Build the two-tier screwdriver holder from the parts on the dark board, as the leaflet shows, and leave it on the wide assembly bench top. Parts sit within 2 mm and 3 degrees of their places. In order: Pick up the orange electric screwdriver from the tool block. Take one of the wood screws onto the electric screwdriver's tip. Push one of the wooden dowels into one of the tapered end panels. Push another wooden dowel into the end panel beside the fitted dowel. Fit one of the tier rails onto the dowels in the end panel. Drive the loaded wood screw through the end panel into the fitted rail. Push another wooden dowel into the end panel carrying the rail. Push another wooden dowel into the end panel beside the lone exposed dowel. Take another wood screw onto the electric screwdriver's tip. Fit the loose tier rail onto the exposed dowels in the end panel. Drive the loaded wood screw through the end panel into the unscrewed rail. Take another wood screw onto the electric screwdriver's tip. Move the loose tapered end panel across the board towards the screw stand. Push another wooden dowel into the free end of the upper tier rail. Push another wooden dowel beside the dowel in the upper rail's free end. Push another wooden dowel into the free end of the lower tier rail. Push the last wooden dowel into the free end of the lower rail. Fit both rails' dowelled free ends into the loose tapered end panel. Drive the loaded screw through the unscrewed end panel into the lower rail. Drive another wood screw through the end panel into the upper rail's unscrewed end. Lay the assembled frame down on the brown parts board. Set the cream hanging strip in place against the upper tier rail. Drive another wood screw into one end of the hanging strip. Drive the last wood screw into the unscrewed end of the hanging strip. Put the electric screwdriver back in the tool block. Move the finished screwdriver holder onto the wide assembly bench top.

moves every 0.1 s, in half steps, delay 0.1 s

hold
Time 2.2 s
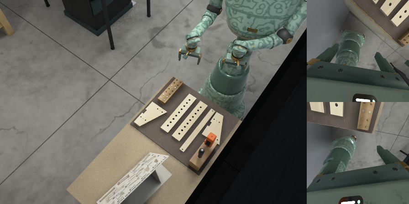C561 R560864530500600501404500528110e598811590 L622856506500600499404500528110e691807530

Le504498489
Le509494474
Le511492463
hold
hold
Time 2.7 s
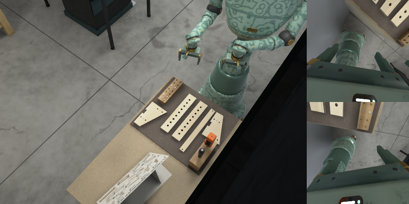C561 R559864530500600501404500528110e598811590 L622856506500600499404500528110e693806525

L500498502
hold
hold
hold
B500499501
B499498502
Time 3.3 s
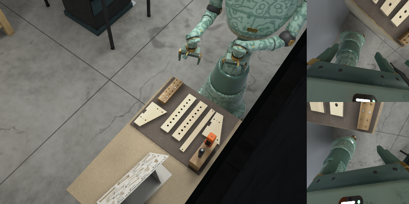C561 R559864529500600501404500528110e598811590 L622856506500600499404500528110e693805524

B497496504
B495493506
B494490508
B493488510
B492487512
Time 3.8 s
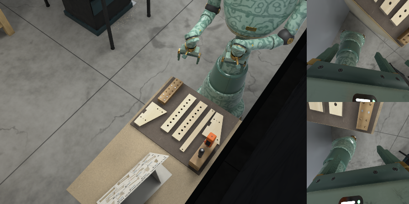C561 R558864530500600501403500526110e595811592 L621856508500600499403500526110e691805528

B491485514
B490482516
B488480518
B487478520
B486476522
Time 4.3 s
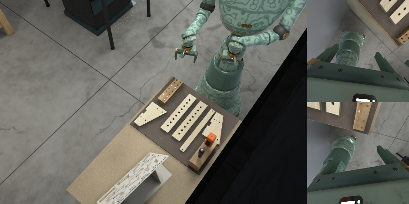C561 R553864532500600501402500520110e587811596 L617856514500600499402500521110e687805537

B485474523
B484473524
B483472526
B482470527
B482468528
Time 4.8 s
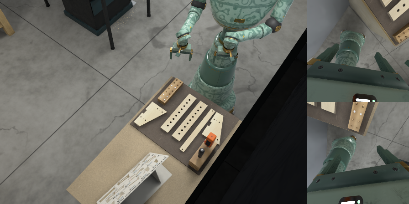C561 R545864535500600501401500512110e574811601 L611856522500600499401500512110e678805551

B481466530
B480465531
B479465532
B479464532
B479463533
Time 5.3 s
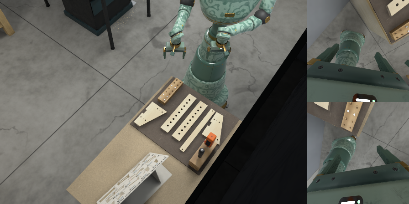C561 R535864538500600501400500501110e557811606 L601856532500600499400500501110e666805568

B478462534
B478461535
B477460535
B477460535
B477460535
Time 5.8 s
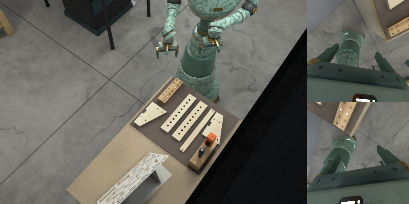C561 R523864540500600501401500488110e537811610 L590856542500600499401500488110e650805585

B478461536
B478461536
B477461535
B477460535
B478461534
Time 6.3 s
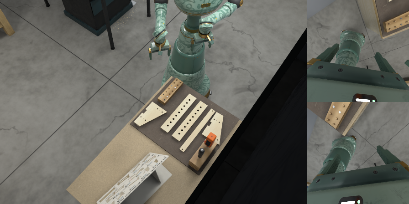C561 R511864539500600501403500476110e515811611 L577856551500600499403500476110e631805601

B478462534
B478463533
B479463533
B480464532
B480466531
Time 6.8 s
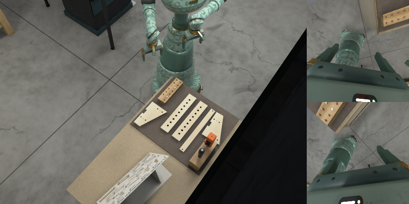C561 R501864538500600501406500465110e495811610 L565856557500600499406500465110e610805614

B481467529
B482468528
B483470527
B483472526
B484473524
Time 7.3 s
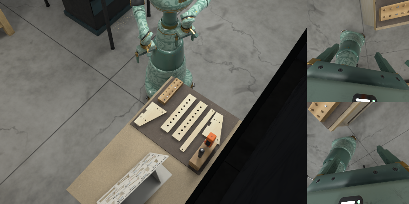C561 R490864536500600501411500454110e478811607 L552856561500600499411500455110e592805623

B485474523
B486476521
B487478519
B488481518
B490483516
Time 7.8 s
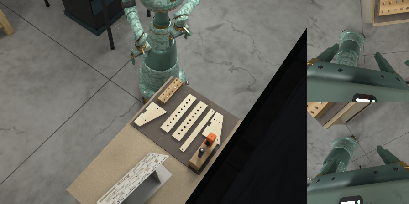C561 R483864533500600501415500448110e464811603 L542856564500600499415500448110e577805628

B491485514
B492486512
B493489510
B495491508
B496493506
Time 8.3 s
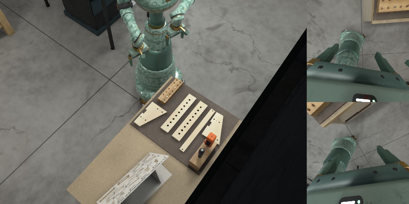C561 R479864532500600501417500444110e457811600 L537856565500600499417500444110e568805631

R502498502 B497495504
hold
B499499502
B499497504
B498494508
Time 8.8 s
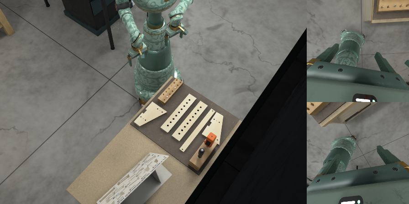C561 R478864531500600501418500443110e455811599 L536856565500600499418500443110e566805632

B498491511
B497487515
B496484519
B494482523
B494479526
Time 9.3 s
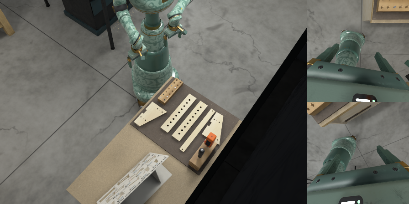C561 R477864528500600501421500439110e451811595 L533856564500600499421500439110e560805633

B493476529
B493474532
B492471535
B492469538
B491467541
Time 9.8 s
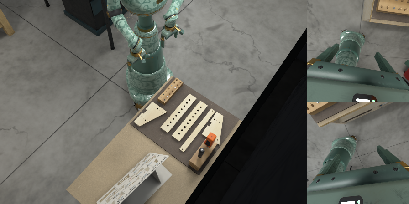C561 R476864520500600500429500430110e443811585 L527856563500600499429500430110e547805634

B491465544
B490462546
B490461548
B490460549
B490458551
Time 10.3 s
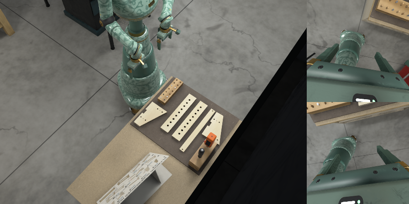C561 R476864509500600500441500419110e433811568 L520856560501600500441500419110e528805633

B489457552
B489456553
B489456554
B489455555
B488455555
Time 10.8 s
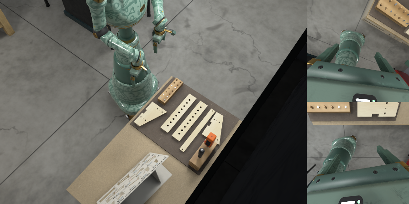C561 R479864496500600500458500409110e425811546 L512856554501600500458500409110e506805628

B488455555
B489455555
B489455554
B489456553
B489457552
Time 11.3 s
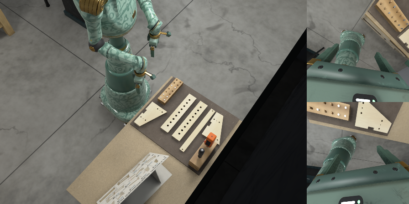C561 R483864484499600500476500403110e421811522 L504856547501600500476500403110e484805618

B490458551
B490460550
B490461548
B490463546
B490464543
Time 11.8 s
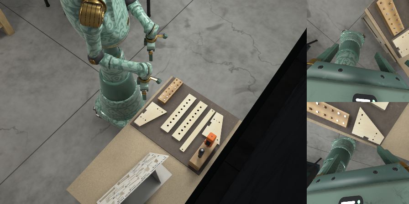C561 R490864473499600500494500400110e422811499 L499856540501600500494500400110e467805606

B491466541
B492468538
B492471536
B493474533
B494476530
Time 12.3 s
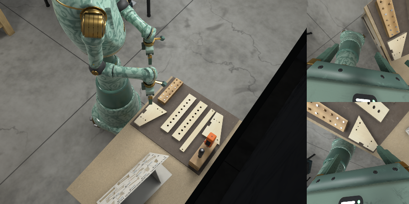C561 R497864466499600500509500400110e426811481 L496856533501600500508500400110e454805593

B494479526
B494481523
B495484519
B497487516
B497491512
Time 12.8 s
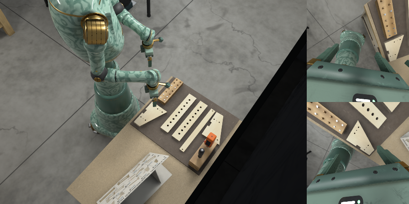C561 R501864462499600500517500401110e429811471 L495856529501600500517500401110e447805585

B498494508
B499496504
hold
hold
hold
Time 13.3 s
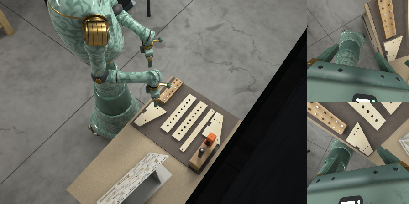C561 R502864461499600500519500402110e430811468 L495856528501600500519500402110e445805582

hold
hold
hold
hold
R502500500498498500500
R504498499496494501500
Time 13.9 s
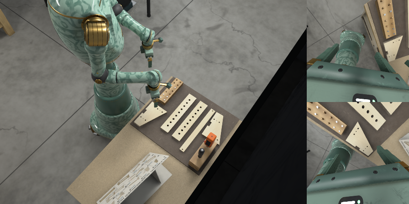C561 R502864461499600500519500402110e430811468 L495856528501600500519500402110e445805582

R507498496492490500500
R515496493488484500500e514502499
R521494492484476501500e520502498
R527490491478470502500e525502495
R532486485472464502500e529502492
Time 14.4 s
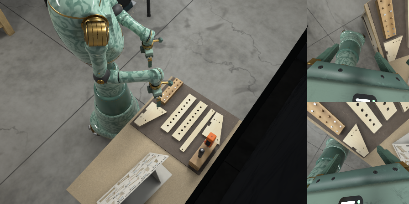C561 R504864461499600493528494404110e433811467 L495856528501600500519500402110e445806582

R539482482468460502500e533500491
R545474479462456504500e537500491
R553464477454452505500e543498489
R560454476448448506500e547498489
R568442474442446508500e550496486
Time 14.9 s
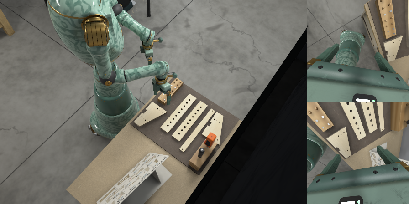C561 R516858456505592461563467430110e442811464 L495856528501600500519500402110e445805582

R573426477436446509500e552494485
R576410481428448508500e554492483
R578394484420450510500e556488483
R578378492412454510500e557484480
R575362507404458509500e559482478
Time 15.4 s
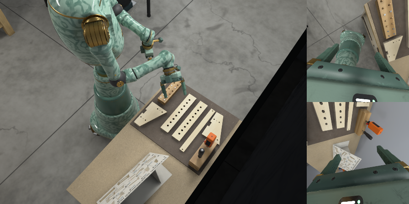C561 R533841450524562426586451486110e456809460 L495856528501600500519500402110e445806582

R566350523397464506500e561478478
R555340540393474503500e560476476
R538338558387482498500e560470474
R520344578384492491500e558468472
R499354594382500483500e557464470
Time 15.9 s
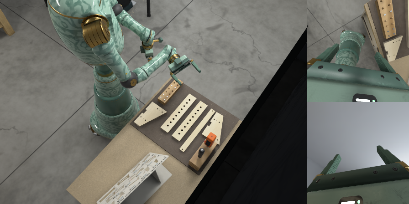C561 R551799457550479416583482553110e471803455 L495856528501600500519500402110e445806582

R477374607383508475500e555460469
R456400615385514466500e553456467
R438434617389520455500e548454466
R422470610395522446500e546452466
R413504597401522434500e544448465
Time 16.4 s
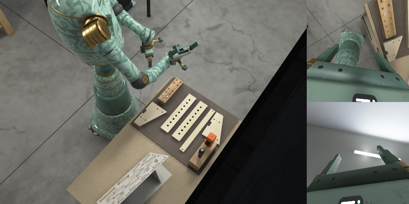C561 R546771482534412468587517547110e485793447 L495856528501600500519500402110e445805582

R410532579407520425500e544442467
R412556559414516415500e547436468
R423576532422510406500e547428472
R436592499431504400500e546424474
R458598466440496396500e542420477
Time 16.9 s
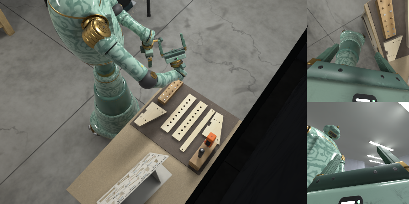C561 R523779503468421552594478526110e497778439 L495856528501600500519500402110e445805582

R484590442450488392500e542414485
R517568433457478390500e542410498
R549538441466472393500e540408508
R578514450473470395500e540406516
R596494452478468400500e532412518
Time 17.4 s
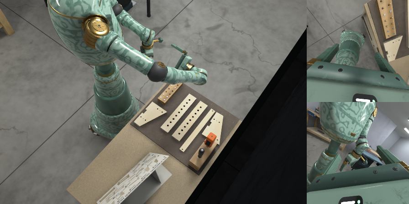C561 R522799490422505563540426555110e507756436 L495856528501600500519500402110e445805582

R605476446477466409500e524410520
R611460441475466417500e516414519
R612446437474468424500
R606436438476470431500
R598424439475474438500
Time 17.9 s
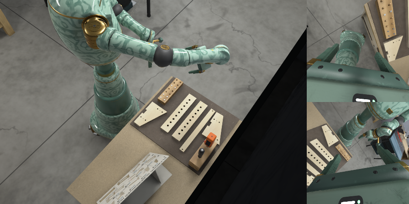C561 R549793475440573533463439570110e513734440 L495856528501600500519500402110e445806582

R588420441475476446500
R579418445476480454500
R568420452478482460500
R555426458479484467500
R542436465482488473500e494468501
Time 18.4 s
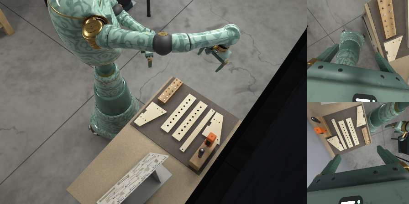C561 R571773459476597505430479568110e512718443 L495856528501600500519500402110e445806582

R531448473485492478500e493478497
R520460480489494486500
R512476487494496491500
hold
hold
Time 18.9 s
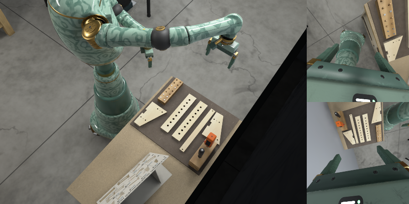C561 R578761452493599492423499564110e511712443 L495856528501600500519500402110e445806582

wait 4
R498498500
hold
R498498500
hold
hold
hold
R498504500 L500504500
R498512500e500514502 L500512500e500512500
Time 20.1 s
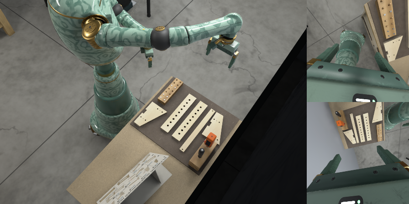C561 R578761452494599492423500564110e511712443 L495856528501600500519500402110e445806582

R500522500e500524502 L498522500e500524500
R500530500e501530504 L498530500e500534500
R500534502e500534502 L500536500e500538500
R498542502e500542500 L500542500e500542500
R498548500e501546496 L498548500e500544500
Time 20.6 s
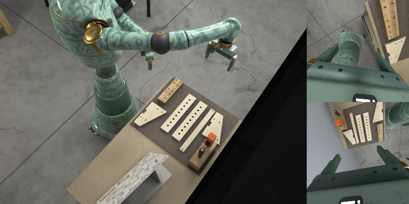C561 R578768452493599492423500564110e511718443 L495864528501600500519500402110e446812582

R498556498e501548494 L498556500e500544502
R500550498e502546498 L500550500e500544502
R500546500e502544500 L500546500e500544500
R498542502e502542500 L500542500e500544500
R498542502e502542498 L498544500e500544500
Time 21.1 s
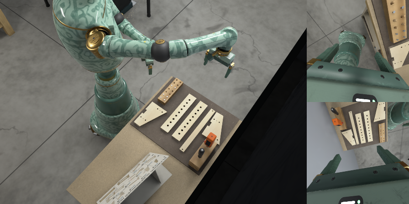C561 R578780452493599492423500564110e511729442 L495876528501600500519500402110e446823582

R498538500e502542498 L498538500e500544500
R500540500e502542498 L498540500e500544500
R498544500e502542498 L500544500e500544502
R498544500e502542498 L500544500e502544500
R500544500e501544496 L500544502e500546500
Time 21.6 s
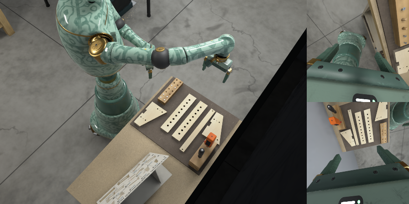C561 R578793452493599492423500564110e511740441 L495888528501600500519500402110e446835583

R500542498e504544497 L498542500e500546500
R498542500e504542497 L498542500e500546500
R498544500e503542495 L500542500e502544500
R498542500e503542495 L500542500e502544500
R500540500500500500500e504542497 L500542500e502544500
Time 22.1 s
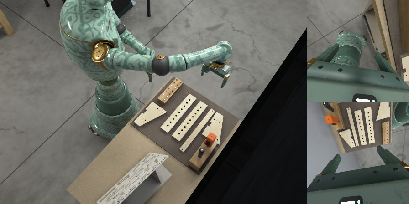C561 R578804452493599492423500564110e512752439 L495900528501600500519500402110e446847583

R500542500e503542495 L498544500e502544502
R498544500e503542495 L498542500e502544502
R498540500e503540493 L498540500e502546500
R498542500e503542495 L500542500e502546500
R500542500e505544493 L500544500e502546500
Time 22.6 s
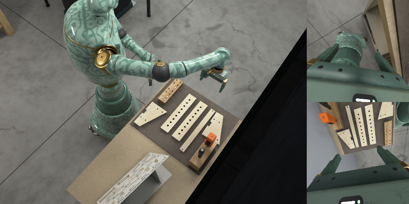C561 R578814452493599492423500564110e512762437 L494910528501600500519500402110e446859583

R500544500e505544493 L500544500e502546500
R498542500e505542493 L498542500e502546500
R498542500e503540493 L498540500e502546500
R498542500e505542493 L498542500e502546500
R498542500e505544493 L500542500e502546500
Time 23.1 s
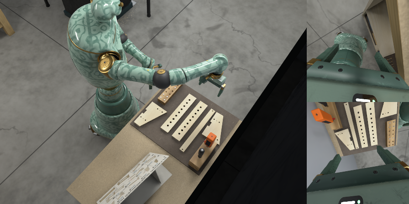C561 R579827452493599492423500564110e513773435 L494922528501600500519500402110e447871583

R498542500e504544491 L500544500e502546500
R500540498e504542491 L500542500e502546500
R500540500e505542493 L498540500e502546502
R498538500e505540493 L498540500e502546502
R498534500e502538491 L500536500e502546500
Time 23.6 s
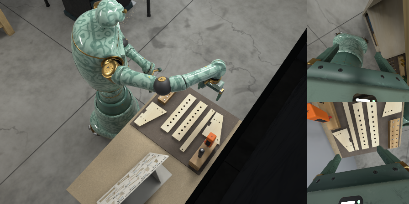C561 R579838452493599492423500564110e514784433 L494933528501600500519500402110e447883584

R498528500e503534493 L500528500e501544496
R498518500e503524495 L500518500e500532498
R498510500e501514496 L500512500e500516500
R496502501
hold
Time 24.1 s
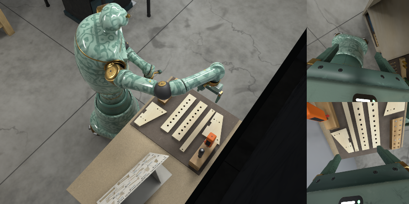C561 R578843452494599492423500564110e514792431 L495939528501600500519500402110e447892583

hold
hold
hold
L503474524500498500500
L506444548500494500500
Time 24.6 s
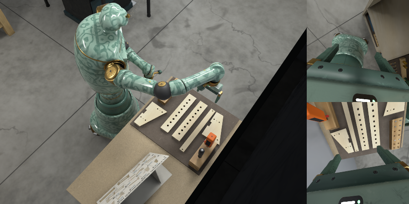C561 R578843452493599492423500564110e514792431 L495939528501600500519500402110e447892583

L509424564500492500500
L509424564500490502500
L507450544e499502506
R500500498 L504482518e541496553
Le567486580
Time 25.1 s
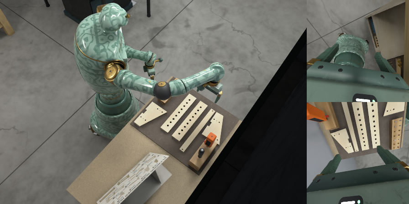C561 R578843452493599492423500564110e514792431 L497923541501600500525499403110e442893583

L500500502e573476581
Le579466578
L498500502e580456572
Le580448561
Le578442552
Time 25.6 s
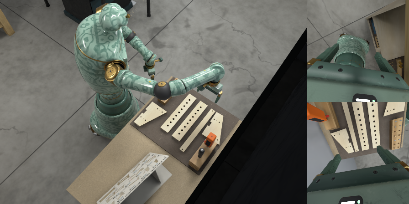C561 R578843452493599492423500564110e514792431 L497923542501600500525500403110e461886603

L498498500498498502500e578436543
L500498500e576432534
Le573426526
Le569422517
L501490506500498500460e560420516
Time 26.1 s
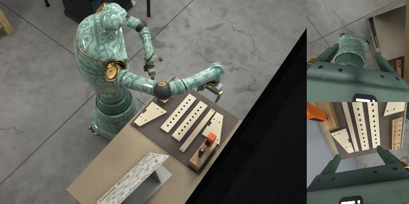C561 R578843452493599492423500564110e514792431 L497924542501600500525500403110e480870613

L504460532500494500460e540426537
L508428560498492500460
L511414573498490502460
L511412575500490502460
L511412573500490502483
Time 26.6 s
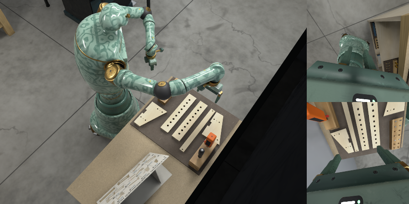C561 R578843452493599492423500564110e514792431 L499909554501600500531500405025e489851624

L511412573500490500500
L513412575500490500500
L511414575500490502500e466434564
L511412575500490502500e459438561
L511414573500490500500
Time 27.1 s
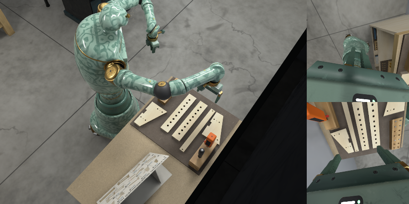C561 R578843452493599492423500564110e514792431 L502887573500600500540500408017e483833642

L511422565500490500500
L509438553500492502500
L504464532
hold
L500498500502500500500
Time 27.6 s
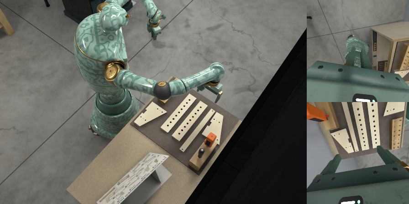C561 R578843452493599492423500564110e514792431 L504872587500600499546500411017e474820653

hold
hold
B501500501
B504499510
B508498521
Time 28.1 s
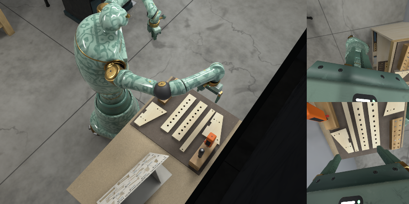C561 R578843452493599492423500563110e514792431 L504872587500600500546500411017e474820653

B510498527
B508498520
hold
hold
hold
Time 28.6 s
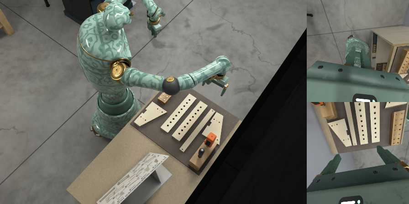C561 R587844462494599491419500558110e524792437 L504873592500600500551500414017e469820656

hold
hold
hold
hold
R496500468
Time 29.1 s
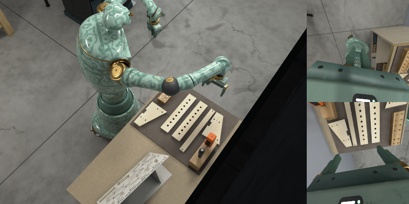C561 R586843462494599492419500559110e524792436 L504872591500600500551500414017e470820656

R493500434500502500500
R492500408
R490500398500504500464
R489500394
R489500394
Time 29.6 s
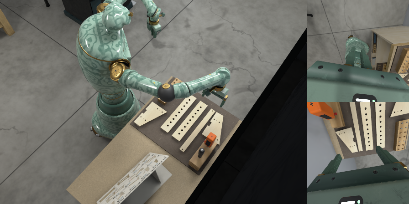C561 R584844442493599492420499560089e519793428 L504872591500600500551500414017e470820656

R491500394500502500500
R491500394500504500500e483514475
R491500394498504498500e487516478
R489502396
R489500396498502500500
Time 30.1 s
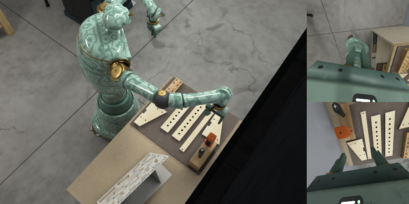C561 R582844414494600492422500562074e514796421 L504872591500600500551500414017e469820656

R490502400498504500500
R493518424
R497532454
R498524480
hold
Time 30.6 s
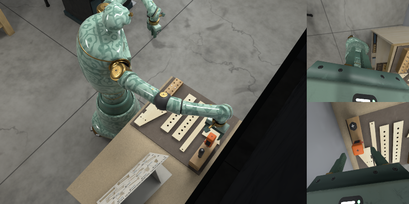C561 R580848396493599492423500564074e514800420 L504872591500600500551500414017e470820656

hold
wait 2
R500500500
hold
R503510504
R507530507502500500500
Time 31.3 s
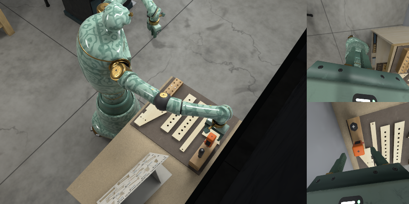C561 R580849395493599492423500564074e514800420 L504872591500600500551500414017e470820656

R507554507
R505574505
R500584502
R500586500
R500578500
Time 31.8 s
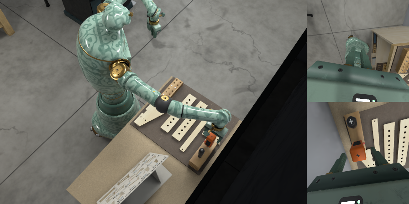C561 R582862396493599492423500564074e515807419 L504872591500600500551500414017e470820656

R500562500
R500538500
R498514500
hold
hold
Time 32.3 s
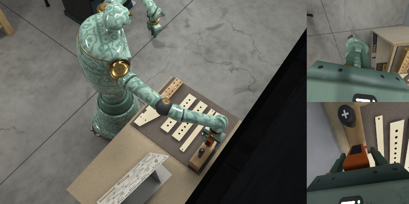C561 R582878396493599492423500564074e516813419 L504872591500600500551500414017e470820656

hold
R500500500500500500460
R500500500500500500460
R500498500500500500460
R498498500
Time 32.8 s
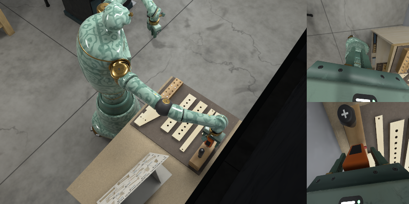C561 R582878396493599492423500564074e516813419 L504872591500600500551500414017e470820656

hold
R498500500500500500460
R500498500500500500490
R500498500500500500490
R498498500500500500490
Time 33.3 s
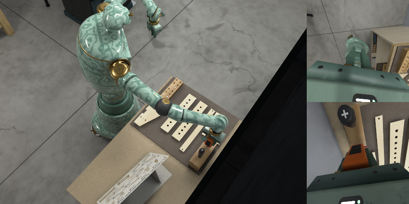C561 R582878396493599492423500564042e516813419 L504872591500600500551500414017e470820656

hold
hold
hold
hold
R498468500
R498438500
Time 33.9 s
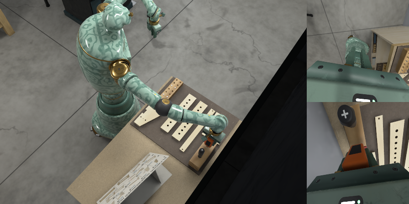C561 R581877396494599492423500564042e515813419 L504872591500600500551500414017e470820656

R498418500
R496414503
R489418518
R479430539500496500500
R466452566500484500500
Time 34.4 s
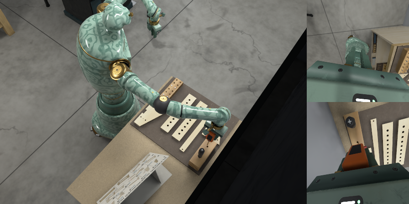C561 R580858398494600492423500563042e514805418 L504872591500600500551500414017e470820656

R459476588500472500500
R459492600500464502500
R459498602500460502500
R461498600500458502500
R461498598502458500500
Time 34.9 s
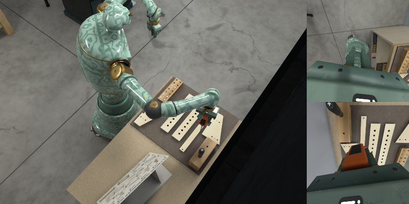C561 R571853421496599490408501540042e503803410 L504872591500600500551500414017e470820656

R461500598502460502500
R459500600502460502500
R461500600500458500500
R461500600500458500500
R459500600500460502500
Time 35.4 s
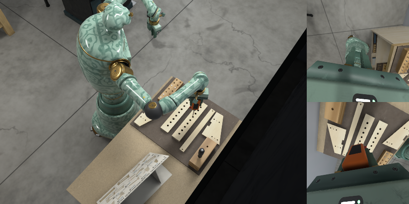C561 R561854446500599489400501504042e502803409 L504872591500600500551500414017e470820656

R461498600502460502500
R461500600502458500500
R461500598502458500500
R459500600500458502500
R459500600500458502500
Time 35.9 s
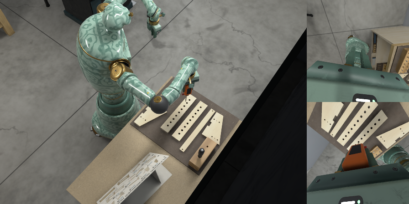C561 R552854472504599490405501468042e509799415 L504872591500600500551500414017e470820656

R461500600500458500500
R461500600502460500500
R459500600502460502500
R460506594502462502500
R473524569502472502500
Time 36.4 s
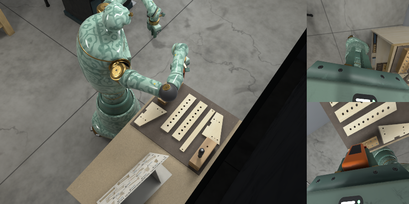C561 R542854497507599491423500436042e520795430 L504872591500600500551500414017e470820656

R485540538502484502500
R493532514
R495512505500498500500
hold
hold
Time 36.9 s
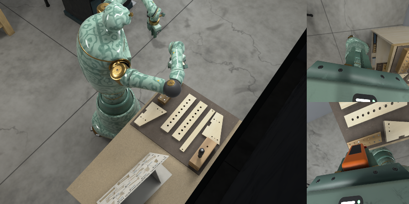C561 R539861504507599493430500429042e526797437 L504872591500600500551500414017e470820656

hold
hold
hold
R498514498
R498530498
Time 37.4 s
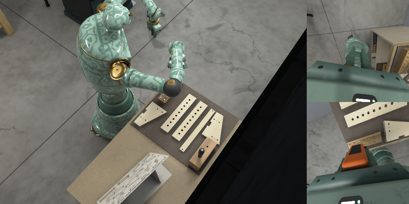C561 R539861504507599493430500429042e526797437 L504872591500600500551500414017e470820656

R498534498
R498526500
R496522501
R498516500
R498512498
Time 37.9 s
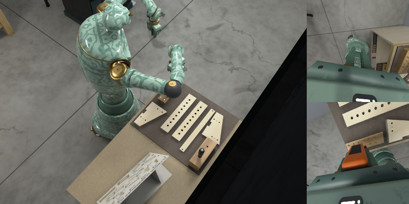C561 R539868504508599493430500429042e527801437 L504872591500600500551500414017e470820656

hold
hold
R500506498
R500490498
R500472498
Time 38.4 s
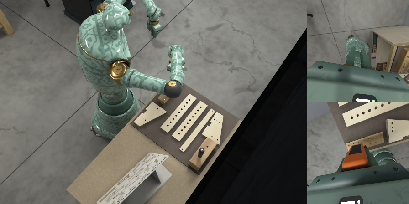C561 R539868504508599493430500429042e527801437 L504872591500600500551500414017e470820656

R500456500
R498452500
R498456500
R500464500
R500478500
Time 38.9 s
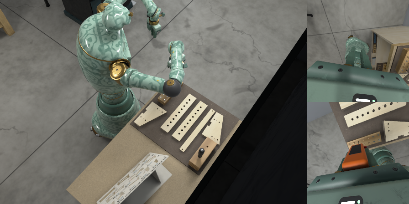C561 R539859504507599493430500429042e525796437 L504872591500600500551500414017e470820656

R498490500
hold
hold
R498482500
R498468500
R498460500
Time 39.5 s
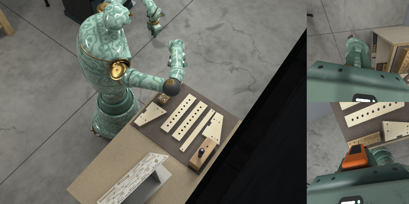C561 R539857504507599493430500429042e525795437 L504872591500600500551500414017e470820656

R500464498
R500476498
hold
hold
hold
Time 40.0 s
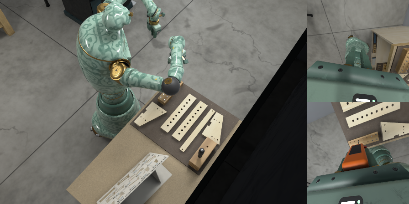C561 R539850504507599493430500429042e523791437 L504872591500600500551500414017e470820656

B500500498
B500501492
B501501483
B501502473
B502503464
B502504456
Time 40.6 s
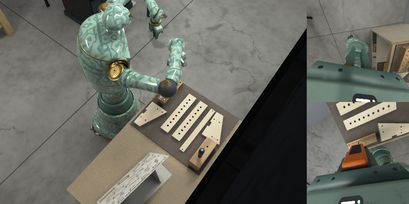C561 R538850500507599492427500432042e520791433 L507872588500600500547500412017e475820654

B502504449
B502505441
B503505434
B503506428
B503506424
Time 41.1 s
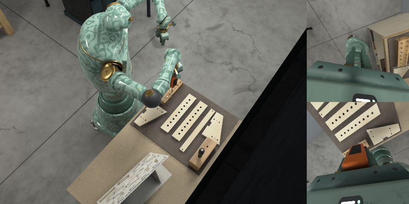C561 R531850481505599491415500447042e500791419 L518872574500600500529500404017e500820645

B504506420
B504506417
B504507415
B504507415
B504507415
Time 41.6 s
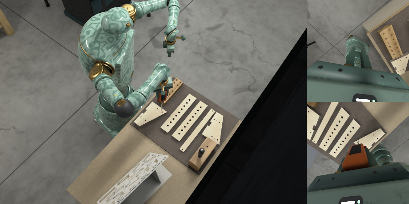C561 R515850456503599490403500474042e467791406 L529872549500600500501500400017e532820622

B503507417
B503507419
B504506422
B504505426
B503505432
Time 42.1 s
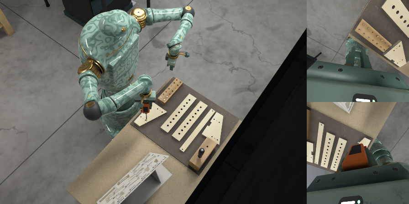C561 R491850437500599490400500504042e431791403 L532872522500600500471500404017e557820591

B502505438
B502505445
B502504453
B502503461
B502502469
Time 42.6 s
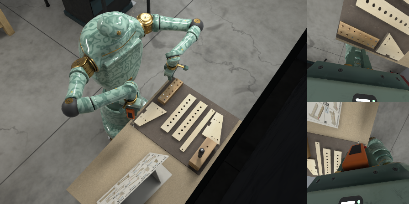C561 R470850428497599490404500527042e405791408 L529872501500600500450500414017e568820564

B501502478
B500501488
hold
hold
hold
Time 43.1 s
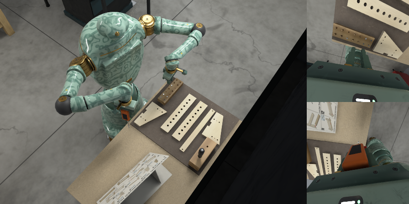C561 R465850426497599490405500532042e397791410 L528872496500600500445500416017e571820555

hold
hold
R476492482500488500500 L493530504
R449488461500476500500 L485564507500502500500
R430484447500468500500 L479588508
R425484444500464500500 L479594508500502500500
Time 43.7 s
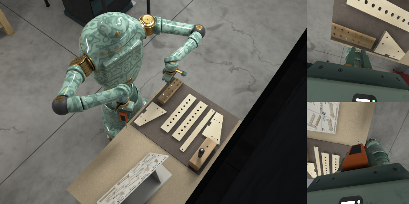C561 R460849422498599490403500524042e391792411 L527879496500600501445500417017e570824554

R425482442500462502500 L485588507
R425482442500464502500 L493568506
R432484446498466500500 L496538503
R442488457498472500500
R464490475498484502500 L500500500
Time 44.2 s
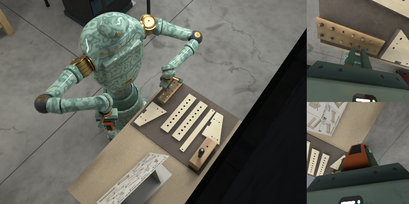C561 R441845407501599490400501492042e368797416 L523898498499600501444500417017e568837555

R486494491500494502500
hold
hold
hold
hold
hold
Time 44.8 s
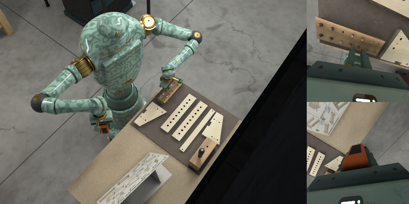C561 R437844404501599490401500485042e364798418 L523898497500600501444500417017e568837555

L500514498498502498500
L499528496497504496500e492526500
L497534496
L500532500
L500520502
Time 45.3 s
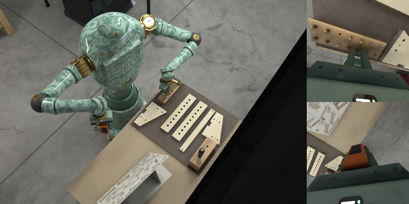C561 R437844404501599490401500485042e364798418 L523904496501600499443500418017e567841555

hold
L500506500500500500483
hold
hold
hold
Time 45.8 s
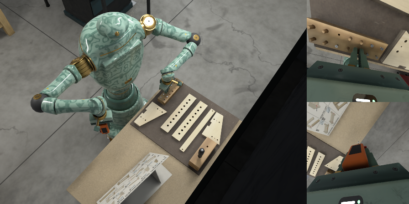C561 R437844404501599490401500485042e364798418 L523905496501600499443500418006e566842555

hold
hold
L498490502
L498474502
L500462500
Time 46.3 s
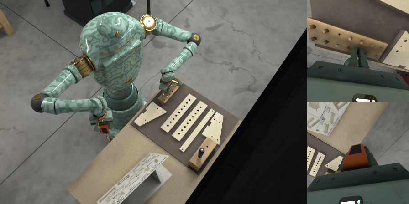C561 R437844404501600490401500485042e364798418 L523904497501600499443500418006e567842555

L498458498
L489458488
L480460473
L463472448
L449486429
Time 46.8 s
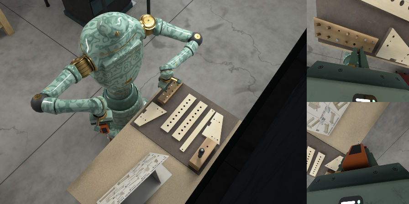C561 R437844404501599490401500485042e364798418 L521893493501600499443500418006e568835550

L441498420
L443504418e459514406
L443512418498498502500
L443516418
L443516418
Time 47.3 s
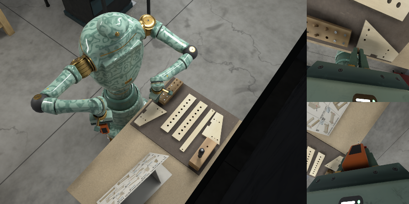C561 R437844404501599490401500485042e365798418 L507894474501600500443501418006e559836525

L441514418
L441510418e431516432
L443510422
L457520439
L474528460498500500500
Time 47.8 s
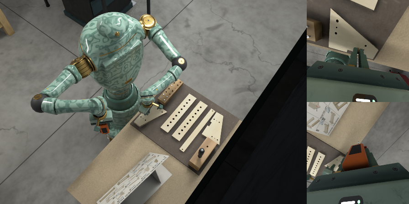C561 R437844404501599490401500485042e365798418 L490898451500600500443501418006e541839506

L488520482
hold
hold
L500500502
hold
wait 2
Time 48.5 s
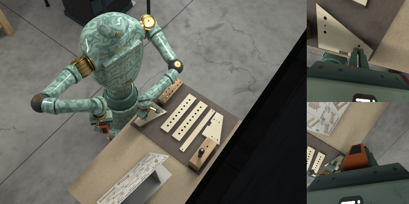C561 R437844404501599490401500485042e364798418 L488901447500600500443500418006e536842503

L501510496503500504500
L501518494503500505500
L499520496
L500516498500500502500
L500516500
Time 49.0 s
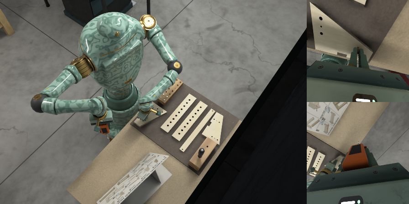C561 R437844404501600490401500485042e364798418 L488905446498600502443500418006e535844503

L500516502
L500512502
hold
hold
L500520502
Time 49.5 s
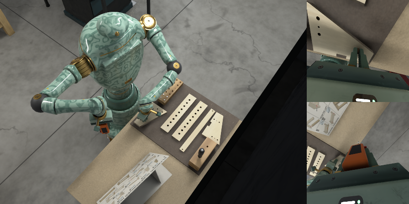C561 R437844404501599490401500485042e364798418 L488906446497600502443500418006e534845503

L500528502
L500516502
L500504502502500500511
L500500502
hold
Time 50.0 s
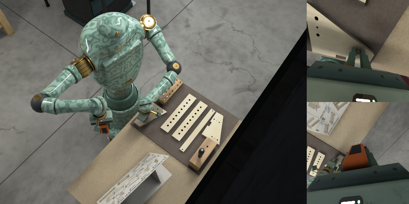C561 R437844404501600490401500485042e365798418 L488908446498600502443500418017e534846503

hold
L500494502498500500500
L500476502495498497500
L500460500495498495500
L500468502497500495500
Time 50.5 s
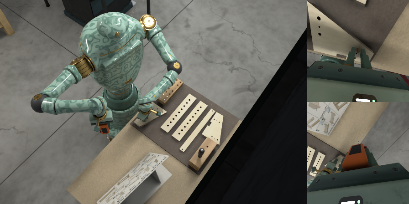C561 R437844404501600490401500485042e364798418 L488905446499600500444499417017e534845503

L500486502
hold
hold
L498500500500500500483
hold
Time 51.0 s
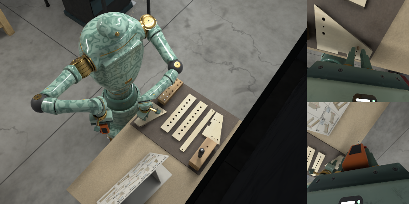C561 R437844404501599490401500485042e364798418 L488902446501600499444500417017e535842503

hold
hold
L500502502
L500514502
L500530500
L500532500
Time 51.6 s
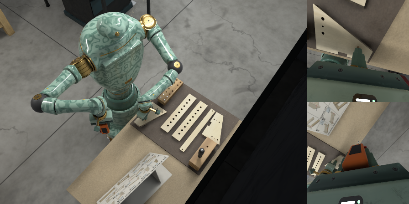C561 R437844404501599490401500485042e364798418 L488903446501600499444500417000e535843503

L500532502
L500532502
hold
hold
hold
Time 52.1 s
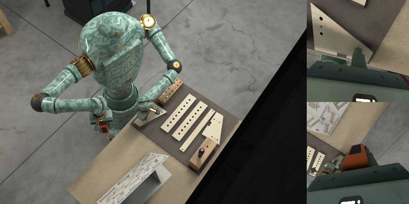C561 R437844404501599490401500485042e365798418 L488904446501600499444499417000e534844503

L500504502
L503478505e509492502
L518460527
L535456554
L550470576
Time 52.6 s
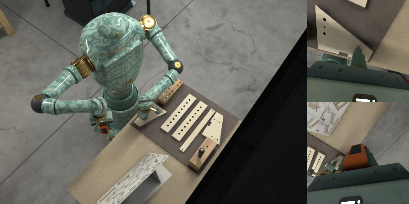C561 R437845403501600490401500485042e364798418 L489902447501600499444500417000e537842504

L558484586502502500517
L563490591
L564490593e567496589
L564490595
L564490595
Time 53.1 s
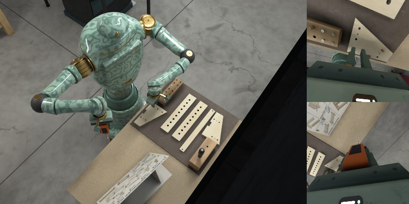C561 R437844404502600490401500485042e364798418 L504896469501600499443500418017e556838522

L564492593
L564492593
L562492594
L559494588e523492616
L544512567
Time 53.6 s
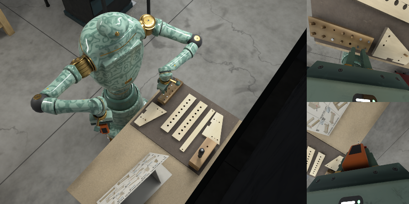C561 R437844404502600490401500485042e364798418 L521894493501600499443500418017e568835549

L529530541
L512526518
R500498500
L500500502
hold
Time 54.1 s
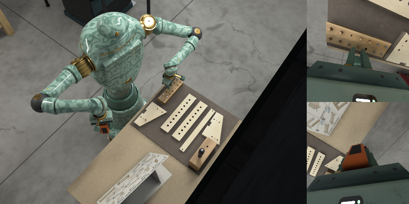C561 R437844404501599490401500485042e364798418 L528898502501600500443500418017e569837563

hold
hold
L500514500498502500500
L502530500
L502538502
L500534502
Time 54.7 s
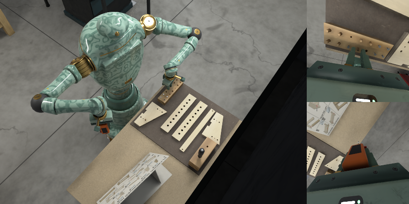C561 R437844404501599490401500485042e365798418 L528901502501600499442500418017e568838563

L498520502
L500506500
hold
L500506500500500500483
hold
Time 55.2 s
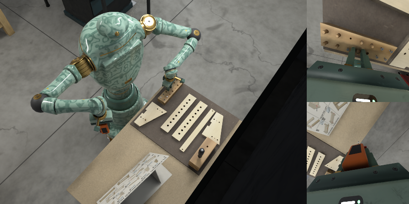C561 R437844404501599490401500485042e365798418 L528905502501600499442500418017e567841564

hold
hold
hold
hold
L500490502
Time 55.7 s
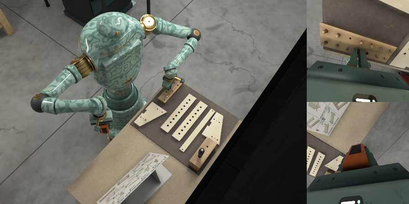C561 R437844404501599490401500485042e365798418 L528905502501600499442500418006e567841563

L500474502
L500462500
L496458499
L485458487
L469460469
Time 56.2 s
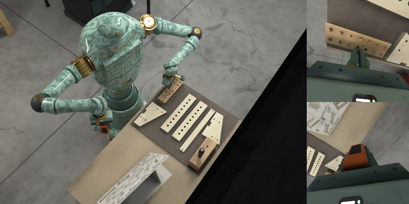C561 R437844404501599490401500485042e365798418 L528897502501600499442500418006e568837563

L449470447
L432484428500498500500
L423496420
L422504418e459514386
L422512418
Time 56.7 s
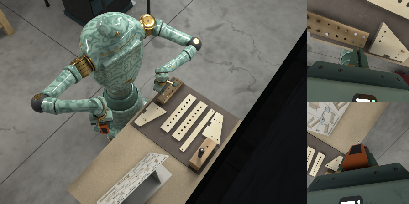C561 R437844404501599490401500485042e365798418 L514892488501600500443501418006e565835540

L423518420498500502500
L423518420
L423516420e430520416
L422514418e423518422
L425512421e421516430
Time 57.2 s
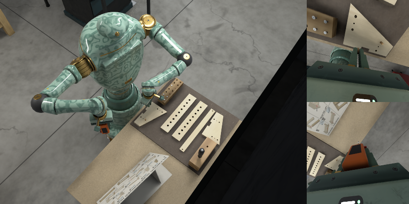C561 R437844404501599490401500485042e365798418 L494896467501600500443500418006e550838514

L440520437e433518450
L461528457498498500500e449524471
L482522479
hold
hold
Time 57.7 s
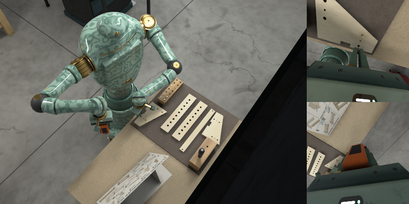C561 R437844404501599490401500485042e365798418 L480901453501600500444500417006e534843502

hold
hold
L502510498
L501518496502500500500
L502520498
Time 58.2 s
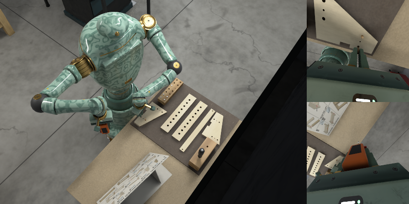C561 R437844404501599490401500485042e365798418 L481903452500600500444500417006e534843503

L500516500
L500514500
L500514502
L500510502
hold
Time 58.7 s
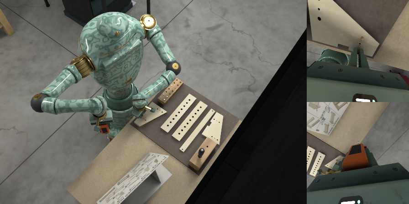C561 R437844404501599490401500485042e365798418 L481906452500600500444500417006e533846503

hold
L500518502
L500528502
L500516502
L500502502500500500511
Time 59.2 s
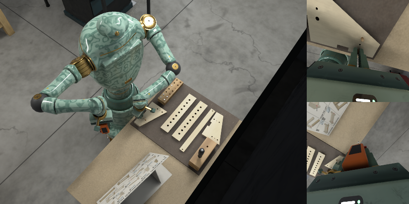C561 R437844404501599490401500485042e365798418 L481908452500600500444500417007e533847503

L500498502
hold
hold
L498494500
L500476500
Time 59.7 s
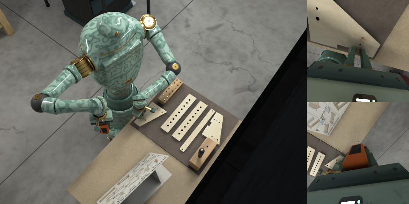C561 R437844404501599490401500485042e365798418 L481908452500600500444500417017e533847503

L500460500
L500468502
hold
L498498502
L500500500500500498483
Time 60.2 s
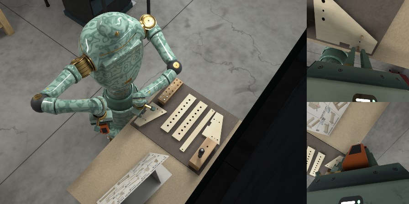C561 R437844404501599490401500485042e365798418 L481902452500600500444500417017e534843502

hold
hold
L498498502
L498500502
L500516502
L500530500
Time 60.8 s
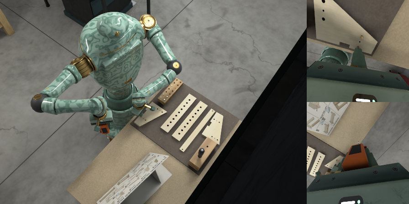C561 R437844404501599490401500485042e365798418 L481902452501600499444500417000e534843502

L500532500
L500530500
L500532500
L500532500502500502500
hold
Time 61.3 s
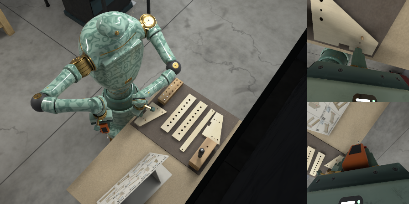C561 R437844404501599490401500485042e365798418 L481904452501600499444500417000e533844502

hold
L500504500
L504476501500504500500e508490500
L523456502500520500500
L546450507500538502500
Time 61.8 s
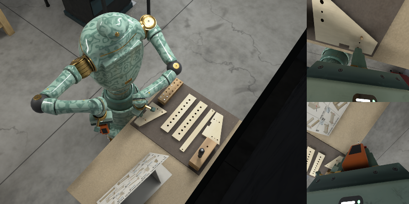C561 R437845403501600490401500485042e364798418 L481903452501600500443501418000e534844502

L565462507500552502500
L575474505498560500540
L578480505500564500540
L579482507500564500540e536508538
L579482508500564500540
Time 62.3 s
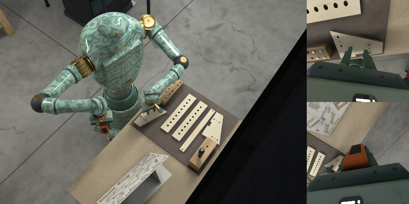C561 R437844404501600490401500485042e364798418 L499893453500600500410500457043e544840509

L577482509500566500500
L579480507500566500500
L577482507500564500500
L577482507500564500500
L577482507498564498500e516508529
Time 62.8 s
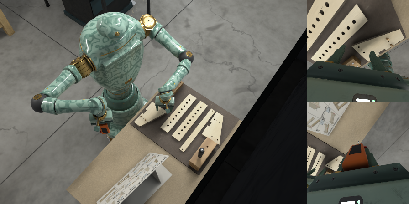C561 R437844404502599490401500485042e365798418 L520889455500600500401500514074e553841519

L578482505498564498500e513508526
L575486505500562500500e511508522
L558506507500548500500
L538524505500532498500
L517522503500516498500
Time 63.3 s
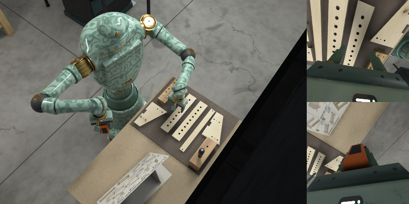C561 R437844404501599490401500485042e365798418 L538887456499600500420499560074e556844525

L504508501
hold
hold
hold
L506526507
L513554512
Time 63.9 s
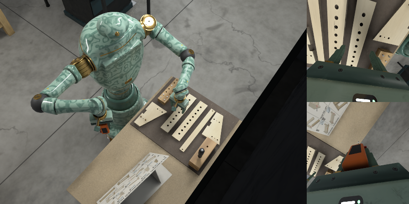C561 R437844404501599490401500485042e365798418 L539890456500600500423500563074e555846526

L518572517
L518572519500502500500
L513566514
L506554509500500498500
L501542504
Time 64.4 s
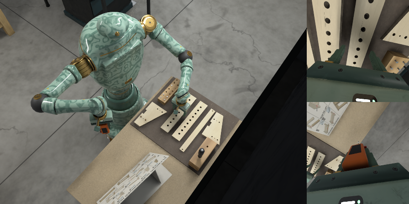C561 R437844404501599490401500485042e365798418 L543907459500600501423499564074e553855531

L500536502
L500520500
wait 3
L500500502
L500500502500500500460
L500500502500500500460
L500498500500500500460
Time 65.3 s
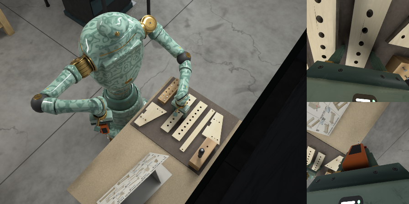C561 R437844404501599490401500485042e365798418 L543914460500600500423500564074e551859532

hold
hold
L498498502500500500460
L498498502500500500490
L500498502500500500490
L500498500500500500490
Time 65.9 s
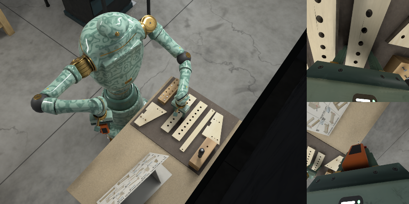C561 R437844404501599490401500485042e365798418 L543913460500600501423500564060e551859532

hold
hold
hold
hold
hold
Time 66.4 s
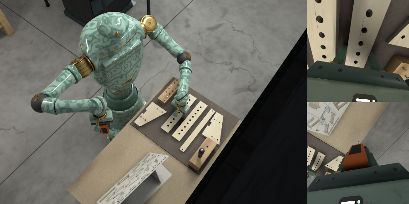C561 R437844404501599490401500485042e365798418 L543913459500600501423500564060e551859532

hold
L498498502
L498496502
hold
hold
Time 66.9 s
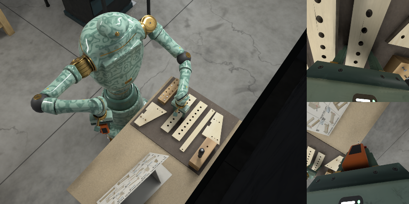C561 R437844404501599490401500485042e365798418 L543913460500600501423500564060e551859532

hold
L500474502
L496448503
L486426511
L473418520
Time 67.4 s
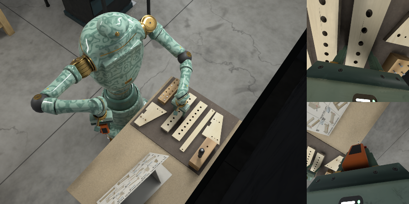C561 R437844404501600490401500485042e365798418 L543908460500600500423500564060e553856532

L467412527
L465414529e526454505
L467422529502500502500
L472436522
L484462513
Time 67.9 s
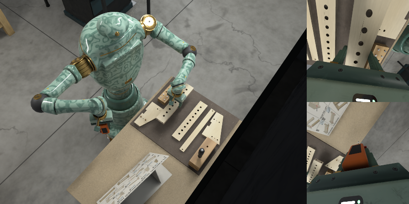C561 R437844404501600490401500485042e365798418 L536888466501600500423500564060e560845534

L493486506
hold
hold
B500500501
B496500511
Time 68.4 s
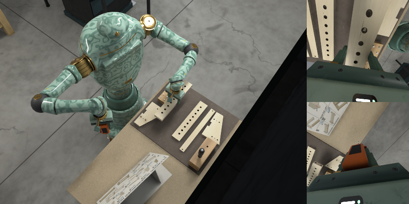C561 R437844404501600490401500485042e365798418 L534883468500600501423500564060e561842534

B490501528
B483501546
B480501556
L499496504 B480500557
B483500548
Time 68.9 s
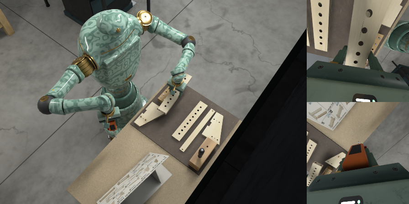C561 R448844410502600490404500474042e375798415 L537883484500600501416500555060e557841553

B489500531
hold
hold
hold
hold
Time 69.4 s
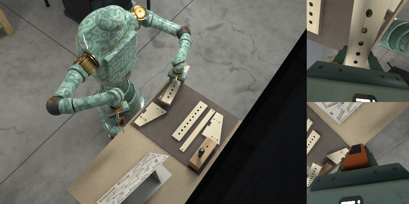C561 R457844415503599491407500464042e384798413 L539883498500600501411500546060e552841568

hold
hold
hold
R499504515498486502500 L475480477484502509500
R498512529499472504500 L450462453467504521500
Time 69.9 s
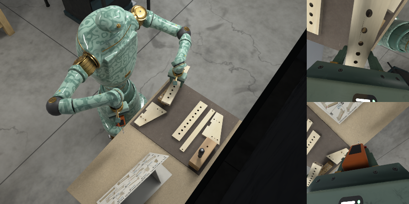C561 R457844415503599491407500465042e384798413 L539883497500600501411500546060e552841568

R499516537499464506500 L432450438455506529500
R499516537499464506500 L425448431449506533500e475556497
R501516535497464507500 L422446428447504533500e466566493
R499516535497466507500 L422448428447504533500e459572488
R499516535499466506500 L423452430446506533500
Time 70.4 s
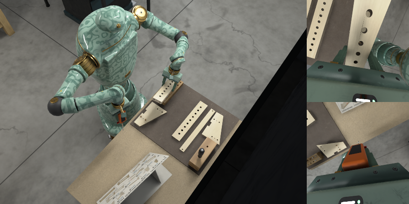C561 R458849423501599490421495439042e386797413 L522872482475590465414496551060e547852567

R499516535499466504500 L423458430446506533500
R500522531499470504500 L423462432446506533500
R499526525499476504500 L423464434448506535500e409584475
R499518515500486502500 L425470433448504535500
L427474433448504535500
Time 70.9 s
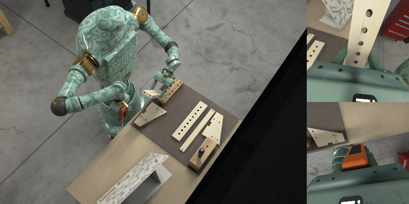C561 R458855431499599488441490420042e390797412 L502861464449554433419496558060e530872562

L426478437447504533500
L431486442449504533500
L449508457462502526500
L468526474477500517500
L484522489
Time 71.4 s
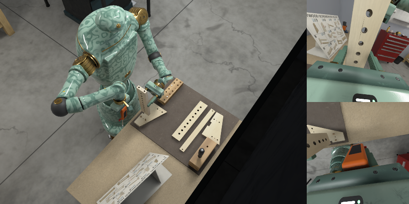C561 R458856431500599489443491418042e390797412 L486857450437509423422499563060e503886555

L494508499496500503500
L498500502
hold
hold
L498508502498500498500
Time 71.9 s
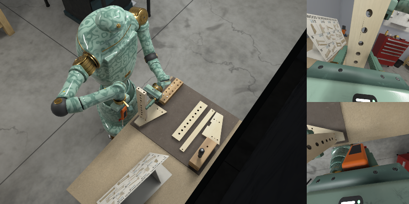C561 R458856431500599489443491418042e390797412 L483861447437500422422499563060e498887555

L496516503495500497500
L496514503
hold
hold
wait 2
L498504500e491502498
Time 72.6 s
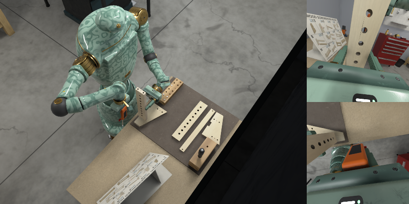C561 R458856431500599489443491418042e390797412 L483863448437500422422502563060e497888556

L500508502e488504500
L500514502500498500500e490504502
L500514502
L498512500
hold
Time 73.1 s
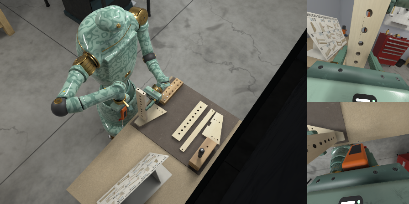C561 R458856431500599489443491418042e390798412 L483865448437499422422502563060e495888556

hold
hold
hold
L500516500
L500524500
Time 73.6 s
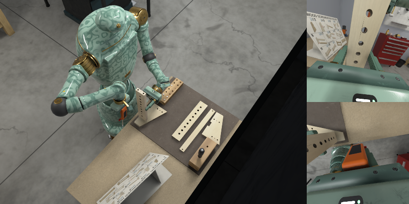C561 R458856431500599489443491418042e390798412 L483866448438499422422502562060e495889556

L500530500
L500534502
L500534502
hold
hold
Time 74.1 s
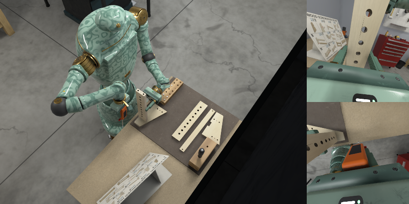C561 R457856432500599489443491418042e390798412 L483867447438496422422502562060e494889556

L500514502504500497500
L498502500500500500500
L498498500
hold
hold
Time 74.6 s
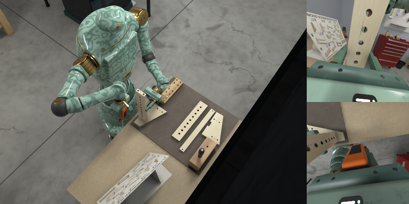C561 R458856431500599489443491418042e390798412 L483867447438496422422501562060e494889556

hold
R499468494500512500500 L500468500500500502500
R499438486500524498500 L500440500506500507500
R500414482501532496500 L500438502524502530500e522488487
R500408480501534496500 L500458502544502554500e521490492
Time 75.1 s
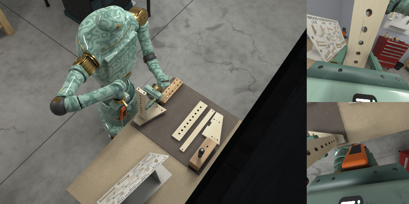C561 R458848429500599489434491425042e389796413 L483859447438497422422495562060e496888555

R500406478499536496500 L502472500555502569500e522492496
R500406478499536496500 L502478500557504572500e524492497
R500406480499536496500 L504486501558504574500e524492499
R500406480499536496500 L504492501560502574500e521494502
R500406478499536496500 L504496499560502574500e519494502
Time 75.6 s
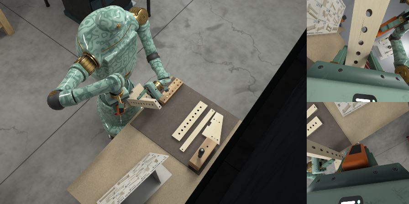C561 R458824423500599490414495450042e388787416 L484854447438498422450424541060e502886555

R500406478499536494500 L502498500560502574500
R500406478499536494500 L502500500560500574500
R500408480499536496500 L502498502560500574500e517494503
R500414482499532496500 L504498501562500573500
R501428484499526496500 L504500501562500573500e516494501
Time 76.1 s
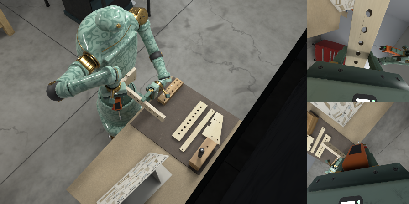C561 R458800417501600490402499480042e390775421 L485854447438500422513401489060e507884555

R500456492500516498500 L502502500560500574500
L502508500560498574500
L502518502560498574500
R498498500 L502528502559498572500e508500511
L504544501559498572500e500504512
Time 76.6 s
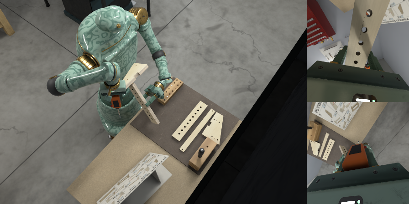C561 R458792415501599490400500490042e392770425 L485856446438503422563442448060e512883556

L502554502556496566500e496506513
L502556502537498543500e490510512
L500552502516498517500
L498542502503500504500
L498530502
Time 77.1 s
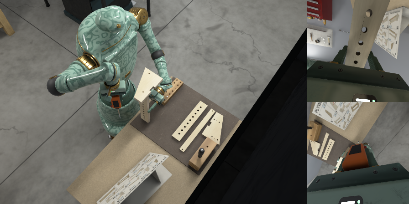C561 R458792415501599490401500490042e392770425 L486871446437505422578499437060e510885559

L498516502500500500500
hold
hold
hold
hold
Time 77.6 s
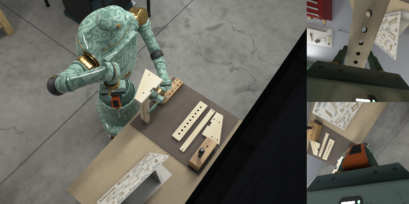C561 R458792415501599490401500490042e392770425 L486873446437504422578499437060e508885560

R519476523500504500500
R540452545500508500500
R556436564500510500500
R561436571500510500500
R564442577500510498500
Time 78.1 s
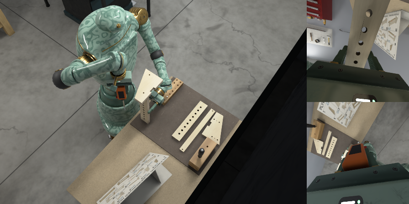C561 R466783425500600490400500495042e400763430 L486873447437503422578499437060e508886560

R569452580500512498500
R574464583500512500500
R572476581500512500500
R553504561500508498500
R529528535500506498500
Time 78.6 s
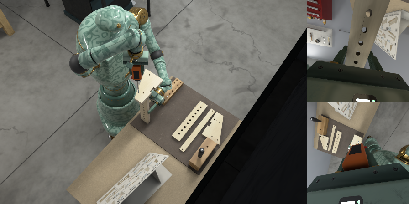C561 R485774446499599490400499506042e420753443 L486873447437503422578499437060e508886560

R511526512
hold
hold
hold
hold
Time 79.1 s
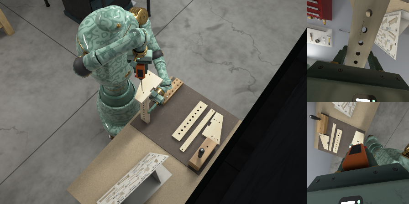C561 R487778449499600490400500508042e424755441 L486873447437503422578499437060e508886560

hold
hold
hold
hold
R498498498
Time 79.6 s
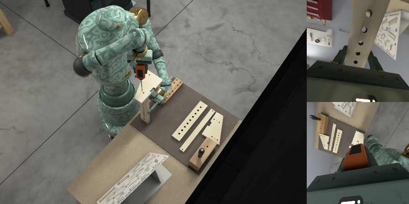C561 R487778448499599490400500508042e424755441 L486873447437503422578499437060e508886560

hold
hold
hold
R504508501
R509520502
R508524500
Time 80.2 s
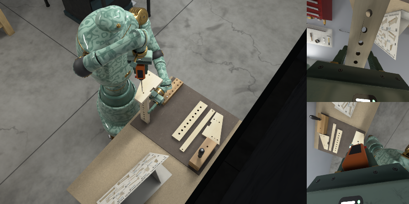C561 R488779448499599490400500508042e424755441 L486873447437503422578499437060e508886560

R504522501502500500500
R500524502e505522474
R498526502
R498518500
hold
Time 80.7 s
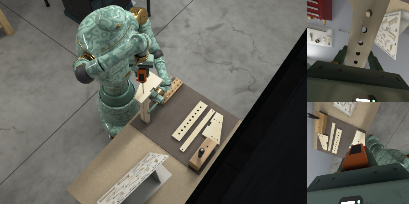C561 R489787448499600491400500508042e425760435 L486873446437504422578499437060e508885560

hold
hold
R500506500
R500516500
R498522500
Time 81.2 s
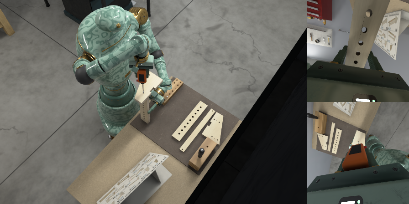C561 R489787448500600491400500508042e425761434 L486873447437503422578499437060e508885560

R498520500
R498514500
R500514500
R502516498
hold
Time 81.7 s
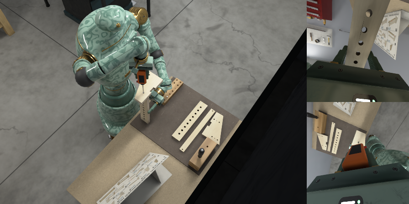C561 R488790449500600490400501507042e425763432 L486873447437503422578499437060e508885560

R500516498
hold
R500516498
R502516498
R502516498
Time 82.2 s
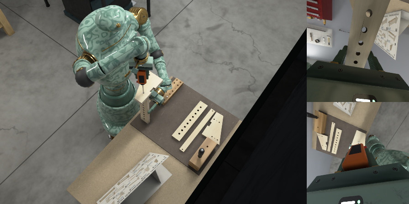C561 R488791449500600490400501507042e425763432 L486873447437503422578499437060e508885560

R500516498
R500516498
hold
R502516498
hold
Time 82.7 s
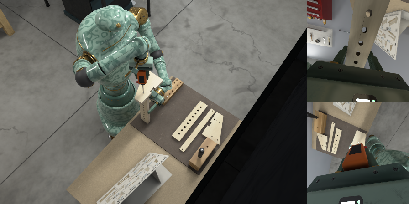C561 R488791449500600490400501507042e425764432 L486873447437503422578499437060e508885560

R500516498
hold
hold
hold
R502516498
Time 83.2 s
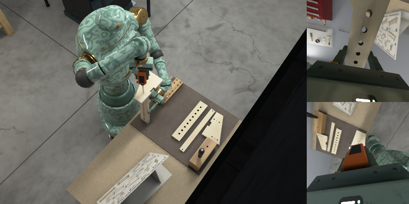C561 R488791449500600490400501507042e425764431 L486873447437503422578499437060e508885560

hold
R500516498
hold
R500516498
hold
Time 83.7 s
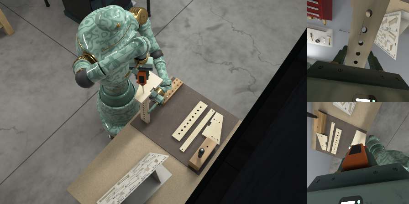C561 R488792449500599490400501507042e425764431 L486873447437503422578499437060e508885560

hold
R500516498
hold
R502516498
R502516498
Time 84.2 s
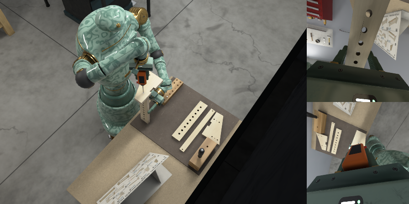C561 R488792449500599490400501507042e425764431 L486873447437503422578499437060e508885560

hold
R500516498
hold
R500516498
hold
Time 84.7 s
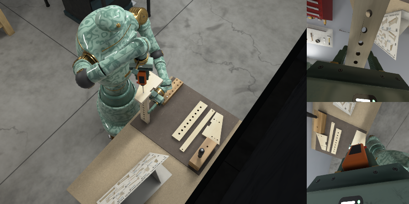C561 R488792449500599490400501507042e425764431 L486873447437503422578499437060e508885560

R502516498
R502516498
R500518498
hold
hold
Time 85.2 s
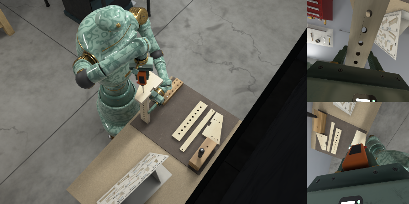C561 R488793449500599490400501507042e425765431 L486873447437503423577499437060e508885560

R502518498
R502518498
hold
hold
R500520498
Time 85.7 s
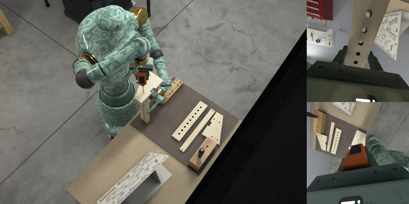C561 R489793449500599490400501506042e425765431 L486873447437503423577499437060e508885560

hold
R502520498
R501520496
hold
hold
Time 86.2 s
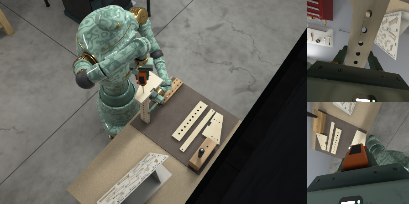C561 R489793449500599490400501506042e425765431 L486873447437503423577499437060e508885560

R500520498
hold
R501520496
R501520496
hold
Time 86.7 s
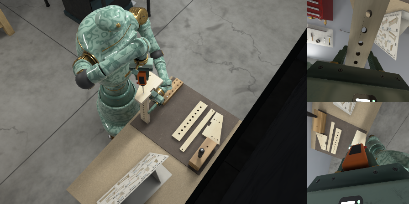C561 R488793449500600490400501506042e425765430 L486873447437503423577499437060e508885560

hold
hold
hold
hold
R502520498
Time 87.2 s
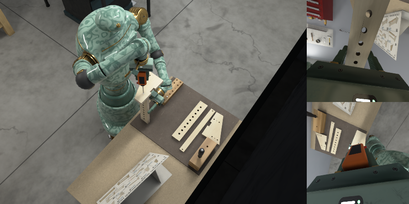C561 R488794449500600490400501506042e425765430 L486873447437503423577499437060e508885559

hold
hold
R499520496
hold
hold
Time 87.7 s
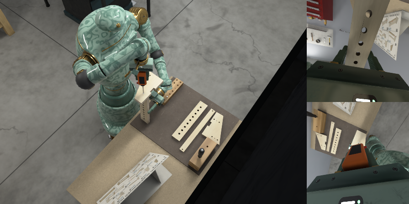C561 R488794449501600490400501506042e425765430 L486873447437503423577499436060e508885560

R502520498
hold
R501520496
hold
hold
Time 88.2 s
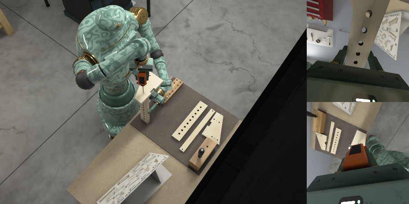C561 R488794449500600490400501506042e425766430 L486873447436503423577499436060e508885559

hold
R502520498
hold
hold
hold
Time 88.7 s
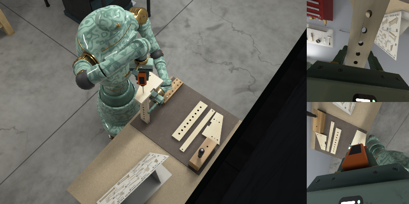C561 R488794449500600490400501506042e425766430 L486873447436503423577499436060e508885559

R501520496
hold
hold
hold
hold
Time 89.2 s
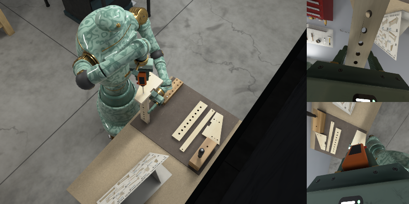C561 R488794449500600490400501506042e425766430 L486873447436504423577499436060e508885559

R499520496
hold
R501520496
hold
R502520498
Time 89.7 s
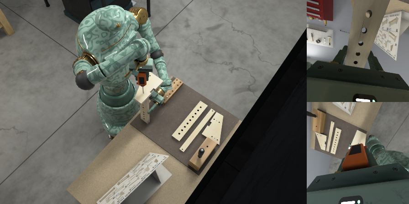C561 R488794449500600490400501506042e425766430 L486873447436504423577499436060e509885559

hold
hold
R501520496
hold
hold
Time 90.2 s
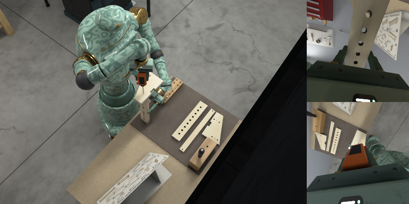C561 R488795449500600490400501506042e425766430 L486873447436504423577499436060e508885559

R501522496
hold
hold
hold
hold
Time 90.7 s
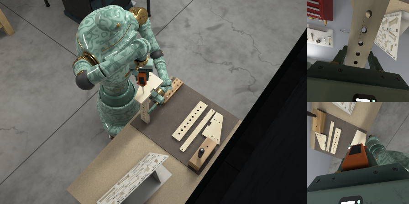C561 R488795449500600490400501506042e425766430 L486873447436504423577499436060e508885559

hold
hold
hold
hold
hold
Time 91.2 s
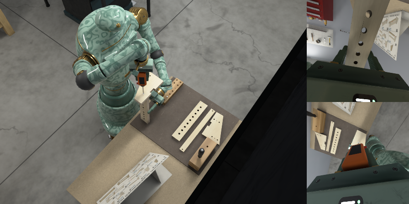C561 R488795449500600490400501506042e425766429 L486873447436504423577499436060e508885559

hold
L500504500
R501520496
hold
hold
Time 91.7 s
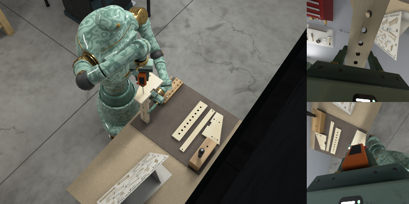C561 R488795449500600490400501506042e425766429 L486873447436504423577499436060e509885559

R502520498
hold
hold
R501520496
hold
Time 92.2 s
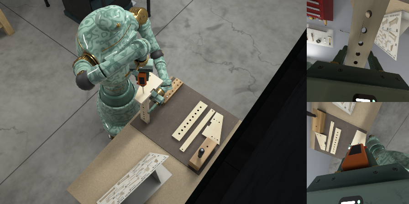C561 R488795449500600490400501506042e426766429 L486873447436504423577499436060e508885559

hold
hold
hold
hold
hold
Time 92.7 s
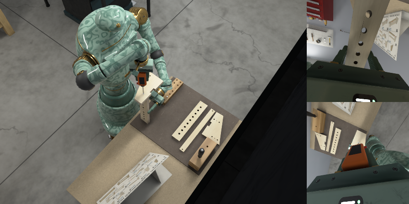C561 R488795449500600490400501506042e426766429 L486873447436504423577499436060e509885559

hold
hold
hold
hold
hold
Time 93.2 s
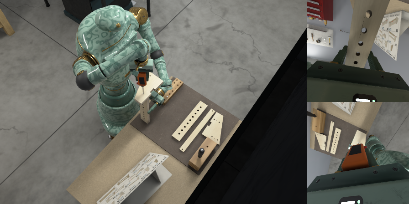C561 R488795449500600490400501506042e426766429 L486873447436504423577499436060e509885559

hold
L500474498
L500446498496498493500
L498420498474498471500
L496410501447502449500
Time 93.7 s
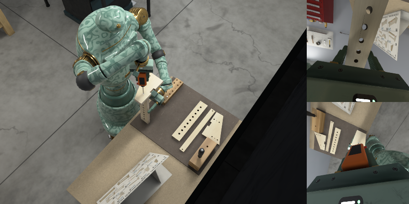C561 R489795449499600491400500506042e426766430 L486870446436508423577496436061e511884559

L494426501431504432500
R504518491 L494442501427504423490e481504486
R506496491 L492458502425502421490
R502496500499500496500 L496502501508500511490
L504530499541498543490
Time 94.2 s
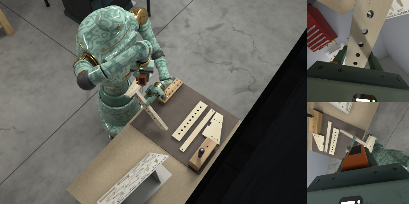C561 R488796449497600492400497508042e426766430 L486857446437503423555432453060e510883556

L504516501526498525490
L500498502500500498490
hold
L498498502
L498488502
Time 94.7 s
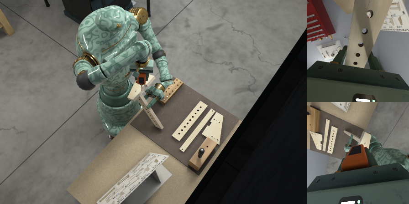C561 R487795450496600495400496507042e426766430 L486861446437506423567453442060e512883557

L498476500
L498468500
L498468502
L500478502
hold
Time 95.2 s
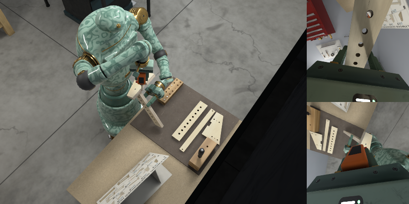C561 R488795450496600495400496507042e426766430 L486855446437506423566452442060e514881556

hold
R496498503500500502500 L498498500500500502500
hold
L500498502
R498498502
hold
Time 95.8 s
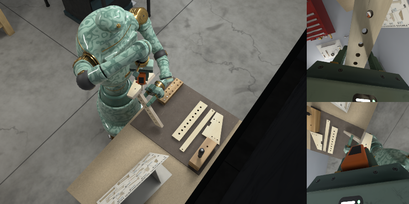C561 R488795450496600495400496507042e426766430 L486855446437505423566452442060e515881555

L500498500500500500500
L498498500494500493500
L498500500487500486500
L496502503484502481500
L498502502484502481500
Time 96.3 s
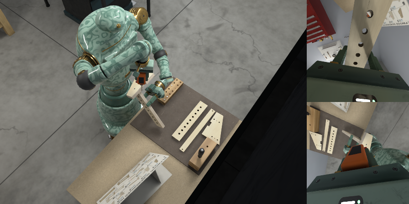C561 R488795450495600495400496507042e426766430 L486855446437505422564446445060e514881555

L498502500486500480500
L496502501486500480500
L496502501483500479500
L498502502483500479500
L498502502484500481500
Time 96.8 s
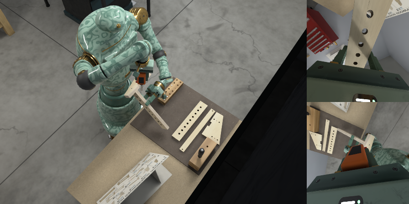C561 R488795450495600495400496507042e426766430 L486856446438505422551428454060e513882556

L498500502484502481500
L498500500486502480500
L498502500486500480500e489504498
L496502501484500481500
L496500501484500481500
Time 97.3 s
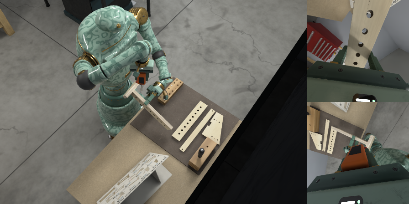C561 R488795450495600495400496507042e426766430 L486857446438505422536413466060e511883556

L498500500484500481500
L498502502486500480500
L498502502486502480500
L498500500484502481500
L498500500484500481500
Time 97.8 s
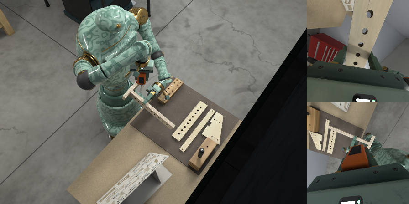C561 R488795450495600495400496507042e426766430 L485858446438504421519404480060e509884556

L496502501486500480500
L496502503484500481500
L498500502484500481500
L498500500484500481500
L498500500486502480500e491502496
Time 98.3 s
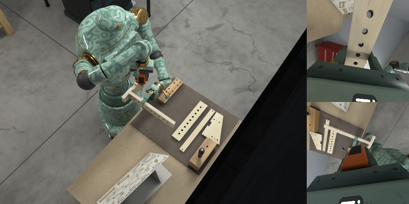C561 R488795450495600495400496507042e426766430 L485858446439503421501400495060e507884556

L498502500486502480500
L498502500484500481500
L498502502484500481500
L498500502484500481500
L498500500485500478500
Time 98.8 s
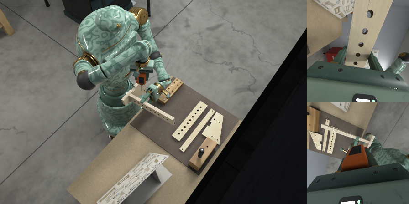C561 R488795450495600495400496507042e426766430 L485859446439502421483402510060e505885556

L496500501486500480500
hold
L498498502497500496500
hold
hold
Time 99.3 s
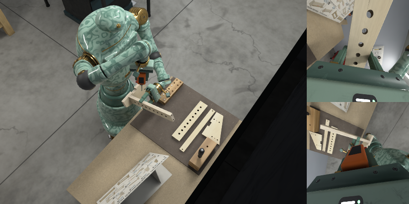C561 R488795450495600495400496507042e426766430 L484860446439502421470407520060e504886556

L498500500494500493500
L498502500487500484500
L498502502484502481500
L498500502484502481500
L498500500484500481500
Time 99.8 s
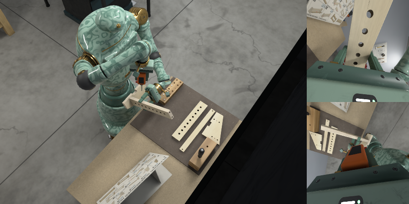C561 R488795450495600495400496507042e426766430 L484860446439502421462412528060e504886556

L496500501484500481500
L496500503483500479500
L498500502485500478500
L498502500486500480500
L498502500484502481500
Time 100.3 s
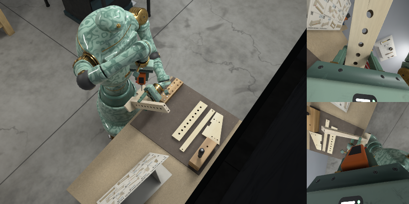C561 R488795450495600495400496507042e426766430 L484861446439501421445427541060e502886556

L496502503484502481500e487502498
L498500502484500481500
L498500500484500481500
L498502500484500481500
L498502500485500478500
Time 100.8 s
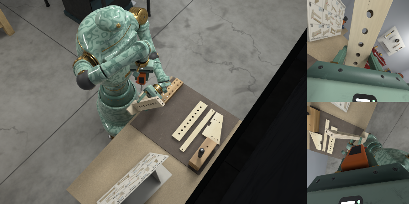C561 R487795450495600495400496507042e426766430 L484862446438500422434445552060e500887556

L496500503485500478500
L496500503484500481500
L498500500484500481500
L498500500484500481500
L498500500484500481500
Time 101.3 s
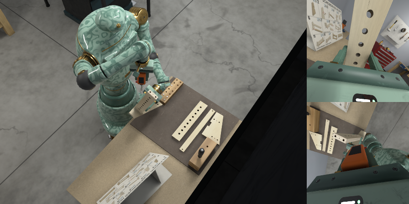C561 R488795450495600495400496507042e426766430 L483863446438500422426467559060e499887556

L496502503484500481500
L496502503483502479500
L498502502485502478500
L498502500486500480500
L498510502486500482500
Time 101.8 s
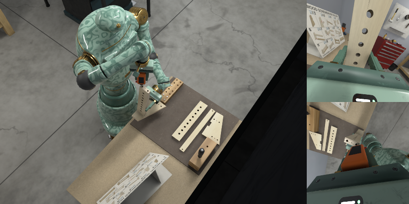C561 R487795450495600496400495507042e426766430 L483864446437500422423489562060e498887555

L496520503487500488500
L498526502493500495500
L500524502
L500514502
hold
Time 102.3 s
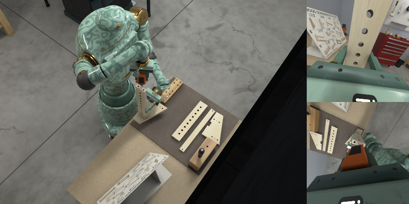C561 R488795450496600495400496507042e426766430 L483870446437500422422499563060e496888556

hold
hold
L500518500
L498542500e480506502
L500556502500500500500e478506502
R498494502 L501556504
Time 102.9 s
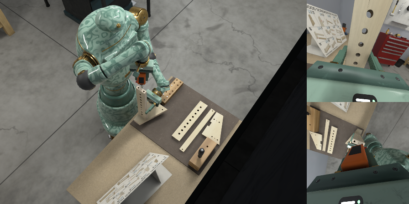C561 R488795450495600495400496507042e426766430 L483874446437499422422499563060e494889557

R501474506 L501546504
R501452506 L500532502
R488446490498498498500 L498514502
R469458467496496499500
R449492441496492499500
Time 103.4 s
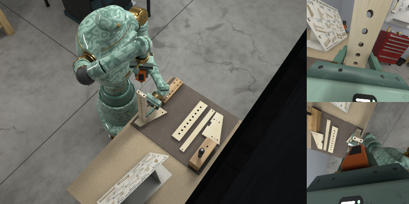C561 R487788450496600495400496507042e425761434 L483883446437500422422500563060e492889557

R436524427495490497500
R431542420495490497500
R431544420494490499500
R431544422494490499500
R434542424494490499500
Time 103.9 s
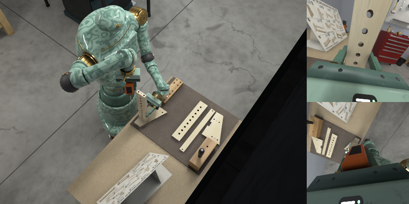C561 R473792433499600491400498500042e406766426 L483883446437500422422500563060e492889557

R439538431495490497500
R450532443496492499500
R471518467
R490504490498498500500
hold
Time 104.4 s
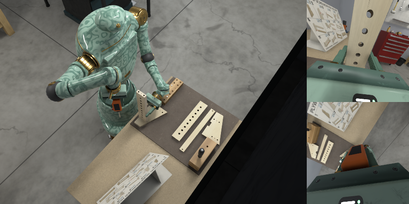C561 R457803415501599486400500491042e390776421 L483883446437500422422500563060e492889557

hold
hold
hold
L500510502502502502516
hold
L501508504500500502500
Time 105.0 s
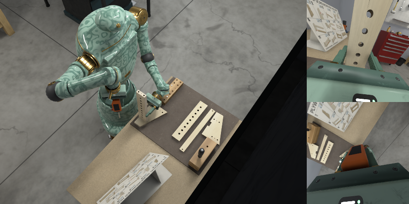C561 R457803416501599486400500491042e390776421 L483884446437500423423500563071e492889557

hold
R500496502
hold
L514506518
L533504542
L547498562503496504500
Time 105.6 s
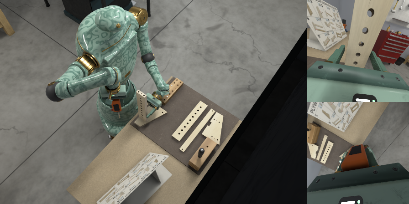C561 R457803415501599486400500491042e390776421 L482884446436501423423499564076e493889557

L552488565509490504500
L548476558519484504500
L540468545527480505500e527502554
L534464538532476506460e527498543
L534462536534474505460e532494536
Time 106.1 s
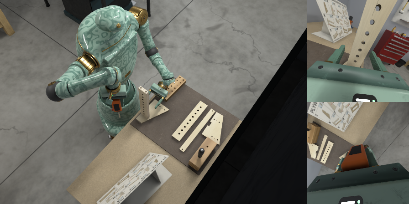C561 R457803415501599486400500491042e390776421 L496880461445511417416489554076e500891573

L536464538536474505460e538490529
L534468538536474505480
L534472538536474505500
L535478540536474507500
L535484540536472507500
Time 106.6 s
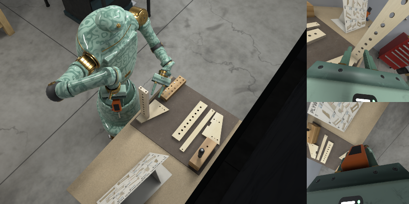C561 R457803415501599486400500491042e390776421 L505872471465537414407473525036e510888580

L535490540536472505500e549474500
L535496542538474505500e553470498
L535500542538474507500
L533504544536474507500
L533508544536474505500
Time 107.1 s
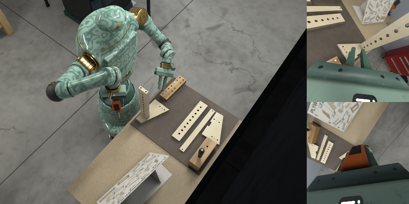C561 R457803415501599486400500491042e390776421 L515870481484563424407465492017e524881580

L534514546538474505500
L534518546538472505500
L534524546538472507500e542456506
L534528546536472507500
L532532547536474505500
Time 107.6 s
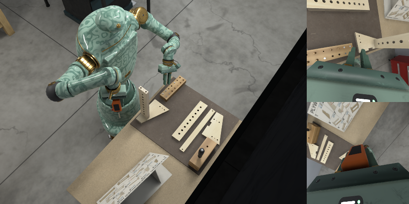C561 R457803415501599486400500491042e390776421 L523873492496582443413469462017e537869582

L532536549538474505500
L530540549538474505500
L530544549536472505500
L530546549536472505500e515474505
Re503506495 L530544549536474507500e515478501
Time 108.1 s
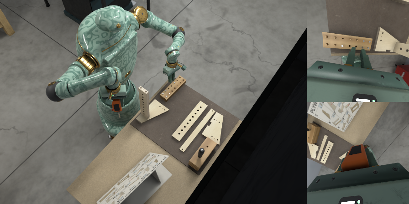C561 R457803415501599486400500491042e390776421 L532884505503597475429484432017e545858585

L525548542532478506500e508488500
L518556529523484503500e496506501
L509546516513490502500
L502522508
hold
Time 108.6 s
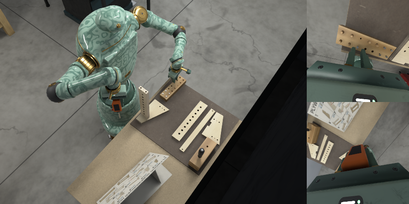C561 R457803415501599486400500491042e390777420 L538897514501600499442500418017e546857585

hold
hold
hold
L515484515500506500500
L528476529500510500500
L526492527500508500500
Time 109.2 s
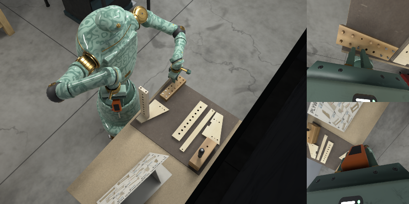C561 R457803415501599486400500491042e390777420 L539897515501600499442500419017e546857587

L516516519500506500500
L508518509
hold
hold
hold
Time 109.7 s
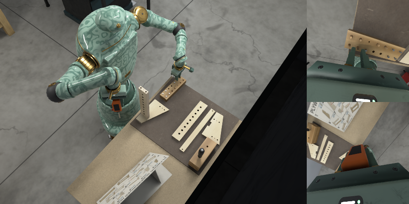C561 R457803415501599486400500491042e390777420 L543898519501600499438500422017e545857591

hold
L498516502
L496530503502498500500e484526501
L496538503e482530502
L498534500
L500522500
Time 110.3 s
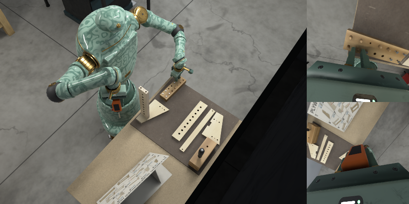C561 R457803415501599486400500491042e390777420 L543903519501600500438501421017e543861591

hold
L500506502500500500483
hold
hold
hold
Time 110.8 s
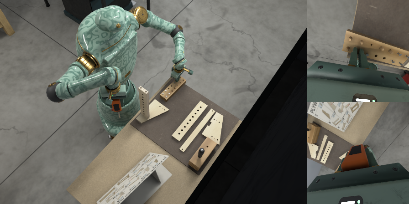C561 R457803415501599486400500491042e390777420 L543905519501600500439500421006e542862591

hold
hold
L498490500
L498474500
L500462500
L498460498
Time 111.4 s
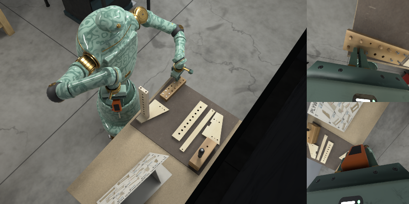C561 R457803415501599486400500491042e390777420 L543902519501600500438501421006e543860591

L491458486
L483458467
L471468437500498500500e510486431
L460482414500496500500e499496406
L454490403e491500396
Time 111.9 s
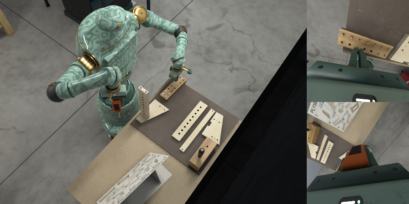C561 R457803415501599486400500491042e390777420 L538893510501600500439501421006e548854583

L456494401498498500500e483498397
L456500401498498500500e474502401
L456504401498496498500e464504403
L454510403498496498500e454506405
L456512401e447506409
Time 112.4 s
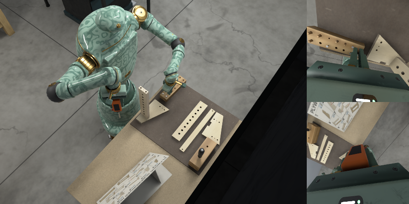C561 R457803415501599486400500491042e390777420 L527892484501600501441501419006e542854556

L456518403498498498500e439508412
L459524406498498498500e435506419
L467532427e441508440
L478534453496498501500e454512464
L490524480
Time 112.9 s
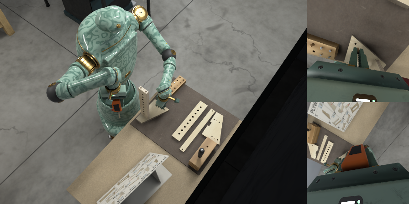C561 R457803415501599486400500491042e390777420 L516898462502600501443502418006e527854534

L497510495
hold
hold
hold
L509492514502500502500
L519486525503500504500
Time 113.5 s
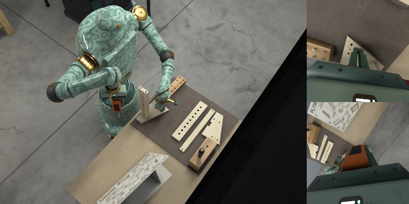C561 R457803415501599486400500491042e390777420 L516901460501600499443500418006e524856532

L519498525
L512514518
L504514509
hold
hold
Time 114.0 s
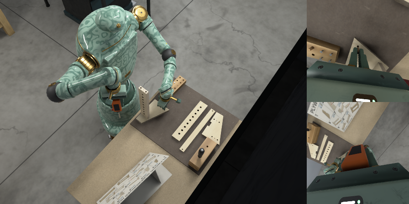C561 R457803415501599486400500491042e390777420 L519901465500600501443500418006e527857536

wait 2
L500508502502500502500
L498518502
L498520502
L498514500
L500514500
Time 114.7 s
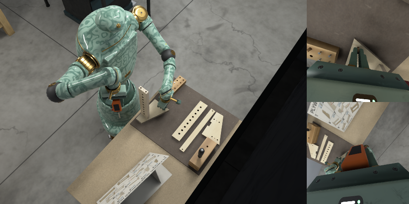C561 R457803415501599486400500491042e390777420 L519904465499600502443501418006e526858536

L500514500
L500510502
hold
hold
L500518502
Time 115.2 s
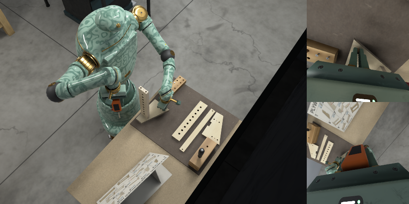C561 R457803415501599486400500491042e390777420 L519906465499600501443501418006e526859536

L500528502
L500516502
L500502502500498502511
L500500502
L500498502500500500500
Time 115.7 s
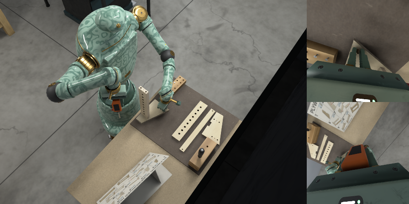C561 R457803415501599486400500491042e390777420 L519908464499600501444500417017e525859536

hold
L498494500
L498478500
L500460500498500498500
L500466502
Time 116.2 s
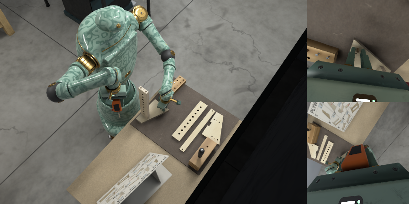C561 R457803415501599486400500491042e390777420 L519905464499600501443500417017e526859536

hold
L500498502
hold
L500498500500500500483
hold
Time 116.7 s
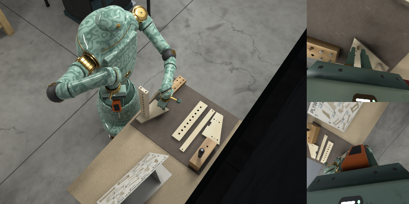C561 R457803415501599486400500491042e390777420 L519902465499600500444500417017e527857537

hold
hold
L498508502
L498524502
L500534502
L500530500
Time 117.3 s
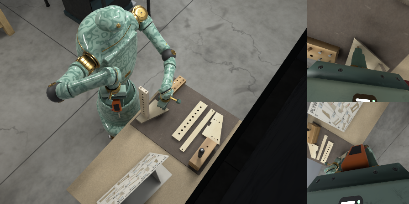C561 R457803415501599486400500491042e390777420 L519904465500600500444500417000e527858537

L500530502
L500530502
hold
hold
L500504502
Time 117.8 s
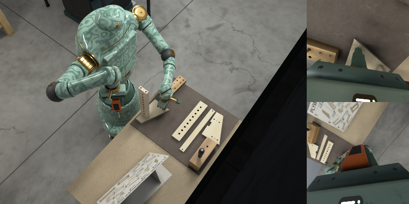C561 R457803416501599486400500491042e390777420 L519904465500600500443500418000e526858537

L501478506
L511460526
L523454554500502498500e542494545
L535468581e551502569
L543484593500504500517e552504585
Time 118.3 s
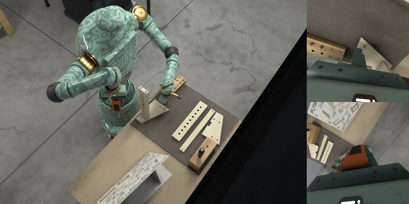C561 R457803415501599486400500491042e390777420 L521898470500600500443500418000e532857541

L548490598e550500594
L547490601500504500500e542498596
L545490601e534496597
L545492601502504500500e528494598
L547492601e522492598
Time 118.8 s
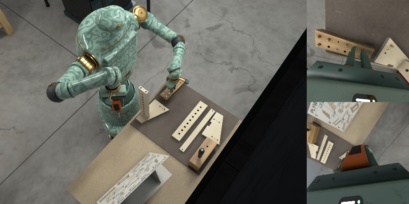C561 R457803415501599486400500491042e390777420 L535895497501600499441500419017e543857565

L546492599502504500500e516490599
L546490599e508488600
L544494595500504500500
L533512571
L520530541
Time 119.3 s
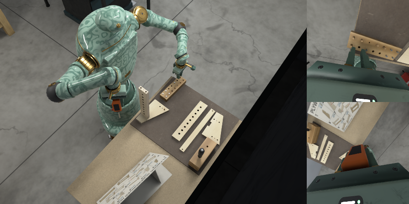C561 R457803415501599486400500491042e390777420 L547894521501600499438500421017e546855591

L507526517
L503510505
hold
hold
hold
L498516500
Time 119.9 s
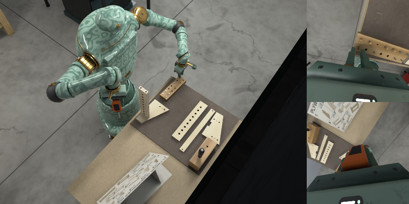C561 R457803415501599486400500491042e390777420 L548898525501600499438500421017e544857597

L496530503
L496536503
L498532502e484526499
L500520500
L500508500500500500500
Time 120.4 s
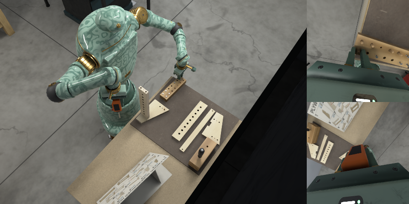C561 R457803415501599486400500491042e390777420 L548905525501600500438500421017e541861597

hold
L500506500500500500483
hold
hold
hold
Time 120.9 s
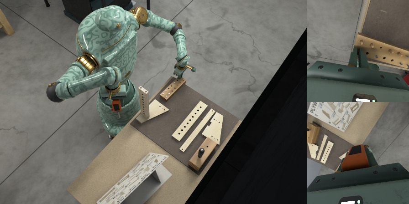C561 R457803415501599486400500491042e390777420 L548905525501600500438500421007e541862597

hold
hold
L500490500
L500474500
L500462502
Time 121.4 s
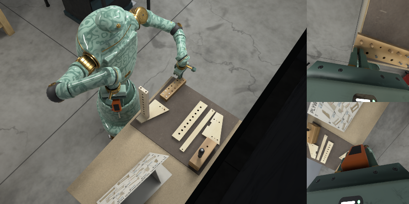C561 R457803415501599486400500491042e390777420 L548904525501600500438500421006e541862597

L496458499
L489454486
L480452469
L462458442500498502500
L448468423500496502500e513484412
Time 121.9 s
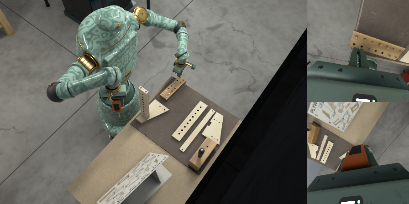C561 R457803415501599486400500491042e390777420 L545892520501600500438501421006e547854593

L439478412500496500500e504492399
L439484408500496500500e496494399
L439494408e488498398
L439504410498498500500e476504403
L439516410498496500500e465514407
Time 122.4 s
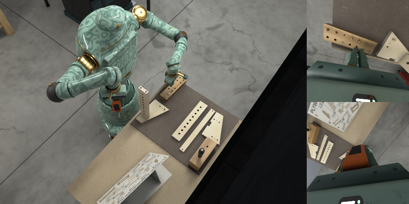C561 R457803415501599486400500491042e390777420 L530888497501600501441501420006e547851568

L439524410e454520411
L441532412498498500500e445526417
L445538419498498498500e438528427
L457544437
L471546459498498500500
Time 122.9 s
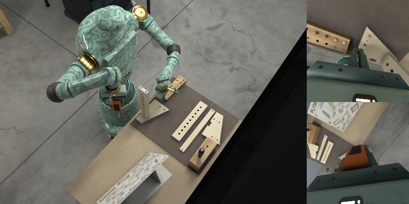C561 R457803415501599486400500491042e390777420 L514896475501600501443501418006e535856545

L488532480
hold
L500500502
hold
hold
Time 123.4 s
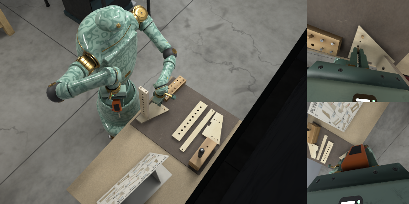C561 R457803415501599486400500491042e390777420 L512901471500600500443500418006e529859541

hold
hold
hold
L500500502
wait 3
L500510500
L500520498
L498520500498500500500
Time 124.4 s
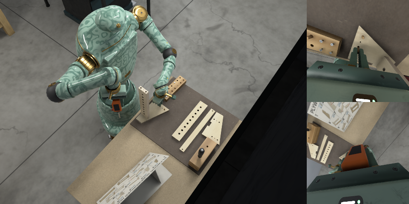C561 R457803415501599486400500491042e390777420 L512902471500600500444501417006e529860541

L500514500
L500514500
L500516500
hold
L500508502
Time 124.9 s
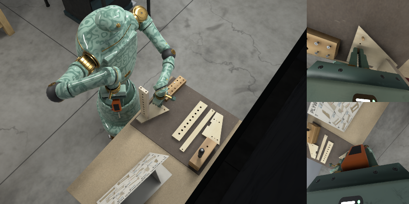C561 R457803416501599486400500491042e390777420 L512906471501600499444500417006e527862542

hold
hold
L500520502
L500528502
L500516502
L500504502502500500511
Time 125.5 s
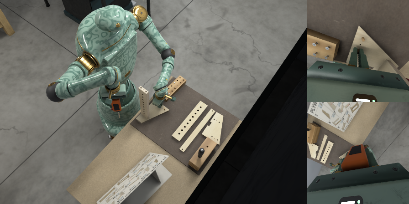C561 R457803416501599486400500491042e390777420 L512908471500600499443499418007e527863542

L500500502
L498492500
L498474502
L498458502e509486496
L500468500
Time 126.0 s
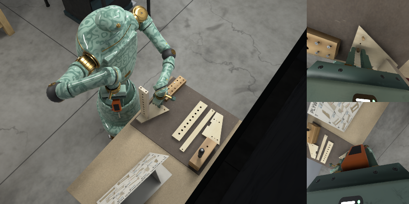C561 R457803415501599486400500491042e390777420 L512905471501600500443500418017e527862542

L500486500
hold
hold
L498500500498500500483
hold
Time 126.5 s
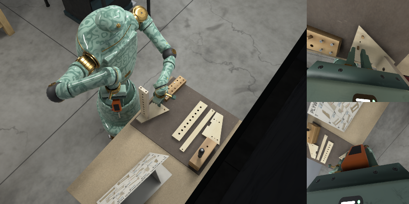C561 R457803415501599486400500491042e390777420 L512902471501600500443500418017e528860541

L500500502
hold
L500502502
L500516500
L500530500
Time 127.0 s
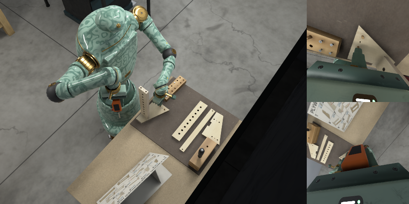C561 R457803415501599486400500491042e390777420 L512902471501600499443499418000e528861541

L498530500
L498532502
L498532502
hold
hold
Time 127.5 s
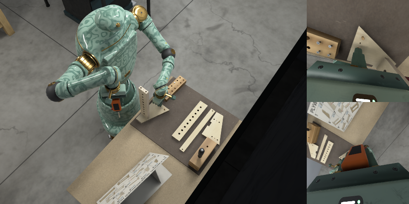C561 R457803416501599486400500491042e390777420 L512904471501600498443499418000e527862542

hold
R534510507496498501500 L498504502
R569524519490496500500 L503476504502502502500
R592534532485494499500 L526454515500514502500
R596534542483494497500 L555442532500528500500
R597534546485494497500 L576452544500540500500e543480540
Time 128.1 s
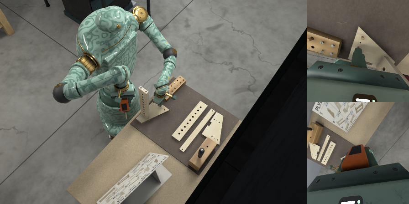C561 R469808419501598480401499489042e400776419 L514900471501600499440500420000e530859542

R599536547487492498500 L590462549500548500540e538488547
R597540554489492498500 L596470550500550500540e535490550
R592538563489492498500 L598468550500550500540
R586538570491492498500 L596468552500550500540e538474547
R581536576493492497500 L594468552500550500500
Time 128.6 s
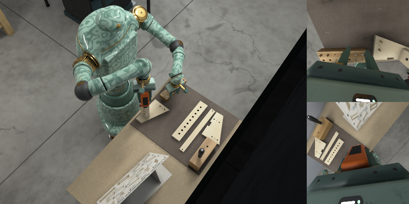C561 R493818432503595469401498483042e425775422 L537890484500600499413500450043e541855554

R577538580498492498500 L596468550502550500500e531470543
R574536583500492498500 L596468550502550498500e526468540
R569536588500492498500 L596468550500550498500e522472536
R563538591502492498500 L592470551500548500500e521470533
R558540596504492499500 L582472545500544500500e517474523
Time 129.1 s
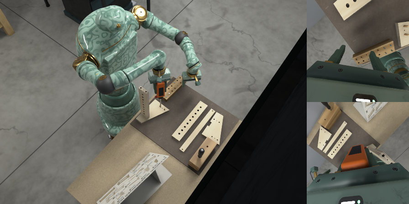C561 R512827450506594467403498477042e449779432 L560883495500600500401500489074e549848566

R554542597506494501500 L569476537500536498500
R546544599508494500500 L541486522500522498500
R541544602508494500500
R537546603510494500500
R534548605513494502500e555548562
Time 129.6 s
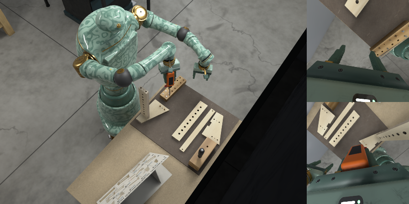C561 R527840477507596472404498471042e467786447 L577878504500600500402500519074e551844569

R530548606513496504500
R528548607513496504500
R527548605513496502500
R523550595512496500500
R515554566508496500500
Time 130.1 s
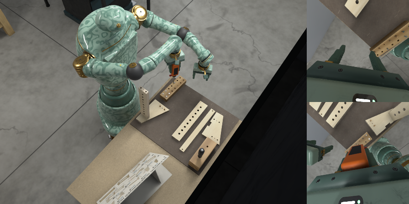C561 R535853504505598483406499467042e479798465 L577878504500600500402500519074e551844569

R507552533
R502532510502500500500
R500510502
R500498500
hold
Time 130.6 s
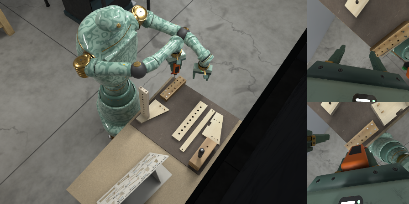C561 R538863513504599487406500466042e482805472 L577878504500600500402500519074e551844569

hold
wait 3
R498496500 L498498498
hold
hold
R498496500
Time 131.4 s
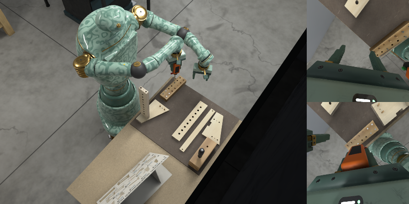C561 R538863513504599487406500466042e482805472 L577878504500600500402500519074e551844569

hold
R498496500500498500500
R498490500500486500500
R498482502500474500500
R501478504500470500500
R499480504500468500500
R501484504500468500500e499496496
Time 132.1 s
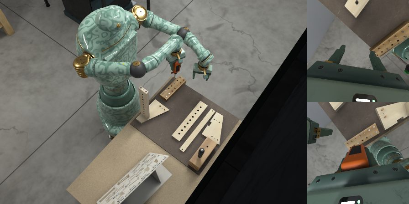C561 R538860514507599488413500450042e482803471 L577878504500600500402500519074e551844569

R500492502500472500500 L498498500
R498512500500482500500
R498528500500490500500
R498522500
R498508502
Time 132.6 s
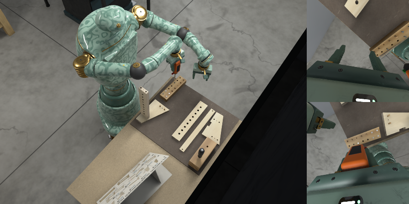C561 R538863514508599489424499435042e481805469 L577877504500600500402500519074e551844569

hold
hold
hold
R502510500
R502522502
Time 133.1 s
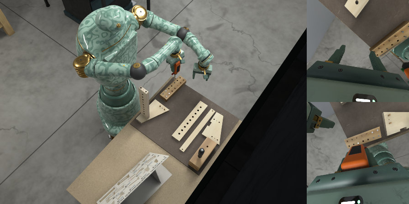C561 R538864514509599489424500435042e482805469 L577877504500600500402500519074e551844569

R503524504
R500518502
R498514500
R498514500
hold
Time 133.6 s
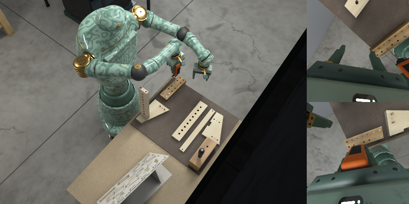C561 R539869514509599489424500435042e482809470 L577877504500600500402500519074e551844569

hold
R500508500
R500506500
R500490500
R500472500
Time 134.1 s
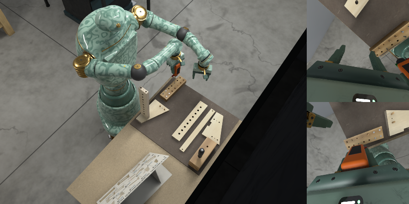C561 R539869514509599489424500435042e482809470 L577877504500600500402500519074e551844569

R498456500
R496452501
R498456500
R500462500
R500476502
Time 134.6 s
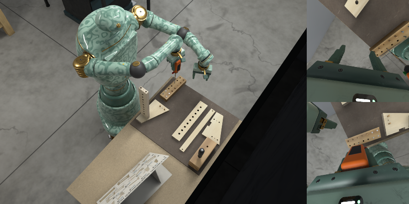C561 R539859514509599489424500435042e481803470 L577877504500600500402500519074e551844569

hold
hold
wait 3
R491490467498502500500
R484484432498504498500e483494438
R481478404498508498500
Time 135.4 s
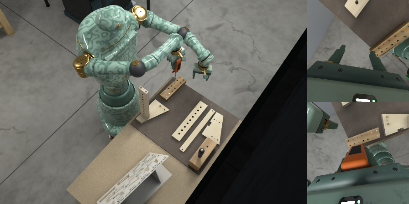C561 R538857513508599489424499435042e481801469 L577877504500600500402500519074e551844569

R479476396498508500500
R477474395496508501500
R474474393496508501500
R470476392496510501500
R468476392496510501500
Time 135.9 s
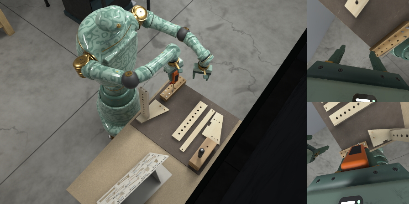C561 R533852486509599486420498440042e472797449 L577877504500600500402500519074e551844569

R463480395496508501500
R459480398498508500500e442492434
R453482399498510500500
R447484400498510500500
R444486403496508501500
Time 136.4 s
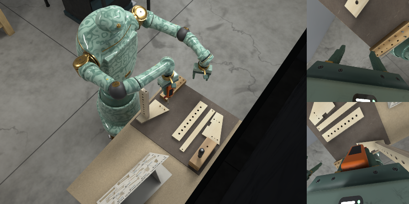C561 R525848462508598484416498446042e457794431 L577877504500600500402500519074e551844569

R438488406498508500500
R433488411500510502500
R428488415500510502500
R423490422502510500500
R416492427504508499500
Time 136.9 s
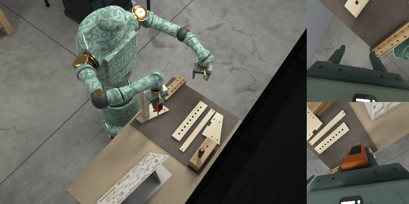C561 R507845435505598482411497454042e437792418 L577877504500600500402500519074e551844569

R411492432504508501500
R412492436504508501500
R420492447504508499500
R432494457504508499500
R458496474
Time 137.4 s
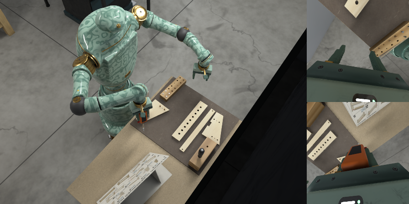C561 R485844418505599486408499461042e412794411 L577877504500600500402500519074e551844569

hold
hold
hold
hold
hold
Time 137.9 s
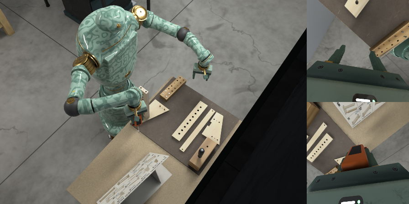C561 R480844415505599487407499463042e406795411 L577878504500600500402500519074e551844569

B501500495
B506500482
B511499464
B516498449
B517498443
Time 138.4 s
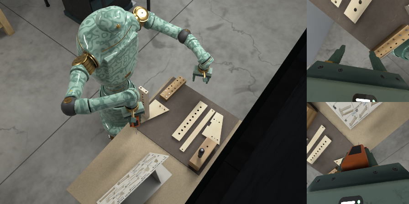C561 R477844413504599486406499466042e401795411 L577877499500600500402500522074e554844561

B517499446
B513499458
R499494504500500500500 B507499476
hold
hold
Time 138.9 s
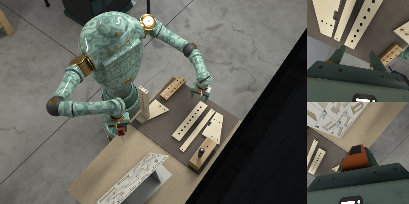C561 R458844399502599486401500483042e385795412 L571878466500600500408500539074e560844535

hold
hold
R500498500
hold
hold
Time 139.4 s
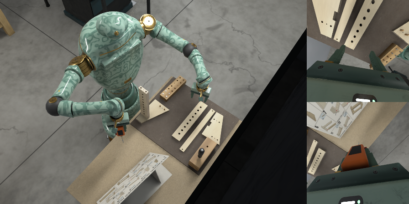C561 R458844400502599486401500483042e385795412 L571877466500600500408500539074e560844536

L485506476500508500500
L472512451500516500500
L459518429500522500500
L454520422500524500500
L451522418498526498500
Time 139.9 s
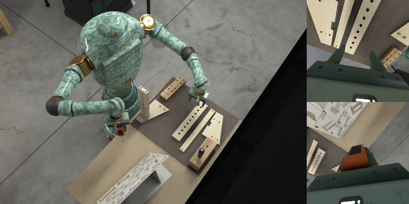C561 R458844400502599486401499483042e385795412 L566880458500600500412500548074e555844527

L456524421498526498500
L469534445498518498500
L482540471500510498500
L494528491
L500510498
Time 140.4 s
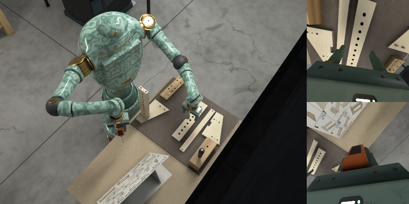C561 R458844400502599486401500483042e385795412 L557887442500600500422500563074e543845512

L500500500498500500500
hold
hold
L506526509
L511554516
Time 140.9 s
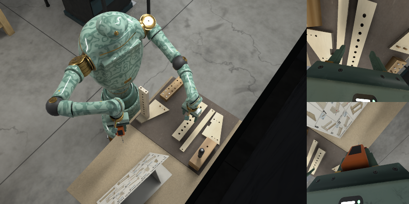C561 R458844400502599486401500483042e385795412 L557889441500600500423500563074e543845512

L514572520
L514572520
L511564516500502500500
L506552509
L503542504500500500500
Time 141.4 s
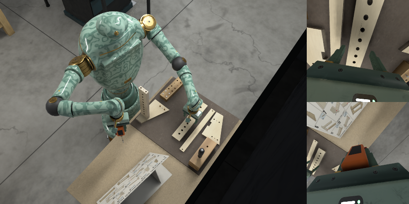C561 R458844400502599486401500483042e385795412 L560906445500600500423500564074e542852516

L500536502
L500520500
hold
L498498500
hold
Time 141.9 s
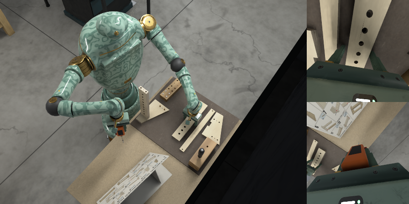C561 R458844400502599486401500483042e385795412 L560913445500600501423499564074e540854515

hold
hold
L500498502500500500460
L500498502500500500460
L500498500500500500460
L500498500500500500490
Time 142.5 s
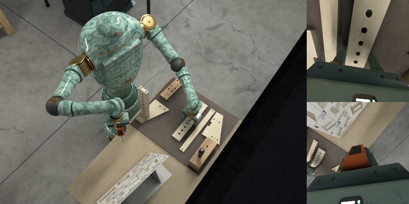C561 R458844400502599486401500483042e385795412 L560913446500600501423499564060e540854515

L498498500500500500490
L498498502500500500490
hold
hold
hold
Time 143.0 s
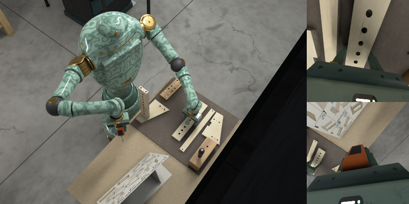C561 R458844400502599486401500483042e385795412 L560913446500600501423499564060e540854515

hold
L498474500
L496448503
L488426511
L476416521
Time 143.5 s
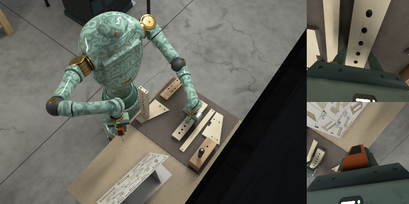C561 R458844400502599486401500483042e385795412 L560910445500600501423499564060e542853516

L465412528
L463414530
L467424529
L474436524
L483462516
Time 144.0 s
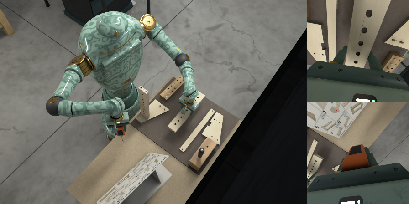C561 R458844400502599486401500483042e385795412 L553888452501600500423501564060e549851523

hold
hold
L500498500500500502500
hold
hold
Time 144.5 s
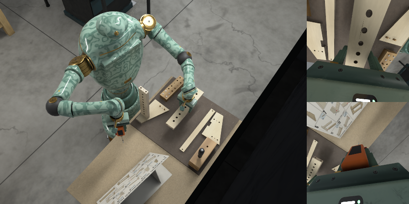C561 R458844400502599486401500483042e385795412 L551884453500600500423499564060e551849524

B499500501
B493496508
B482490521
B470483535
B462479544
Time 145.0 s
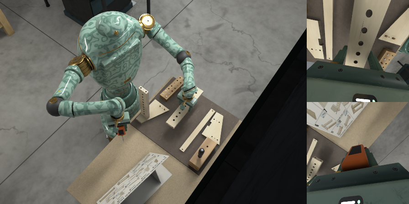C561 R459844401502599486402499481042e385795412 L550884457499600501421499562060e548849528

B460477547
B462479545
B470483536
B481489523
hold
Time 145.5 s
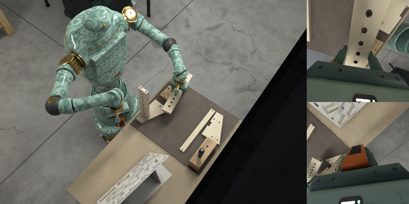C561 R458844414504599487406500466042e384795412 L539883483499600500413499549060e527849552

hold
hold
hold
L496494503
hold
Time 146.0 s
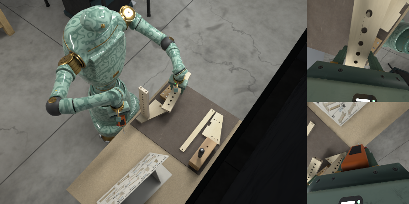C561 R458844414504599487407499464042e384795412 L539884485499600500412499548060e525849554

hold
R504502532499492496500 L485478489480502514500
R509504565499482494500 L471456477460506526500
R514506591498474492500 L466444474451506532500
R519510602500472490500 L468444472451506532500
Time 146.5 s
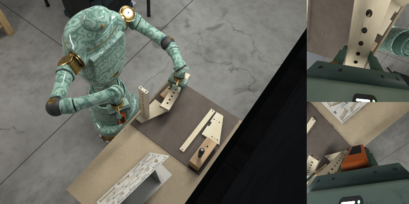C561 R459845418507599487408501461042e385796412 L537881483493599491413498549060e525850557

R519512606502470489500 L467448470452506534500e482540514
R517512607502470489500 L465450470450506535500e473546507
R517510607500468490500 L466456474449506533500e469548506
R517512605500470490500 L467458476449506533500e465548501
R513518585500476492500 L467464476452506534500e458550496
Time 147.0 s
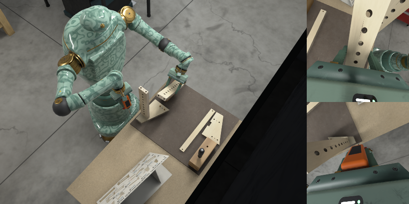C561 R464848447520597489423508436042e394796412 L527867475460576449418495556060e521860560

R508522562501482494500 L468466474452506534500
R502516532501490496500 L469470476450506535500
R500504512 L469476480450506535500
L470482482451506532500
L472486483455506531500e441534471
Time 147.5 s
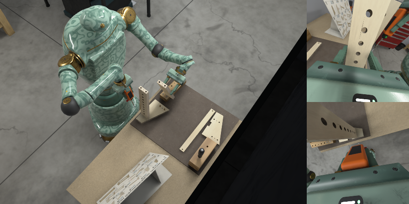C561 R466853460525596493433512427042e402798413 L520859470440536428422496563060e508873558

L479506488466504523500e450526475
L486526493478502515500
L493524497
hold
hold
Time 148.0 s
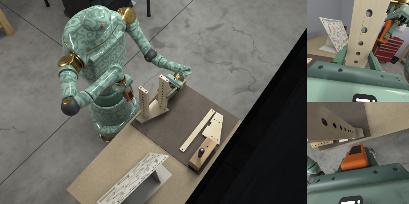C561 R467853460525596493433512427042e402798413 L515861466434499425425500566060e498879553

hold
hold
L494506501500502498500
L490514500
L492512500500502498500
hold
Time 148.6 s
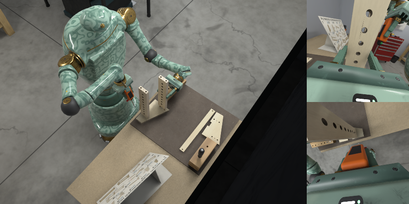C561 R467853460525596493433512427042e402798413 L514862466433500426426500567060e497879553

hold
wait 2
L500500500
L502504500
L502506500500498500500
L500508502
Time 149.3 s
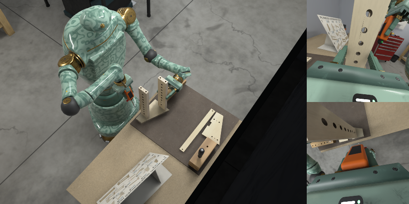C561 R467853460525596493433512427042e402798413 L514864466433501426426501567060e497879553

L498510502
L498512500
L498508500
hold
hold
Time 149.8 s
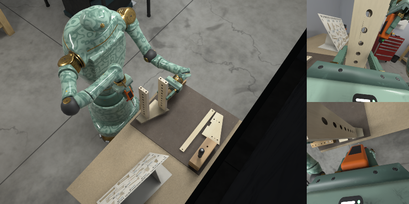C561 R467852461525596493433512427042e402798413 L514866466433500426426501567060e497879554

L500514500
L500522500
L498528500
L498532498
L500532498
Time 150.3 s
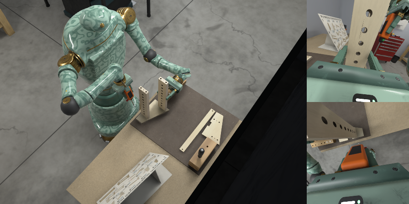C561 R466852461526596493433512427042e402798413 L514867466433499426426501567060e497879554

hold
hold
hold
L498514500504500497500
L498500502500500500500
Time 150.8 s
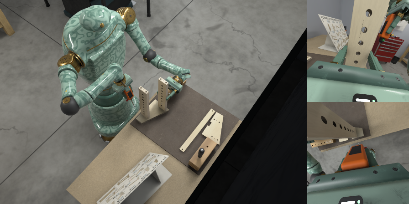C561 R466852461526596493433512427042e402798413 L514867466433497426426501567060e496879553

L498498502
hold
hold
hold
L498498500500500500516
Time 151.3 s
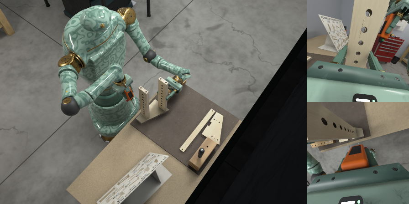C561 R467852460525596493433512427042e402798413 L514867466433497425425501567060e496880554

hold
hold
hold
hold
hold
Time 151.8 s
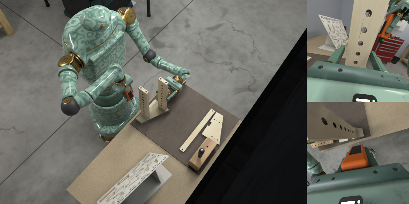C561 R467852460525596493433512427042e402798413 L514867466433497425425501567076e496880554

L503500505
L521500524
L536500548500500498500
L531496561501502484500
L508490562501506465500e520500541
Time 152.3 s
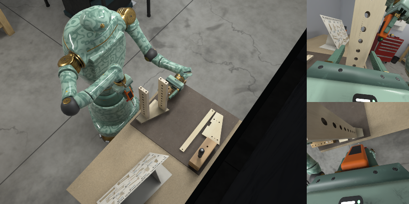C561 R467853460525596493433512427042e402798413 L518867471433498425425501566076e499880557

L478484553503508444500e512504538
L456484546504510430472e508506537
L449484543503512424500e509504537
L453486540503512424500e515498532
L464494536505512424500e515494525
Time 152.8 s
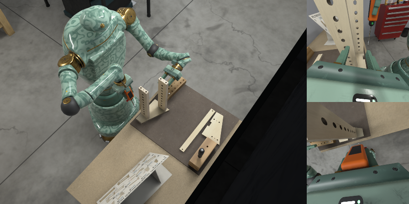C561 R467853460525596493433512427042e402798413 L514865483435528429436530570050e502881567

L478504531505512424500
R498498500 L495512524503512424500
L507522517503510424500
L519530513503510424500e483512495
L528536507503510424500
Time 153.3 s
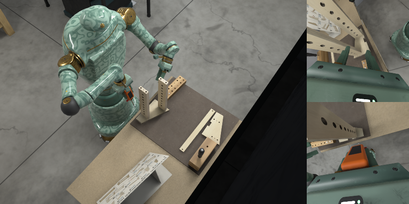C561 R467853460525596493433512427042e401798413 L510866491467569436480561576048e505879572

L531534500503510424500
L527530494503508424500
L520522490503508424500
L513512485503508424500
L504502479503506424500
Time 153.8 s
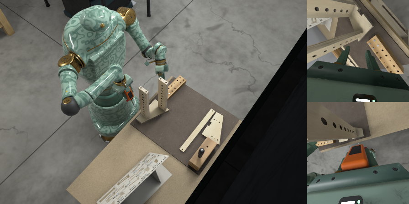C561 R467853460525596493433512427042e402798413 L516873492509578438524558578048e491887568

L495492475501506424500
L488484472501508424500
L483478469503508424500
L476474464502506428500
L472476461501506434500
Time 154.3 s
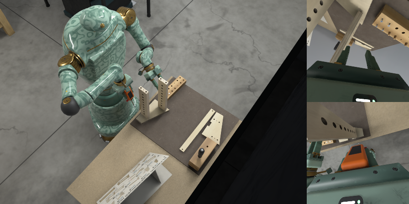C561 R467853460525596493433512427042e401798413 L515871484557555438562522576048e493887575

L465484458501504457500
L465492460500502482500
L476496474
hold
hold
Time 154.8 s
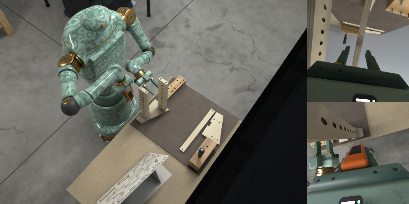C561 R466853460525596493433512427042e402798413 L507868475570534437567500574048e494885568

hold
hold
hold
L498498500500500498500
L502498500497500496500
L518502488490498490500
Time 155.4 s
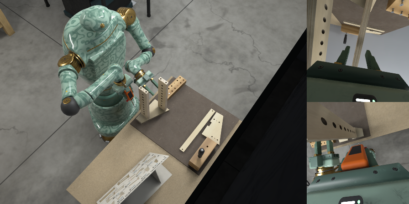C561 R467853460525596493433512427042e401798413 L507868475569534437567500574048e494885568

L532504477482496479500
L540504474478494474500
L538504474478496474500
L530504478479498476500
L523504481481500477500
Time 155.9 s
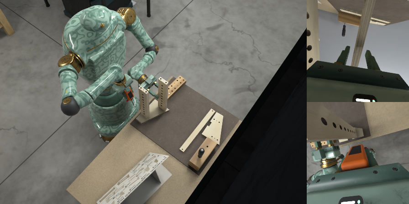C561 R467853460525596493433512427042e401798413 L515869469576512436565500576048e501882569

L512502489489500486500
hold
hold
hold
L500498502
hold
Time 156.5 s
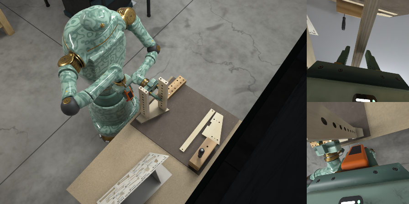C561 R467853460525596493433512427042e401798413 L518869467577499436564500577048e503880569

L502498502
L502498502
hold
hold
L500500502500500500460
L500500502500500500460
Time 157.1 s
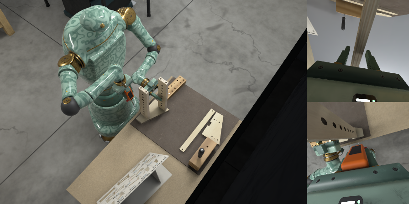C561 R467853460525596493433512427042e401798413 L518869467577499436564500577048e503880569

L498498502500500500460
L498498500500500500482
hold
hold
hold
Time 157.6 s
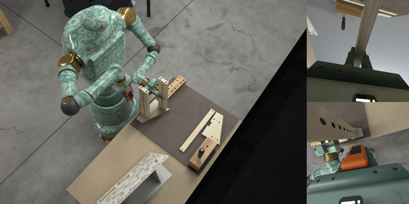C561 R467853460525596493433512427042e401798413 L518869467576499436564500576019e503880569

hold
L498498500
hold
hold
R496470480500510502500
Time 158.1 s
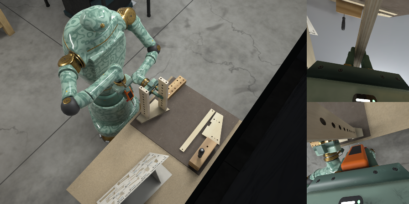C561 R467853460525596493433512427042e401798413 L518869467576499436564500576019e503880569

R492442459501520504500
R488422441501526506500
R487414435501530506500
R487410433501532506500
R487408433499532506500 L498498500
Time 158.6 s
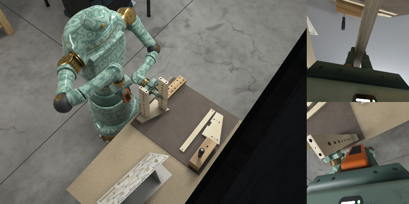C561 R464836448519598490419510442042e394792414 L518869467576499436564500576019e503880569

R487408433499530506500
R487408433499530506500 L498494500
R487410433501532506500 L498472498
R487408433501532506500 L496446499495500503500e509490486
R487408433500532508500 L488428492474502522500e498498478
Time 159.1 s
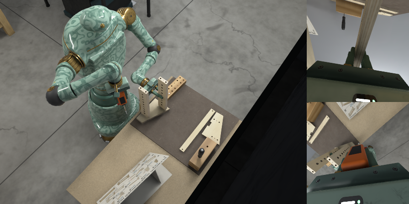C561 R461814430510599487406506466042e389781418 L518866466577499436564499577019e503880569

R487410435500530508500 L481428486451506542500
R486418442499528506500 L476436482438506555500
R488430451499524504500 L474448481434506558500
R493458473 L472464481435506560500
R496482491498506500500 L472478481437508560500
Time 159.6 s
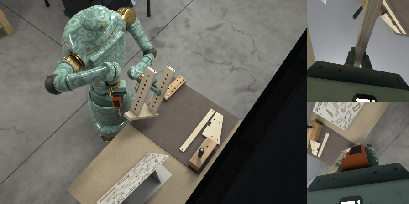C561 R458794416502599487401500489042e390768426 L513851462574500432555558560019e496883562

L472488483437508562500
L474494481437506564500e442516487
L474496481437506564500e442514487
L474496481439506563500
L472498483442508565500
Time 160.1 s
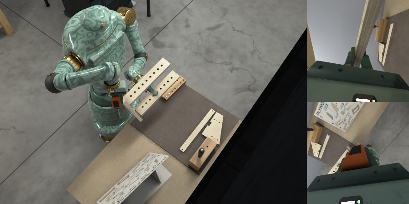C561 R458793415502599486400500490042e390767427 L508849457570500428516597516019e481888558

L472498483442506565500e438508488
L474498483442506567500e459502488
L474500481444506566500e485498489
L474506481444506566500e499498494
L474514481446506566500e504498499
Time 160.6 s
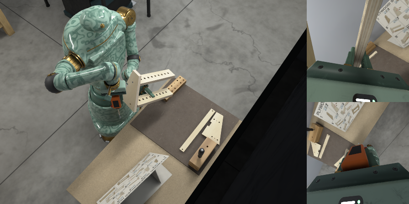C561 R458793415502599486400500490042e390767427 L501849452565501424458583464019e468889555

L474528481446506568500e505500505
L474542483450506567500e502504510
L474558483453506562500e489508515
L478562484462506555500e491508516
L486556491478504533500e499506516
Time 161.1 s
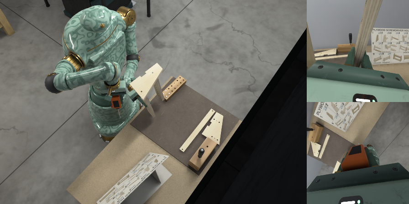C561 R458794415501599486400500490042e390767427 L494860447560500420421512440019e467890557

L494548499e505504515
L496536503e504502511
L498526502e502502508
L500514500502500500500e501502504
Le500500502
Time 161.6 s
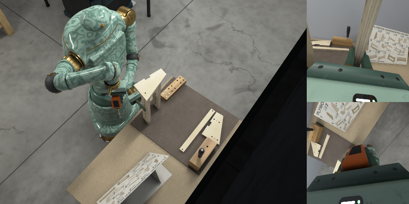C561 R458793415502599486400500490042e390767427 L493870446559500419419500441019e467891560

R502498500
hold
hold
hold
hold
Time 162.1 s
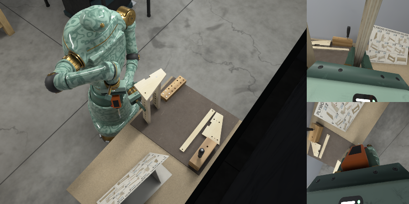C561 R458793415502599486400500490042e391767427 L493870446559500419419500441019e467891560

hold
R502500500
hold
hold
hold
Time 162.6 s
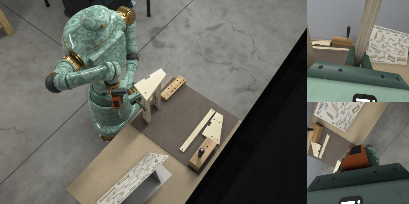C561 R458794415502599486400500490042e391767427 L493870446559500419419500441019e467891560

R518486517500502500500
R538474537500506500500
R556464556498508500500
R562462563498510500500
R564460563500510500500
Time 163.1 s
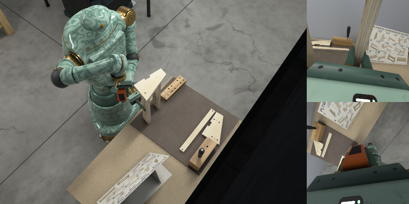C561 R467788424500599486400500494042e398763431 L493870446559500420420500441019e466891560

R564460563502510500500
R564460563500508500500
R564460563498508498500
R564460563500510498500
R559468560500510500500
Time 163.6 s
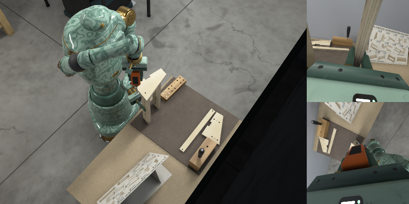C561 R483778440499599486400500503042e417757448 L493870446559500420420500441019e466891560

R541494543500506500500
R523520522
R507522503500502498500
hold
hold
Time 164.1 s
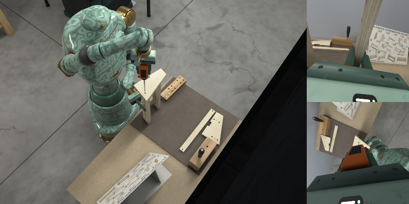C561 R491779448499599486400500507042e427758458 L493870446559500419419500441019e466891560

hold
hold
R498498498
hold
hold
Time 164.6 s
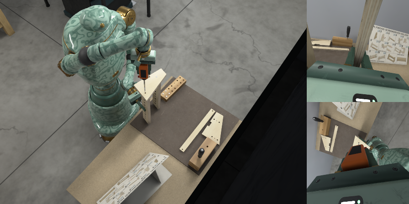C561 R491779448499599486400500508042e427757458 L493870446559500419419500441019e467891560

R500510498502500500500 L500508500
R500520498
R500522500
R500520502
R500524502
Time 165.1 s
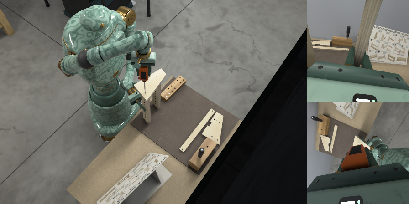C561 R491783448499599487400500508042e426759454 L493870446559500419419500441019e466891560

R498526500502500500500
R498516498
hold
hold
R500498502
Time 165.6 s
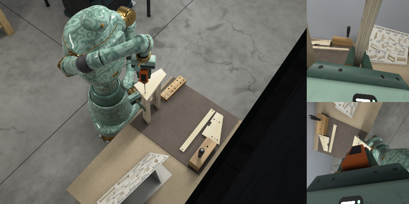C561 R491787448499599487400500508042e425761450 L493870446559500419419500441019e466891560

hold
R500506500
R498514500
R498520500
R500522500
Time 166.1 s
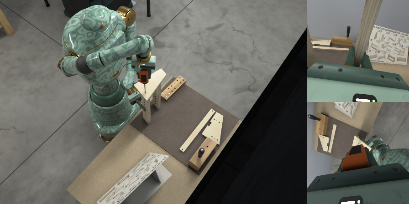C561 R491790448499599487400500507042e425761448 L493870446559500419419500441019e466891560

R500516500
R500512500
R502514498
hold
hold
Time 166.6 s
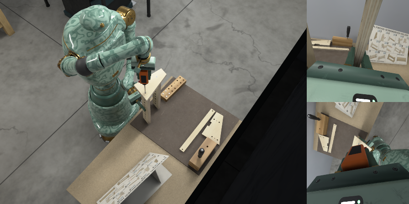C561 R491791448500599487400501507042e424762446 L493870446559500419419500441019e467891560

R500514498
hold
R502514498
R502514498
hold
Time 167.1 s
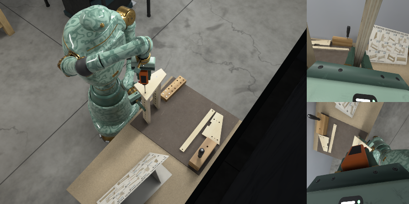C561 R491791448500599487400501507042e424762446 L493870446559500419419500441019e467891560

R502514498
R502514498
hold
R500514498
R502514498
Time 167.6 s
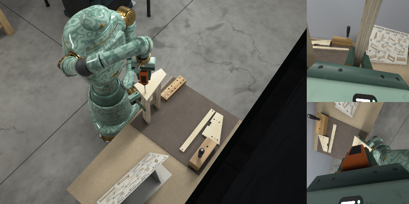C561 R491792448500599487400501507042e424763446 L493870446559500419419500441019e467891560

R502516498
hold
hold
hold
R502516498
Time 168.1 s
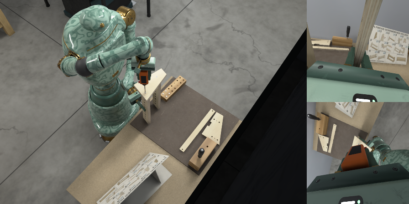C561 R491792448500599486400501507042e424763446 L493870446559500419419500441019e467891560

hold
hold
R502516498
hold
R502516498
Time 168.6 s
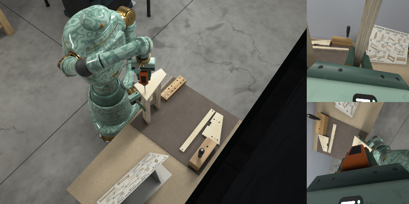C561 R491792448500599486400501507042e424763446 L493870446559500419419500441019e467891560

hold
R502516498
hold
R502516500
hold
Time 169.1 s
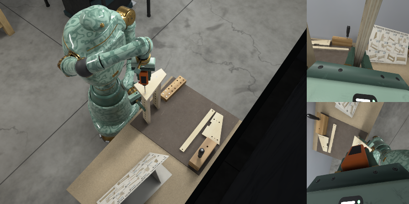C561 R491793448500599487400501507042e424763445 L493870446559500419419500441019e467891560

R502516498
R502516498
R502518498
hold
hold
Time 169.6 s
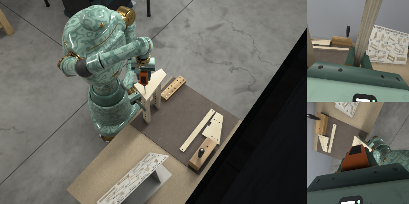C561 R491793448500599486400501507042e424763445 L493870446559500419419500441019e467891560

hold
R502518498
hold
R502518500
hold
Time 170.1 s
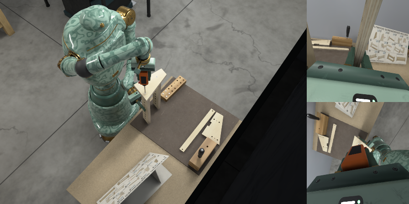C561 R491793448500599486400501507042e424763445 L493870446559500419419500441019e467891560

R502518498
R502518498
hold
hold
R502520498
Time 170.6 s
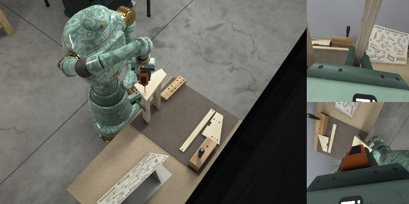C561 R491794448500599486400501506042e423763445 L493870446558500419419500442019e467891560

R502522498
hold
hold
R504522497
hold
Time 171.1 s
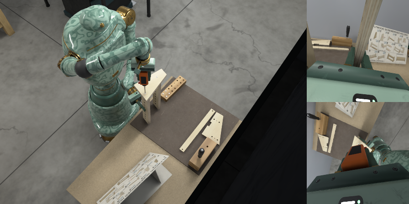C561 R491794448500599486400501506042e423763444 L493870446558500419419500442019e467891560

hold
hold
hold
R502522498
hold
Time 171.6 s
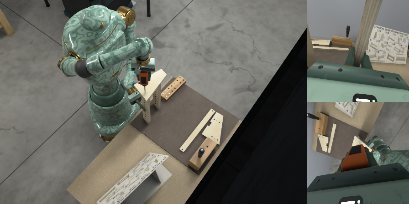C561 R491794448500599486400501506042e424764444 L493870446558500419419500442019e467891560

hold
hold
hold
hold
hold
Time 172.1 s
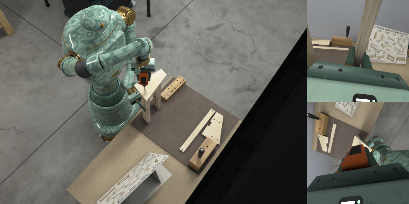C561 R491794448500599486400501506042e423764444 L493870446558500419419500442019e467891560

hold
R502520498
hold
hold
R504520497
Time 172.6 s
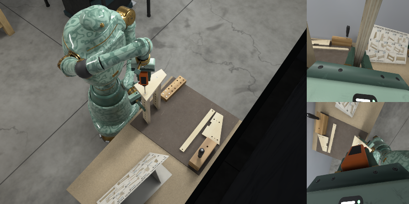C561 R491794448500599486400501506042e423764444 L493870446558500419419500442019e467891560

hold
hold
R501520496
hold
hold
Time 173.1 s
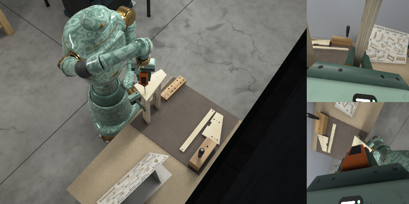C561 R491795448500599486400501506042e423764444 L493870446558500419419500442019e467891560

R504522497
hold
hold
hold
hold
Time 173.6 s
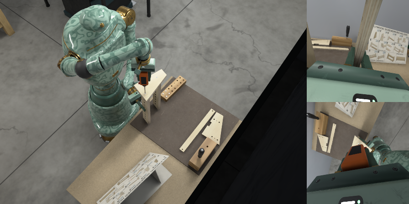C561 R491795448500599486400501506042e423764444 L493870446558500419419500442019e467891560

hold
hold
hold
R501522496
hold
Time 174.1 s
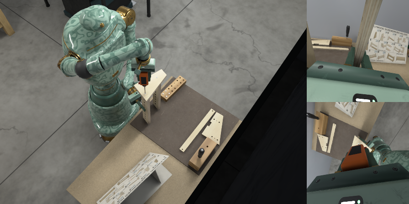C561 R491795448500599486400501506042e424764444 L492870446558500419419500442019e467891560

hold
R503522495
hold
hold
hold
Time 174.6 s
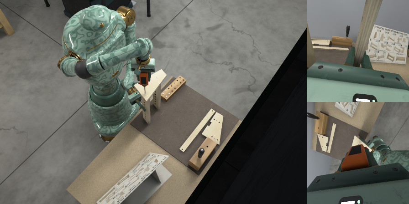C561 R491795448500599487400501506042e423764444 L492870446558500419419500442019e467891560

R503522495
hold
hold
hold
R503522495
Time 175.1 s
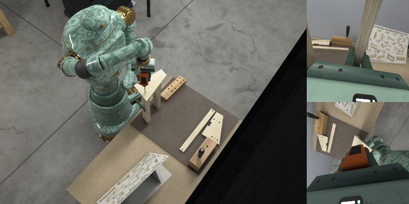C561 R491795448500599487400501506042e423764444 L492870446558500419419500442019e467891560

hold
hold
hold
R503522495
hold
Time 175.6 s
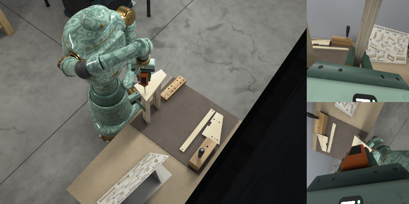C561 R491795448500599487400501506042e423764443 L492870446558500419419500442019e467891560

hold
hold
hold
hold
hold
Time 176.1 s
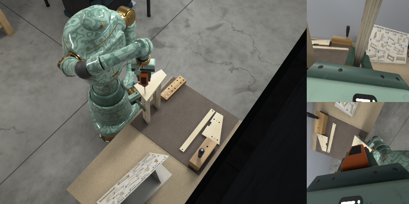C561 R491795449500599487400501506042e423764443 L492870446558500419419500442019e467891560

R503522493
hold
hold
hold
hold
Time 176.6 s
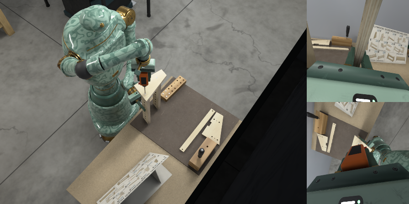C561 R491795448500599487400501506042e423764443 L492870446558500419419500442019e467891560

hold
R503522495
hold
hold
R503522493
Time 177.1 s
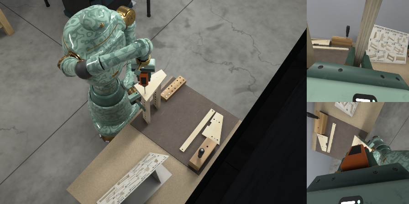C561 R491796449500599487400501506042e423764443 L492870446558500419419500442019e467891560

hold
R503522493500504502500
hold
hold
R503524493
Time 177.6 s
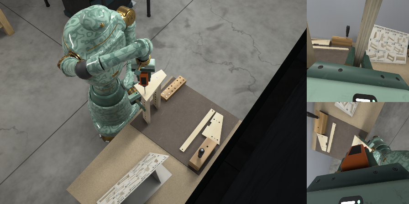C561 R491796449500599487400501505042e423765443 L492870446558500419419500442019e467891560

hold
hold
R503522493
hold
hold
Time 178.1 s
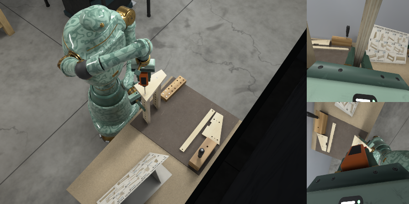C561 R491796449500599487400501505042e423765443 L492870446558500419419500442019e467891560

hold
hold
R503522493
hold
hold
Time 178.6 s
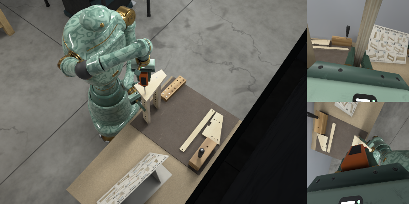C561 R491796449500599487400501506042e423765443 L492870446558500419419500442019e467891560

hold
hold
hold
hold
hold
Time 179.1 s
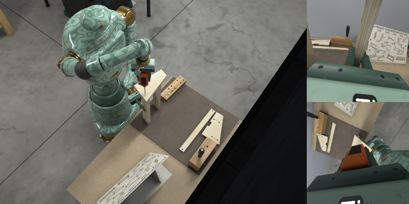C561 R491796449500599487400501506042e423765443 L492870446558500419419500442019e467891561

R503522493
hold
hold
hold
hold
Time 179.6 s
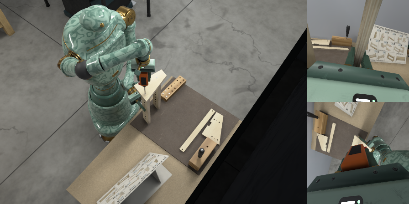C561 R491796449500599487400501505042e423765443 L492870446558500419419500442019e467891560

hold
hold
hold
hold
hold
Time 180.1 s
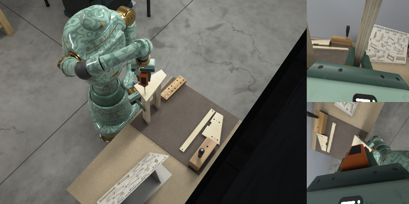C561 R491796449500599487400501505042e423765443 L492870446558500418418500442019e467891560

hold
hold
hold
hold
hold
hold
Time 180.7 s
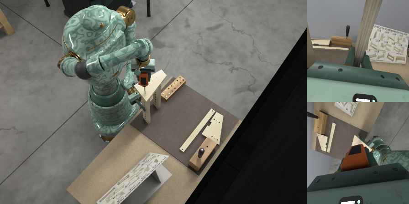C561 R491796449500599487400501505042e423765443 L492870446558500418418500442019e467891561

hold
hold
hold
hold
hold
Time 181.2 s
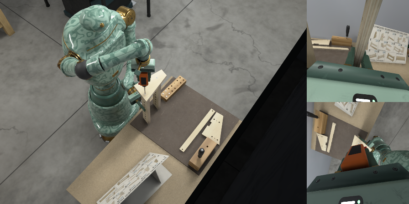C561 R491796449500599487400501505042e423765443 L492870446558500418418500442019e467891561

hold
hold
hold
hold
R503502493
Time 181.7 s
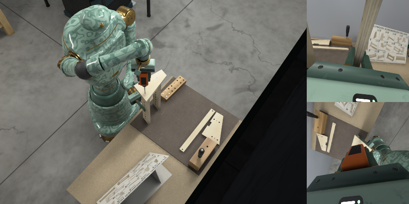C561 R491796449500599487400501505042e423765443 L492870446558501418418500442019e467891561

R500480490
R488460480498502500500
R469452469498496500500
R450480453500492500500
R436516433500490500500
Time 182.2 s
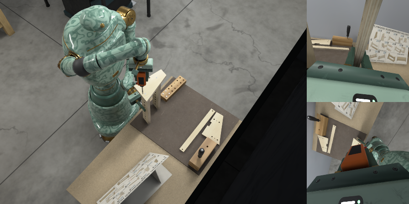C561 R488790445499599487400500506042e421761445 L493870446559501419419500441019e466891560

R425538423500490500500
R421538424500490502500 L500498500
R424538428500488502500 L502472500502500498500
R427536429500488502500 L504442501507500493500
R432534436500490502500 L510422508524498467500
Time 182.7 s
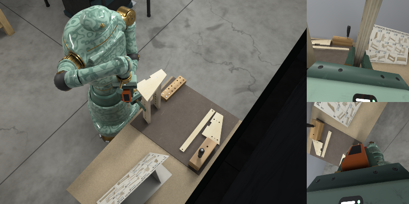C561 R470798426501599487400500496042e401766430 L493869446559502419419500441019e466891560

R443526448500492500500 L518426517543496440500e553486481
R468514472 L525440522552496426500e571484486
R488502490 L529454525556494425500e572482492
L529468525558494425500e569480498
L529480523559496427500e568478503
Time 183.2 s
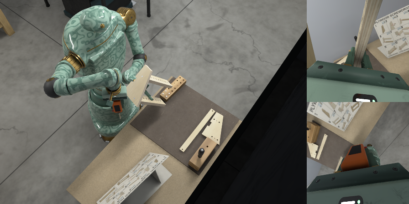C561 R458804415501599488400500490042e388771424 L499853450563502423441565453019e479887555

L527490523559496429500e567476507
R500498502 L527496523559494429500e563474510
L527496523561494430500e561472508
L527498523562496432500e557470509
L527496523562496434500e555468509
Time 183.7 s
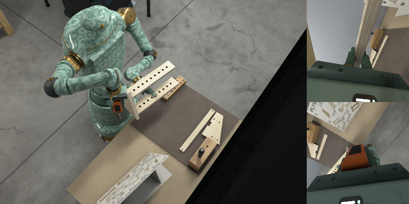C561 R458804415501599488400500490042e388771424 L506851456568501427502600503019e497880556

L527496523562494434500e553466508
L527500523563494436500e548464507
L527506521563494436500e547464511
L527518523563494438500e544466514
L527534525563494438500e538468515
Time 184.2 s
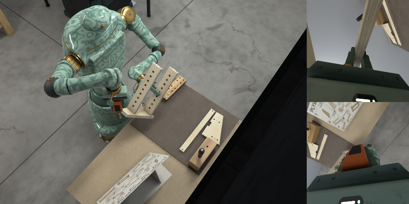C561 R458804415501599488400500490042e388771424 L513853461572500431555561557019e511871559

L527550523563494440500e532472518
L527560521561494447500e523478514
L517560515538496468500e510494510
L506552509514498489500e497506507
L499542504502500500500e493510504
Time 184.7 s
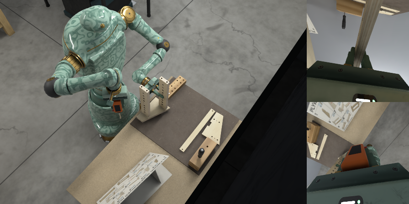C561 R458804415501599488400500490042e389771424 L519865466575499434566499575019e519864562

L498530502499500504500e492508502
L498520502e496506501
Le498502498
hold
hold
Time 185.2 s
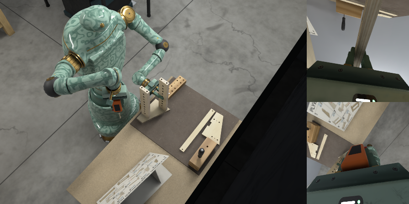C561 R458804415501599487400500490042e389771424 L519871467576498435565500576019e517866563

hold
R500498500 L500516498502500502529
hold
hold
L498498500
L495496505503500504500
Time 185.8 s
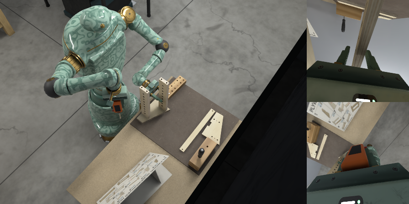C561 R458804415501599488400500490042e388771424 L519873466576499435565500576048e517866563

L479496517511500512500
L463496530519498523500
L453496540524498528500
L454494544524500528500
L473494548519500523500
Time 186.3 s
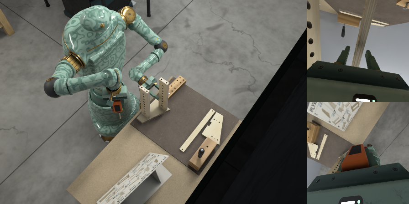C561 R458804415501599488400500490042e388771424 L513872471575517436565500576048e515870565

L493500555516498519500
L493516558520498527500
L484528554521498534500e479524527
L484522534515498525500e501500506
L494510511506498511500e533468489
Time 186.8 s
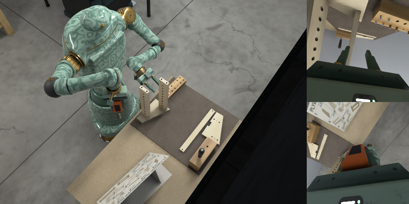C561 R458804415501599488400500490042e388771424 L508875485567546442564502576048e510876573

Le549448480
L502500502e551440478
Le548436476
Le544432475
L500498502502498502500e539430472
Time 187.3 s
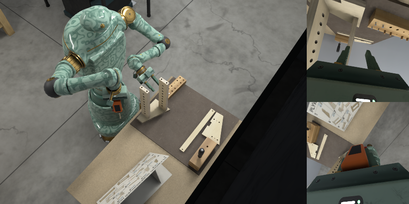C561 R458804415501599488400500490042e388771424 L507876486566550443564503577048e521864569

Le534426469
L491506506506498509540e527436472
L471526520518498529540e515458483
L452540534529498545538e507484493
L441544541533496554500e502496500
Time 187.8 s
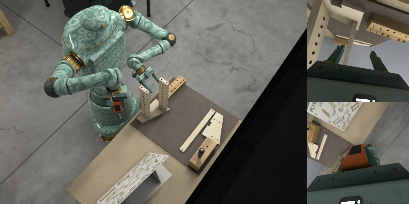C561 R458804415501599488400500490042e388771424 L505878488561559447563504578088e529848562

L441542541534496556500
L445538542535492554500
L449532543537488554500
L457524541537484552500
L466514542537480550500
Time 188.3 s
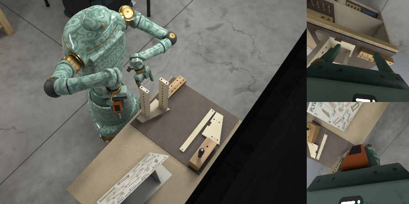C561 R458804415501599488400500490042e388771424 L491889499527593474555507583101e529846562

L474506544540474549500
L486496544542466545500
L504482542543458540500
L528470539540450535500e518464527
L558460533533444524500e521458543
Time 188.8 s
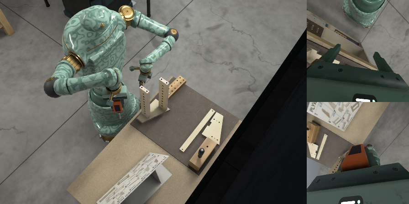C561 R458804415501599488400500490042e388771424 L486890510488599511531493595101e532840565

L583454526525442513500
L595452517515444503500
L600454510509448494500
L601456506506450489500
L603458506504454487500
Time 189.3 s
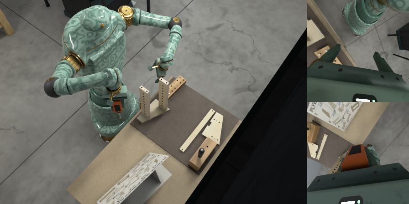C561 R458804415501599488400500490042e388771424 L507879515469593518483476596101e537828577

L605458503501456485500
L605458503501456484500
L607458503500456482500e501476514
L607458503500456482500e501480504
L607458503501456484500
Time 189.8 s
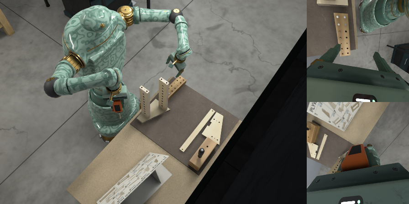C561 R458804415501599488400500490042e388771424 L535868516476597508443479580101e538819584

L607458503501456484500
L607458503500458482500
L607456503500458482500
L607456503500456482500
L603460504500458482500
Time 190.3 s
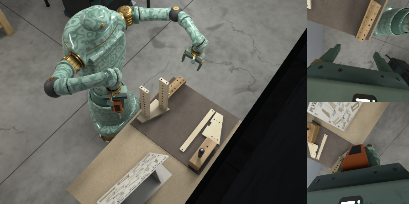C561 R458804415501599488400500490042e388771424 L563857517488599501415489551101e538812581

L591464504501464484500
L570472502501472485500
L537484501500484492500
hold
hold
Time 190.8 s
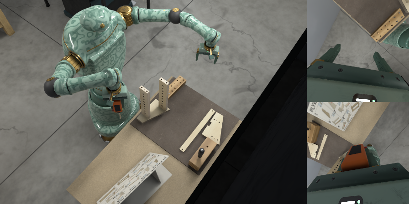C561 R458804415501599488400500490042e388771424 L583849517499600500403499524101e537807572

hold
hold
hold
L500500500
hold
L498500500
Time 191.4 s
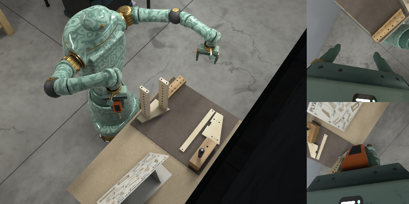C561 R458804415501599488400500490042e388771424 L583849517500600500403500524101e537807572

L498500500
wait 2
B501503494
B504508483
B508515468
B511521454
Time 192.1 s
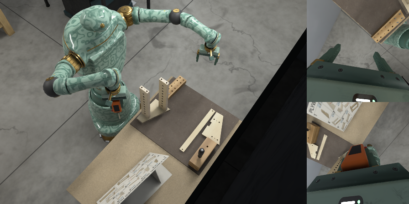C561 R456804415501599488400500492042e387771425 L584849514500600500403500526101e539808570

B514527442
B516531433
B518534427
B519535424
B519535424
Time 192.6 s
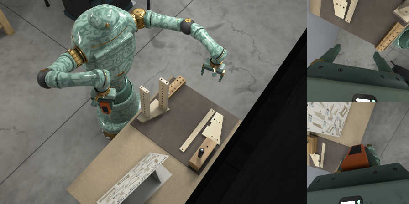C561 R445804413499599488401500511042e377771438 L588849488500600500410500543101e556808548

B518533427
B517531434
B514527443
B511521455
B507514468
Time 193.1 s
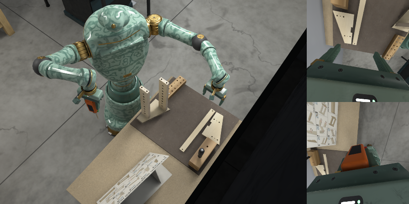C561 R427804415495599488407500538042e369771456 L585849448499600500425500567101e570808518

B504508483
hold
hold
hold
hold
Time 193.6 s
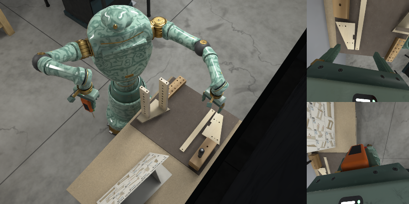C561 R423804417495599489410500543042e368771460 L583849439500600500429500571101e572808510

hold
R500502502 L500504502
R500512500e502510500 L500514502e504520497
R500526500e502522498 L500528500e507540496
R502540498e499534496 L500542498e511552496
R502548498e496542493 L500552498502500500500e514554497
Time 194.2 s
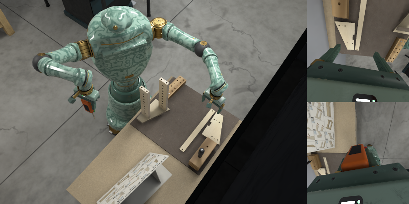C561 R423807416495599489410500543042e368774460 L583853439499600500429500571101e573812510

R500550500502500500500e496546491 L500554502e516556499
R498546502e496546491 L500546502e516552501
R498542502e496544491 L500544500e516550501
R500538502e498542492 L498542500e516546501
R500542502e498544490 L500542502e516548501
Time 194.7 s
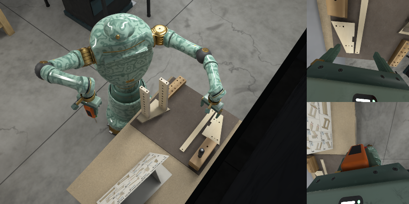C561 R423819416495599490410500543042e366786457 L583865439500600501429499571101e577826509

R500542502e498544490 L500542502e516546501
R498540502e496544491 L500542502500500502500e516546501
R498538502e498544490 L498542502e516546501
R500540502e498544490 L498540502e516544501
R500540502e498544490 L498540502e516544501
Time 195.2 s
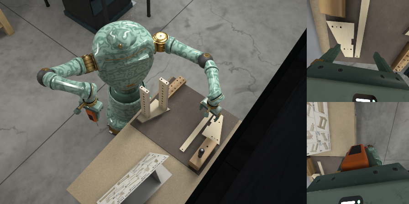C561 R423832416495599490410500543042e365798455 L583878439499600501430499571101e581838510

R499538504e496544491 L498538502e516542501
R497532505e496542491 L498534502e517538503
R497522507e499536494 L498524502e515532501
R499510506498500500500e498524498 L499510504498500498500
hold
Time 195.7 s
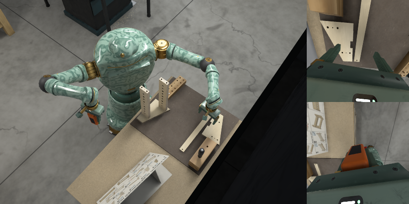C561 R423841416495599490410500543042e364809452 L583887439499600501429499571101e585848510

R499494504
hold
L500502500
hold
L513506495500496500500
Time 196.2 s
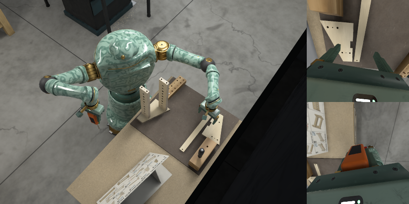C561 R423842417495599489410500543042e364810453 L583887439500600500429500571101e586849511

L538516486500490500500
L564528475500484500500
L581534465500480500500
L574542471500482500500
L547548482500488498500
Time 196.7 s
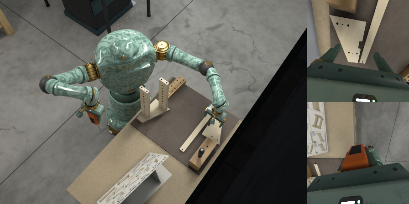C561 R423842417495599489410500543042e364810453 L594892434499600500423499563101e583852505

L523540493
L508520498
hold
hold
hold
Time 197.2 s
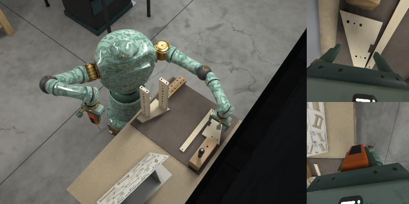C561 R423842417495599489410500543042e364810452 L601900432499600500419499559101e580855501

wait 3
L500498502
hold
L500496502
hold
hold
L498522502502500500500
L497544505502500498500
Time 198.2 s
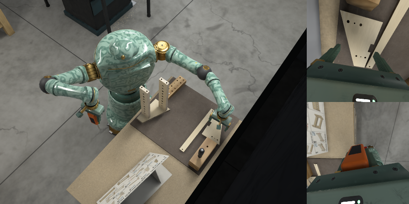C561 R423842417495599489410500543042e364810452 L601900432500600500419500559101e581855501

L499550504
L499542504
L498536502
L500530502
L500518502
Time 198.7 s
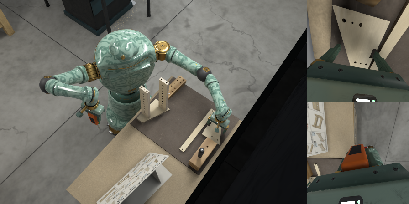C561 R423842417495599489410500543042e364810452 L600911432501600501419500559101e581861502

hold
hold
hold
hold
L500498500502500500460
L500498500500500500460
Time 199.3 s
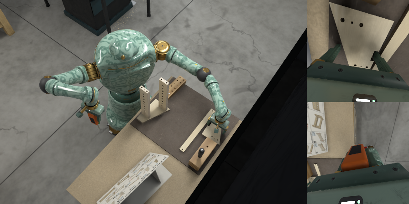C561 R423842416495599489410500543042e364810452 L600913432501600501419500559101e581862502

L498498500500500500460
L498498502500502500490
L500498502500502500490
L500498502500500500490
hold
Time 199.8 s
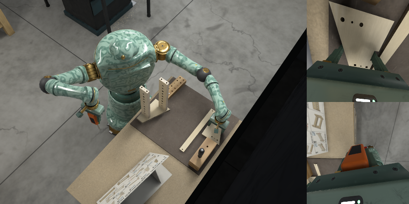C561 R423842417495599489410500543042e364810452 L600913432501600501420500560080e581862502

hold
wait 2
L495474505
L488450513
L468444535
L447458562500502502500e541478571
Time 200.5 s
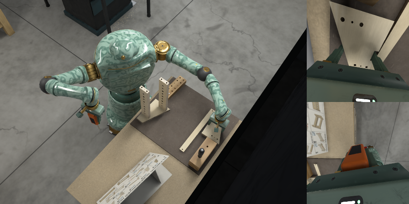C561 R423842416495599489410500543042e364810452 L600909433501600501420500559080e582860503

L434474577
L429484582501502504500
L426492580503504504500
L428496580
L428500580
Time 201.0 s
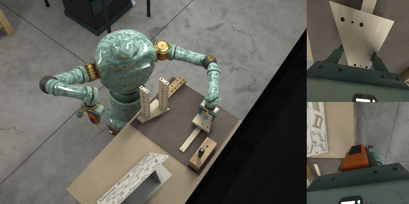C561 R423842416495599489410500543042e364810452 L586902449501600500420501561080e591856523

L429504582500502502500
L428512580
L431520575503502504500
L445530562503502504500
L460538547
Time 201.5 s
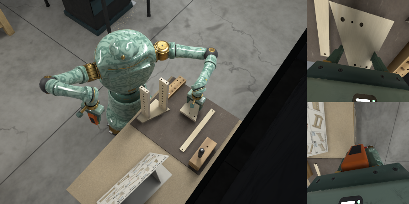C561 R423842417495599489410500543042e364810452 L567905471501600501422500562080e594856538

L478538525
L492532510
L498518502
hold
hold
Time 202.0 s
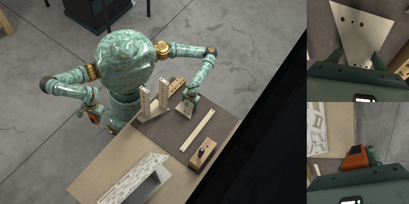C561 R423842417495599489410500543042e364810452 L561913477500600501422499563080e594859542

hold
L500502502500502502520
hold
L500502502500500500500
hold
hold
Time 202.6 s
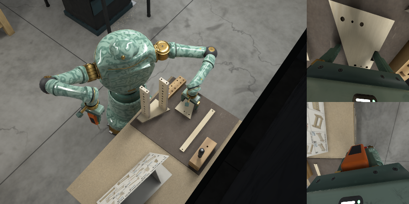C561 R423842417495599489410500543042e364810452 L561914477499600501423499563100e594859542

L498498500
L498486500
L500464500
L500448502
L500442502
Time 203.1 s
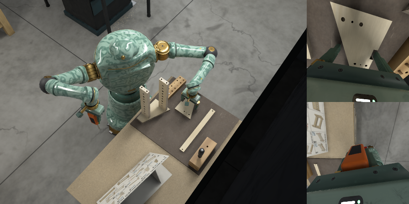C561 R423842416495599489410500543042e364810452 L561910477500600501422499563100e594858541

L500456500
L500478500
hold
hold
hold
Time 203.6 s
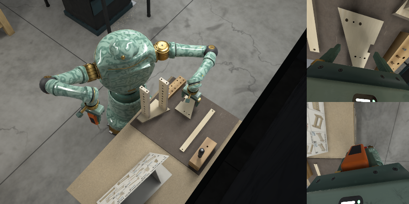C561 R423842416495599489410500543042e364810452 L561902477500600501422499563100e594855541

hold
R498494502 L498496500
R499486504e499488504 L498488502e498488500
R499476504e500476508 L498478502e496478503
R499464506e500464512 L498468502e495470505
R499458504498500500500e503456514 L500460502e493464506
R499450504e503450516 L500450502e493456506
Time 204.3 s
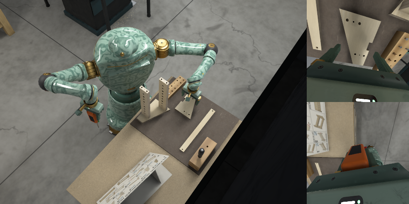C561 R423838417495599489410500543042e364806454 L561898477500600501422499563100e594851541

R499442504e505446515 L498444502e493452506
R498440502e507446515 L498444502498500500500e493452506
R500446502e507448515 L500450502e493454506
R500458502e504456511 L500458502e493458504
R500458500e502456512 L500460500e492460502
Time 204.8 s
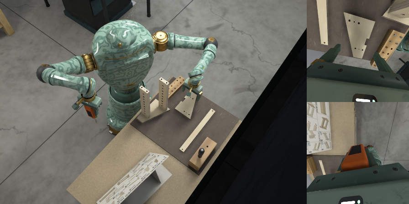C561 R423824418495599488410500543042e366792458 L561884477499600500422499563100e592839543

R500454500e504454511 L500456500e492456502
R500454502e504454511 L500456502e493456504
R500458502e502456510 L500460502e493458504
R500456502e502454512 L500458500e492456502
R498456500e502454512 L500456500e492456502
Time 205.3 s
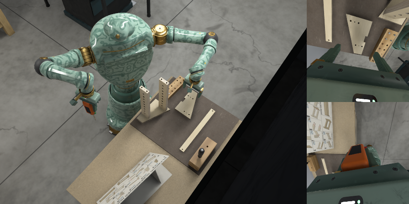C561 R423812417495599488410500543042e367781460 L561872477499600500422499563100e590828544

R498454502e504454511 L500456502e493456504
R500456502e504456509 L500458502e493458504
R500456502e504454509 L500458502e494456501
R500456500e504454509 L500456500e494456501
R500454500e506454509 L500456500e494456501
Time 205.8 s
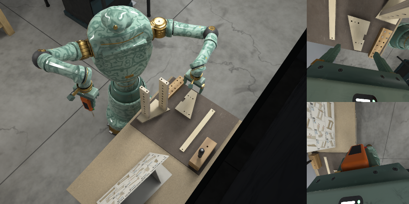C561 R423801417494599488410500543042e368769463 L561861477499600501422499563100e588817544

R500456500e506456507 L500458502e494458501
R500456500e506454507 L500458502e494456501
R500452500e506452509 L500456500e494454501
R500456502e506454507 L498458500e494456499
R500456502e506454507 L498458502e494456499
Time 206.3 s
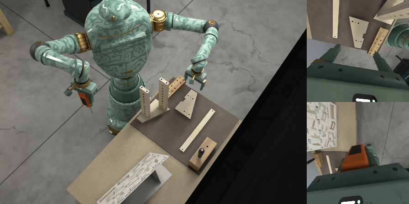C561 R423790417495599488410500543042e370757465 L561850477500600500422499563100e587805545

R500458500e506456507 L500460502502500500500e494456501
R500464500e503460505 L500466500e494460499
R500474500e500466502 L500474500e496468501
R500482500e500480500 L500484500e498480502
R500492500502500500500e502494500
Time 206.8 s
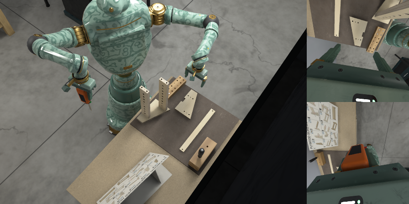C561 R423782417494599488410500543042e370746466 L561842477500600502422499563100e585794545

Re502500500
L500498500
hold
hold
B500499502
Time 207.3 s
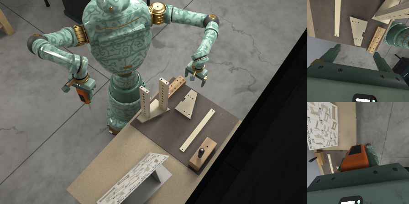C561 R423782416495599489410500543042e371746466 L561842477500600502422499563100e585794545

B498495511
B496488525
B494481540
B493475552
B491470563
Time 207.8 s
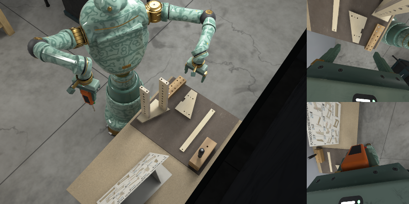C561 R429782415495599489407500536042e372745461 L562842486499600501417499556100e581794554

B491466571
B490464576
B490463577
B490464575
B491467569
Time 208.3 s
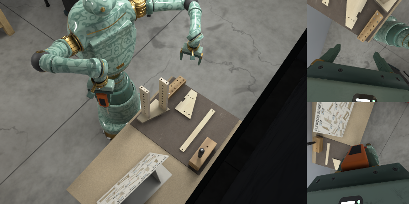C561 R447782411499599488401500510042e380745442 L557842515499600501406499533100e559794584

B492471561
B493476550
B495482538
B496489523
hold
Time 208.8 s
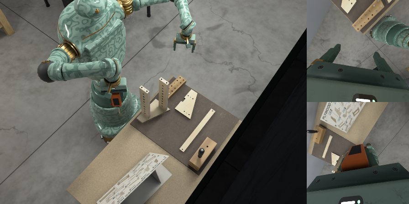C561 R460782412501599488400500491042e390745428 L549842534499600501401499515100e536794604

hold
hold
hold
hold
R494518530500498500500 L516522480500480500500
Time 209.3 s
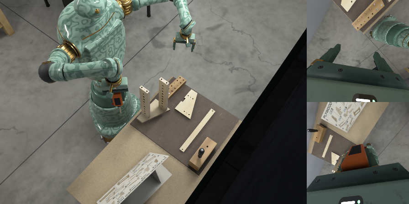C561 R461782412501599488400500491042e391745427 L549842535499600501401499514100e534794605

R492540561500496500500 L539548460500458500500
R490556582500494500500 L554566444500444500500
R490560592500494500500 L559572439500438498460
R489564596502494500500 L561576437500434498460
R491564598502494500500 L563576436499432496460
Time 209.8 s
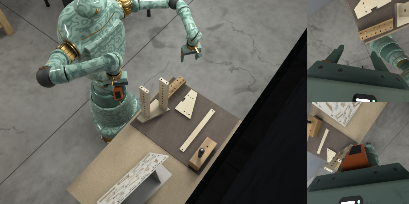C561 R459794429502599487401500487042e388749424 L560856522498600501404499473067e536798593

R497564598502494500500 L562576434499432496460
R508562598500494500500 L562576434499434496474
R519562596502494500500 L558568441500442498500
R530560596502492500500 L547556452499452496500
R539558594502492500500 L527532472499470496500
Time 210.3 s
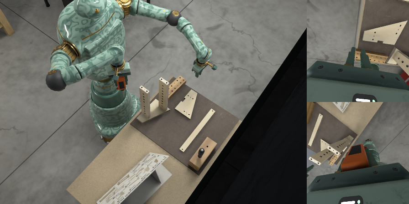C561 R461811454502599487402500482042e397754422 L575875507498600501433499426017e534807568

R547554592500492500500 L510510490
R559552588502494500500
R568552582502494500500
R573554571502494500500 L500500500
R576556564500492498500
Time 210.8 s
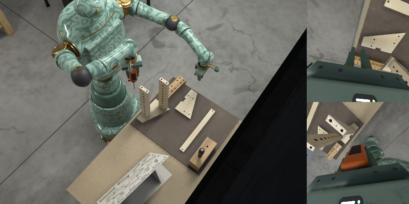C561 R474824474502599488403500476042e422759430 L577877504500600500440500420017e532809560

R581558559500492498500
R586558554500494498500
R591558547500494498500
R592558541500494498500
R593560536502494498500
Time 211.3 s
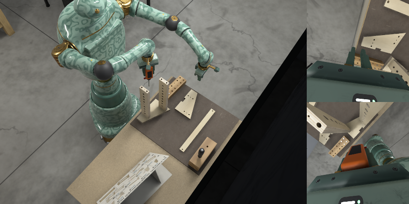C561 R496839488503599488404499471042e444769445 L577878504500600500440500420017e532809560

R593560534500494498500
R592560532500494498500
R584560530500494498500
R557560521
R529554511
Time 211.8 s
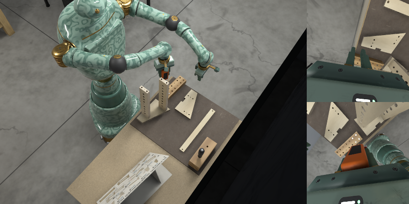C561 R520857497503599489406499466042e458784465 L577878504500600500440500420017e532809560

R509534502
hold
hold
hold
hold
hold
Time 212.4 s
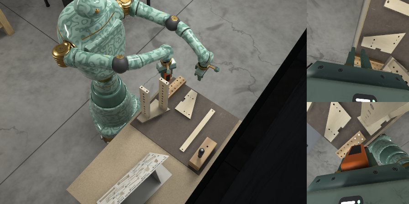C561 R523864498504599488406500465042e460790470 L577878504500600500440500420017e532809560

hold
hold
R496496503
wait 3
R500510498
R500522498
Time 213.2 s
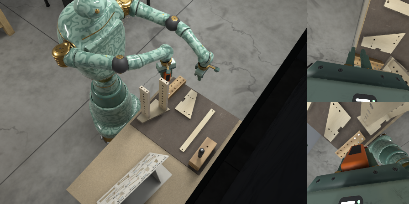C561 R522863498504599488406500465042e460790470 L577878504500600500440500420017e532809560

R500524500
R500518500
R500514500
R498512500
R498512500
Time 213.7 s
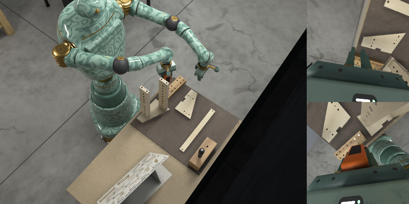C561 R523869498504599488406500466042e460793470 L577877504500600500440500420017e532809560

R498510500500498500500
hold
R498504498
R498488498
R500470500
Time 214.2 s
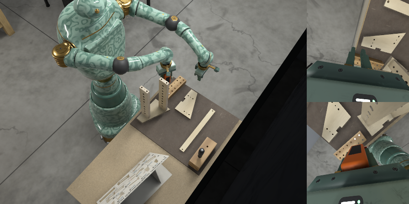C561 R523869498505599488406500465042e460794470 L577878504500600500440500420017e532809560

R500454500
R498452502
R498456500
R498464500
R498478500
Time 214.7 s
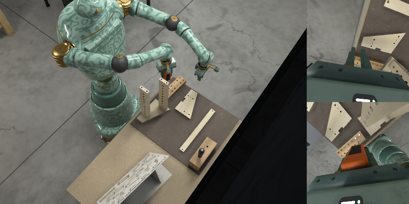C561 R523860498505599488406500465042e459788469 L577877504500600500440500420017e532809560

hold
R498496500
hold
hold
R467488490 L467510497
R435478481 L433522491
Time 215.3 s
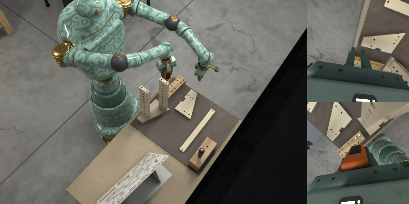C561 R523858498505599488406500465042e459786469 L577878504500600500440500420017e532809560

R409468473 L406530488
R398466472 L396532488
R394464470e449464419 L394536489500502502500
R396466468 L394538489
R397466464 L393536485
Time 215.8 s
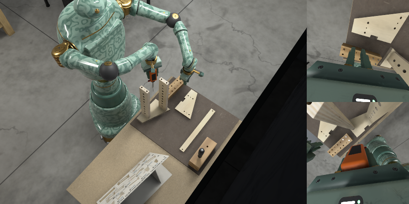C561 R499850491505599488406501465042e449776449 L552886501500600500439500421017e533813569

R399468455 L398538488
R405470446 L425544491e493518487
R412472436 L456548497502502502500
R423476424 L484532499
R434478413 L494512499500500500500
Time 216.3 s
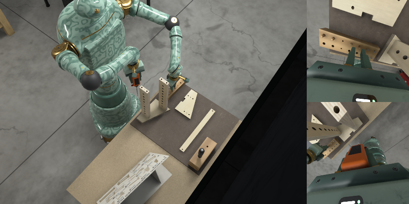C561 R475843477505599488407501465042e431769431 L533897499500600501438501421017e532818568

R442484406
R451488400
R460492394
R468496392
R474502391
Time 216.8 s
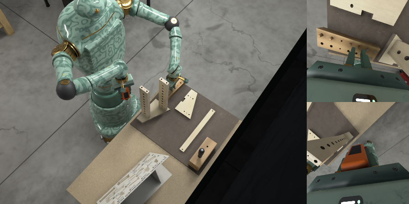C561 R463840454505599489406501465042e405767418 L533898499500600501439501421017e531818567

R480506392
R486510391
R492514391
R494514401
R496510417
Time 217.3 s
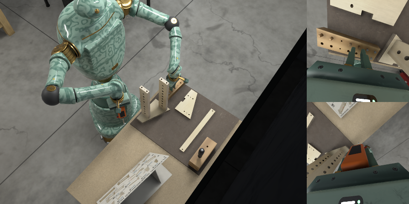C561 R458843424505599489406500465042e388771413 L533898499500600501439501421017e531818567

R496504452
R498500482
hold
hold
hold
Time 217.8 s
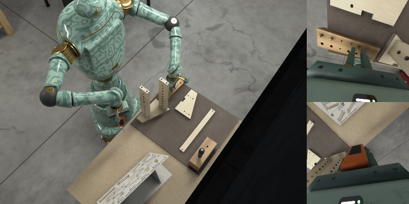C561 R458845415505599488406500465042e385773413 L533898499500600501439501421017e531818567

hold
L500514498498502500500
L499528494498504500500
L499536496
L500532498
L500520500
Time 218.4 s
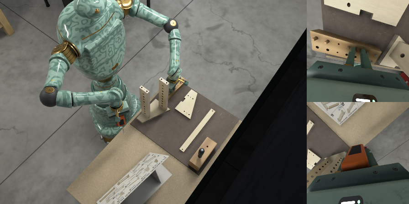C561 R458845415505599488406500465042e385773413 L533904498500600500437500422017e530821566

L500506500500500498500
L500506502500500500483
hold
hold
hold
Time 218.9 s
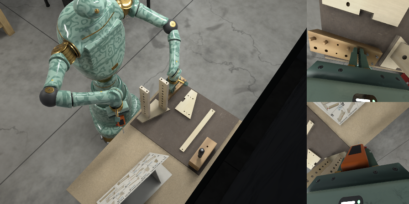C561 R457845415505599488406500465042e385773413 L533905497500600500437500422007e529823565

hold
L498506502500500500500
hold
hold
L498490502
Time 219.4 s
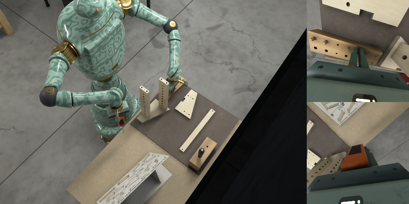C561 R457845415505599488406500465042e385773413 L533905497501600500437501422006e529823565

L498474502
L500460500
L498456500
L490444502
L480428502500500502500
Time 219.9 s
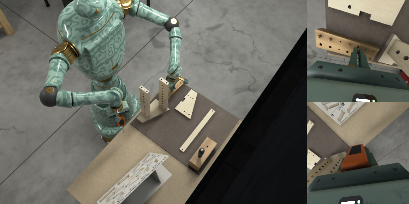C561 R457845415505599488406500465042e385773413 L533897498501600500437500422006e531819567

L464410505
L450400506501500504500
L442396508
L442396506501498504500
L441398500
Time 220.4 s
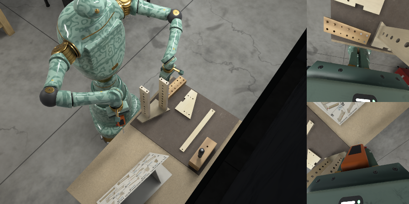C561 R458845415505599488406500465042e385773413 L523876499499600500437499422006e535806570

L441398491
L441400479501500504500
L444402464501498504500
L448412445
L453422428500498500500
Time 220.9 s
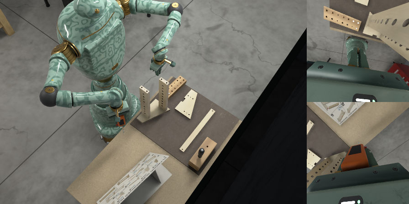C561 R458845415505599488406500465042e385773413 L509850495498600500438498421006e534789564

L458432415
L463436409498496498500
L467436409498496498500
L471434408497496496500
L473434407497496496500
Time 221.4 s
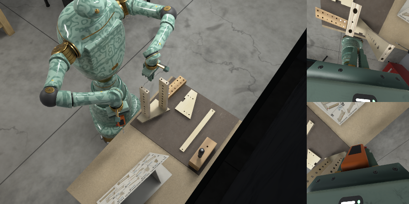C561 R458845415505599488406500465042e385773413 L498830471498600500441499420006e524776543

L474438409497496496500
L479460427497496496500
L487486447
L494500473498498498500
hold
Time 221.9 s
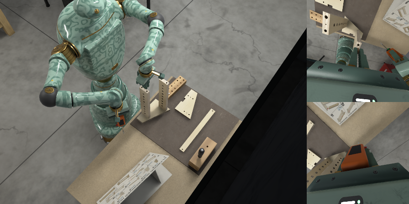C561 R457845415505599488406500465042e385773413 L492820453501600499443500418006e506771525

hold
hold
hold
L503512504502500500500
L505522505
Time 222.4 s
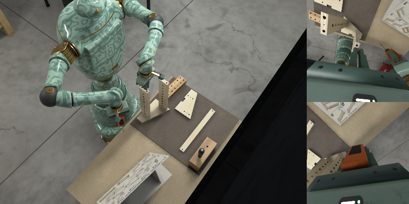C561 R457845415505599488406500465042e385773413 L492820452501600499443499418006e505771524

L503524505502500500500
L501520504
L500518502
L500518502
hold
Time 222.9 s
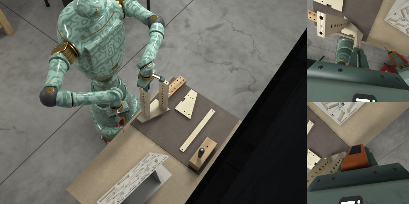C561 R457845415505599488406500465042e385773413 L493826453501600500443501417006e507774524

L500506502
hold
hold
L500518502
L500526502
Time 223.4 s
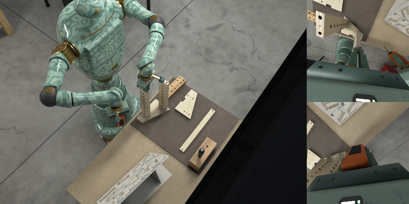C561 R457845415505599488406500465042e385773413 L493827453501600500443500418006e507775524

L500518502
L500506502502500502511
hold
L500504502
hold
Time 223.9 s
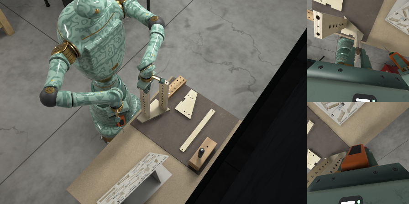C561 R458845415505599488406500465042e385773413 L493829453501600501443501418017e507776524

L498492502
L498472502
L498454500
L498462502500500502500
hold
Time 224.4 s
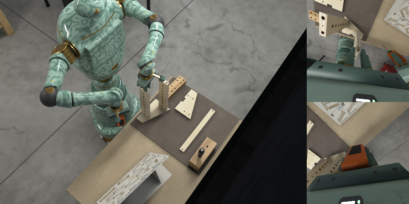C561 R458845415505599488406500465042e385773413 L493823453501600500444501417017e506773524

hold
L500500500
L498500500500500500483
hold
hold
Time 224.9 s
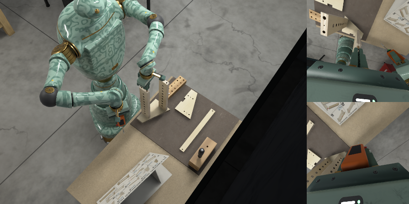C561 R458845415505599488406500465042e385773413 L493822453500600501444501417000e506772524

hold
L500506502
L500520502
L500530502
L500532502
L500536502
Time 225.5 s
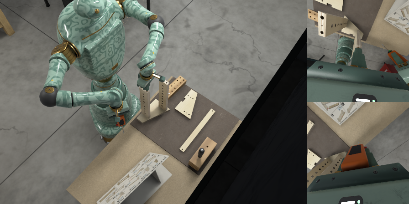C561 R457845415505599488406500465042e385773413 L493825453500600500443500417000e506774524

L500540500
L500538502
hold
hold
hold
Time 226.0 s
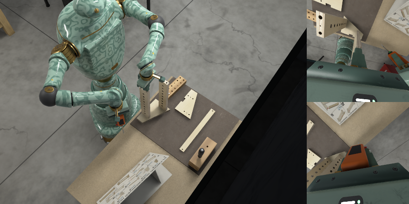C561 R457845415505599488406500465042e385773413 L493826453500600499443500418000e507775524

L500504500
L503476505
L523454524
L546446548
L565460569500502500500
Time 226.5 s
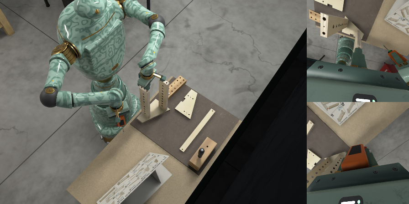C561 R458845414505599488406500465042e385774413 L495822454500600501444501417000e508772526

L575476577500504500517
L581496578
L579514578500504500500
L571538578e555534572
L564558573502502500500e549548572
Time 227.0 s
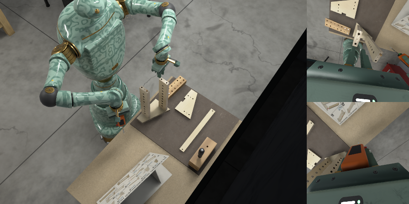C561 R458845415505599488406500465042e385773413 L514818472500600500441500419017e523770545

L556576564502502500500
L548586554
L538592547500502500500
L531598545500502500500
L526604540
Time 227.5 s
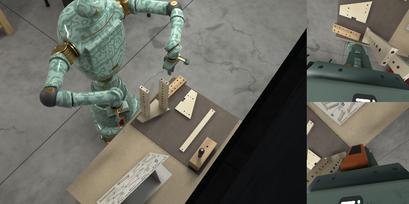C561 R458845415505599488406500465042e385774413 L527835487500600500440500420017e533784561

L523606534500502498500
L520606531
L518606529500502498500
L516608527
L516608527500502500500
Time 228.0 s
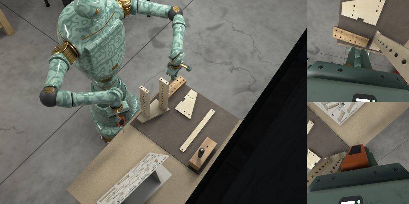C561 R458845415505599488406500465042e385774413 L534865497500600500438500421017e535801569

L516608527
L515604525
L510590518500500498500
L504570509
L500538502
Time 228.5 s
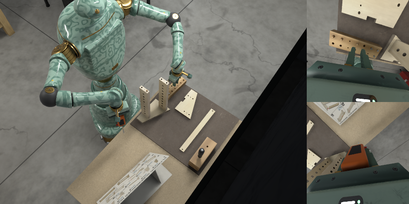C561 R458845415505599488406500465042e385774413 L538893503500600501438500422017e533816572

L500512502
hold
hold
L498498500
hold
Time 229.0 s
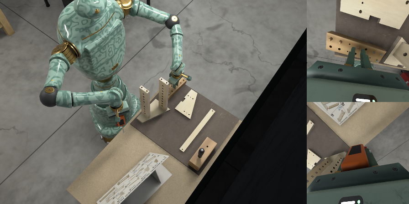C561 R458845415505599488406500465042e385774413 L538898503500600500438500422017e532819572

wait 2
L500516500500504500500
L500532500
L498538500
L498534500
L498520500
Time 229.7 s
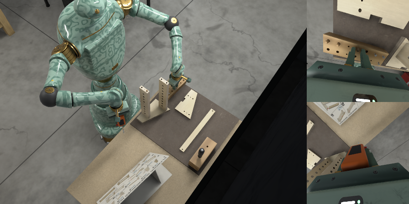C561 R458845415505599488406500465042e385774413 L538903503500600500436501423017e531822571

hold
L500506502500502500483
hold
hold
hold
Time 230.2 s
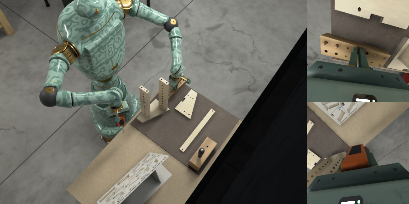C561 R457845415505599488406500465042e385774413 L538905503501600500436501424006e530823570

hold
hold
L498490502
L498474502
L500462500
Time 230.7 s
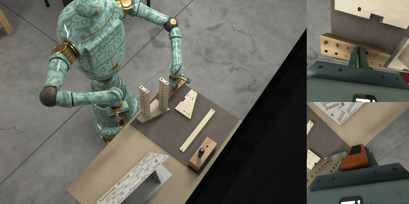C561 R457845415505599488406500465042e385774413 L538905503501600500436501424006e530823571

L498456500
L493442497
L489424496500498500500
L482406491
L473394489500498502500
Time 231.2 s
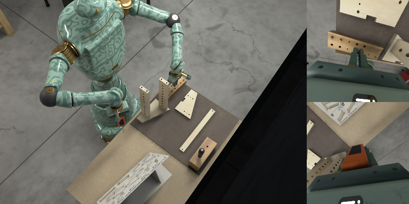C561 R458845415505599488406500465042e385774413 L537891502501600500436501423006e533816573

L469388488
L469386488
L469386486502498502500
L466388484
L463390481500498502500
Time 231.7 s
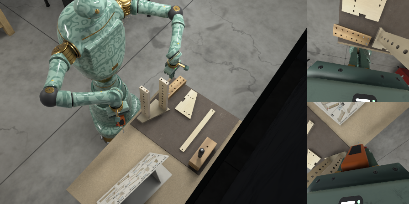C561 R458845415505599488406500465042e385774413 L530863499501600500437500422006e536800572

L461390477500498500500
L458392474500498500500
L455396468500496502500
L449404461
L444410454500498500500
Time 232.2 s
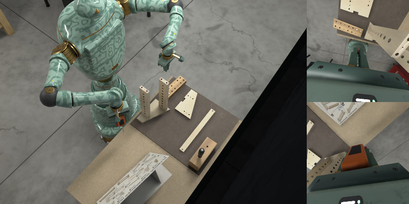C561 R458845415505599488406500465042e385774413 L520835493500600500439500421006e534781565

L436422446500498500500
L430434437500496500500
L424456428500496500500e451472418
L423478420498496500500e446484415
L422498416498496500500e442498414
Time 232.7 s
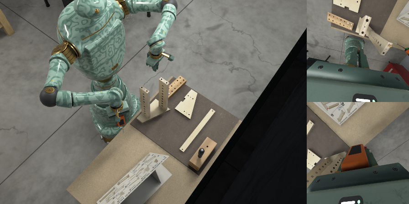C561 R457845415505599488406500465042e385774413 L503816478501600501441501419006e523767548

L427510419498496500500
L440524435
L460532455
L482524479
L495510495
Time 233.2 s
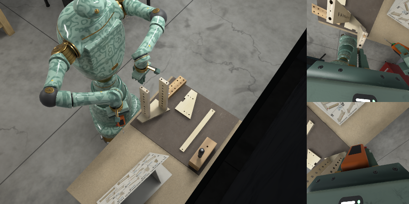C561 R457845415505599488406500465042e385773413 L487819461500600501443501418006e509769529

hold
hold
hold
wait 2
L500500502
L500500502
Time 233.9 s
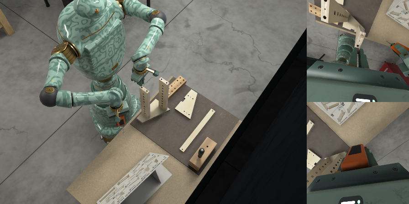C561 R458845415505599488406500465042e385773413 L485821459500600500443500418006e509770528

L500500502
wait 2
L500510502501498504500
L500518502504498507500
L500520502
L498516500
L498514500
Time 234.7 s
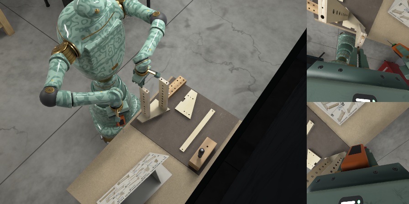C561 R458845415505599488406500465042e385773413 L486824459497600502444500417006e510772528

L498514502
L500510502
L500506502500500502500
hold
hold
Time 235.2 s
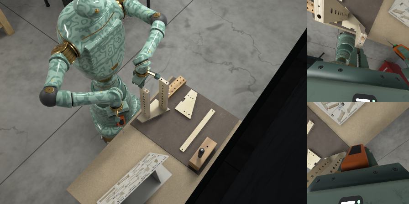C561 R457845415505599488406500465042e385773413 L485827459497600502444500417006e510774528

L500516502
L500526502
L500518502
L500506502500500500511
L500502502
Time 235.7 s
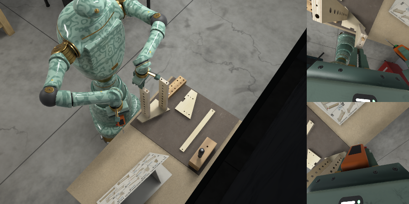C561 R457845415505599488406500465042e385773413 L485828459496600502444499417006e510775527

hold
hold
L498494502
L498474502499500496500
L500454502496500493500
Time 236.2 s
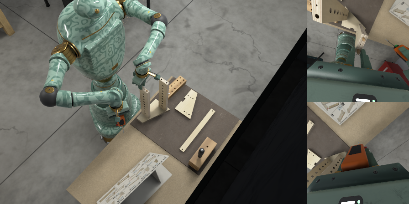C561 R458845415505599488406500465042e385773413 L485828459496600502444499417017e511775528

L498462502
L498484502
L500498500500500498500
hold
hold
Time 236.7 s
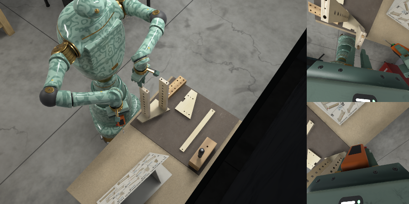C561 R457845415505599488406500465042e385773413 L486822459500600500444500417017e509770528

L498498502500500500483
hold
hold
hold
L498502502
L498514502
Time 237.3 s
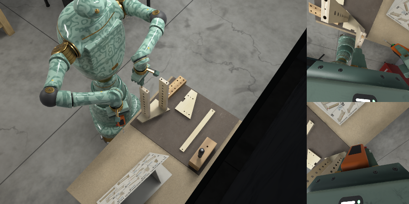C561 R458845415505599488406500465042e385773413 L486822459500600500444500417000e509770528

L498528502
L500532500
L500530500
L500538500
L502540500
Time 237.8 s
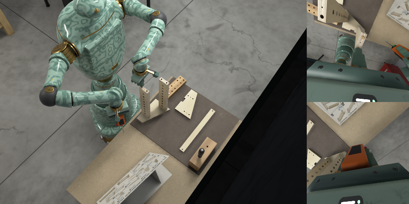C561 R457845415505599488406500465042e385773413 L485825459501600499444500417000e510772528

hold
hold
hold
L500502502
L503478505
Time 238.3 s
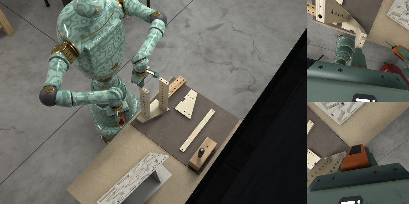C561 R457845415505599488406500465042e385773413 L485826459501600499444499417000e510773528

L518470527500502502500
L534476558500504502500
L548500584502506502500
L555518591502506502517e565518579
L559534588503506504500e564530585
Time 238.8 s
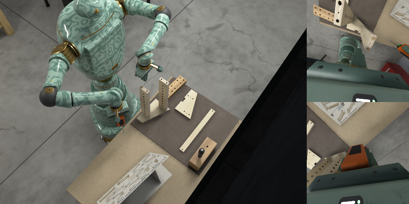C561 R457845415505599488406500465042e385773413 L492823469500600500442500419000e518770538

L560542584503506504500e555534583
L559552580502506502500e546538578
Re500500500 L560562574502504500500e539550574
L560572563502504500500
L558580554502504500500
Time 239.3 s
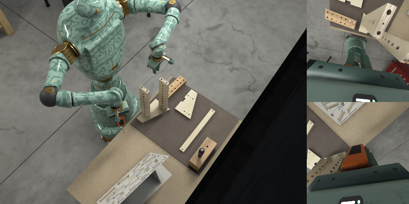C561 R457845415505599488406500465042e385774413 L507835490498600501438500422017e532780559

L556584546
L557586541
L559586539500502498500
L559588539
L560588537
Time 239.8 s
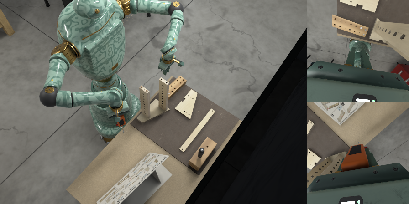C561 R458845415505599488406500465042e385773413 L523857501498600502436500423017e536795572

L562588534500500498500
L561586530499500496500
L563586528497498496500
L563586528497498496500
L560584527
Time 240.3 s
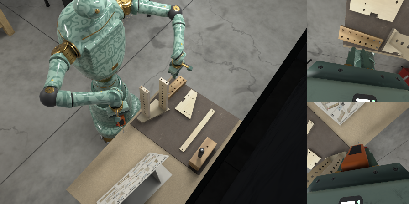C561 R458845415505599488406500465042e385773413 L537878509499600502435501424017e535809580

L542574518497500496500
L522562508
L507536503
hold
L500498500
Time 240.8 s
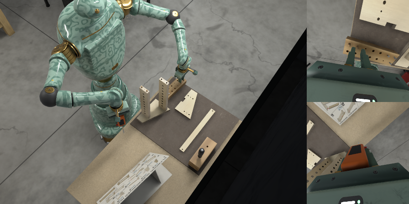C561 R458845415505599488406500465042e385773413 L548898514500600500436500423017e533818581

L500498500
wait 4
L498498498
hold
hold
hold
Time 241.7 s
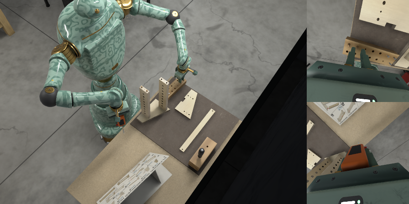C561 R458845415505599488406500465042e385773413 L548898513500600500436500423017e533818581

L498514502
L498530502
L498538502502500500500
L500534500
L500522502
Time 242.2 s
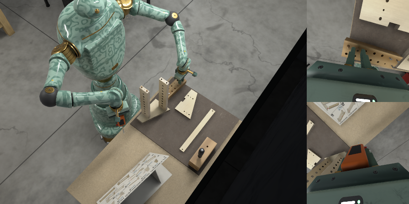C561 R458845415505599488406500465042e385773413 L548903513500600501436501423017e532821579

hold
hold
hold
L498504502500500500483
hold
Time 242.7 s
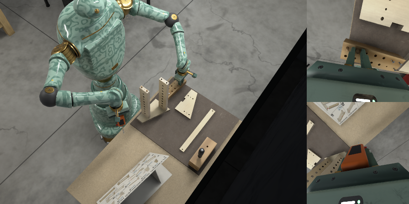C561 R457845415505599488406500465042e385773413 L548905513500600500436501423017e531822579

hold
hold
hold
hold
L498488500
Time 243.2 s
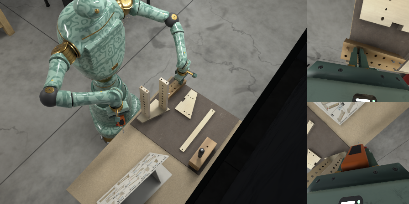C561 R457845415505599488406500465042e385773413 L548905513500600500436501423006e531822579

L498472500
L500462500
L498458500
L495444495
L491426484500498502500
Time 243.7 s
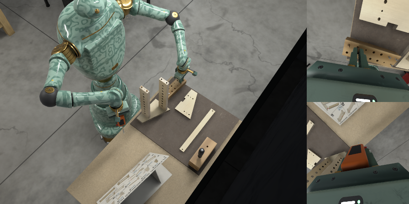C561 R458845415505599488406500465042e385773413 L548900513501600500436501423006e533819581

L484410471
L476400462500498500500
L473396457500498500500
L472396455
L472396453500498502500
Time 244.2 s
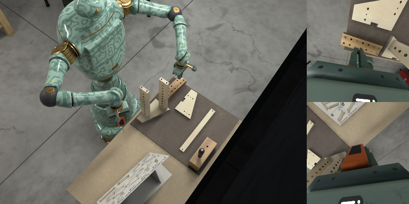C561 R458845415505599488406500465042e385773413 L544875506501600500437501422006e535808578

L470398451500496502500
L469400449
L469400447500498500500
L466402444500496500500
L466406442
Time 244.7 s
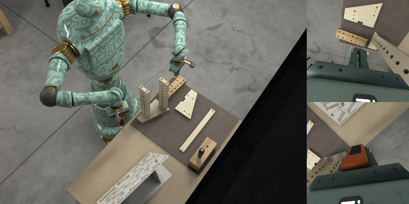C561 R458845415505599488406500465042e385773413 L536849493500600500439500421006e535793566

L463412436500496500500
L460416433
L457422427498496500500
L456430425498496500500
L463458436
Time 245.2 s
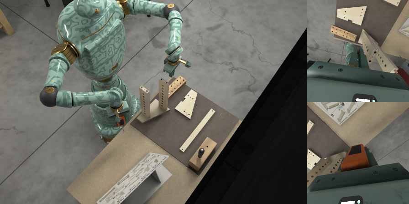C561 R458845415505599488406500465042e385773413 L527828478500600501442501419006e527778548

L472484453498498500500
L485500476498498500500
hold
L500500502
hold
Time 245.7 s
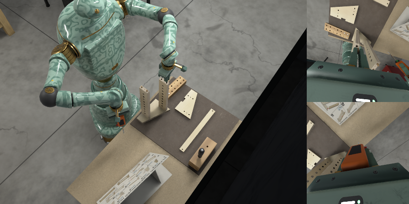C561 R458845415505599488406500465042e385773413 L520821465500600500444500417006e520775538

hold
L499510504
L500518508
L501520506
L501514504
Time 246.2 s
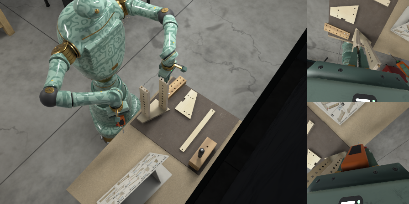C561 R457845415505599488406500465042e385773413 L520823466500600500444500417006e521776539

L500514502
L498514502
L498510502
hold
L500504502502500500500
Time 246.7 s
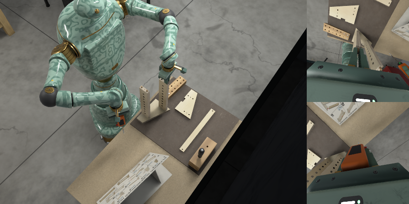C561 R457845415505599488406500465042e385773413 L520826466500600500444500417006e521778539

hold
hold
L500518502
L500526502
L500518502
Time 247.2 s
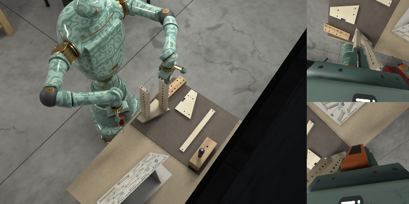C561 R457845415505599488406500465042e385773413 L520826466501600500444500417006e521778539

L500506502500500502511
hold
L500504502
hold
L496492503
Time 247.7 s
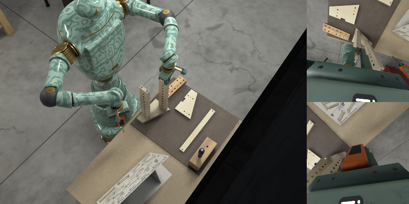C561 R458845415505599488406500465042e385774413 L521829466500600500444500417017e522779539

L498472500
L500454500
L500462500
L498484502
hold
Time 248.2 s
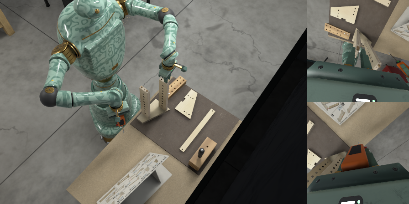C561 R458845415505599488406500465042e385773413 L520822466500600500444500417017e520775539

hold
L498500502502500500483
hold
hold
hold
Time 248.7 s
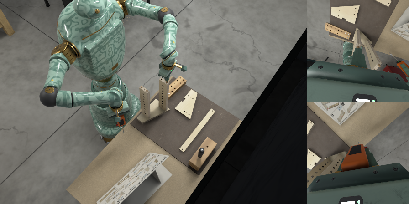C561 R458845415505599488406500465042e385773413 L520822466500600501444501417000e520775538

L500502500
L500514500
L498526502
L498532502
L500532502
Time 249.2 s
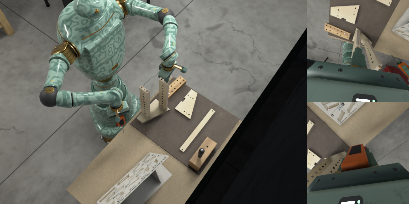C561 R457845415505599488406500465042e385773413 L520824466500600501444501417000e521776538

L500538502
L500540502
hold
L500534502
hold
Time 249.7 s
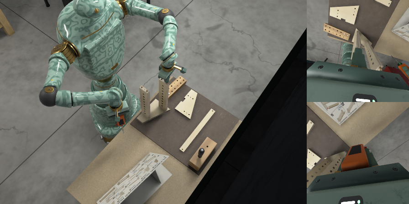C561 R457845415505599488406500465042e385773413 L520826466501600500444500417000e521778539

hold
L500506502
L503482505
L515472525500502502500
L527476554
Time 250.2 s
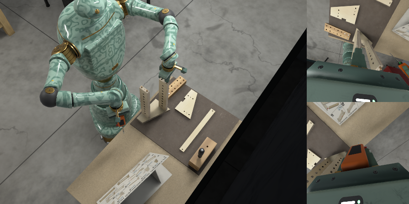C561 R458845415504599488406500465042e385774413 L521824466500600501443501418000e521777539

L539506574500504500500
L546534578500504500517
L545560571500504500500
L537576562
L531586555502502500500
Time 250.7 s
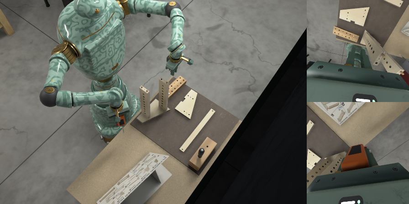C561 R458845415505599488406500465042e385773413 L531829482500600500441500419017e530780555

L529590551502502500500
L528592545500502500500
L525594544500502500500
L525594544
L526592546500502498500
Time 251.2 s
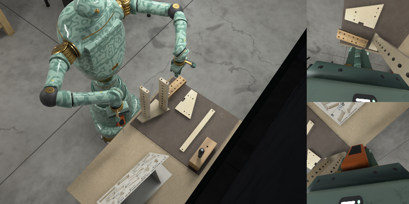C561 R458845415505599488406500465042e385773413 L539856496500600501439500420017e535794568

L528590549500504498500
L531588551
L533584554500502500500
L534582556500502500500
L534580558
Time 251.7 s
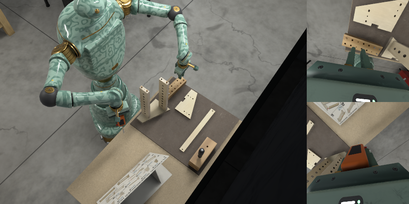C561 R458845415505599488406500465042e385773413 L546877507500600501438501422017e536807578

L533578554500502498500
L524570538
L513558522500502498500
L504534507
L500512502
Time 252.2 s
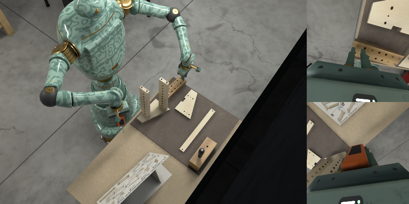C561 R458845415505599488406500465042e385773413 L553897519500600501436501423017e533817584

hold
hold
hold
L499514504
L499530504
L499538504
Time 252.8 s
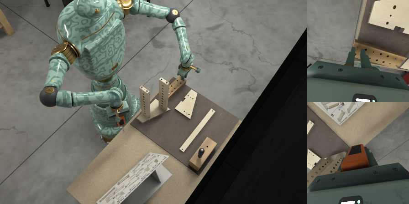C561 R458845415505599488406500465042e385773413 L553900519501600501436501423017e533818584

L500534502
L500520500
hold
L498504500
L498504500500500502483
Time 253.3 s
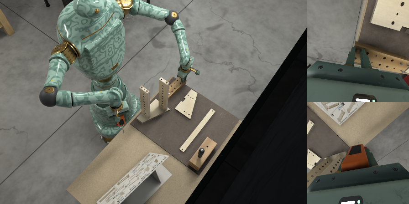C561 R457845415505599488406500465042e385773413 L554905519501600500436501423017e532821583

hold
hold
hold
hold
hold
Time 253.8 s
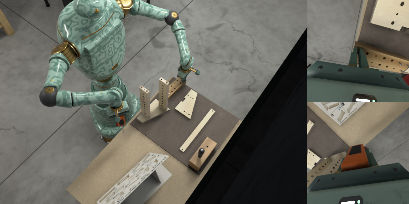C561 R457845415505599488406500465042e385773413 L553905519500600501436500423006e532821582

L498488502
L498472502
L500462500
L498458498
L493446493
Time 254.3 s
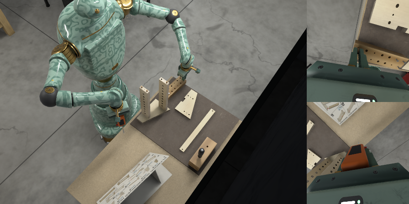C561 R458845415505599488406500465042e385773413 L553900519500600500436500423006e533819584

L487434488
L476422474500498500500
L466414464
L463410457500498502500
L460408455500498502500
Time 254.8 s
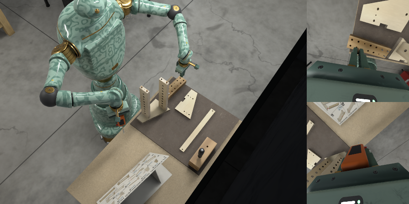C561 R458845415505599488406500465042e385773413 L548881513501600500437501422006e535811584

L460410455500496502500
L460412455
L460412453
L458412451500498500500
L458414451500496500500
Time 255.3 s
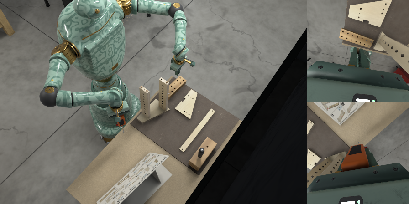C561 R458845415505599488406500465042e385773413 L539860502500600500438500421006e536799575

L455416450
L455418448500498502500
L454420446500496500500
L452422444
L450424443500498500500
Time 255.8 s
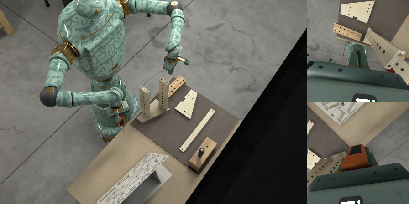C561 R458845415505599488406500465042e385773413 L526836487501600501441501419006e533785562

L450426443498496500500
L450432443498496500500
L458458453
L471484467500498500500
L487500484
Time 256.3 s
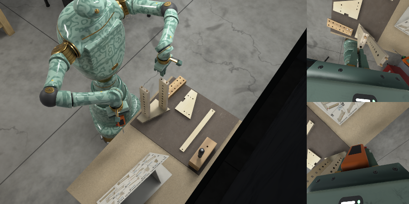C561 R457845415505599488406500465042e385773413 L514821474500600500443501418006e525772547

hold
hold
hold
hold
L498508502
L498518502
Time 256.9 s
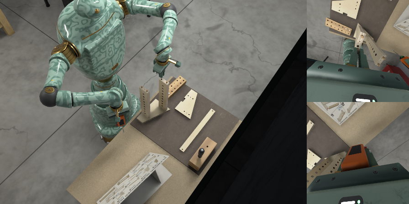C561 R458845415505599488406500465042e385773413 L513821472500600500444500417006e523772544

L498520502
L498516502
L498514502
L500516502
hold
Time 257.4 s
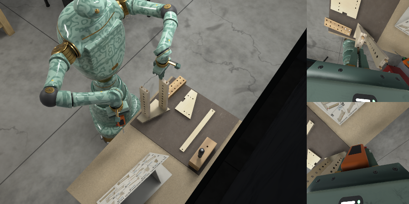C561 R458845415505599488406500465042e385773413 L513825472500600500444500417006e524775545

L500512502
hold
hold
L500526502
L500534502
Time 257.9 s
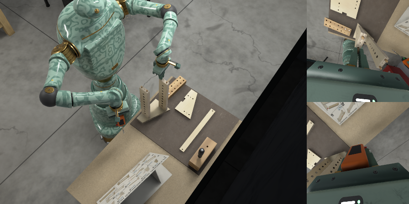C561 R457845415505599488406500465042e385774413 L513825472500600500444500417006e524775545

L498528502
L498512502502502502510
hold
hold
hold
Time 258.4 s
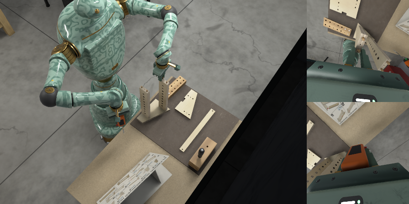C561 R458845415505599488406500465042e385774413 L513828472500600500443500418017e525777544

L500492502
L500472502
L498454500
L496462501
L498484502
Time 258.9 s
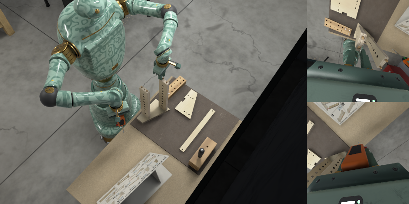C561 R458845415505599488406500465042e385773413 L513824472500600500443500418017e524774545

hold
hold
L498500500498500500483
hold
L498498502500500500500
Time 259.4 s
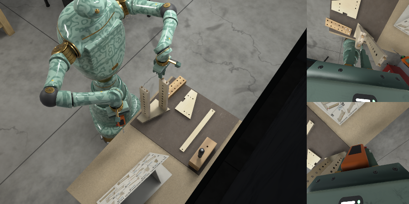C561 R458845415505599488406500465042e385773413 L513822472500600500443500418006e523773545

hold
L500502502
L500514500
L498528500
L498532502
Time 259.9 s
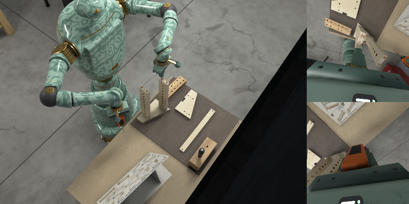C561 R457845415505599488406500465042e385773413 L513823472500600500443500418000e524773545

L500530502
L502528502
L502524500
L502510500
hold
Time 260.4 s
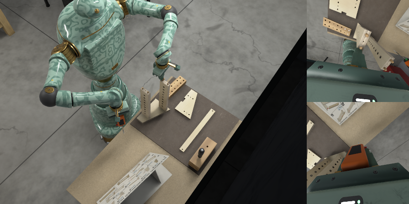C561 R457845415505599488406500465042e385773413 L513829473500600500443500418000e525777545

hold
L502510500
hold
hold
L500486500
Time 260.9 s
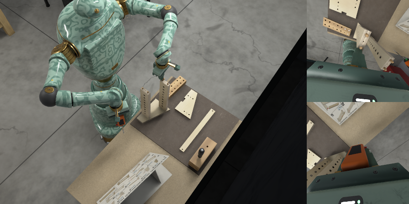C561 R457845415505599488406500465042e385773413 L513829473500600500443500418000e525777545

L500462500e496486501
L500440498e492474500
L498440502e490468500
L498460502
hold
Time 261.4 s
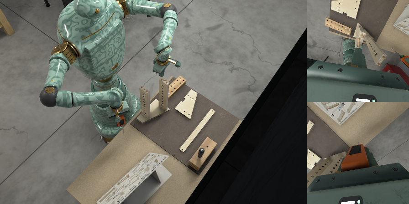C561 R458845415505599488406500465042e385773413 L513819472500600500443500418000e523772545

L500498500
hold
hold
hold
hold
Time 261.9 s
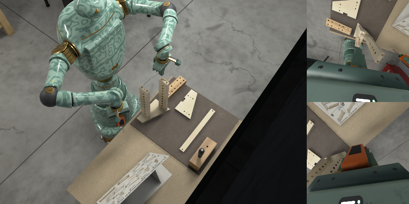C561 R458845415505599488406500465042e385773413 L513818472500600500443500418000e523771545

hold
L500500502
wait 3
L501494504511534494500
L502488508522570487500
L502484508527588484500
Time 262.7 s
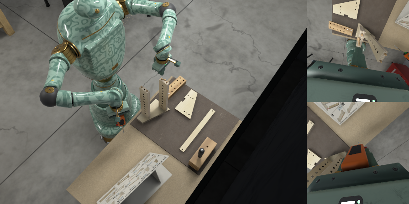C561 R458845415505599488406500465042e385773413 L513817473503600505431506428000e522771543

L502484508527592484516
L504486507529594484500
L505488505529592482500e479494476
L505490503529592482500e484486489
L504492501529592484500e489486494
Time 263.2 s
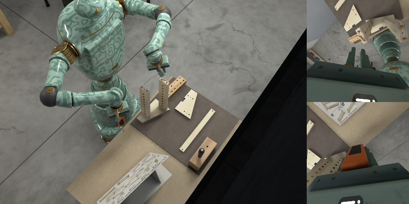C561 R458845415505599488406500465042e385774413 L515814474529594518404528506016e516769535

L504496501529592484500e495484503
L506500501529592484500
L506502499527594484500e516514511
L503506495527594484500e522520516
L501510496529592484500
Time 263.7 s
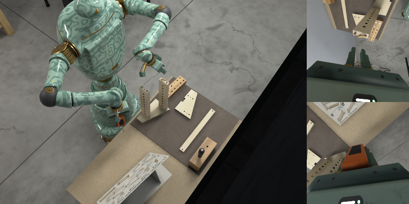C561 R458845415505599488406500465042e385774413 L516813473554584506447528580016e516769536

L499514494529592484500
L499516494529594484500e535556523
L499520494527590484500e535564530
L497530496522570487500e527576521
L498538498514544491500
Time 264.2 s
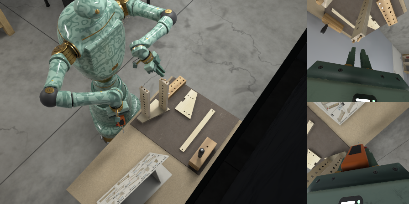C561 R458845415505599488406500465042e385774413 L516817472561577482520508598016e524781542

L498530500507522496500
hold
hold
hold
hold
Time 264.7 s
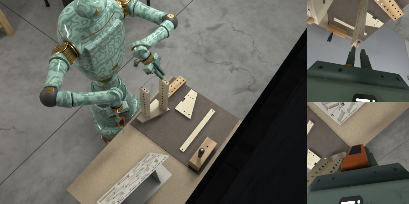C561 R457845415505599488406500465042e385774413 L515822471559577474540500592016e526791544

L500500500
hold
hold
L500506498500496498500
L501516496500492498500
L501520496500492500500
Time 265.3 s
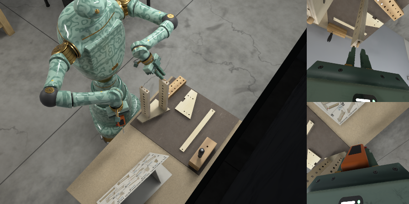C561 R458845415505599488406500465042e385774413 L516823471559576475539500592016e526791543

L502518498
L500516502
L498514502
L498510502
hold
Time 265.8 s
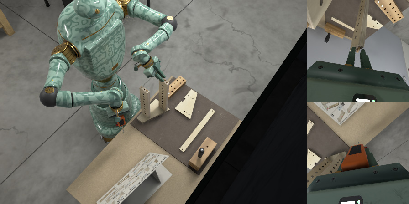C561 R458845415505599488406500465042e385774413 L516827470560576477536500593016e525794542

hold
L498502502
L498500502
hold
hold
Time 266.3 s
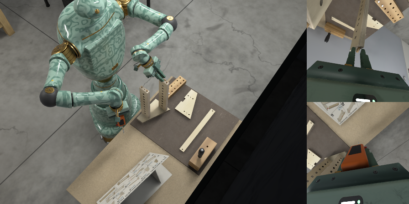C561 R458845415505599488406500465042e385774413 L516827470560576477536500593016e525794542

L500498500500500500484
hold
hold
L498500502
hold
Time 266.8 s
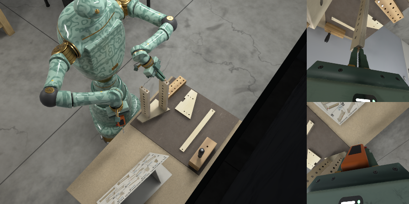C561 R458845415505599488406500465042e385774413 L516827470560576477536500593006e525794542

hold
hold
L500474502
L503454505499498504500
L515462524494488522500
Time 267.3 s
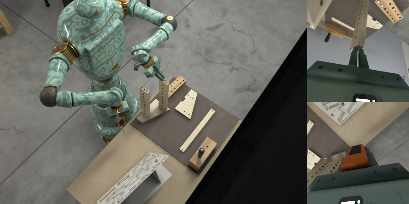C561 R458845415505599488406500465042e385774413 L516826470560576477536500593006e525792542

L528488545489476539500e530504555
L541506559487470547500
L543516561486468550500
L541530559486468552500
L538544558486468550500
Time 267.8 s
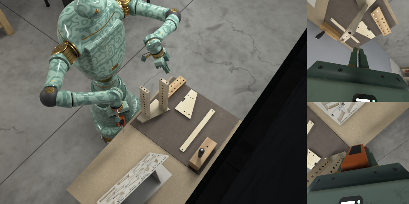C561 R458845415505599488406500465042e385774413 L524823481537590479514517598006e532793557

L538562556488470549500
L537574554487472547500
L535584550488474543500e493580579
L532586547488474541500
L531588543489474539500
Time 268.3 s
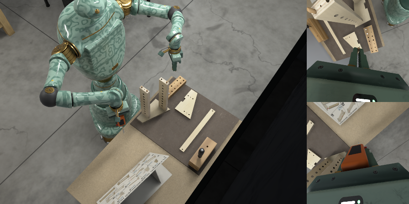C561 R458845415505599488406500465042e385774413 L534840495501596473478526594006e535810579

L533588542489476539500
L533586542489476539500
L533586542487476537500
L533584542487474537500
L535584542489474539500
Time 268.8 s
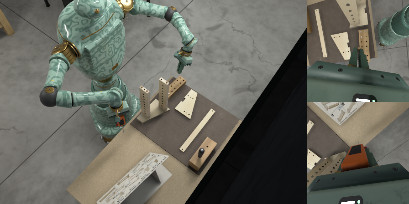C561 R458845415505599488406500465042e385773413 L542863506474589462449521584006e530824594

L537584542489474539500
L537584542489476539500
L535582540489476537500
L532578536490478533500
L519570525494486520500
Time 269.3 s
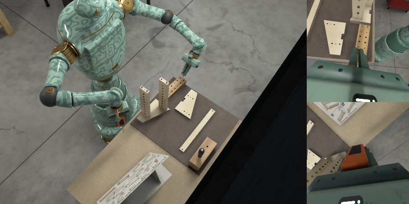C561 R458845415505599488406500465042e385773413 L551885516455571446427506568006e524834596

L508560511498494509500
L502534502
L500512500
hold
L498498502
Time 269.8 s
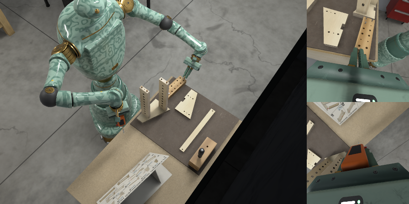C561 R458845415505599488406500465042e385773413 L554897519452565441423500563006e523838589

hold
hold
hold
L498508500
L494518501
L494522501
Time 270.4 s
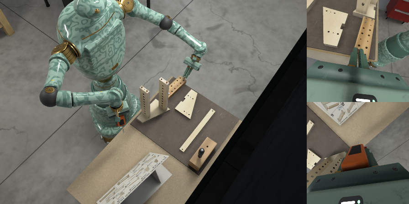C561 R458845415505599488406500465042e385773413 L554897520452565441423500564006e522839589

L498518500
L500514500502500500500
L500512500
L498508500
hold
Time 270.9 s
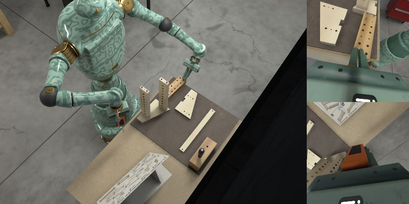C561 R458845415505599488406500465042e385773413 L553903519452565442423500564006e522840586

L500500502
hold
hold
L500498500500500500514
hold
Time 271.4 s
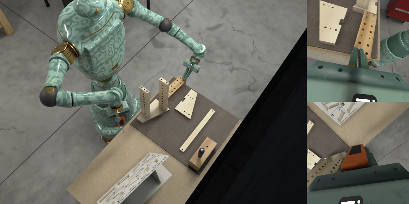C561 R458845415505599488406500465042e385773413 L553903519452565442423500564006e522840586

hold
hold
hold
L498500502
L498496502
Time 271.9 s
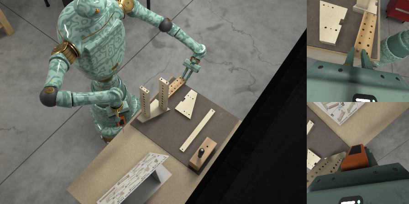C561 R458845415505599488406500465042e385773413 L553903519452565442423500564020e522840586

L498472500
L500450500500496500500
L500454500508484500500
L500470498519472502500
L499486496525462503500
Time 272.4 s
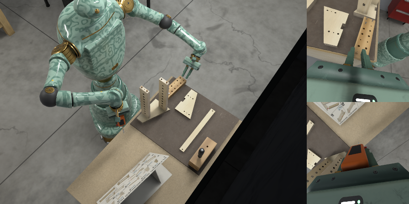C561 R458845415505599488406500465042e385773413 L554896519455567441420498560020e522838593

L501494496527458503497
L500500498527456505500
L502498500527456505500
L500498500527456503500
L500498498527458503500
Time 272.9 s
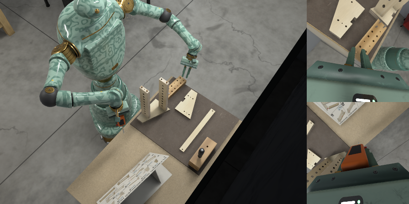C561 R458845415505599488406500465042e385773413 L554894518474580446404485524017e522835603

L500500500527458505500
L500498500527456505500
L498500502529456502500
L498498502529456502500
L496498501527456505500
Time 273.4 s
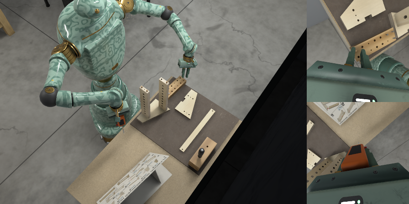C561 R458845415505599488406500465042e385773413 L554894518491592461403483482017e525831603

L496498501527456505500
L496498503529456504500
L496496503529456504500
L495496503529456504500
L495500503527458503500
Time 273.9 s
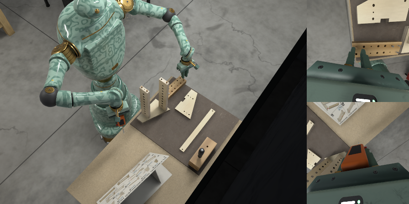C561 R458845415505599488406500465042e385773413 L554894519500599484419490442017e528828595

L496516503521468502500
L496530501515478501500
L498526502
hold
hold
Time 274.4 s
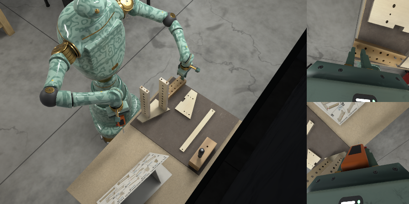C561 R458845415505599488406500465042e385773413 L553898519500600501436501423017e528829586

L498498500
hold
hold
hold
L500514500
L502528500500498502500
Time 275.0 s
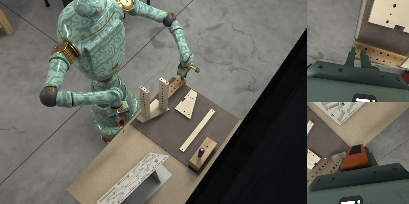C561 R458845415505599488406500465042e385773413 L553898519501600500436501423017e528829587

L502536500
L502532500
L498520500
hold
L498506502500500500483
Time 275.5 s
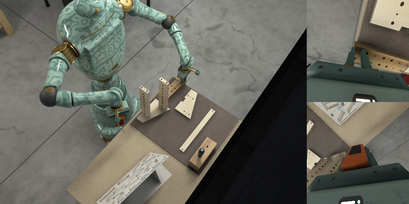C561 R457845415505599488406500465042e385773413 L553905519500600501437500423018e527832584

hold
hold
hold
hold
hold
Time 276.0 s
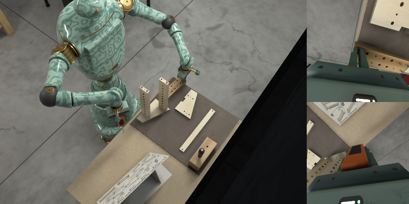C561 R457845415505599488406500465042e385773413 L553905519500600500437500423006e527832584

L498490502
L498474502
L500460502
L496458501
L493446493
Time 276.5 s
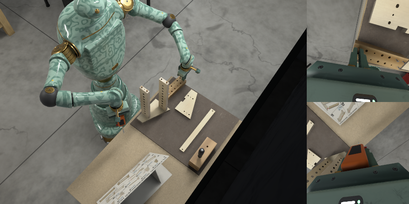C561 R458845415505599488406500465042e385774413 L553901519500600500437500423006e528830586

L487434486
L478422474500498500500
L468414462
L463410457500498502500
L460410455500498502500
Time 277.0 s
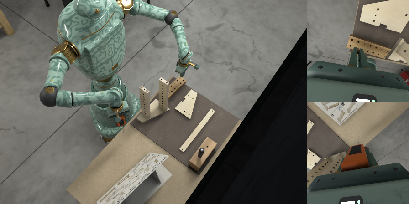C561 R458845415505599488406500465042e385773413 L548881513501600500437500422006e531823585

L460410455
L460410455500498500500
L460412453500496502500
L460414451
L458416451500498500500
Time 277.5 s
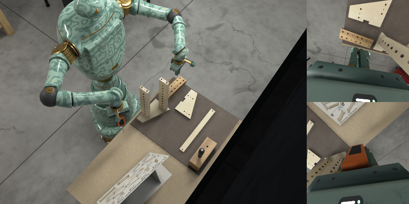C561 R458845415505599488406500465042e385773413 L539860502500600500439500421006e535811575

L457416449500498500500
L455416448500496500500
L454418446
L452422444500498500500
L451424440498498500500
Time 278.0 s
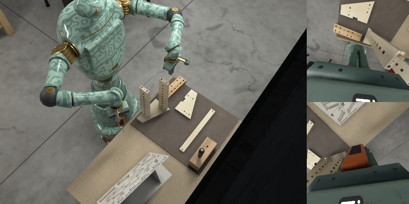C561 R458845415505599488406500465042e385773413 L528838488501600500441501419006e533795560

L449426439498496500500
L451432440
L460458453500498500500
L471486467e479494466
L485500485
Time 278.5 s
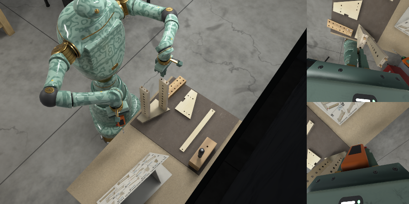C561 R457845415505599488406500465042e385773413 L515821473501600501443501418006e525781544

hold
hold
hold
hold
L499510504500498500500
L497518507
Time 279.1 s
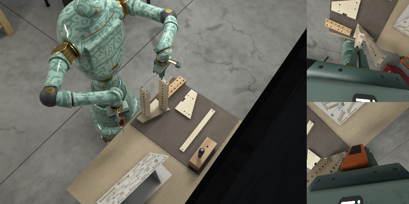C561 R457845415505599488406500465042e385773413 L514821471500600500443500418006e524781542

L497514507
L498504502498500500500
hold
hold
hold
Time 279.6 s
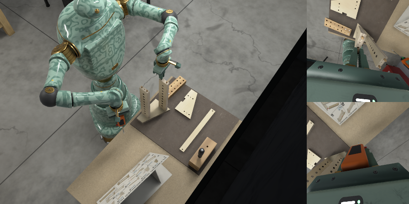C561 R458845415505599488406500465042e385773413 L513824472500600499444500417006e525783543

L498504502
L498508500502502498500
L498514500
L498516500
hold
L498506502
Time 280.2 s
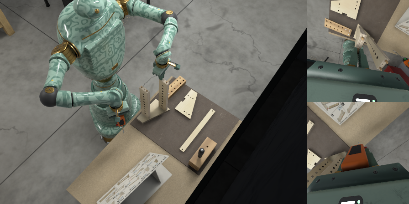C561 R458845415505599488406500465042e385773413 L513826472501600500443501418006e525784543

hold
hold
L498518500
L498526500
L498518502
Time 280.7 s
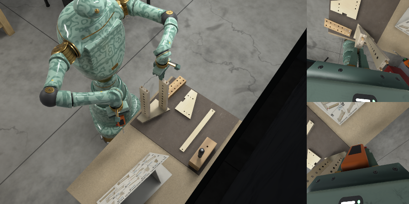C561 R457845415505599488406500465042e385773413 L513827472501600500443501418006e525785543

L498508502500500502511
L498506500
hold
L498496502
L498492502
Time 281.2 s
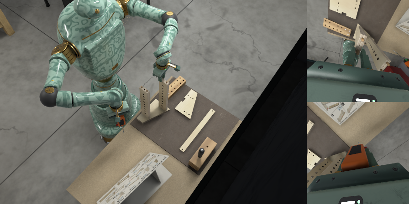C561 R458845415505599488406500465042e385773413 L513829472501600500443500418017e525786543

L500472502
L498454502
L498462502
hold
hold
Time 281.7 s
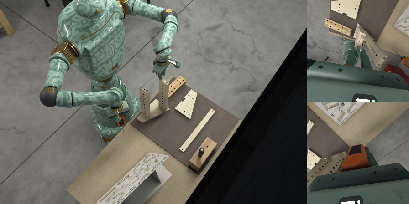C561 R458845415505599488406500465042e385773413 L513822472501600500443500418017e525781543

hold
L498500500500500500483
hold
hold
L500498502
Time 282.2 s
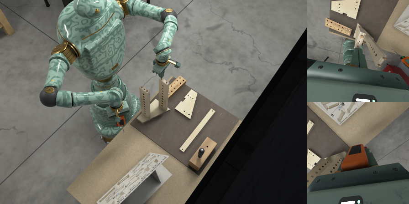C561 R458845415505599488406500465042e385773413 L513822472501600500443500418000e525781543

L500506502
L500520502
L498532502e504528497
L498532502e504528497
L498536502e504526497
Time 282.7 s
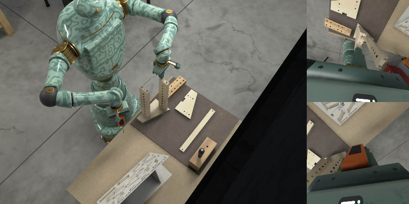C561 R457845415505599488406500465042e385773413 L513824472501600500443500418000e525783543

L500540500e504528499
L500538502
hold
hold
hold
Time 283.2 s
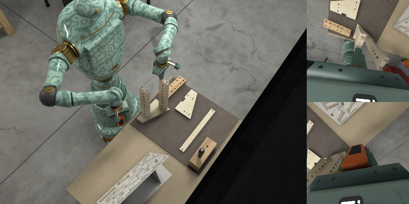C561 R457845415505599488406500465042e385774413 L513826472502600499443500418000e526785543

L498506500
L495484503502500502500
L478478511494500491500
L455486521483502479500
L437516529475504468500e516506527
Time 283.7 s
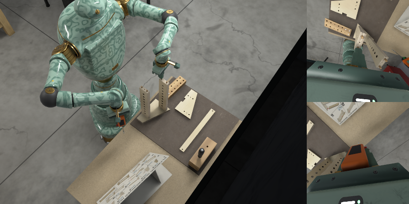C561 R458845415504599488406500465042e385774413 L512824472503600498443500418000e526783544

L437542531472504461540e515522522
L459570531471504459540e514538518
L485586526469504459540e514556518
L512592520472506463517e513576522
L530592516475506466500
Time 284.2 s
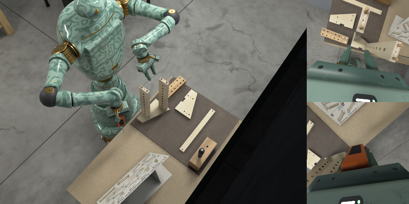C561 R457845415505599488406500465042e385774413 L500837479535589473440499420040e529790550

L543592512475504468500
L545590509472504465500
L542580506469504459500
L535568503468506453500
L522550496466506454500e483562506
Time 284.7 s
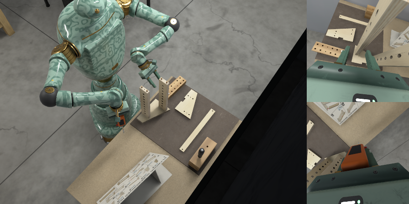C561 R458845415505599488406500465042e385773413 L510860482558565451437498423048e530813559

L505532487469506457500e477562497
L487516474480504471500e471560487
L475506468491502487500
L481500475497500496500
hold
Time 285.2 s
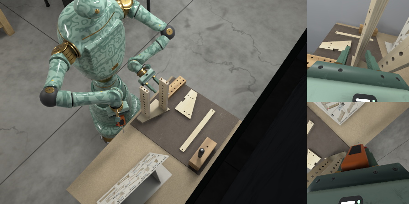C561 R458845415505599488406500465042e385774413 L509868477570535438433500425048e524828557

hold
hold
hold
hold
L515502485489500488500
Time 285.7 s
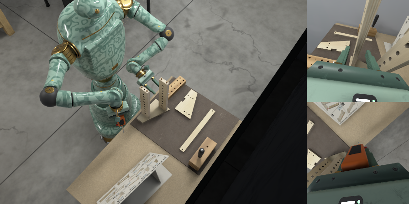C561 R458845415505599488406500465042e385774413 L508867476570534438434500425048e523829556

L531504471481498477500
L536504466476498474500e482524491
L532502467476500474500e481530496
L529502474478502474500e479530498
L522502479481502477500e481528498
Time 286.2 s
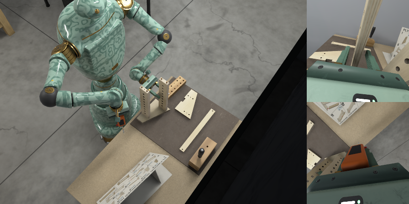C561 R458845415505599488406500465042e385774413 L515868469575513435435500424048e520833554

L512502489489500486500e488518500
hold
hold
hold
L481500516
L464500532
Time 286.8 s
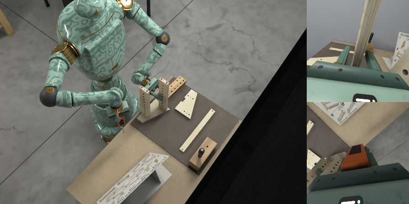C561 R457845415505599488406500465042e385774413 L518869467576499434434500424048e517837554

L453500542
L455498542500500502500e490522522
L471498540511496514500e501510524
L491496536522492526500e510500529
L504492528528488535500e513496524
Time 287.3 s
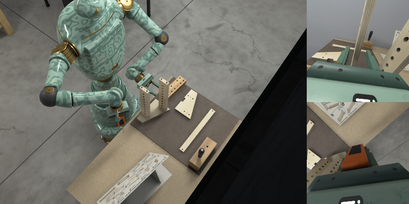C561 R457845415505599488406500465042e385773413 L509869476576504435435500424048e516842560

L503492514528488535500
L490494492519492525500
L478496474
L481498477
L492498491500500500500
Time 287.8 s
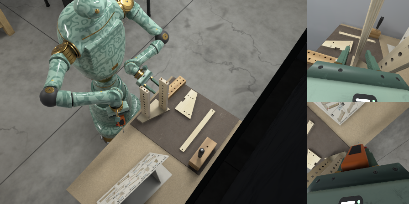C561 R458845415505599488406500465042e385774413 L507868477576534444441500419048e516843561

hold
L500500502
hold
hold
hold
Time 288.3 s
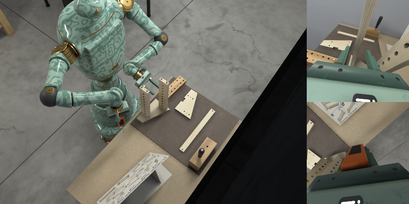C561 R458845415505599488406500465042e385774413 L507868476576534445441500419048e515843559

hold
L520500488492500489500
L540502474483502477500e511478484
L547502468480502471500e510476478
L543502473480502473500e502484479
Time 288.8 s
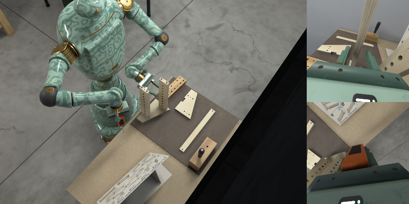C561 R457845415505599488406500465042e385774413 L512868472579521442441500420048e516841558

L534502477483500475500e494496483
L525502483483500477500e493502483
L513502491e494502491
L505500497497502495500
hold
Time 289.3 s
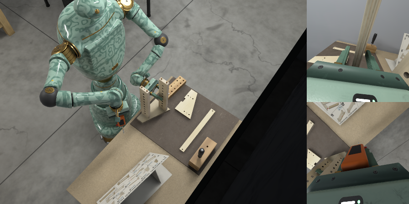C561 R458845415505599488406500465042e385774413 L519869467580499440440500420048e515840553

L498500502500500500500
hold
hold
L481498516
L461500530
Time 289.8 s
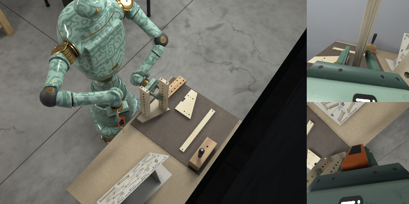C561 R458845415505599488406500465042e385773413 L518869467580499440440500420048e515840553

L449500539
L451500539500498502500e486526519
L463498540509494514500
L479494539518490529500
L490492531524488536500
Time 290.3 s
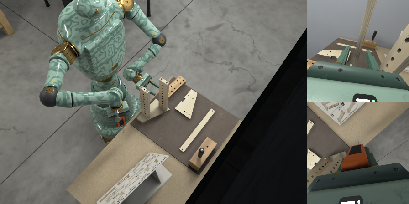C561 R457845415505599488406500465042e385774413 L508869477581508442442500418048e512846559

L491494518524488536500
L484496493517490525500e481514486
L478498474
L483498475
L492498491500500500500
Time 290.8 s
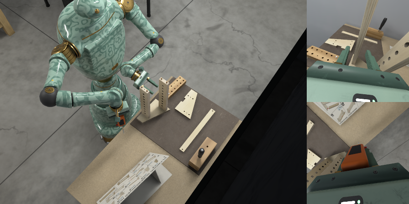C561 R457845415505599488406500465042e385774413 L504868477581533452449500414048e508849559

hold
hold
hold
hold
L516498511500510500500
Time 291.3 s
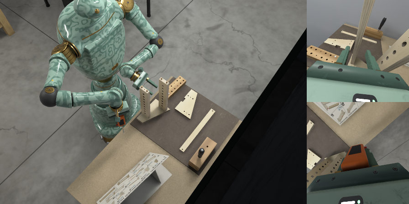C561 R458845415505599488406500465042e385774413 L504868477581533452449500414048e507850558

L533496522500520500500
L537494519500524500500
L528494507500522500500e556440525
L508496488500514500500e528462498
L489498476e502490479
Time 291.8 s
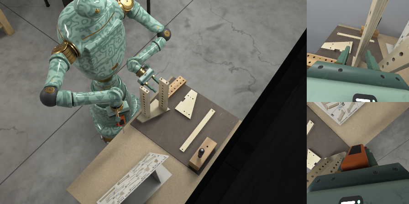C561 R458845415505599488406500465042e385773413 L511867479572533439435501424048e520840565

L486500480
L494498493
hold
hold
hold
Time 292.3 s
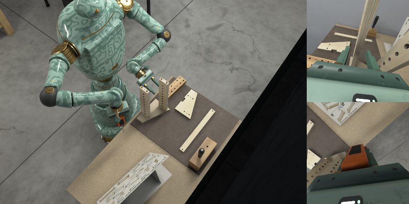C561 R458845415505599488406500465042e385774413 L509867476571533438435500424048e519838562

hold
L515500485490500490500
L531502471482500479500
L536504466477500476500
L534504469479500476500e493496477
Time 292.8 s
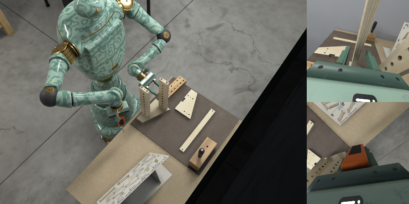C561 R458845415505599488406500465042e385774413 L513867472574521436435500424048e519838561

L529502474479500476500e491498475
L523502481481500477500
L512502489
hold
L500498500498500500500
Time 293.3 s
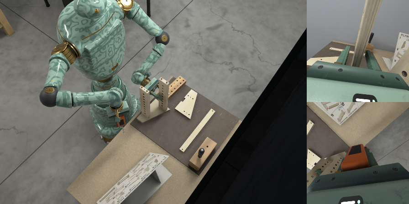C561 R458845415505599488406500465042e385774413 L518868466576500435435500424048e517839556

L498498502
hold
hold
L500500502500500500460
L500498502500500500460
L500498500500500500467
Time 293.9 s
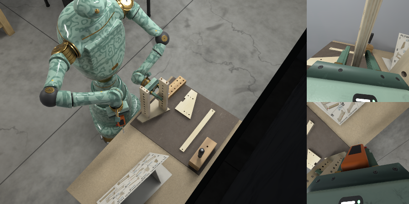C561 R458845415505599488406500465042e385773413 L518868466576499435435499424047e517839556

hold
hold
hold
hold
L500470502
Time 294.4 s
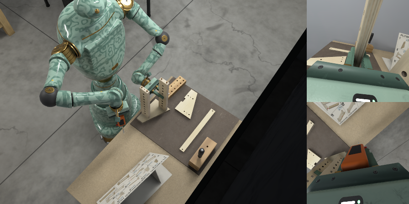C561 R458845415505599488406500465042e385773413 L518868466576499435435499424019e517839556

L500438500504500497500e519476502
L507406496512500487500e532454498
L516392497524500477500e536438495
L524382495531500469500e538426494
L525382495534500467500e533418491
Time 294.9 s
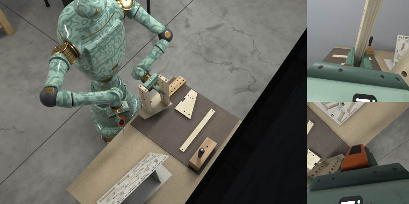C561 R458845415505599488406500465042e385774413 L520853466576500434435515425019e523830556

L529392492543498461500e531410490
R503498504500498500500 L533406491554498452500e524402489
R526508509501488496500 L537448492560500445500e516410489
R554518516502478491500 L540492494564500444500e507426484
R574524522502470491500 L544532493568500443500e497448476
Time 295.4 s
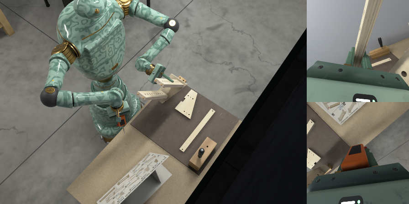C561 R460846415506599489408501462042e387774413 L528830464576499435453569445019e530806554

R580526523502466489500 L543548491570498443500e489460467
R582528524504466487500 L541550492570498443500e485472466
R581528527504466487500 L537538492570498443500e490494480
R583526526502466487500 L538524494570500443500e500508500
R585526526502466487500 L538516494572500443500e504514509
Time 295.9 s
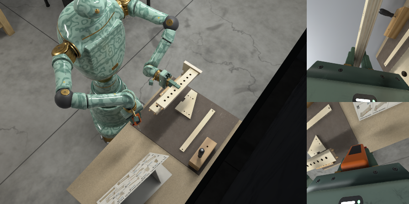C561 R480853421517598495423510438042e402779413 L539841461576498435503600501019e528798547

R583528526504466487500 L540508494572500443500e504512509
R578528523504466487500 L538504494572498443500e504512509
R563530520502472489500 L538514494572498441500e501520506
R548530515500480492500 L539528492572500441500e498530502
R526520509499490494500 L539550492572500441500e493546497
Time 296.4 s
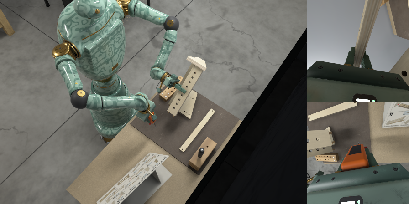C561 R500862427527596504445519419042e417788417 L549845459577499436549565558019e529801549

L537566492568500443500e487558495
L526570497552500457500e484564493
L515562501535498472500e483560497
L505540503518498486500
hold
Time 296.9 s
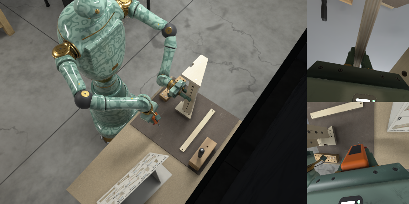C561 R504865427529596505449520416042e419791418 L558861457577499436564504576019e526815548

L496498501
hold
hold
hold
L491502498503500495500
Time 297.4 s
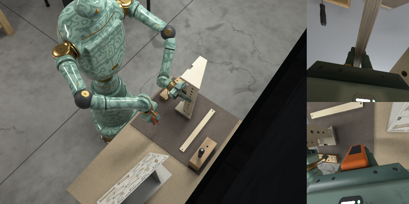C561 R504865427529596505449520416042e419790418 L558863457577499436564501577019e525816548

L487508496
L487508496503498495500
hold
hold
hold
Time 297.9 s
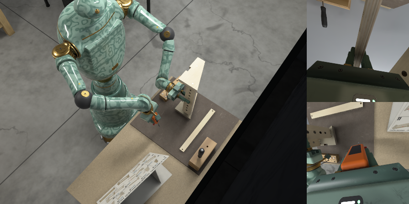C561 R504865427529596505449520416042e419790418 L557865456577498437563500577019e523819546

hold
L500500502
L500506502
L498512502
L498512502
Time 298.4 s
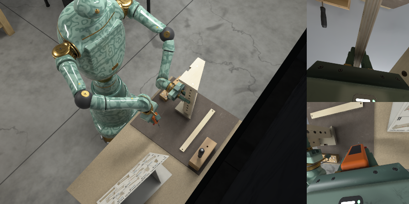C561 R504865427529596505449520416042e419790418 L557866456577498437563499577019e523819546

L498510502
hold
L501510504
hold
hold
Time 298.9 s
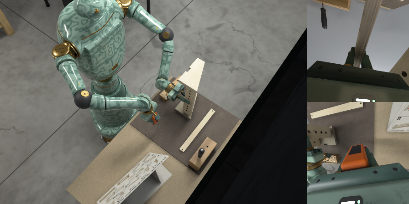C561 R504865428529596505449520416042e419791418 L557866456577498436563499577019e522820546

L501522504
L501534504
L501534506
hold
L501532506
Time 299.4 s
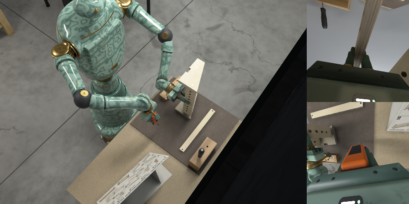C561 R503864428529596505449520416042e419790419 L557867456577496436564499577019e521821545

hold
hold
L501514504502500502500
L500500502500500500500
L500496502
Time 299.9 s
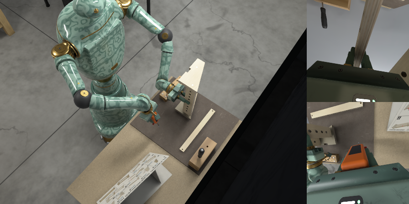C561 R503865428529596505449520416042e419791419 L557867455577496436564499577019e521822545

hold
L498496502
hold
hold
L500482502
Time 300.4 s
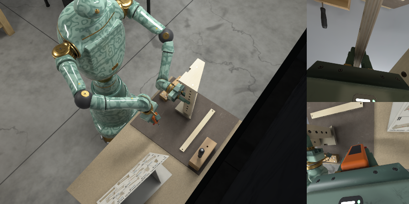C561 R504865427529596505449520416042e419790418 L557867456577496436564499577019e522821546

L500468502
L500470502
hold
hold
L498496500
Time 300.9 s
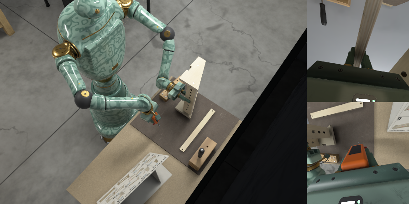C561 R504865427529596505449520416042e419790418 L557863456577496437564500577019e523819547

L498496500504500497500
hold
hold
hold
hold
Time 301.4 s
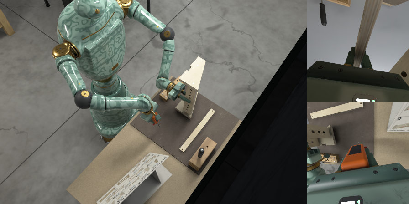C561 R504865427529596505449520416042e419790418 L557863456577496437564500577019e523819547

L496494501
hold
L496494503
L498496502504500497500
hold
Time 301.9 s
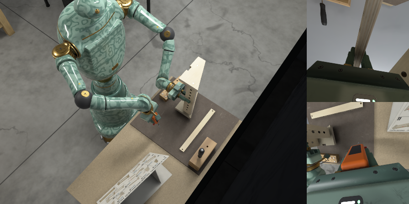C561 R504865427529596505449520416042e419790418 L557863456577496437564500577019e523819547

hold
hold
R481466498500508502500 L496466501502500500500
R466434493501518504500 L494436501498500502500
R453406489499524504500 L480408502477500519500
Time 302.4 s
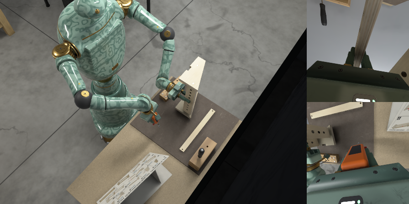C561 R503863427528596505447519417042e418789418 L557862456577496437563499577019e524818547

R447400488499528506500 L462406504455502538500
R444396487500530508500 L452408504439502549500
R444396487500530508500 L450422504433502552500e508512529
R444396487498530509500 L448442504431502555500e500526520
R444396487498532509500 L448462504431504555500e493540516
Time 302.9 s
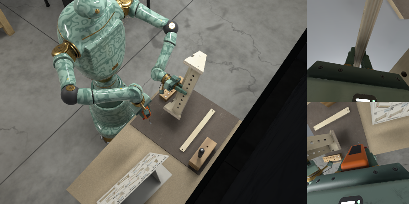C561 R492841424524597499430516431042e406774416 L550842456578498437557545569019e529815556

R444394487500532508500 L448482504433504554500e486552511
R445394489500530508500 L450492504435502554500e479556508
R445394489500530508500 L448496504435502554500e473560506
R445396489498530509500 L448496504434502556500e468560504
R445396489498530509500 L448496506434502556500e466560503
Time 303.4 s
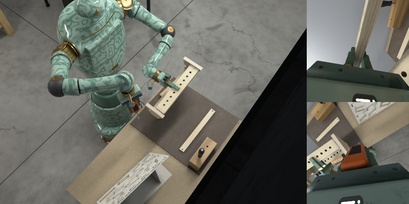C561 R478815421516599493413510452042e396759419 L537836458577499437518596520019e524829559

R445394489500530508500 L450496506434500556500e462558502
R445394489499530506500 L450500504434500556500e455558501
R445396489497530507500 L448504504434500556500e449558500
R449406490497528507500 L446520505432500557500e444560505
R460420494499524506500 L448540506432500557500e439560510
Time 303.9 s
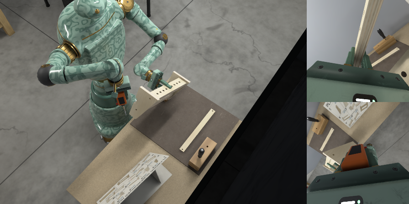C561 R463787417506599489402503479042e389747426 L524836459577501436462580454019e513845559

R477450497499514504500 L452568506436500556500e434560517
L454586505442500555500e433556520
L458594506448500547500e438546519
L464590505457498539500e448534517
L478576504475500526500e466520511
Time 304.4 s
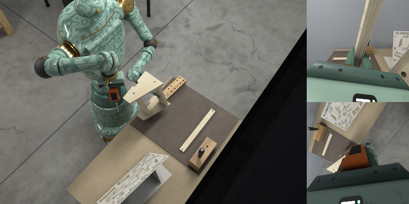C561 R458776415501599488400500490042e387741430 L512854460577501436437517424019e496860563

L491556504e483510506
L498538502499500504500e493504504
L498526502e494504501
L498516502e496502501
hold
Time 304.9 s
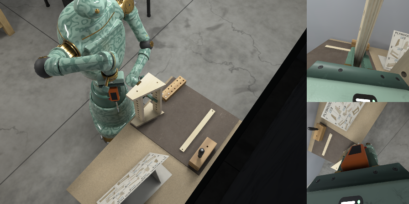C561 R458776416501599488400500490042e387741430 L509868460577502436436499423019e491863565

R498498500
hold
hold
hold
hold
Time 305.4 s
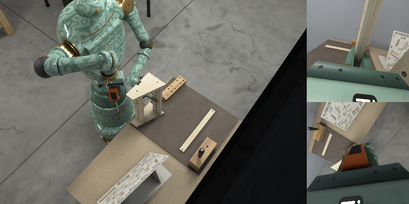C561 R457776416501599488400500490042e387741430 L509868460577502436436499423019e491863565

R502496500
R502498498
hold
hold
R500496500
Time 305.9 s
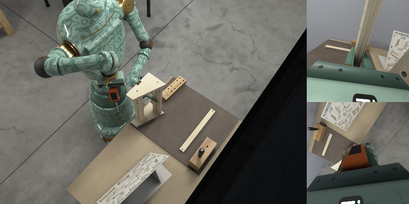C561 R457776416501599488400500490042e387741430 L509868460577502436436499423019e491863565

hold
R513496514500502500500
R536492536500504500500
R558490556500506500500
R573488569500506500500
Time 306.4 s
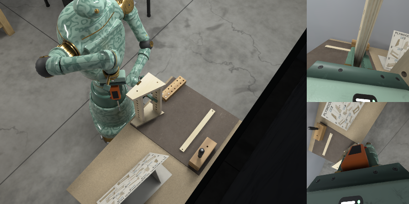C561 R460776419501599488400500492042e391740431 L509868460577502436436499423019e491863565

R576488574500508500500
R579486576500508500500
R579486576500508498500
R579488576500508498500
R579486576500508498500
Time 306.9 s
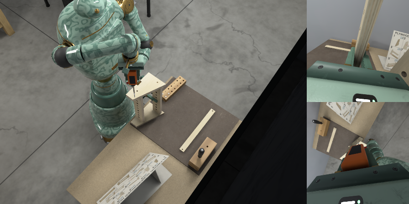C561 R480773438500599488400500498042e410737442 L509868460577502436436499423019e491863565

R579486576500508500500
R579488576500508500500
R578488574500508498500
R565502560500506498500
R542524538500504498500
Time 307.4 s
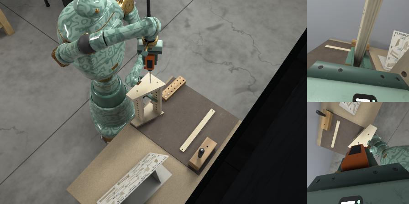C561 R501770457499599488400499506042e433739462 L509868460577501436436499423019e491863565

R520530516
R505516503
hold
hold
hold
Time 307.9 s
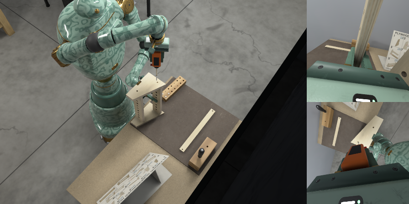C561 R507775463499599488400500507042e438743465 L509868461577501436436499423019e491863565

hold
hold
R504508499
R508520500500500502500
R508524500
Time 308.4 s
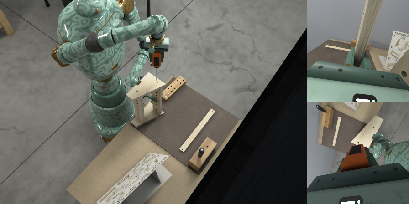C561 R507775463499599488400500507042e438743465 L509868461577501436436499423019e491863565

R504522499
R500526500
R498528498
R500516500
R500504500
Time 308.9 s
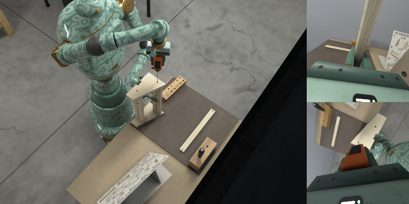C561 R508782463498599488400499507042e439745462 L509868460577501436436499423019e491863565

hold
hold
R498508498
R498516498
R500520500
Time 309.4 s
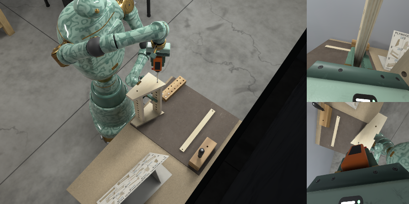C561 R508784463498599488400499507042e439746461 L509868461577501436436499423019e491863565

R500518500
R498514500
hold
R502516498
hold
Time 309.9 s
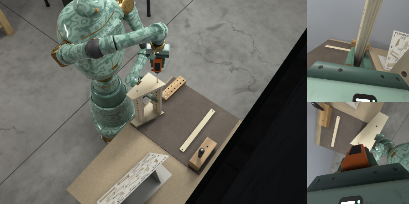C561 R508786463499599487400500507042e438746459 L509868460577501436436499423019e491863565

R502516498
hold
R502516498
hold
R502516498
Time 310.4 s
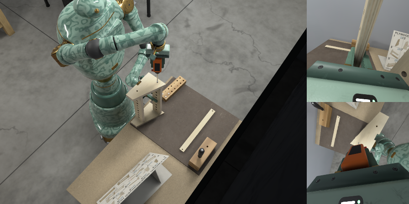C561 R508787463499599487400500507042e438746459 L509868461577501436436499423019e491863565

hold
R500516500
R500516500
hold
R502516498
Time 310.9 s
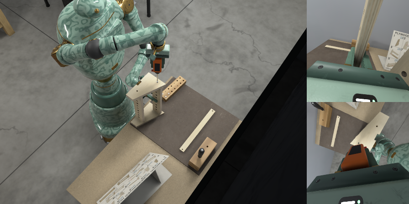C561 R508787463499599487400500507042e438746458 L509868461577501436436499423019e491863565

hold
R502516498
hold
R500516498
hold
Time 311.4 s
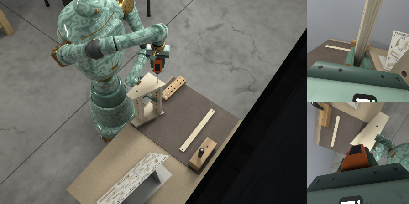C561 R508787463499599487400500507042e438746458 L509868461577501436436499423019e491863565

R502516498
R502518500
hold
hold
hold
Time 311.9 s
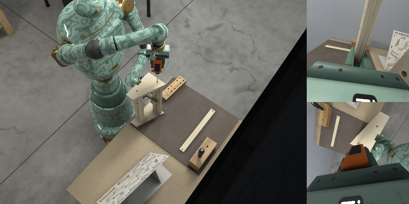C561 R508788463499599487400500507042e438746458 L509868461577501436436499423019e491863565

R502518498
hold
hold
R500518498
hold
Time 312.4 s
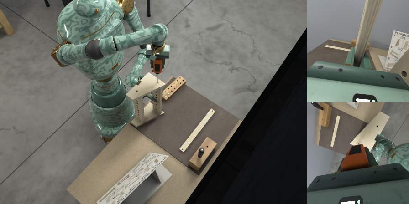C561 R508788463499599487400500507042e438747458 L509868461577501436436499423019e491863565

R502518498
R502518500
hold
hold
R502518498
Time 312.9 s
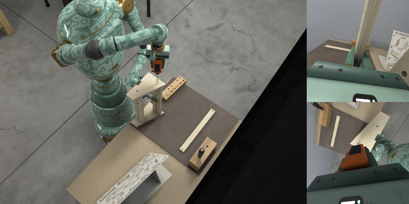C561 R508788463499599487400500507042e438747458 L509868461577501436436499423019e491863565

hold
R502518498
hold
R500520500
hold
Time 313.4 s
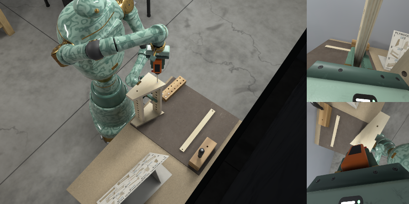C561 R508789463499599487400500507042e438747458 L509868461577501436436499423019e491863565

hold
R502520498
hold
hold
R502520500
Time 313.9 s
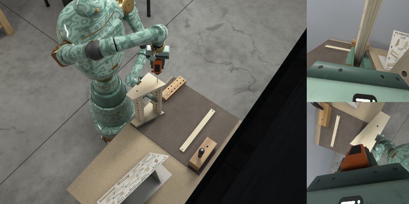C561 R508789463500599487400500507042e438747457 L509868461577501436436500423019e491863565

hold
R502520500
hold
R502520498
hold
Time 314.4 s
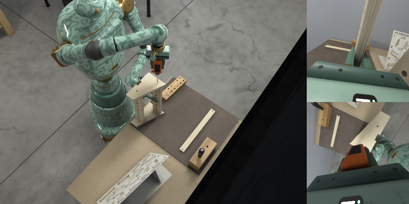C561 R508789463499599487400500506042e438747457 L509868461577501436436499423019e491863565

L498508500
hold
hold
R500520498
hold
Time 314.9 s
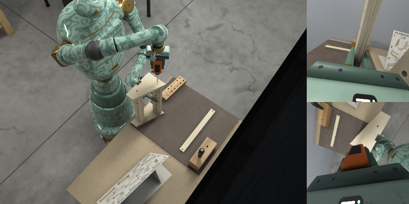C561 R508790463499599487400500506042e438747457 L509868461577501436436499423019e491863565

hold
hold
R502520498
hold
hold
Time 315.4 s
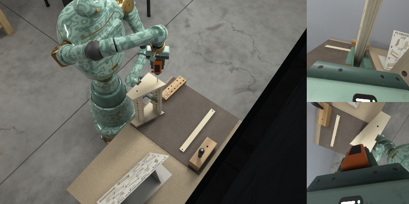C561 R508790463500599487400501506042e438747457 L509868461577501436436499423019e491863565

hold
hold
R502520498
hold
hold
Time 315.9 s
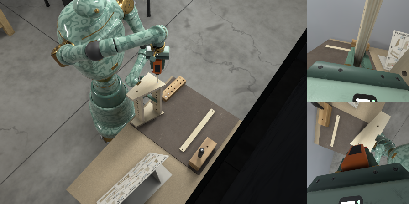C561 R508790463500599487400500506042e438747457 L509868461577501436436499423019e491863565

hold
R500520498
hold
hold
R502520498
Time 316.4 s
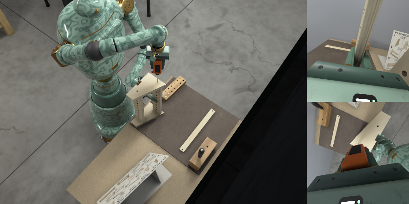C561 R508790463500599487400501506042e438747456 L509868461577501436436499423019e491863565

hold
hold
R500522498
hold
hold
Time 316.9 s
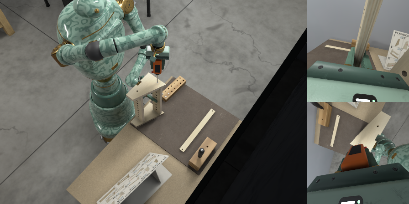C561 R508790463500599487400501506042e438747457 L509868461577501436436499423019e491863565

R502522498
hold
hold
hold
hold
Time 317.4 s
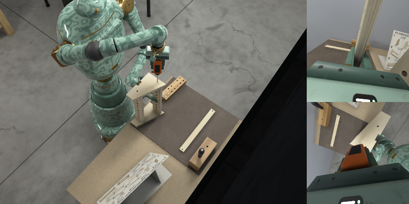C561 R508790463500599487400501506042e438747456 L509868461577501436436499423019e491863565

hold
hold
R502522498
hold
hold
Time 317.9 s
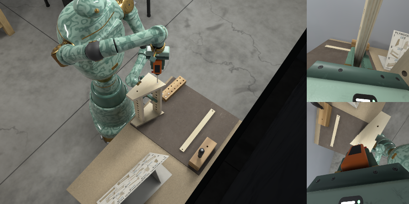C561 R508790463500599487400501506042e438747456 L509868461577501436436499423019e491863565

hold
hold
hold
R500522498
hold
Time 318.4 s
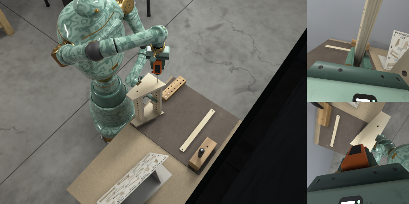C561 R508790463500599487400500506042e438747457 L509868461577501436436499423019e491863565

hold
hold
hold
hold
R501522496
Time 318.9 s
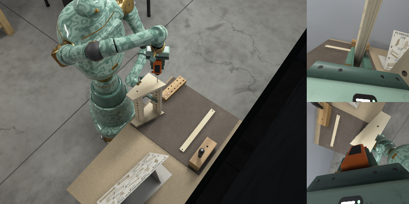C561 R508791463500599487400501506042e438747456 L509868461577501436436499423019e491863565

hold
hold
hold
hold
hold
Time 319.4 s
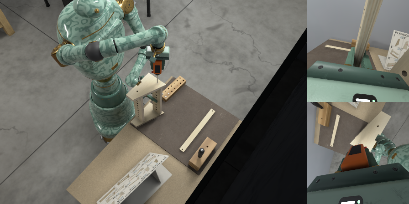C561 R508791463500599488400501506042e438747456 L509868461577501436436499423019e491863565

hold
R500522498
hold
hold
hold
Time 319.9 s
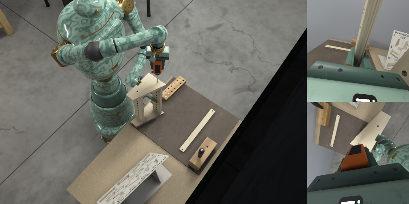C561 R508791463500599487400501506042e438747456 L509868461577501436436499423019e491863565

hold
hold
hold
hold
hold
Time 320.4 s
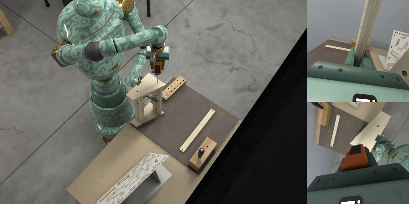C561 R508791463500599487400501506042e438747456 L509868461577501436436499423019e491863565

hold
hold
hold
hold
hold
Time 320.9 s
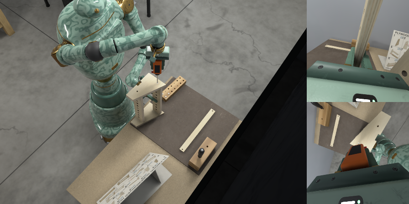C561 R508791463500599487400501506042e438747456 L509868461577501436436499423019e491863565

hold
hold
hold
hold
hold
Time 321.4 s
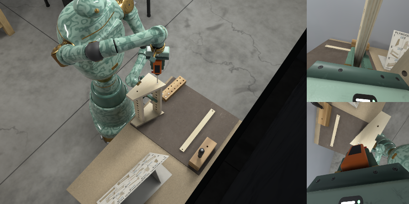C561 R508791463500599487400501506042e438747456 L509868461577501436436499423019e491863565

hold
hold
hold
hold
hold
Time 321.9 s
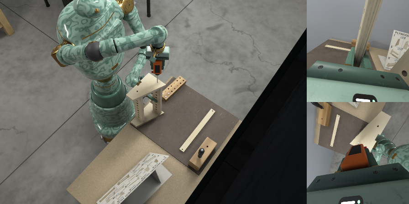C561 R508791463500599488400501506042e438747456 L509869461577501436436499423019e491863565

hold
hold
hold
hold
hold
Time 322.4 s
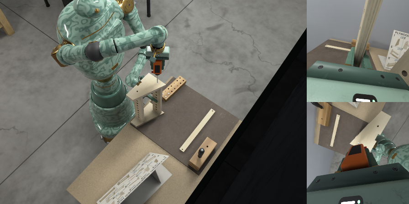C561 R508791463500599488400501506042e438747456 L509869461577501436436499423019e491863565

hold
hold
R501502496
R502482498
R506468509502500500500
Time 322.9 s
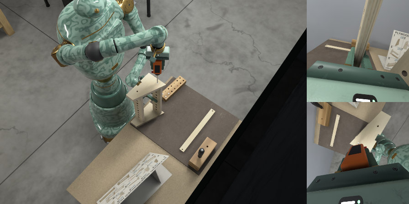C561 R508791463499599488400500506042e438748456 L509869461577502436436499423019e491863565

R513470526504496497500
R523512544509492494500
R533558554511488494500
R534584558513484493500
R532588559511484494500
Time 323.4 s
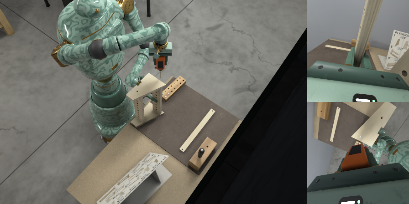C561 R512790469502600492400502503042e442750460 L509869461577502436436499423019e491863565

R529592553507482494500
R526596546503478495500
R520600537500476498500
R516602529494474501500
R516604527492476502500
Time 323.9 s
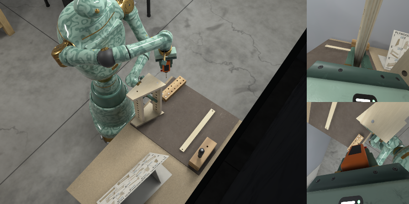C561 R520817483506600499401506485042e449763458 L509869461577502436436499423019e491863565

R517604523492480502500
R517604521492486502500
R517602521492490502500
R516600519492492502500
R516594517492492500500
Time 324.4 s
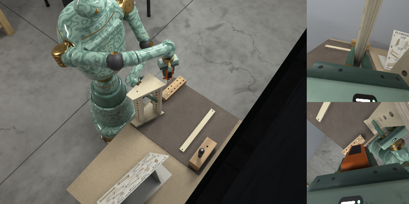C561 R525844489504600493405502469042e457778465 L509869461577502436436499423019e491863565

R508580511
R503560505498498500500
R500532500
R500510500
hold
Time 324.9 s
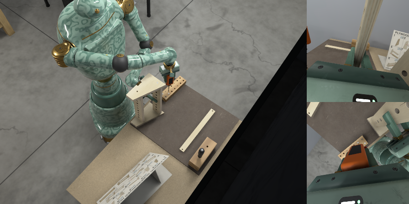C561 R527863492504599489406500465042e460790471 L509869461577502436436499423019e491863565

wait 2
R502512500
R504526501
R503528504
R502520502
R500516500
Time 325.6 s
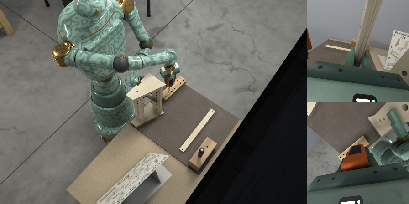C561 R528867492504599489406500465042e460794473 L509869461577502436436499423019e491863565

R500514498
R500510500
hold
R498510500
R498506498
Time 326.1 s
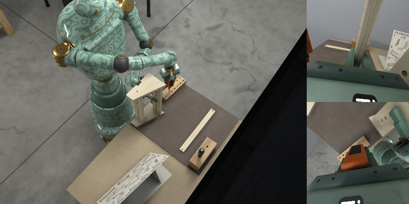C561 R528869492504599489406500465042e461795474 L509869461577502436436499423019e491863565

R498492498
R498474500500500500500
R500456500
R498450498
R498456498
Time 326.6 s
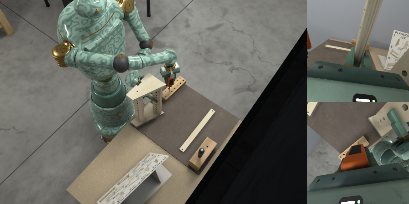C561 R528865492504599489406500465042e460792473 L509869461577502436436499423019e491863565

R500464500
R500478502
hold
hold
hold
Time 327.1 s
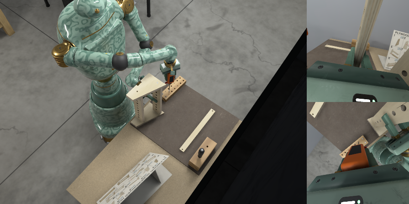C561 R528858492504599489406500465042e460787472 L509869461577502436436499423019e491863565

R498462500502500500500
R496422501
R494394499504498497500
R493388504505498497500
R492382502505498497500
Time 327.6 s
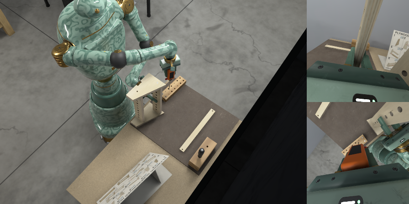C561 R527848493505599490406501465042e458779470 L509869461577502436436499423019e491863565

R493380504504500499500
R493380504504500499500
R495382503505500497500
R494382501505500497500
R490382500504500497500
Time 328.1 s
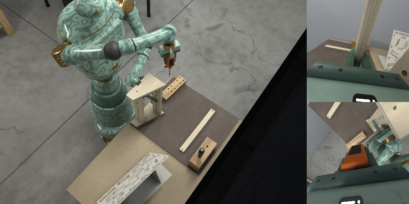C561 R526815494508600495407505464042e453763471 L509869461577502436436499423019e491863565

R483384495501504494500
R472390483496510491500
R457404468491518487500
R442420455487526486500
R429434441485530489500
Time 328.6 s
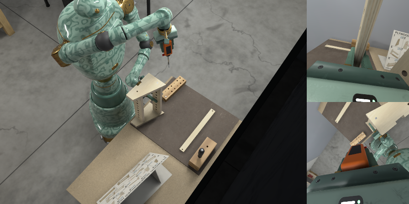C561 R520786491514599493405511470042e445748472 L509869461577502436436499423019e491863565

R423446430489530494500
R423464420495524507500
R425478411504518520500
R426486407511514524500
R424488407510514520500
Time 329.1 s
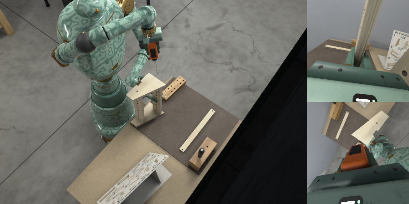C561 R501774472511598483401510491042e428736459 L509869461577502436436499423019e491863565

R421490410507518513500
R420494418504520507500
R441512439501516504500
R464532462498510502500
R485530485
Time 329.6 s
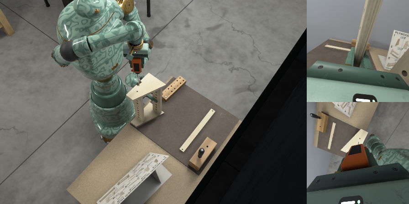C561 R482773452500599489400500506042e413735446 L509869461577502436436499423019e491863565

hold
hold
hold
hold
R502508500
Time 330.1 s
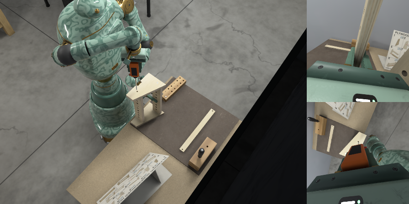C561 R480777450498599488400499508042e411736443 L509869461577502436436499423019e491863565

R504518499
R502520498
R500518498
R498520500
R500524500
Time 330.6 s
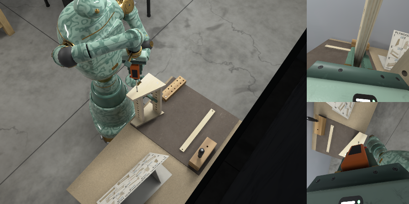C561 R481781449498599488400499508042e412738441 L509869461577502436436499423019e491863565

R500516500
hold
hold
hold
R500506500
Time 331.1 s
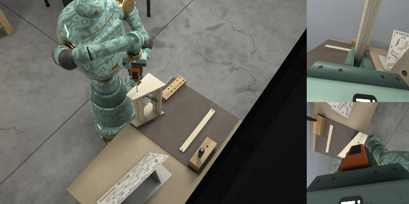C561 R481785449498599488400499508042e412740439 L509869461577502436436499423019e491863565

R500516500
R498520500
R498516500
R500518498
hold
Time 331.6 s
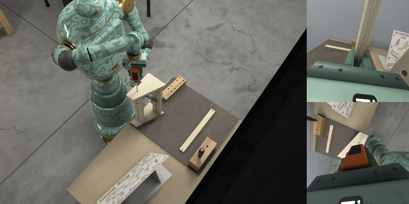C561 R481787450499599487400500507042e412740438 L509869461577502436436499423019e491863565

R502518498
R500518498
R500518498
hold
R502518498
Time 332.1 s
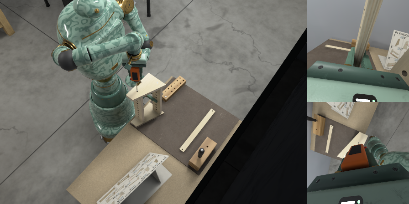C561 R480787450499599487400500507042e412740438 L509869461577502436436499423019e491863565

R502518498
R502518498
R502518498
hold
R502518498
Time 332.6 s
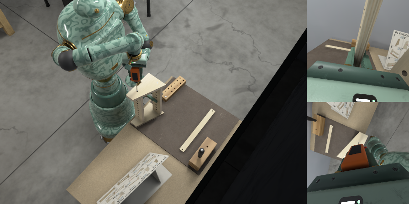C561 R481787450499599487400499507042e412741438 L509869461577502436436499423019e491863565

hold
R500518498
hold
hold
R502518498
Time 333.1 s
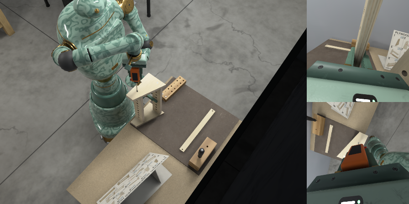C561 R480788450499599487400500507042e412741438 L509869461577502436436499423019e491863565

hold
hold
hold
hold
R502518498
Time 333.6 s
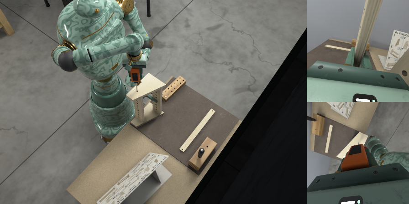C561 R481788450499599487400500507042e412741438 L509869461577502436436499423019e491863565

hold
hold
R500518500
hold
R502518498
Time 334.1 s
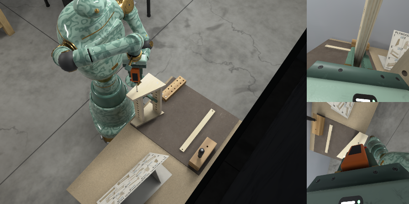C561 R481788450499599487400499507042e412741438 L509869461577502436436499423019e491863565

R502518498
hold
hold
R502518498
hold
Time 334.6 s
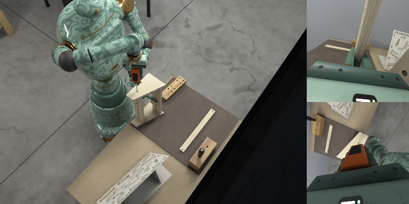C561 R481789450499599487400500507042e412741438 L509869461577502436436499423019e491863565

R500518498
hold
R502520498
hold
hold
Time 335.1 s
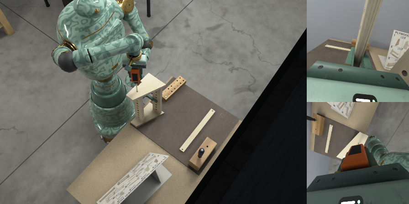C561 R480789450499599487400500507042e412741437 L509869461577502436436499423019e491863565

hold
R500520498
hold
hold
R502520498
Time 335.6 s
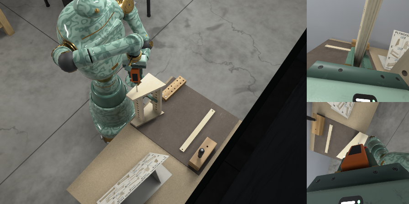C561 R480789450499599487400500507042e412741437 L509869461577502436436499423019e491863565

hold
hold
R502520498
R502522498
hold
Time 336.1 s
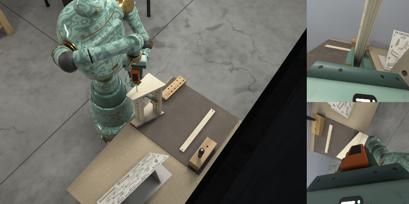C561 R480790450499599487400500506042e412742437 L509869461577502436436499423019e491863565

R502522498
R502522498
hold
R502522498
hold
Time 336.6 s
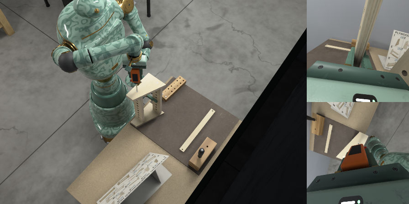C561 R480790450499599487400500506042e412742437 L509869461577502436436499423019e491863565

R502522498
R502522498
R502524498
hold
hold
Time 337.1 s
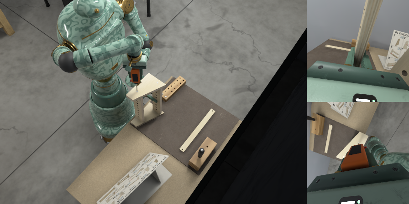C561 R481790450499599487400500506042e412742437 L509869461577502436436499423019e491863565

hold
hold
hold
hold
R502522498
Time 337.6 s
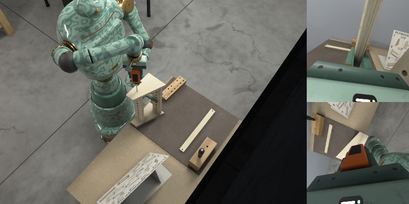C561 R481791450499599487400500506042e412742437 L509869461577502436436499423019e491863565

hold
hold
hold
R502522498
hold
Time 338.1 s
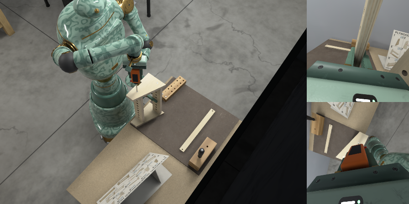C561 R480791450499599487400499506042e412742437 L509869461577502436436500423019e491863565

hold
R502522498
hold
hold
R502522498
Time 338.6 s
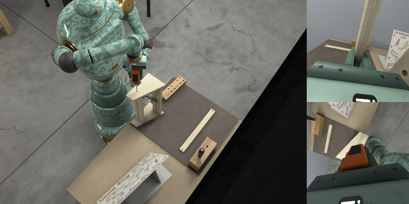C561 R480791450499599487400499506042e412742437 L509869461577502436436500423019e491863565

hold
hold
R502522498
hold
hold
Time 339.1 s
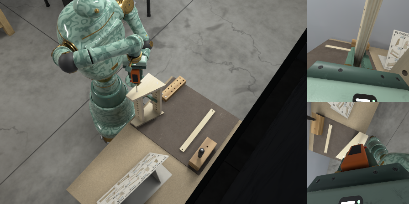C561 R480791450499599487400499506042e412742437 L509869461577502436436500423019e491863565

hold
hold
hold
hold
hold
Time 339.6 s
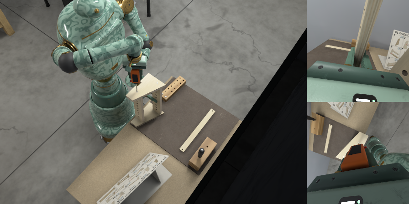C561 R480791450499599487400499506042e412742437 L509869461577501436436500423019e491863565

hold
hold
hold
hold
hold
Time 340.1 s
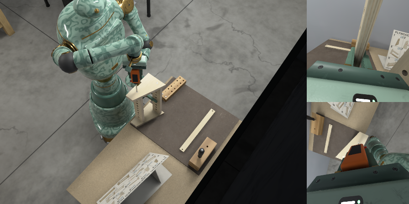C561 R480791450499599487400499506042e412742437 L509869461577501436436500423019e491863565

hold
R502522498
hold
R504512497
R504494497
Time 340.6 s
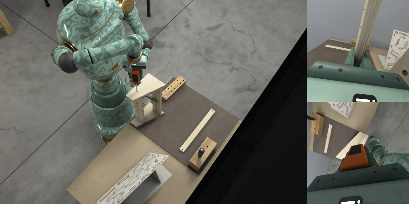C561 R480791450499599487400499505042e412742437 L509869461577501436436500423019e491863565

R506470501
R514442507
R535442522
R566468536500500498500
R589494545
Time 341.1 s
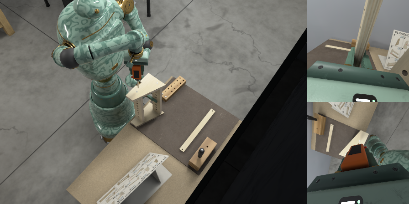C561 R484782451499599488400499508042e415739442 L509869461577502436436500423019e491863565

R596504550
R580512543
R557524531502500498500
R532526516
hold
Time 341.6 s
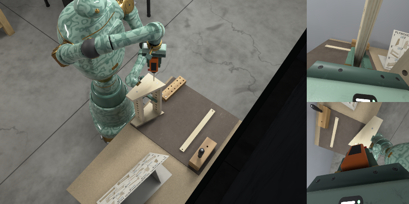C561 R504784462499599488400500508042e435743457 L509869461577502436436500423019e490863565

hold
R498498500
hold
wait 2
R504510499
R508522498
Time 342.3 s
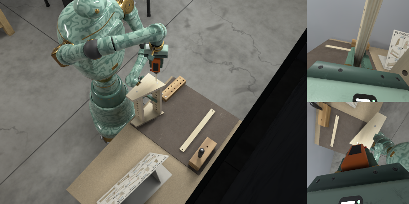C561 R506786463499599489400500508042e436745457 L509869461577502436436500423019e490863565

R508526498
R504518499502500498500
R500510500
hold
hold
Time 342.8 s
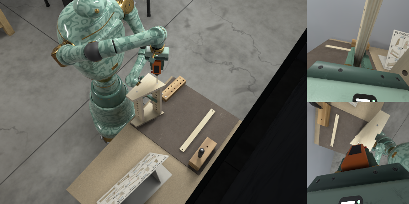C561 R507790463501599490400501508042e437747455 L509869461577502436436500423019e490863565

R502512500
R500518500
R500520500
R502522498
hold
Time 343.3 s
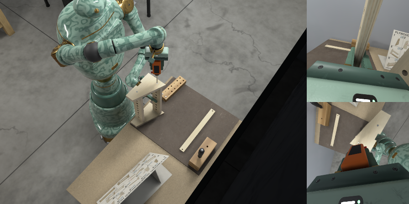C561 R507791463501599489400502507042e436747455 L509869461577502436436500423019e491863565

hold
hold
hold
hold
hold
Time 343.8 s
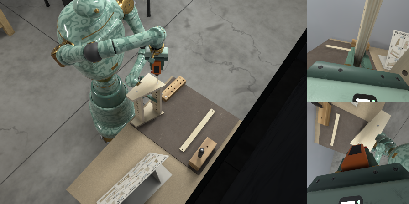C561 R507791463501599489400502506042e436747454 L509869461577502436436500423019e491863565

hold
R502522498
R502524498
hold
hold
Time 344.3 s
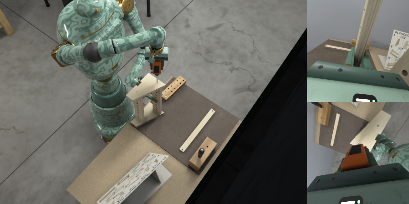C561 R507791463502599489400502506042e436747454 L509869461577502436436500423019e491863565

hold
hold
hold
hold
hold
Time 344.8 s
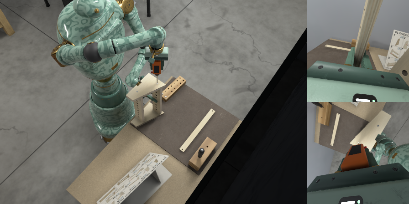C561 R507791463502599489400502506042e436747454 L509869461577502436436499423019e491863565

hold
hold
hold
hold
hold
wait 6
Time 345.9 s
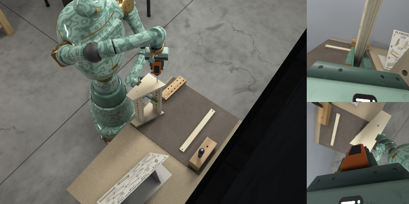C561 R507791463502599489400502506042e436747454 L509869461577502436436500423019e491863565

hold
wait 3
R502504498
R501482496
R491454487
R475434478498500500500
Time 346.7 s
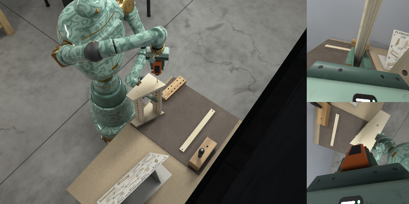C561 R507789462500600490400501508042e437747455 L509869461577502436436500423019e491863565

R451448457498496500500
R432476436500492500500
R421496422500492500500
R417502423500492502500
R418508427500492502500
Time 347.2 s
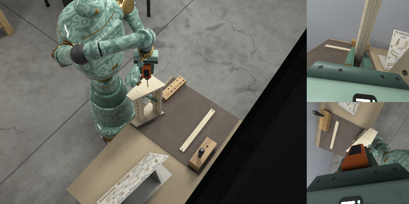C561 R492781448501599489400501503042e423741447 L509869461577502436436500423019e491863565

R420510426500492502500
R419512424498492502500
R419512424498492500500
R419510424500492500500
R420508426500492502500 L500500500504500499500
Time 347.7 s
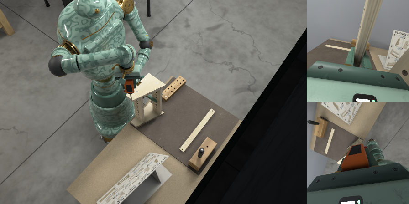C561 R472784429501599489400501496042e402742433 L509869461577502436436500423019e491863565

R429506433500494502500 L505478503508502500500
R442504446498494500500 L514452507516506501500
R465500470498496500500 L537432519531512502500e560472527
L553428532540518504500e580458535
R498496502 L563432538546520505500e587448536
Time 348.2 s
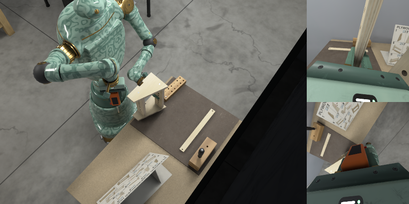C561 R457786415502599489400501491042e386745427 L514860463572516433431514429019e497861568

L563440538548520507500e582442530
L561450539548520507500e577436525
L559460539548520507500e570432525
L560476543548520507500e562430524
L562488545550520506500e554432524
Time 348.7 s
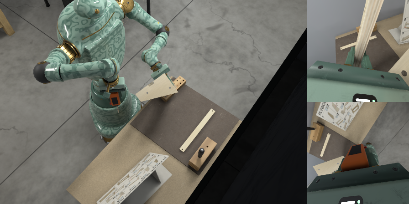C561 R457786415501599489400500491042e386745427 L529850473557551436418540459019e518845575

L564504546551520508500e545438521
R498498502 L564516546551520508500e536446515
L562530547551518508500e527456511
L563542549553518508500e519464502
L561556549553518508500e511474494
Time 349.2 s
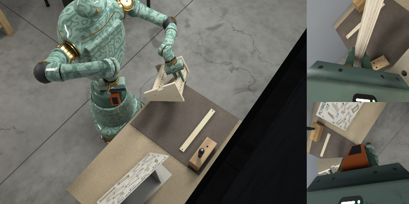C561 R458786415501599489400500491042e386745427 L546855485544580459412548499019e528829578

L561562549553518508500e507482486
L554560544548516507500e502490481
L544546538540514506500e500494480
L523524522524508505500e498496488
L506504509e500496498
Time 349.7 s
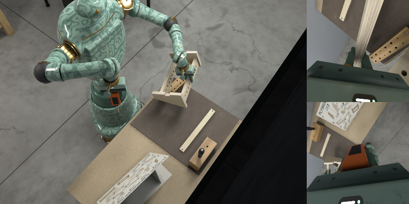C561 R458786415501599489400500491042e386745427 L560871495537593490413538533019e530826574

Le500496502
hold
L498494500499500504500
hold
R496496503 L496494503
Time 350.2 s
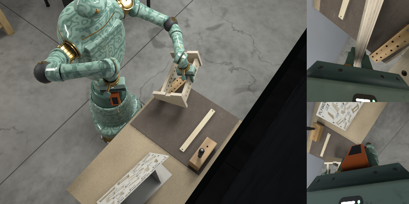C561 R458786415501599489400500491042e386745427 L561871495536593490413537533019e530825573

L496494503501500504500
L496494501
hold
hold
hold
B501500497
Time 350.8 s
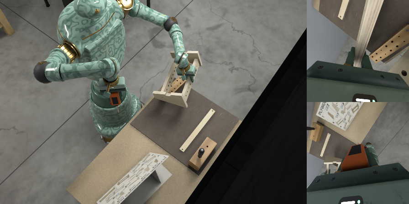C561 R458786416501599489400500491042e386745427 L561871495535593490413536532019e530825573

B505501488
B510503475
B516504462
B520504453
R498498500 B523504446
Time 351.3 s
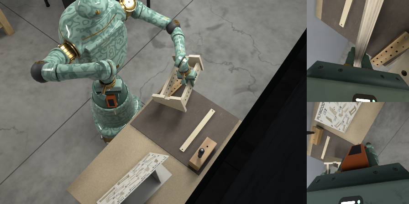C561 R453786412501599489400500497042e382745427 L561871485534593488415537538019e535825564

B524504442
B523505442
B522505447
B519504455
B515503464
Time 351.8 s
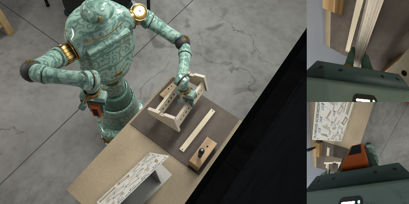C561 R436786400498599489401500517042e370745429 L557871450531593481424536554019e547825533

B509502476
hold
hold
L497492507501500504500
hold
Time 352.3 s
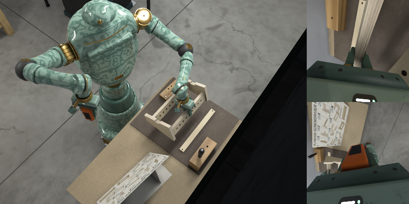C561 R430786396498599489403500524042e365745431 L553871437530593479428536560019e550825521

hold
hold
L498494502
hold
hold
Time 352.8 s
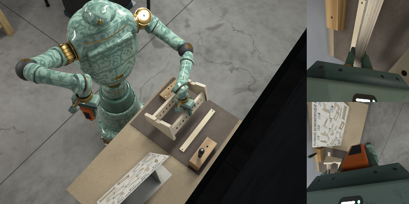C561 R430786397498599489403500524042e366745431 L553871438529593479428536559019e550825521

hold
R498498502
R498506502e502510498 L498504502e502508500
R498522502e501528494 L498520502e504526499
R500538500e500546490 L498538502e506542499
R500550498e499554486 L498548500e505550497
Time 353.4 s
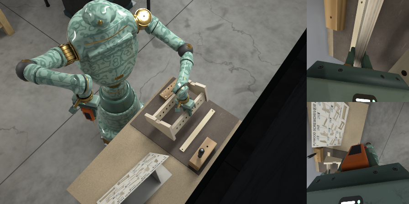C561 R430788397498599489403500524042e365748430 L553874438529593479428536559019e550828521

R500554500e497556486 L498552502e505552497
R498550502e498552488 L496548503503500504500e508548498
R499542504500500500500e500548490 L496540503e509544496
R499538504e498548490 L498536502e510542498
R496538503e498546490 L498536502e512542498
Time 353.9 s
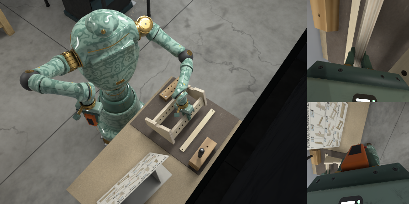C561 R430802396497599489403500524042e365762427 L553888438529594479428535560019e552841521

R496534503e498544492 L498532502e514540497
R497524505e501540494 L496520503e516536497
R497508507e499524496 Le510518498
hold
R497494505 L498490502500500500500
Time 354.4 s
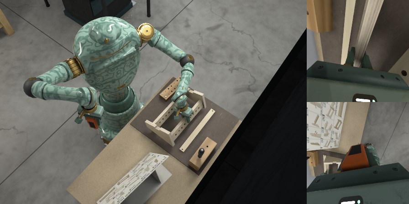C561 R430810396497599489403500524042e364773425 L553896438529594479428535560019e555851520

hold
hold
L499524504503500504500
L501548506
L501556506
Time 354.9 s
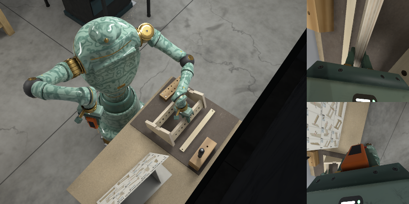C561 R430810397497599489403500524042e364773425 L554897438529593479428536559019e554852520

L499544504
L497532505
L498520502
L496510503
hold
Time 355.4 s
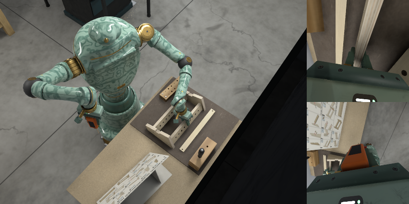C561 R430810397497599489403500524042e364773425 L554908438530593480429536560019e552856521

hold
L499510504499498504529
hold
hold
hold
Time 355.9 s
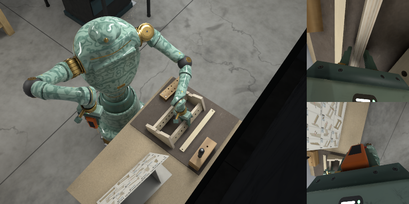C561 R429810397497599489403500524042e364773425 L554909438530593479428536559048e552857521

hold
hold
L495484503
L486456509
L485432517
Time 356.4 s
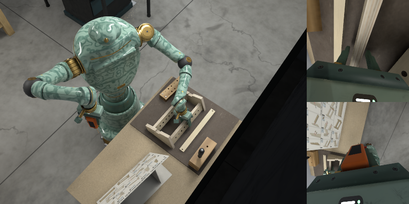C561 R430810397497599489403500524042e364773425 L554908438529593479428536559048e552857522

L493422524503500504500
L522428526506500509500
L560444527511500514500
L588464529514500518497
L598478531514502518500
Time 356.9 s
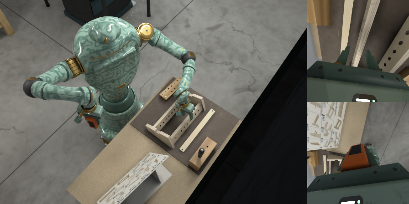C561 R429810397497599489403500524042e364773425 L557892444524596483426530560048e558848525

L600496533512502518500
L599514533512500518500
L594530530512500518500
L587542527511500516500
L568552521508500511500
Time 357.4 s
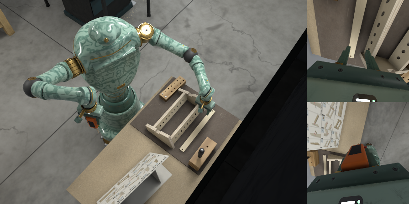C561 R430810397497599489403500524042e364773425 L583892452506600495423508564045e560843525

L537556513505500503500
L513544505
L503522504
hold
L500500500500500500500
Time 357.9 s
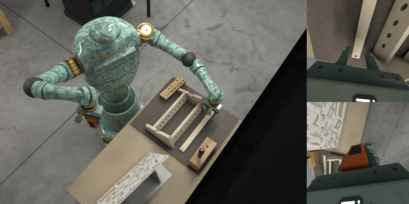C561 R430810397497599489403500524042e364773425 L592904455501600499423501564045e557845519

hold
hold
hold
L498520500502500500500
L496542501
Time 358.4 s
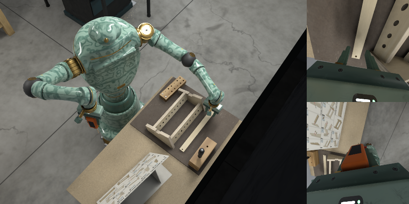C561 R430810397497599489403500524042e364773425 L592904454501600499423501564045e557845519

L496548501
L498536500500500500500
L500520500
hold
hold
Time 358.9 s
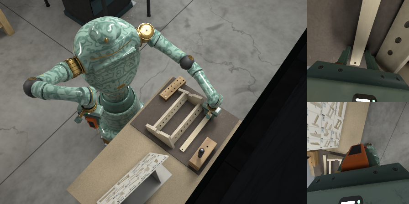C561 R430810397497599489403500524042e364773425 L591913454500600501423500564045e554848516

hold
hold
L500498502500500500460
L498498502500500500460
L498498502500500500469
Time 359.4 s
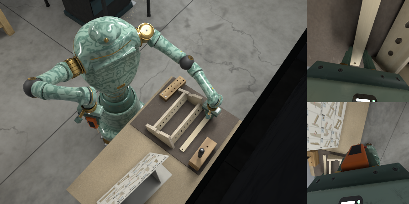C561 R430810397497599489403500524042e364773425 L591913454500600501423500564031e554848516

hold
hold
L500498500
hold
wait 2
L498468502
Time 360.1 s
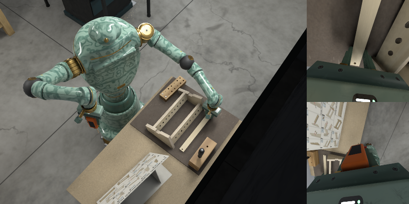C561 R430810397497599489403500524042e364773425 L591913454500600501423500564031e554848516

L495434507497500496500
L491406516493500493500
L483396526490500490500
L478390533487500486500
L475390536487500484500
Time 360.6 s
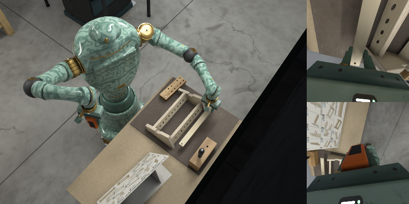C561 R430810397497599489403500524042e364773425 L590897457506600496423507564031e560845527

L465396540484500483500
L453406542482500481500
L436430548479500478500
L420460551479500476500
L412500548479500476500
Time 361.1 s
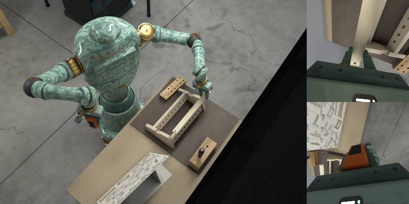C561 R430810397497599489403500524042e364773425 L578871468527594479428534560031e566837549

L409532543481500477500
L411554536483500479500
L418562529484502483500
L444564517487502488500
L473558506
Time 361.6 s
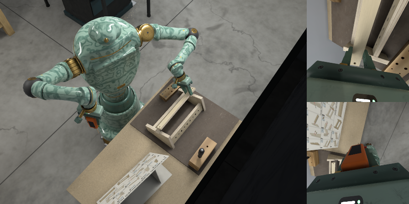C561 R430810397497599489403500524042e364773425 L558880477544583465436556553031e564839563

L492536500498500498500
L498512500
hold
hold
hold
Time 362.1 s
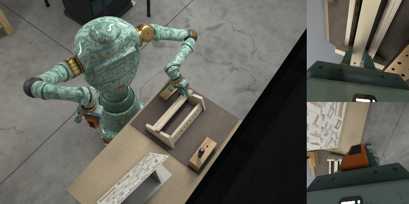C561 R430810397497599489403500524042e364773425 L554888478546581463437559551031e562843564

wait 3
L500500500
hold
L500500500
hold
hold
L504508497498502498500
L507518494497504496500
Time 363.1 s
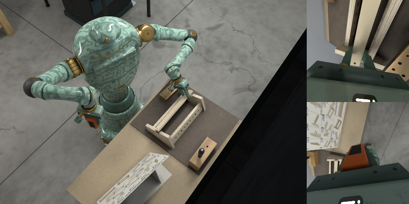C561 R430810397497599489403500524042e364773425 L555888478546581463437559551031e562843564

L504520497497504496500
L498514502500502498500
L496510503505502505500
L498506502510502510500
L500504500513502512500
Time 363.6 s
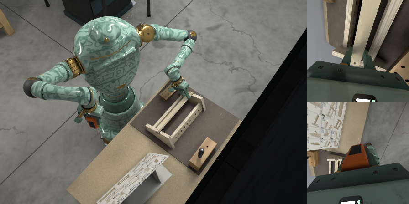C561 R430810397497599489403500524042e364773425 L555893477545580462439559552031e561845564

L500504500515500511500
L502504500515500511500
L502504500513500512500
L502502500511500514500
L502502500511500514500
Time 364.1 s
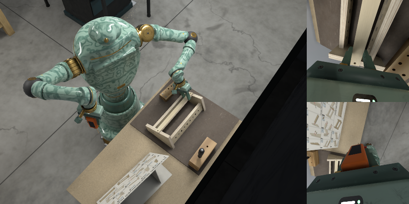C561 R430810397497599489403500524042e364773425 L556894477536589472432546558031e562844561

hold
hold
hold
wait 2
L500502500
L500504500
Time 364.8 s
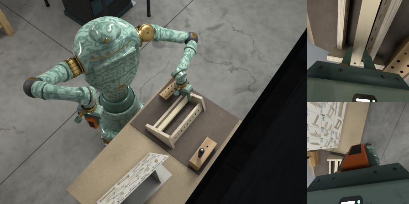C561 R430810397497599489403500524042e364773425 L556895477530592476430538560031e563844559

L500504500
hold
hold
L502502502502500500511
hold
hold
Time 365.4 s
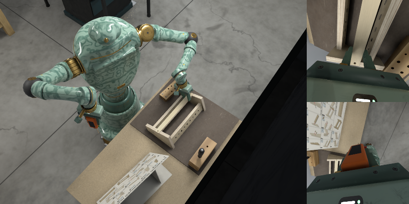C561 R430810397497599489403500524042e364773425 L556895476530592476430538560042e563844559

hold
hold
hold
L495484503
L487460509500498500500
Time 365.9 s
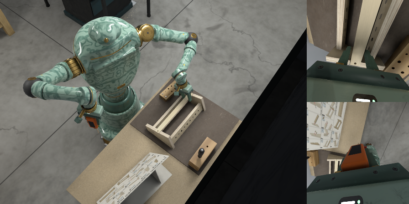C561 R430810397497599489403500524042e364773425 L556895476530593477430538560042e563844559

L494444509501488506500
L509444502503472514500
L524452495504460520500
L529456490506456521500
L528458488507454523500
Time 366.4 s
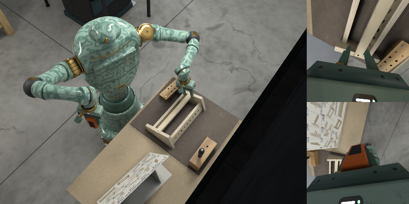C561 R430810397497599489403500524042e364773425 L558883477525596484415529545042e565839556

L528458488505454524500
L529458490504454522500
L528458488506454521500
L526458487506456521500
L526460489506456521500
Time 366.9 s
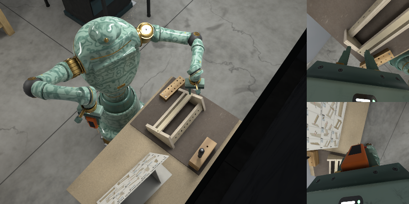C561 R430810397497599489403500524042e364773425 L566872473508600497401508507042e566832548

L521468492503466516500
L511482496
L502496500500496502500
hold
hold
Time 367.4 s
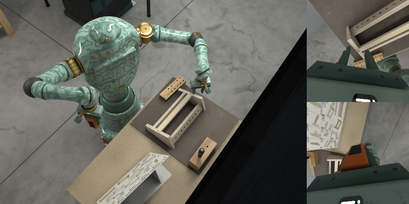C561 R430810397497599489403500524042e364773425 L569867472499600500401499487042e567828543

B500500504
B499501515
B497502531
B495504547
B494505559
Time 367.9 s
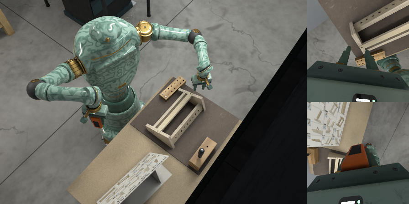C561 R437810398498599489402500519042e369773423 L572867481499600500402499482042e566828550

B493505567
B492505572
B492505572
B493505567
B494504558
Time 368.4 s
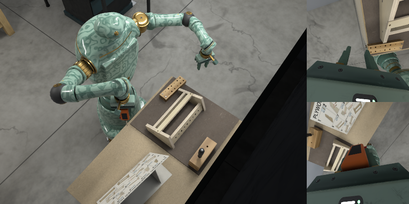C561 R470810409501599489400500494042e396773416 L580867523499600500409499458042e558828586

B496504546
B497502531
B499501514
hold
hold
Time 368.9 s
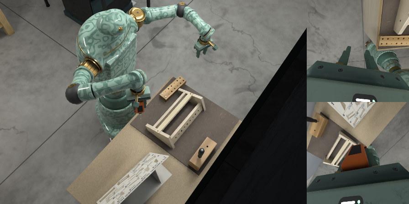C561 R485810417502599489402500482042e414773415 L581867543499600500415499447042e549828607

hold
hold
L498498502
hold
hold
hold
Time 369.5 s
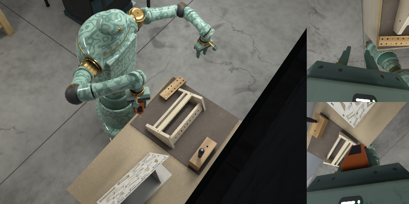C561 R485810417502599489402500482042e413773415 L581867543499600500415499448042e549828607

R514514528500498500500
R528534556500496500500
R540548576500494500500
R546552585500494500500
R546554589500494498500
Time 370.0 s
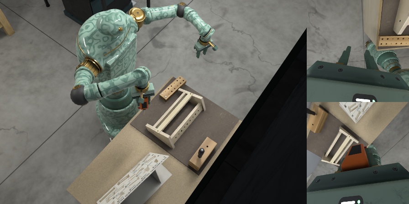C561 R490816426502599489402500480042e419774415 L581867543499600500415499448042e549828607

R546556589500494498500
R544556589502494500500
R545556591502494500500
R547556591502494498500
R546556589500494498500
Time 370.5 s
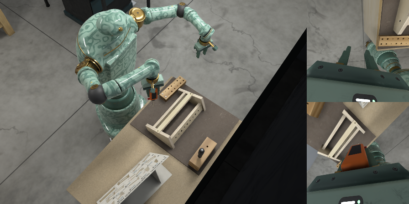C561 R503833451502599489403499474042e438778418 L581867543499600500415499448042e549828607

R546556589500492500500
R546556589502492500500
R546556589502494498500
R546554589500494498500
R546556587500494498500
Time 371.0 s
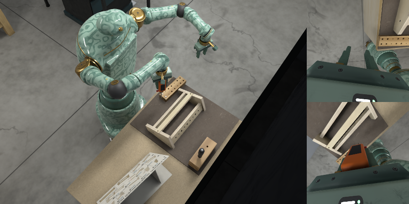C561 R515848473503599489405499469042e459784428 L581867543499600500415499448042e549828607

R542558579500494498500
R527558554
R513552526
R504532507
hold
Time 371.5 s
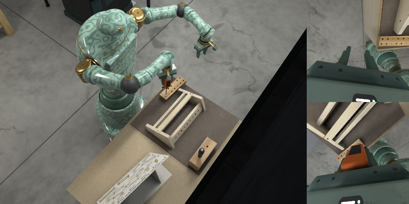C561 R523863487504599489406500466042e473793440 L581867543499600500415499448042e549828607

hold
hold
hold
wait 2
R496510501
R496522501
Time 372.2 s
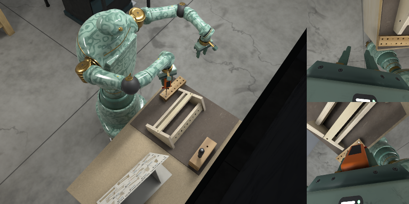C561 R523864487504599489406500466042e474794440 L581867543499600500415499448042e549828607

R496524501
R498518500
R498516500
R498514500
hold
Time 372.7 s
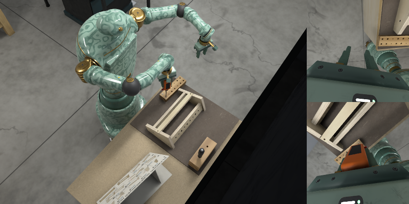C561 R523869487504599489406500466042e474797440 L581867543499600500415499448042e549828607

hold
R500512498502500502500
R498504500
R498486500
R498464500
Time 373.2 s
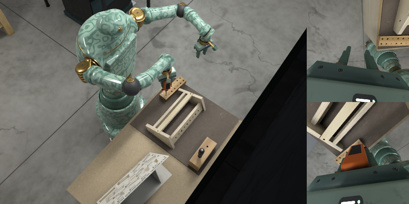C561 R522869487504599489406500466042e475798440 L580867543499600500415499448042e549828607

R500450500
R498452500
R498470500
hold
R500496500
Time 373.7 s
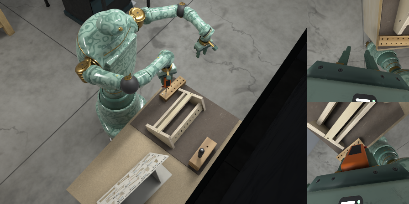C561 R522861487504599490406500466042e473792440 L581867543499600500415499448042e549828607

hold
hold
hold
R485488475497498496500
R471476449492498491500
R459466427489498488500
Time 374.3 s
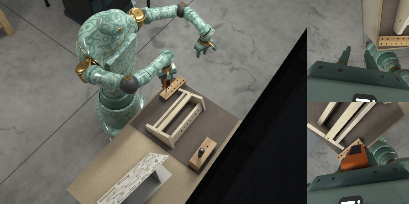C561 R522860486505599489406500465042e471792438 L581867543499600500415499448042e549828607

R453464418489498488500
R452470412489498488500
R453478409487498488500
R451484410487496488500
R451488410487496486500
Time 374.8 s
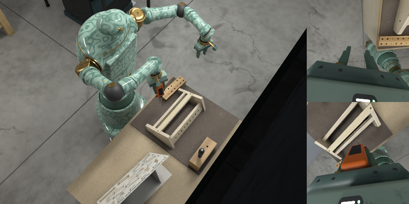C561 R511853464517597480408508463042e453784423 L581867543499600500415499448042e549828607

R449486408487498486500
R451484408487498486500
R451480410487498488500
R454484415489498488500
R473502436492498491500
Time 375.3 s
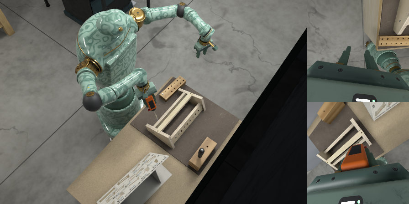C561 R498850441529591470410515459042e428784411 L581867543499600500415499448042e549828607

R492522459
R502522481496500499500
hold
hold
hold
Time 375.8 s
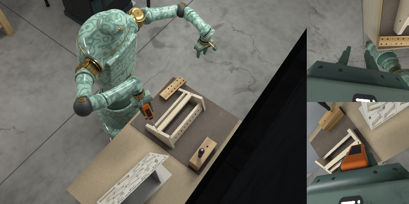C561 R495853431533588467411517457042e420788407 L581867543499600500415499448042e549828607

hold
hold
hold
R506506499502500502500
R514514497503500504500
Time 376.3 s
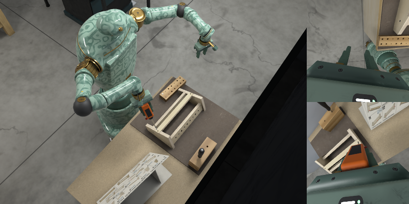C561 R495853431533588467411517457042e420788407 L581867543499600500415499448042e549828607

R515520495
R509520494
R505520497
R504516497
R502508498
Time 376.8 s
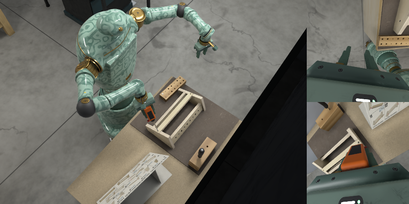C561 R498858429532589468411516457042e423790407 L581867543499600500415499448042e549828607

hold
hold
R500504498
hold
R502508498
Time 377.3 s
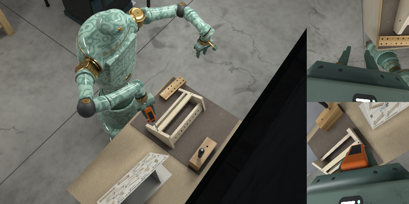C561 R498859429532589468411516457042e424791407 L580867543499600500415499448042e549828607

R503514495
hold
R503516495
hold
hold
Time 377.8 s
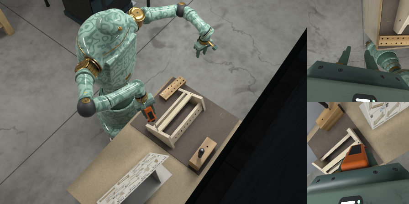C561 R498859429532589467411516457042e424791407 L580867543499600500415499448042e549828607

hold
R505516495
hold
hold
hold
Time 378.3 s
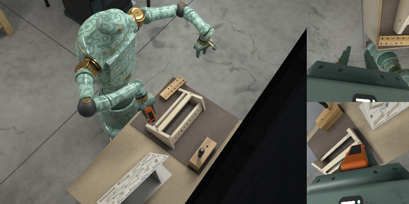C561 R498859429532589467411516457042e425791407 L580867543499600500415499448042e549828607

R503516493
hold
hold
R505514495
R505514495
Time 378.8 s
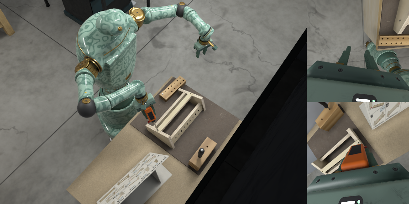C561 R498860429532589467411516457042e424791407 L580867543499600500415499448042e549828607

hold
R503514495
hold
hold
R505516495
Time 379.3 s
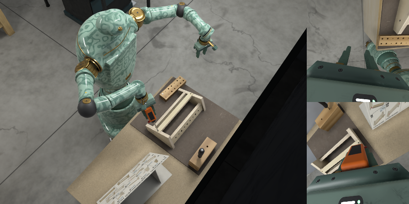C561 R499860429532589467411516457042e425791407 L580867543499600500415499448042e549828607

R505520495
R505520493
R505520493
R507520493
hold
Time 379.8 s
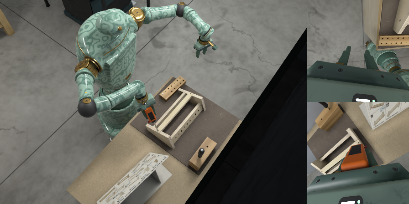C561 R499860429532589467411516457042e425792407 L580867543499600500415499448042e549828607

R505520493
R505520493
R505520493
hold
R505520493
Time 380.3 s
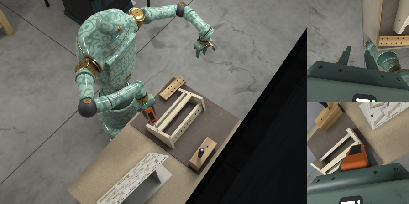C561 R499861429532589467411516457042e425792407 L580867543499600500415499448042e549828607

hold
R505520493
hold
hold
R505520493
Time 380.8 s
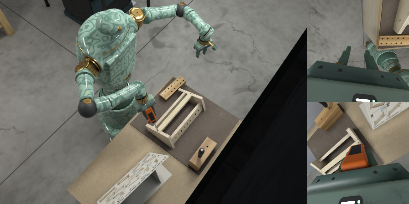C561 R499861429532589467411516457042e425792407 L580867543499600500415499448042e549828607

hold
R505520495
hold
R505520493
hold
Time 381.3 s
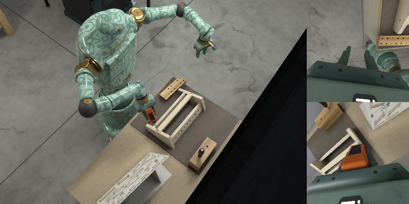C561 R499861429532589466411516457042e425792407 L580867543499600500415499448042e549828607

R505520493
hold
hold
R505520493
hold
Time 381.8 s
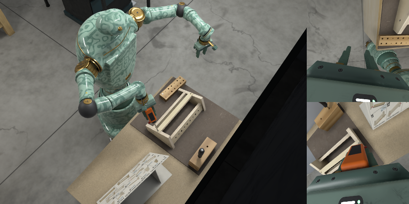C561 R499862429532589467411516456042e425792406 L580867543499600500415499448042e549828607

R505520493
hold
hold
hold
hold
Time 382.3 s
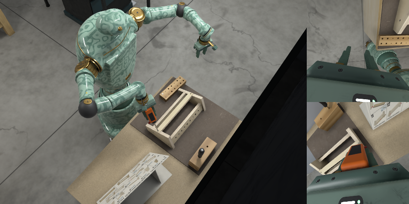C561 R499862429532589467411516456042e425792406 L580867543499600500415499448042e549828607

R505518495
hold
hold
R505518493
hold
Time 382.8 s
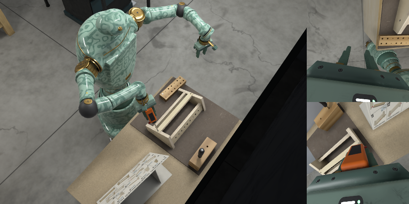C561 R499862429532589467411515456042e426792407 L580867543499600500415499448042e549828607

hold
hold
hold
R505520493
hold
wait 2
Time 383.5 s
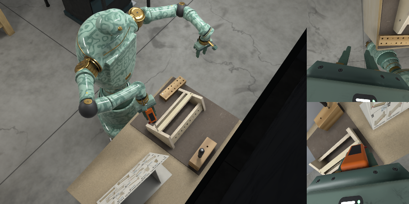C561 R499862429532589467412515456042e426793406 L580867543499600500415499448042e549828607

hold
hold
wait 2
R500502498
R495480505
R491456524504502501500
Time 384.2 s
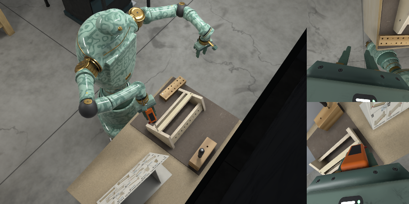C561 R499862429532589467411516456042e425793406 L580867543499600500415499448042e549828607

R491442549505502503500
R505460576506502509500
R526488597511502512500
R538504609513502514500
R539506611513502514500
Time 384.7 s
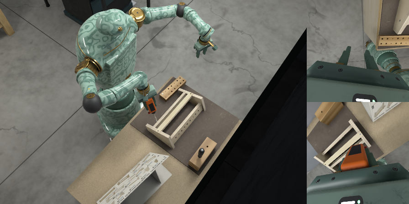C561 R500854443526592472410513459042e434786412 L580867543499600500415499448042e549828607

R535504611513504514500
R533504612513504514500
R535504611513502514500
R537506611513502512500
R536508609513502512500
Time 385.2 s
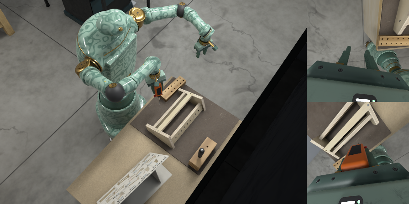C561 R510856471513598482407505463042e458786426 L581867543499600500415499448042e549828607

R533510602513502512500
R521526571508502509500
R510540539505502503500
R502532512
R500512502
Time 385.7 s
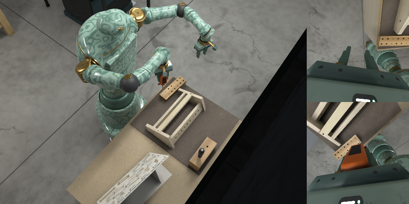C561 R517861492504599489406500465042e473792441 L581867543499600500415499448042e549828607

hold
hold
hold
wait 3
R498510498
R498524498
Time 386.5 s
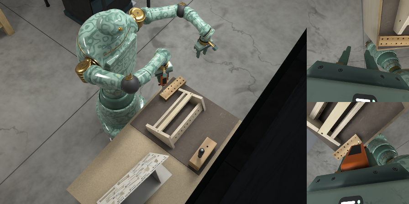C561 R517863493504599490406500465042e474793441 L581867543499600500415499448042e549828607

R498526498
R498520498
R498516500
R498514500
R500512500
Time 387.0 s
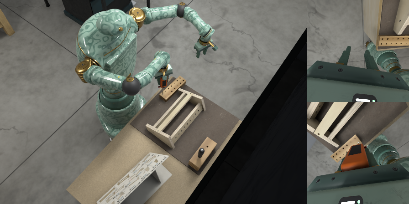C561 R517869492504599490406500466042e474797440 L581867543499600500415499448042e549828607

hold
hold
R498504498
R498486498
R498464498
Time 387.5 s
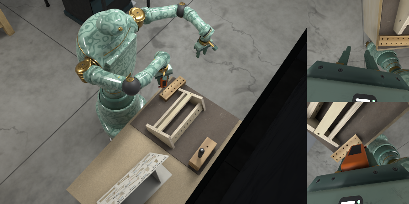C561 R517869492504599490406501465042e475797440 L580867543499600500415499448042e549828607

R498450500
R498452500
R498470500
hold
hold
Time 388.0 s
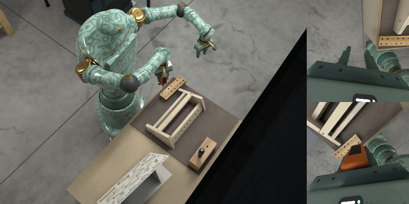C561 R517860492504599490406500465042e473791440 L581867543499600500415499448042e549828607

hold
hold
R530484506493498493500
R564470512487496484500
R587458517481494477500
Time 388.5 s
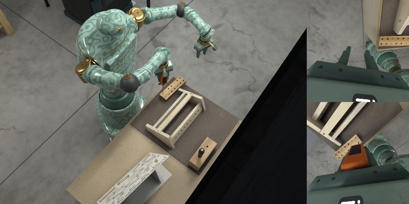C561 R519860492505599489406501465042e473791442 L580867543499600500415499448042e549828607

R596454519478494474500
R602452518476494472500
R597456515478494474500
R575484507484496481500
R551512498491498487500
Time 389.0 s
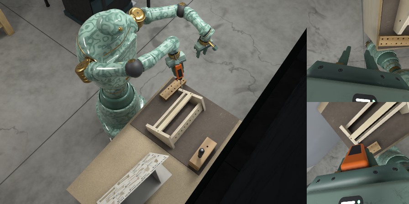C561 R544849496526592471410513459042e479785462 L581867543499600500415499448042e549828607

R525518495496498493500
hold
hold
hold
hold
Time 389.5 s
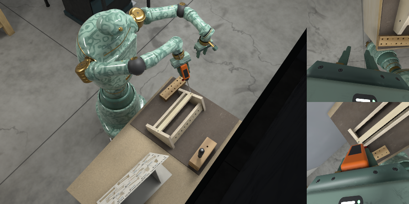C561 R551852496532589468411517457042e481788465 L581867543499600500415499448042e549828607

hold
hold
R500508498
R503520495
R507526494
R507524494
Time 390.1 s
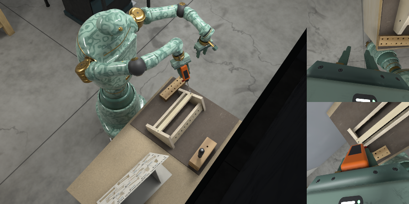C561 R551855495532589468411516458042e481789465 L581867543499600500415499448042e549828607

R505520495500500500500e509524496
R503516495e505518493
R502510498
hold
hold
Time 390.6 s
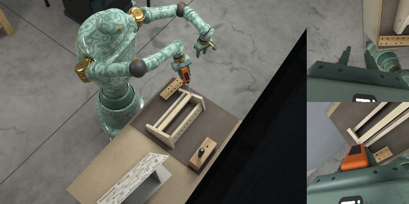C561 R552858495533589468411517457042e483793464 L580867543499600500415499448042e549827607

hold
R501512496
R502514498
R502516498
hold
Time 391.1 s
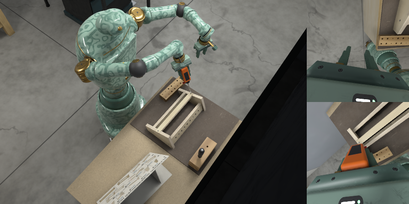C561 R552858495533589468411517457042e483793465 L580867543499600500415499448042e549828607

R503516495
hold
hold
R503516493
hold
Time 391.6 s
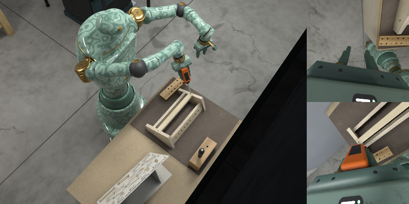C561 R552859495532589468411517458042e483794465 L580867543499600500415499448042e549828607

hold
hold
R505514497
hold
hold
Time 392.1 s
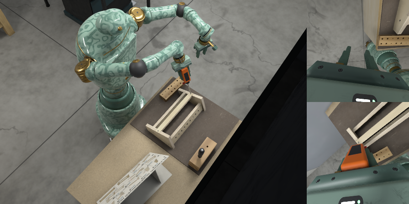C561 R552859495532589467411516457042e483794465 L580867543499600500415499448042e549828607

R503514495
hold
hold
hold
R505516495
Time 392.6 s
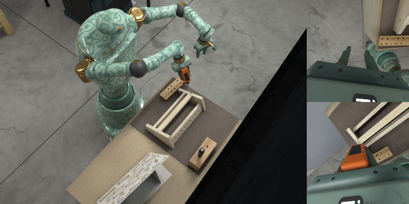C561 R552859495532589467411516457042e483794465 L580867543499600500415499448042e549828607

R505518495
R505520495
hold
R507518494
R507518494
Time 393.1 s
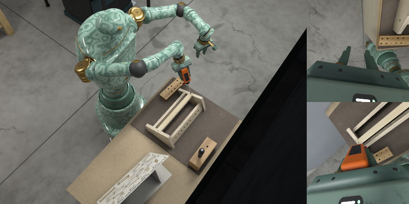C561 R552860495532589467411516457042e483794465 L580867543499600500415499448042e549828607

hold
R505518495
R505518495
R505518495
hold
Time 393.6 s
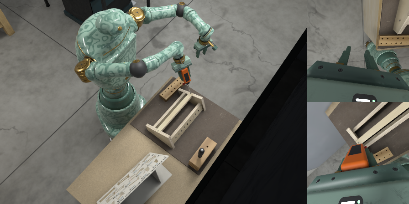C561 R553860494532589467411516457042e483794465 L580867543499600500415499448042e549828607

R505518495
hold
R505518495
hold
R507518494
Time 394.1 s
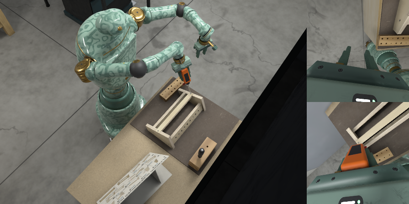C561 R553861494532589467411516457042e483795465 L580867543499600500415499448042e549828607

hold
hold
R505518495
hold
R505518495
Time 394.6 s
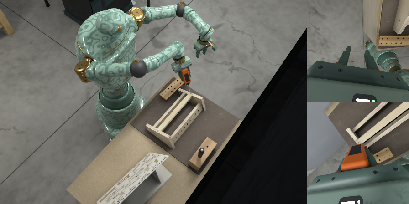C561 R553861494532589467411516457042e483795465 L580867543499600500415499448042e549828607

hold
hold
R505518495
hold
R505518495
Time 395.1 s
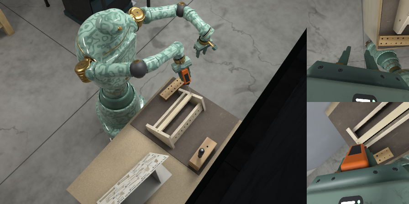C561 R553861494532589467411516457042e483795465 L580867543499600500415499448042e549828607

hold
R507518494
hold
R505518495
R505518495
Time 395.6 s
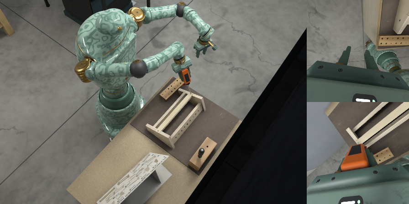C561 R553862494532589467411516457042e484795465 L580867543499600500415499448042e549828607

hold
hold
R505518495
hold
R505518495
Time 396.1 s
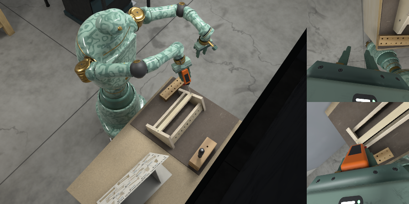C561 R553862494532589467411516457042e484795465 L580867543499600500415499448042e549828607

hold
hold
R505518495
hold
hold
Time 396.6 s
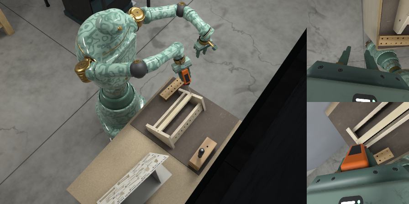C561 R553862494532589467411516456042e484796465 L580867543499600500415499448042e549828607

hold
R507518494
hold
hold
R505518495
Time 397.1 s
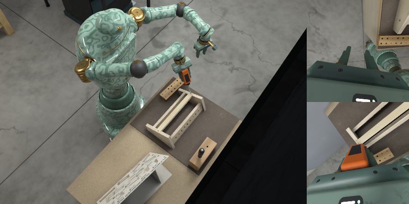C561 R553862494532589467411516456042e484796466 L580866543499600500415499448042e549828607

hold
hold
R505518493
hold
hold
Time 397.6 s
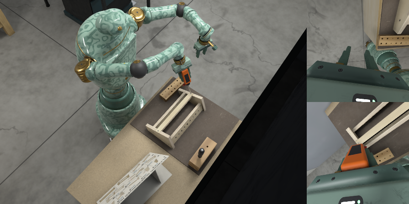C561 R553862494532589467412516456042e484796465 L580867543499600500415499448042e549828607

hold
R507518494
hold
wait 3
R505520493
hold
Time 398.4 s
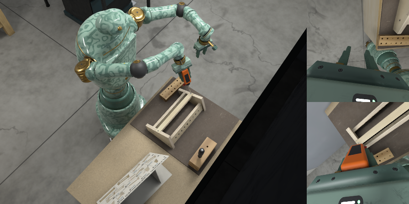C561 R553862494532589467412516456042e484796465 L580867543499600500415499448042e549828607

hold
R507520494
hold
hold
hold
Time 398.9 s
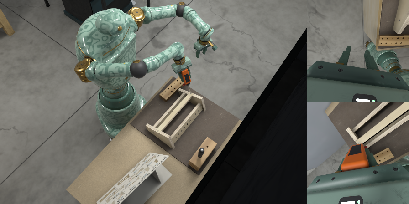C561 R553862494532589467412516456042e484796465 L580866543499600500415499448042e549828607

R500500498
R495480503
R486454511
R479438517
R482454512
R495482503
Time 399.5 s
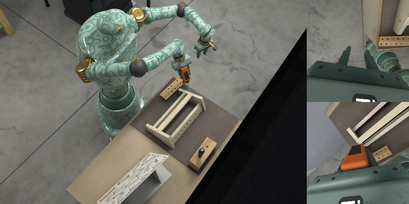C561 R551855496532589468411516458042e482791465 L581867543499600500415499448042e549828607

hold
hold
hold
hold
B500500502
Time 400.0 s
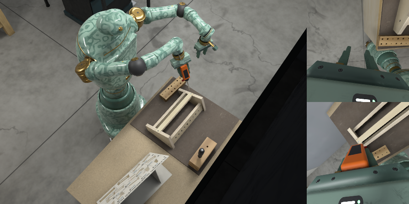C561 R551853496532589468411516458042e481789465 L581867543499600500415499448042e549828607

R498498500 B500499510
B500498521
B501497533
B501496543
B501495552
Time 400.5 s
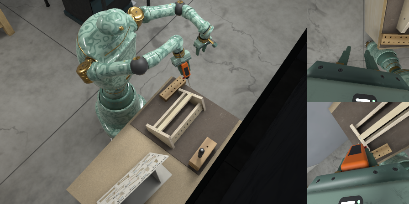C561 R552853502533589470413516453042e485789467 L580867550499600500418499443042e545828613

B501495561
B501494568
B501493574
B501493579
B502493582
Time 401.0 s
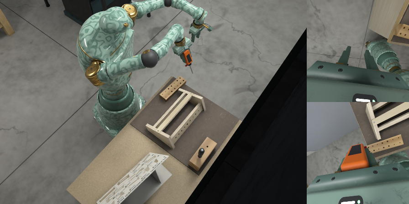C561 R557853528539589478426516435042e499789479 L573867581499600500433499426042e524828634

B502493582
B501493582
B501493580
B501493576
B501493570
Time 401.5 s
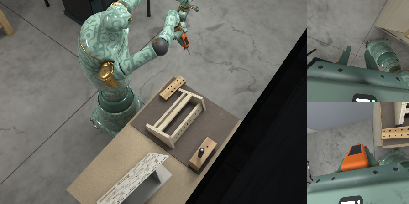C561 R553853563544589490448516416042e512789499 L553867618499600499457499410042e491828654

B501494563
B501495555
B501496546
B501497536
B501498525
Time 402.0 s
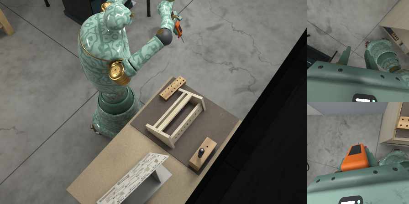C561 R544853585545589500467516407042e518789515 L533867639500600499476499403042e463828662

B500499514
hold
hold
hold
hold
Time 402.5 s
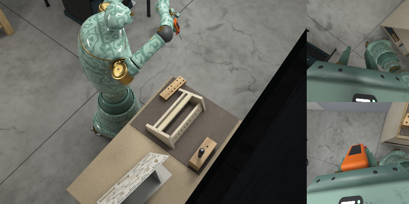C561 R541853592545589503473516405042e518789519 L526867645500600499483499401042e457828664

hold
R505494464502510502500
R514490430503520504500
R521486402505526503500
R523484391505530505500
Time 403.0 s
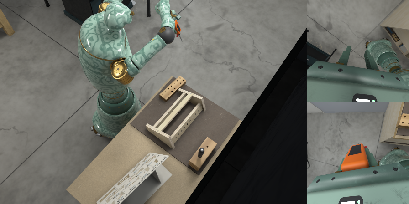C561 R542853587544590501468517407042e521787514 L526867645500600499483499402042e457828664

R522484387505532505500
R522486387503532505500
R522486387503532505500
R522486385503532505500
R522486385503532505500
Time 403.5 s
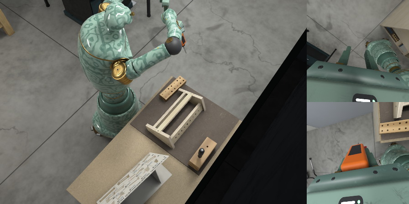C561 R549850557539592494442519421042e529782490 L526867645500600499483499402042e457828664

R522488387505532505500e506500399
R522490387505532505500
R522490387503532504500
R522490387503532504500
R522492387505532505500
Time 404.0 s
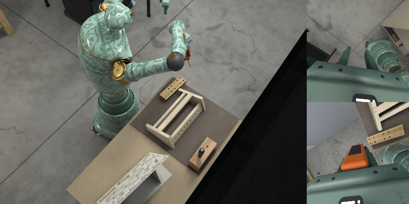C561 R555847528533594488422520441042e529782464 L526867645500600499483499402042e457828664

R522494387505532505500
R522494387503532505500
R520496388503532505500
R521496390505532505500
R522498387505532505500
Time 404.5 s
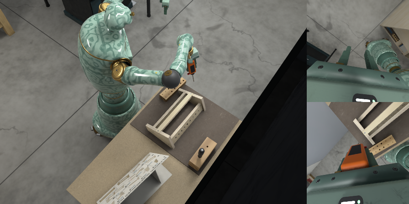C561 R561846499524596484408518466042e523785440 L526867645500600499483499402042e457828664

R522498387503532504500
R523500389503532504500
R523500391503532505500
R523502389505532505500
R523504389505532503500
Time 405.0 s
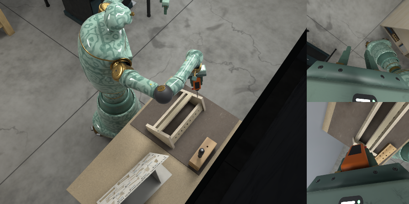C561 R566847471515597483401514494042e513791423 L526867645500600499483499402042e457828664

R521506390503532504500e474536462
R523504389503530505500
R523506389503530505500
R523506389505532505500e488528482
R523508391505532503500e494520489
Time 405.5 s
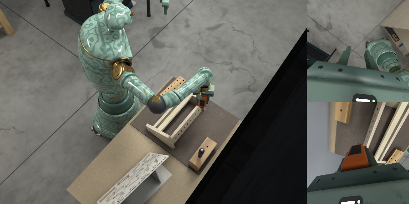C561 R572849443506599485403509522042e506799414 L526867645500600499483499402042e457828664

R523510389503532504500e499512496
R523510391503532504500
R521510392503532505500
R523510391503530505500
R522510396503530504500
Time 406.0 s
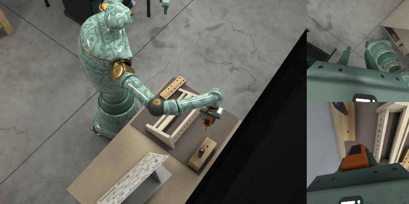C561 R578853414498599489413503549042e507802413 L526867645500600499483499402042e457828664

R516520419502524502500
R512528447500516500500
R505520473
R502504489500502500500
hold
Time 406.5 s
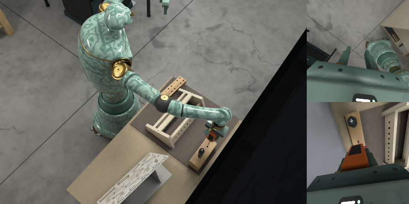C561 R582859396494599492423500563042e515805420 L526867645500600499483499402042e457828664

hold
hold
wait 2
R498496502
R500496502
hold
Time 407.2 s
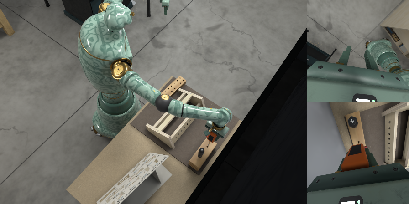C561 R582858396494600492423500563042e516805420 L526867645500600499483499402042e457828664

hold
hold
R496508501
R494520499
R496526499
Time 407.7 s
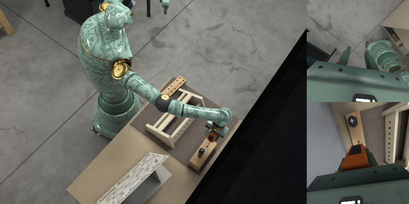C561 R582860396494600492423500563042e516806420 L526867645500600499483499402042e457828664

R498526498
R498532500
R498542500
R498552500
R498556500
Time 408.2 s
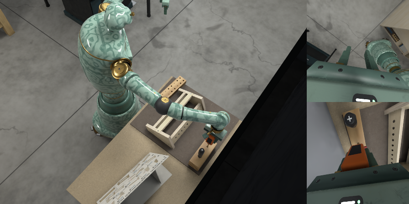C561 R582870396494600492423500564042e515810419 L526867645500600499483499402042e457828664

R498546500
R498530500
R498512500
hold
R500500500
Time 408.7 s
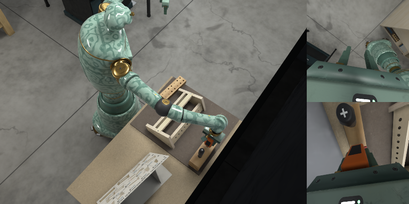C561 R581879396494600492423500564042e516814419 L526867645500600499483499402042e457828664

hold
hold
L525498481505526495500
R498498500 L553496459513552491500
L576496442518572488500
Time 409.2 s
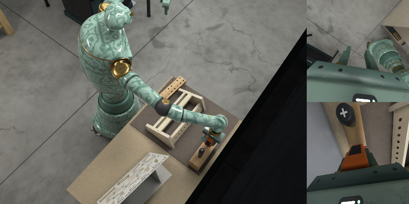C561 R582879396494599492423500564042e516814419 L529867642502600501471502404042e459828663

R498498500500500500530 L585494438522582485504
L587494436521586483500
L589494433521586483500e567542439
R500500500 L590494431521586483500
R500494500 L590496429521586483500
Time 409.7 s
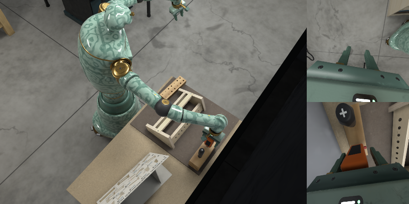C561 R581878396494599492423500564072e515814418 L552865625520597512416523450042e477835650

R500464500 L579494437519576484500
R498430500 L563494449516562487500
R498408498 L537496472509536492500
R496400503 L513498491503514495500
R491410516500492502500
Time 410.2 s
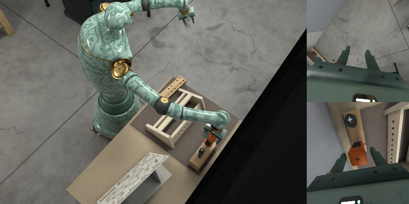C561 R582864396494600492423500564072e515809418 L567864613534594510406534502046e488842637

R485428536500482502500
R472466565502468502500
R461498591504458501500
R454514605504452501500
R454516607504450501500
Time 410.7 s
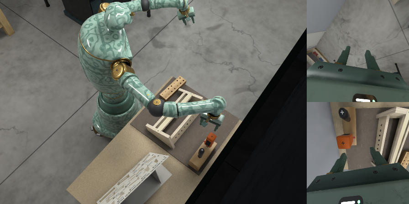C561 R576853411496600492409499542072e507803413 L567864613535593510406535502046e488842637

R455516609504450501500 L500500500
R455516609504450501500
R454516607504450501500
R454518607504450501500
R455518609507450503500
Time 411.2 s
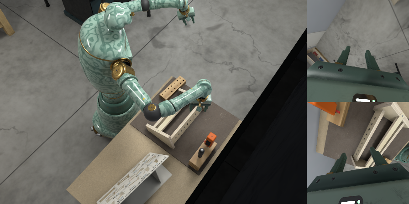C561 R564857439499600493400499499072e501806409 L567864613535593510406535502046e488842637

R455518609507450503500
R455516609504448501500
R453518610504448501500
R453516611507450503500
R455516609507450503500
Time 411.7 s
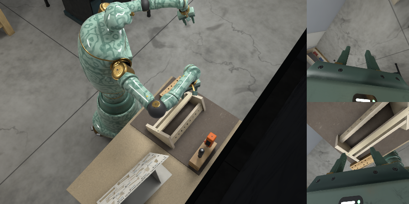C561 R553862467500600496411498455072e506805412 L567864613535593510406535502046e488842637

R455518609506450501500e546482546
R455518609504450501500
R459514598504456501500
R466512582505462503500
R477508549505478503500
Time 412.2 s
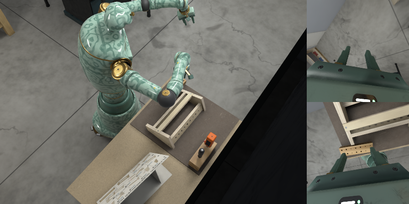C561 R542865493501600498437499422072e519801424 L567864613535593510406535502046e488842637

R490504520
R496502503502498500500
R498500500
hold
B498500495
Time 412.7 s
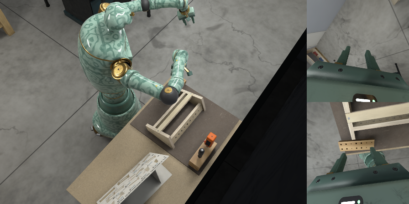C561 R540866497500600500443500418072e522801428 L567864613535593510406535502046e488842637

B494499486
B490498475
B486498465
B482497455
B478497447
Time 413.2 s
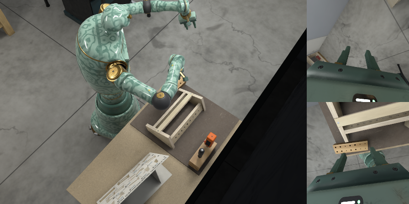C561 R533866487500600500437500423072e512801421 L570865599535593507407535509046e491842631

B475497439
B473497432
B471497426
B468496422
B467496418
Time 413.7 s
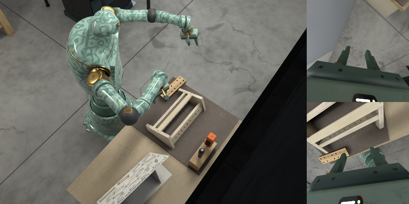C561 R511866461500600500422500438072e473801401 L570865564536593499411535529046e501842610

B466496417
B466497416
B466497417
L498498502 B468497419
B469496423
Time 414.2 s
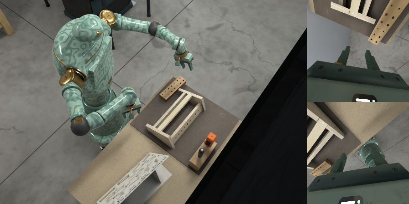C561 R466866433500600500406500467072e416801388 L555864511534593488425535556046e505842580

B471496429
B474497435
B477497442
B480497450
B483497459
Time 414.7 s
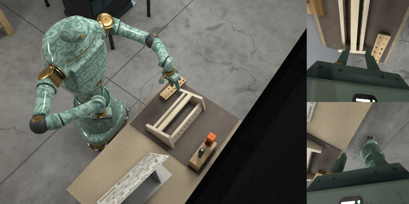C561 R429866422500600500401500490072e368801391 L534864476530593480441535572046e501842554

R500500500 B487498468
B492499479
B496500490
hold
hold
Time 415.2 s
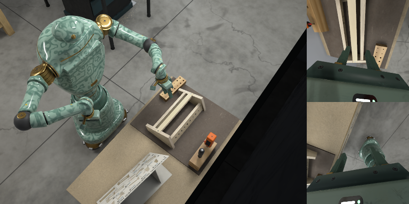C561 R415866420500600500400500498072e348801395 L525864466528593477447535577046e498842544

hold
hold
L511526485496488503500
L525556471493478506500
L533578461491470508500
L534582458491470506500
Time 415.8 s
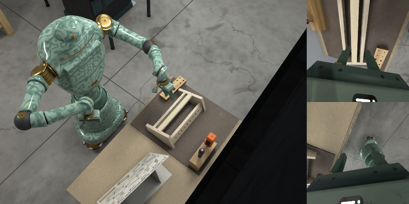C561 R415866421500600500400500498072e348801395 L526868464528593477442535574046e496844542

L528576468493478504500
L520562480
L513534491498496498500
hold
L500500500
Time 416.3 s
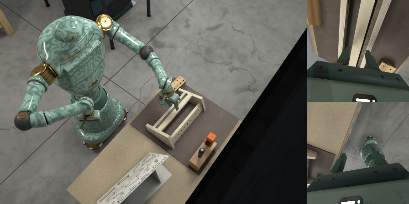C561 R416866420500600500400500498072e348801395 L533887456528593478429536560046e492848535

hold
hold
L505516493
L507532486500502500500
L509538482
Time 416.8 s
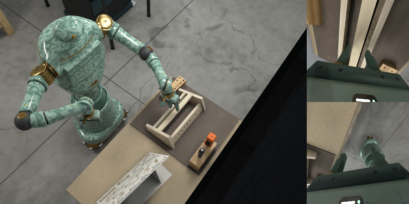C561 R416866420500600500400500498072e348801395 L534888455528593477429536560046e491849534

L509534486498502498500
L509528492
L507524496500500498500
hold
L500504498
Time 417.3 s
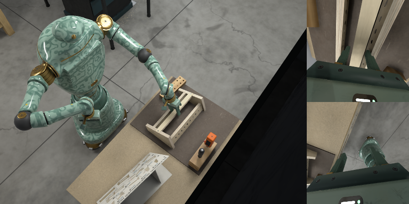C561 R416866420500600500400500498072e348801395 L536897452529593477430537561046e489849530

hold
hold
hold
L500498500500500500460
L500498502500500500460
L500498500500500500460
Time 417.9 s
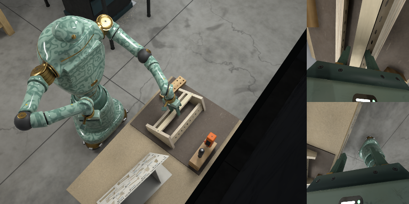C561 R416866420500600500400500498072e348801395 L536897451529593477430537561032e489849530

L498498500500500500490
L498498500500500500490
L498498500500500500490
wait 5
L498472500
L496444501502506502500
L489418504509522506500
L476408511519540513500
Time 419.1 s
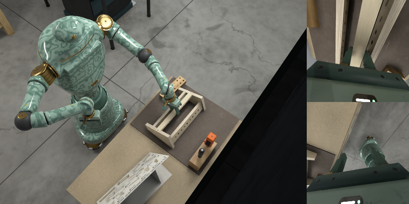C561 R416866420500600500400500498072e348801395 L536895452528593478429536561031e489848529

L470410514526550515500
L470418514527554515500
L469426517529554513500
L469428518531554512500
L469432518532556508500
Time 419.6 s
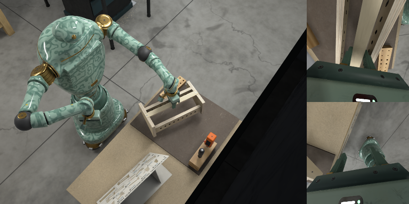C561 R416866420500600500400500498072e348801395 L529875456506600494461508592031e489833521

L469438518533556503500
L469446520535556499500
L472450522534556497500
L476458521534556495500e493484493
L478464521533554491500e508484509
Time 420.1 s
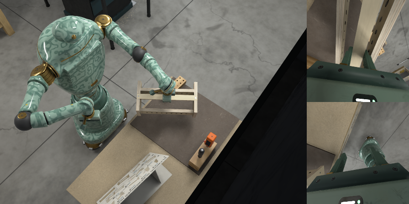C561 R416866420500600500400500498072e348801395 L521862461506597523512476596031e482822511

L482476520534554485500e517482521
L485484517533556481500e519482523
L487496517533556479500e520484527
L491502514531554480500e519486523
L492506510528554476500e517486525
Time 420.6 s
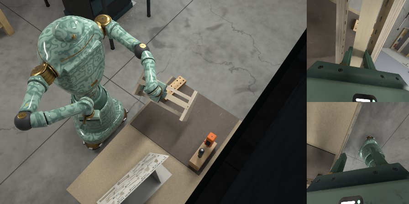C561 R416866420500600500400500498072e348801395 L517858465536584540550446568031e486819515

L491508508525554473500e517484525
L487508509520554469500e517480523
L485508507518554468500e518490527
L485508505516554466500e518510529
L484510503513554465500e518528531
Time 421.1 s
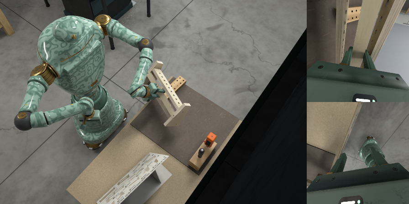C561 R416866420500600500400500498072e348801395 L515862467574562526557422527031e492817523

L484510501509552464500e520538537
L482510502505550462500e519542541
L478508500501552463500e519534543
L477506498497554464500e519512543
L475506497491554463500e515492534
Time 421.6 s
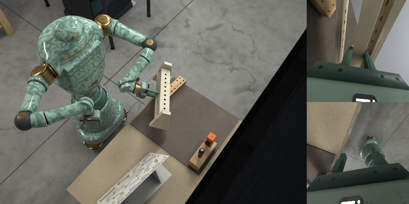C561 R416866420500600500400500498072e348801395 L510866467593535486535406498031e497827533

L475504497489552464500e511480524
L473506499487550464500
L475504499489546467500e508496521
L484500499492528479500e505506515
L496494501496508491500e502506508
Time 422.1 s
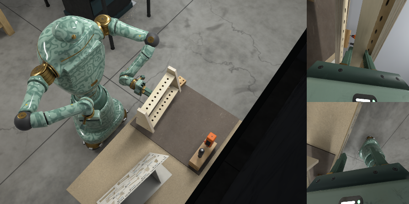C561 R416866420500600500400500498072e348801395 L503869467583507444507400497032e500824541

hold
hold
hold
hold
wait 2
L498494500 B500499500
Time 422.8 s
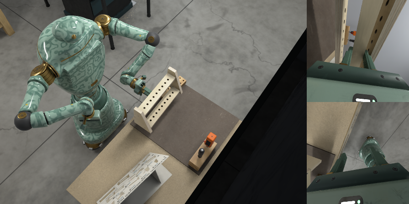C561 R416866420500600500400500498072e348801395 L502869466578502438502400498031e501824542

B499495500
B498489500
B497483500
B496477499
B495472499
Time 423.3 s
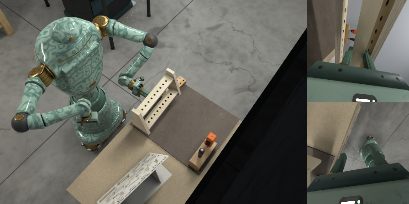C561 R412866417500600500400500498072e345801393 L498869463578502438502400499031e498824539

L498494500497502496500 B494467500
L498494500497502495500 B493462500
B492458499
L496492499 B492454499
B491451499
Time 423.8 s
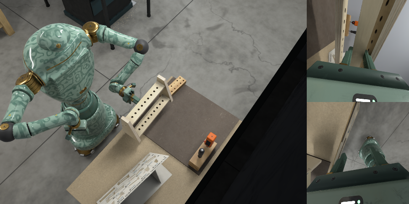C561 R399866406500600500400500499072e331801381 L485869452578501437501400499031e484824527

B491448500
L498494500495500497500 B490446499
B490445499
L498496500497500496500 B490444499
B490444500
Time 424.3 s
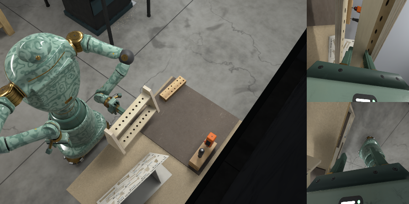C561 R375866386500600500400500499072e310801363 L461869431577500437501400500031e463825509

B490444499
B490445499
B491447499
B491450500
B492453499
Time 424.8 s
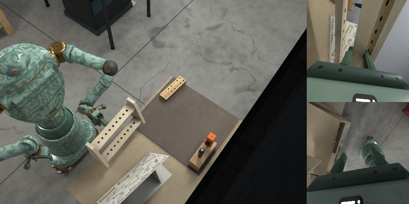C561 R352866367500600500400500499072e287801344 L439869412577500436500400500031e441825489

B492456499
B493460499
B493465500
B494470500
L501494504 B496475500
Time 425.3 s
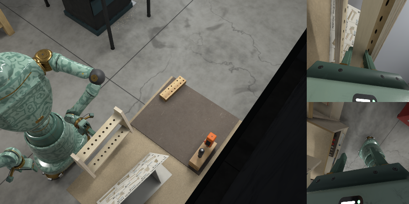C561 R336866353500600500400500499072e270801330 L423869398577500436500400500031e423825474

B497481499
B498486499
B498492500
hold
hold
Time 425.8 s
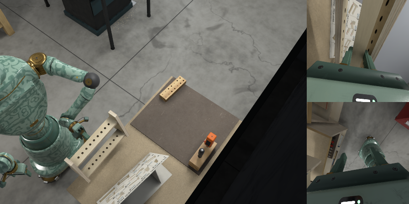C561 R330866348500600500400500499072e262801324 L416869393577500436500400500031e416825468

hold
hold
hold
hold
hold
L507526496497502496500e499528504
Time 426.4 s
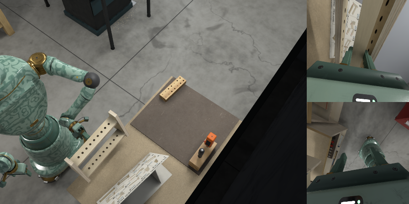C561 R330866348500600500400500499072e262801324 L417869393577500436500400500031e416825468

L515558493497502495500e493560506
L521582492497500495500e490580512
L523584491497500495500e485586515
L515574495e484572513
L508554498e485550505
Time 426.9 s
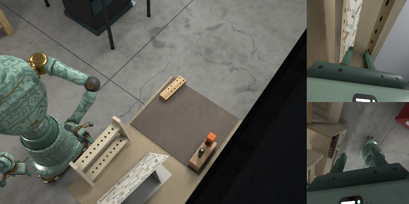C561 R330866348500600500400500499072e262801324 L421884391576498435499400502031e414838470

L502536500497500496500
L500524500497500496500
L500512502
hold
hold
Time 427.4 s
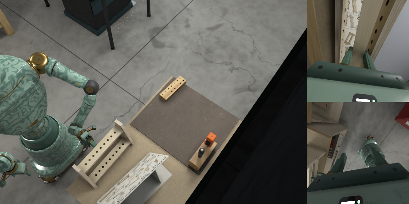C561 R330866348500600500400500499072e262801324 L422893390575496435497400503032e411846470

L498512502503500504515
hold
hold
hold
hold
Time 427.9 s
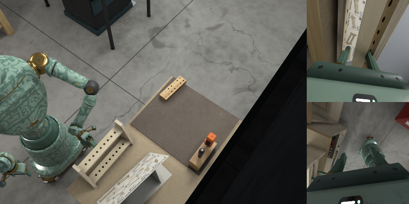C561 R330866348500600500400500499072e262801324 L422894390575497434498400502047e412846470

hold
L497500505
L476500521
L455498540
L448490555
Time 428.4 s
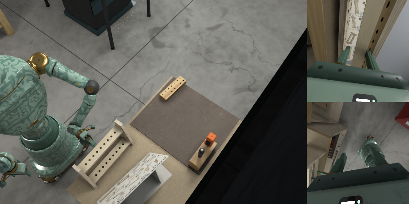C561 R330866348500600500400500499072e262801324 L419895393575498434499400502047e412847471

L458478564
L487454566
L517430562e531448561
L530424555e529438562
L528436545e517454566
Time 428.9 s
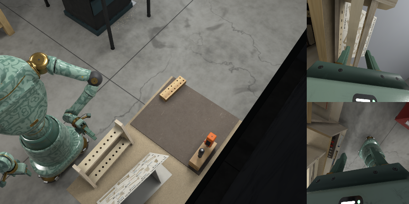C561 R330866348500600500400500499072e262801324 L415884409575498434499400502047e415845485

L516462527
L506484511
hold
hold
L486524482500498500500
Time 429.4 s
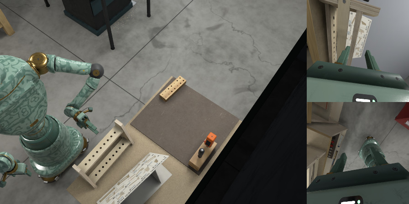C561 R330866348500600500400500499072e262801324 L418877413576498435498400502047e418838494

L472550463
L461568447502498500500
L463570440502496500500
L489550445
L516524456
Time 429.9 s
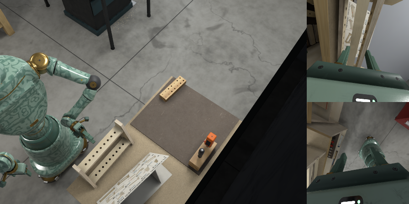C561 R330866348500600500400500499072e262801324 L411891402577498437498400501047e412851482

L520506476
hold
L500498500
hold
hold
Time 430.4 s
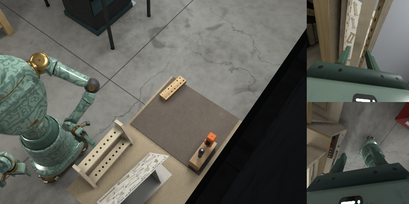C561 R330866348500600500400500499072e262801324 L414893397577498437498400501047e411852477

hold
L514500489500500502500
L530498478
L533498473
L528498476e504482479
L525498481e502482481
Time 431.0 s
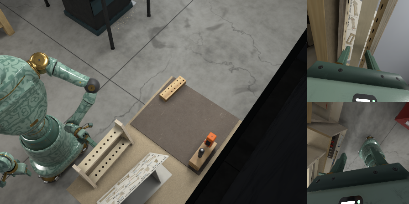C561 R330866348500600500400500499072e262801324 L418893394577499437499400501047e411850475

L521498483
L513498491
hold
hold
hold
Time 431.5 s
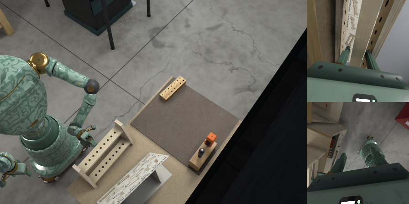C561 R330866348500600500400500499072e262801324 L423893390577499437499400501047e412847472

L498498500500500500460
L498498500500500500460
L500498500500500500469
hold
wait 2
L507484493
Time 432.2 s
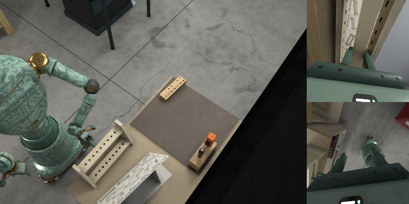C561 R330866348500600500400500499072e262801324 L423893390577499437499400501031e412847472

L517474484
L531478473
L537492472
L525506481
L509512494
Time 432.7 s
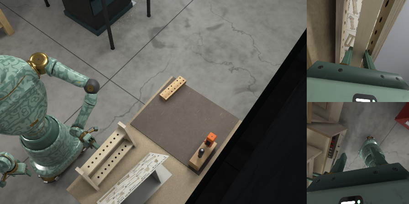C561 R330866348500600500400500499072e262801324 L428891385577501436501400499031e412843469

L498510500
hold
hold
hold
L498504502500500500515
hold
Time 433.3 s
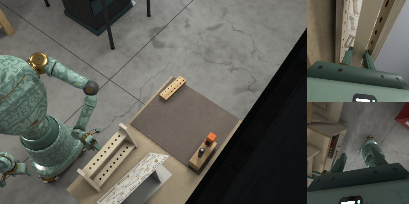C561 R330866348500600500400500499072e262801324 L429893384577499437499400501031e411845468

hold
L500500500
hold
hold
L486498511
L463498530
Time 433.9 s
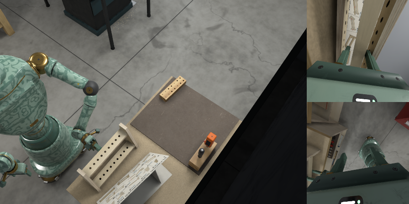C561 R330866348500600500400500499072e262801324 L429894384577499437499400501046e411845468

L442498548
L434494558e503522536
L448476568e509506547
L474450575
L497432574
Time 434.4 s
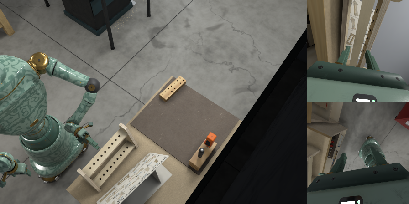C561 R330866348500600500400500499072e262801324 L417892397577499436500400500046e412849477

L503434567
L503450546
L502474522
L501492506
hold
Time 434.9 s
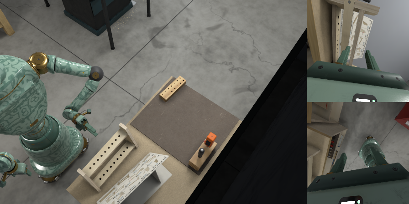C561 R330866348500600500400500499072e262801324 L417879411577499436500400500046e417841491

hold
hold
hold
hold
hold
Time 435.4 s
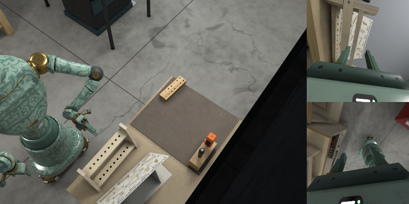C561 R330866348500600500400500499072e262801324 L417879411577499437499400501046e417841491

hold
hold
hold
hold
hold
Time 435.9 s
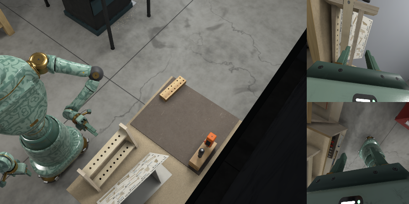C561 R330866348500600500400500499072e262801324 L417879411577499437499400501046e417841491

done
